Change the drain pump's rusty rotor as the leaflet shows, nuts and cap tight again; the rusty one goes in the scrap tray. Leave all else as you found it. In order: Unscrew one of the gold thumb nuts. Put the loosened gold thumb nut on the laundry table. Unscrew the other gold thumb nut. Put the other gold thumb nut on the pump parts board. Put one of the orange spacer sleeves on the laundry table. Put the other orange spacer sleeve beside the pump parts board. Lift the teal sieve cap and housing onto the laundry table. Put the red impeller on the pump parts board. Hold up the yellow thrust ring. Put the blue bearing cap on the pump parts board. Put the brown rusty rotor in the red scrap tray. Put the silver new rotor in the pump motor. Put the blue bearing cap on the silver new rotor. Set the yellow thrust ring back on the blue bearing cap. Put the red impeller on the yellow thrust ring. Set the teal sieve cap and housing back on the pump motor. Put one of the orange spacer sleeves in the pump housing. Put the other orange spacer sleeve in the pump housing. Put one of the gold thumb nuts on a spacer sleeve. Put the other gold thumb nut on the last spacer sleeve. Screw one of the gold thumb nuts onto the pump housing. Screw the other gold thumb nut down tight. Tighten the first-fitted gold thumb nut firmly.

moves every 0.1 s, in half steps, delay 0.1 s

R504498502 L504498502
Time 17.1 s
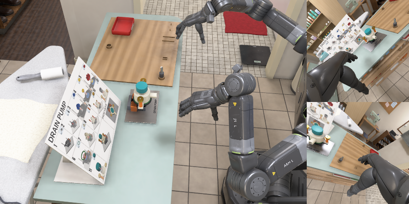C548 R543694524501600499406501534096t515488623i521606624m504606625r487607622l472604602e623677561 L542697418500600499594500467096t515512623i521394624m504394625r487393622l472396602e575706357

R502506501 L502506501
R499522502e498514504 L499520502e496520500
R499536502e496526509 L499532502e489532499
R501534503e494530508 L501532503e487534500
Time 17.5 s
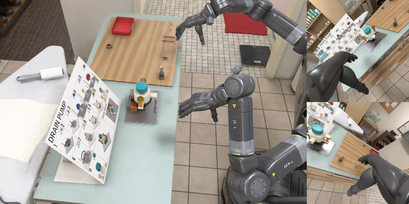C548 R543699524501600500406501534096t515488623i521606624m504606625r487607622l472604602e623680562 L542702418500600499594500467096t515512623i521394624m504394625r487393622l472396602e575709356

R504512500 L504514500
R509494500 L507498499
hold
hold
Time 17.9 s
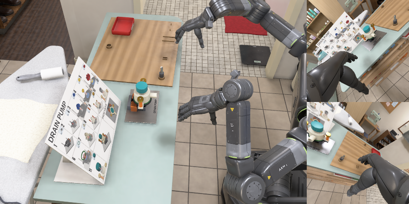C548 R543700524501600499406501534096t515488623i521606624m504606625r487607622l472604602e623681563 L543703418500600500594500467096t515512623i521394624m504394625r487393622l472396602e574711356

hold
hold
hold
Lr500502500
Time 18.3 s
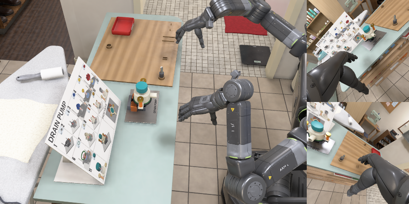C548 R543701524501600499406501534096t515488623i521606624m504606625r487607622l472604602e623682563 L542704418500600499594500467096t515512623i521394624m504394625r487393622l472396602e574711356

Li501500500m501500500r500520501l501508504
Li502500500r501551487l503537506
Li502500500m502500500r502562458l507561486
Lr502542447l506553460
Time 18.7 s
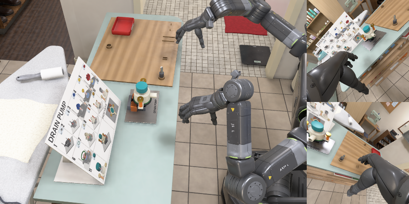C548 R543700524501600499406501534096t515488623i521606624m504606625r487607622l472604602e623682563 L542704418500600499594500467096t515512623i523395624m505394625r488446607l474435607e574711356

R502498501 Lr502515463l505526456
Lr501501486l501504474
Ll500500492
Lr500500498l500500498
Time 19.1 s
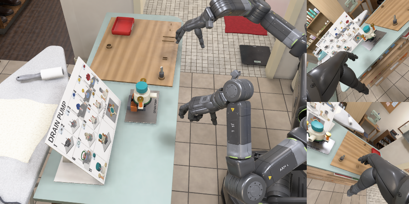C548 R543700524501600499406501534096t515488623i521606624m504606625r487607622l472604602e623682563 L542704418500600499594500467096t515512623i523394624m506394625r490460569l479462563e574711356

Rr500499500 Lr500500498l500500498
Ri501500500m501500500r500480501l501492504 Lr500500498
Ri502500500m502500500r501448487l503463506 Lr500500498l500500498
Ri502500500r502438457l507439486 Ll500500498
Rr502459447l506447460
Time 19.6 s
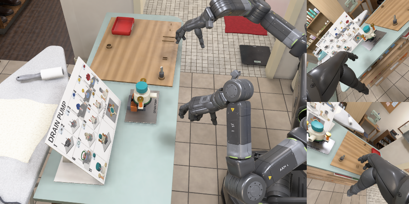C548 R543700524501600499406501534096t515488623i523605624m506606625r488554607l475565607e623682563 L542704418500600499594500467096t515512623i523394624m506394625r490460567l479461561e574711356

Rr502486461l505474456
Rr501499488l501496474
Rr500500498l500500492
Rr500500498l500500498 L502496505500498500500t500497501i500506501m500503500r500499500
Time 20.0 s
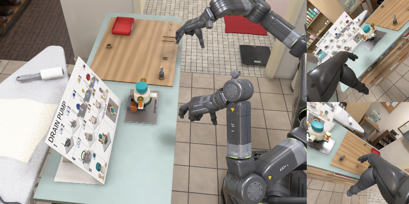C548 R543700524501600499406501534096t515488623i523606624m506606625r490540570l479539564e623682563 L542704418500600499594500467096t515512623i523394624m506394625r490460566l479461560e574711356

Rr500500498l500500498 L496496527501488498500t500495501m500505500e486482515
Rr500500498 L488496552500476496500m500505500e476458531
Rr500500498l500500498 L482496571500468496500t500497501m500501500e471440546
Rl500500498 L480494579500464496500t500491502i500504501m500504501r500500499l500500499e470438552
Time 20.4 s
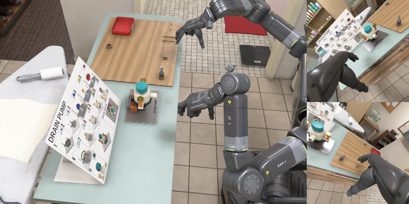C548 R543701524501600499406501534096t515488623i523606624m506606625r490540567l479539562e622682563 L541703425503600500597497477093t515507624i523401625m506399625r490460566l479461560e571708359

L480496579500464496500t500498500i501500500m500502500e472436564
L479496576500464496500e475440566
L482498575503464495500e480442570
L484500575503464495500r500500501e484446570
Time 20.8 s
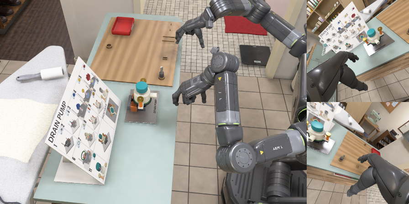C548 R543701524501600499406501534096t515488623i523606624m506606625r490540566l478539560e622682563 L536703443507600501600493506089t515505624i524401625m506401625r490460565l478461559e565692375

L482496574500464496500e488448576
L482494575500464496500e492450582
L480494579500464496500e496452591
L481496577503464495500e500460593
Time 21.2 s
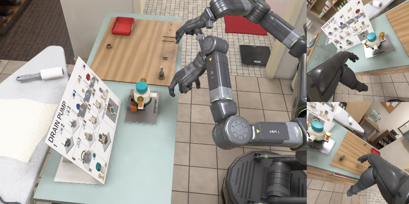C548 R543701524501600499406501534096t515488623i523606624m506606625r490540566l478539560e622682563 L532703456510599503595489528090t515505624i524401625m506401625r490460566l478461559e563684387

L482494569502468496500e503466586
L485498555502474496500e505480573
L491496533501486498500e506488547
hold
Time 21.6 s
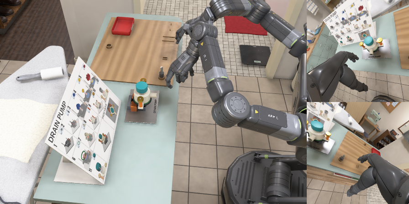C548 R543701525501600499406501534096t515488623i523606624m506606625r490540566l478539560e623682563 L528702470513599506587486547090t515505624i524401625m506401625r490460566l478461559e564676406

L501498498
L502498496
hold
hold
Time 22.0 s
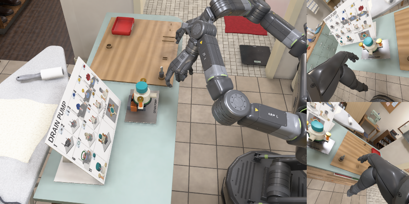C548 R543700524501600499406501534096t515488623i523606624m506606625r490540566l478539560e623682563 L528702470513599506587486547090t515505624i524401625m506401625r490460566l478461559e565676406

hold
L503496499
hold
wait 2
R517498524
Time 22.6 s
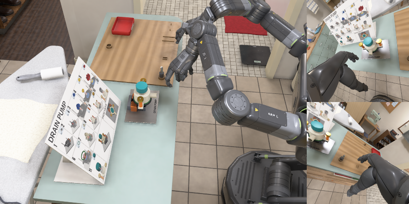C548 R543701524501600499406501534096t515488623i523606624m506606625r490540566l478539560e623682563 L528702470513599506587486547090t515505624i524401625m506401625r490460566l478461559e565676406

R534496550
R550496573
R555496580
R557498585
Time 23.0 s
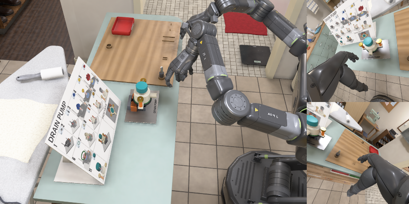C548 R551700537501600499406501534096t515488623i523606624m506606625r490540566l479539560e632684572 L528702470513599506587486547090t515505624i524401625m506401625r490460566l478461559e565676406

R557496580
R548498567
R534498550
R518500527
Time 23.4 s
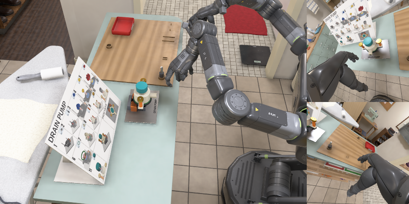C548 R560700551501600499406501534096t515488623i523606624m506606625r490540566l479539560e642687579 L528702470513599506587486547090t515505624i524401625m506401625r490460566l478461559e565676406

hold
R501496498
L502498496
hold
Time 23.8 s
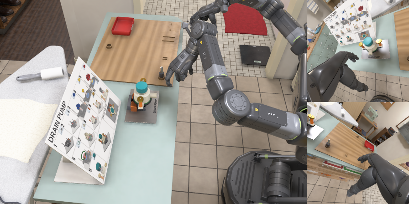C548 R561700553501600499406501534096t515488623i523606624m506606625r490540566l479539560e645688580 L528702470513599506587486547090t515505624i524401625m506401625r490460566l478461559e565676406

hold
hold
R503496495
hold
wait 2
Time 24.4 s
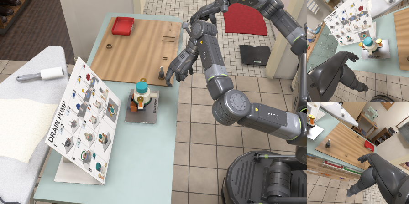C548 R562700553501600499406501534096t515488623i523606624m506606625r490540566l479539560e645687580 L528702470513599506587486547090t515505624i524401625m506401625r490460566l478461559e565676406

hold
R502496496
R502498492496500500500
R499500484490502502500e500498500
R497502479486504502500e500498500
R496502471480504504500e500500500
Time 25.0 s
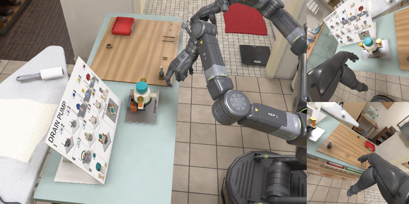C548 R561701550500600493406502535096t515488623i523606624m506606625r490540566l479539560e645687580 L528703470513599506587486547090t515505624i524401625m506401625r490460566l478461559e564677406

R493502463474506503500
R495504455468508502500e498500499
R494506448462510502500e502500501
R494500444455512501500e504500502
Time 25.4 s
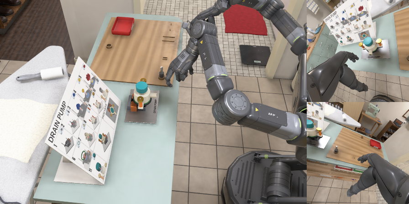C548 R559701541497596472408509539096t515488623i523606624m506606625r490540566l479539560e645687581 L528702470513599506587486547090t515505624i524401625m506401625r490460566l478461559e565676406

R494498439450514498500e497508501
R495494436443516495500e499510502
R495490431437520492500e499508502
R496480429433524488500e504502502
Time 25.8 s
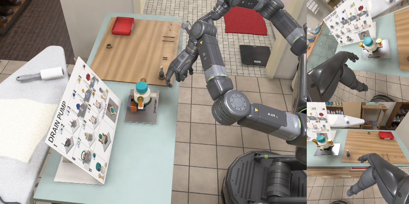C548 R558700527494579438414527542096t515488623i523606624m506606625r490540566l479539560e646688581 L528702470513599506587486547090t515505624i524401625m506401625r490460566l478461559e565676406

R498478430426526482500e499508502
R497466432422528478500e504504502
R496466438418530472500e501512503
R494454444413532465500e504504502
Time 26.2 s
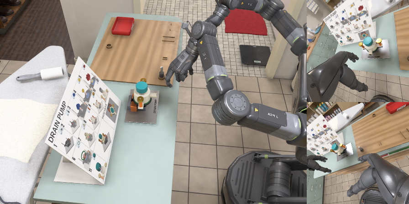C548 R556694514489544411426556537096t515488623i523606624m506606625r490540566l479539560e646689581 L528702470513599506587486547090t515505624i524401625m506401625r490460566l478461559e564676406

R490458455410532457500e501510503
R485448466406534451500e501510503
R480450477403534443500e501510503
R477450489400534436500e499512502
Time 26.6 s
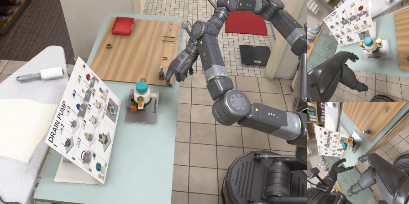C548 R552681505467482407459591496096t515488623i523606624m506606625r490540566l479539560e647691582 L528702470513599506587486547090t515505624i524401625m506401625r490460566l478461559e564676406

R472452502398534431500e501512503
R466460515394534425500e501512503
R460468528390532423500e501512503
R455476538383532420500e501512503
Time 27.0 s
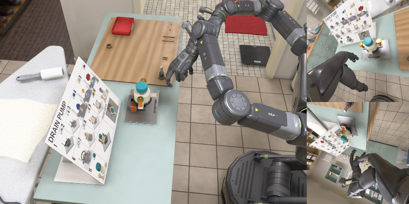C548 R543671510430451447496576435096t515488623i523606624m506606625r490540566l479539560e647693582 L528702470513599506587486547090t515505624i524401625m506401625r490460566l478461559e564676406

R452484550379532420500e500506500
R451486556379532424500
R456488554389534436500
R462492551404538450500
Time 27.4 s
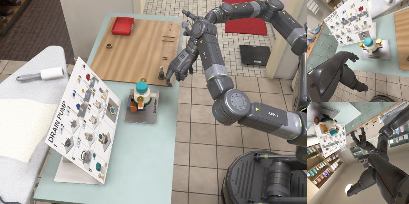C548 R533670522405471496501511401096t515488623i523606624m506606625r490540566l479539560e647693582 L528702470513599506587486547090t515505624i524401625m506401625r490460566l478461559e565675406

R474490545429542464500
R485486540449542473500e489492495
R498482532466542479500e486494493
R506486529478542481500e483488490
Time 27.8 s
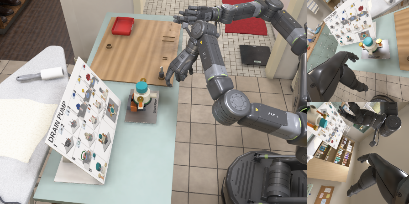C548 R528670534406504534467466412096t515488623i523606624m506606625r490540566l479539560e645691581 L528703470513599506587486547090t515505624i524401625m506401625r490460566l478461559e564676406

R514486527487544481500e484478488
R523498526491542478500e485480489
R528512529490538471500e487482489
R535524534482536463500e489484490
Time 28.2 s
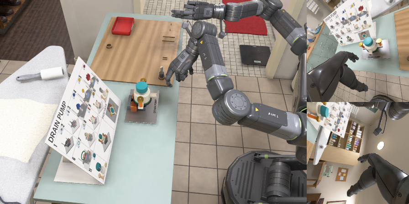C548 R533670542422522558438466429096t515488623i523606624m506606625r490540566l479539560e643687579 L528702470513599506587486547090t515505624i524401625m506401625r490460566l478461559e565676406

R539546534475534455500e492490494
R542558533466528450500e495492496
R541566526460522450500
R540562519455518454500
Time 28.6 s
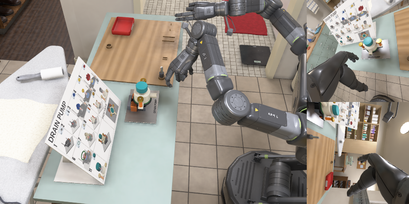C548 R542684548447558562416477450096t515488623i523606624m506606625r490540566l479539560e642686579 L528702470513599506587486547090t515505624i524401625m506401625r490460566l478461559e564676406

R537558511454516458500
R535550506454514462500
R533542500456512468500
R531534495457510470500e508508506
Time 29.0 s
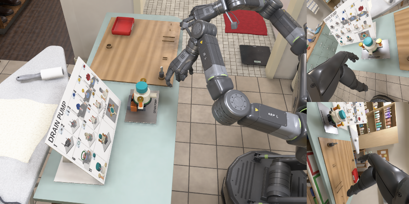C548 R550696549472586542407487464096t515488623i523606624m506606625r490540566l479539560e643687580 L528702470513599506587486547090t515505624i524401625m506401625r490460566l478461559e564676406

R529528494459508474500e507502503
R528520491463506476500
R525514490467506480500
R522512491471506482500
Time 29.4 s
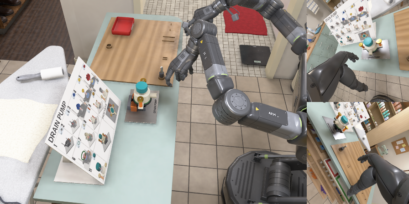C548 R556701547489598518404494472096t515488623i523606624m506606625r490540566l479539560e645688580 L529702470513599506587486547090t515505624i524401625m506401625r490460566l478461559e565675406

R518506491475504483500
R516502490480504486500
R515502492485502490500
R512500494488502492500
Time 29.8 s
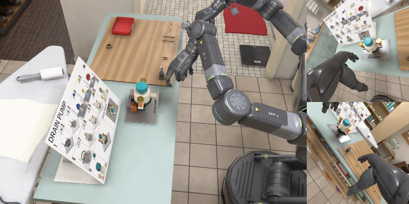C548 R560703545499600504403500475096t515488623i523606624m506606625r490540566l479539560e645690581 L528702470513599506587486547090t515505624i524401625m506401625r490460566l478461559e565676406

R507498495491502496500
hold
R502498496
hold
hold
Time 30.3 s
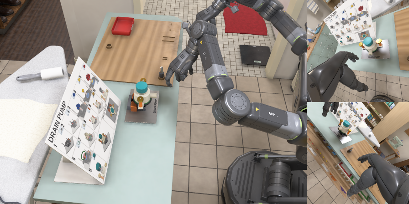C548 R560703544501600499403500476096t515488623i523606624m506606625r490540566l479539560e645690581 L528702470513599506587486547090t515505624i524401625m506401625r490460566l478461559e565676406

B503499502
B512497508
B524494517
B536491525
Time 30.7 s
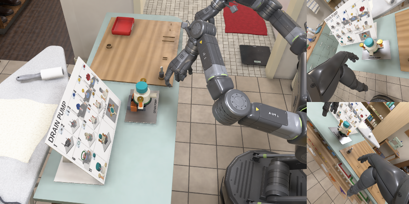C548 R555702544500600500404500473096t515488623i523606624m506606625r490540566l479539560e638690583 L525701469512599507586486549090t515505624i524401625m506401625r490460566l478461559e561676406

B545488531
B551487534
B552487536
B550488535
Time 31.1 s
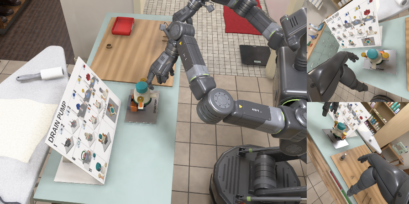C548 R530703544501600499406501465096t515488623i523606624m506606625r490540566l479539560e615690589 L506703467512599507581486556090t515505624i524401625m506401625r490460566l478461559e552676407

B544489531
B536491525
B525494518
B513497509
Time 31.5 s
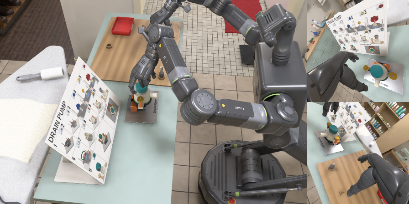C548 R505703541501600500410501456096t515488623i523606624m506606625r490540566l479539560e582690594 L489703462512599508576486564090t515505624i524401625m506401625r490460566l478461559e538675406

hold
hold
hold
hold
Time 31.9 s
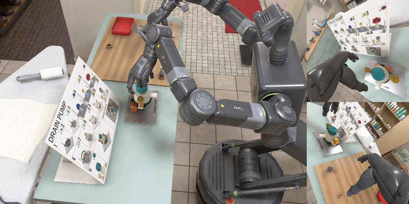C548 R506702540500600500410500456096t515488623i523606624m506606625r490540566l479539560e581690594 L490702461511599509576486564090t515505624i524401625m506401625r490460566l478461559e538675406

hold
hold
R504496497
hold
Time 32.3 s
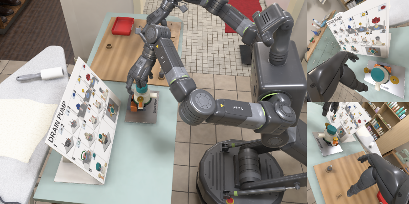C548 R505703540501600500410501456096t515488623i523606624m506606625r490540566l479539560e581690594 L489703462511599508576486564090t515505624i524401625m506401625r490460566l478461559e537676406

hold
hold
R495508487500498500500 L504516497e501502494
R490518475500496500500 L505534498e502502487
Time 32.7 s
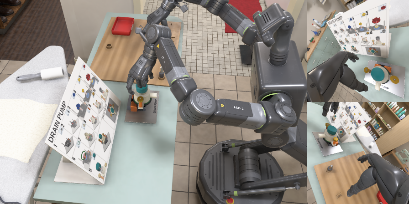C548 R505703540501600500410500456096t515488623i523606624m506606625r490540566l479539560e580690594 L489703462511599509576486564090t515505624i524401625m506401625r490460566l478461559e538676406

R487534467500494500500 L505544498e504498487
R489544468500492500500 L504544497e504494491
R489544472 L503542499e504494491
R490536480500494500500 L501542498e503496493
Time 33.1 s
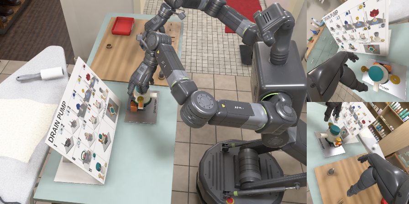C548 R502712534501600500412501452096t515488623i523606624m506606625r490540566l479539560e577694592 L490713461511599508576486564090t515505624i524401625m506401625r490460566l478461559e538675403

R495514487 L502538496e501500494
L504542502e493516497
L506524534e491512529
L511508561e489502555
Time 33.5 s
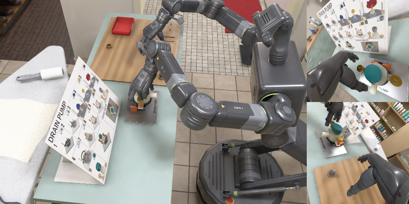C548 R501714533501600500413500450096t515488623i523606624m506606625r490540566l479539560e577695592 L489720462511599509576486564090t515505624i524401625m506401625r490460566l478461559e538675402

Re498502499 L528496538e502480528
L544498492e512478479
L547496454e517482446
R503494493 L538496445m498508501e519482447
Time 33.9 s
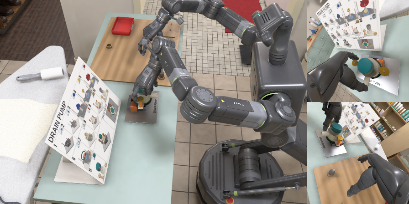C548 R501714533501600499413501450096t515488623i523606624m506606625r490540566l479539560e577695592 L495721466511599508576487564094t515505624i527397624m507396625r490460566l478461559e539672403

L493496463i497504501m499507501e510484483
L449496496i497505501m500501500e498492523
L448500539i499501500
L482498565
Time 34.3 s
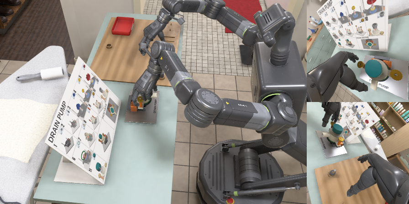C548 R501714532501600500413500450096t515488623i523606624m506606625r490540566l479539560e577694591 L490720464511599509576486564089t515505624i523401625m506401625r490460566l478461559e540670405

L521500539
L543496489
L548496450
L539498441m497506501
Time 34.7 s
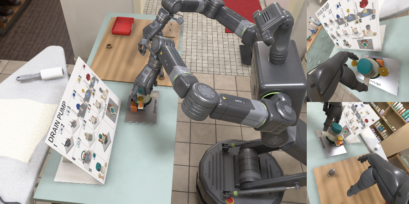C548 R501714533501600499413501450096t515488623i523606624m506606625r490540566l479539560e577694592 L494720467511599508576486564093t515505624i524400625m509394624r490460566l478461559e539670407

L494498462m498506501e506498478
L449498496i499504501m500501500
L450500540
L484500566
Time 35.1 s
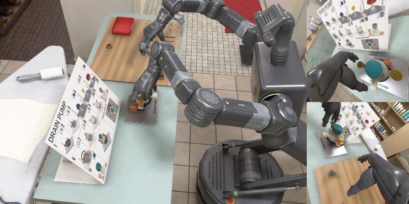C548 R501714532501600500413500450096t515488623i523606624m506606625r490540566l479539560e577695591 L491720462511599509576486564089t515505624i523401625m506401625r490460566l478461559e541670402

L524498538
L545494488
L546494451
L535496441m496506501
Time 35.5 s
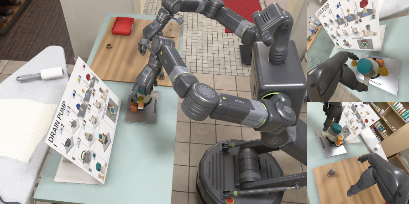C548 R501714533501600499413500450096t515488623i523606624m506606625r490540566l479539560e577694592 L495720466511599509576486563093t515505624i526398625m508396624r490460566l478461559e540670404

L492498461m497507501e504502478
L449498491m499502500e492506521
L451500537m501500500e488504554
L485500564m501499500
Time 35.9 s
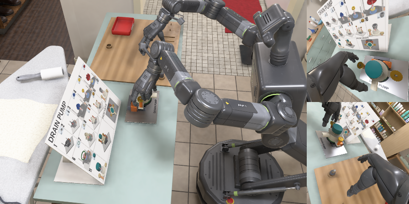C548 R501714532501600500413501450096t515488623i523606624m506606625r490540566l479539560e577695591 L490720464512599509576486564089t515505624i524401625m506402625r490460566l478461559e540671405

L525498541
L546498491
L547496452
L537498440
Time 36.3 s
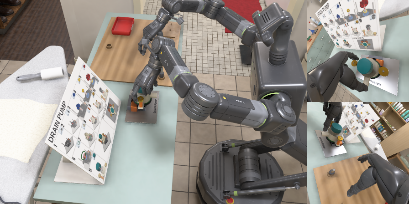C548 R501714533501600499413501450096t515488623i523606624m506606625r490540566l479539560e577695592 L495720466511599509576486564094t515506624i526398625m508396625r490460566l478461559e540670404

L494498462i498503501m498507501
L452498495m499502500
L452502539m500500499e486506557
L484502566m500499500e490498568
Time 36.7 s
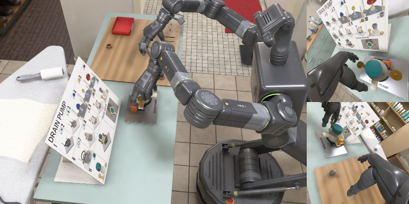C548 R501714532501600500413500450096t515488623i523606624m506606625r490540566l479539560e577695591 L491720462511599509576486564089t515505624i524401625m506402625r490460566l478461559e540671401

L524498538
L545494488
L547496449m500501500
L537496440m497507501
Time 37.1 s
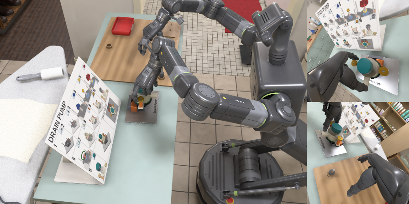C548 R501714533501600499413500450096t515488623i523606624m506606625r490540566l479539560e577695592 L495721466511599509576486563094t515506624i526398625m507396625r490460566l478461559e540670403

L492496461m499507501
L447496495i498504501m500501500
L449498538i500501500
L485498564e490496568
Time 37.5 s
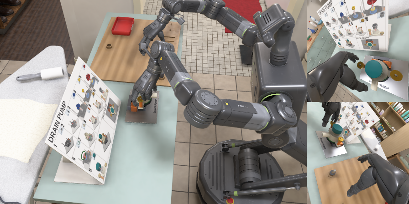C548 R501714532501600500413501450096t515488623i523606624m506606625r490540566l479539560e577695591 L490720464512599509576485564089t515505624i523401626m506401625r490460566l478461559e539671404

L526498539
L547496489i500499500
L550498451
L537498442m497507501
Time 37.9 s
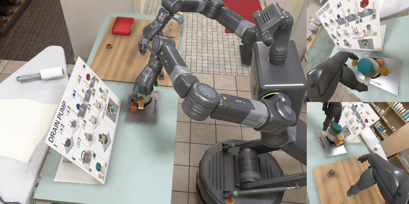C548 R501714533501600499413501450096t515488623i523606624m506606625r490540566l479539560e577695592 L496720466511599509576486564094t515506624i526397624m507396625r490460566l478461559e540670403

L492498461i498504501m498506501
L448498493i498504501m500501500
L449502538i500501500
L483502563e489500565
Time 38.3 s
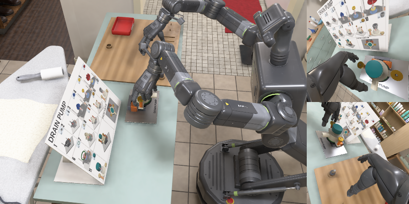C548 R501714532501600500413501450096t515488623i523606624m506606625r490540566l479539560e577695591 L490720463512599509576485564089t515505624i523401625m506401625r490460566l478461559e540671404

L524498538
L545494488
L547496452
L535498446m497506501
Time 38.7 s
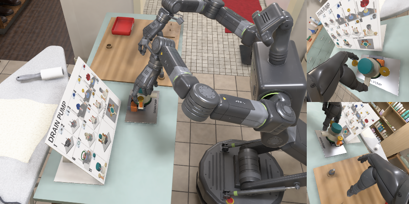C548 R501714533501600499413500450096t515488623i523606624m506606625r490540566l479539560e577695592 L495720465511599509576486564093t515506624i526398624m507397625r490460566l478461559e540670403

L491498467m498504501
L450498498i498503501m500501500
L453500542i499501500e485506559
L485500564e490496566
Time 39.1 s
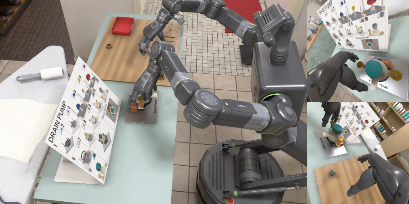C548 R501714532501600500413500450096t515488623i523606624m506606625r490540566l479539560e577695591 L491720462511599509576486564089t515505624i523401625m506401625r490460566l478461559e540671401

L524496538
L547494489
L549494453m499500500
L537496442m496507501
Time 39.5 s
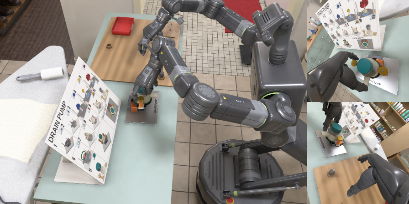C548 R501714533501600499413501450096t515488623i523606624m506606625r490540566l479539560e577694592 L495720467511599508576486564093t515506624i524401625m509394624r490460566l478461559e540670407

L489496464m497508501
L447496490m500502500
L447500504m501500500
hold
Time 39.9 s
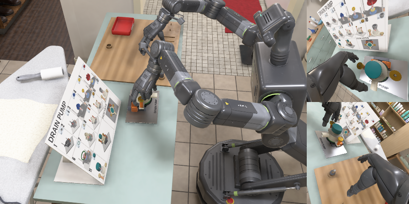C548 R501714532501600500413500450096t515488623i523606624m506606625r490540566l479539560e577694592 L491720462511599509576486564089t515505624i523401625m506402625r490460566l478461559e540671401

Lm500499500
L504496495
hold
hold
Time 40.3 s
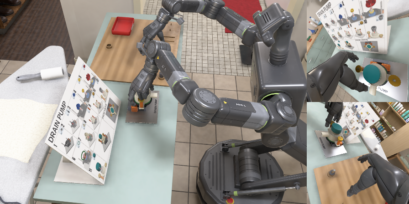C548 R501714533501600500413500450096t515488623i523606624m506606625r490540566l479539560e577694592 L489720462511599509576486564089t515506624i523401625m506401625r490460566l478461559e540671403

hold
R500500500 L501498498
hold
hold
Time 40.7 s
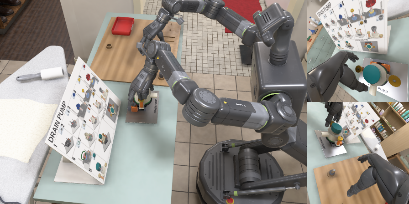C548 R501714533501600500413501450096t515488623i523606624m506606625r490540566l479539560e577695592 L489720462511599509576486564089t515506624i523401625m506401625r490460566l478461559e540671403

hold
L508496535500498500500
L515496561500496500500e494492559
L533498538500496500500
L547496489
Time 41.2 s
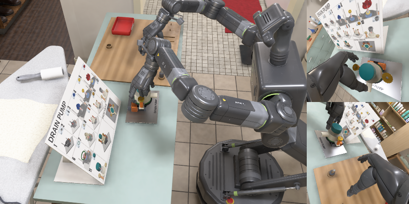C548 R501714533501600500413501450096t515488623i523606624m506606625r490540566l479539560e577695592 L491720469511599509575486565089t515506624i523401625m506401625r490460566l478461559e539670409

L550498451
L539498441m497508501
L492498461m498508501
L447498495m500502500
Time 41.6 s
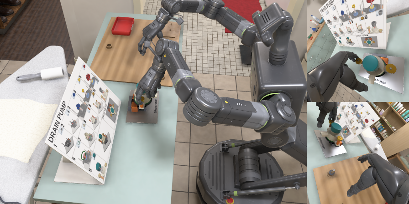C548 R501714533501600500413501450096t515488623i523606624m506606625r490540566l479539560e577695592 L498720462511599509574486565092t515506624i525397624m506400625r490460566l478461559e541670400

L446502538m500499500e485506559
L482502565e489498570
L524498538
L547496489
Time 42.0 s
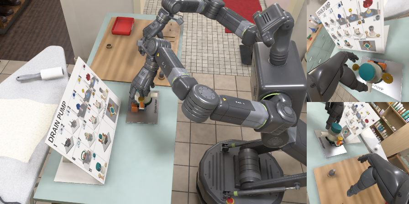C548 R500715533501600500413501450096t515488623i523606624m506606625r490540566l479539560e577695591 L490720468512599509574485566089t515505624i523401625m506401625r490460566l478461559e539671408

L548496450
L537496440m497507501
L491498463m499506501
L445498494m500501500
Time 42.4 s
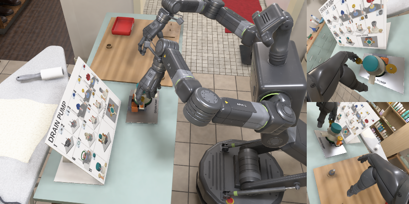C548 R501714533501600500413500450096t515488623i523606624m506606625r490540566l479539560e577695592 L498720462511599509574486565092t515506624i525398624m506400625r490460566l478461559e541670400

L447502537e487504556
L481500562
L524496538
L545496490
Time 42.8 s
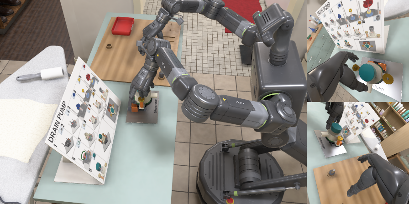C548 R500714533501600499413501450096t515488623i523606624m506606625r490540566l479539560e577695592 L490720469512599509574486565089t515505624i523401625m506401625r490460566l478461559e539670409

L547496454
L536500444
L490500464i499502501m499505501
L450500494m500501500
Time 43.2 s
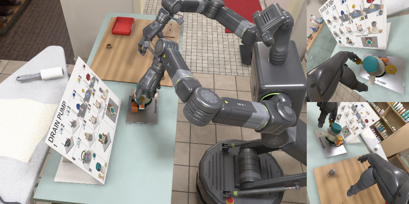C548 R501714532501600500413500450096t515488623i523606624m506606625r490540566l479539560e577695592 L497720461511599509574486565090t515506624i524400625m506400625r490460566l478461559e541670400

L453502537
L485500564e491496565
L524496538e500490529
L547492489e509488476
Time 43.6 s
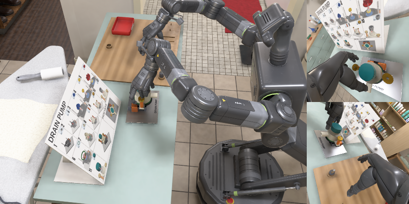C548 R500714533501600499413501450096t515488623i523606624m506606625r490540566l479539560e577695591 L491720469512599509574485565090t515505624i524401626m506401625r490460566l478461559e539670409

L550496451
L538496443m497506501
L493496463m498506501
L451496496m500501500
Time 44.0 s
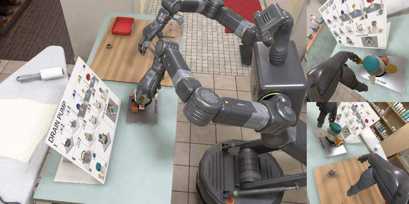C548 R501714533501600500413501450096t515488623i523606624m506606625r490540566l479539560e577695592 L498720462511599509574486565092t515506624i525398625m506400625r490460566l478461559e541670400

R499500502 L448500539
L481500567
L522498542
L546496493e508490479
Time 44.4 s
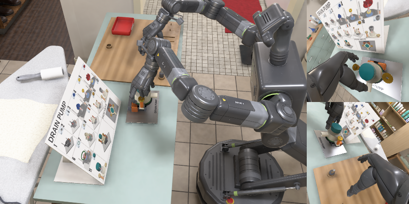C548 R500715533501600499413501450096t515488623i523606624m506606625r490540566l479539560e577695591 L491720470512599509574485566090t515505624i524401626m506401625r490460566l478461559e539671409

L549496453e516486443
L539498441
L493498463m498507501
L450498494i499504501m499501500
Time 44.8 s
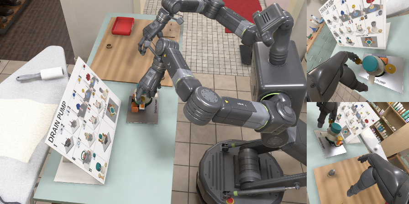C548 R501714532501600500413500450096t515488623i523606624m506606625r490540566l479539560e577695591 L498720462511599509574486565091t515506624i524399625m506400625r490460566l478461559e541670400

L449500538
L485500564m500499500
L523496540
L545494490
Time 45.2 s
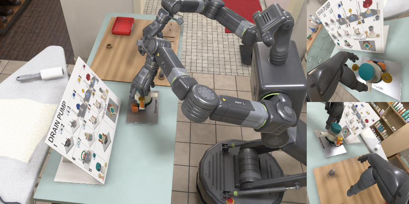C548 R500715533501600499413501450096t515488623i523606624m506606625r490540566l479539560e577695591 L491720470512599509574485566090t515505624i524401626m506401625r490460566l478461559e539671409

L548494450e514490443
L537500442m499506501e515494441
L491500463m500506501e504502478
L447500495m500501500e492510516
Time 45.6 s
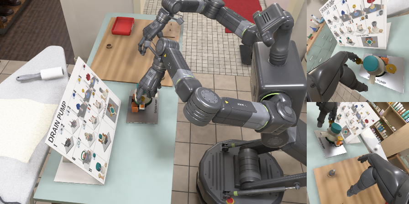C548 R501714532501600500413500450096t515488623i523606624m506606625r490540566l479539560e577695591 L498719463511599509574486565091t515506624i524398625m506400625r490460566l478461559e541669401

L449500538
L485500564
L526500539
L546496491
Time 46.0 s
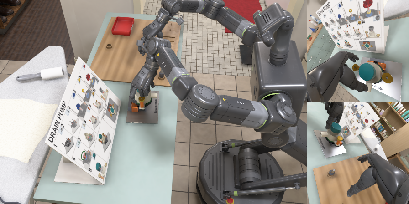C548 R500714533501600500413501450096t515488623i523606624m506606625r490540566l479539560e577695591 L490720468512599509574485566089t515505624i524401626m506401625r490460566l478461559e539671408

L549496453
L536498444
L490500464m500506501e505502476
L446498488m500501500e494508513
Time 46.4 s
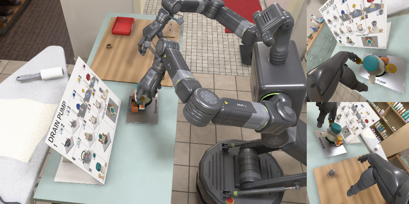C548 R501714532501600500413500450096t515488623i523606624m506606625r490540566l479539560e577695591 L498720461511599509574486565090t515506624i524400625m506400625r490460566l478461559e541670400

L446498501e492508521
L475500501e497502512
Le502496501
hold
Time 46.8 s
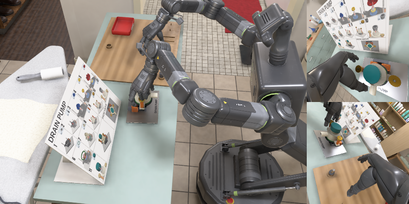C548 R500714533501600499413501450096t515488623i523606624m506606625r490540566l479539560e577695591 L489720462512599509574486566089t515505624i524401626m506401625r490460566l478461559e540671403

hold
L501498498
hold
L501498498
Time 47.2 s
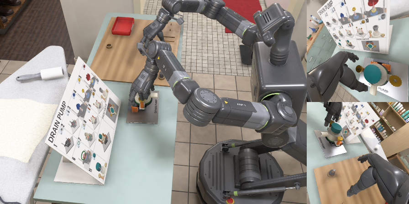C548 R501714533501600500413500450096t515488623i523606624m506606625r490540566l479539560e577695591 L490720461511599509574486566089t515506624i524401626m506401625r490460566l478461559e540671403

hold
hold
L500500496496500505500t500494500i500505500m500506500
L499502493494498508500t500488500i500510500m500512500
L499504493491498509500t500488500i500511500m500513500
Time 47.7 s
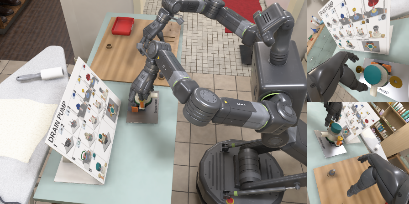C548 R501714533501600500413501450096t515488623i523606624m506606625r490540566l479539560e577695591 L489720461509599507574489566078t515500624i524407626m506407625r490460566l478461559e540671403

L502504492491498509500t500488500i500510500m500512500
L502504492490500511500t500488500i500511500m500512500
L502504492493500510500t500488500i500511500m500512500
L501502494495498506500t500490500i500511500m500511500
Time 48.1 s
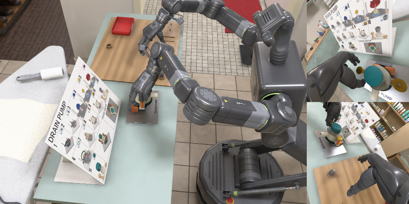C548 R501714533501600499413500450096t515488623i523606624m506606625r490540566l479539560e577695591 L489721459502600501574497567052t515486624i524419626m506421625r490460566l478461559e540670403

Lt500493500i500505500m500505500
Lt500498500i500505500m500503500
Lt500501500i500502500m501500500
Lt500492499i500507499m500505499r500500499
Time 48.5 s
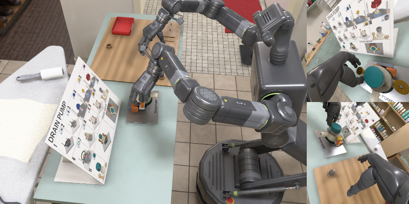C548 R501714533501600499413500450096t515488623i523606624m506606625r490540566l479539560e577695591 L489722459501600499574500568036t515479624i524428626m506429625r490460566l478461559e540670404

Lt500498500i500501500m500501500
Lt500492499i500504499m499504499
L503498499t500502500i500498500m500498500
Lr500500501
Lm500498501
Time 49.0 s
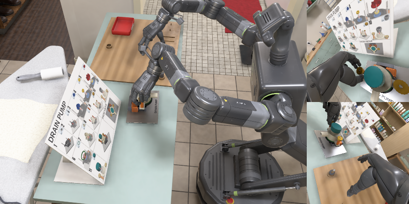C548 R501714533501600499413500450096t515488623i523606624m506606625r490540566l479539560e577695591 L489722459501600500574500568030t515475624i524430625m506430625r490460566l478461559e540670404

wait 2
Lt500496500i500505500m500505500
hold
Lt500496500i500505500m500505500
Lt500497500i500505500m500505500
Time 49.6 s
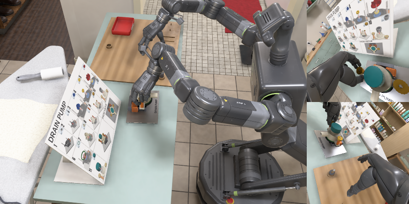C548 R501714533501600499413500450096t515488623i523606624m506606625r490540566l479539560e577695591 L489722459501600500574500568025t515473624i524434625m506434625r490460566l478461559e540670404

Lt500497500i500505500m500505500
Lt500497500i500505500m500505500
Lt500501500i500499500m500505500
Lt500499500i500502500m500501500
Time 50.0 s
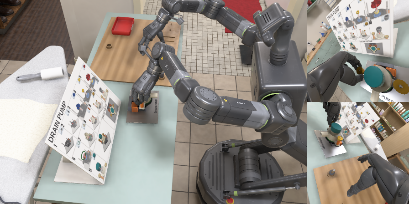C548 R501714533501600500413500450096t515488623i523606624m506606625r490540566l479539560e577695591 L489722459501600500574500568019t515472624i524437626m506439625r490460566l478461559e540670404

L504496497t500495499i499504499m500501499r500500499
L503492499t501492498i499506498m500502498r500500497l501499498
L503486499
L503482499t501492499m500503499r500500497l501499497
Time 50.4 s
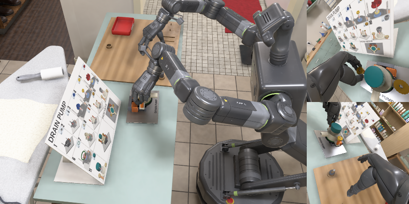C548 R501714533501600499413501450096t515488623i523606624m506606625r490540566l479539560e577695591 L489721459501600500574500568018t515471624i524437626m506440625r490460565l479461558e540670404

L504478497m500503499r500500497
L503472499t500492498i499506499l500500498
L503474499r500500497l500500498
Ll500500498
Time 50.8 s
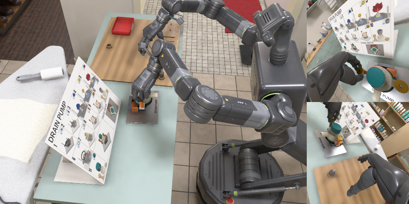C548 R501714533501600500413500450096t515488623i523606624m506606625r490540566l479539560e577695591 L489717459501600500574500568017t515471624i524437626m506440625r491460561l479460555e541668404

Lt501492498r500500497l500499498
Ll500499498
hold
R503498495500502500500t500503501i500494501m500497500 L502496496500502500500r499499499l500499499
R499496479500516500500t500505501m500495500 L507484486500514500500
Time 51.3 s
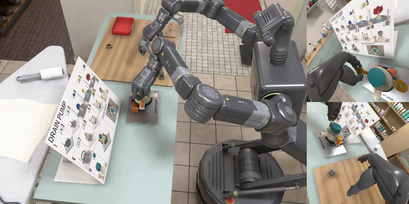C548 R501714533501600499413501450096t515488623i523606624m506606625r490540566l479539560e577695591 L489716459501600500574500568017t514471624i524438626m506440625r491460558l479459553e541668404

R496494463501530498500m500495500 L508474473502528501500
R495492451500536496500t500503501m501500500 L513478455502536501500t502491498r500499499
R494494448500538496500t500509502i500496501m500496501r500500499l500501499 L515492445500538500500
R491496449500540496500t500502500i501500500m500498500r500501500l500500499 L517504442500538500500e529512416
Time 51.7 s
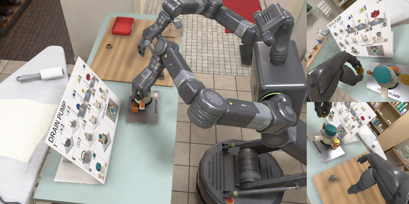C548 R500714527502600499406502465093t515493624i523600625m506602625r490540566l479539560e573692588 L490713455501600500583500555017t515471624i524438626m506440625r490459558l478458552e544667395

R492496452500540496500 L520510445500538500500e532520415
R494494453500538496500r500500501 L518516449500540500500e532526420
R496496454499538497500 L518518453502540501500e534530423
R494494453499538497500 L518524453503538499500
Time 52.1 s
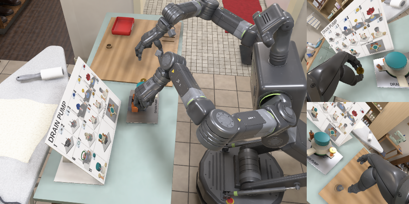C548 R498713516506600497400506496089t515495624i524599625m506599625r490540566l478539559e565687577 L494715442500600499596500527017t515471624i524438626m506440625r490458557l478458552e552672374

R493496454500538496500 L518530453501538498500r500499499l500500499
R493492454500538496500 L514534456500538500500i499506498
R496496454500538496500e474472439 L514538458500540500500t501490498
R496496454500538496500e474478434 L514540462500540500500
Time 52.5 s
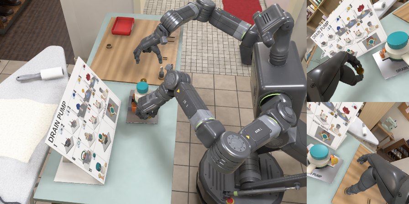C548 R496712506508600495403508523089t515495624i524599625m506599625r490540566l478539559e558682566 L497722433501600500600499500017t515471624i524438626m506440625r490458556l478458551e559681361

R493496454500538496500e476482433 L511542468500538500500m500504499
R493498454500538496500 L508546473502538501500i499507498
R494498453499538497500 L506550478502540501500t502490497
R496496454499538497500e483482423 L505550485500538500500
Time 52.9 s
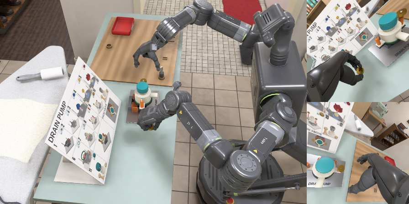C548 R494712497509599493411511545089t515495624i524599625m506599625r490540566l478539559e554680555 L498730427501600500597499476017t515471624i524438626m506440625r490457556l478458551e565687354

R497496454500538496500e492470423 L506554492500538500500
R497496456500538496500e500468422 L504554495500534500500
R497496461499534497500e501474428 L503552499500530500500
R498496477498522499500e500482449 L502538501500518500500
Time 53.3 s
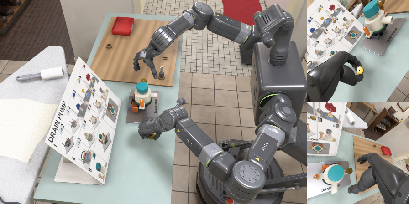C548 R493712486510599490429514569089t515495624i524599625m506599625r490540566l478539559e552673536 L499743424501600500586499449017t515471624i524438626m506440625r490457556l478458551e568694350

R499498493e500494478 L505528504
R501496503500502500500e501500494 L505512504
hold
L504500502
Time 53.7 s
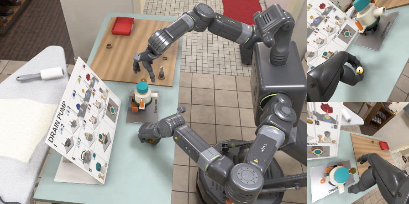C548 R492712484509599489434515574089t515495624i524599625m506599625r490540566l478539559e553672534 L499748424501600500583499445017t515471624i524438626m506440625r490457556l478458551e568695350

hold
hold
hold
hold
R505498504
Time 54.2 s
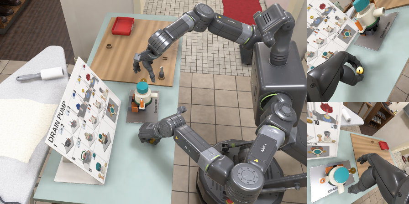C548 R492712484509599489434514574089t515495624i524599625m506599625r490540566l478539559e552673533 L499748424501600500583499445017t515471624i524438626m506440625r490457556l478458551e568695350

hold
hold
hold
R501514503 Lt501492498i499505499m500502499
R501532503 Lt500497500i500502500m500501500
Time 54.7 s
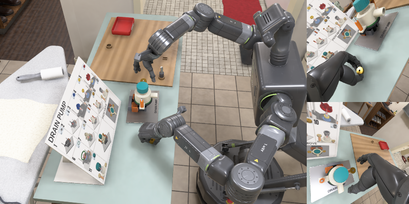C548 R492712484509599489434514574089t515495624i524599625m506599625r490540566l478539559e552673534 L499748424501600500583500445017t515471624i524438626m506440625r490457556l478458551e568695350

R503544504 L502500501t500501500i500499500m500499500
R509540504 L502498501t500501500m500499500
R537526502 L502490501t500501500i500497500m500498500
R563510494e508484526 L502476501t500502500i500497500m500497500
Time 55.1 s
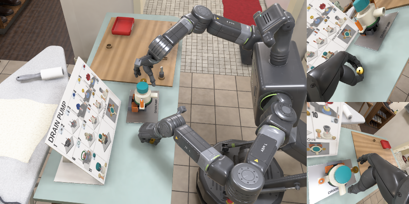C548 R493720484509599489434515574089t515495624i524599625m506599625r490540566l478539559e551677537 L499748424501600500583499445020t515473624i524437626m506439625r490457556l478458551e568695350

R543500476e510472494 L504464502t500505500i500493500m500493500r500501501l500501501e499492502
R499496460e501482452 L504460502t500507500i500493500m500490500r500501504l500500503e500490500
R463498453 L502476501t500504500l500501503e500494500
R454496462i502493502 L498488499t500501500r500501507l501502506
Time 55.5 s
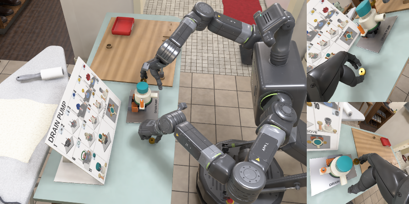C548 R499721481509599489435514574092t515495624i522605624m506599625r490540566l478539559e552673535 L499743424501600500583499445031t515478625i524430626m506433625r490458558l478459552e569694350

R471498506i501492502
R499498553i500498500m503493500 Lt500499500r500501505l500500503
R539494558m501497500 Ll500500502
R566494525i500502500m500499500
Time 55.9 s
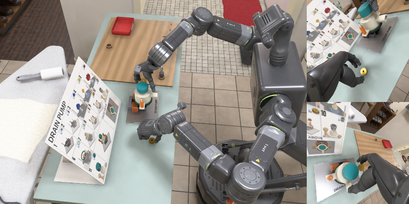C548 R493721481510599489434514574089t515495624i524598626m506600625r490540566l478539559e552675533 L499742423501600500583499445035t515479625i524428626m506428625r490460565l478461558e569693350

R540496481m499501500e503488493
R492498456
R455500450
R448500460i503495501
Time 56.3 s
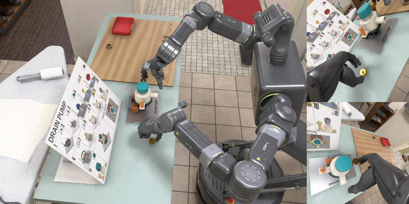C548 R498721480509599489435514574093t515494624i522606624m506599625r490540566l478539559e552674532 L499741424501600500583499445035t515478625i524428626m506428625r490460566l478461559e569693350

R468498507i501493502m502497501
R499496553i500498500m502494501
R540496555
R567496521i500501500m501500500e510488549
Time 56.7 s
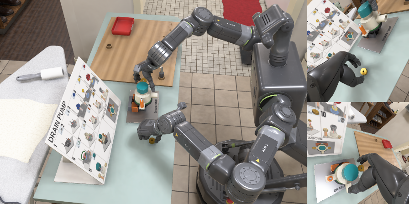C548 R493721483509599489434514574089t515495624i524598626m506599625r490540566l478539559e552674537 L499742424501600500583499445035t515478625i524428626m506428625r490460566l478461559e569693350

R543496479m500501500e504492497
R497496456e496498452
R460500450i500499500
R448500460
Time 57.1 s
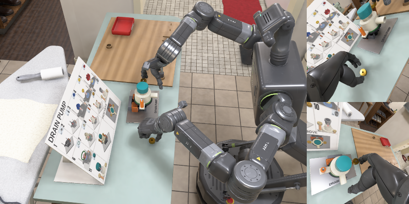C548 R498720480509599489435514574093t515495624i521607623m506600625r490540566l478539559e552673532 L499741424501600500583499445035t515478625i524428626m506428625r490460566l478461559e569693350

R467500504i502492502m502497500
R497498552i500498500m502493501
R539496557
R567496523i500501500m500499500e512484550
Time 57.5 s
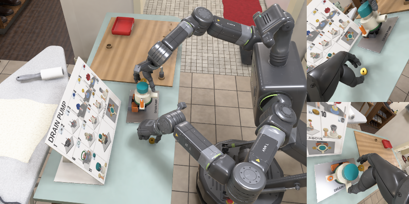C548 R492721480510599489434514574089t515495624i524598626m506600625r490540566l478539559e552675533 L499742423501600500583499445035t515478625i524428626m506428625r490460566l478461559e569693350

R543498479i500501500
R496498454m500501500
R460498450
R449498458i502494502
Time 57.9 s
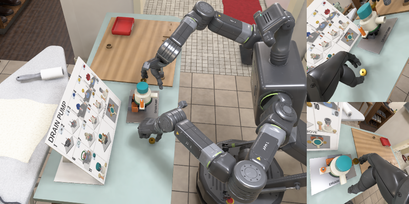C548 R499720481509599489435514574092t515494624i520605624m506599625r490540566l478539559e553673535 L499741424501600500583499445035t515478625i524428626m506428625r490460566l478461559e569693350

R469500505i502492502
R498502550i501498500m502493500
R540498555i501500500m500498500
R567496523e511484547
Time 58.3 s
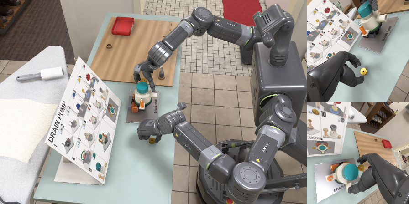C548 R493721482509599489434514574089t515495624i524598625m506599625r490540566l478539559e552674537 L499742424501600500583499445035t515478625i524428626m506428625r490460566l478461559e569693350

R543494480
R497496456
R462498449
R454498458i502494502
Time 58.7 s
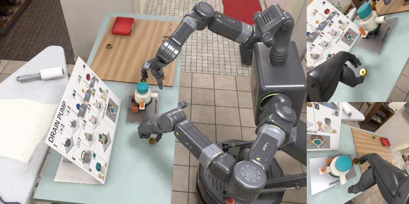C548 R498720480509599489435514575093t515494624i521607623m506599625r490540566l478539559e552674532 L499741424501600500583499445035t515478625i524428626m506428625r490460566l478461559e569693350

R471498504i502491502
R498498550i501498500m503492501
R540498555m501495501e508490571
R567500523i500502500m500499500e511484547
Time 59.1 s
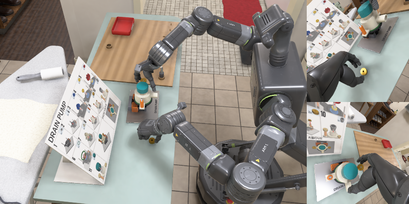C548 R494720482509599489434514574088t515495624i524598625m507599625r490540566l478539559e552674537 L499742423501600500583499445035t515478625i524428626m506428625r490460566l478461559e569693350

R543498480m500501500
R492498456
R458498449m500501500
R449500458i502494501
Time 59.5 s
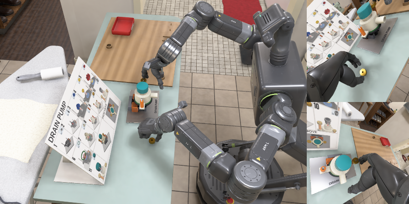C548 R500720481509599489435514574092t515494624i520605624m507599625r490540566l478539559e553673536 L499741424501600500583499445035t515478625i524428626m506428625r490460566l478461559e569693350

R468500502i502491502
R497500547i501497501m502493501
R539498557i501500500m501496500e508488571
R567498527i500501500m500499500
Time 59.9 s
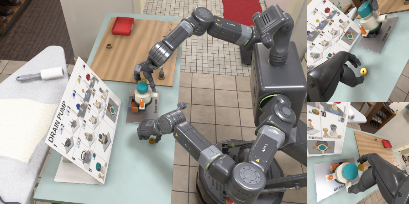C548 R494721482509599489434514574089t515495624i524598626m506599625r490540566l478539559e552674537 L499742423501600500583499445035t515478625i524428626m506428625r490460566l478461559e569693350

R543498485
R497500456
R458498449m500501500
R449498458i502496501
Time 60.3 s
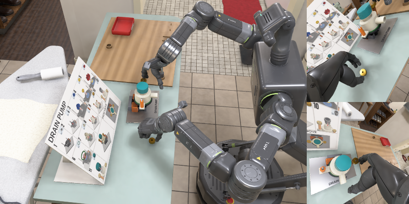C548 R499721480509599489435514575093t515494624i520606623m506599625r490540566l478539559e552674532 L499741424501600500583499445035t515478625i524428626m506428625r490460566l478461559e569693350

R467498504i503491502
R498496550i501498501m502493501
R540494555i501500500e510488571
R565496522m500499500e512482545
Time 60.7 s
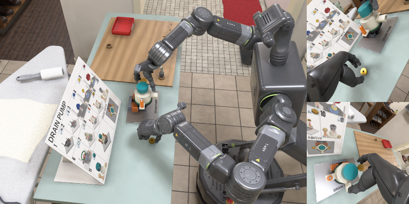C548 R494720483509599489434514574089t515495624i524599626m506599625r490540566l478539559e552674537 L499742423501600500583499445035t515478625i524428626m506428625r490460566l478461559e569693350

R540498481
R492496456m500501500
R459498452
R452498461i502495502
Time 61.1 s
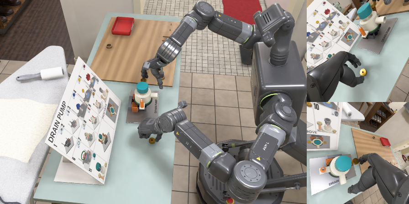C548 R498720480509599489435514574093t515494624i521606623m506599625r490540566l478539559e552673532 L499741424501600500583499445035t515478625i524428626m506428625r490460566l478461559e569693350

R471500506i502492502
R492500549i501498500m502493500
R503498555i501500500
R503498530m500499500
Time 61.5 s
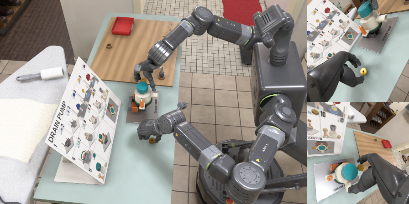C548 R492720481510599489434514574089t515495624i524598626m506599625r490540566l478539559e552674533 L499742423501600500583499445035t515478625i524428626m506428625r490460566l478461559e569693350

Rm500501500
hold
hold
R502498501
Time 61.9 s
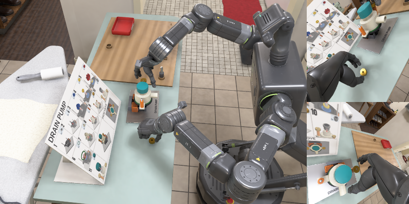C548 R493720484509599489434515574089t515495624i524599626m507599625r490540566l478539559e552675536 L499742424501600500583499445035t515478625i524428626m506428625r490460566l478461559e569693350

hold
L504496506
L502496505
hold
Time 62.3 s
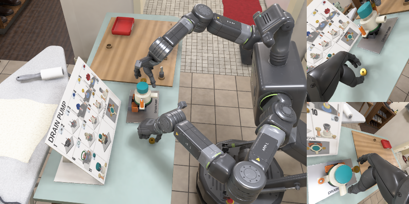C548 R493720484509599489434515574089t515494624i524599626m507599625r490540566l478539559e552675536 L499741424501600500583499445035t515478625i524428626m506428625r490460566l478461559e568693350

hold
hold
R541498502e507486517 L493472501
R570498498 L482446500
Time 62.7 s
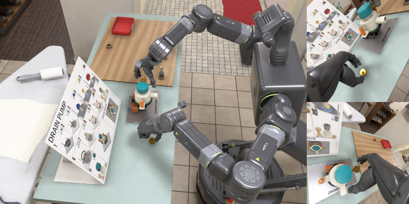C548 R495721484510599489434515574089t515495624i524599626m507599625r490540566l478539559e552674537 L498740424501600500583499445035t515478625i524428626m506428625r490460566l478461559e568692351

R545496480 L476422500499502502500
R495496460 L475412497
R458498453 L471410495499502502500
R447498462i502495501 L469416496500502500500e483468521
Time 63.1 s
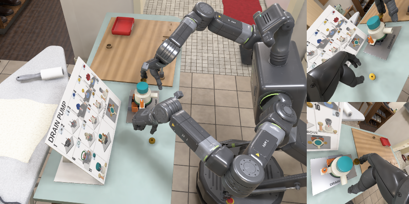C548 R497720479509599489435514575094t515495624i522605624m505602625r490540566l478539559e552673532 L493724424500600499583499444035t515478625i524428626m506428625r490460566l478461559e565688354

R468498507i502492502 L469434496e480472524
R499498553i501498500m502494501 L471452500499502502500e480476524
R540498559i501500500 L482474505e486488515
R567496527 Le496498505
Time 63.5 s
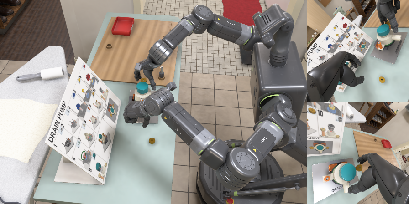C548 R495720484509599489434514574089t515495624i524598625m507599625r490540566l478539559e552673537 L487714423500600499582500443035t515478625i524428626m506428625r490460566l478461559e562683358

R543496480m500501500
R494496453m500501500
R459498447
R448500460i502495501
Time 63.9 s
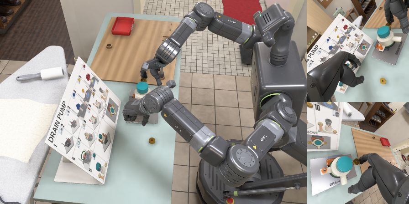C548 R497720479509599489435514575094t515495624i522605623m505602625r490540566l478539559e552674532 L487714424500600499582500443035t515478625i524428626m506428625r490460566l478461559e562683358

R469500505i502492502m501497500
R496500551i501498501m502493501e504496546
R538498556m500498500
R564498524i500501500
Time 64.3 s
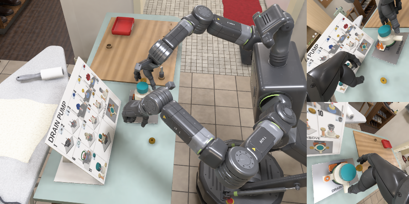C548 R495721484509599489434514574089t515495624i524599626m507599625r490540566l478539559e553673537 L487714423500600499582500443035t515478625i524428626m506428625r490460566l478461559e562683358

R541498480
R495496455
R460498450
R450496461
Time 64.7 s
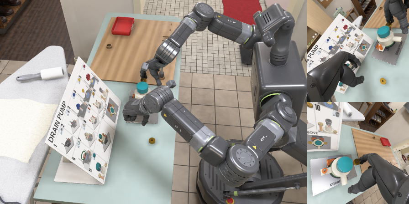C548 R496720479509599489435514575094t515494624i523605624m504602625r490540566l478539559e552674532 L487714424500600499582500443035t515478625i524428626m506428625r490460566l478461559e562683358

R466498506i502493502
R495496553i500498500m502494501e503498546
R537496558e510486571
R566498525i499501500
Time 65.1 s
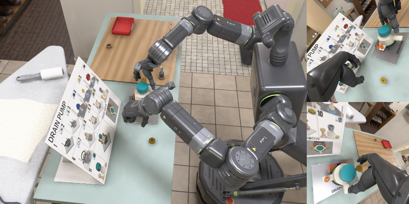C548 R493720483509599489434514574089t515495624i524598625m506599625r490540566l478539559e552674533 L486714423500600499582500443035t515478625i524428626m506428625r490460566l478461559e562683358

R542500482i500501500
R497500456m500501500
R460500450
R453498460
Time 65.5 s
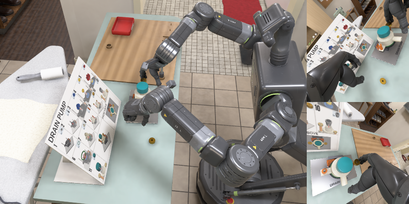C548 R496720479509599489435514574093t515495624i523604624m505602625r490540566l478539559e552674532 L487714424500600499582500443035t515478625i524428626m506428625r490460566l478461559e562683358

R471496506i501494502
R497496552i500499500m502494500
R537496558m500498500e508490571
R564496524e511484547
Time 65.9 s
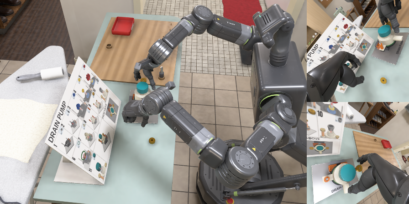C548 R495720484509599489434515574089t515495624i524599625m507599625r490540566l478539559e552674537 L487714423500600499582500443035t515478625i524428626m506428625r490460566l478461559e562683358

R543496480e504492497
R497500454e494506453
R462502451e490512429
R452498461e492512434 L500496500
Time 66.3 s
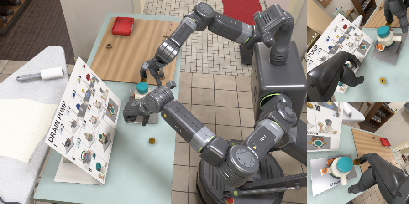C548 R496720479509599489435514574093t515495624i523604624m505603625r490540566l478539559e552673532 L487714424500600499582500443035t515478625i524428626m506428625r490460566l478461559e562683358

R470500508i501494502e498506490
R499500553i500498501m501494501
R538498556i500500501
R564498519i500501500m500500501
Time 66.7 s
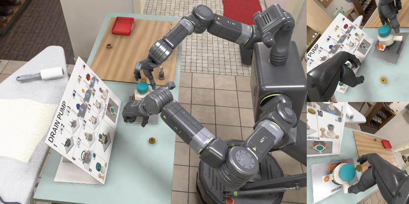C548 R495720484509599489434515574089t515495624i524599626m506599625r490540566l478539559e553673537 L487714423500600499582500443035t515478625i524428626m506428625r490460566l478461559e562683358

R539498479m500501500
R493498454
R459500452
R451500463i502493502
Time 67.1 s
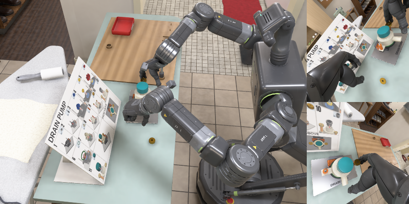C548 R496720479509599489435514574094t515495624i524604624m505604625r490540566l478539559e552674532 L487714423500600499582500443035t515478625i524428626m506428625r490460566l478461559e562683358

R469498509i500494501
R496496556i500499500m500494500e504494546 Le499498502
R539496558m500498500
R567498523
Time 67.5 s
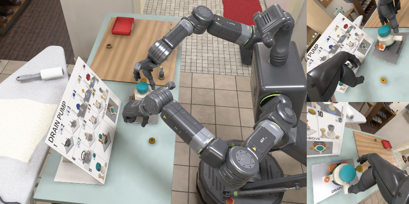C548 R494720484509599489434515574089t515495624i524599625m506599625r490540566l478539559e552673537 L487714423500600499582500443035t515478625i524428626m506428625r490460566l478461559e562682358

R543498479m500501500
R496496454
R460498450
R454498462i501494502
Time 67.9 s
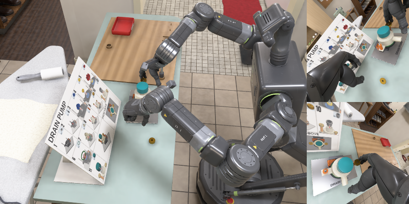C548 R497720480509599489434514574093t515494624i523606624m506601625r490540566l478539559e553673535 L487714423500600499582500443035t515478625i524428626m506428625r490460566l478461559e562683358

R472500509i500495501m501495501
R492500554i500499500m501494501e503498544
R504500557m500498500
R504498529
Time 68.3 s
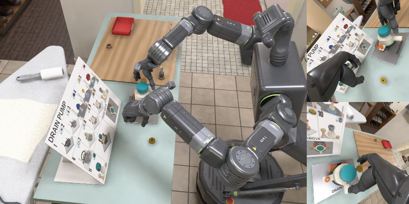C548 R492720484509599489434514574089t515495624i524599625m507598625r490540566l478539559e552674535 L487713423500600499582500443035t515478625i524428626m506428625r490460566l478461559e562682358

Rm500501500
hold
hold
hold
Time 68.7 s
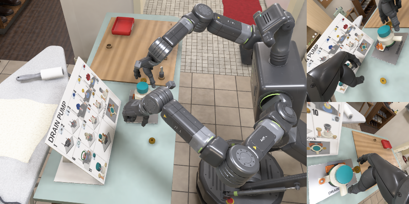C548 R492721484509599489434514574089t515494624i524599625m507599625r490540566l478539559e552674535 L487714423500600499582500443035t515478625i524428626m506428625r490460566l478461559e562682358

hold
R502496505
R503496504
hold
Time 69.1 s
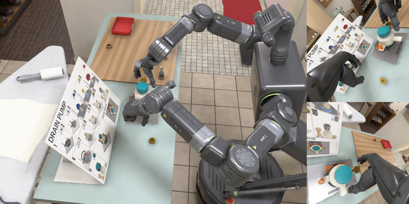C548 R492720484509599489434515574089t515494624i524599625m507599625r490540566l478539559e552674535 L487714423500600499582500443035t515478625i524428626m506428625r490460566l478461559e562682358

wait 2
R500500504503500504500t500506500i500494500m500494500
R497502507507500508500t500512500i500488500m500489500
R496502509509500509500t500512500i500488500m500488500
R497502507509500509500t500512500i500488500m500488500
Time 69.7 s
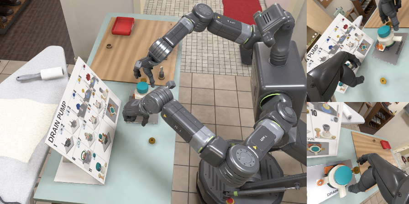C548 R491721485506599492434510574072t515503624i524590625m506591625r490540566l478539559e552674535 L487714423500600499582500443035t515478625i524428626m506428625r490460566l478461559e562682358

R498504508509500509500t500512500i500488500m500488500
R497504507509500509500t500512500i500488500m500488500
Rt500510500i500490500m500489500
R500500504503500504500t500507500i500495500m500495500
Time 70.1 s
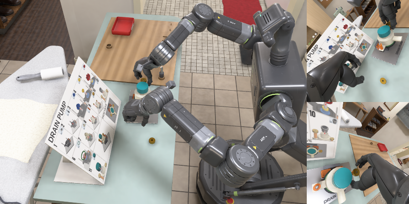C548 R490722487501600498433502574043t515517624i524575625m506576625r490540566l478539559e552673535 L487714423500600499582500443035t515478625i524428626m506428625r490460566l478461559e562682358

R503498504t500502500i500497500m500496500
Rt500499500i500499500m500499500
Rt500508498i500494499m500494498r500500499l501501499
Rt500502500i500499500m500499500l501500500
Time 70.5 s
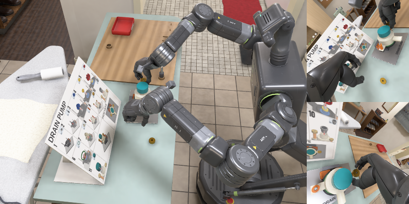C548 R490722487500600499433500574035t515521624i524571625m506571625r490540566l478539559e552673535 L487714423500600499582500443035t515478625i524428626m506428625r490460566l478461559e562682358

Rt500507499i500497499m500497499
R502498501t500498501i500503501m500502501l500500501
R503500499
hold
R502498501t500498500
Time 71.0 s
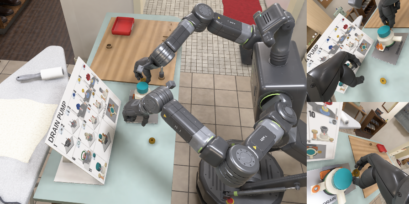C548 R490722486500600499433501574031t515524624i524571626m506570625r490540566l479539560e552673534 L487714423500600499582500443035t515478625i524428626m506428625r490460566l478461559e562682358

Rr500500501
hold
Rt500505500i500493500m500495500
Rt500505500
Rt500505500i500493499m500495500
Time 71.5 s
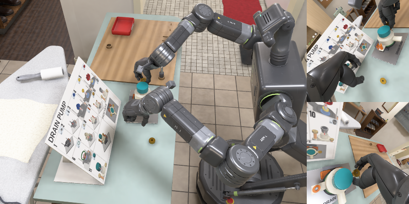C548 R490722486500600499433501574025t515526624i524566626m506567625r490540566l479539560e552673534 L487714423500600499582500443035t515478625i524428626m506428625r490460566l478461559e562682358

Rt500504500i500493499m500495500
Rt500504500i500494500m500495500
Rt499500500i500499500m500499500
Rt500504499i499499499m500498499r500500499l500500499
Rt501509497i499497498m500497498r500500497l500500497
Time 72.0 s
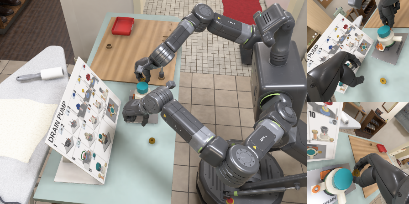C548 R490722487500600499433501574020t515528625i524562626m506564626r490540566l479539560e552673534 L487714423500600499582500443035t515478625i524428626m506428625r490460566l478461559e562682358

Rt501510497i499495498m500495498l501500497
Rt500506499i499497499m500497499r500500497
R504496502t500505499r500500497l501501498
R504492502r500500497l500500498
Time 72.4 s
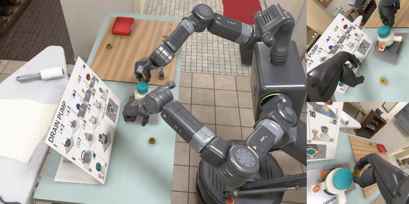C548 R490722486500600499433501574019t515529624i524563625m507564625r490540563l479539557e552673534 L487714423500600499582500443035t515478625i524428626m506428625r490460566l478461559e562682358

R504486502r500500497l500500498
R503480504r500500497l500500498
R503476504
R504472502
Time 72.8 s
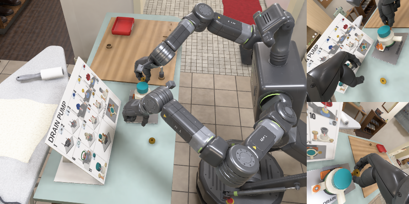C548 R490720487500600499433501574019t515529624i524563625m507564626r490540559l479540554e553672534 L487714423500600499582500443035t515478625i524428626m506428625r490460566l478461559e562682358

R504476502i500496499r499501499l500501499
R504484502t500507498m500496498
Rt500506498r500501499l500501499
Ri499497499r500501499l500501499
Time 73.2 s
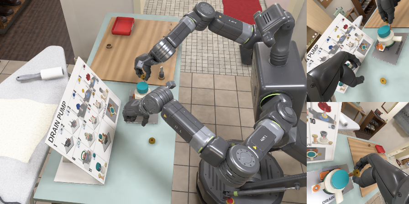C548 R490716487500600499433501574018t515529624i524562625m507564625r490541558l478541553e553671534 L487714423500600499582500443035t515478625i524428626m506428625r490460566l478461559e562682358

Rm500497499
R502496505500498500500t501506499r500501499 L504496506500498500500t500497500i500504500m500503500
R499486517500488500500 L504494529504490500500t500496499i499503499m500502499
R493474532500476500500 L505492558506482501500t500491499i499505499m500504499r500500498l501500498
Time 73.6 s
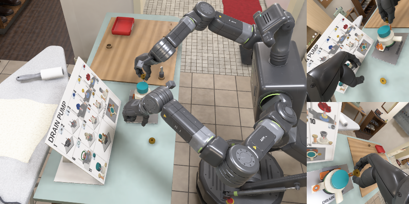C548 R490716487500600499433501574019t515529624i524562625m507563625r490542557l478542552e553671534 L487714424500600499582500443034t515478625i524429626m506429625r490460566l478461559e562682358

R490476553500468500500e516486563 L506486585508472502500t500499500i500502500m500501500r499500500l501500500
R488486563500464500500 L506482598508468502500t500497500i500503500m500502500r500500499
R485496568500460500500 L508480604511466501500t500502500i500499500r500500501
R482504565500460500500 L509484602511466501500i500499500l500500501
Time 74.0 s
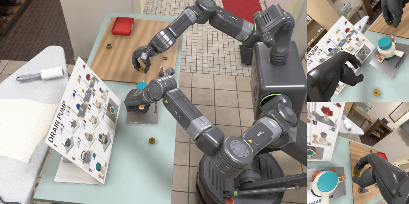C548 R488713497500600499417501556019t516529624i524562625m507563625r490542557l478542552e557669550 L488711441499600505592503461024t515473624i524434625m506432625r490460565l479461559e555677367

R483510563500460500500 L510492587508470502500
R485514564499462502500 L507502568508474502500e475474552
R485518564499462502500 L505516545506480501500e484486532
R486524562502462501500 L503526526504486500500
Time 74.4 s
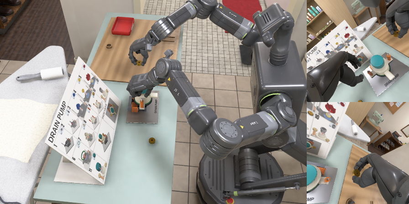C548 R484715510500600500405500531019t516529624i524562625m507563625r490542557l478542552e561675565 L489711457497599511598505480026t515474624i524432625m506433625r490460566l479461560e550672377

R486526557502460501500 L501526507502492501500
R487530556500460500500t500507498r500501500 L501518498m500499500
R488534554499462502500e520534547
R488540548499462502500r500501499
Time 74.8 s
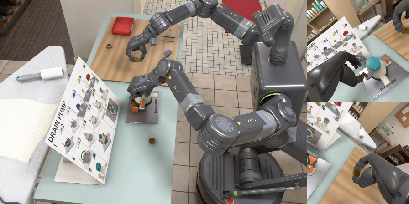C548 R481721521500600500400500507019t516529624i524562625m507563625r490542557l478542552e564680573 L489716459496599512599506485026t515474624i524432625m506433625r490460566l479461560e549673377

R490548544500460500500t500508498i499496499m499496498l500500499
R493554539500460500500
R494556531502462501500
R496558522502462501500
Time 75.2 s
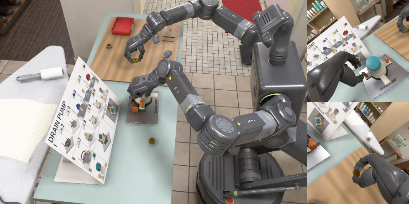C548 R479732531500600501403500477018t515529624i523562625m506563625r490543556l478542551e567691582 L489716459496599512599506485027t515474624i524432625m506432625r490460566l479461560e549673377

R498558513499466502500
R500556504499472502500
R502544501500482500500e498522499
R502528501t500505499i500497499m501498500
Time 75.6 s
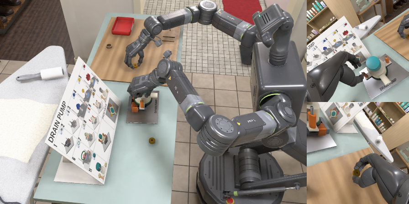C548 R478744534499600501410500456018t515529624i523562625m506563625r490543556l478542551e567698583 L489716459496599512599506485027t515474624i524432625m506432625r490460566l479461560e549673377

R503510499
R503504499r499500501l501500501
Rt500506499m500497499
hold
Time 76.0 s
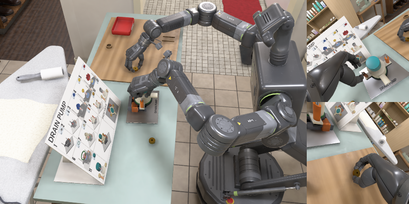C548 R478747534500600501411500454019t515529624i524562625m507564625r490543557l478542551e567699583 L489716459496599512599506485027t515474624i524432625m506432625r490460566l479461560e549673377

hold
Rt500507498 L502498501
Rt500508498i499496499m500496498r500500499
Rt501509498l500500499 L501498498
hold
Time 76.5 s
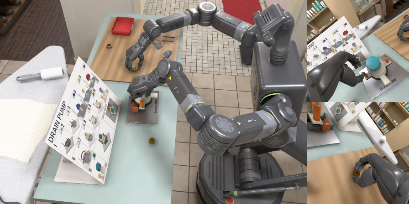C548 R478747534500600501411500454018t515529624i524562625m506563625r490543557l478542552e567699583 L489716459496599512599506485027t515474624i524432625m506432625r490460566l479461560e549673377

hold
L503498499
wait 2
Rt500504499i500498499m500498499 L503520499
Rt501500500i500499500m500499500 L504542500
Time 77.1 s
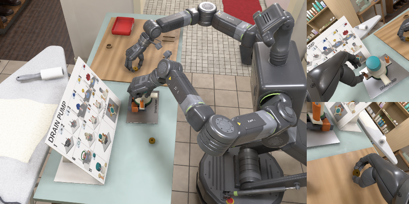C548 R478747534500600501411500454018t515529624i524562625m507563625r490543556l478542551e567699583 L489716459496599512599506485027t515474624i524432625m506432625r490460566l479461560e549674377

Rt500499500i500501500m500501500 L504558500
R503496499t500498500i500502500m500502500 L503552499
R504486500t500497500i500503500m500502500 L503540499
R504474502t500497500i500503500m500503500 L504528500
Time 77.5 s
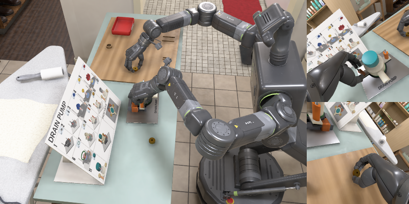C548 R478747534500600501411500454021t515528624i524564625m506565625r490543556l478542551e567699583 L489726459496599512599506485027t515474624i524432625m506432625r490460566l479461560e548678376

R502464501t500495500i500506500m500506500r500499502l501498502 L504514500
R500462500i500506500r500498506l501497503 L503504499
R501474498r500499505l501498505
hold
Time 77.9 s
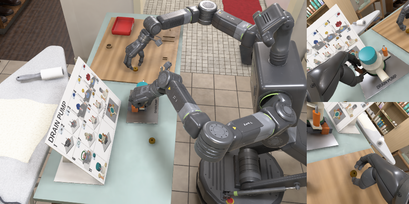C548 R478740534500600501411500454033t515523624i524571625m507571625r490541560l479539554e567696583 L489730459496599512599506485027t515474624i524432625m506432625r490460566l479461560e547680376

Rr500500502l500500503
Rr500500502
Rr500500502l500500502
Rr500500502
Rr500500502l501500502
hold
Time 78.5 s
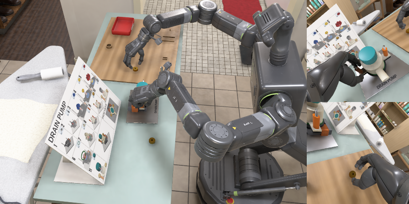C548 R478740534500600501411500454034t515522624i524572625m507572625r490541565l479539559e567696583 L489730459496599512599506485027t515474624i524432625m506432625r490460566l479461560e547680376

Rr500499501
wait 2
R521474492500498500500 Lt500497500i500505500m500504500
R540448486500496500500
R555420482500492500500 Lt500497500i500505500m500504500
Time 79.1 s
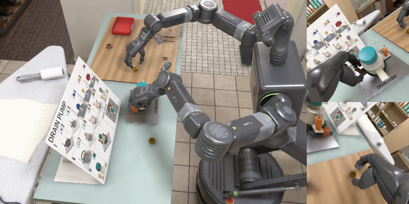C548 R481735532500600501412500453034t515522624i524572625m507572625r490540566l479539559e569694584 L489730459496599512599506485021t515472624i524436625m506435625r490460566l479461560e547680376

R560412482500492500500e522460515 Lt500497500i500505500m500504500
R563408479498492499500e524456514 Li500505500m500504500e501494503
R565418480499492497500 Lt500497501i500505500m500504501
R562440481499492497500 Lt500497501i500505500m500504501
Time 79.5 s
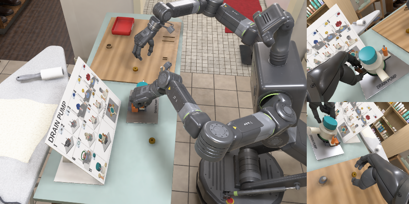C548 R492720529499600500414500449034t515522624i524572625m507572625r490540566l479539559e573688587 L489730459496599512599506485014t515469624i524441626m506439625r490460566l479461560e547679376

R555466482499494497500 Lt500496500i500506500m500505500
R532488489 Lt500494500i500501500m500506500
R513494495 Lt500494499m500501499
L503494499t500496499i499504499m500503499
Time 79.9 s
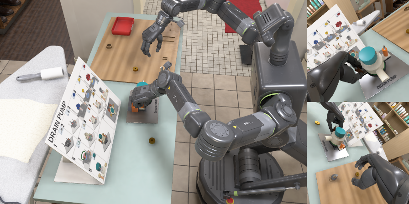C548 R501714526501600500416500446034t515522624i524572625m507572625r490540566l479539559e577685590 L489730459496599512599506485008t515466625i524443626m507442627r490460566l479461560e547679376

L501486498t500492497i499507498m499505497r500500498l500500498
L500474500t500491497i498508497m499507497r500500497l501500497
L502464501t500490497i498508498m499507497
L503454499i499506498r500500497l501499497
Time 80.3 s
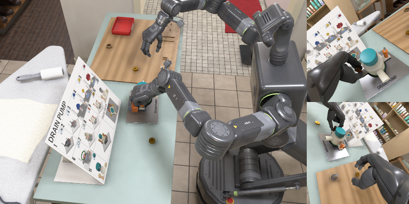C548 R500714526501600500416501446034t515522624i524572625m507572625r490540566l479539559e577685590 L489727459496599512599506485006t515465624i524446625m506442626r490460564l479461557e548678376

L504448497r500500497
L503446499t500493498i499503499m500505498l500500498
L502450501r500500497l500500498
L502468501r500499498
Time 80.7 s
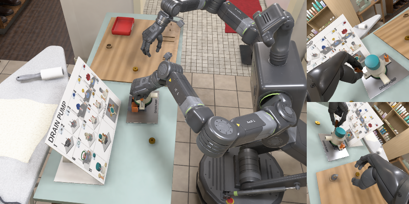C548 R501714526501600500416501446034t515522624i524572625m507572625r490540566l479539559e577685590 L489716459496599512599506485006t515465625i524447626m506443626r490460560l479460554e549674377

Lt500492498
Lr500499499l500499499
hold
Lr499499499
R500496482499506502500t500501500i499499500m500499500 L502492492500502500500e506498492
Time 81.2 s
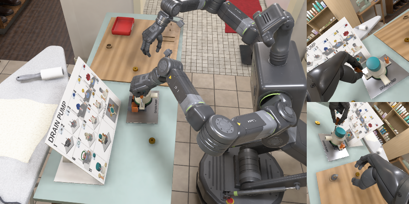C548 R500714526501600500416501446034t515522624i524572625m507572625r490540566l479539559e577685590 L489714459496599512599506485006t515465625i524447626m506442626r490459558l479459553e549673377

R493494454497516501500t501504500i499498500m500498500l500500499 L501482480500508500500r500499499l500500499e511496485
R485490424493526501500t500501500i500498500l500501500 L498484459500514500500t500491497r500499499e519504469
R478486403490532502500t500501500i500499500 L495498436500520500500l500499499
R475486395490536502500t500505499i500497499m500497499r500500499l500500499 L494522420500524500500m500506498r500499499
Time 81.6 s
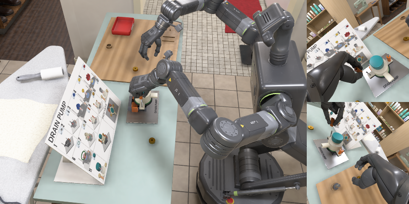C548 R497713513500600495408498460030t515524624i524570625m507570625r490540566l479539559e571681583 L488713452497599512597506477005t515465624i524447626m506442626r490458557l478459552e553674371

R473482394490538502500t500500501i500499500m500499500r500500501l500500501e451464421 L495542413500528500500i499504498
R478486403490536502500t500504500i500498500m500498500r500500499l500500499e458466422 L494560420499530502500m500506497
R481494415492532503500t500499501i500500501m500500501r500500501l500500501e464476427 L495570436499530502500t499490497m500507497r500500499
R486510436493528501500t500503499i500499500m500499500e469488439 L496578454499528502500l500500499
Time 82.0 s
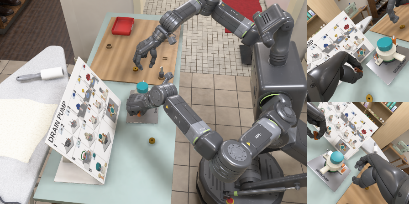C548 R492711495498599490402496481026t515527624i524568625m507568625r490540565l478539559e564676571 L487722438499599512591506460005t515465624i524447625m506442626r490457557l478458552e558683361

R494526462495522502500t500498500 L497586470500528500500
R499528484495514502500 L500584482500526500500t500490497
R500524496497506501500 L503574495499520502500
R500512500t500499500 L502554501499512502500
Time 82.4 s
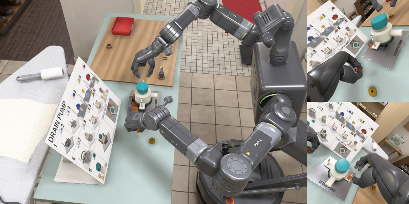C548 R490715487495599487400495495026t515526624i524567625m507568625r490540566l478539560e560675563 L486739431501599512582506444005t515465624i523447625m506442626r490457556l478458551e561692356

L504536502e497508501
R504498502 L502518501
L504506502
hold
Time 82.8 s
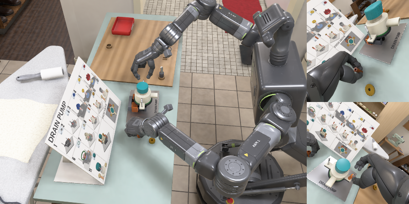C548 R490717487495599487400495495027t515525624i524567625m507568625r490540566l478539560e559676563 L486746431501599512580507441005t515465624i523447625m506442626r490457556l478458551e560695356

hold
Li500502499m500507496
hold
hold
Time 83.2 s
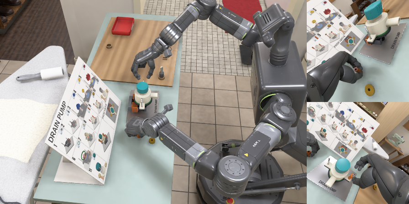C548 R490717487495599487400495495027t515525624i524567625m507568625r490540566l478539560e559676563 L486746431501599512580507441005t515465624i524447625m506442626r490457556l478458551e560695356

hold
R503498504
hold
hold
hold
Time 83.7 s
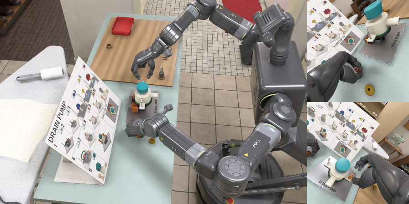C548 R490717487495599487400495495027t515525624i524567625m507568625r490540566l478539560e559676563 L486746431501599512580507441005t515465624i524447625m506442625r490457556l478458551e560695356

R503518504 L501496503t500492498i499502500m500505498
R502538505 Lt500497499i500501500m500502499
R502550505 Lt500501500i500499500m500499500
R503548504 L503494504t500501500m500499500
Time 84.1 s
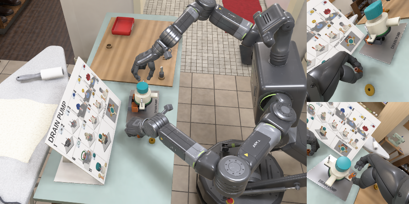C548 R490722488495599487400495495027t515525624i524567625m507568625r490540566l478539560e559679564 L486746431501599512580506441006t515465624i524447625m507441626r490457556l478458551e560695356

R504540502e496514503 L505482503t500502500i500498500m500498500
R502528501 L505464503t500502500i500497500m500498500
R501512503 L504450502t500505500i500492500m500495500r500501501l500501501
R504504502 L502444501t500509500i500487500m500491500r500503503
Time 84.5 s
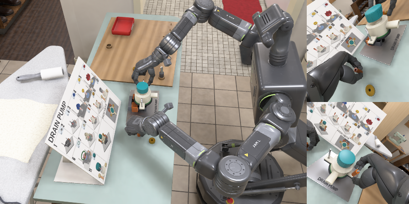C548 R490729488495599487400495495027t515525624i524567625m507568625r490540566l478539560e558681564 L486743432501599512580507441010t514467624i524445625m507439626r490457556l478458551e561695356

L502460501t500507500m500493500r500502506l501502505
Ll501501504
Lr500500503l501501506
Lt501500500r500500502
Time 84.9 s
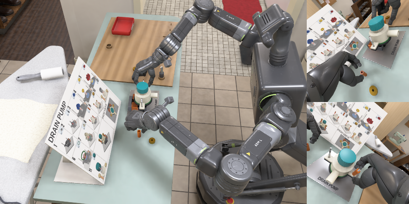C548 R490730488495599487400495495027t515525624i524567625m507568625r490540566l478539560e558681564 L486736431501599512580507441028t514475624i524432625m507431626r490460561l478460555e561693356

Li499499500r500500502l500501504
Rt500505500i500496500m500496500 L504480497497500501500r500500502l500500502
L503450488493498501500r500500502e504476502
Ri500496500m500495500 L503420479488496501500r500500502e502460505
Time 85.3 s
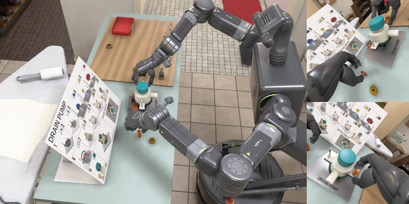C548 R490730488495599487400495495022t515528624i524565625m507566625r490540566l478539560e558681564 L486734431500599511580506441029t515475624i523431625m507431626r490460564l478461559e561691356

Rt500504500i500496500m500495500 L503404475487496500500e502456510
Ri500496500m500495500 L504410473487496500500
Rt500503500i500496500m500495500 L502430472489498499500
Rt500504500i500496500m500495500 L501462479491500500500
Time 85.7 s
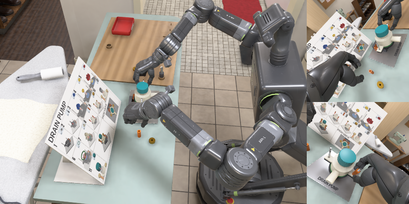C548 R490730488495599487400495495012t515532624i524560625m507559625r490540566l478539560e558681564 L487717425500600502582502443029t515475624i523431625m507431626r490460566l478461560e562684357

Rt500504500i500496500m500495500 L501482489496500500500
Rt500499500i500501500m500495500
Rt500503499i500499499m500499499
R501494503t501508498i499497499m499498498r500500498l501500498
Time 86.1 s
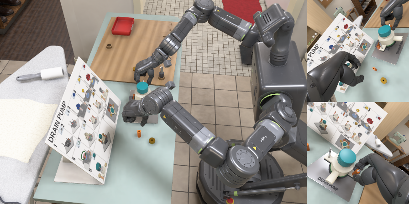C548 R490730488495599487400495495009t515533625i524559625m507555626r490540566l478539560e558681564 L486714423500600500582500443029t515475624i523431625m507431626r490460566l478461560e562683357

R502488501i499496499r500500497
R502478501t500505498m500499499l501500497
R502470501t501505499i499496499r500500497
R502462501r500500497l500500498
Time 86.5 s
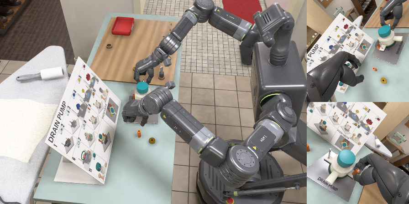C548 R490727488495599487400495495007t515535624i524559625m506555624r490540563l479539557e558680564 L486713423500600500582500443029t515475624i523431625m507431626r490460566l478461560e562683357

R502454501t501506499i499496499m500498500r500500497l500500498
R502446501t501507498i500495499r500500497l500501498
R502446501l501501498
R502458501r500501498l501501498
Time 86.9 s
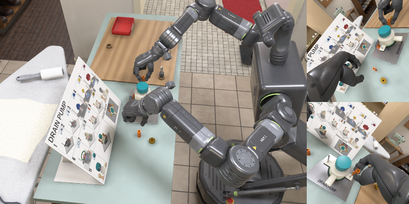C548 R490718488495599487400495495006t514535624i524558626m506555625r490540560l479540555e559676563 L486713423500600500582500443029t515475624i523431625m507431626r490460566l478461560e562683357

R502478501t502508498i498494498m500497499l500501498
Ri498493498r500501498
Rl500501499
Rr500501499
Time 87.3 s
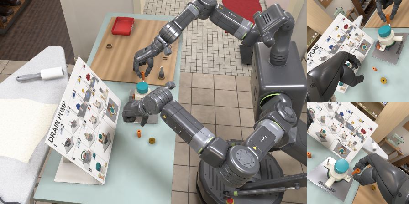C548 R490714487495599487400495495005t515536624i524558626m506553625r490541558l478541552e559675563 L486714423500600500582500443029t515475624i523431625m507431626r490460566l478461560e562683357

R504498502t502509497r500501499l500501499
hold
R499490511500496500500i499493497r500501499 L503494517500502500500t500505500i500495500m500495499
R491476523500490500500 L504490546500504500500t500511500i500489500m500489499
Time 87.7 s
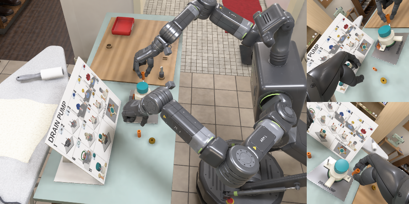C548 R490714487495599487400495495005t515536624i524558626m506553625r490542557l478542551e560675563 L486713423500600500582500443029t515475624i523431625m507431626r490460566l478461560e562683358

R478476547499484502500 L505484578500508500500t500516500i500485500m500485500
R464490571497478501500e511522536 L506480598500512500500t500512500e461474550
R454514591497474501500i498492498e512538544 L506476607500514500500m500494500e459472558
R450532596497470501500e507550541 L509474611499514502500e459470562
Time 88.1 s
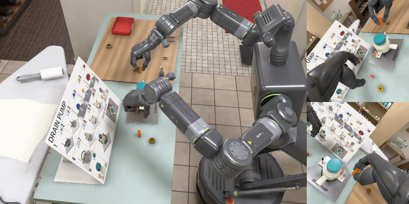C548 R485712498497599486402494483004t515536624i525558625m506553625r490542556l478542551e562679570 L487711438500600500578500437059t515490625i523416625m507416626r490460566l478461560e555678367

R455552589499468502500 L510476609499514502500e459476567
R461566577499470502500 L510478609500512500500e461476572
R471578561499472502500t503509498i498492497m500499500r499501499 L509484602500512500500e464482571
R478584545499472502500 L510492591502512501500e469488565
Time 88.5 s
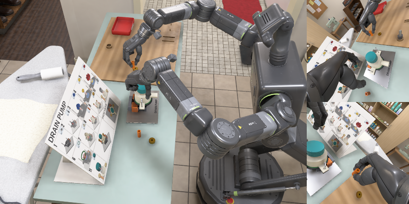C548 R476723515500599485407494463004t514536624i524558626m506553625r490543556l478542551e562691575 L488706460500600499572499431061t515492625i523415625m507415625r490460566l478461560e547673381

R488584530499476502500 L507506568502510501500e478498545
R494578513499480502500 L505520540
R497562501499486502500 L503524517500504500500
R500544496 L505522504500502500500
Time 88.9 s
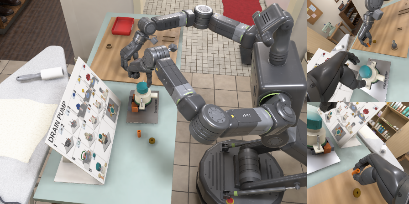C548 R473740521502599484415493448005t515536624i524558626m506553625r490543556l478542551e561702576 L489709473500600499568500427061t515492625i523415625m507415625r490460566l478461560e544673387

R502522496 L503512499
R503508499502500501500
hold
hold
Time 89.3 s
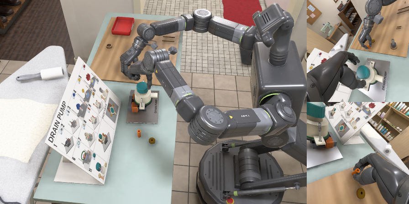C548 R473744520501599484416492447004t515536624i524558626m506553625r490543556l478542551e561704576 L490711473500600499567500426061t515492625i523415625m507415625r490460566l478461560e544674387

hold
Rt502505499i499496499 L499518502
Rt499500500i500500501m500501500 L499536502
Rt500499500i500501500 L500540500
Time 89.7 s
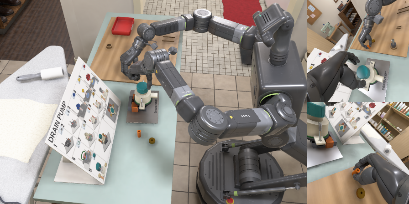C548 R473744520501599484416493447005t515536625i524559626m506553625r490543556l478542551e561704576 L489714473500600499567500426061t515492625i523415625m507415625r490460566l478461560e543676387

R501496498t500498500i500501499m500502500 L502528501
R503482499t500498500i500502499m500503500 L503514499
R503462499t500497500i500503500m500504500 L504504500
R504448502t500493500i499507500m500511500r500498504l501498502 L503498499
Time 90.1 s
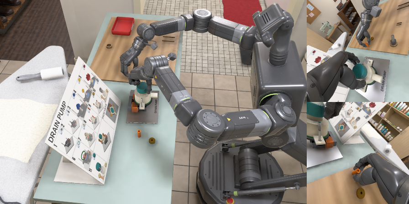C548 R473743520501599484416493447010t514533625i525561626m506556625r490543556l478542551e561702576 L489719473500600499567500426061t515492625i523415625m507415625r490460566l478461560e542678386

R502444501t501491500i499508500m500512501r500499503l500499503
R502460501t501494499m500510500r500498507l501498505
Rl500499503
R503496499t500499500r500500504
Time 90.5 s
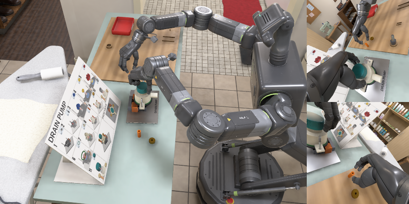C548 R473734520501599484416493447028t515525624i524569626m506568625r490541561l478540555e561699575 L489719473500600499567500426061t515492625i523415625m507415625r490460566l478461560e542678386

Rr500500502l500500502
Rr500500502
hold
Rr500500502l500500501
R501498498
Rl501500501
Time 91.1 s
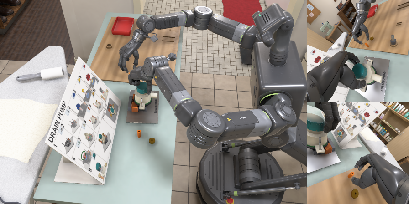C548 R473734520501599484416493447029t515524625i524569626m506569625r490541566l478540558e561699575 L489719473500600499567500426061t515492625i523415625m507415625r490460566l478461560e542678386

hold
hold
R524478500504500500500l500499501 Lt500494500i500505500m500505500
R548456501508498502500e521466526
R566432505511498501500 L504496497t500494500i500505500m500505500
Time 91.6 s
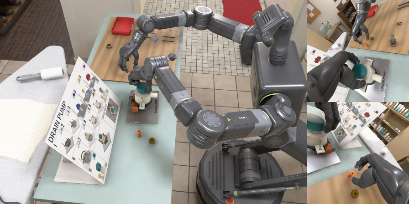C548 R475732520501599486416494447029t515524625i524569626m506569625r490541566l479539559e563696578 L489719473500600499567500426056t515489625i523418625m507417625r490460566l478461560e542678386

R574424507511498501500 Lt500496500i500505500m500505500
R579426507513498500500 Lt500496500i500505500m500505500
R580436505513496500500 Lt500496500i500505500m500505500
R573458504512498499500 Lt500499500i501500500m500501500
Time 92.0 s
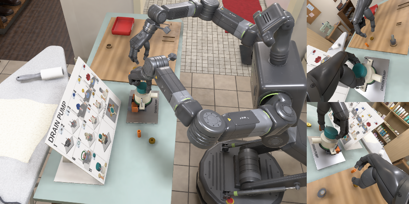C548 R490718522500600495417497445029t515524625i524569626m506569625r490541566l478539560e571688585 L489719473500600499567500426046t515484625i523423625m507423625r490460566l478461560e543678386

R563478503509498500500e529480523 Lt501486497i500505499m499506498r500500499l500500499
R537492502 Lt502473494i499512498m499512497r500500497l501500497
R515496501 Lt503465489i498517496m499516494
L500492500m500516495r500500497
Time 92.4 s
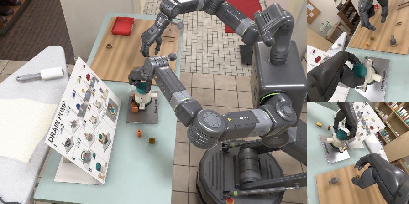C548 R500714523500600500417500444029t515524625i524569626m506569625r490541566l478539560e575685588 L489719473500600499567500426043t516482624i524424625m506424625r490460564l479461558e543678386

L501484498t502465489i498519496m500519494r500500497l501500498
L503468499l500500498
L504456500r500500497l500500498
L504444502r500500497l500500498e506474512
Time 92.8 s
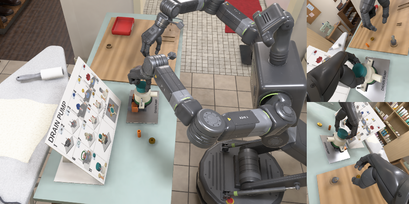C548 R500714523501600500417500444029t515524625i524569626m506569625r490541566l478539560e575685588 L489717473500600499567500426042t515482624i524425625m506424625r490460561l479461555e543677386

L502438501
L503436499r500499498l500499498
L504442497
L504462497
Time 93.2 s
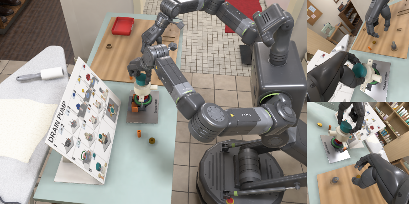C548 R500714523501600500417500444029t515524625i524569626m506569625r490541566l478539560e575685588 L489704473500600499567500426042t515482624i524425625m506424625r491460558l479460553e544671389

Lt503465489r499499499l500499499
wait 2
Lr500499499l500499499
hold
Rt500496501i500505501m499496498 L503496499
Rt500485502i498517502m499484487
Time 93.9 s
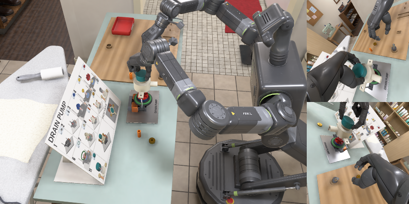C548 R500714523501600500417500444030t515524625i524569626m506569625r490541566l478539560e575685588 L489701473500600499567500426042t515482624i524425625m506424625r490458556l478458551e544670389

Rt500473501i496529500m499475467
Rt500470498i495529497m500481462
Rt500478496i493519495m501492470
Ri495508497m501499482
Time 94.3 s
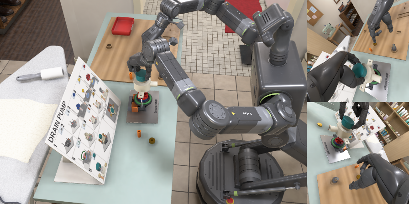C548 R500714523501600500417500444062t515495625i519601626m505544588r490541566l478539560e575685588 L489701473500600499567500426042t515482624i524425625m506424625r490458556l478458551e544670389

Rm501500491
Rm500500495
hold
hold
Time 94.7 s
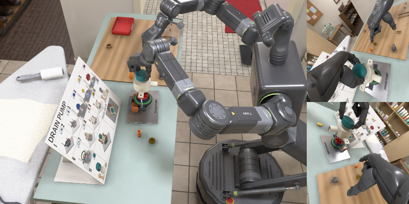C548 R500714523501600500417500444072t515488623i515606624m506544575r490541566l478539560e575685588 L489701473500600499567500426042t515482624i524425625m506424625r490458556l478458551e544670389

hold
R497496470500496500500t500508502i500491502 L499486484500498500500t504465489m500518495r500499500
R491494436500490500500t500514502i500486502 L495476464500496500500
R485490406502484501500t500516501i500484501e450486443 L490476433502494501500e517498464
R483488392502482501500t500512500i500488500e447482430 L487488407500492500500e525504448
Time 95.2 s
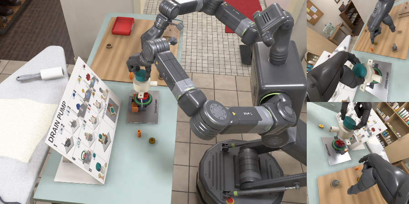C548 R499714517501600499419500441060t515495624i515597625m506544575r490541566l478539560e572685585 L489699470500600499568499427042t515482624i524425625m507424625r490457556l478458551e545670388

R483486388500482500500t500510500i500489500e448484424 L486498391500490500500
R483486388500482500500t500512500i500488500 L487506388500490500500
R482490389499482502500t500512500i500488500 L489516388500490500500
R482500394499484502500t500510500i500488500 L489524393498490499500
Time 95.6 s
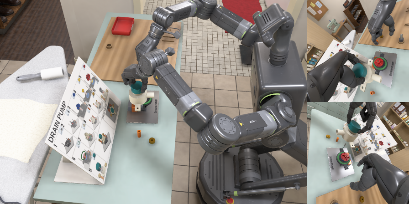C548 R494711493501600501428501430033t515513625i515579626m506544575r490541566l478539560e558681565 L485699447500600500573500432042t515482624i524425625m507424625r490457556l478458551e552674372

R483516410499486502500t500509500i500489500 L488530395498490499500
R485530429499486502500t500509500i500495500e473514441 L487534396500490500500e531532448
R491542458499488502500t500501499i500496499 L488544401500490500500e534532452
R496546480500492500500t501512497i502485496m500500498r500500498l501501498 L490550411500490500500e531534457
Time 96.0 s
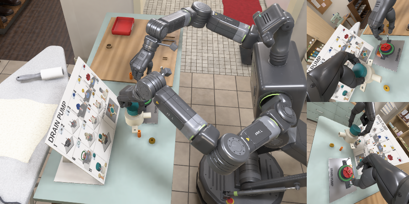C548 R490716475501600501436501423017t515524625i515568626m506544574r490541566l478539560e553684553 L482706425500600500578500437042t515482624i524425625m507424625r490457556l478458551e559681361

R500538496500496500500t500503500i500498500m500500499r500499500l501500500 L492556423498492499500e525534466
R502520501t501510498i501493498m500500499r500500499l500500499 L493560437498492499500e523532471
R503508504t500496501i499507502m500500501r500500501l500500501 L496564452497492501500e518530476
R503502504t500497501i499505501 L499568466499492502500e516528481
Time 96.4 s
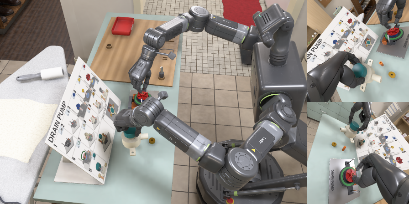C548 R490723473501600501438501421005t516531623i516560624m506544573r490540566l479539559e552687553 L480718410501600499582499442042t515482624i524425625m507424625r490457556l478458551e563687355

L502564481500494500500e514524485
L503560493500496500500
L503546499
L502528501
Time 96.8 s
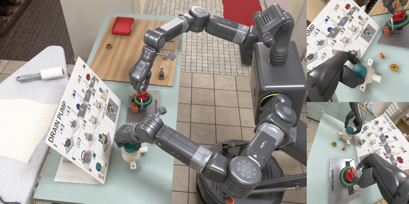C548 R490723474501600501438501421013t515527624i515566625m506544574r490541566l479539560e552687553 L480732406500600499584499445042t515482624i524425625m507424625r490457556l478458551e565692353

L504510502
L504502502
hold
Lt505464489m499518494
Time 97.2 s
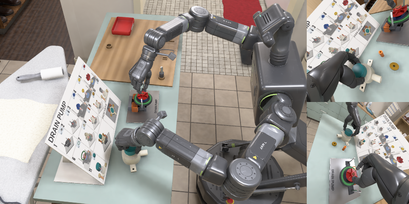C548 R490723474501600501438501421013t515527624i515566625m506544574r490541566l479539560e552687553 L479734406500600499584500446042t515482624i524425625m507424625r490457556l478458551e566692352

hold
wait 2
R503496504
hold
hold
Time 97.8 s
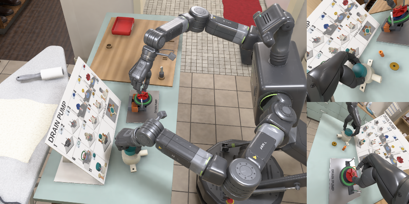C548 R490723474501600501438501421013t515527624i515566625m506544574r490541566l479539560e552687553 L479734406500600499584500445042t516482624i524425625m507425625r490457556l478458551e566692352

hold
R499516502 Lt503472493i498514497m499513496
R499534502 L501502503t501490498i499505499m500505499
R501538503 Lt500501500i500499500m500499500
R502524501 L501500503t500501500
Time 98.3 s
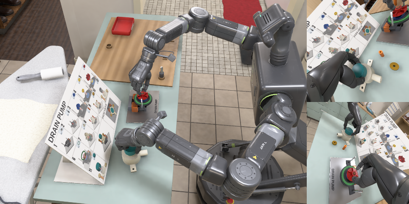C548 R490726474501600501438501421013t515527624i515566625m506544574r490541566l479539560e552689553 L479734406500600499584500445043t516483624i524425625m506425625r490457556l478458551e565692352

R502510501 L504486502t500501500i500498500m500498500
L504468502t500502500i500497500m500497500
L504450502t500506500i500494500m500494500r500501502l500501502
L504446502t500509500i500490500m500490500r500501505l501502505
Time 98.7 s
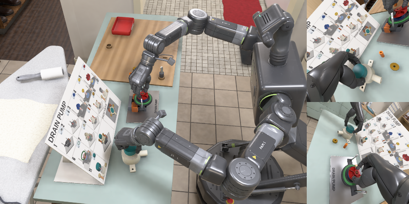C548 R489730474501600501438501421013t515527624i516567625m506544574r490540567l478539560e551690554 L479732406500600499584499446048t516485624i524423625m506422625r490457556l478458551e565692353

R504498502 L504462502t499507500i500493500m500493500r500503506l501502505
Li500496500r500503504l500501502
Lr500502503l500500502
Lr500500504l500501504
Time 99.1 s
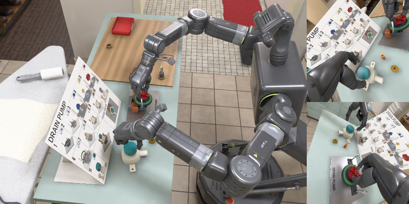C548 R490730474501600501438501421013t515527624i515566625m506544574r490540567l479539560e551690554 L479725406500600499584500445064t515493624i524414625m506414625r490461562l478460556e565690353

Rt500501500 L502498501t500499500
Lt500499500l500500502
hold
L501498503l501500500
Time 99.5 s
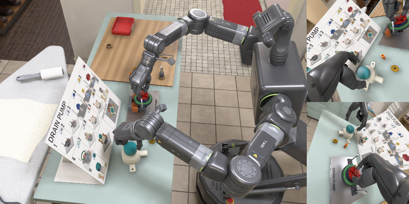C548 R490729474501600501438501421012t515527624i515566625m506544574r490540567l479539560e551690554 L479725406500600499584499445064t515493624i524414625m506414625r490460566l478461559e565690353

hold
Rt499500500
L503496504
hold
hold
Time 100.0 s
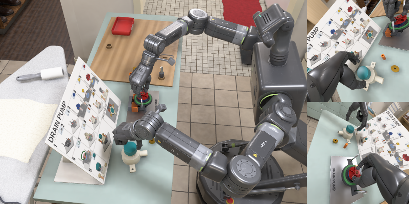C548 R490729474501600501438501421012t515527624i515566625m506544574r490540567l479539560e551690554 L479725406500600499584499445064t515493624i524414625m506414625r490460566l479461559e565690353

hold
Rt500505500i500496500 L509480509500498500500
L517462519500496500500
Rt500505500i500496500 L522448524499496502500e502476505
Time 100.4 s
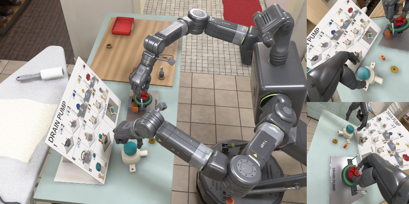C548 R489729474501600501438501421009t515530625i515564625m506544574r490540567l479539560e551690554 L481722408500600500585499447064t515493624i524414625m506414625r490460566l479461559e565689354

Rt500505500i500495500 L523448526499496502500e502474505
Rt500503499i500497499r500500499 L523460526500496500500
Rt501507498i501493498m500500499r500500498l501500499 L522474524
Rt502513496i502488496m500500497r500500497l501500497 L513486515500498500500
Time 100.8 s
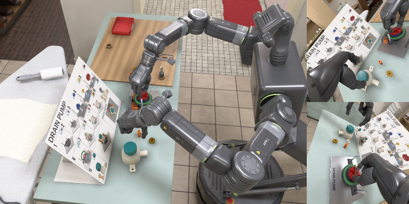C548 R490729474501600501438501421005t515532624i515562625m506544574r490540566l479539559e551691554 L485714413500600499586500449064t515493624i524414625m506414625r490460566l479461559e565685354

Ri502488497r500500497
Rm500500497r500500497l501500497
Rm500500497r500500497
R502494501t501513496m500500497r500500497l501501498
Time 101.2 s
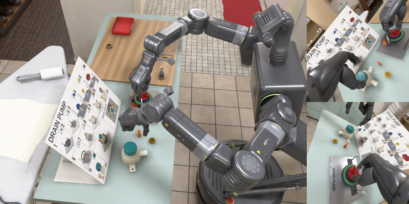C548 R489729474501600501438501421005t515532624i516562626m506544570r490540562l479539556e551690554 L485713413500600499586500449064t515493624i524414625m506414625r490460566l479461559e566685354

R502488501m500500497r500500497l500500498
R502480501
R504474502m500500497r500501497l500500498
R504466502
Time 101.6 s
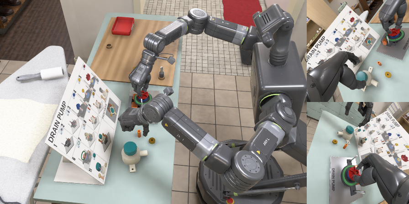C548 R489727474501600501438501421005t514533624i516562626m507544567r490540559l479540554e551689553 L485714413500600499586500449064t515493624i524414625m506414625r490460566l479461559e565685354

R504464502m500500497r500501498l500501498
R504474502
Rm500501498r500501499l500501499
hold
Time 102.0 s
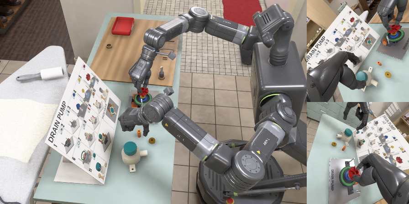C548 R490722474501600501438501421005t514533624i516562626m507544564r490541557l478541552e552687553 L485713413500600499586500449064t515493624i524414625m506414625r490460566l479461559e566685354

hold
R503480512500502500500m500500499r499501499l500501499 L504496533500502500500t500495500i500506500m500506500
R504464524499506502500e509478513 L506496565500506500500t500489500i500512500m500511500
R506458547497510501500e515476529 L511494594500508500500t500488500i500512500m500512500
R509470569498514499500e520484545 L512490605501510503500t500489500i500511500m500511500
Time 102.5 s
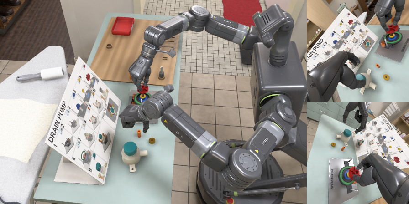C548 R490718476500600500436500423006t514533624i516562626m507545563r490542556l478542551e554684556 L486713421500600500585500447049t515486625i524422625m506421625r490460566l479461559e561683358

R510482589498516499500e526496561 L512488614501510503500t500496500i500505500m500505500
R511494603500516500500e533504571 L512488614501510503500t500497500i500503500m500504500
R510502609500516500500e538508574 L511490612502510501500t500501500m500501500
R509510611500518500500e542512574 L510492609502512501500t500496499i500503499m500503499
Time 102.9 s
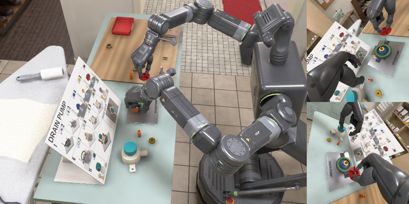C548 R492715495500600500428500430006t514533624i516562626m507545563r490542556l478542551e561684570 L488712444499600500581501441034t515479625i524430625m506429625r490460566l479461559e553678369

R507520605500518500500e543514567 L508496608502510501500t500498500i500501500m500501500
R506530603500518500500 L507504605502510501500t500497500i500501500m500501500
R506538598498516499500 L507516592501508503500t500494499i499503500m500503499r500499498l500500498
R508546595500516500500 L506528571501508503500t500499500i500499500m500499500r500499500l499500500
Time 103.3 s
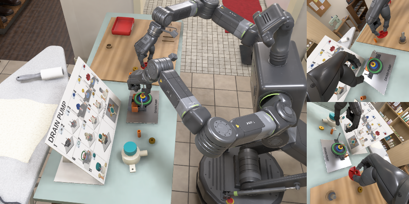C548 R493719513500600499421499439006t514533624i516562626m507545563r490542556l478542551e567686581 L489712463499600501577502436031t515477624i524431625m506431625r490460566l479461559e547675379

R509552579500516500500 L506540543502506501500t500501500r500500501l500500501e484510524
R508556566500516500500 L504544520502506501500l500500501
R507560546500514500500 L503536504
R505564531500512500500 L503522499
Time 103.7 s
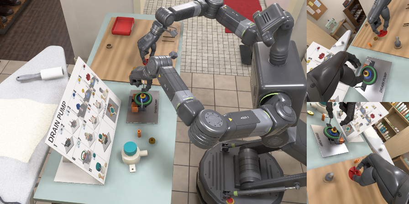C548 R494731532500600498414499449006t514533624i516562626m507545563r490542556l478542551e577694592 L490720474498600501573502432030t515476624i524430625m506430625r490460566l479461560e543678385

R503564517501510498500e512522512 L502510496
R503558508500508500500e503514504
R503542499
R504526497 L503496499
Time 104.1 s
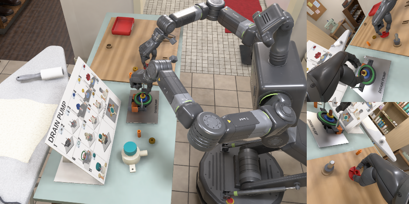C548 R495743535500600498411500455006t514533624i516562626m507545563r490542556l478542551e579698594 L490723473498600501573503432031t515476624i524430625m506430625r490460566l479461560e543679385

hold
hold
hold
hold
hold
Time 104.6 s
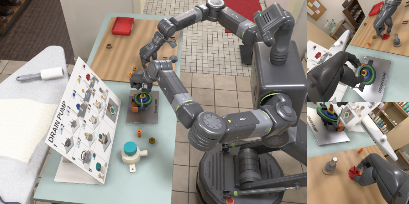C548 R495746535500600498411499455006t514533624i516562626m507545563r490542556l478542551e579699594 L490722473498600501573503432031t515476624i524430625m506430625r490460566l479461560e543679385

hold
L501498498
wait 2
R502502501t501506498i501493498 L497514496
Rt500501500i500499500 L492530494
Rt500499500i500501500 L493540497
R502500501t500498500i500502500 L496538500
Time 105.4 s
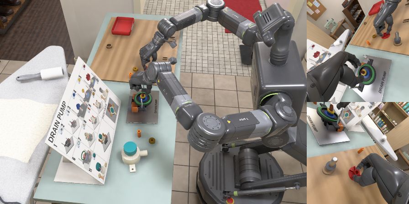C548 R495746535500600498411499455007t514532624i516563626m507545563r490542556l478542551e579699594 L489727473498600501573503432031t515476624i524430625m506430625r490460566l479461560e542681385

R502490501t500498500i500502500 L500528500
R502478501t500497500i500503500 L503518499
R503464499t500494500i499505500m500499504r500500503l500499503 L503504499
R503462499t500496500i499503499m500499506r500499504
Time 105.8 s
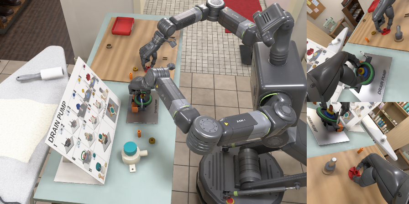C548 R495744535500600498411499455011t514529624i516566626m507545563r490542556l478542551e579698594 L488732473498600501573503432031t515476624i524430625m506430625r490460566l479461560e542684384

R503472499m500500506r500498507l501498506
Rt501500500m500501504l501499503
Ri500499500m499501504r500500504l500500503
Rm499500502r500500502l500500502
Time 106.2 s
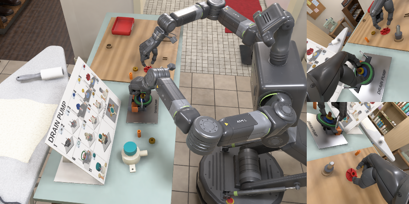C548 R495739535500600498411499455015t515526624i515569625m507544569r490540563l478540556e579697594 L488732473498600501573503432031t515476624i524430625m506430625r490460566l479461560e542684384

Rm500500502r500500502
Rm500500502 L503498499
Rr500500502l501500501
R502498496m500500502r500500501
hold
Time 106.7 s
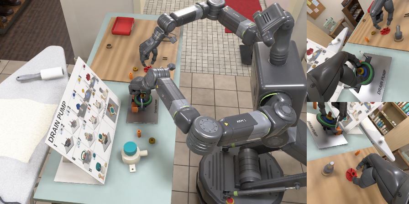C548 R495740535500600498411499455015t515526624i515568625m506544573r490541566l479540559e579697594 L488732473498600501573503432031t515476624i524430625m506430625r490460566l479461560e542684384

Rl500499501
Rm500499501
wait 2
R507474495500498500500 Lt500495500i500504500m500505500
R511450490502496501500
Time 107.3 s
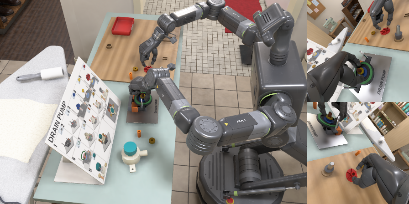C548 R495740535500600498411499455014t515526624i515568625m506543574r490540566l478539560e579697593 L488732473498600501573503432031t515476624i524430625m506430625r490460566l479461560e542684384

R514426485502494501500 Li500504500m500505500
R517416484503492499500e493462488 Lt500499500i500504500m500505500
R517414484501492498500e496460489 Lt500501500i500504500m500505500
R519422484501494498500 Li500504500m500505500
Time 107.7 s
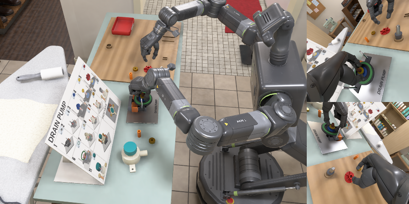C548 R497725532500600500413500451014t515526624i515568625m506543574r490540566l478539560e579689592 L488732473498600501573503432021t515472624i524436625m506437625r490460566l479461560e542683384

R521442484501496498500 Li500505500m500505500
R519456484500496500500 Li500505500m500505500
R514478489 Li500499500m500505500
Lm500505500
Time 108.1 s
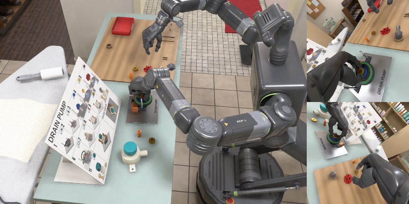C548 R501714529501600499414500448014t515526624i515568625m506543574r490540566l478539560e579686591 L488732473498600501573503432018t515474624i524440626m506443625r490460566l479461560e542684384

Lm500503500
Lt500494499i499504499m500501499r500500499l500500499
L503494499r500500497l500500498
L503488499i499505500l501500497
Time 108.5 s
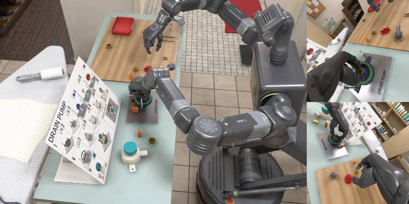C548 R501714529501600499414500448014t515526624i515568625m506543574r490540566l478539560e579686591 L488732473498600501573503432016t515473624i524439625m507445625r490460566l479461559e542684384

L503484499m500502499r500500497
L503484499r500499498l500499498
L503484499i500503499e503486504
L500484500e503486504
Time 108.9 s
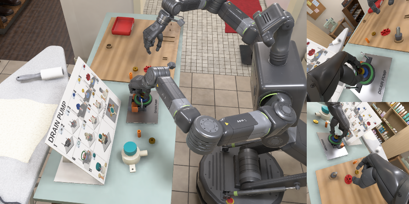C548 R501714529501600499414500448014t515526624i515568625m506543574r490540566l478539560e579685591 L488730473498600502573503432016t514473624i524440626m507445625r490459562l479460556e542682384

L500484500e500492504
L503488499
L501480498
L502476496
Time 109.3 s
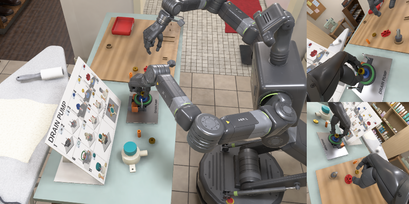C548 R501714529501600499414500448014t515526624i515568625m506543574r490540566l478539560e579686591 L488727473498600501573503432016t514473624i524440626m507445625r490459562l478460556e542680385

L504484497
hold
hold
hold
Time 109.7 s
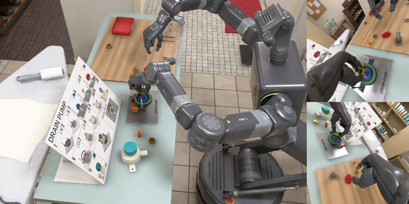C548 R501714529501600499414500448014t515526624i515568625m506543574r490540566l478539560e579686591 L488725473498600501573503432016t514473624i524440626m507445625r490459562l478460556e542680385

Lt502495500i499503499m499501500r499500499
L503500499
L503510499
L503522499
L503528499
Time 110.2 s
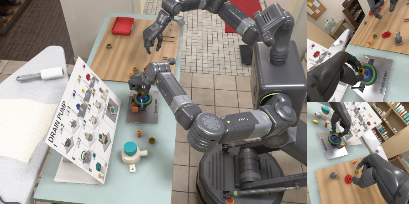C548 R501714529501600499414500448014t515526624i515568625m506543574r490540566l478539560e579686591 L488726473498600501573503432015t515473625i524439626m506445625r490459561l478460556e542681385

L503528499
L504522500
L504516502
L502506501
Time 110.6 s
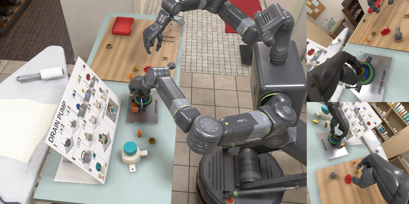C548 R501714529501600499414500448014t515526624i515568625m506543574r490540566l478539560e579686591 L488732473498600501573503432015t515473625i524439626m506445625r490459561l478460556e542683384

hold
hold
Lt500496499i499504499
Rt500496501i500506501m500500504
Rt500484502i501518502m499502520
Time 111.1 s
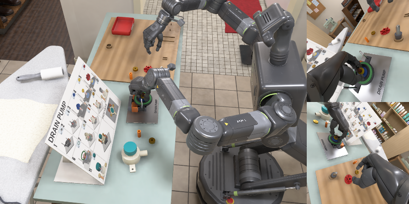C548 R501714529501600499414500448015t515525625i515569626m506543575r490540566l478539560e579686591 L488732473498600502573503432015t514473625i523439626m506445625r490459561l478460556e542683384

Rt500472501i504529501m497529544
Rt500468498i508530498m498549545
Rt500477496i506520496m501558527
Rt500488497i505509497m502536506
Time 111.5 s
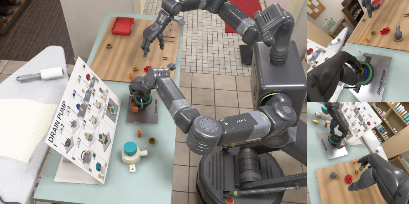C548 R501714529501600499414500448088t515492624i522603625m504588626r490540566l478539560e579686591 L488732473498600501573503432015t514473625i523440626m506445625r490459561l478460556e542683384

Ri502503499m502518500
hold
hold
hold
hold
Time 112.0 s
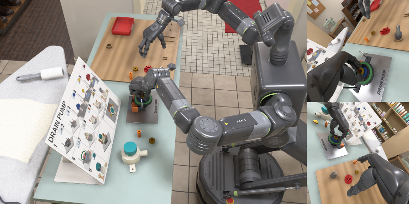C548 R501714529501600499414500448096t515488623i523604625m506606626r490540566l478539560e579686591 L488732473498600501573503432015t514473625i523440626m506445625r490459561l478460556e542683384

hold
Lt500497499i500502499m501500500
Lt500499500i500501500m501500500
Lt500501500i500499500m500499500
L503496499t500502500i500498500m499498500
L503486499t500502500i500498500m499497500
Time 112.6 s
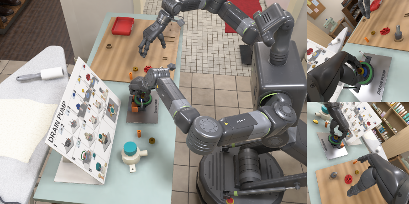C548 R501714529501600499414500448096t515488623i523604625m506606626r490540566l478539560e579686591 L488732473498600501573503432017t514474625i524439626m506445625r490459561l478460556e542683384

L503472499t500503500i500497500m500497500
L501462498t501506500i500493500m500490500r500500501l500500501
L501458498i500491500m500486500r500500502l500500502e503476508
L504466500t501502500r500501503e503478508
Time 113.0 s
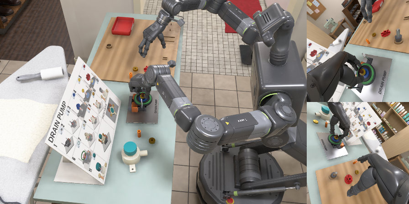C548 R501714529501600499414500448096t515488623i523604625m506606626r490540566l478539560e579686591 L488726473498600501573503432031t515480625i524431626m506435625r490459562l478460556e542681385

L506474501t500499500i500497500r500500502l500500502e503486504
L506486501t500498500m501498500r500500502e499498502
Lr500500502l501500501
hold
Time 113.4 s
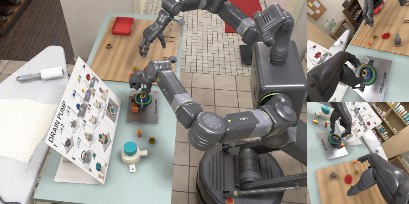C548 R501714529501600499414500448096t515488623i523604625m506606626r490540566l478539560e579686591 L489723473498600501573503432035t515479625i524428626m506428625r490460565l478460558e543679385

Ll501501501
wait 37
L504514500t500498500i500502500m500502500
L506532501
L504542500
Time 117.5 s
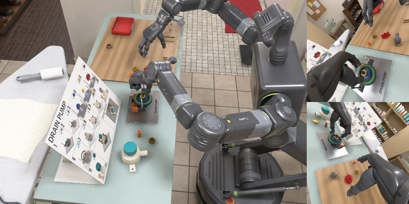C548 R501714529501600499414500448096t515488623i523604625m506606626r490540566l478539560e579686591 L489725473498600501573503432033t515477625i524429626m507429625r490460566l479461559e543679385

L503536499
L503526499
L501514498
L501506498
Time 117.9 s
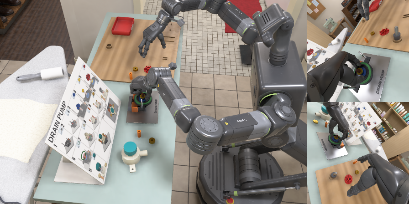C548 R501714529501600499414500448096t515488623i523604625m506606626r490540566l478539560e579686591 L489732473498600501573503432031t515476625i524430626m507430625r490460566l479461559e542683384

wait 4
Lt500500499
hold
L503498499t500495500i500507500m500505500
Lt500496500
Lt500496500i500507499m500506500
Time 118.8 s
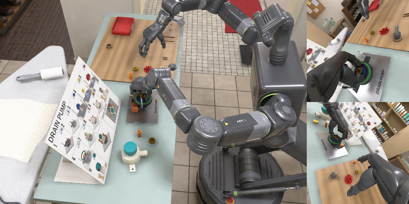C548 R501714529501600499414500448096t515488623i523604625m506606626r490540566l478539560e579686591 L489733473498600501573503432028t515475624i524432626m507431625r490460566l479461559e542683384

Lt500496500i500507499m500506500
Lt500496500i500506500m500506500
Lt500500499i500501500m500501500
Lt500496498m500501498r500500499l500500499
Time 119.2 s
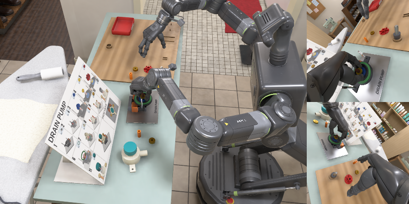C548 R501714529501600499414500448096t515488623i523604625m506606626r490540566l478539560e579686591 L489733473498600501573503432018t515472625i524440626m507438626r490460566l479461559e542683384

Lt500496499r500500497l500500498
Lt500494499i499503499m500504499l500500497
Lt500495500r500500497
L503496499r500499498l501499498
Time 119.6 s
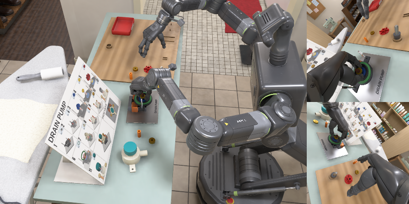C548 R501714529501600499414500448096t515488623i523604625m506606626r490540566l478539560e579686591 L489733473498600501573503432018t515471624i524439626m507437626r490460563l478461557e542683384

L503490499
L503486499
L501482498
L501482498
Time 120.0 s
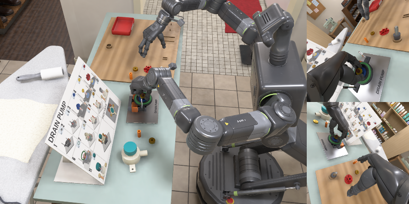C548 R501714529501600499414500448096t515488623i523604625m506606626r490540566l478539560e579686591 L489731473498600501573503432018t515471625i524440625m507438626r490459562l479460556e542683384

L503482499
L503484499
L503484499
L501482498
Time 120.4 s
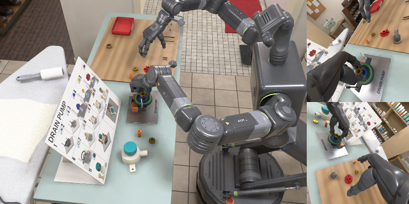C548 R501714529501600499414500448096t515488623i523604625m506606626r490540566l478539560e579686591 L489728473498600502573503432018t515472625i523440625m507438626r490459562l479460556e542682384

L500480500e503486504
L500482500
hold
hold
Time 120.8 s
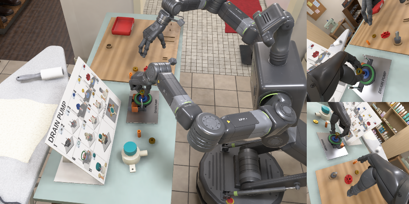C548 R501714529501600499414500448096t515488623i523604625m506606626r490540566l478539560e579686591 L489725473497600502573503432018t515472625i523440625m507438626r490459562l479460556e543679385

L503498499
hold
R503496499
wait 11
Li500501500m499503499r500500499
hold
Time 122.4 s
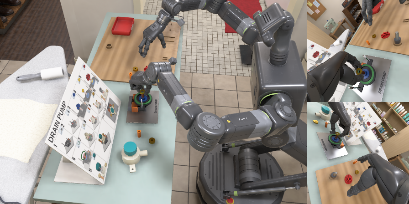C548 R501714529501600499414500448096t515488623i523604625m506606626r490540566l478539560e579686591 L489725473498600501573503432018t515472625i523440625m507438626r490459562l479460556e543679385

hold
hold
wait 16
Lt499495499
hold
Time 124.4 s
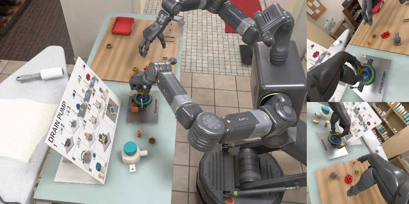C548 R501714529501600499414500448096t515488623i523604625m506606626r490540566l478539560e579686591 L489725473498600501573503432017t515471625i524440626m506438626r490459561l479460555e543679385

hold
hold
hold
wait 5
R496498471t500509502i500495501m500496500 L527484486
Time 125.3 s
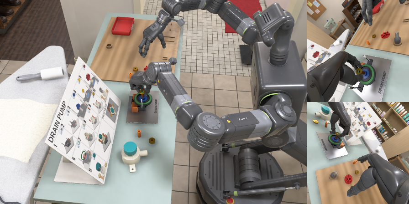C548 R501714529501600499414500448096t515488623i523604625m506606626r490540566l478539560e579686591 L489725473498600501573503432017t515471625i524440626m506438626r490459561l479460555e543679385

R488496441502498501500t500515502i500490501m500490500 L551472471498498499500
R485492411502496501500t500515501i500490500m500489500 L562468454
R485488397500494500500t500511500i500494499m500489500e449476440 L558480444
R482488394500494500500t500509500i500493499m500489500 L544496437
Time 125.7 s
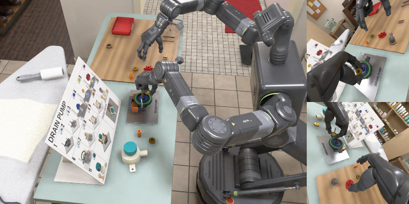C548 R498713517501600500415501447076t515503625i523593626m506596626r490540566l478539560e570683582 L498721467497600501574502433017t515471625i524440626m506438626r490459561l479460555e549678375

R481490396500496500500t500512500i500490500m500488500 L527510435499500497500
R480494393500496500500t500512500i500489500m500488500 L502526435e530522452
R482498394499496502500t500510500i500489500m500488500 L478538434499498497500e523526462
R483504397499494502500t500509500i500489500m500488500 L454548434e513530473
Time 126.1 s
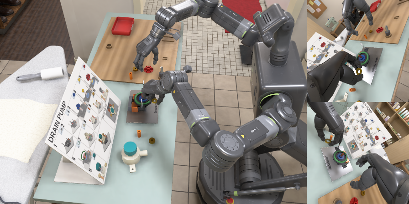C548 R494712495501600500417501444050t515516625i523582626m506581626r490540566l478539560e560679567 L502724454498600500574502433017t515471625i524440626m506438626r490459561l479460555e555682365

R483510405t500509500i500488500m500487500 L436550438
R486522422499496502500t500500499i500498499m500498499 L420548449498498499500
R489534444t500504499i500497499m500497499r500500498l501500498 L416542462
R493540468499498502500t500504500i500495500m500497500r500499500l501500500 L424532477
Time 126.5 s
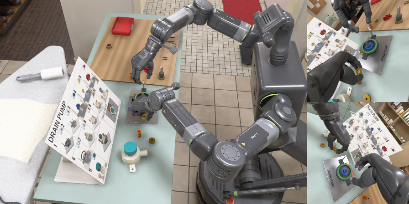C548 R491714478501600500419501441031t515524625i523571626m506569626r490540566l478539560e555680556 L490733443500600500575500434017t515471625i524440626m506438626r490459561l479460555e554687364

R498540486500498500500t500503500i500496500e491516487 L442522488
R503530495500498500500t500503500i500496500r500500501l500500501 L469510496
R504516500t500503499i500499499m500498499r500501500
Rt500504499i500499500r500501498l500501498 L502496501
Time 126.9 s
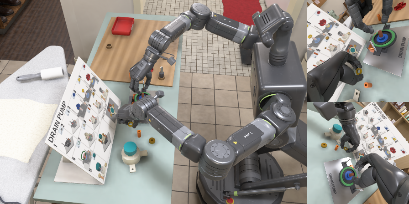C548 R489723473501600500420501440024t515527624i523567625m506566625r490540566l479539560e553683553 L477739439500600500575500434017t515471625i524440626m506438626r490459561l479460555e550691368

Rt500499500i500501500m500499500r501500500l500501500
Rt500501500i500500501m500499500r500500499l500500499
Ri500499500r500500498l500500499
Rt500502500m500499500l500500498
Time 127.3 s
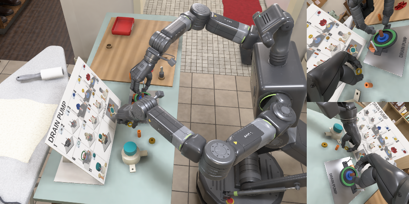C548 R490723473501600500420501440022t515528624i523567625m506565625r490540565l479540559e553683553 L477739439500600500575500434017t515471625i524440626m506438626r490459561l479460555e550691367

R502498501t500499501m500501501r500500502l500500501
Rr500500502
Rm500501500r500500502 L505494504
hold
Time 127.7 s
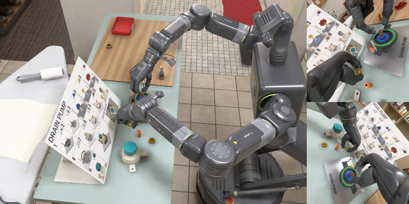C548 R489724473501600500420501440022t515528625i523566625m506566626r490540566l478539559e553684553 L477739439500600500575500434017t515471625i524440626m506438626r490459561l479460555e550691368

L503496504
hold
hold
R504516502
R505534503
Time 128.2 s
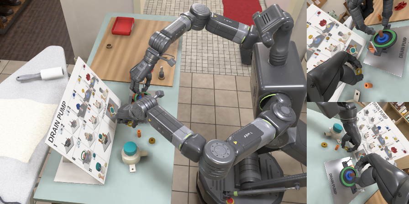C548 R489724473501600500420501440022t515528625i523566625m506566625r490540566l478539559e552684553 L477738439500600500575500434017t515471625i524440626m506438626r490459561l479460555e550691368

R505546503
R504542502
R504532502
R504520502
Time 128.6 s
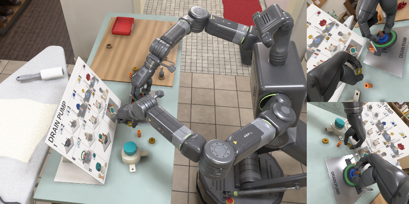C548 R490733473501600500420501440022t515528625i523566625m506566625r490540566l478539559e552689554 L477739439500600500575500434017t515471625i524440626m506438626r490459561l479460555e550691368

hold
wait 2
Rt500504500i500499501m500498501
Rt500506500i500497501m500496501
Rt500506499i500496500
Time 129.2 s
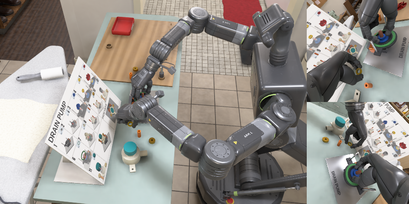C548 R490734473500600500420500440022t515529625i523566625m506565625r490540566l478539559e552689554 L477738439500600500575500434017t515471625i524440626m506438626r490459561l479460555e550691368

Rt500501499i500493499m500495500
Rt500504499i500497499m500499499
R504500502t501509498i500496499m500497499r500500499
R503492504t501511498i499496499m500498499r500500497l501500498
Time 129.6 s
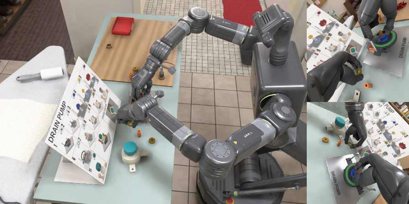C548 R490734473500600500420500440017t515529625i524562626m506561625r490540566l478539559e552689554 L477739439500600500575500434017t515471625i524440626m506438626r490459561l479460555e550691368

R503484504
R504476502t500509498m500496498r500500497l501500497e504484497
R504466500t500510497i500495498m500495497r500500497
R504456500t500511496m500494497l500500498
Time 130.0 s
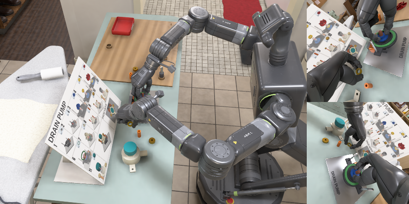C548 R490731473501600500420501440015t515532625i523562626m506562625r490540562l479539557e552686554 L477738439500600500575500434017t515471625i524440626m506438626r490459561l479460555e550690368

R504456502t501512496i499495498r500500497l500500498
R502460501
R501474503r500501497l501501498
hold
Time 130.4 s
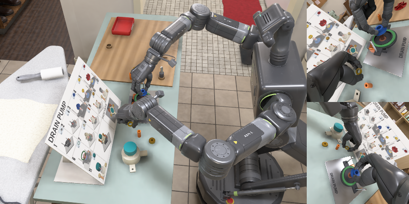C548 R490723473501600500420501440014t515532624i524561625m506562625r490540559l479540554e553683553 L477739439500600500575500434017t515471625i524440626m506438626r490459561l479460555e550690368

R503496504l500501498
R504498502r499501498
hold
R503486508r500501499l500501499
R502466519
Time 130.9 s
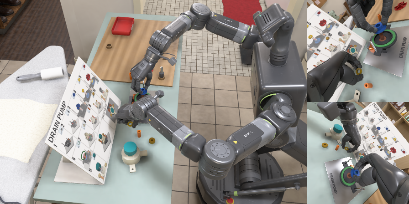C548 R490722473501600500420501440014t515532624i523561625m506562625r490542557l478541552e553683553 L477738439500600500575500434017t515471625i524440626m506438626r490459561l479460555e550690368

R501454540497502501500r500502499
R501462563e519486540
R499480586498502499500
R498500606500504500500
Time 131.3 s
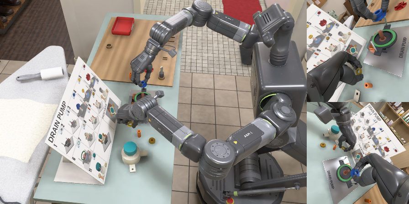C548 R490715482500600499419500441014t515532624i523561625m506562625r490543556l478542551e557681561 L477738439500600500575500434017t515471625i524440626m506438626r490459561l479460555e550690368

R497522612498504499500
R500536606 Lt501495498i500502499
R501548596498502499500e531534561
R501558582500504500500
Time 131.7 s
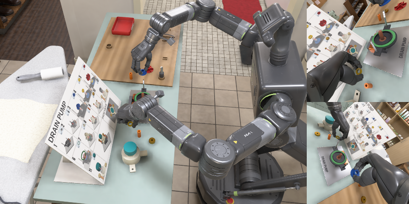C548 R489720504501600498418499443014t515532624i523561625m506562625r490543556l478542551e563687576 L477738440500600500575500434017t515471624i524440625m506438626r490459561l479460555e550690368

R500568569
R502578552500502500500
R503578535
R504574520499502502500
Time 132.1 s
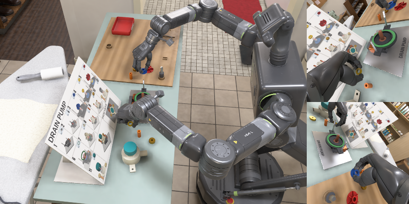C548 R489735517501600498417499444014t515532624i523561625m506562625r490543556l478542551e568695583 L477738440500600500575500434017t515471624i524440625m506438626r490459561l479460555e550690368

R503560508e505524509
R503540504
R502520501
hold
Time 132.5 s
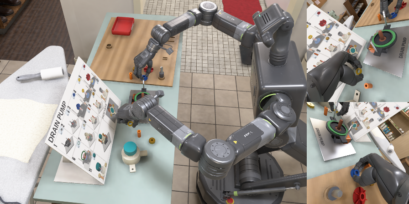C548 R489746518500600498417499445014t515532624i523561625m506562625r490543556l478542551e569699585 L477739440500600500575500434017t515471624i524440625m506438626r490459561l479460555e550691368

hold
hold
Rt501509498i500497500m500495499
Rt500503500i500499500m500498500
Rt500499500i500501500m500501500 Lt499495500
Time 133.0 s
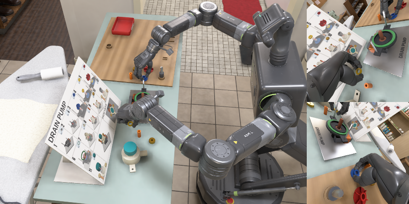C548 R489746518499600497417498445014t515532625i524561625m506562625r490543556l478542551e569699585 L477738439500600500575500434017t515471624i524440625m506438626r490459561l479460555e550691368

R502502501t500499500i500502500m500502500
R503486499t500498500i500503500m500503500
R503468499t500497500i500503500m500503500
R503444495t500494500i500505500m500505500r500499501l500499501
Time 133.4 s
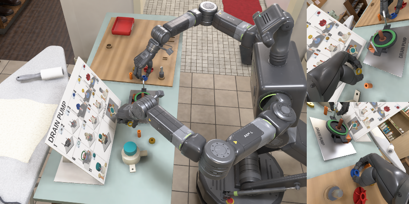C548 R489745518500600498417499445019t514530625i524564625m506565625r490543556l478542551e569699584 L477739440500600500575500434017t515471625i524440625m506438626r490459561l479460555e550691368

R503430488r500499502l500500503
R504426473501498498500r500498506l500499504
R504428460r500499504e480460468 L502498501
R502434441500496500500i500501500r500499507l501498505e475460459
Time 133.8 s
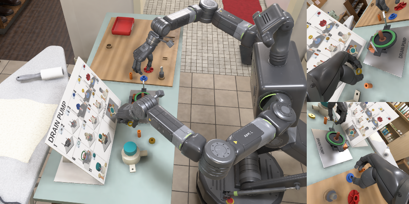C548 R490732515500600498417499444028t514525625i524568625m506569625r490541560l478541555e567694583 L477738440499600500575500434017t515471625i524440625m506438626r490459561l479460555e550691368

R501440428502496501500r500499505l501498503
R504448413r500499503l501499503
R503454406502498501500r500500502
R503466402502498501500r500500501l500500501e467470429
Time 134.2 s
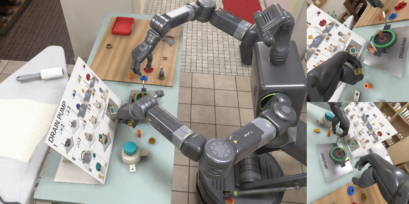C548 R490719497500600499418500442029t514525625i524569625m506569625r490540565l479539559e560685570 L477739440500600500575500434017t515471625i524440625m506438626r490459561l479460555e550690368

R502478399500496500500l500500501e467478425
R504494404e472486429
R504508418500498500500
R504520446502498501500
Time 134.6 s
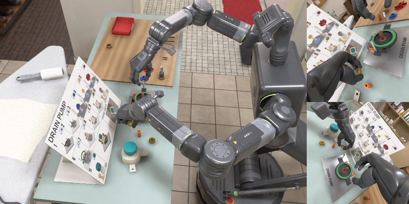C548 R489717479501600499419500441029t514525625i524569625m506569625r490540566l479539560e555681558 L477738439500600500575500434017t515471625i524440625m506438626r490459561l479460555e550691368

R504528473
R502526492
R503518499
hold
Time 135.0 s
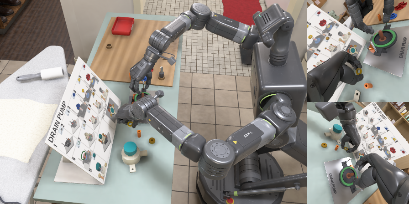C548 R489723474501600500420501440029t514524625i524569625m506569625r490540566l479539560e553683553 L477739440500600500575500434017t515471625i524440625m506438626r490459561l479460555e550690368

hold
hold
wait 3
R503498504
R502498505
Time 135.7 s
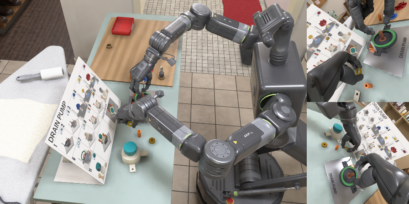C548 R490723474501600500420501440029t514524625i524569625m506569625r490540566l479539560e553684553 L477738439500600500575500434017t515471625i524440625m506438626r490459561l479460555e550690368

hold
hold
hold
R504514502
R504532502
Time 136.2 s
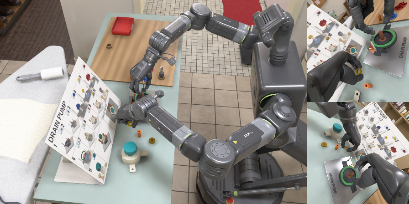C548 R490724474501600500420501440029t514524625i524569625m506569625r490540566l479539560e553684554 L477738439500600500575500434017t515471625i524440625m506438626r490459561l479460555e550690368

R504542502
R504536502
R504528502
R502518501
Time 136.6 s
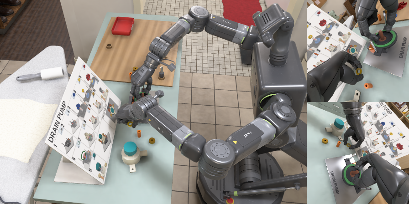C548 R490732474501600500420501440029t514524625i524569625m506569625r490540566l479539560e552687554 L477739440500600500575500434017t515471625i524440625m506438626r490459561l479460555e550690368

hold
hold
Rt501500500
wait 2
Rt500505500i500496500m500496500
hold
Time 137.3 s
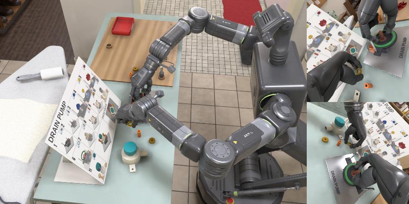C548 R490733474501600500420501440027t515526625i524568625m506568625r490540566l479539560e552689555 L477738439500600500575500434017t515471625i524440625m506438626r490459561l479460555e550690368

Rt500505500i500496500m500496500
Rt500505500i500496500m500496500
Rt500505500i500496500m500496500
Rt500505500i500496500m500496500
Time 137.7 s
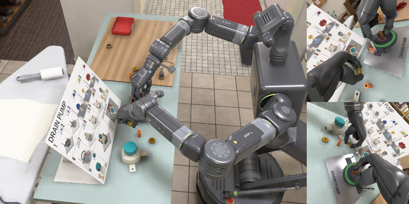C548 R490733474501600500420501440014t515533625i524562625m506563625r490540566l479539560e552689555 L477738439500600500575500434017t515471625i524440625m506438626r490459561l479460555e550690368

Rt500505500i500496500m500496500
Rt500505500i500496500m500496500
Rt500505500i500495500m500496500
Rt500500499i500495500m500496500
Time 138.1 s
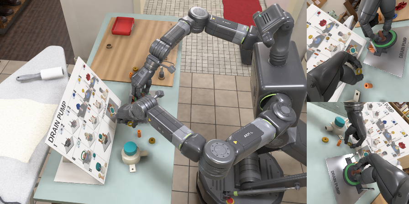C548 R490733474501600500420501440006t515537625i524558626m506558625r490540566l479539560e552689555 L477738439500600500575500434017t515471625i524440625m506438626r490459561l479460555e550690368

Rt500499499i499500500m500495500
Rt500505499i499498500m500500499
R504496502t501511498i499497499m500500499r500500499l500500499
R503490504t501512497r500500497l501500497
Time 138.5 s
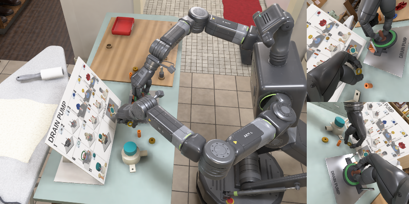C548 R490733474501600500420501440004t515537625i524558626m506557625r490540566l479539559e552689555 L477739439500600500575500434017t515471625i524440625m506438626r490459561l479460555e550690368

R503482504t501509497m500498499
R502472501t501507498i499495498m500497499r500500497l501500497e501484494
R502462501i499494498r500500497l500500498e502478492
R502452501r500500497l500500498e503474490
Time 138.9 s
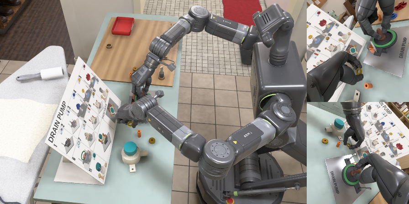C548 R490729474501600500420501440003t515539625i524558626m506557625r490540562l479539556e552686554 L477739439500600500575500434017t515471625i524440625m506438626r490459561l479460555e550691368

R502446501t501509498m500497499r500500497l500501498
R504448502t501510497m500496498l500501498
R503462504t502510497i498494498r500501498l500501498
R503478504r500501498l500501498
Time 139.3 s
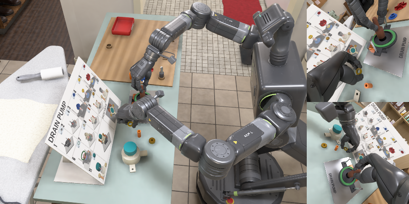C548 R490720474501600500420501440003t514539625i524558626m506557625r490540559l479540553e553682553 L477738439500600500575500434017t515471625i524440625m506438626r490459561l479460555e550690368

hold
Rr499501498l500501499
R502498501 Lt501495499
hold
Rr500501499l500501499
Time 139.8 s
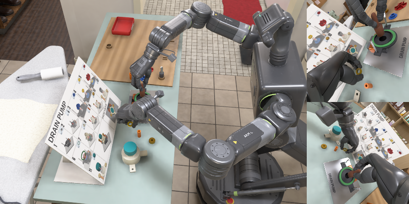C548 R490719474501600500420501440003t515539625i524558626m506557625r490542557l478541552e553681553 L477739439500600500575500434017t515471625i524440625m506438626r490459561l479460555e550690368

R514492509499502502500
R533482520499506506500
R544474537498510508500
R545472550498510508500
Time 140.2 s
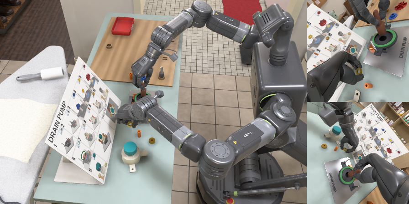C548 R492718475499600500419499441003t515539625i524558626m506557625r490542556l478542551e555680556 L477739439500600500575500434017t516471625i524440625m506438626r490459561l479460555e550690368

R536476564497512510500
R528484576497512510500e541490571
R519490589498514513500
R512492601498516514500
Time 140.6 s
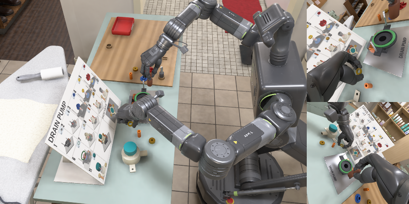C548 R499714487492600499415492448003t515539625i524558626m506557625r490542556l478542551e562678569 L477738439500600500575500434017t516471625i524440625m506438626r490459561l479460555e550690368

R505496609498518514500
R499500613498518514500
R495504613498518514500e559522566
R490510613498520514500e560524560
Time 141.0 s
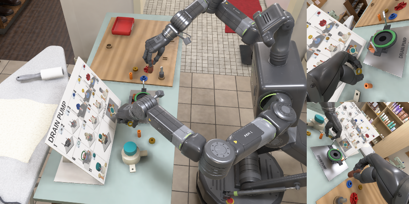C548 R500713508481598499410482459003t515539625i524558626m506557625r490542556l478542551e573681585 L477738440500600500575500434017t516471625i524440625m506438626r490459561l479460555e550690368

R486512613499520515500e560528555
R484512612499518515500e558534550
R482510611499518517500e555530542
R478510611499520517500
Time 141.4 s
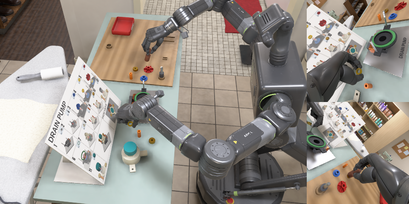C548 R497716531471596500408472472003t515539625i524558626m506557625r490542556l478542551e586687596 L477738440500600500575500434017t516471625i524440625m506438626r490459561l479460555e550691368

R474512610497520516500
R471510611497518516500 Lt499495498
R470510610499518517500
R466512608499518517500
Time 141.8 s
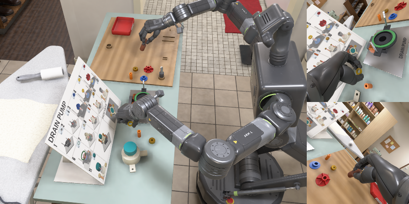C548 R490719557459591503409460486003t515539625i524558626m506557625r490542556l478542551e597694604 L477738440500600500575500434017t515471625i524440625m506438626r490459561l479460555e550691368

R463512604499520517500e518516509
R463512604497520516500
R464512603497518516500
R463518604499518515500
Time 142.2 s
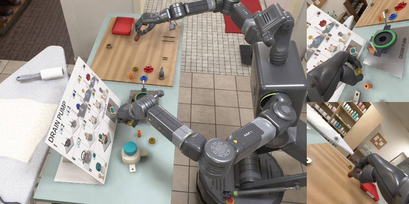C548 R482721579450586508413450499002t515539625i524558626m506557625r490542556l478542551e600698605 L477738440499600500575500434017t515471624i524440625m506438626r490459561l479460555e550690368

R460514603499520517500
R456512601499520517500
R453512597499518517500
R449512593499518517500e461520484
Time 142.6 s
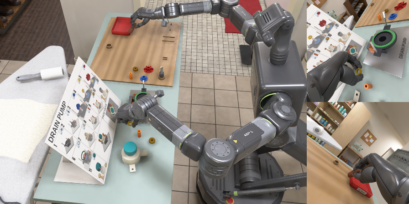C548 R473725600443581514420441510002t515539625i524558626m506557625r490542556l478542551e597702604 L477738440500600500575500434017t515471624i524440625m506438626r490459561l479460555e550690368

R447512592499520517500e453522478
R443510590499520517500
R448508581498518514500
R458508564498514513500
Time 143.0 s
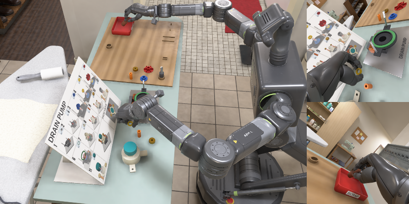C548 R462728620436574520429433521002t515539625i524558626m506556625r490542556l478542551e587707599 L477738440499600500575500434017t515471624i524440625m506438626r490459561l479460555e550690368

R473502543499510511500t503509497m499497499r500501500
R489498519
hold
Ri499492497m500498499
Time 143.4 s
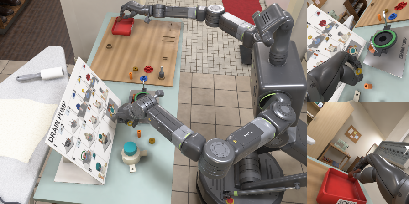C548 R457729628434571523433430525002t515539625i524558626m506556625r490543556l478542551e582709596 L477738440500600500575500434017t515471624i524440625m506438626r490459561l479460555e550690368

hold
hold
hold
R501496494
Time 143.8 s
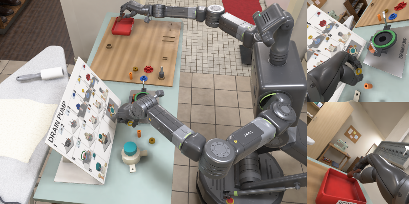C548 R457729628434571524434430525002t515539625i525557626m506556625r490543556l478542551e582709596 L477738440500600500575500434017t515471624i524440625m506438626r490459561l479460555e550690368

R501494494
R501494494
hold
hold
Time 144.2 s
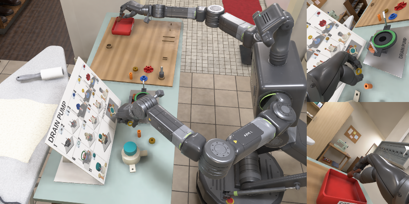C548 R456729627434571524434430525002t515540625i525557626m506556625r490543556l478542551e581709595 L477738440500600500575500434017t515471624i524440625m506438626r490459561l479460555e550690368

R506510501
R512524503
R510532503
R504528500
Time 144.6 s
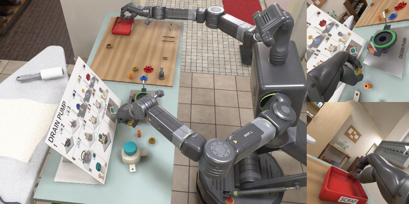C548 R457732628434571524434430525002t515540625i525557626m506556625r490543556l478542551e582711596 L477738440500600500575500434017t515471624i524440625m506438626r490459561l479460555e550690368

R501522498
R504514497
hold
R504498497
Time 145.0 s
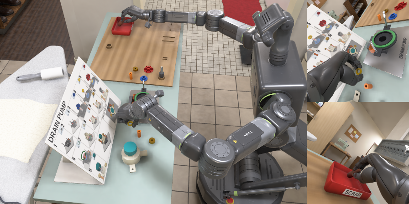C548 R457737628434571524434430525002t515540625i525557626m506556625r490543556l478542551e582716595 L477738440500600500575500434017t515471624i524440625m506438626r490459561l479460555e550691368

hold
hold
hold
Rt501504499i499496499m500499500
R502496496t499500500i500499500m500499500
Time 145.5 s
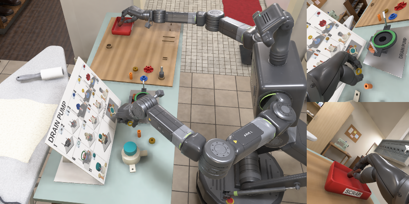C548 R457737628434571524434430525002t515539625i525557626m506556625r490543556l478542551e582716595 L477738440500600500575500434017t515471624i524440625m506438626r490459561l479460555e550690368

Rt500499500i500501500m500501500
R504494497t500499500i500502500m500502500
R514484493t501498500i500503500m500503500
R524474492t501498500i500503500m500503500
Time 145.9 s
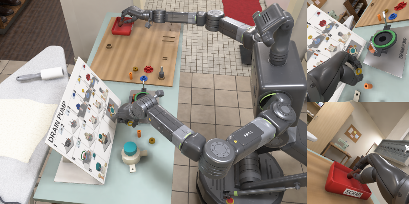C548 R458736627434571524434430525007t515537625i525560626m506558625r490543556l478542551e583716596 L477738440500600500575500434017t515471624i524440625m506438626r490459561l479460555e550691368

R534466490t500491499i499507499m500509500r500498503l501498502
R535466483498498499500t500488499i499509499m500512500r500499503l500499502
R534472461499494493500m501508500r500498506l500499504
R536482435500490487500t500494500r500500504l500499503
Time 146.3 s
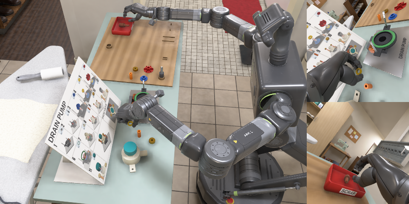C548 R465730623434572522432431525027t515526624i524568625m506569625r490542560l478541553e591712601 L477738440500600500575500434017t515471624i524440625m506438626r490459561l479460555e550691368

R540486413500484482500r500499503l501498504e533462520
R548486399500482478500r500500502l501498503e533460518
R549484393500480476500r500500502l501499504e529462514
R546484389500480476500r500500502l500500502e516468508
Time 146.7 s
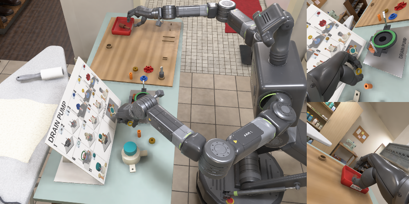C548 R473728604443581516421441516030t515524624i524570625m507569625r490541564l479539558e598705605 L477738440500600500575500434017t515471624i524440625m506438626r490459561l479460555e550690368

R544480390500480478500r500500502e507472503
R544478390500480476500l500500501e500476500
R547478392500480476500r500499501e495478497
R548480390500480476500e487478494
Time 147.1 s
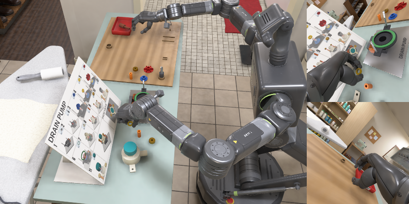C548 R481726585453588510412453506030t515524624i524570625m507569625r490541565l479539559e600702605 L477738440500600500575500434017t515471624i524440625m506438626r490459561l479460555e550691368

R547480392498482477500e484478492
R547480392498482477500e480476490
R547484392500480476500e471476486 Lt501495499m500504498
R547484392500480476500e467474482 Le498494504
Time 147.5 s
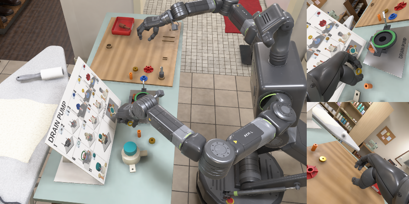C548 R493722560469595504405469493030t515524624i524570625m507569625r490540566l479539560e596696604 L477739440500600500575500434017t515471624i524440625m506438626r490459561l479460555e550691368

R546484394500482476500e460472477
R546482394500482478500e456472472
R546486391500480478500e451472468
R544490395500482478500
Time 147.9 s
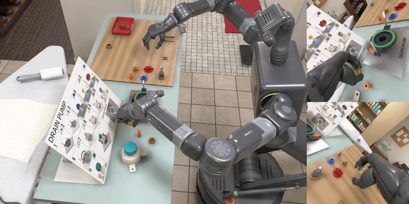C548 R502720538484599501403485480030t515524624i524570625m507569625r490540566l479539560e588691599 L477738440500600500575500434017t516471624i524440625m506438625r490459561l479460555e550690368

R542494403500482478500
R540502413501484480500
R528512436499488484500
R517520464499492488500
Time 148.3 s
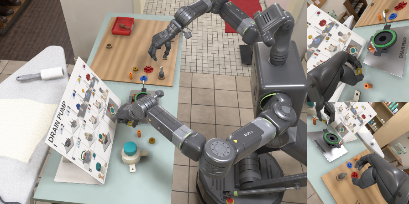C548 R510720522497600500405497470030t515524624i524570625m507569625r490540566l479539560e581687593 L477738440500600500575500434017t516471624i524440625m506438625r490459561l479460555e550690368

R509522486
R504518495
R503510499
Lt499495499m500503499
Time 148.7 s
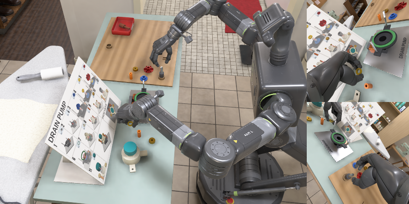C548 R511725519501600500405501468030t515524624i524570625m507569625r490540566l479539560e578689592 L477738440500600500575500434017t516471624i524440625m506438625r490459561l479460555e550690368

hold
R502498501
hold
hold
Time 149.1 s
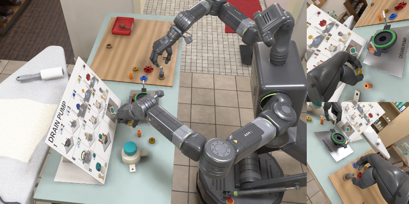C548 R511725519501600500405500468030t515524624i524570625m507569625r490540566l479539560e578689592 L477738440500600500575500434017t515471624i524440625m506438626r490459561l479460555e550690368

R502498501
R503498504
R503500504
hold
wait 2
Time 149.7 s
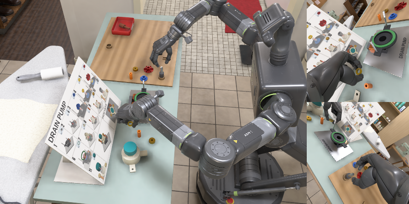C548 R511725519501600500405500468030t515524624i524570625m507569625r490540566l479539560e578689592 L477738440500600500575500434017t515471624i524440625m506438626r490459561l479460555e550690368

R504518502
R503536504e501512503
R503546504e502518505
R502540501e499514502
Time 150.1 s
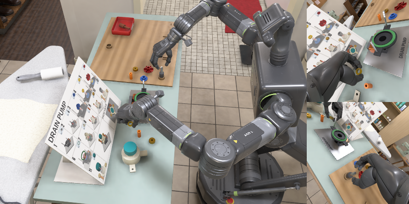C548 R511731520500600500405500468030t515524624i524570625m507569625r490540566l479539560e579691593 L477739440500600500575500434017t515471624i524440625m506438626r490459561l479460555e550690368

R503532499
R503518499
R503508499
hold
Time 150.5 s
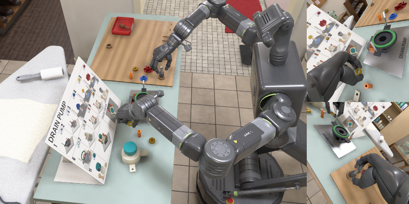C548 R511736520501600500405500468030t515524624i524570625m507569625r490540566l479539560e579693593 L477738440500600500575500434017t515471624i524440625m506438626r490459561l479460555e550690368

hold
R502498501
hold
Rt500505500i500496500m500496500
hold
Rt500505500i500496500m500496500
Rt500504500i500496500m500495500
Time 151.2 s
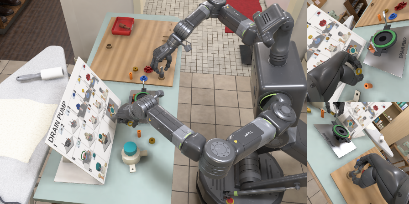C548 R511736520501600500405500468023t515528624i524566625m507566625r490540566l479539560e579693593 L477738440500600500575500434017t515471624i524440625m506438626r490459561l479460555e550690368

Rt500504500i500496500
Rt500504500i500496500m500495500
Rt500504500i499496500m500495500
Rt500504500i499496500m500495500
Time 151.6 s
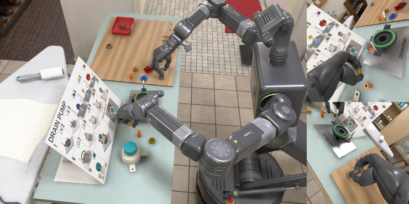C548 R511736520501600500405500468013t515533624i524561625m507560625r490540566l479539560e579693593 L477738440500600500575500434017t515471624i524440625m506438626r490459561l479460555e550690368

Rt500504500i500495500m500495500
Rt500504500i500495500m500495500
Rt500499500i500495500m499500500
Rt500499500i500495500m500501500
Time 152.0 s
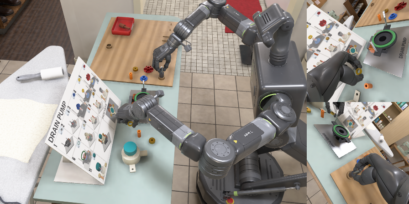C548 R511736520501600500405500468006t515535625i524556626m507556626r490540566l479539560e579693593 L477738440500600500575500434017t515471624i524440625m506438626r490459561l479460555e550690368

Rt500506498i500499499m500497498
Rt501510498i499499499m500495499r500500498l501501498
R503494499t501507498i499501499m500496499r500500497l501500497
R503488499i499499499r500500497
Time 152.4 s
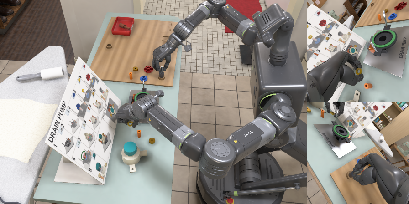C548 R511736520501600500405500468004t515536625i524556625m507556626r490540565l479539559e579693593 L477738440500600500575500434017t515471624i524440625m506438626r490459561l479460555e550690368

R502476501t500506498i499497499r500500497l500500497
R501464503
R502454501r500501498
R501448498t500507498m499496498r500501498l500501498
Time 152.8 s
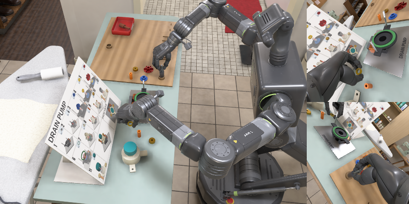C548 R511731520501600500405500468004t516536624i523556625m507556626r490540561l479539555e579691593 L477738440500600500575500434017t515471624i524440625m506438626r490459561l479460555e550690368

R503458499t500508498i500496499m499495498r500501498
Rt500509497r500501497l500501498
R502494501l500501498
Rt499508497m500495497r499501498
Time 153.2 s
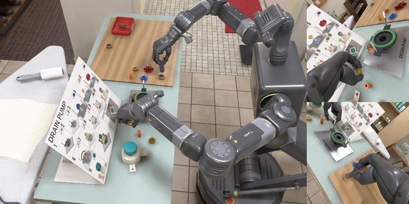C548 R511725520500600500405500468003t516537624i524555625m506556626r490541558l479540553e579689592 L477738440500600500575500434017t515471624i524440625m506438626r490459561l479460555e550690368

Rr499501498l500501498
R501494498
R497478492500496500500
R493460481499492502500
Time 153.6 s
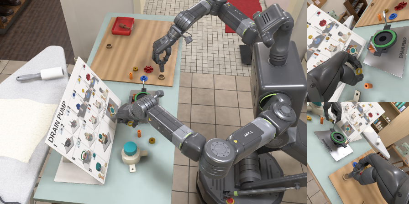C548 R511725520501600500405500468003t516537624i524555625m506555625r490542556l478542551e579689592 L477738440500600500575500434017t515471624i524440625m506438626r490459561l479460555e550690368

R485452462499488502500
R477454442500488504500e463472458
R470464424500486504500e452474444
R465472412500484504500e447480435
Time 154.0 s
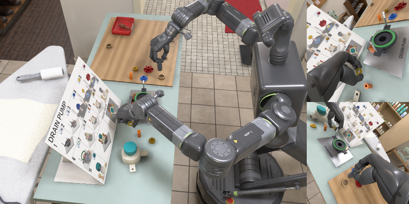C548 R508717513499600499408499462003t516537624i524555625m506555625r490542556l478542551e574685587 L477738440500600500575500434017t515471624i524440625m506438626r490459561l479460555e550690368

R463482405498484504500e442490426
R462488404498484504500e446494423
R462498404498484504500e450502423
R462502409497484505500e457502424
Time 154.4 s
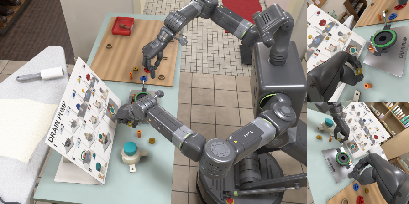C548 R500713494498600499413497452003t516537624i524555625m506555625r490542556l478542551e562682572 L477739440500600500575500434017t515471624i524440625m506438626r490459561l479460555e550690368

R469514416497486505500
R475522432498488504500
R483528456498490504500
R492530479498492504500
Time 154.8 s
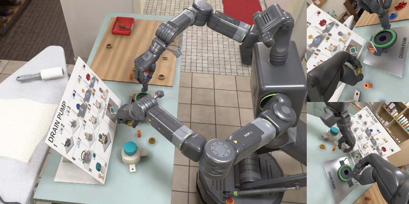C548 R492716475496600498419495442003t516537624i524555625m506555625r490542556l478542551e554684557 L477739439500600500575500434017t515471624i524440625m506438626r490459561l479460555e550690368

R498524495t498507498r500501500
R503516499
hold
R504502502
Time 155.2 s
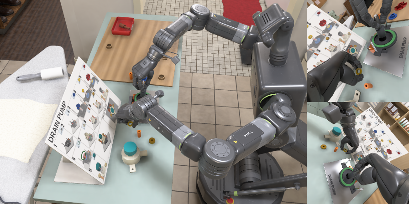C548 R491721474494600497420494440003t515537624i524555625m506555625r490543556l478542551e553687557 L477738440500600500575500434017t515471624i524440625m506438626r490459561l479460555e550690368

hold
hold
R502496501
R500498500
R497502501499500497500
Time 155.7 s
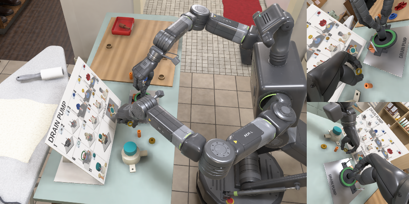C548 R491722474494600497420494440003t515537624i524555625m506555625r490543556l478542551e553687557 L477738439500600500575500434017t515471624i524440625m506438626r490459561l479460555e550690368

R497506501
R499508502499500497500
R501508503
R503508504
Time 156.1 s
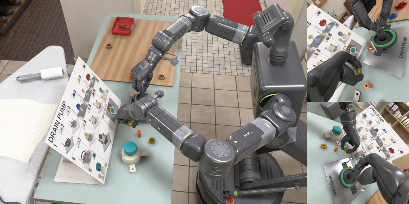C548 R490724473496600497420495440003t515537624i524555625m506555625r490543556l478542551e553688556 L477739439500600500575500434017t515471624i524440625m506438626r490459561l479460555e550690368

R504506502
hold
hold
hold
R501512503
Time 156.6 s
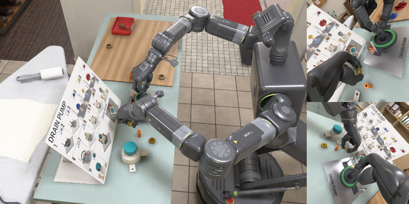C548 R490725473496600496420495440003t515537624i524555625m506555625r490543556l478542551e553689556 L477738439500600500575500434017t515471624i524440625m506438626r490459561l479460555e550690368

R501526503
R501534503
R501528503e499510502
R502522501
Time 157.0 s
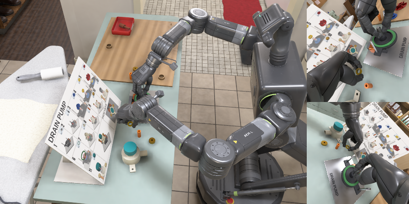C548 R490730474496600497420495440003t515537624i524555625m506555625r490543556l478542551e552691557 L477739439500600500575500434017t515471624i524440625m506438626r490459561l479460555e550690368

R504512502
R504506500
hold
hold
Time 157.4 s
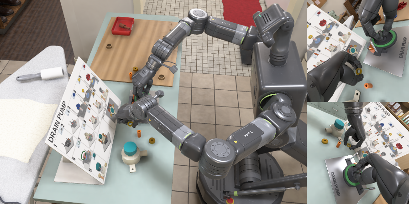C548 R490733473496600497420495440003t515537624i524555625m506555625r490543556l478542551e552692557 L477739439500600500575500434017t515471624i524440625m506438626r490459561l479460555e550690368

hold
Rt500504499i499498499m500497499
R501498503t501500500i500499500m500499500
Rt500499500i500501500m500501500
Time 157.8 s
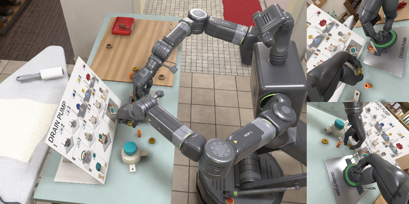C548 R490733473496600497420495440004t515536624i524555625m506556626r490543556l478542551e552692557 L477739439500600500575500434017t515471624i524440625m506438626r490459561l479460555e550690368

R501494503t500498500i500502500m500502500
R502478501t499498500i500503500m500503500
R502458501t500498500i500503500m500503500
R502438505t500492500i500509500m500509500r500499502l500499503
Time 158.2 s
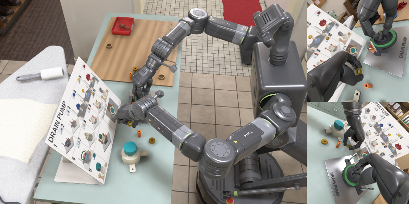C548 R490730473496600496420495440009t515533625i524558625m506559626r490543556l478542551e552691557 L477739439500600500575500434017t515471624i524440625m506438626r490459561l479460555e550690368

R503430512t500491500i500511500m500510500r500498506
R501436529500502500500t500494500r500499505l501498506
R503450550501502498500
R501468576501502498500r500500502l500500503e520490543
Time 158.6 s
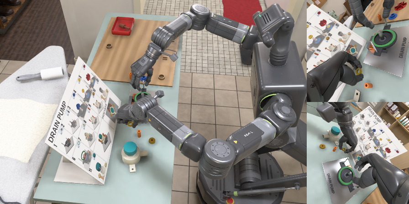C548 R490718479497600497420495441027t515526625i524568625m506568626r490541562l479539556e554686559 L477738439500600500575500434017t515471624i524440625m506438626r490459561l479460555e550690368

R501484596502502496500r500500502l500500502e525496554
R498504610502504496500r500500502e530508563
R497520614502504496500r500500502e534522567
R497538607l501500501e532530562
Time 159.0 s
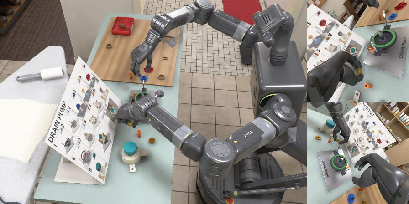C548 R489718499498600498418497443028t515526625i524569625m506569626r490541564l478539558e561687572 L477738440500600500575500434017t515471624i524440625m506438626r490459561l479460555e550690368

R498550597504502497500
R500560580504504497500r500499501
R498566559
R500566538501502498500r500499501
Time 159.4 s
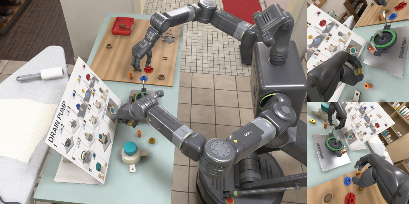C548 R489730516500600499417500444028t515526625i524569625m506569626r490541565l479539559e566694581 L477738440500600500575500434017t515471624i524440625m506438626r490459561l479460555e550690368

R499558520
R502540505
R503524499
R503510499
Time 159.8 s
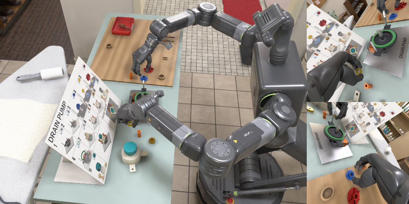C548 R488739518501600500417500444028t515526625i524569625m506569626r490540566l479539559e567699583 L477738440500600500575500434017t515471624i524440625m506438626r490459561l479460555e550690368

hold
hold
R504516500t500502500i500497500m500497500
R506532496t500505499i499498500m500497499
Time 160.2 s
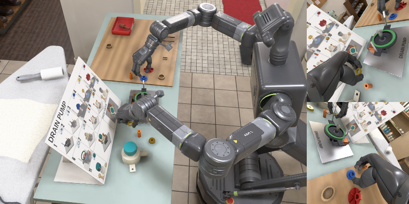C548 R489740518500600500417500444027t515526625i524568625m506568626r490540566l479539559e567700583 L477738440500600500575500434017t515471624i524440625m506438626r490459561l479460555e550690368

R505536498t500502500i500498500m500498500e498510499
R502522501i500499500
R502508501
hold
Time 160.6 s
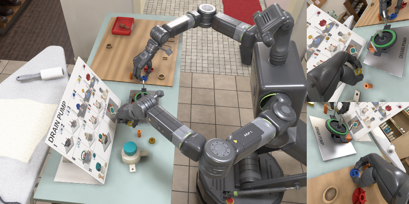C548 R489746518500600500417500444023t515528624i524566625m506566625r490540566l479539559e567701583 L477738440500600500575500434017t515471624i524440625m506438626r490459561l479460555e550690368

hold
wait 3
Rt500505500i500495500m500495500
hold
Rt500501500i500495500m500495500
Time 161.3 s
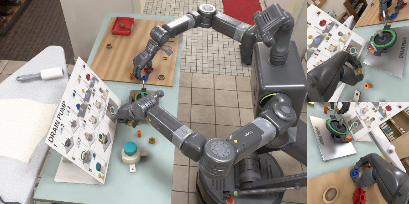C548 R489746518500600500417500444021t515529625i524565625m506565625r490540566l479539559e567702583 L477738440500600500575500434017t515471624i524440625m506438626r490459561l479460555e550690368

Rt500503499i499498499m500501500
R502498501t501508498i499496499m500500499r500500499
R502494501t501513497i499495498m500498499r500500497l500500497
R502484501t501513497i499493498m500496499
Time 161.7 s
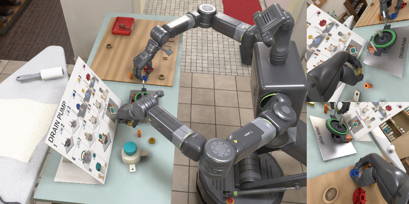C548 R489746518501600500417500444017t515530625i524563626m506562625r490540565l479539559e567701583 L477739440500600500575500434017t515471624i524440625m506438626r490459561l479460555e550690368

R503476499r500500497
R504468500i498490497m500495498r500500497l501501498
R503464499l501501498
R502466501r500500497l501501498
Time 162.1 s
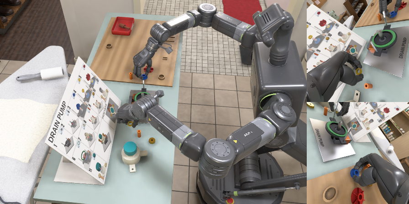C548 R489741518501600500417500444016t515531625i524564626m506561625r490540561l479540555e567699583 L477738440500600500575500434017t515471624i524440625m506438626r490459561l479460555e550690368

Rl500500498
Rt502512496m500496499r500501497l500500498
hold
Rr500501498l500501498
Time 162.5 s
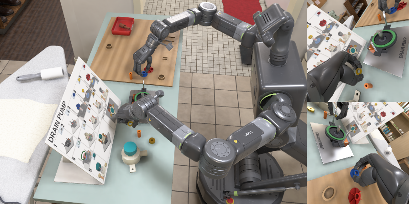C548 R489738518501600500417500444016t515531625i524564626m506561625r490540559l479540553e567698583 L477738440500600500575500434017t515471624i524440625m506438626r490459561l479460555e550690368

R503494499
R503470495
R502444486t502512497r499501499l500501499
R504430473500498500500
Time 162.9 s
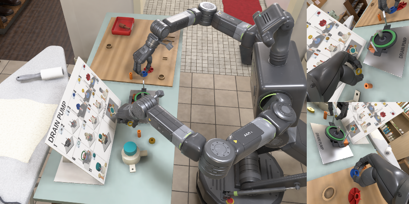C548 R489737518501600500417500444016t515531624i524564626m506561625r490541557l478541551e567698583 L477739440500600500575500434017t515471624i524440625m506438626r490459561l479460555e550690368

R506428459e483462472
R507432439500498500500r500502499e475460459
R505438425500498500500e470462448
R506448410498496499500e467468440
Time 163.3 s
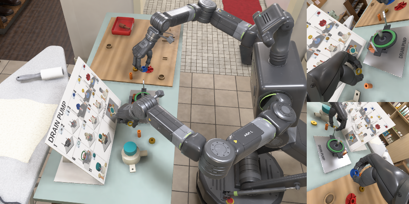C548 R490723510501600500417500444016t515531624i524563626m506561625r490542556l478542551e564691577 L477738440500600500575500434017t515471624i524440625m506438626r490459561l479460555e550690368

R505458401e465468430
R503472397500498500500
R499484400500498500500
R501502410497496501500
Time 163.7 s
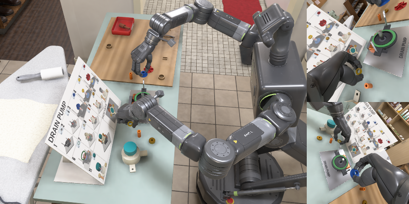C548 R490714488501600499419501442016t515531624i524563626m506561625r490543555l478542551e555684560 L477738440500600500575500434017t515471624i524440625m506438626r490459561l479460555e550690368

R502518426
R505532453
R503538475e492512485
R503530493
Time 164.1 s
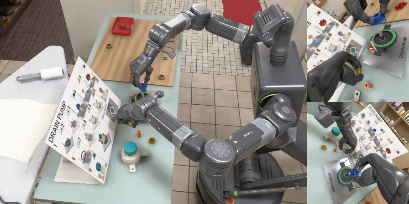C548 R490718474501600498420500440016t515531624i524563626m506561625r490543555l478542551e552685553 L477739439500600500575500434017t515471624i524440625m506438626r490459561l479460555e550690368

R503518499
hold
R502502501
hold
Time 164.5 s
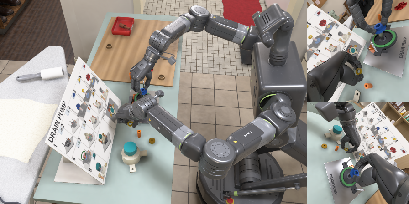C548 R490723473501600498420500440016t515531624i524563626m506561625r490543555l478542551e552686553 L477738440500600500575500434017t515471624i524440625m506438626r490459561l479460555e550690368

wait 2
R503500504
R502504505499500502500
R502508505
R503508504
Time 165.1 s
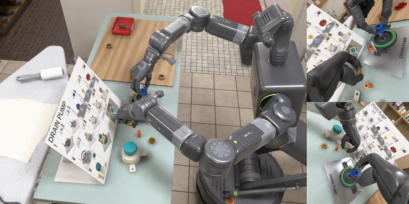C548 R489724474501600498420499440016t515531624i524563626m506561625r490543555l478542551e552687554 L477738439500600500575500434017t515471624i524440625m506438626r490459561l479460555e550690368

R503508504
R502508501
R502504501
hold
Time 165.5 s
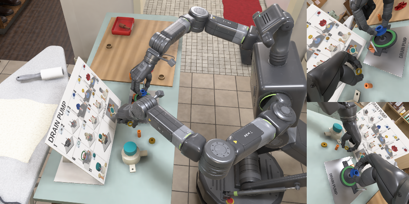C548 R489726474500600498420499440016t515531624i524563626m506561625r490543555l478542551e552688554 L477738439500600500575500434017t515471624i524440625m506438626r490459561l479460555e550690368

hold
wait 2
R504514502
R504528502
R504534502
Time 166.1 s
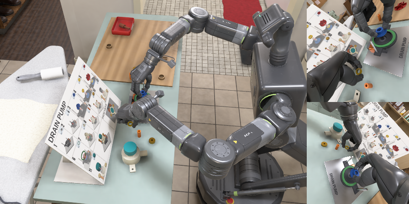C548 R490728474500600498420499440016t515531624i524563626m506561625r490543555l478542551e552689554 L477738439500600500575500434017t515471624i524440625m506438626r490459561l479460555e550690368

R501528503
R501522503t503512497m499497499
R503514504
hold
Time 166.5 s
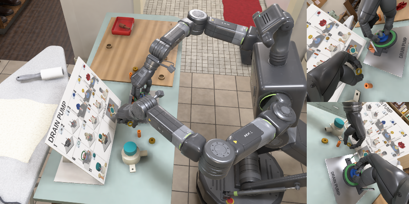C548 R489734474501600498420499440016t515531625i524564626m506561625r490543555l478542551e552693555 L477739439500600500575500434017t515471624i524440625m506438626r490459561l479460555e550690368

Rt501513496i499492497m500496498
R502498501
hold
hold
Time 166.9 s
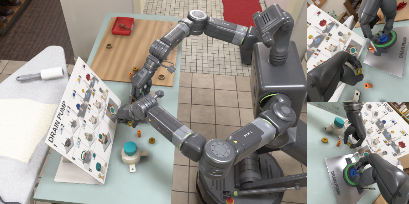C548 R489734474500600498420499440016t515531624i524564626m506561625r490543555l478542551e552693555 L477738439500600500575500434017t515471624i524440625m506438626r490459561l479460555e550690368

hold
Rt501506498i499496499m500498499
Rt500499500i500499500m500499500
Ri500501500m500501500
R501494503t500498500i500502500m500502500
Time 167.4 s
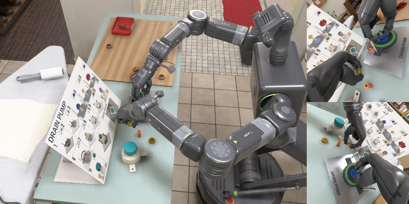C548 R489734474500600498420499440018t515530624i524564626m506561625r490543555l478542551e552693555 L477738439500600500575500434017t515471624i524440625m506438626r490459561l479460555e550690368

R503478504t500498500i500503500m500503500
R503460504t500497500i500504500m500503500 L504492502
R503444504t500496500i500504500m500505500r500498504l500498503e504470495 L504468506
R503440508i500502500 L507440512
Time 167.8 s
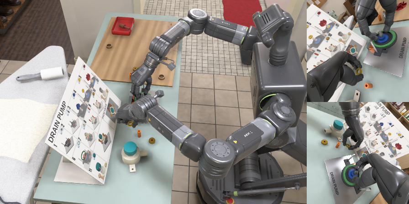C548 R489729474500600498420499440023t515527624i524567626m506565625r490543556l478542551e552691555 L477738440500600500575500434017t515471624i524440625m506438626r490459561l479460555e550690368

R504444524500502500500r500498507l501498506 L511424532
R506458547500504500500m500502501r500500504l500500504 L518422551499502502500
R507470574500506500500r500500504l500500502 L525428572e485460535
R507480596500508500500l500500502 L535440585499502502500e486456542
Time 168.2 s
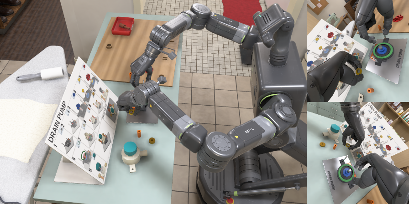C548 R490719482500600498418499442028t514525624i524569626m506569625r490541563l478540557e555686560 L480722448499600500575501433017t515471624i524440625m506438626r490459561l479460555e548682373

R510490609502508501500r500500502 L539458594501502503500
R510500613503508499500r500500502 L538478596
R511504612501508498500l501500501e542510569 L533498584
R511510612501508498500r500499501e549510570 L530514572502502501500
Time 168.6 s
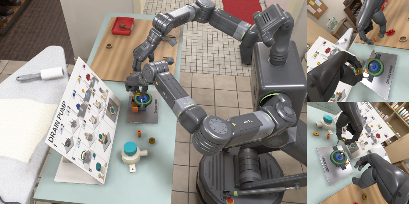C548 R491718502500600499415499447029t514525624i524569626m506569626r490541565l478540558e561687572 L487717465498600500574502433017t515471624i524440625m506438626r490459561l479460555e546677380

R514518609500508500500r500499501 L522530546
R513526606502508501500l500499501 L513538524
R511532596503508499500 L505532509
R509538584503508499500 L501520503
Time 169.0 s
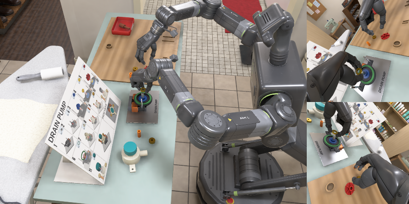C548 R494723526500600499412500452029t514525624i524569626m506569626r490540566l479539559e573692588 L490724474497600501574502432017t515471624i524440625m506438626r490459561l479460555e543678385

R505544558501506498500
R505544536500504500500 L501500498499500502500
R505534513e509510509
R504518502
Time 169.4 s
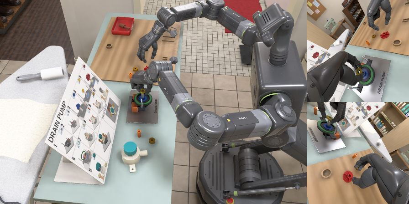C548 R495732535500600499411500455029t514525624i524569626m506569626r490540566l478539560e577696592 L490725474497600500573502432017t515471624i524440625m506438626r490459561l479460555e543679385

R501506498
hold
hold
hold
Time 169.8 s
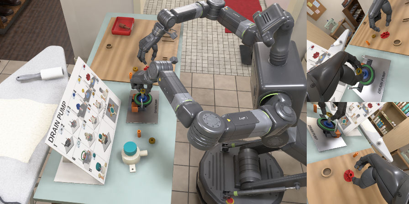C548 R495733535500600499411500455029t514525624i524569626m506569626r490540566l478539560e578696593 L490725474497600500573503432017t515471624i524440625m506438626r490459561l479460555e543679385

hold
hold
L502498496
R502496496 L503500495
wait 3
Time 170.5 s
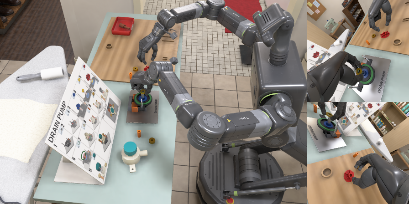C548 R495733535500600499411500455029t514525624i524569626m506569626r490540566l478539560e578696593 L490725473497600500574503432017t515471624i524440625m506438626r490459561l479460555e543679385

Ri499500500
Rt500496501i499505501m500496497
Rt500485502i497518502m499483486
Rt501472501i496529500m499475467
Rt501469498i495529497m500482462
Rt501477496i494519496m501492466
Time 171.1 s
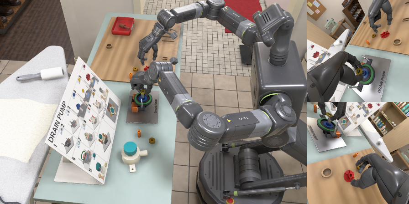C548 R495733535500600499411500455050t515504627i521592627m505547601r490540566l478539560e578696593 L490725473497600500574503432017t515471624i524440625m506438626r490459561l479460555e543679385

Rt500489497m501498484
Rm501498493
Rm500500496
Rm500501497
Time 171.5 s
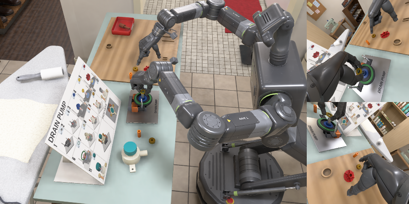C548 R495733535500600499411500455070t515488623i516606624m506542577r490540566l478539560e578696593 L490725473497600500573503432017t515471624i524440625m506438626r490459561l479460555e543679385

hold
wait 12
R502506501t500510502i500490502 L501500498499500502500
R501514503t500516502i500484502 L499504497498500504500
R500518504t500515501i500484501 L498506499
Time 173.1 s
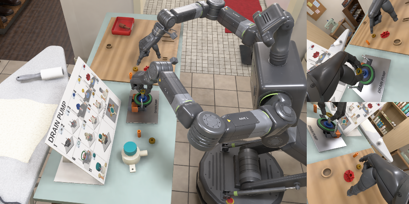C548 R495734535500600499411500455063t515493624i516600625m506543574r490540566l478539560e578697593 L490725473496600500573503432017t515471624i524440625m506438626r490459561l479460555e543679385

R499516502t500510500i500489500 L500508500
R500518500t500509500i500489500 L502508501
R501520498t500512500i500488500 L502510501
R503518499t500511500i500489500
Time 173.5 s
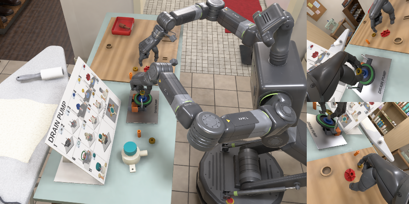C548 R494738535500600499411500455039t515509625i516582626m506543574r490540566l478539560e578699593 L489727474495600499573503432017t515471624i524440625m506438626r490459561l479460555e542680385

R502518501t500509500i500488500 L501502498
R502518501t500508500i500490500
R503518499t500509500i500494500
R504516497t500502499i500496499
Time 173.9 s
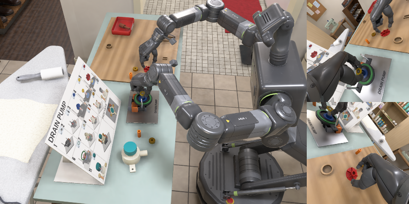C548 R494742536500600499411500455022t515519625i516570626m506543574r490540566l478539560e578700593 L489728474495600499573503432017t515471624i524440625m506438626r490459561l479460555e542680385

R502516496t500506498i500491498m500500498r500500498l501501499
Rt500503500i499499500m500501500r500501500l501500500
Rt500504500i500498500m501500500r500500499
R503498499t500507499i500496499m500500498r500500498l500500498
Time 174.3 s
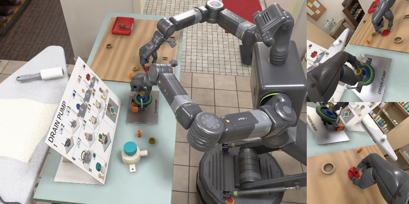C548 R494746535500600499411500455012t515526624i516563625m506544573r490540565l479539559e578702593 L489728474495600499573503432017t515471624i524440625m506438626r490459561l479460555e542680385

Rt499500500i500501500m500500501r500500501l500500501
Rt500499501i500503501r500500501l500500501
Rt500498501i500505501
Ri499502500
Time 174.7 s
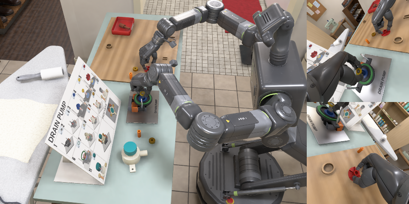C548 R495746535500600499411500455011t515528624i516564625m506544574r490540566l479539559e579702594 L489728474495600499573503432017t515471624i524440625m506438626r490459561l479460555e542680385

L503504499e499494502
Re498496499 L503516499
L504522500
L504518500
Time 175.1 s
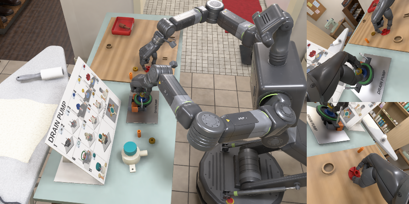C548 R494746536500600499411500455013t515527625i515566625m506544575r490540566l479539560e579701594 L489731474495600499573503432017t515471624i524440625m506438626r490459561l479460555e542680385

L503512499
hold
hold
hold
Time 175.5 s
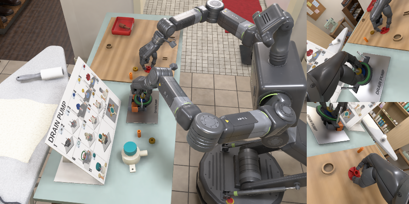C548 R495746536500600499411500455013t515527625i515566625m506544575r490540566l479539560e579701594 L489733474495600499573503432017t515471624i524440625m506438626r490459561l479460555e542681385

Rt500506500i500496501 Lt500497500i500501500m500502500
Lt501500500i500500501m500501500
Rt500506500i501494500 Lt500501500i500499500m500499500
Rt500502499 L501494498t500502500i500498500m500498500
Rt500506498i501492498m500500499r500500499l500500499 L501478498t500502500i500497500m500497500
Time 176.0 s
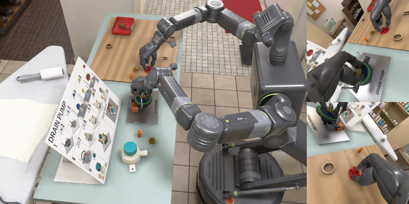C548 R495746535500600499411500455007t515531625i515563626m506544574r490540566l479539560e579701594 L489733474495600499573503432020t515473625i524439625m506437626r490459561l479460555e542681385

Rt501510497i502488497m500500497r500500497l500500497 L501458498t500503500i500497500m500497500
Rt501513496i502487496l501500497 L502444496t500508500i500490500m500491500r500500502l500500502
Rm500500497r500500497 L500442487t500512500i500485500m500487500
Rt502514496m500500497r500500497l501501497 L495448464500498500500t500516500i500481500m500483499r500500502
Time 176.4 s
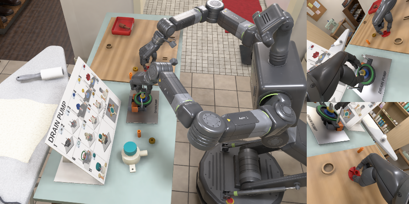C548 R495746536500600499411500455006t515532624i516562626m506544571r490540563l479539557e579701594 L489723473495600499573503432037t515480625i524429626m506427626r490460563l479460557e543678385

Rt502513497m500500497 L491460440501496498500i500486500m500487499r500500502l500500502
R501492498i502487496m500500497r500500497l500500498 L490470413501494498500t500506500r500500502e530500448
R501486498m500500497r500500497l500500498 L491478394499494497500r500500502e537506436
R501478498 L489486384499494497500l500501501e541512433
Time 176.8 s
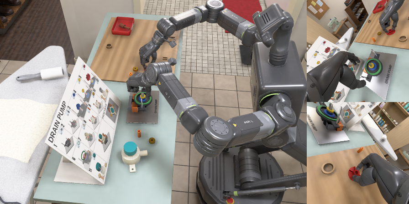C548 R494745536500600499411500455006t515532625i516562626m507544568r490540559l479540554e579701594 L487717457496600499576502435061t515491625i524416626m506415625r490460565l478460559e549677375

R501474498t501513496m500500497r500501498l500501498 L487490383501494498500
R500468500 L483498383499494497500
R502464501m500500497r499501498 L483502383499494497500
R502472501 L485504384499494497500
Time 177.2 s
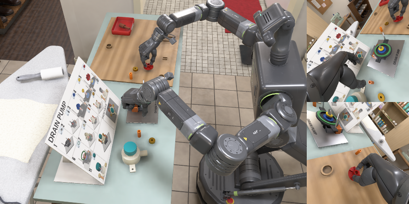C548 R494740535500600499411500455006t515532625i516562626m507544565r490541558l479541552e578699593 L484716436498600499578501438061t515491625i524415626m506415625r490460566l478461559e555681365

Rm500501498r500501499l500501499 L487504383501494498500e538520458
L488508390501494498500e534514465
L487516403499494497500
Rr499502499 L489526430498494499500
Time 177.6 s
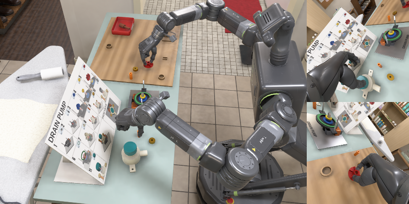C548 R494737535500600500411500455006t515532625i516562626m507545563r490542556l478542551e578698593 L480719411499600500581500441061t515491625i524415626m506415625r490460566l478461559e563686355

L493530459498496499500
L498524481
L501518494
hold
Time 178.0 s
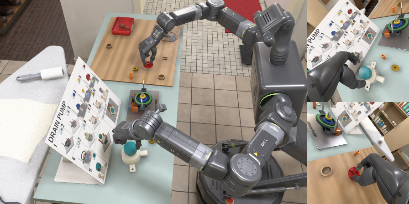C548 R494738535500600500411500455006t515532625i516562626m507545563r490543556l478542551e578698593 L479724405500600499582500443061t515491625i524415626m506415625r490460566l478461559e565689354

hold
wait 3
R501498503 L503498504
hold
R503498504
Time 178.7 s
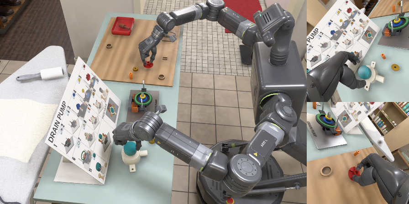C548 R494738536500600500411500455006t515532625i516562626m507545563r490543556l478542551e578698593 L479725406500600499582500443061t515491625i524415626m506415625r490460566l478461559e565689354

L501496503
hold
hold
R502472492 L504514502500502500500
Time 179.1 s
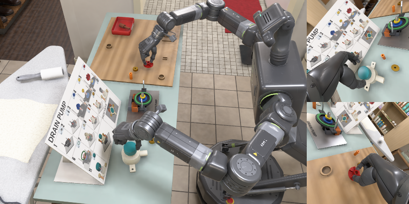C548 R494738536500600499411500455006t515532625i516562626m507545563r490543556l478542551e578698593 L479725406500600499582500443061t515491625i524415626m506415625r490460566l478461559e565689354

R501446483500496500500 L504532502500506500500
R499430466500494500500 L504540502
R497434450500494500500 L502534501
R497440428500494500500 L502524501
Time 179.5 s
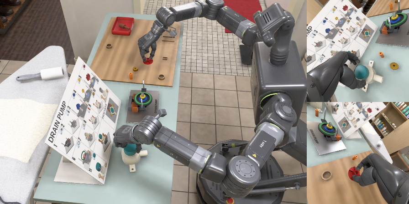C548 R494728531501600499412500453006t515532625i516562626m507545563r490543556l478542551e576695591 L479731406500600499580499441061t515491625i524415626m506415625r490460566l478461559e565691353

R495442413502492501500e457466451 L502516501
R495454400502492501500e453464440 Le498498499
R494464393500492500500e453472435
R495472389499492502500e452474428
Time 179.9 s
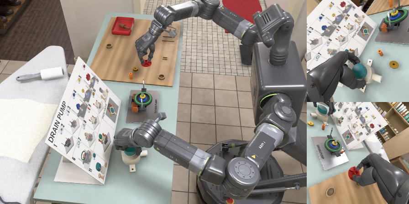C548 R492717510501600500415501448006t515532625i516562626m507545563r490543556l478542551e565687578 L479734406500600499581500441061t515491625i524415626m506415625r490460566l478461559e565692353

R495478389499492502500t502513496i501488496
R495486389499492502500
R496496392500492500500
R496508403499494502500
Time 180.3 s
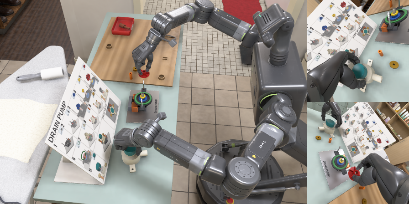C548 R490714488500600500418500443006t516532625i515562626m507545563r490543556l478542551e556684563 L479734406500600499581500441061t515491625i524415626m506415625r490460566l478461559e565692353

R496518416499494502500e475500437
R498528444
R501532470497496501500
R503530490 L503498504
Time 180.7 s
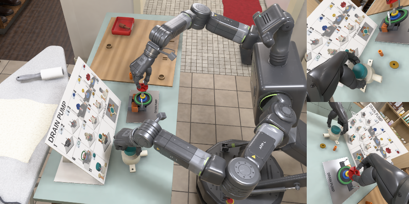C548 R489720474500600500420500440006t516532625i515562626m507545563r490543556l478542551e553685554 L479734406500600499581500441061t515491625i524415626m506415625r490460566l478461559e565692353

R503518499 L503498504
R504508502
hold
hold
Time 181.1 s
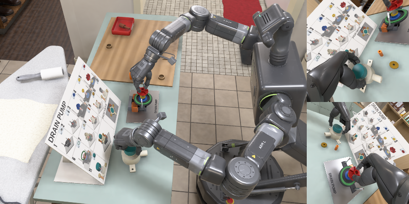C548 R489723474500600499420499440006t516532625i515562626m507545563r490543556l478542551e552686554 L479734406500600499581500441061t515491625i524415626m506415625r490460566l478461559e565692353

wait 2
R502500501
R500504500
R500506500
R502506501
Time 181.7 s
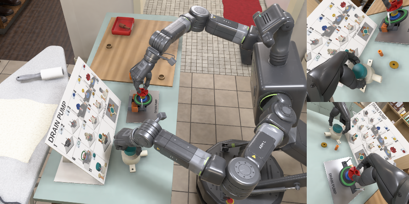C548 R489724474500600499420499440006t516532625i515562626m507545563r490543556l478542551e552687554 L479734406500600499581500441061t515491625i524415626m506415625r490460566l478461559e565692353

R502508501
R502508501
hold
R504500502
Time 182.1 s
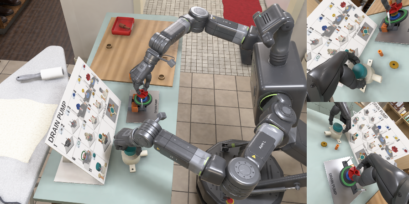C548 R489725474500600499420499440006t516532625i515562626m507545563r490543556l478542551e552688554 L479734406500600499581500441061t515491625i524415626m506415625r490460566l478461559e565692353

hold
hold
hold
R501508503
R501516503
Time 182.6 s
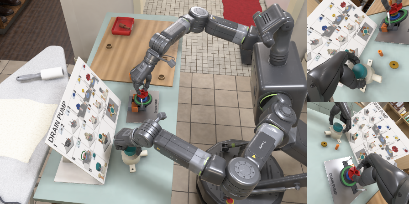C548 R489726474500600499420499440006t516532625i515562626m507545563r490543556l478542551e552688554 L479734406500600499581500441061t515491625i524415626m506415625r490460566l478461559e565692353

R502518501
R504512502
hold
hold
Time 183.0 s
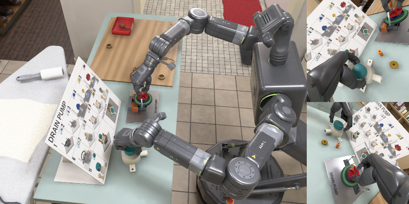C548 R489729474500600499420499440006t516532625i515562626m507545563r490543556l478542551e552690554 L479734406500600499581500441061t515491625i524415626m506415625r490460566l478461559e565692353

Rt500512496i502487496
hold
hold
hold
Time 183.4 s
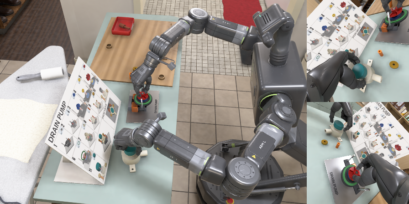C548 R489729474500600499420499440006t515532624i515562626m507545563r490543556l478542551e552690555 L479734406500600499581500441061t515491625i524415626m506415625r490460566l478461559e565692353

hold
Rt500506498i501493498 Lt500496500i500504500m500505500
Rt501500500i500499500
R502498501t500499500i500501500 Li500504500m500505500
R502494501t500499500i500502500 Lt500496500i500505500m500505500
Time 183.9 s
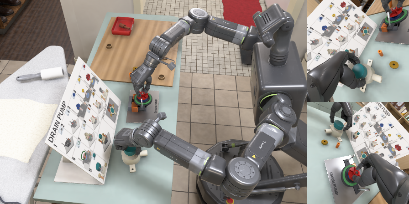C548 R489729474500600499420499440009t516530625i515563626m507545563r490543556l478542551e552690554 L479734406500600499581500441054t515488625i524419626m506419625r490460566l478461559e565692353

R502480501t500498500i500502500 Li500505500m500505500
R500462504t500498500i500503500 Lt500496500i500505500m500505500
R498452514t500495500i500505500m500498503r500498504l500499503 Lt500501500i500506500m500505500
R492454530498502499500t500497500m500498507r500499503l500498503 Li500506500m501500500
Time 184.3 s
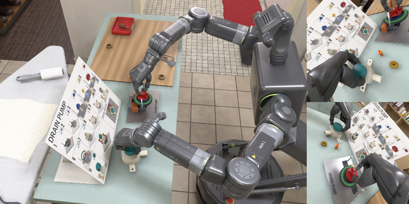C548 R489724474500600499420499440013t515527625i515566626m507545563r489543556l478541552e552688554 L479734406500600499581500441046t515486625i524425626m506424625r490460566l478461559e565692353

R483462558496504498500i500502500m500499508r501498506l500498506e515488529 Lt500492499i499503499m500503499
R477472584492504498500i500500499m500500506l500499503 Lt501476495i499507498m500508497r500500498l501500498
R469480603492504498500m499500505r500500504l500500503 L504492502t503463490i498514496m499515495r500500497
R464490607492504498500m499500502r500500503l501500502 L504486502t503464490i498517496m499516495l501499497
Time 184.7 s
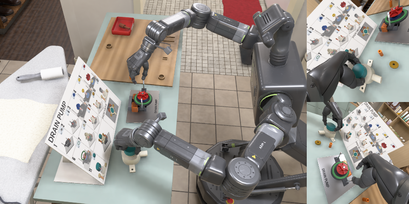C548 R485718486500600496419498442015t515526624i515568625m507543571r490541562l478539556e554686559 L479734406500600499581500441043t515484624i524426625m506425625r490460565l479461558e565692353

R464498607492504498500m500500502 L502478501t503464489i498519495m499519494r500500497
R466506608492506498500r500500502l501500502e517520539 L503472499r500500497l500500498
R469518603492506498500r500499502e515520534 L504464502l500500498
R473528589494504499500l500500501 L504460502m500518494r500500497l500500498
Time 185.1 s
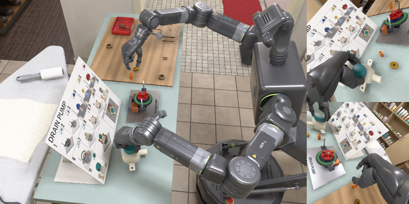C548 R477719510502599489417496445015t515526625i515568625m507543574r490541565l479539559e559691570 L479729406500600499581500441042t515483624i524426625m505426625r490460561l479460555e565691353

R482538565496502500500 L504470502
R491538538496502498500 Lr500499497l500499498
R499530517498502499500 L502496501
R499518506
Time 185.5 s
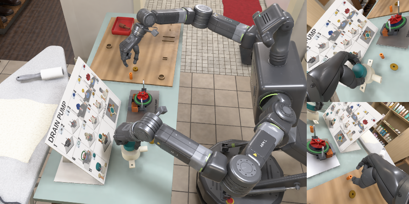C548 R474727519503599486416495446015t515526625i515568625m507543574r490540566l479539559e560697574 L479726406500600499581500441042t515483624i524426625m506426625r490459558l479459553e565690353

R501508503 Lr499499498l500499498
hold
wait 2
Rt500499500i500501501m500500501
Rt500491501i501511502m499501512
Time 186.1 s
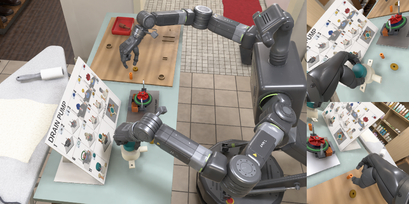C548 R474728520502599487416495447015t515525624i515569625m507543574r490540566l479539559e560698574 L479726406500600499581500441042t515483624i524426625m506426625r490458556l478458551e565690353

Rt499478502i503523502m498512533
Rt500468499i506530499m497541546
Rt500472497i506525497m500560537
Ri505515497m502543517
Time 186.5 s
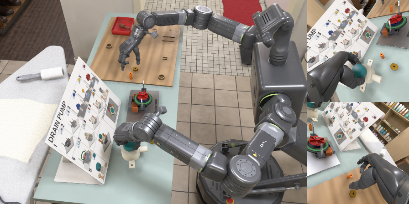C548 R474728520502599487416495447066t515500626i520596627m504567617r490540566l479539559e560698574 L479726406500600499581500441042t515483624i524426625m506426625r490458556l478458551e565690353

Rt500492498m502527502
hold
Ri501500500
hold
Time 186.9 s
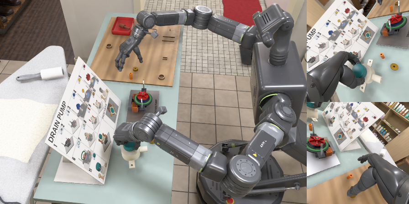C548 R474728520502599487416495447096t515488623i523606624m506606625r490540566l479539559e560698574 L479726406500600499581500441042t515483624i524426625m506426625r490458556l478458551e565690353

hold
R503508499t500511501i500495501m500494500 L504470506500502500500
R502520496t500516501i500489501m500488500 L505444513500504500500
R501528498t500516501i500488501m500487500 L506426529501504503500
R503526499t500513500i500488500m500487500 L510428545499504502500e482464524
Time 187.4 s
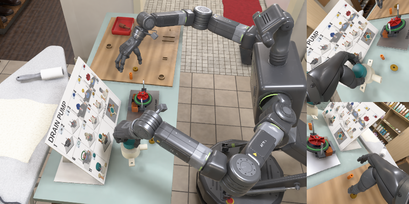C548 R473731519502599487416495447082t515500624i524597626m506598625r490540566l479539559e560699574 L479719407500600500580500439042t515483624i524426625m506426625r490458556l478458551e564687355

R502526501t500513500i500489500m500488500 L511430561499506502500
R502526501500498500500t500513500i500489500m500488500 L512434572500506500500
R501528503t500512500i500489500m500488500 L514442587500506500500
R502526501t500510500i500489500m500488500 L515448598500506500500
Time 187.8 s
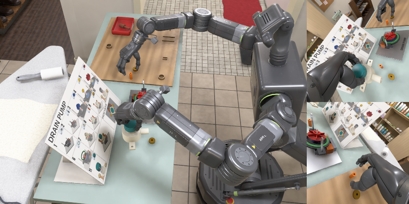C548 R473737519503599487416495446052t515516624i524583626m506582625r490540566l479539559e560702574 L481706420499600500577500437042t515483624i524426625m506426625r490458556l478458551e559680361

R501526503t500508500i500488500m500488500 L516458605499508502500e470464550
R503526504t500501500i500498500m500499500 L518464606499508502500e470466552
R504524502t501513497i499493498m500494498r500500498l500500498 L521470605500506500500e471468555
R504520502t500501500i500496500m500497500r499500500l501500500 L521478605502506501500e471474555
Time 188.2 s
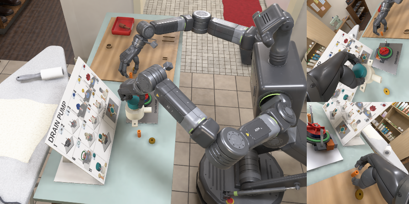C548 R473742519503599487416495446033t515524624i524572626m506571625r490540566l479539559e560705574 L484699438499600499574500433042t515483624i524426625m506426625r490458556l478458551e554674369

R503510499t501506499i500494499m500495499r500500499 L518484606502506501500e471476560
Rt502516495i499489498m500491498r500501498l500500498 L517492608501506503500e471476566
Rt500501500i500499500m501500500r500500501l500500501 L515500603499506502500
Rt500508498i500496499m500496499r500500499l500500499 L512506590500506500500
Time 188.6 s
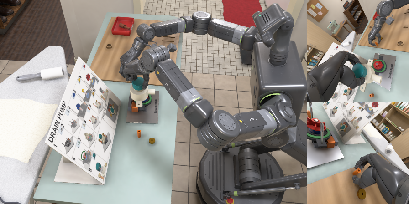C548 R473745519503599487416495446011t516537621i523562624m506564623r490541564l479539558e561706574 L488697462498600499571501430042t515483624i524426625m506426625r490458556l478458551e548668384

Rt498487503i501506501m500504502r500500502l500500502 L510516562500504500500
Rt499491502 L508524535502502501500
L506522512502502501500
Ri500501501 L504516502
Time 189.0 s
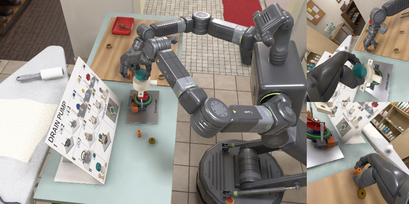C548 R473745519503599487416495446024t515528624i524567625m506567625r490540566l478539560e561706574 L489701474498600499569501428042t515483624i524426625m506426625r490458556l478458551e545669389

hold
L503500499
hold
hold
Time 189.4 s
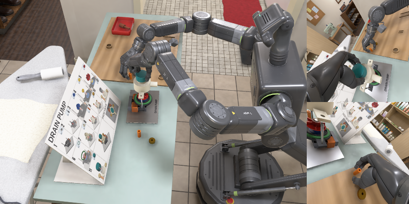C548 R473745519503599487416495446026t515526624i524568626m506567625r490540566l478539560e561706575 L489702474498600500569501428042t515483624i524426625m506426625r490458556l478458551e545670389

hold
hold
hold
L502496496
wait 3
L504500500497498501500
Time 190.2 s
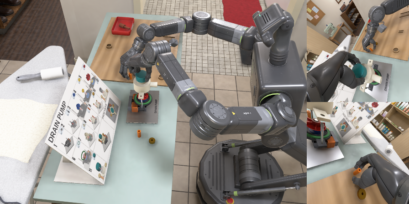C548 R473745519503599487416495446026t515526624i524568626m506567625r490540566l478539560e561706575 L489702473498600500569501428042t515483624i524426625m506426625r490458556l478458551e545670389

L504504500
L504506500498498499500
L504508500
L503508499
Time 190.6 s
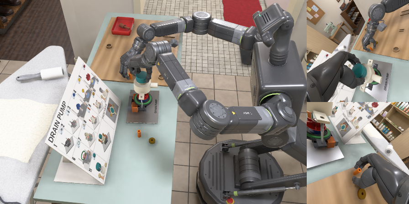C548 R473745519503599487416495446026t515526624i524568626m506567625r490540566l478539560e561706574 L489704473498600498570500428042t515483624i524426625m506426625r490458556l478458551e545670389

L503508499
L503504499
hold
L503498499
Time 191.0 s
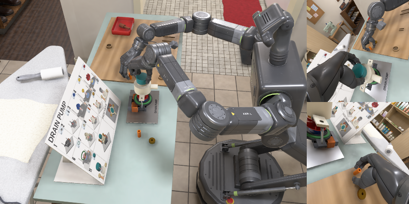C548 R473745519503599487416495446026t515526624i524568626m506567625r490540566l478539560e561706574 L490706473498600498570500428042t515483624i524426625m506426625r490458556l478458551e544671389

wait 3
L503510499
L503524499e498504499
L501536498
L500540500
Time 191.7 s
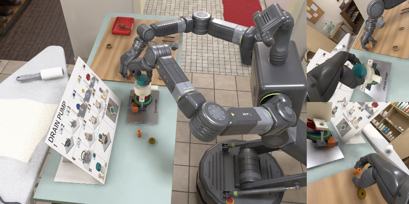C548 R473745519503599487416495446026t515526624i524568626m506567625r490540566l478539560e561706575 L490708473498600498570500428042t515483624i524426625m506426625r490458556l478458551e544671388

L502542501
L502538501
L503526499
L503514499
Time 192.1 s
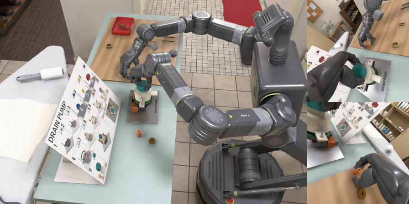C548 R473745519503599487416495446026t515526624i524568626m506567625r490540566l478539560e561706574 L489717473499600498570500428042t515483624i524426625m506426625r490458556l478458551e543674387

R503496499 L504504500
hold
hold
hold
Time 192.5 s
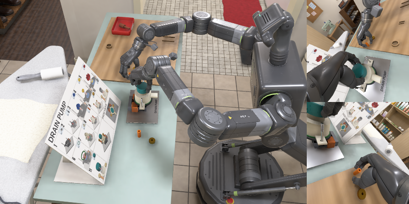C548 R473745519503599487416495446026t515526624i524568626m506567625r490540566l478539560e561706574 L490719473498600498570500428042t515483624i524426625m506426625r490458556l478458551e543675387

Rt500504500i500494500m500495500 L503498499t501481496i498510498m500510497r500499500
Lt501500500i500501500m500501500r500500499
Rt500504500i500494500m500495500 Lt500501500i500499500m500499500r500501500
Rt500504500i500494500m500495500 L503496499t500501500i500498500m500498500r500501500
Ri500494500m500495500 L504480500t500501500i500498500m500498500
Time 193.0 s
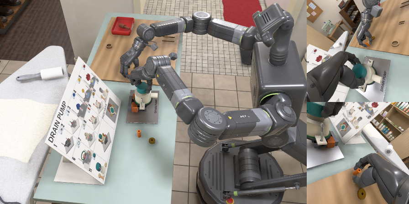C548 R473745519503599487416495446015t515531624i524560626m506561625r490540566l478539560e561706574 L490719473498600498570500428046t515485624i524424625m506424625r490459556l478458551e543675387

Rt500503500i500494499m500495500 L503462499t500502500i500498500m500498500r500499500
Rt500503500i500494499m500495500 L502450496t500507500i500492500m500492500r500500503l500501503
Rt500502500i500494500m500495500 L499452488502498501500t500508500i500490500m500490500r500501504
Rt500501500i499500500m500499500 L497460465503496499500t500506500m500493500r500501507l501502506e513490482
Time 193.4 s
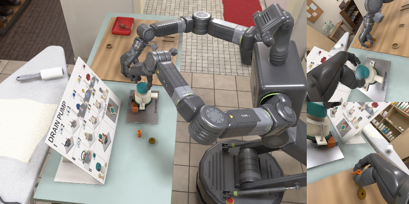C548 R473745519503599487416495446008t515532625i524554626m506556626r490540566l478539560e561706574 L489711473498600499570500429059t515491624i524417625m506416625r490459558l478459553e544673387

Rt501506499i499499499m500499499r500500499l501500499 L494474437505494498500t500502500e523498458
R501492498t501510497i499497498m500497498r500500497l501500497 L494494411505492498500r500500503l500500503
R501486498i499496498 L494510397508492497500r500500502l500500502
R501478498t501510497i499494498m500495498r500500497l501500497 L494528393508490497500r500500502l500500502
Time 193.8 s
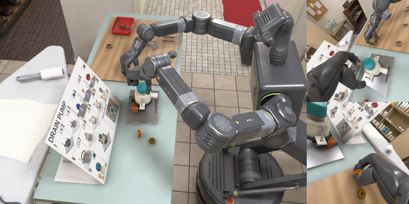C548 R473744519503599487416495446006t515534624i524555625m506556626r490540564l479539557e560706574 L488709457500600503574502432064t515493624i524414625m506414625r490460563l478460558e550675375

R503474499t501509498m500494498r500500497l501500497 L495540395508492497500r500500502e535542431
R503466499 L497552405508492497500r500500502e540542435
R502464501r500500497l500500498e499480497 L498558417508492497500e538542445
R502476501r500500497l500500498 L497566437505492498500e529540458
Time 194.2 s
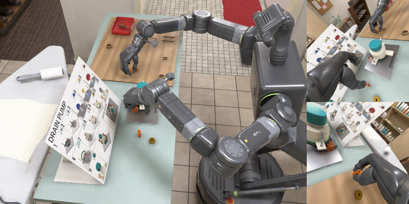C548 R473738519503599487416495446006t515534625i524554625m507555626r490540561l479539555e560703574 L487719438501600509578505437064t515493624i524414625m506414625r490460566l478460559e557684361

Rt502508498i499496499m499496498l500500498 L497566454505492498500
Rt502507498i499497499r500501498l500501498 L500564476505494498500
Rl500501499 L503556488504496497500
Rt501507498m500497498r499502499l500501500 L504538497
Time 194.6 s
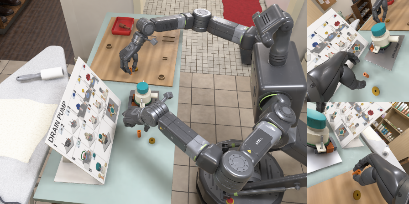C548 R473737519503599487416495446006t515534625i524555626m506555626r490541558l479540552e560702574 L486733431502599513580506441064t515493624i524414625m506414625r490460566l478460559e561691356

Ri498496498l500501500 L502522501500498500500
hold
hold
Ri499495499
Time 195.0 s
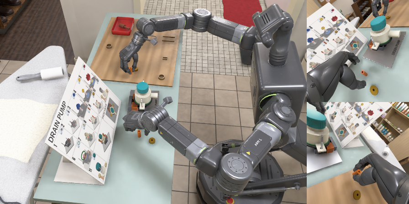C548 R473737519503599487416495446006t515534624i523555625m506555625r490542557l478541552e560702574 L486736431502599513581506441064t515493624i524414625m506414625r490460566l478460559e561692356

Rt501508498
hold
hold
hold
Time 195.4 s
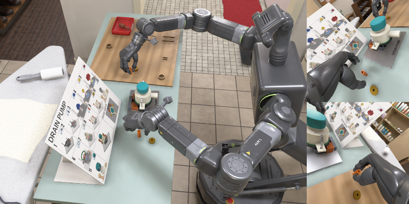C548 R473737519503599487416495446006t515534625i524555626m506555625r490542557l478541552e560702574 L486736431502599513581506441064t515493624i524414625m506414625r490460566l478460559e561692356

R501498503 L503498504
Ri499495498r500501499l500500499
hold
Rt500509497 L501496503
Rl500501500
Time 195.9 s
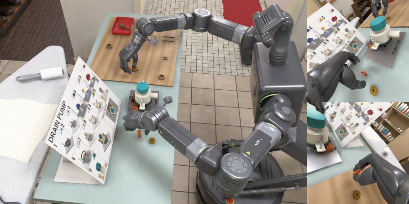C548 R473737519503599487416495446006t515534625i524554626m506555625r490543557l478541551e560702574 L486736431502599513581506441064t515493624i524414625m506414625r490460566l478460559e561692356

Rt501509497m500496499r500500499
R504480500500504500500i499495498 L502504501t500494500i500506500m500506500
R506452496500514500500m500495498 L504514502t500489500i500512500m500511500
R511426487500522500500 L504524502t500488500i500512500m500512500
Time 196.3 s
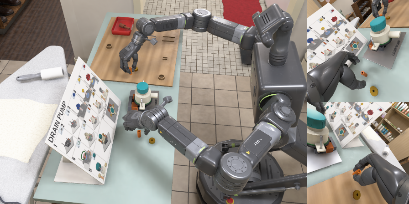C548 R473736519503599487416495446005t514534624i524554626m506556626r490543556l478542551e560701574 L486736431502599513581506441062t515492624i524415625m506415625r490460566l478460559e560692357

R517414473502524501500 L504528502500502500500t500489500i499512500m500512500
R525416457503526499500e501440485 L502526501t500490500i499505500m500505500
R532420442503528499500e498436477 L502524501t500498500i500505500m500505500
R542432427501530498500e498440472 L502522501t500497500
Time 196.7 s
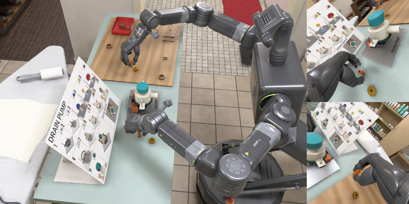C548 R476718512500599487407496463005t514534624i524554625m506555626r490543556l478542551e561688572 L486742432503599513580506441032t515477625i523429625m506429625r490460566l478460559e560694356

R550448415501530498500e493446463 L503522504i500502500
R551464411500530500500 L501514503t501492498i499503499m500503499r500500498l501500499
R549486417502528501500 Lt500499500i500501500m500501500r500500499l501501500
R541508433501524498500 Lt500500501r500500501
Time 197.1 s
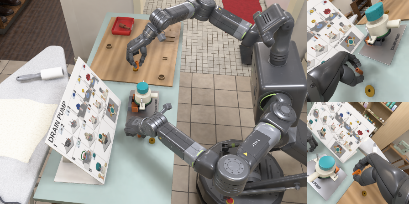C548 R485709495498599488401496483005t514534624i524554625m506555626r490543556l478542551e559678564 L486746432503599513580505441025t515472624i523433625m506433625r490460565l479460559e560695357

R529524458501518498500 Lt500502501r500500501l500500501
R516526481500512500500 L501498503
R509522495
R506512501
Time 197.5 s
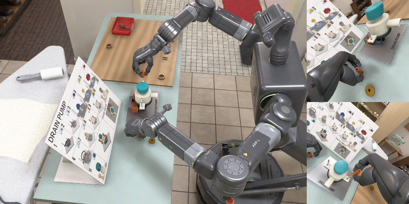C548 R490714487497599489400496495005t514534624i524554625m506555626r490543556l478542551e557678561 L486746432503599513580505441026t515474625i524433625m506432625r490460566l479461560e560695357

R504504502
Rt503509497
hold
hold
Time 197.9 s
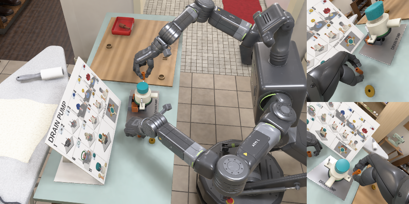C548 R490715487497599489400496495005t515534624i524554625m506555625r490543556l478542551e557679561 L486746432502599513580506441026t515474625i524433625m506432625r490460566l479461560e560695357

R501502503504500502500 Lt500496500i500503500m500503500
R500506504507500503500 Lt500494500i500505500m500505500
R501508503 Lt500494500i500505500
R503508504 Lt500495500i500505500m501505500
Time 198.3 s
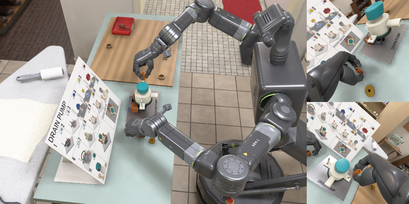C548 R490716487496600492400496495005t516534624i524554626m506555625r490543556l478542551e557679561 L486746432503599513580506441021t515471625i524435625m506435625r490460566l479461560e560695357

R503508504 Lt500495500i500505500m501505500
R503508504 Lt500495500i500505500m500505500
Lt500495500i500506500m500505500
Lt500498499i500501499m500501499
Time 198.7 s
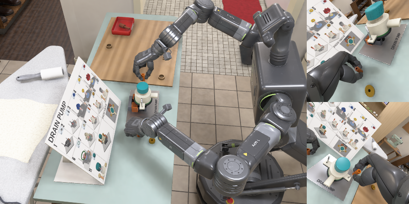C548 R490718487496600493400495495005t516534624i524554626m506555625r490543556l478542551e557680561 L486746432502599513580506441009t515465625i524441626m506441626r490460566l479461560e560695357

R501498503499500502500 Lt500493498i499502499m500502499r500500499l500500499
Rt501509498i498494498 L504496502t501489496i499504498m499504498r500500497l500500497
L504492502l501500497
R504496502 L501486503i499506498m500505498r500500497
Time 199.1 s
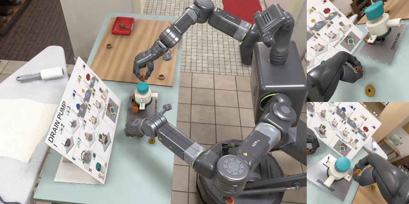C548 R490718487495600492400495495005t515534624i524554626m506555625r490543556l478542551e557680561 L486746432503599513580505441007t516463624i524442625m506441625r490460564l479461558e560695357

L501478503m500506498r500500497l501499498
L502474501t499492498l500500498
L502466501m500505498r500500497l500500498
L502464501r500500497l500500498
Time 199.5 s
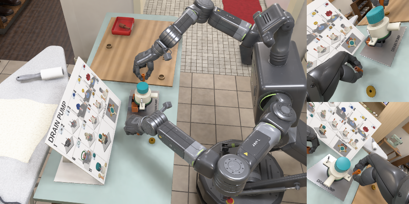C548 R490718487495600492400495495006t515534624i524554626m506555625r490543556l478542551e557680561 L486742432502599513580506441006t516463624i524443625m506442625r490460561l479460555e560694357

L504472502
L504486502i499504499r500499497l500499498
hold
hold
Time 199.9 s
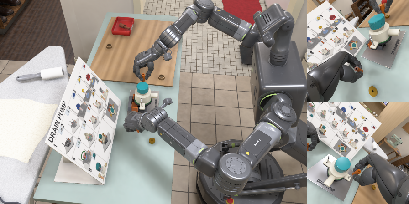C548 R490718487495600492400495495006t515534624i524554626m506555625r490543556l478542551e557680561 L486738432502599513580506441006t516464625i524443625m506442625r490460558l479460553e560693357

R502512501e500500500 Lt499494498i499503499m500503499r500499499l500499499
R504524502 Lr499498500
R503534504
R501538503 Lm500503498l500500501
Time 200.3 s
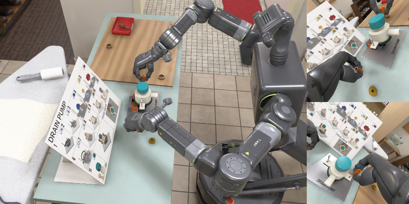C548 R490721487495600492400495495006t515534624i524554626m506555625r490543556l478542551e557680562 L486738432503599513580506441006t516464625i524443625m506442626r490458557l478459551e560693357

R501538503
R502530501
R502520501
R502514501
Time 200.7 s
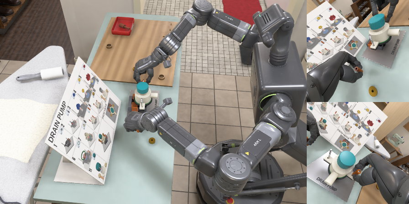C548 R490729487495600492400495495006t515534624i524554626m506555625r490543556l478542551e556684562 L486738432502599513580506441006t516464625i524443625m506442625r489457557l478458552e560693357

Rt500510497m500497499
hold
hold
Rt501505499i499497499m500498499
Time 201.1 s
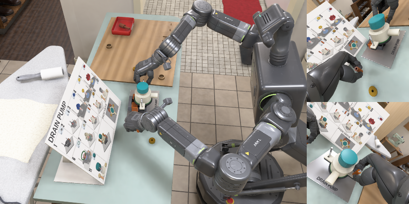C548 R490730487495600492400495495005t514534624i524554626m506555626r490543556l478542551e556685562 L486738432502599513580506441006t516464625i524443625m506442625r489457557l478458552e560693357

Rt501500500i500501500m500499500
Rt501499500m500501500
R501496503t500498500i500502500m500502500 L501494503500498500500
R501480503t500498500i500502500m500503500 L503470504499492502500e501482503
R501460503t500497500i500503500m500503500 L505442507497484501500e502464505
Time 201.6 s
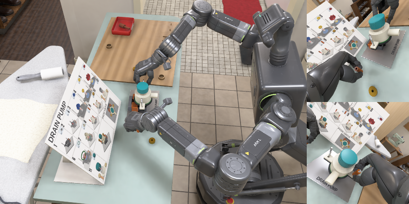C548 R490730487495600492400495495010t515531625i524556626m506557626r490543556l478542551e556684562 L486738432503599513581505441006t516464625i524443625m506442625r489457557l478458552e560692357

R504438500t500492500i500510500m500510500r500499502l501498502 L507418519495476502500
R504430502t500488500i500515500m500514500r500498506l500499503 L507410532495472502500
R500438509500498500500t500492500i500512500r500499505l501498505e510468498 L508414548495472502500
R498454523501494498500t500498500l500499503e510480507 L507420559496472500500t499492498i499504499
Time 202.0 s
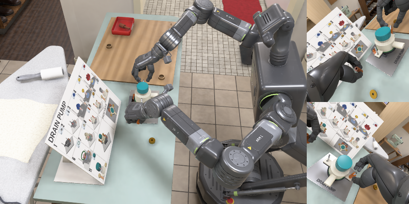C548 R490720487495600492400494495027t515524625i524565626m506566626r490541558l478541553e557680562 L486724435500599510588505453006t516464625i524443625m506442625r489457557l478458552e559685359

R491470551503488499500r500500502e515498529 L509434573496472500500t499492497l501500499
R483484578503484499500r500500502l500500502e517514544 L511448583495472502500t499491497m500504498r500500499
R477500600503482499500r500500502e525524559 L512470586495474502500
R477512609504478497500r500500502e527530559 L510486576495478502500i499505498
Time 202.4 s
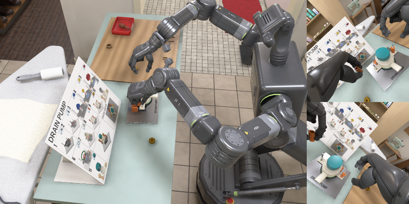C548 R487714499497600494401496486035t515522625i524572626m507572626r490541563l478540557e561680570 L488710451497600507596505474006t515463624i524442626m506442625r490458557l478458551e552671374

R479528605505478498500r500500502l501500502e525536554 L507510550497482501500r500499499
R475536599505478498500e518540542 L505522527499488502500
R473544589504478500500r500499501e515540534 L503522508500494500500
R475550581504478500500r500499501 L504516500
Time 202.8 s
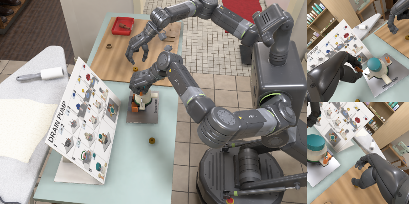C548 R483719518499600496404498473035t515522625i524572626m507572626r490541565l479540559e565685577 L489712460496600504599505484006t515463624i524443625m507442625r490457556l478458551e549669381

R481558568504482500500
R488562554504484497500l500499500
R493560532503486499500
R497554516503488499500 L501498498
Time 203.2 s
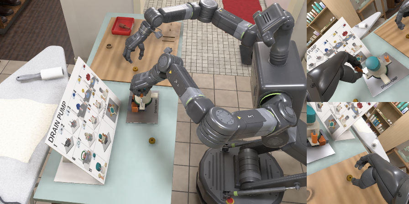C548 R478732533501600499409500459035t515522625i524572626m507572626r490540566l479539559e567695582 L489714460496600504599505485006t515463624i524443625m507442625r490457556l478458551e549669381

R500540504
R503522499
R504506497
hold
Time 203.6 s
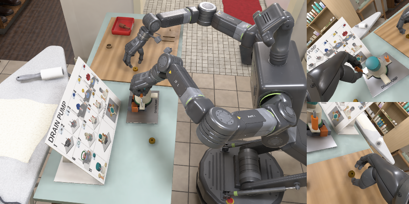C548 R478739535501600500411501455035t515522625i524572626m507572626r490540566l478539559e567698583 L489714460496600504599504485006t515463624i524443625m507442625r490457556l478458551e549669381

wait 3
R501498498
L503500499
hold
L502498496
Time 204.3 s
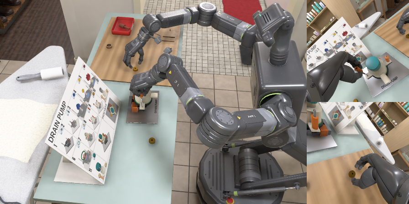C548 R478739534501600500411501455035t515522625i524572626m507572626r490540566l478539559e567698582 L489714460496600504599504485006t515463624i524443625m507442625r490457556l478458551e549669381

hold
hold
hold
R504518497 L503502499502500501500
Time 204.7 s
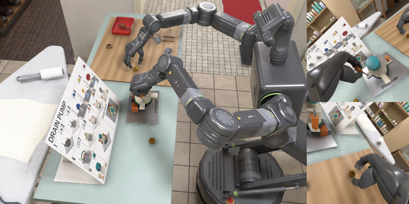C548 R478739534501600500411501455035t515522625i524572626m507572626r490540566l478539559e567698582 L489714459496600504599504485006t515463624i524443625m507442625r490457556l478458551e549669381

R505536498500498500500 L504508497504500500500
R505538498 L504512497
R502522501e503506504 L503510499
R503510499 L503508499
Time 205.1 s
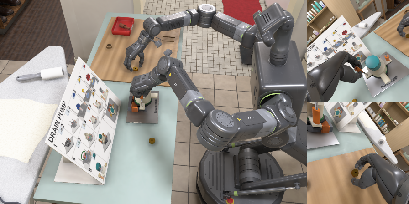C548 R478746534501600500411501454035t515522625i524572626m507572626r490540566l478539559e567701583 L489716459496600506599505485006t515463624i524443625m507442625r490457556l478458551e549671379

L503508499
R503498499 L503504499
hold
Rm500500499
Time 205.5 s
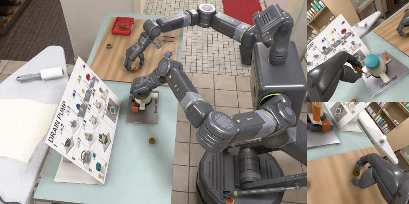C548 R478746534501600500411501454035t515522625i524572626m506572626r490540566l478539559e567701583 L489718459496600506599505485006t515463624i524443625m507442625r490457556l478458551e549672379

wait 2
Rt500506500i500494500m500496501 L503510499
L503522499
Rt500506499i500494499m500495500 L503534499t501491497e496508500
Rt500506500i500493500m500494500 L503538499
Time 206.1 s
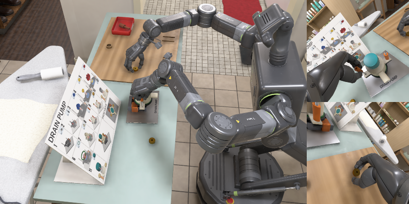C548 R478746534501600500411501454026t515526625i524567626m506569626r490540566l478539559e567701583 L489721459496600506599505485006t515463624i524443625m507442625r490457556l478458551e548673379

Rt500505500m500494500 L504536500
Rt500501500i499500500m500494500 L504534497
Rt500502499i499497499m500498499 L503524499
Rt501507498i499495498m500497498r500500499 L503516499
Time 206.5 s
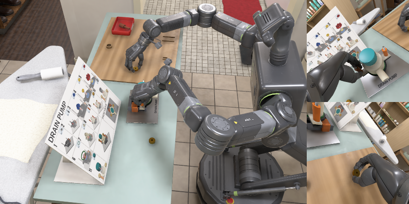C548 R478746534501600500411501454020t515528625i524564626m506564626r490540566l478539559e567701583 L490729459496600506599505485006t516463624i524442625m507441625r490457556l478458551e547676379

Rt501512497i499493498m500496498r500500497l501500497 L503506499
Rt501511498
R503492499r500500497
R503486499r500500497l501501497
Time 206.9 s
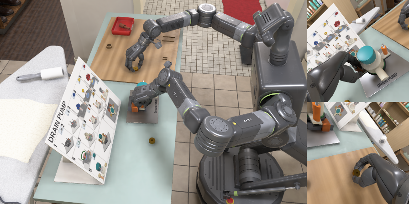C548 R478746534501600500411501454018t515530625i524563625m507563625r490540563l479539557e567701583 L490730459496600506599505485006t516463624i524442625m507442625r490457556l478458551e547676379

R501478498t501510497
R501474498r500500497
R501466498r500501497l500500498
R501462498t501511497l500500498 Lt500492498i498506498
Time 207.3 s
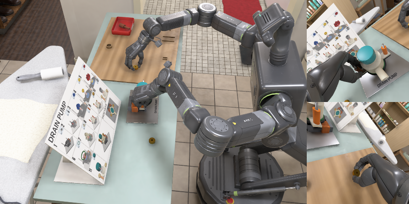C548 R478743534501600500411501454018t515530624i524563625m507563625r490540560l479540554e567699583 L490730459496600506599505485006t516463624i524442625m507442625r490457556l478458551e547676379

R501472498r500501498
Rr500501498l500501499
R503496499
hold
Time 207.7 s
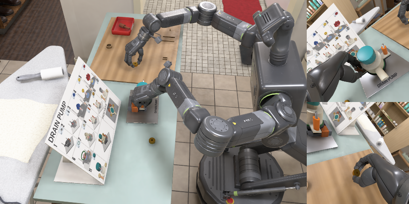C548 R478739534501600500411501454018t515530624i524563625m507563625r490541557l479541552e567698582 L490730459496600506599505485006t515463624i524442625m507442625r490457556l478458551e547676379

Rr499501499l500501499
Lt500496499i499503499m500503499
Lt500501500i500501500m500501500
R504482497502504501500 Li500499500m500499500
R503454493502508501500 Lt500502500i500498500m500498500
R507430481502514501500 L503488499t500502500i500498500m500497500
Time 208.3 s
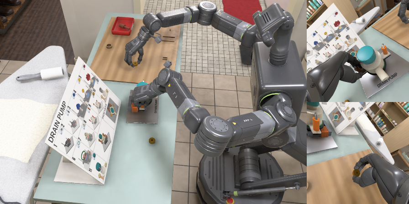C548 R478735534501600500410501457018t515530624i524563625m507563625r490542556l478541551e567696582 L490730459496600506599505485009t515465625i524440626m507440625r490457556l478458551e547676379

R510422469500516500500 L501470498t500503500i500497500m500497500
R516422452502518501500 L502448501t500509500i500492500m500491500r500502503l500501502
R521424433502518501500e487446467 L502432501t500512500i500489500m500489500r500501503l500502505e510470507
R526434417502520501500e482446458 L504430495500502500500m500492500r500502506l500501504
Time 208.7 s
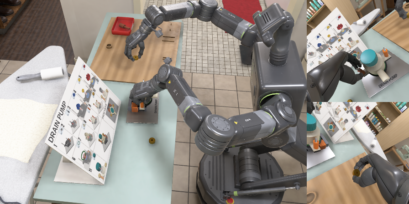C548 R481720524500600501405501468018t515530624i524563625m507563625r490542556l478541551e565687578 L490722459496600506599505485026t515473625i524432626m507432625r490458558l478460553e548673379

R531444408502522501500e479450450 L508442484500506500500r500500504
R531456397503522499500e476454440 L514462462498512499500r500500504l500500502
R530470390503522499500e473460432 L519482436496518498500r500500502
R528488391503522499500e475470428 L525504416496522498500r500500502
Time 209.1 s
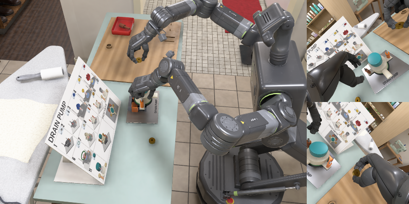C548 R486711507501600502402501481018t515530624i524563625m507563625r490542556l478541551e562679570 L491714454497600506598504479035t515478625i524428626m507428625r490459563l478460556e552670376

R526498399502520501500e476474429 L530520406496524500500r500500502l501500502
R522512422502518501500 L531542406496526500500
R516522452499512502500 L530556415495528497500r500501501
R510532480500508500500 L526574428495526497500r500501501l500501501
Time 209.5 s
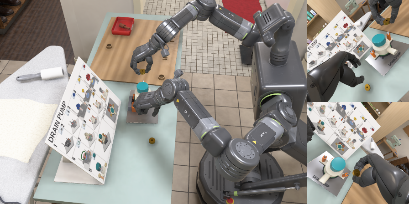C548 R490713488500600503400501495018t515530624i524563625m507563625r490542556l478541551e557674555 L497722433498600503592502460035t515478625i524428626m507428625r490459565l479460559e564681356

R504524497 L517578446496524498500
R502512501 L510576465496520498500
L508568484496518498500
L506550496497512501500
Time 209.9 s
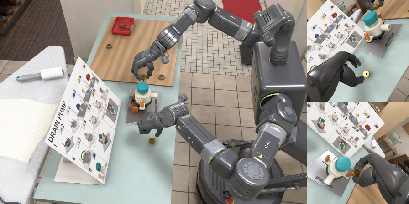C548 R490717487501600503400501497018t515530624i524563625m507563625r490542556l478541551e556675555 L499737424500600500585500447035t515478625i524428626m507428625r490460566l478461559e569690350

L503530499
L502512501500502500500
L501502503
hold
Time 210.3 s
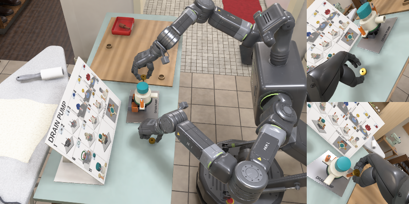C548 R490717487501600503400501497018t515530624i524563625m507563625r490542556l478541551e556675555 L500742424500600500583500444035t515478625i524428626m507428625r490460566l478461559e570692350

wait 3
R503498504
L501496503
R504498506
L503496504
hold
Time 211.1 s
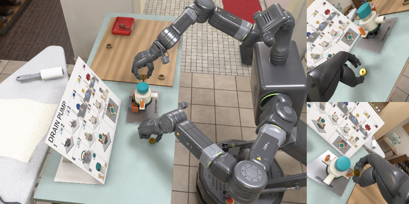C548 R491717487501600503400501497018t515530624i524563625m507563625r490542556l478541551e556675555 L499742424500600500583500444035t515478625i524428626m507428625r490460566l478461559e569691350

hold
hold
R501500498 L505514503
R499502497498500499500 L506530505
R500506500 L507534503
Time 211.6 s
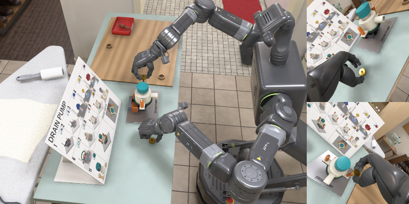C548 R490717487501600503400501497018t515530624i524563625m507563625r490542556l478541551e556675555 L500745425500600500583500444035t515478625i524428626m507428625r490460566l478461559e569692350

R502508501 L503522504
R504508502 L504510502
R504508502
Rt500511497i500495499m499495498r500501499 L502498501
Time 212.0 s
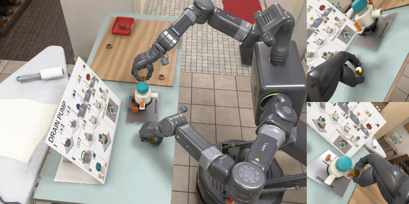C548 R490719487501600503400501497018t515530624i524563625m507563625r490542556l478541551e556677555 L500748425500600500583500444035t515478625i524428626m507428625r490460566l478461559e569694350

Le496490505
hold
hold
hold
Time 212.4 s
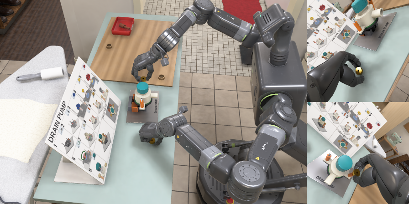C548 R490720487501600503400501497017t514530624i525562626m506563625r490543556l478541551e555677555 L500748425500600500583500444035t515478625i524428626m507428625r490460566l478461559e569692350

R502502501 Lt500495500i500506500m500505500
R502508501
R503512504 Lt500495500i500507500m500505500
R503510504500504500500 Lt500495500i500507500m500505500
R501506503500516500500e499492488 Lt500495500i500507500m500505500
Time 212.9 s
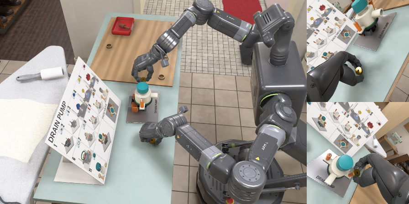C548 R490722487501600503400501497017t514530624i525562626m506563625r490543556l478541551e555678555 L500748425500600500583500444024t515473625i524435626m507433625r490460566l478461559e569692350

R502500501500530500500 Lt500495500i500507500m500505500
R502498501500540500500 Lt500497499i499503499m500501499
R500498500500542500500t503510497 Lt500492497i499504498m499502498r500500498l501499499
R502498501500540500500 Lt501488496i499505497m499503498r500500497l501499497
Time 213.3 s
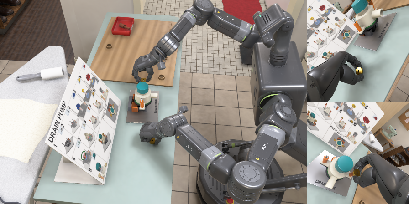C548 R490722487502600502402501518017t513530624i525562626m506563625r490543556l478541551e554676550 L500748425500600500583500444020t515472625i524439626m507436625r490460566l478461559e569693350

R502498501500540500500 Lt501489497i499505498
R502498501500540500500 L501492503i499506499m500505499r500500497l501500497
R500498500500540500500 L501484503r500500497
R502498501500540500500e495494455 L501478503i499506498l500500498
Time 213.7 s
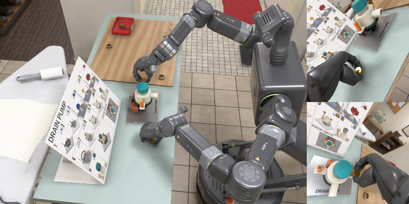C548 R490722486502600501409501542017t514530624i525562625m505563625r490543556l478541551e553675544 L500748425500600500583500444018t515470624i524439626m506435625r490460563l479460556e569693350

R502498501500540500500 L503472504r500500497l500500498
R502498501500540500500 L501466503
R501498503500538500500 L501464503m500505498r500499497l500499498
R501498503500524500500 L501474503
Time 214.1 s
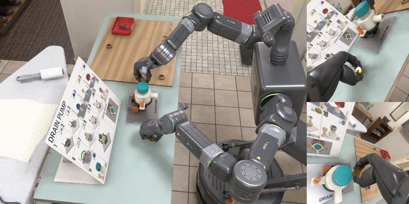C548 R490722486503600501425502566017t514530624i525562625m505563625r490543556l478541551e552674536 L500743425500600500583500444018t515470624i524439625m506436625r490460559l479460554e569691350

R502498501500510500500
Lr500499498l500499498
R502498501500500500500
L502496501
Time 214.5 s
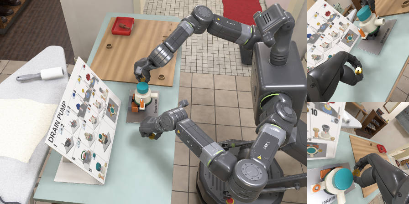C548 R490722486503600501432501574017t514530624i525562625m505563625r490543556l478541551e552675533 L500740425500600500583500444018t515470624i524439625m506436625r490458556l478458551e569690350

Rt502505499i499498499m500498499 Lr499498499
R499496502t500499500i500499500m500499500
Ri500501500m500501500
R502498501t500499500i500502500m500502500
R504496500496500498500t501499500i500503500m500503500
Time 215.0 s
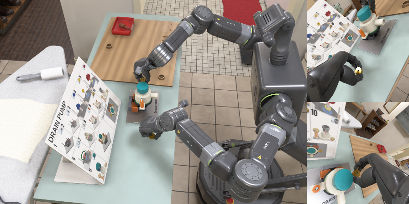C548 R489722486503600501432501573021t513528624i525563625m505565625r490543556l478541551e552675533 L500740425500600500583500444018t515470624i524439625m506436625r490457556l478458551e569690350

R507492499489502495500t501498500i500504500m500503500
R510488498484502492500t501492500i500510500m500509500r500499504l500500502
R512486499483502490500t501487500i500514500m501515499l500499503
R510488480488502492500t501483500i499517500m501521498r500498507l501498506
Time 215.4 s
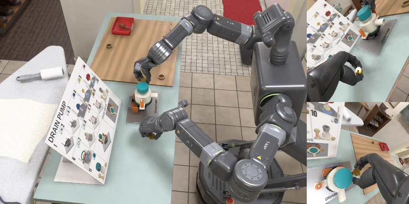C548 R491721485508599492433511574038t514521624i525573626m506575625r490542559l478541553e552675535 L500740425500600500583500444018t515470624i524439625m506436625r490457556l478458551e569690350

R504494446t500482500i499517500m501518499
R514498443498500499500t500482500i499517500m500515500r500501503l500500503e499498451
R537498482t500484500i500515500m500511501r500500502l500500502e506490505
R551496529t500490500m500506501r500500502l500500502e507488554
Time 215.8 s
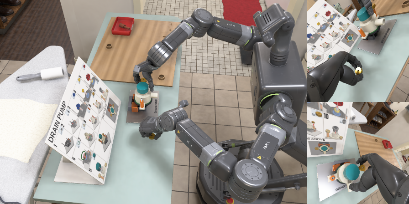C548 R493720476509599489434514574084t515498625i524595626m508601625r490542563l478540557e552674530 L500740424500600500583500444018t515470624i524439625m506436625r490457556l478458551e569690350

R552498554m498500501e506492565
R521496548m497495501
R469498527m499497500r500499501
R443500488
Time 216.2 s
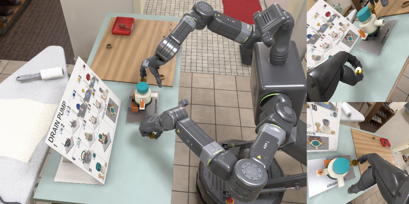C548 R496719485509599489434514574091t514494624i524599626m506600625r490541565l478540559e552674538 L500739426499600500583500444018t515470624i524439625m506436625r490457556l478458551e569690350

R460504445
R500502445
R536498484
R554496530e508486553
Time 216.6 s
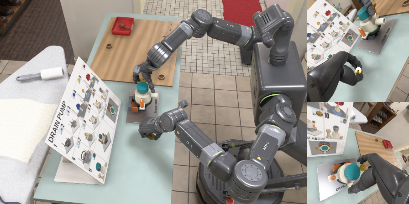C548 R493721476509599489434514574092t514494624i524599626m508603625r490540566l478540559e551675530 L500740424500600500583500444018t515470624i524439625m506436625r490457556l478458551e569690350

R554498555e509488569
R521498548m498492501e506494543
R469498527i497495501m500497500
R441496489m500499500
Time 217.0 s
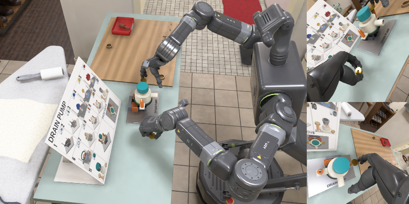C548 R497720485509599489434514574090t514494624i524599626m506598625r490540566l478540559e552674538 L500740425500600500583500444018t515470624i524439625m506436625r490457556l478458551e569690350

R459500447m500501500
R498500444
R535496482
R552494530
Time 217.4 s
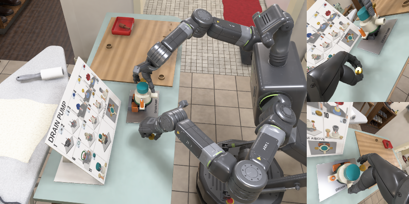C548 R493721476509599489434514574091t515494624i523599626m508602625r490540566l478540559e551675530 L500740424500600500583500444018t515470624i524439625m506436625r490457556l478458551e569690350

R554494555e509488569
R521494548m498493501e507494546
R468496525m499498500e499504497
R443500486i500499500e491510449
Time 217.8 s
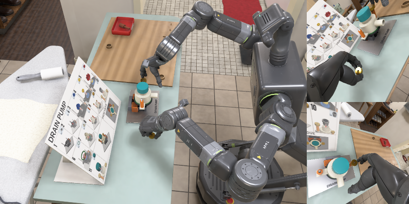C548 R498720485509599489434514574090t514494624i523599625m506599625r490540566l478540559e553674539 L500739426500600500583500444018t515470624i524439625m506436625r490457556l478458551e569690350

R462502446
R502498445m500501500
R535496482
R551496529
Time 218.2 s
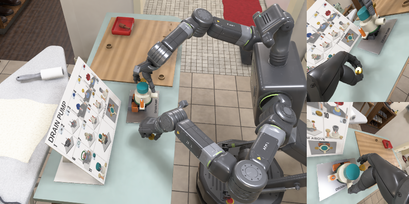C548 R494720477509599489434514574092t515494624i524599625m507604625r490540566l478540559e551675530 L500740424500600500583500444018t515470624i524439625m506436625r490457556l478458551e569690350

R552498554m499495501
R521498548m499492501
R468498525m500497500
R443498486m500500499
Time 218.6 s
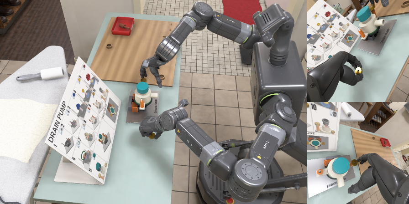C548 R497720485509599489434514574090t514494624i524599625m506598625r490540566l478540559e552675538 L500740425500600500583500444018t515470624i524439625m506436625r490457556l478458551e569690350

R459500443m500501500e494504420
R501500443
R536498484
R552496530
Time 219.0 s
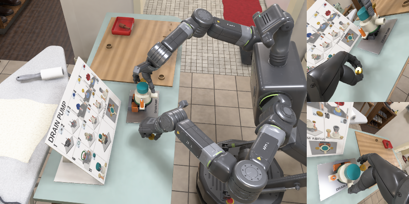C548 R494720476509599489434514574092t515494624i524599625m508602625r490540566l478540559e551675529 L500740424500600500583500444018t515470624i524439625m506436625r490457556l478458551e569690350

R553498556
R521498550m497492501
R466498528
R442498488m500499500
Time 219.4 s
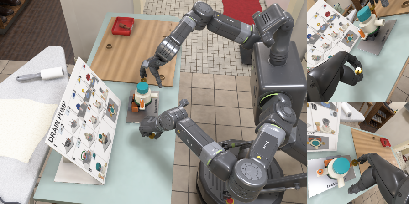C548 R496720485509599489434514574090t514494624i524599625m506599625r490540566l478540559e552675538 L500739426499600500583500444018t515470624i524439625m506436625r490457556l478458551e569690350

R459502447m500501500
R501500447
R538496485e502490505
R554494530e510482554
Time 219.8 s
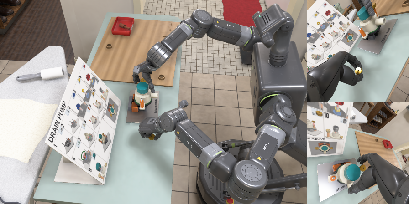C548 R494721477509599489434514574092t515494624i524599625m508602625r490540566l478540559e551675530 L500740424500600500583500444018t515470624i524439625m506436625r490457556l478458551e569690350

R555496553
R522498546m498493501
R468496525
R440496487m500499500
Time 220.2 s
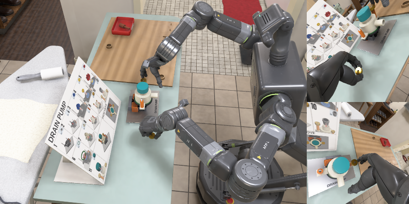C548 R499720485509599489434514574090t514494624i524600625m506599625r490540566l478540559e553674539 L500740426500600500583500444018t515470624i524439625m506436625r490457556l478458551e569690350

R457500446
R497500445m500501500
R535496483
R552496530e507488550
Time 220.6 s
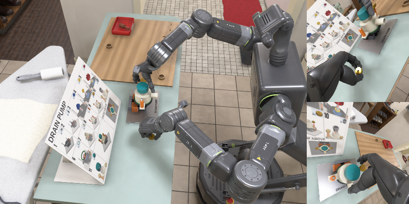C548 R493720476509599489434514574091t515494624i524599625m508601625r490540566l478540559e551676530 L500740424500600500583500444018t515470624i524439625m506436625r490457556l478458551e569690350

R552498554e509488569
R522498546m498493500e507494546
R471500524
R444500487m500499500
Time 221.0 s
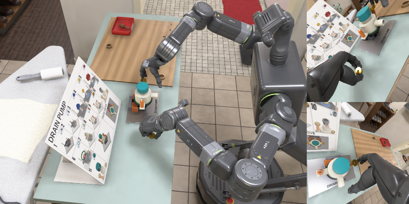C548 R498720485509599489434514574090t515494624i524599625m506599625r490540566l478540559e553674539 L500740426500600500583500444018t515470624i524439625m506436625r490457556l478458551e569690350

R461502448m500501500
R499498446
R536496484
R552494530
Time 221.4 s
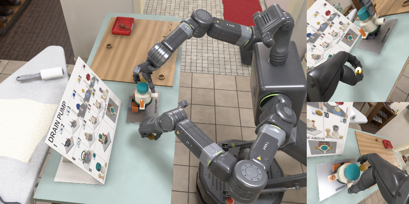C548 R494721477509599489434514574092t515494624i524599625m508603625r490540566l478540559e551676530 L500740424500600500583500444018t515470624i524439625m506436625r490457556l478458551e569690350

R553496552m498496501e510490567
R520498545m498493501e505494540
R467498527e498504499
R443498508m500499500e494510471
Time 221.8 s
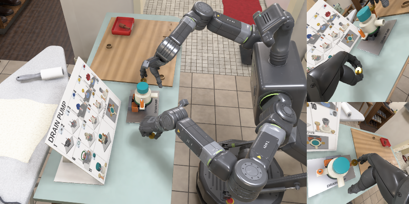C548 R497720485509599489434514574090t514494624i524599625m506599625r490540566l478540559e552674538 L500740425500600500583500444018t515470624i524439625m506436625r490457556l478458551e569690350

R462500502m500501500
hold
L505496504
hold
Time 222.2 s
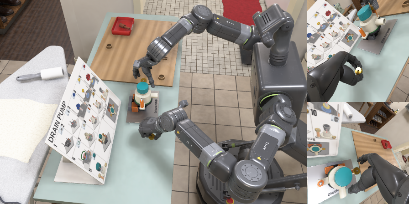C548 R491721485510599489434515574090t515494624i524599625m506599625r490540566l478540559e552675536 L500740425500600500583500444018t515470624i524439625m506436625r490457556l478458551e569690350

hold
hold
hold
R502498501
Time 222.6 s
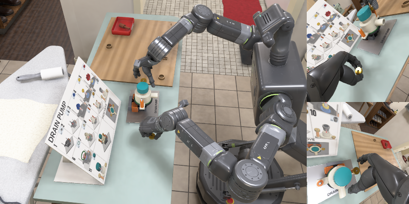C548 R491721485509599489434514574090t515494624i524599625m506599625r490540566l478540559e552675536 L500740425500600500583500444018t515470624i524439625m506436625r490457556l478458551e569690350

R502498501
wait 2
R501498465
R503498437
R525498457
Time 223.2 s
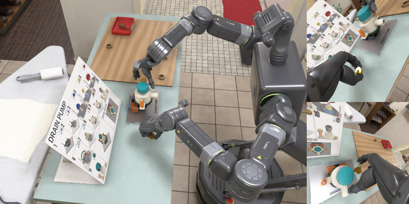C548 R491721478509599489434515574090t515494624i524599625m506600625r490540566l478540559e551676529 L500740425500600500583500444018t515470624i524439625m506436625r490457556l478458551e569690350

R546498506 Lt500491498i498505499m501506498
R552496545
R543494554m497494501e509490560
R496494536m499494501e504496520
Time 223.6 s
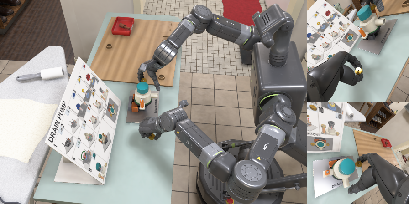C548 R499721483509599489434514573092t515494624i525602624m506601625r490540566l478540559e552675538 L500740425500600500583500444018t515471624i524439626m507436625r490457556l478458551e569690350

R450496507m500498500e494504471
R445502462
R475504437m500501500
R518500462
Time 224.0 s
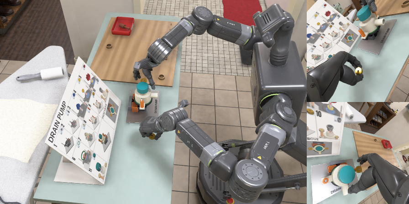C548 R491721477510599489434515574090t514494624i524599625m506599625r490540566l478540559e551676528 L500740425500600500583500444018t515471624i524439626m507436625r490457556l478458551e569691350

R548496512
R554494550
R544496556m497495500
R495496538m498494500
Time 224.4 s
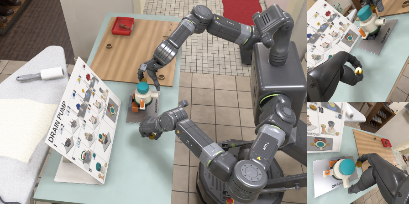C548 R499721483509599489434514573092t515494624i525601625m506600625r490540566l478540559e552675539 L500740425500600500583500444018t515471624i524439626m507436625r490457556l478458551e569690350

R450496507m500499500e496504471
R448500464
R479500437
R519500460
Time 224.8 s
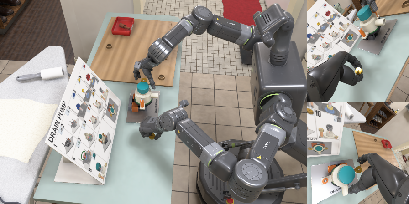C548 R491721480510599489434515574090t515494624i524599625m506599625r490540566l478540559e551675533 L500740425500600500583500444018t515471624i524439626m507436625r490457556l478458551e569690350

R543498507
R550498544
R543498554
R497496539m498494501e502498523
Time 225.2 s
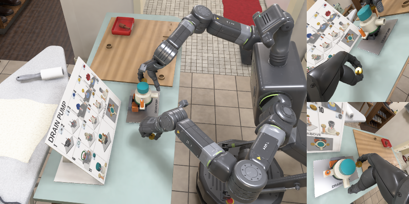C548 R499721483509599489434514573092t515494624i525602624m507600625r490540566l478540559e552675538 L500740425500600500583500444018t515471624i524439626m507436625r490457556l478458551e569690350

R450496512m500498500e497502474
R448498466m500499500
R478500439m500501500
R519498460m500501500 Lt502490498
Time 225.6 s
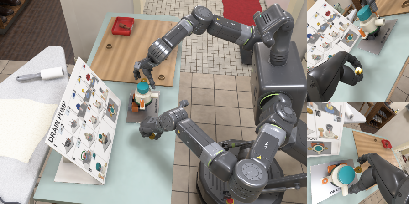C548 R491721478510599489434515574090t515494624i524599625m506599625r490540566l478540559e551676529 L500740425500600500583500444018t515471624i524439626m507436625r490457556l478458551e569690350

R547496509
R553494547
R542496556
R495496538m498495501
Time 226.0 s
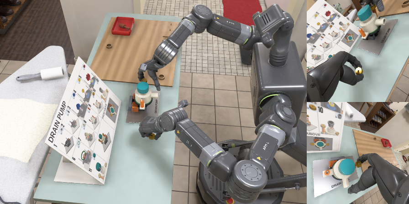C548 R499721483509599489434514574092t515494624i525601625m507600625r490540566l478540559e552675539 L500740425500600500583500444018t516471625i524439626m507437625r490457556l478458551e569690350

R449496518m500499500
R446500505e495502469
Re499500484
hold
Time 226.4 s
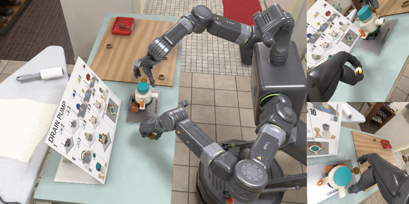C548 R491721485510599489434515574090t515494624i524599625m506599625r490540566l478540559e552676536 L500740425500600500583500444018t516471625i524439626m507437625r490457556l478458551e569690350

hold
hold
Lt500490497
R500496500
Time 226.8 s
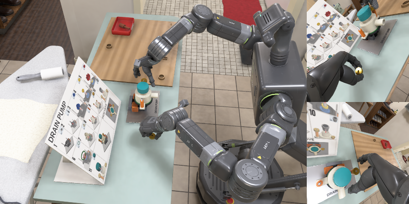C548 R491720485509599489434514574090t515494624i524599625m506599625r490540566l478540559e552676536 L500740425500600500583500444018t516471625i524439626m507437625r490457556l478458551e569690350

R502480501
R504464502500498500500
R505458504499488502500
R505462509501478503500
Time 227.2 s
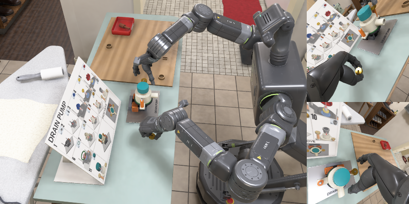C548 R491716485510599489433514573090t515494624i524599625m506599625r490540566l478540559e552674535 L500740425500600500583500444018t516471624i524439626m507437625r490457556l478458551e569690350

R505468518500470504500
R508476526500464504500 L501492503500498500500
R510486534500462504500 L502470505500486500500
R512492535500462504500 L500442509499472502500
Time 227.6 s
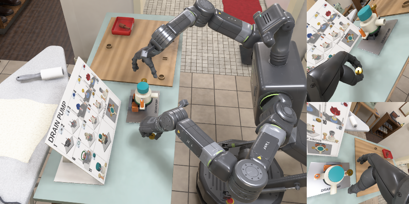C548 R493711490509599492417512554090t515494624i524599625m506599625r490540566l478540559e555672546 L500738425500600500585500447018t516471624i524439626m507437625r490457556l478458551e569689350

R511498536500462504500e516504563 L499428515499464502500
R510500536500462504500e518504560 L496428522499460502500
R510502538500464504500 L492434531498460499500
R512504539501464503500 L490438540498460499500e461450548
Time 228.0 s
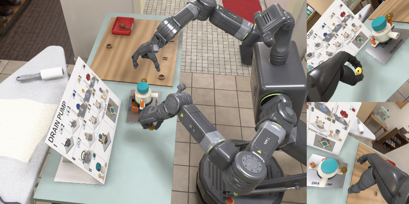C548 R494711497508600495405509530090t515494624i524599625m506599625r490540566l478540559e558673558 L499725429499600500596500472018t516471624i524439626m507437625r490457556l478458551e565682355

R512504539501462503500 L486442547499462502500e462442557
R511504536498462504500 L487450551499460502500
R511504536498462504500 L483456558499460502500
R509504537500464504500 L482462565499462502500
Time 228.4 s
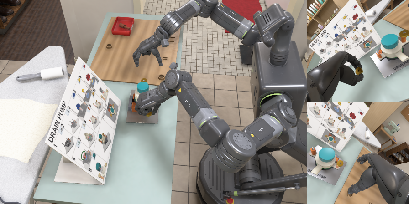C548 R496712505506600496400507504090t515494624i524599625m506599625r490540566l478540559e563677570 L496715439499600499600501499018t516471624i524439626m507437625r490457556l478458551e557671368

R509504537500464504500 L481470568499462502500
R510504538500464504500 L481480568500460500500e461462596
R511504536500462504500 L481492568500460500500t499490498i499504499e463470600
R511502536500462504500 L481502567499462502500e468478600
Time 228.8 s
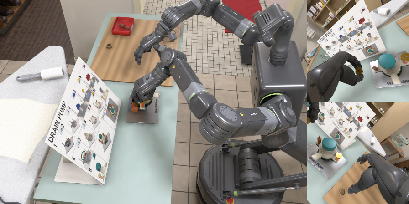C548 R498714512504600498402503478090t515494624i524599625m506599625r490540566l478540559e568682579 L491710453499600499596501527018t515471624i524439626m507437625r490457556l478458551e549664387

R512502535501462503500 L487518551499468502500
R510502536501462503500 L491530529499474502500
R509502533500464504500 L496526509499484502500
R509500528500466504500 L502518501
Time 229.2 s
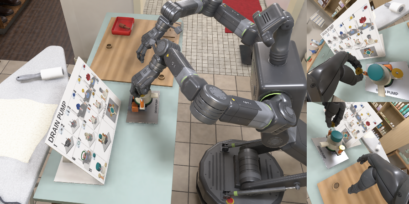C548 R499714520501600499412501453090t515494624i524599625m506599625r490540566l478540559e572687586 L489715461499600498590502544018t514471625i524439626m507436625r490457556l478458551e544664399

R509498518501478503500
hold
R503498499500498500500
R501498498
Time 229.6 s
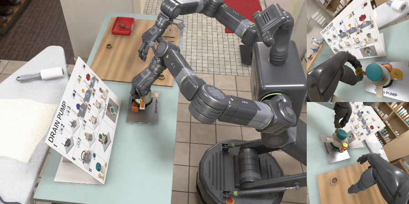C548 R500715523500600500417500444090t515494624i524599625m506599625r490540566l478540559e574689588 L489717461498600498590502544018t514471625i524439626m507436625r490457556l478458551e544664399

L501498498
hold
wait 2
R504498497 L502498496t501490497m499506497
L503498495
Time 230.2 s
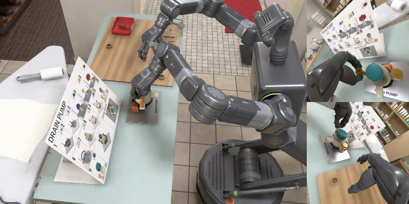C548 R500714523500600500417500444090t515494624i524599625m506599625r490540566l478540559e574689588 L489717461498600498590502544018t514471625i524439626m507436625r490457556l478458551e544664399

hold
hold
hold
L501500498504500500500
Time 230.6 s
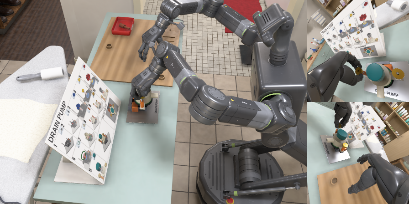C548 R500715522500600500417500444090t515494624i524599625m506599625r490540566l478540559e574689588 L489717460498600498590502544018t515471624i523439626m506437625r490457556l478458551e544664399

L499502497506500501500
L499506497
L500506500
L501508498
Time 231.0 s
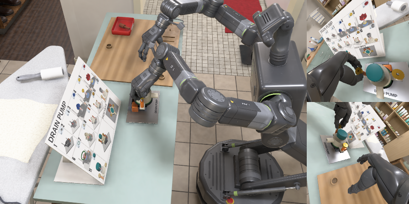C548 R500715522500600500417500444090t515494624i524599625m506599625r490540566l478540559e574689588 L488718460498600500590501544018t515471624i523439626m506437625r490457556l478458551e544665398

L503508499
hold
hold
L501498498
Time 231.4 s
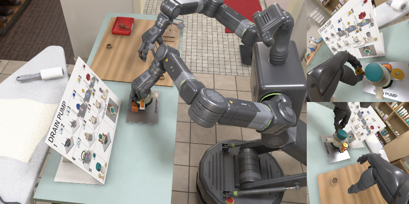C548 R500715522500600500417500444090t515494624i524599625m506599625r490540566l478540559e574689588 L488719460498600500590501544018t515471624i523439626m506437625r490457556l478458551e544666398

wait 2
L503504499
L503508499
L503512499
L503510499500502500500
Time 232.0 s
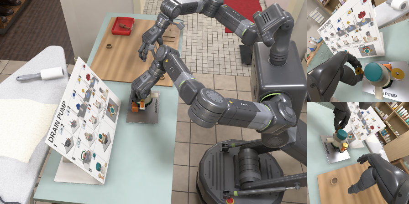C548 R500715522500600500417500444090t515494624i524599625m506599625r490540566l478540559e574689588 L488721460498600500590501544018t515471624i523439626m506437625r490457556l478458551e543667398

L503504499500516500500
L503500499500530500500t500492499m501504499
L502500501500540500500t500493499
L502500501500540500500i500503499m500503499r500500501l500500501e507510466
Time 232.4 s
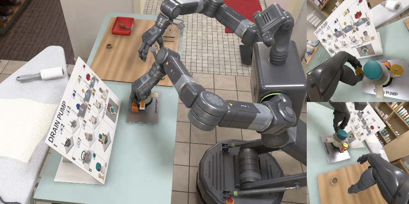C548 R500715522500600500417500444090t515494624i524599625m506599625r490540566l478540559e574689588 L488722460498600500594501535018t515471624i523439626m506437625r490457556l478458551e544668395

L502500501500542500500t500492498
L502500501502542501500t500491497m500504498
L502500501502540501500t500490497i499504498m500505498
L502498501500540500500r500500499e508514470
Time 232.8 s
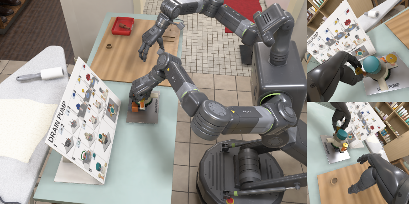C548 R500715522500600500417500444090t515494624i524599625m506599625r490540566l478540559e574689588 L489722460499600501600501504018t515471624i524440626m506437624r490457557l478458551e545671386

L502498501500540500500l501500499
L502498501502540501500
L502498501502542501500t500491498
L502498501500540500500t500490498
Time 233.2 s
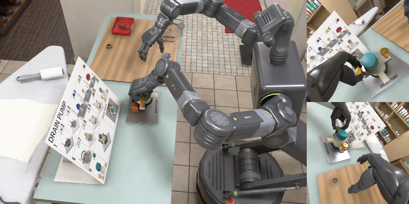C548 R500715522500600500417500444090t515494624i524599625m506599625r490540566l478540559e574689588 L489722460499600501597501475018t515471624i524440625m506437624r490457556l478458551e547675380

L502498501500524500500i499503500e503508488
hold
hold
hold
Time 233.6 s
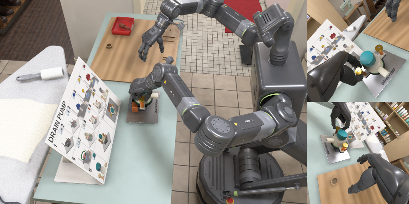C548 R500714522500600500417500444090t515494624i524599625m506599625r490540566l478540559e574689588 L489722460499600501592501461018t515472624i523440626m506437624r490457556l478458551e547675379

hold
Lt500495499i500502499m500502499
L502500501500500500500t500499500i500499500m500500501
Lt500501500m500499500
L502500501500492500500t500501500i500498500m500498500
L502500501501458498500t500502500i500497500m500498499
L502498501501420498500t500502500i500497500m500497500e488464554
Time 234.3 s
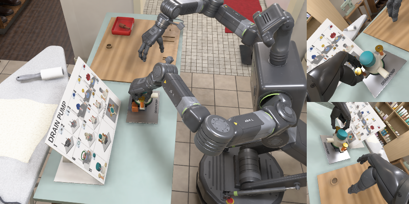C548 R500715522500600500417500444090t515494624i524599625m506599625r490540566l478540559e574689588 L489722460500600502596501471023t515474625i523438625m506435625r490457556l478458551e547675380

L502496501501398498500t500508499i500489500m500492500r500501504l500501503
L502496501498392499500t500512500i500484500m500486501
L503496499499392497500t500516500i500481500m501483501r500502507l501502506e479470599
L503494499500400496500t501517500i500482500m501482500l500501503
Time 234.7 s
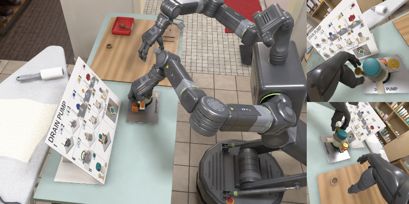C548 R500714522500600500417500444090t515494624i524599625m506599625r490540566l478540559e574689588 L489722461500600502594499533044t514483624i523425626m506424625r490458559l478459553e544669392

L508486502504434487500t501517500i500483500m500482500r500499503
L521482503510472478500t500515500i500485500m500484500r500500502l500500502
L547486498510494483500t500509500m500491500r500500502
L568494497506500492500
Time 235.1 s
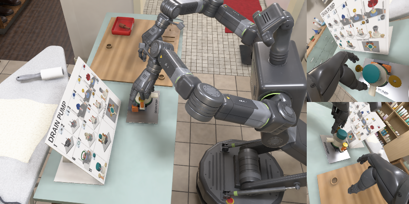C548 R500715523501600500417500444090t515494624i524599625m506599625r490540566l478540559e574689588 L493720462510599508574487566089t515505625i523402626m506401626r490459564l478461558e542666402

L545496517r500501501l501500502
L500494542r500501501e493496543
L464498552e486502566
L454498545i502506501
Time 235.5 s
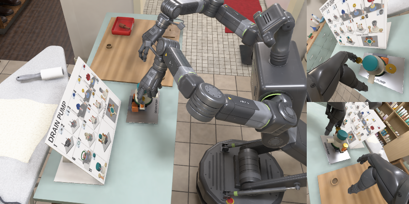C548 R500714522500600500417500444090t515494624i524599625m506599625r490540566l478540559e574689588 L496720467511599509573486566094t515506625i523396624m505397625r490460566l479461559e542666407

L469500496500502500500i502506501
L492498447i501501500m502506501
L531498440i500499500m500502500
L559496473e515488459
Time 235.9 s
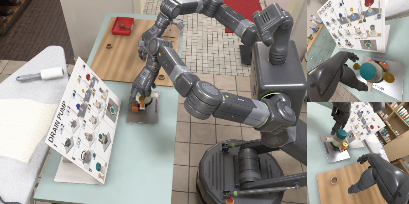C548 R500715523500600500417500444090t515494624i524599625m506599625r490540566l478540559e574689588 L493720462511599509574486566089t515506625i524401625m507401626r490460566l479461559e542667402

L541496517e506486505
L498496546m500499500
L463500553
L452500544i503506502
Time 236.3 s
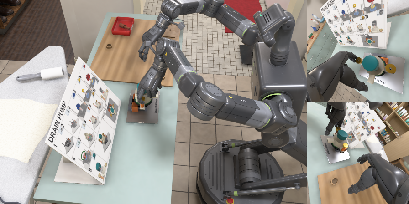C548 R500715522500600500417500444090t515494624i524599625m506599625r490540566l478540559e574689588 L495720467511599509573486567094t515506625i523396624m504397625r490460566l479461559e542665407

L469498496i502506502
L494498448i500501501m502506501
L535496441i499500500m500501500
L564498473e515488460
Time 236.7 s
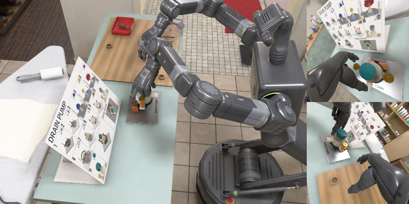C548 R500715523500600500417500444090t515494624i524599625m506599625r490540566l478540559e574689588 L493720462511599509574486566089t515506625i524401626m507401626r490460566l479461559e542667402

L542500518e503492508
L499500544e492498545
L462502553
L452498544
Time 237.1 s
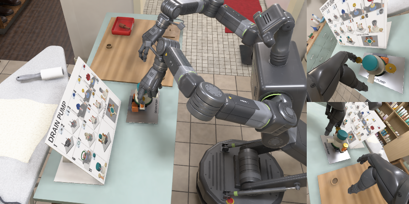C548 R500714522500600500417500444090t515494624i524599625m506599625r490540566l478540559e574689588 L496720467511599509573486567094t515506625i522395624m504398625r490460566l479461559e542666407

L467498500i502507502
L492496452i501502500m502506501
L535496441i501500500m501502500
L566496469i500499500e516486457
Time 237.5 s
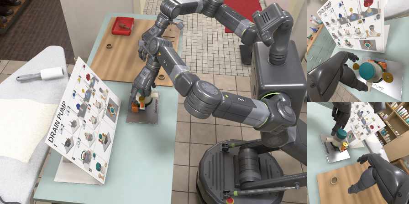C548 R500715523500600500417500444090t515494624i524599625m506599625r490540566l478540559e574689588 L494720462511599509574486566089t515506625i524402626m507401625r490460566l479461559e542667403

L544498514i500499500e504490506
L496498545m500499500e492498545
L461500554
L449498546i503506501
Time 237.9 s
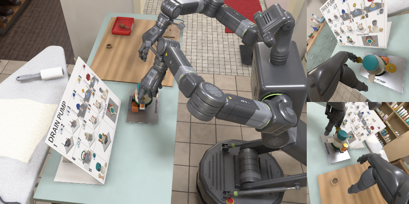C548 R501714522500600500417500444090t515494624i524599625m506599625r490540566l478540559e574689588 L497720465511599509573486567094t515506625i521394624m506400625r490460566l479461559e543665404

L465498499i502507502
L491498449i500501500m501506501
L533496440m500502500e513494440
L563496470e516484461
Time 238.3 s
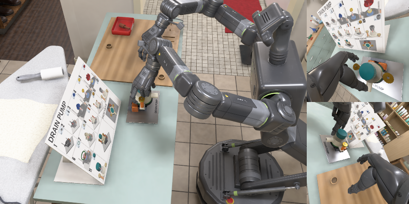C548 R500715523500600500417500444090t515494624i524599625m506599625r490540566l478540559e574689588 L493720462511599509574486566089t515506625i524401625m507401625r490460566l479461559e542666403

L542498514m500499500
L497498543
L462500553
L452500544
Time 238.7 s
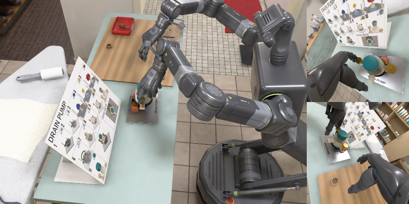C548 R500715522500600500417500444090t515494624i524599625m506599625r490540566l478540559e574689588 L495720467511599509573486567094t515506625i523397624m505397625r490460566l479461559e542666407

L469500496i501505502m501504500
L493500450i500501500m501505500
L534498443m500501500e516490439
L564500473
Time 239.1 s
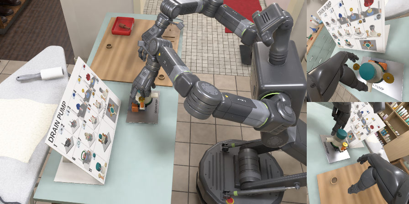C548 R500715523500600500417500444090t515494624i524599625m506599625r490540566l478540559e574689588 L493720462511599509574486566089t515506625i524401625m506401625r490460566l479461559e542666403

L543498516
L499498544
L463498553
L453498542
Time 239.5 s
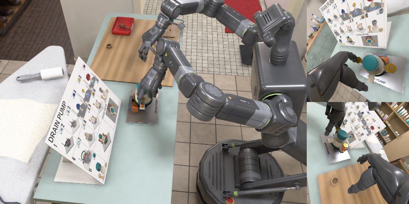C548 R500715522500600500417500444090t515494624i524599625m506599625r490540566l478540559e574689588 L496720467511599509573486567094t515506625i522396624m504397625r490460566l479461559e542666407

L468498493i502507502
L492496447i501501501m502506501
L535496441m500501500e517490437
L566498474
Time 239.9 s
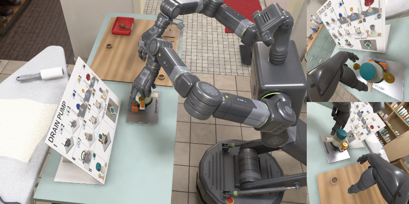C548 R500715523500600500417500444090t515494624i524599625m506599625r490540566l478540559e574689588 L493720462511599509574486566089t515506625i524401626m507401625r490460566l479461559e542666402

L545500517
L497500547
L461500554
L452498546i502506501
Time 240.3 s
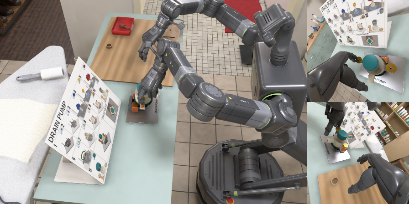C548 R500715522500600500417500444090t515494624i524599625m506599625r490540566l478540559e574689588 L496720466511599508573486567094t515506625i523395624m504398625r490460566l479461559e542666407

L466496497i501507502
L487494449i500501500m502506501e506500459
L499494442m501502501e511494454
Le505498480
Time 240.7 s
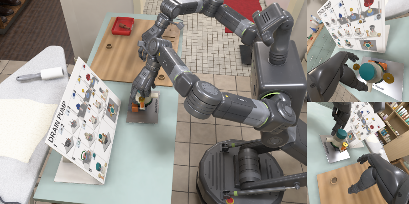C548 R500714523500600500417500444090t515494624i524599625m506599625r490540566l478540559e574689588 L491720462511599509574486566089t515506625i524401626m506401625r490460566l479461559e542666404

Lm500499500
hold
hold
hold
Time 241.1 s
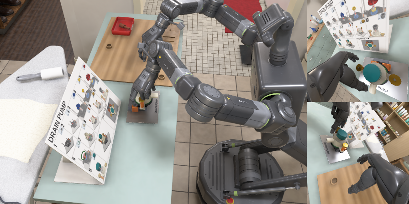C548 R500715523500600500417500444090t515494624i524599625m506599625r490540566l478540559e574689588 L491720462511599509574486566090t515506625i524401625m507401626r490460566l479461559e542666403

L539498497
L566498501
L544498519
L497498539
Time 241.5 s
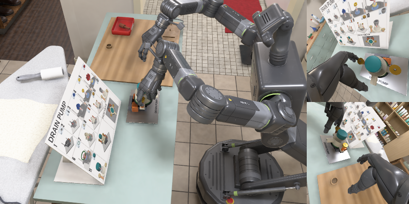C548 R501714522500600500417500444090t515494624i524599625m506599625r490540566l478540559e574689588 L499720463510599509574486566091t515506625i523399625m506400626r490460566l479461559e543665401

L463500549
L451498543i503506502
L464498496i502507502m501503500e497504507
L491496449i500501500m501505500e509494458
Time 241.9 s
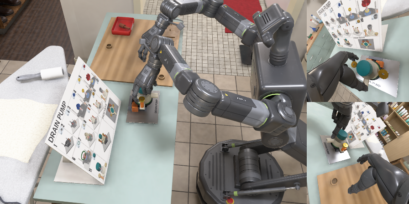C548 R500715523501600500417500444090t515494624i524599625m506599625r490540566l478540559e574689588 L491720469512599508574486566090t515506625i524401626m506400625r490460566l479461559e541667410

L533494440
L565498471
L544500514
L497498543
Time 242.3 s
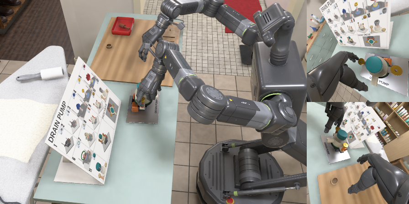C548 R501714522500600500417500444090t515494624i524599625m506599625r490540566l478540559e574689588 L499720462510599509574486566090t515506625i523401625m506401625r490460566l479461559e543665401

L462500553m500499500
L452498544
L468498498i502506502
L494496448i500501501m502505501e507500457
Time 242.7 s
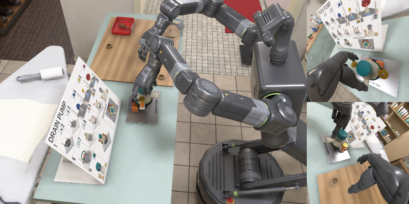C548 R500715522501600500417500444090t515494624i524599625m506599625r490540566l478540559e574689588 L492720469511599508574486566091t515506625i524400625m506399625r490460566l479461559e541667409

L535496441m500502500e516490439
L563498470m500501500e517486455
L541498515
L499500544m500499500
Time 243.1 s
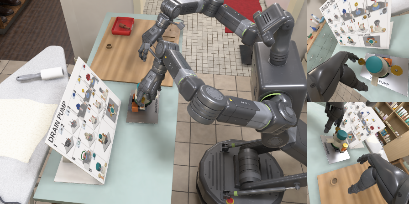C548 R501714522500600500417500444090t515494624i524599625m506599625r490540566l478540559e574689588 L499720462510599509574486566090t515506625i523401626m506401625r490460566l479461559e543665401

L463502553
L452502546i503505501
L466500497i502507501
L489498448i501501500m502506501
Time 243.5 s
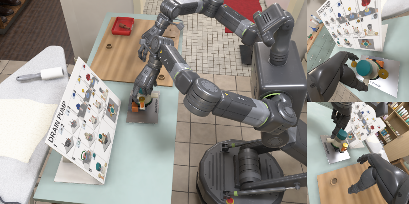C548 R500715522501600500417500444090t515494624i524599625m506599625r490540566l478540559e574689588 L492721469511599508574486566091t515506625i523401626m506398625r490460566l479461559e541666409

L533496440i500499500m500502501e516490439
L564496473
L545496517m500499500
L498496546
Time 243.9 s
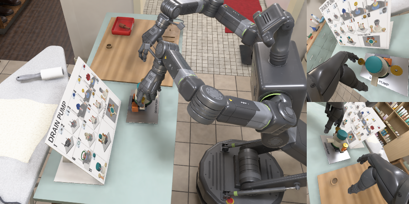C548 R501714522500600500417500444090t515494624i524599625m506599625r490540566l478540559e574689588 L499720461511599509574486566090t515506625i524401626m506401626r490460566l479461559e543665401

L462500553
L452500544
L468500498i502507502m501503500
L495500451i500502500m501506500e507500457
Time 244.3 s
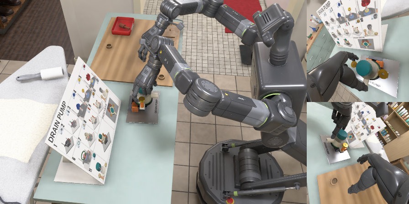C548 R500715522501600500417500444090t515494624i524599625m506599625r490540566l478540559e574689588 L492721469511599509574486566091t515506625i524400625m506398625r490460566l479461559e541667409

L535498441m500502500e517490437
L564498468i500499500
L542498514i500499500m500499500
L495498542
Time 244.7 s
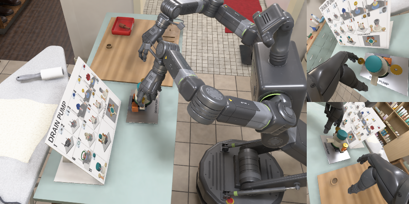C548 R501714522500600500417500444090t515494624i524599625m506599625r490540566l478540559e574689588 L499720462510599509574486566090t515506625i524401626m506401625r490460566l479461559e543665401

L462500553
L452500546
L466498497i502506502
L493496450i500501500m502505501e508496460
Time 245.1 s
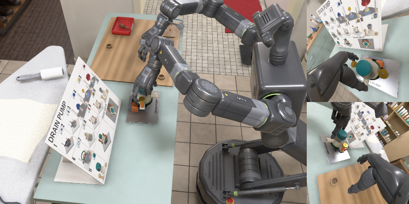C548 R500715523501600500417500444090t515494624i524599625m506599625r490540566l478540559e574689588 L491721469512599508574486566090t515506625i524401626m506399625r490460566l479461559e541667409

L535494441
L566496474
L543498516
L496500545m499500500
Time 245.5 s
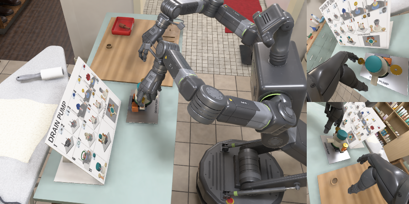C548 R501714522500600500417500444090t515494624i524599625m506599625r490540566l478540559e574689588 L499720462510599509574486566090t515506625i523400625m507401626r490460566l479461559e543665401

L461500554
L452500546i503505502
L468498498i503507502
L488498450i501502500m503505500e506500459
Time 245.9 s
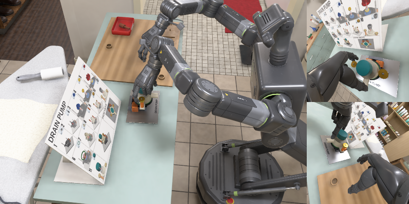C548 R500715523501600500417500444090t515494624i524599625m506599625r490540566l478540559e574689588 L492721469512599508574486566090t515506625i524401626m506400625r490460566l479461559e541667409

L501496443
L503496470i499499500
Lm500499500
Li500499500
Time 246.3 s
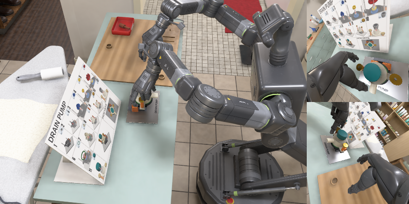C548 R500714522500600500417500444090t515494624i524599625m506599625r490540566l478540559e574689588 L491720461511599509574486566089t515506625i523401625m507401625r490460566l479461559e542666403

hold
hold
L500500496497508505500t500498500i500503500m500503500
L496502494494516508500t500493500i500509500m500509500
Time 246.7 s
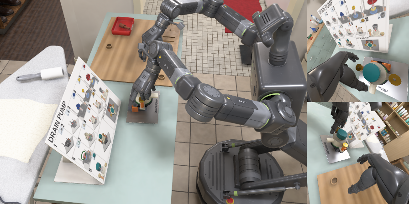C548 R500715522500600500417500444090t515494624i524599625m506599625r490540566l478540559e574689588 L491721462510599508575487565089t515505625i524401625m507401625r490460566l479461559e542666403

L494504495493520510500t500489500i500512500m500512500
L492506494493520510500t500490500i500512500m500512500
L492506494492518512500t500490499i500512500m500512500
L494506495492518512500t500490500i500512500m500512500
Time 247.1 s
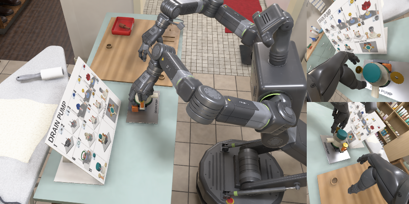C548 R500715522500600500417500444090t515494624i524599625m506599625r490540566l478540559e574689588 L489722460504600502584496554061t515493625i524417625m507416625r490460566l479461559e542667401

L497502496497512507500t500490500i500512500m500512500
Lt500489500i500505500m500505500
Lt500491500i500504500m500505500
L503498499500500500500t500498500i500503500
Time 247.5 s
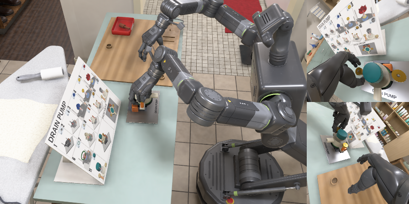C548 R500715522500600500417500444090t515494624i524599625m506599625r490540566l478540559e574689588 L488723460501600500587500549039t515480625i524427625m507426625r490460566l479461559e543667400

Lt499500500i500502500m500502500
Lt500496500i500506500m500506500
Lt500489500m500510500
Lt500488500i500505500m500505500
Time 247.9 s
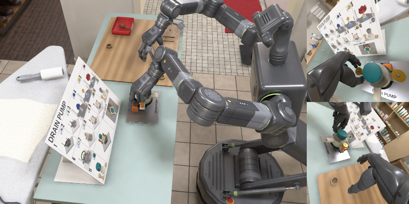C548 R500715522500600500417500444090t515494624i524599625m506599625r490540566l478540559e574689588 L488723460501600500587500549031t515478625i524431626m507431625r490460566l479461559e543667400

Lt500495500i500506500m500505500
Li500501500m500502500
Lt501485495i499507498m499509497r500500499l500500499
Lt503471488i498512495m499515493r500500497l500500497
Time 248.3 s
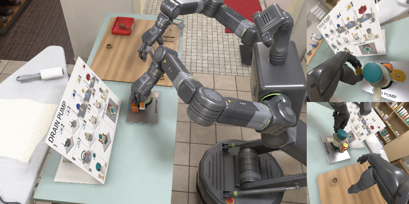C548 R500715522500600500417500444090t515494624i524599625m506599625r490540566l478540559e574689588 L488723460501600500587500549019t515471625i524437625m506436626r490460566l479461559e543667400

Lt504467485i498514494m499517491
Lt503469487r500500497
Lt503467485i498513495m499519491r500500497l501499498
Lt503468486l501499498
Lt503470487i498511496m499517492r500500497l501499498
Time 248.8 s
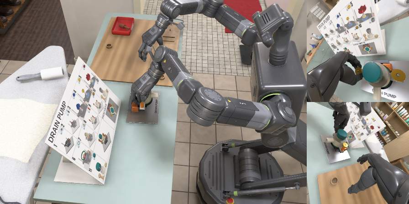C548 R500715522500600500417500444090t515494624i524599625m506599625r490540566l478540559e574689588 L489723460501600500587500549015t515469624i524440624m507437625r490460561l479460556e543667400

L501498498500512500500t503472489i498510497m498516493r500499497l500500498
L501498498500532500500t502475491i498508498m498514495l500500498
L501498498500548500500t501477492i499507498m499513495r500499498l500500498e508508460
L501498498500556500500t500479493m500512495r500499498l500499498
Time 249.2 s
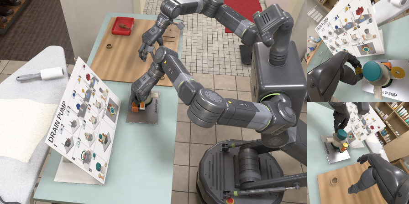C548 R500715522500600500417500444090t515494624i524599625m506599625r490540566l478540559e574689588 L489723460501600499593499537016t517469624i523439625m506438625r490459558l479459553e544668395

L501498498502556501500t498482494i499506498m500509496
L501498498502556501500t496484495i499505499m500508497r500499499
L500498500502556501500t495485495i499504499m500507497r499499499e512516457
L500498500500556500500t494484495i499505499
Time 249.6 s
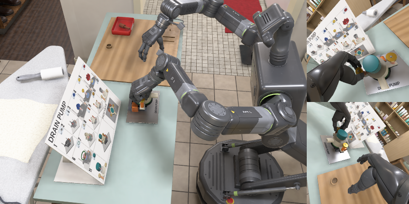C548 R500715522500600500417500444090t515494624i524599625m506599625r490540566l478540559e574689588 L489723460501600499600499504016t519470624i523439625m506439625r490459557l478459551e545671387

L501498498499556502500i500505498r500499499
L501498498502558501500t493483494
L501498498502544501500
L499498497502524501500t492482494m500508497
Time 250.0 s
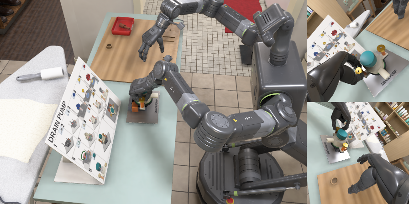C548 R500715522500600500417500444090t515494624i524599625m506599625r490540566l478540559e574689588 L489723460500600499592500461016t519470624i524439624m506439625r490457556l478458551e547676379

Lt493479492i499506498m500510496
Lt492477492i498507498
hold
Rt500502500i500496500m500497500 Lt493483494i499505498m500508496
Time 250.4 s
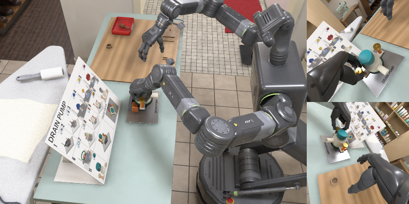C548 R500715522500600500417500444090t515494624i524599625m506599625r490540566l478540559e574689588 L489723460499600500589500455015t519469624i524440624m506439625r490457556l478458551e547677378

Rt500508500i500491500m500492500 Lt498494498i500502499m500503499
Rt500511500i500487500m500488500 Lt500501500i501499500m500499500
Rt500511500i500488500m500488500 Lt500501500i500498500m500498500
R501496494t500510500i500487500m500488500 L502496496t499501500i500498500m500497500
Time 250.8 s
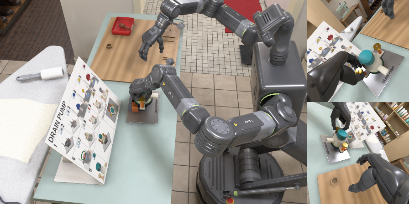C548 R500715522500600500417500444070t515503625i524588625m506589625r490540566l478540559e574689588 L488723460499600500589501455018t521472625i524439624m506438625r490457556l478458551e547677378

R494494471500506500500t500510500i500488500m500488500 L504482497t499501500i500497500m500497500
R487492443500512500500t500510500i500489500m500488500e469480463 L504466495t498505499i500494500m500493500r500501501l500501501
R482486418500516500500t500510500i500495500m500495500e458468444 L504448491498502499500t496508499i500492500m500492500r500503503l500501504
R477478405500518500500t500509500i500497500m500495500 L501442483498504499500t496506500i500493501r500502506l500501503
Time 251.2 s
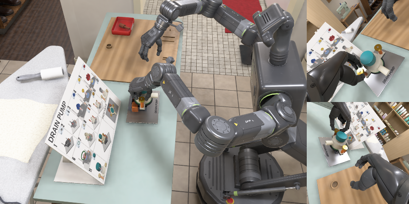C548 R499714517501600500415500448046t515514625i524574625m506576625r490540566l478540559e571688584 L489720460499600500590500456024t520474625i524435624m506434625r490458556l478459551e548675378

R476478398500520500500t501502500i500497500 L500452462500506500500t497502500l501501506
R474484401502520501500t500501500i500499500m500498500 L499472437500506500500r500500503e526504459
R480494413501518503500t500502500i500499500m500499500 L499488413500510500500t499499500r500500502e533516445
R487502430499514502500i500501500 L500502398500510500500i500499500r500500502l500500502e540526435
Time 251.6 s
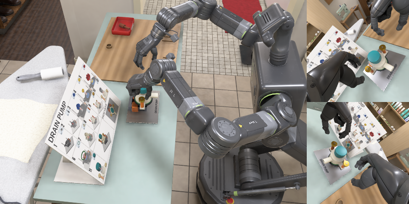C548 R493711498501600500409501459036t515520625i524571625m506572625r490540566l478540559e561681569 L488711452500600499588500452036t516479624i524428625m506428625r490460562l479460557e551674374

R494516457499510502500 L499512395501510498500r500500502
R498528481500508500500 L497514403500510500500r500500502
R502528496 L496512420500510500500r500500502
R503516504 L499506437500508500500
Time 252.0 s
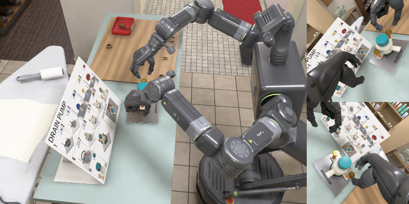C548 R491714487501600500406501467034t515522625i524571625m506571625r490540566l478540559e557680561 L487713431500600500584500446036t515479624i524428625m506428625r490460564l479460559e559680361

R503506504 L501500465
hold
hold
hold
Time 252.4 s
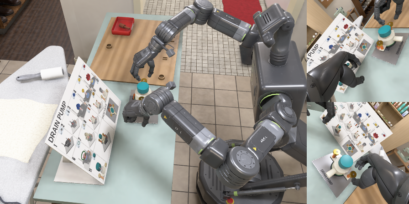C548 R491716487501600500405501468034t515522625i524571625m506571625r490540566l478540559e556681561 L487714423500600500582500443036t515479624i524427625m506428625r490460566l479460559e562683357

hold
hold
R503498504 L501496503
L502496505
hold
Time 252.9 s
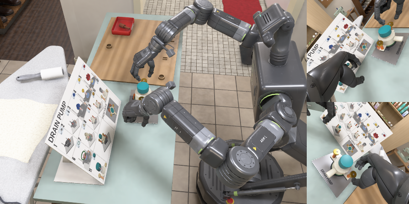C548 R491716487501600500405501468034t515522625i524571625m506571625r490540566l478540559e556681561 L487714423500600500582500443036t515479624i524427625m506428625r490460566l479460559e562683357

hold
L502498501
hold
hold
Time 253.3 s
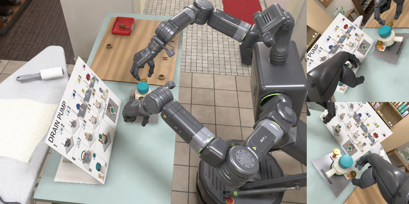C548 R491716487501600500405501468034t515522625i524571625m506571625r490540566l478540559e556681561 L487714423500600500582500443036t515479624i524427625m506428625r490460566l479460559e562683357

hold
hold
hold
hold
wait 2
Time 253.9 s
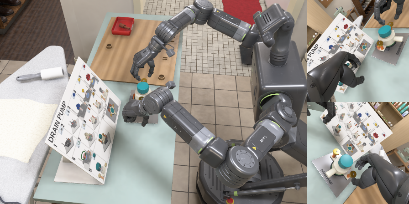C548 R491716487501600500405501468034t515522625i524571625m506571625r490540566l478540559e556681561 L487714423500600500582500443036t515479624i524427625m506428625r490460566l479460559e562683357

hold
hold
hold
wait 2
R503514504
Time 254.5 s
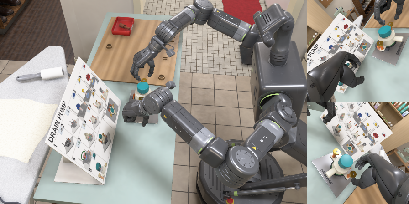C548 R491716487501600500405501468034t515522625i524571625m506571625r490540566l478540559e556681561 L487714423500600500582500443036t515479624i524427625m506428625r490460566l479460559e562683357

R502528505
R502534505
R501524503e500508504
R504512502
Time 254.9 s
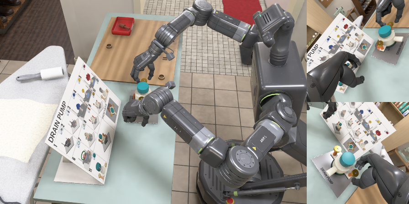C548 R491723488501600500405501468034t515522625i524571625m506571625r490540566l478540559e556684562 L486714423500600500582500443036t515479624i524427625m506428625r490460566l479460559e562683357

R504502502
hold
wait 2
Rt500506500i500495500m500495500
R500498500i500490500
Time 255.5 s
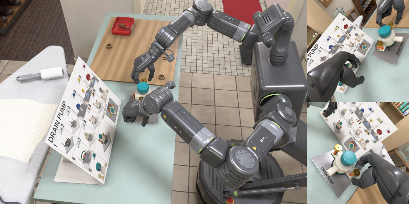C548 R491723488501600500405501468034t515522625i524571625m506571625r490540566l478540559e556684562 L487714423500600500582500443036t515479624i524427625m506428625r490460566l479460559e562683357

Rt500506500i500495500m500495500
Rt500506500i500495500m500495500
Rt500501500i500499500m500499500
R504496502499502502500t501516495i499492498m500494497r500500499l501500499
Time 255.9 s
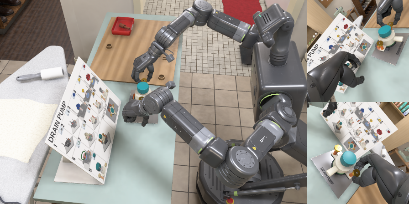C548 R491723487501600500405501468020t515529625i524564626m506565626r490540566l478540559e556684562 L487714423500600500582500443036t515479624i524427625m506428625r490460566l479460559e562683357

R502496501499522502500t503530488i498485495m499488494r500500497l501500498
R502496501500542500500t504534485i497483494m499485493l501500497
R502496501500554500500t504531486i497484494m499487494r500500497
R502496501500556500500t506531487i497483494m500486495r500500497l500500498
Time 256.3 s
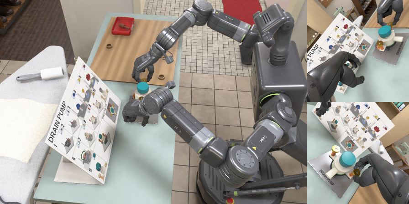C548 R491723487501600499401501485015t513532624i524562625m506563624r490540563l479540557e555682559 L487714423500600500582500443036t515479624i524427625m506428625r490460566l479460559e562683357

R501496503500558500500t507529488i497484494m500487495r500500497l500500498e490478455
R501496503500558500500t508526490i497486495r500500497l500500498
R501496503502556501500t508522492i497489496m500490496r500501497l500501498
R501496503500556500500t508518494i498491497m500493497l500501498
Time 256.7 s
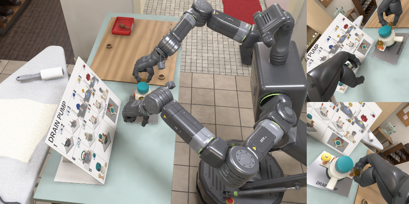C548 R491723487501600499403501525015t512532624i524561625m506563625r490540560l479540554e553678550 L487714423500600500582500443036t515479624i524427625m506428625r490460566l479460559e562683357

R503496504500556500500t507515495i498492497m500494498r500501498l500501498e491486445
R503496504500552500500t507513496i498493498m500495498r500501498l500501498
R503496504502534501500
Rt507518494i498490497m500493497r500501499
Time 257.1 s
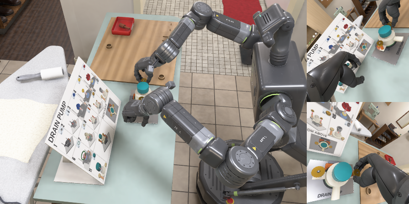C548 R491723487500600499418501558017t513531624i524562625m506563625r490541557l478541552e552676542 L486714423500600500582500443036t515479624i524427625m506428625r490460566l479460559e562683357

Rt507522493i498488496m499491497r499501499
Rt507523492i498487496m499490497
Rt507524492r500501499
Rt504512497i498494498m500496498
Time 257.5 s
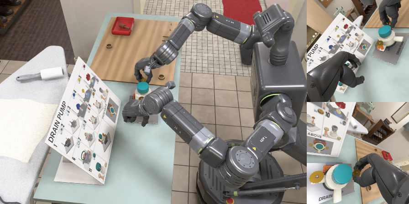C548 R491723487500600499420500560016t514531624i525561626m506562625r490542556l478542551e552676541 L487714423500600500582500443036t515479624i524427625m506428625r490460566l479460559e562683357

Rt500499500i499500500m501501500r501500500
R502496501i500501500m501502500
Rt500499500i500502500m500502500
R504496500498482499500t500499500i500502500m500503500r499500500
R504498502500446500500t500498500i500503500m500503500
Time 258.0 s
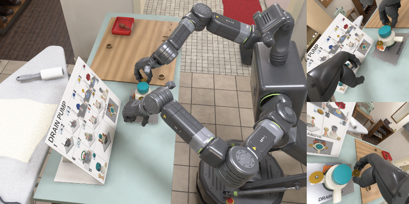C548 R491723487500600499419500559021t513528624i525564626m506565625r491542556l478542551e552676542 L487714423500600500582500443036t515479624i524427625m506428625r490460566l479460559e562683357

R503498504500418500500t501494500i499508500m500507500r499500503l500499503
R503498504500408500500i499507500m500506500r500499503e514518573
R502498501498408499500i499504500m500503500r500498507l501498506
R503498499498406499500t501499500r500499505
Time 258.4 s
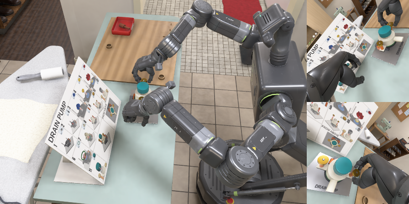C548 R491723487501600500400501509033t514523624i524571626m506572625r490541559l478541554e555680556 L487714423500600500582500443036t515479624i524427625m506428625r490460566l479460559e562683357

R502498501499426502500l500500503
R501498503498460504500r500500502l500500502
Rr500500502l500500502
R504498500r500500502
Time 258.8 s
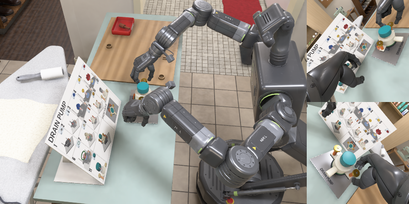C548 R491723487500600500406500467033t515522624i524571626m506571625r490540564l478540558e556685562 L486714423500600500582500443036t515479624i524427625m506428625r490460566l479460559e562683357

hold
Rr500500501
hold
Rt500505500i500493499m500495500
R501498503m500490500
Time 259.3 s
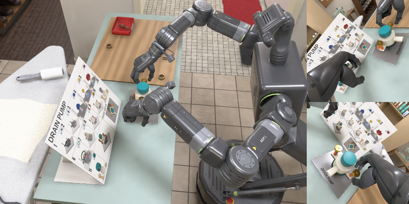C548 R491723487500600500405500467031t515523624i524570626m506570625r490540566l478539559e556685562 L487714423500600500582500443036t515479624i524427625m506428625r490460566l479460559e562683357

Rt500505500i500494500m500495500
Rt500505500i500496500m500495500
Ri500497500m500501500
Rt501507498i500497499m500497499
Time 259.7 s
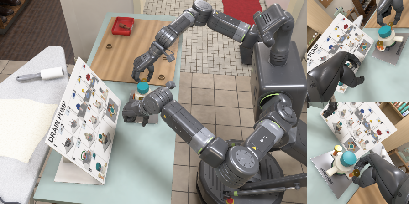C548 R491723487500600500405500467020t515528625i524563625m506564626r490540566l478539559e556685562 L487714423500600500582500443036t515479624i524427625m506428625r490460566l479460559e562683357

Rt502522492i498490496m499489495r500500498l501500498
Rt504535484i497484493m499482491r500500497
Rt505537482i497482493m499481491l501500497
R501498503500500500500t505538481i497482493m500481491r500500497
Rr500500497l501500498
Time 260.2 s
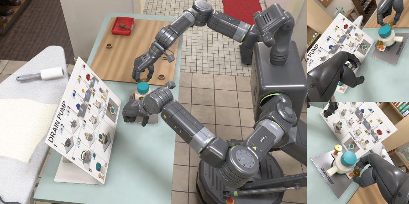C548 R491723487500600500405500467015t515531624i523561624m506562624r490540563l479539557e556685562 L487714423500600500582500443036t515479624i524427625m506428625r490460566l479460559e562683357

R502496501t504535483m499482492l500500498
R502496501500512500500t503532486i498485495m497484493r500500497l500500498e498488490
R504496502500532500500t503527489i499488496m497486494l500500498
R503496504500548500500t503523492i499491497m498488495r500501497l500501498
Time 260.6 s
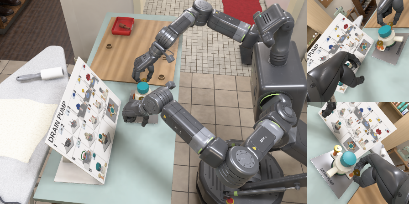C548 R491723487500600500403500476016t514531624i524561625m507563625r490540559l479540554e556683561 L487714423500600500582500443036t515479624i524427625m506428625r490460566l479460559e562684357

R501496503500556500500t503518494i499492498m499490496l500501498
R501498503500558500500t505515495i499494498m499491496r500501498l500501498
R501496503500558500500t506513496i499495498m500492497r500501498e492478456
R501498503500556500500l500501499
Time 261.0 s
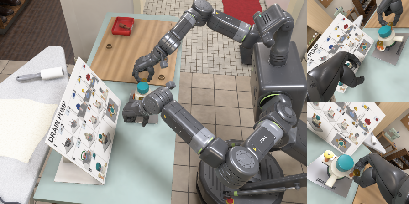C548 R491723487500600499400500510016t511531624i525561625m506563625r490541557l478541552e555680556 L487714423500600500582500443036t515479624i524427625m506428625r490460566l479460559e562683357

R501498503500556500500t507518495i498493498m499490496r499501499
R504498502500556500500t508525491i497490497m499487494r499502500
R504498502500556500500t509528489i497488496m499485493
R504498502500546500500m500486494r500501500e495492455
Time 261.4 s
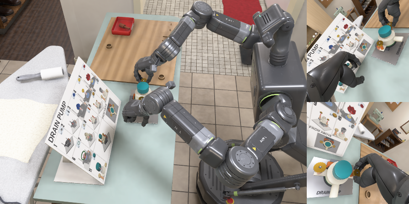C548 R491723487500600499414500551015t512531624i525561625m506562625r490543556l478542551e552677544 L487714423500600500582500443036t515479624i524427625m506428625r490460566l479460559e562683357

Rt509525490m500487494
Rt509524491i497489496
Rt510522492i497490496m499488494
Rt510520493i497491497m499489495
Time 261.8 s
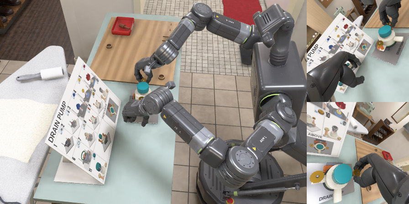C548 R491723487500600499420500559015t512531624i525561625m506562625r490543556l478542551e552676541 L487714423500600500582500443036t515479624i524427625m506428625r490460566l479460559e562683357

R502498501500502500500t507515496i498493498m500492497
R501496503t502505499i499497499m501497499
Rt499500500i501500500m501501500
Rt499499500i500501500m500502500
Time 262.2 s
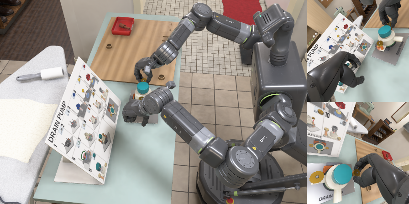C548 R490723487500600499420500560018t512529624i525562625m506563625r490543556l478542551e552676541 L487714423500600500582500443036t515479624i524427625m506428625r490460566l479460559e562683357

R504498502500494500500i500502500m500502500
R504498502500464500500t500499499i500502500m500502500
R504498502500430500500t501495500i500506500m500505500r500499501l500499501
R503498504500412500500t502493500i499507500m500507500r500500503l500500503
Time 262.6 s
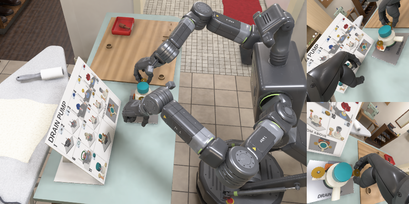C548 R491723487500600499408501540023t512527624i525565625m506566625r490543556l478541551e553677548 L487714423500600500582500443036t515479624i524427625m506428625r490460566l479460559e562683357

R503498504500408500500t502495500r500498506l500499503e515522571
R504498502500406500500t502498500m500502500r500499503l501498506
R502498501499412502500r500497504
R501498503499444502500r500498503l500500503
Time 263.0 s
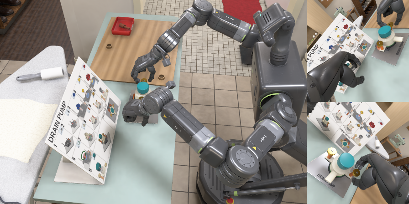C548 R491723487501600500403501477034t514522624i524571625m506571625r490541562l478539557e556683561 L487714423500600500582500443036t515479624i524427625m506428625r490460566l479460559e562683357

R501496503497476501500r500499503l500500502
Rr500500502
hold
Rr500501502l501500501
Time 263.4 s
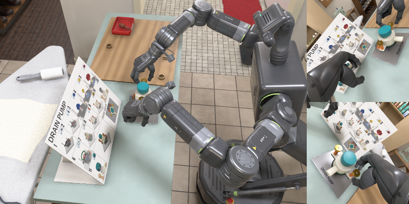C548 R491723487500600499406500467033t514523624i524571625m506571625r490540565l478539559e556685562 L487714423500600500582500443036t515479624i524427625m506428625r490460566l479460559e562683357

Rt501504500i500495500m500495500
Rt501510500i500490500m500490500
R504498502t501509499i499496500m500496499r500500499l500500499
Rt500499500i500499500m500499500r500499500l500500499
R504498502t500499500i500499500m500499500
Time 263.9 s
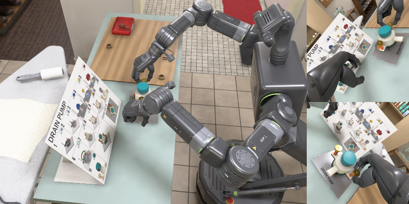C548 R491723487500600499406500467021t515529624i524565625m506565625r490540566l479539559e556685563 L487714423500600500582500443036t515479624i524427625m506428625r490460566l479460559e562683357

Rt501515496i499490498m500490497r500500499l500500499
Rt503531488i498483494m499484493r500500497l500500497
Rt505538482i497480492m499480490l501500497
Rr500500497
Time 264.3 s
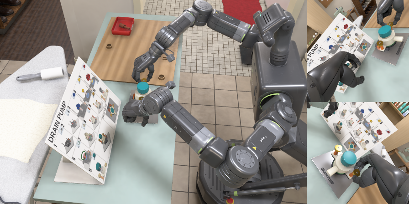C548 R491723487500600499406500467016t515531623i524562625m506563625r490540565l478539558e556685563 L486714423500600500582500443036t515479624i524427625m506428625r490460566l479460559e562683357

Rm500481491r500500497l501501498
Rl501501498
Rt504533484i496483493m500482492r500500497l500500498
R500496500500512500500t503530486i496485494m499484493l500500498
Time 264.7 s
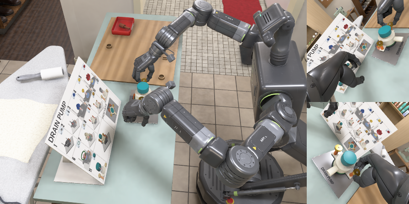C548 R491723487500600499406500467015t515532623i525561625m506563624r490540561l479540555e556685563 L487714423500600500582500443036t515479624i524427625m506428625r490460566l479460559e562683357

R500496500500532500500t503527489i497486495m499486494r500501497l500500498e496480480
R499496502500550500500t503525491i498488496m500487495l500501498
R501496503500556500500t505523491m501488495
R501496503500558500500t506522492i498491497m500488495r500501499l500501499
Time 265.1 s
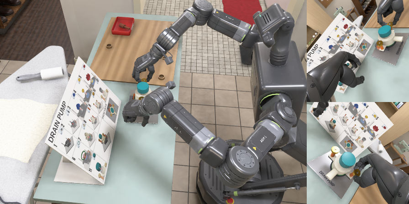C548 R491723487501600499401501490015t511531623i524560625m506563625r490540558l479541552e555681558 L487714423500600500582500443036t515479624i524427625m506428625r490460566l479460559e562683357

R500496504500558500500t508519494i498493498m500490496l500501499
R500496504502558501500t509518495r499501499e491478449
R502496505502558501500t510518495i497494498r499501499
R503496504500556500500t511517495m499491496
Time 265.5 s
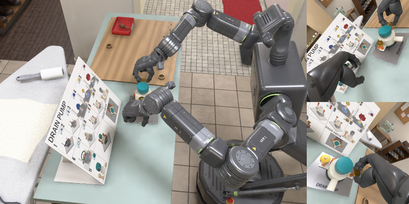C548 R491723487500600499404500529016t510530624i525561625m507562625r490541557l478542551e554677549 L487714423500600500582500443036t515479624i524427625m506428625r490460566l479460559e562683357

R503498499500556500500t510516495m499493497r500502499
R504498497500544500500t511516495
R504496497500524500500t512519494i498491497m499493497
Rt513522492i498489496m499491496
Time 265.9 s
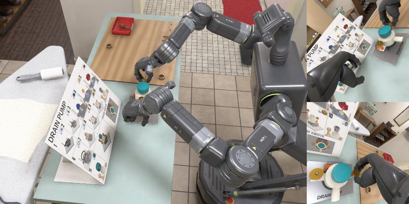C548 R491723487500600499419500559016t510531624i524562625m506562625r490543556l478542551e552677541 L487714423500600500582500443036t515479624i524427625m506428625r490460566l479460559e562683357

Rt514524491i498488496m500490496
hold
Rt511519494i498490497m500493497
R501498498t504506499i499497499m499498499
Rt500499500i499500500m499501500
Rt500498500i499502500m500501500
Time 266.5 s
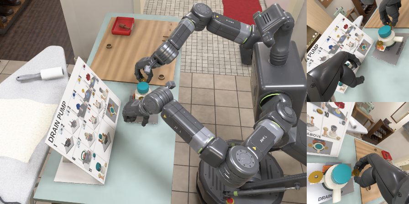C548 R491723487500600499420500560016t510531623i525562625m506561624r490543556l478542551e552677541 L487714423500600500582500443036t515479624i524427625m506428625r490460566l479460559e562683357

R501496498t501498500i500502500m500502500
R503486499t501498500i500503500m500502500
R504474500t502495500i500506500m500506500r500499501l500499501
R504462502t504493500i500507500m501509500r500499502
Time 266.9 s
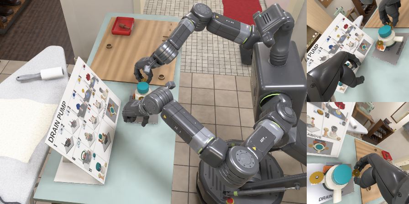C548 R491721487500600499420500560023t509527624i524566625m505565625r490543556l478542551e552676541 L486714423500600500582500443036t515479624i524427625m506428625r490460566l479460559e562683357

R504460502t504495501r500498506l501498505
R503472504t503497501i500503500m501503501r500499504l501499504
Rt502499500r500499506
Rm500499500r500499505l501499503
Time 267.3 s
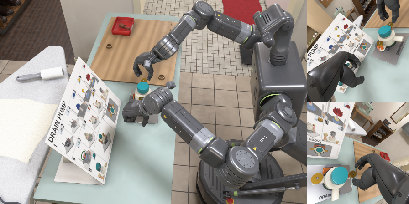C548 R491715486500600499420500560036t513521624i524572625m506573625r490541561l479540555e553673540 L487714423500600500582500443036t515479624i524427625m506428625r490460566l479460559e562683357

Rt501500500
Rl500499502
R506494510500492500500t501495500i500506500m500506500r500500501l500500502e504494511 L511482501t500506500i499494500m500494500
R513488524500478500500t500489500i500511500m500512500e511490541 L524458500t500511500i499489500m500488500e510482498
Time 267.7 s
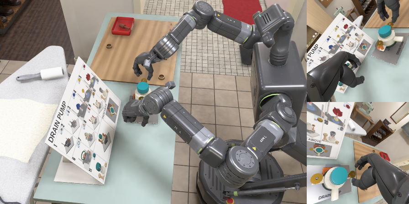C548 R491716487500600499420500560036t515521624i524572625m506572625r490540565l479539558e553673541 L487714423500600500582500443036t515479624i524427625m506428625r490460566l479460559e562683357

R518482537500466500500t500484500i500516500m500516500 L533440500t500516500i500484500m500484500
R521478543500462500500t500482500i500517500m500517500 L533440500t500518500i500483500m500483500
R520480541500460500500t500483500i500516500m500516500 L525460499t500517500i500484500m500484500
R518480537500460500500 L512480499
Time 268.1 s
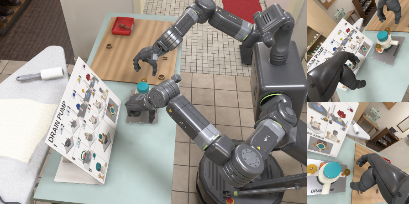C548 R494713493500600499410500543068t515505624i524589626m506589625r490540566l479539559e556672552 L492705423499600500582500443069t515495624i524411626m506411625r490460566l479460559e564680357

R516480536500460500500
R516478536500462500500
R518478537498462499500
R519480538498462499500e530506554
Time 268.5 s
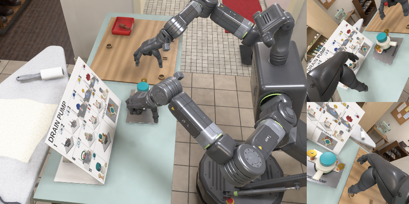C548 R497709500500600500401500516089t515494624i524599626m506599625r490540566l479539559e561674565 L493703422500600500582500443090t515506624i524401625m506401625r490460566l479460559e565679356

R519482540500460500500
R519482540500460500500 L502496501
R519484540500462500500
R520484541500462500500
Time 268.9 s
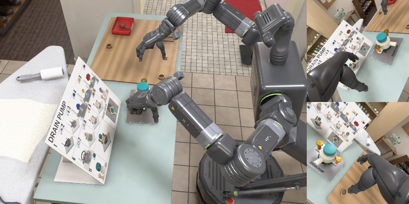C548 R500706508500600500401500489090t515494624i524599626m506599625r490540566l479539559e567676575 L493702423500600500582500443090t515506624i524401625m506401625r490460566l479460559e565679356

R520488541500462500500
R520490541498462499500
R520492541498460499500
R519494540500462500500
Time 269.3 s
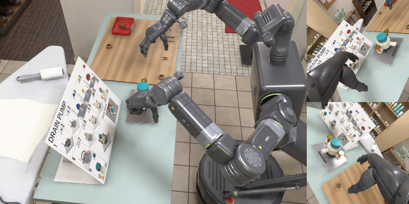C548 R504703517501600500409500460090t515494624i524599626m506599625r490540566l479539559e574682586 L493702423500600500582500443090t515506624i524401625m506401625r490460566l479460559e565679356

R514496531500470500500
R507498517500484500500
hold
hold
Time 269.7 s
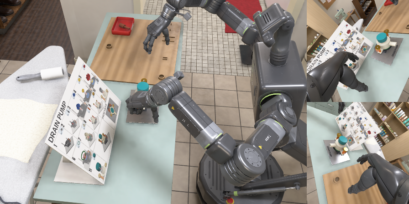C548 R506703522501600500417500445090t515494624i524599626m506599625r490540566l479539559e576684588 L493702423500600500582500443090t515506624i524401625m506401625r490460566l479460559e565679356

hold
hold
hold
hold
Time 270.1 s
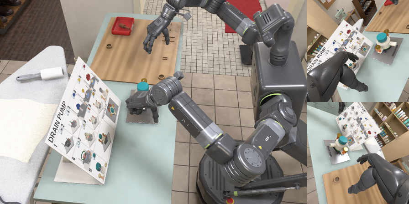C548 R506703522501600500417500444090t515494624i524599626m506599625r490540566l479539559e576684588 L493702423500600500582500443090t515506624i524401625m506401625r490460566l479460559e565679356

hold
hold
hold
hold
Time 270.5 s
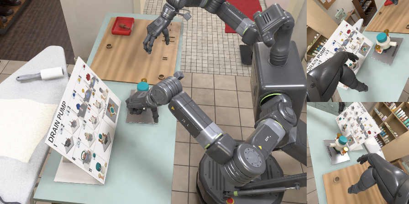C548 R506703522501600500417500445090t515494624i524599626m506599625r490540566l479539559e576684588 L493702423500600500582500443090t515506624i524401625m506401625r490460566l479460559e565679356

hold
hold
hold
hold
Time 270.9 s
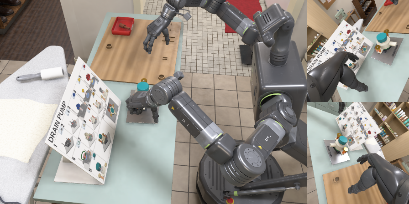C548 R506703522501600500417500445090t515494624i524599626m506599625r490540566l479539559e576684588 L493702423500600500582500443090t515506624i524401625m506401625r490460566l479460559e565679356

done
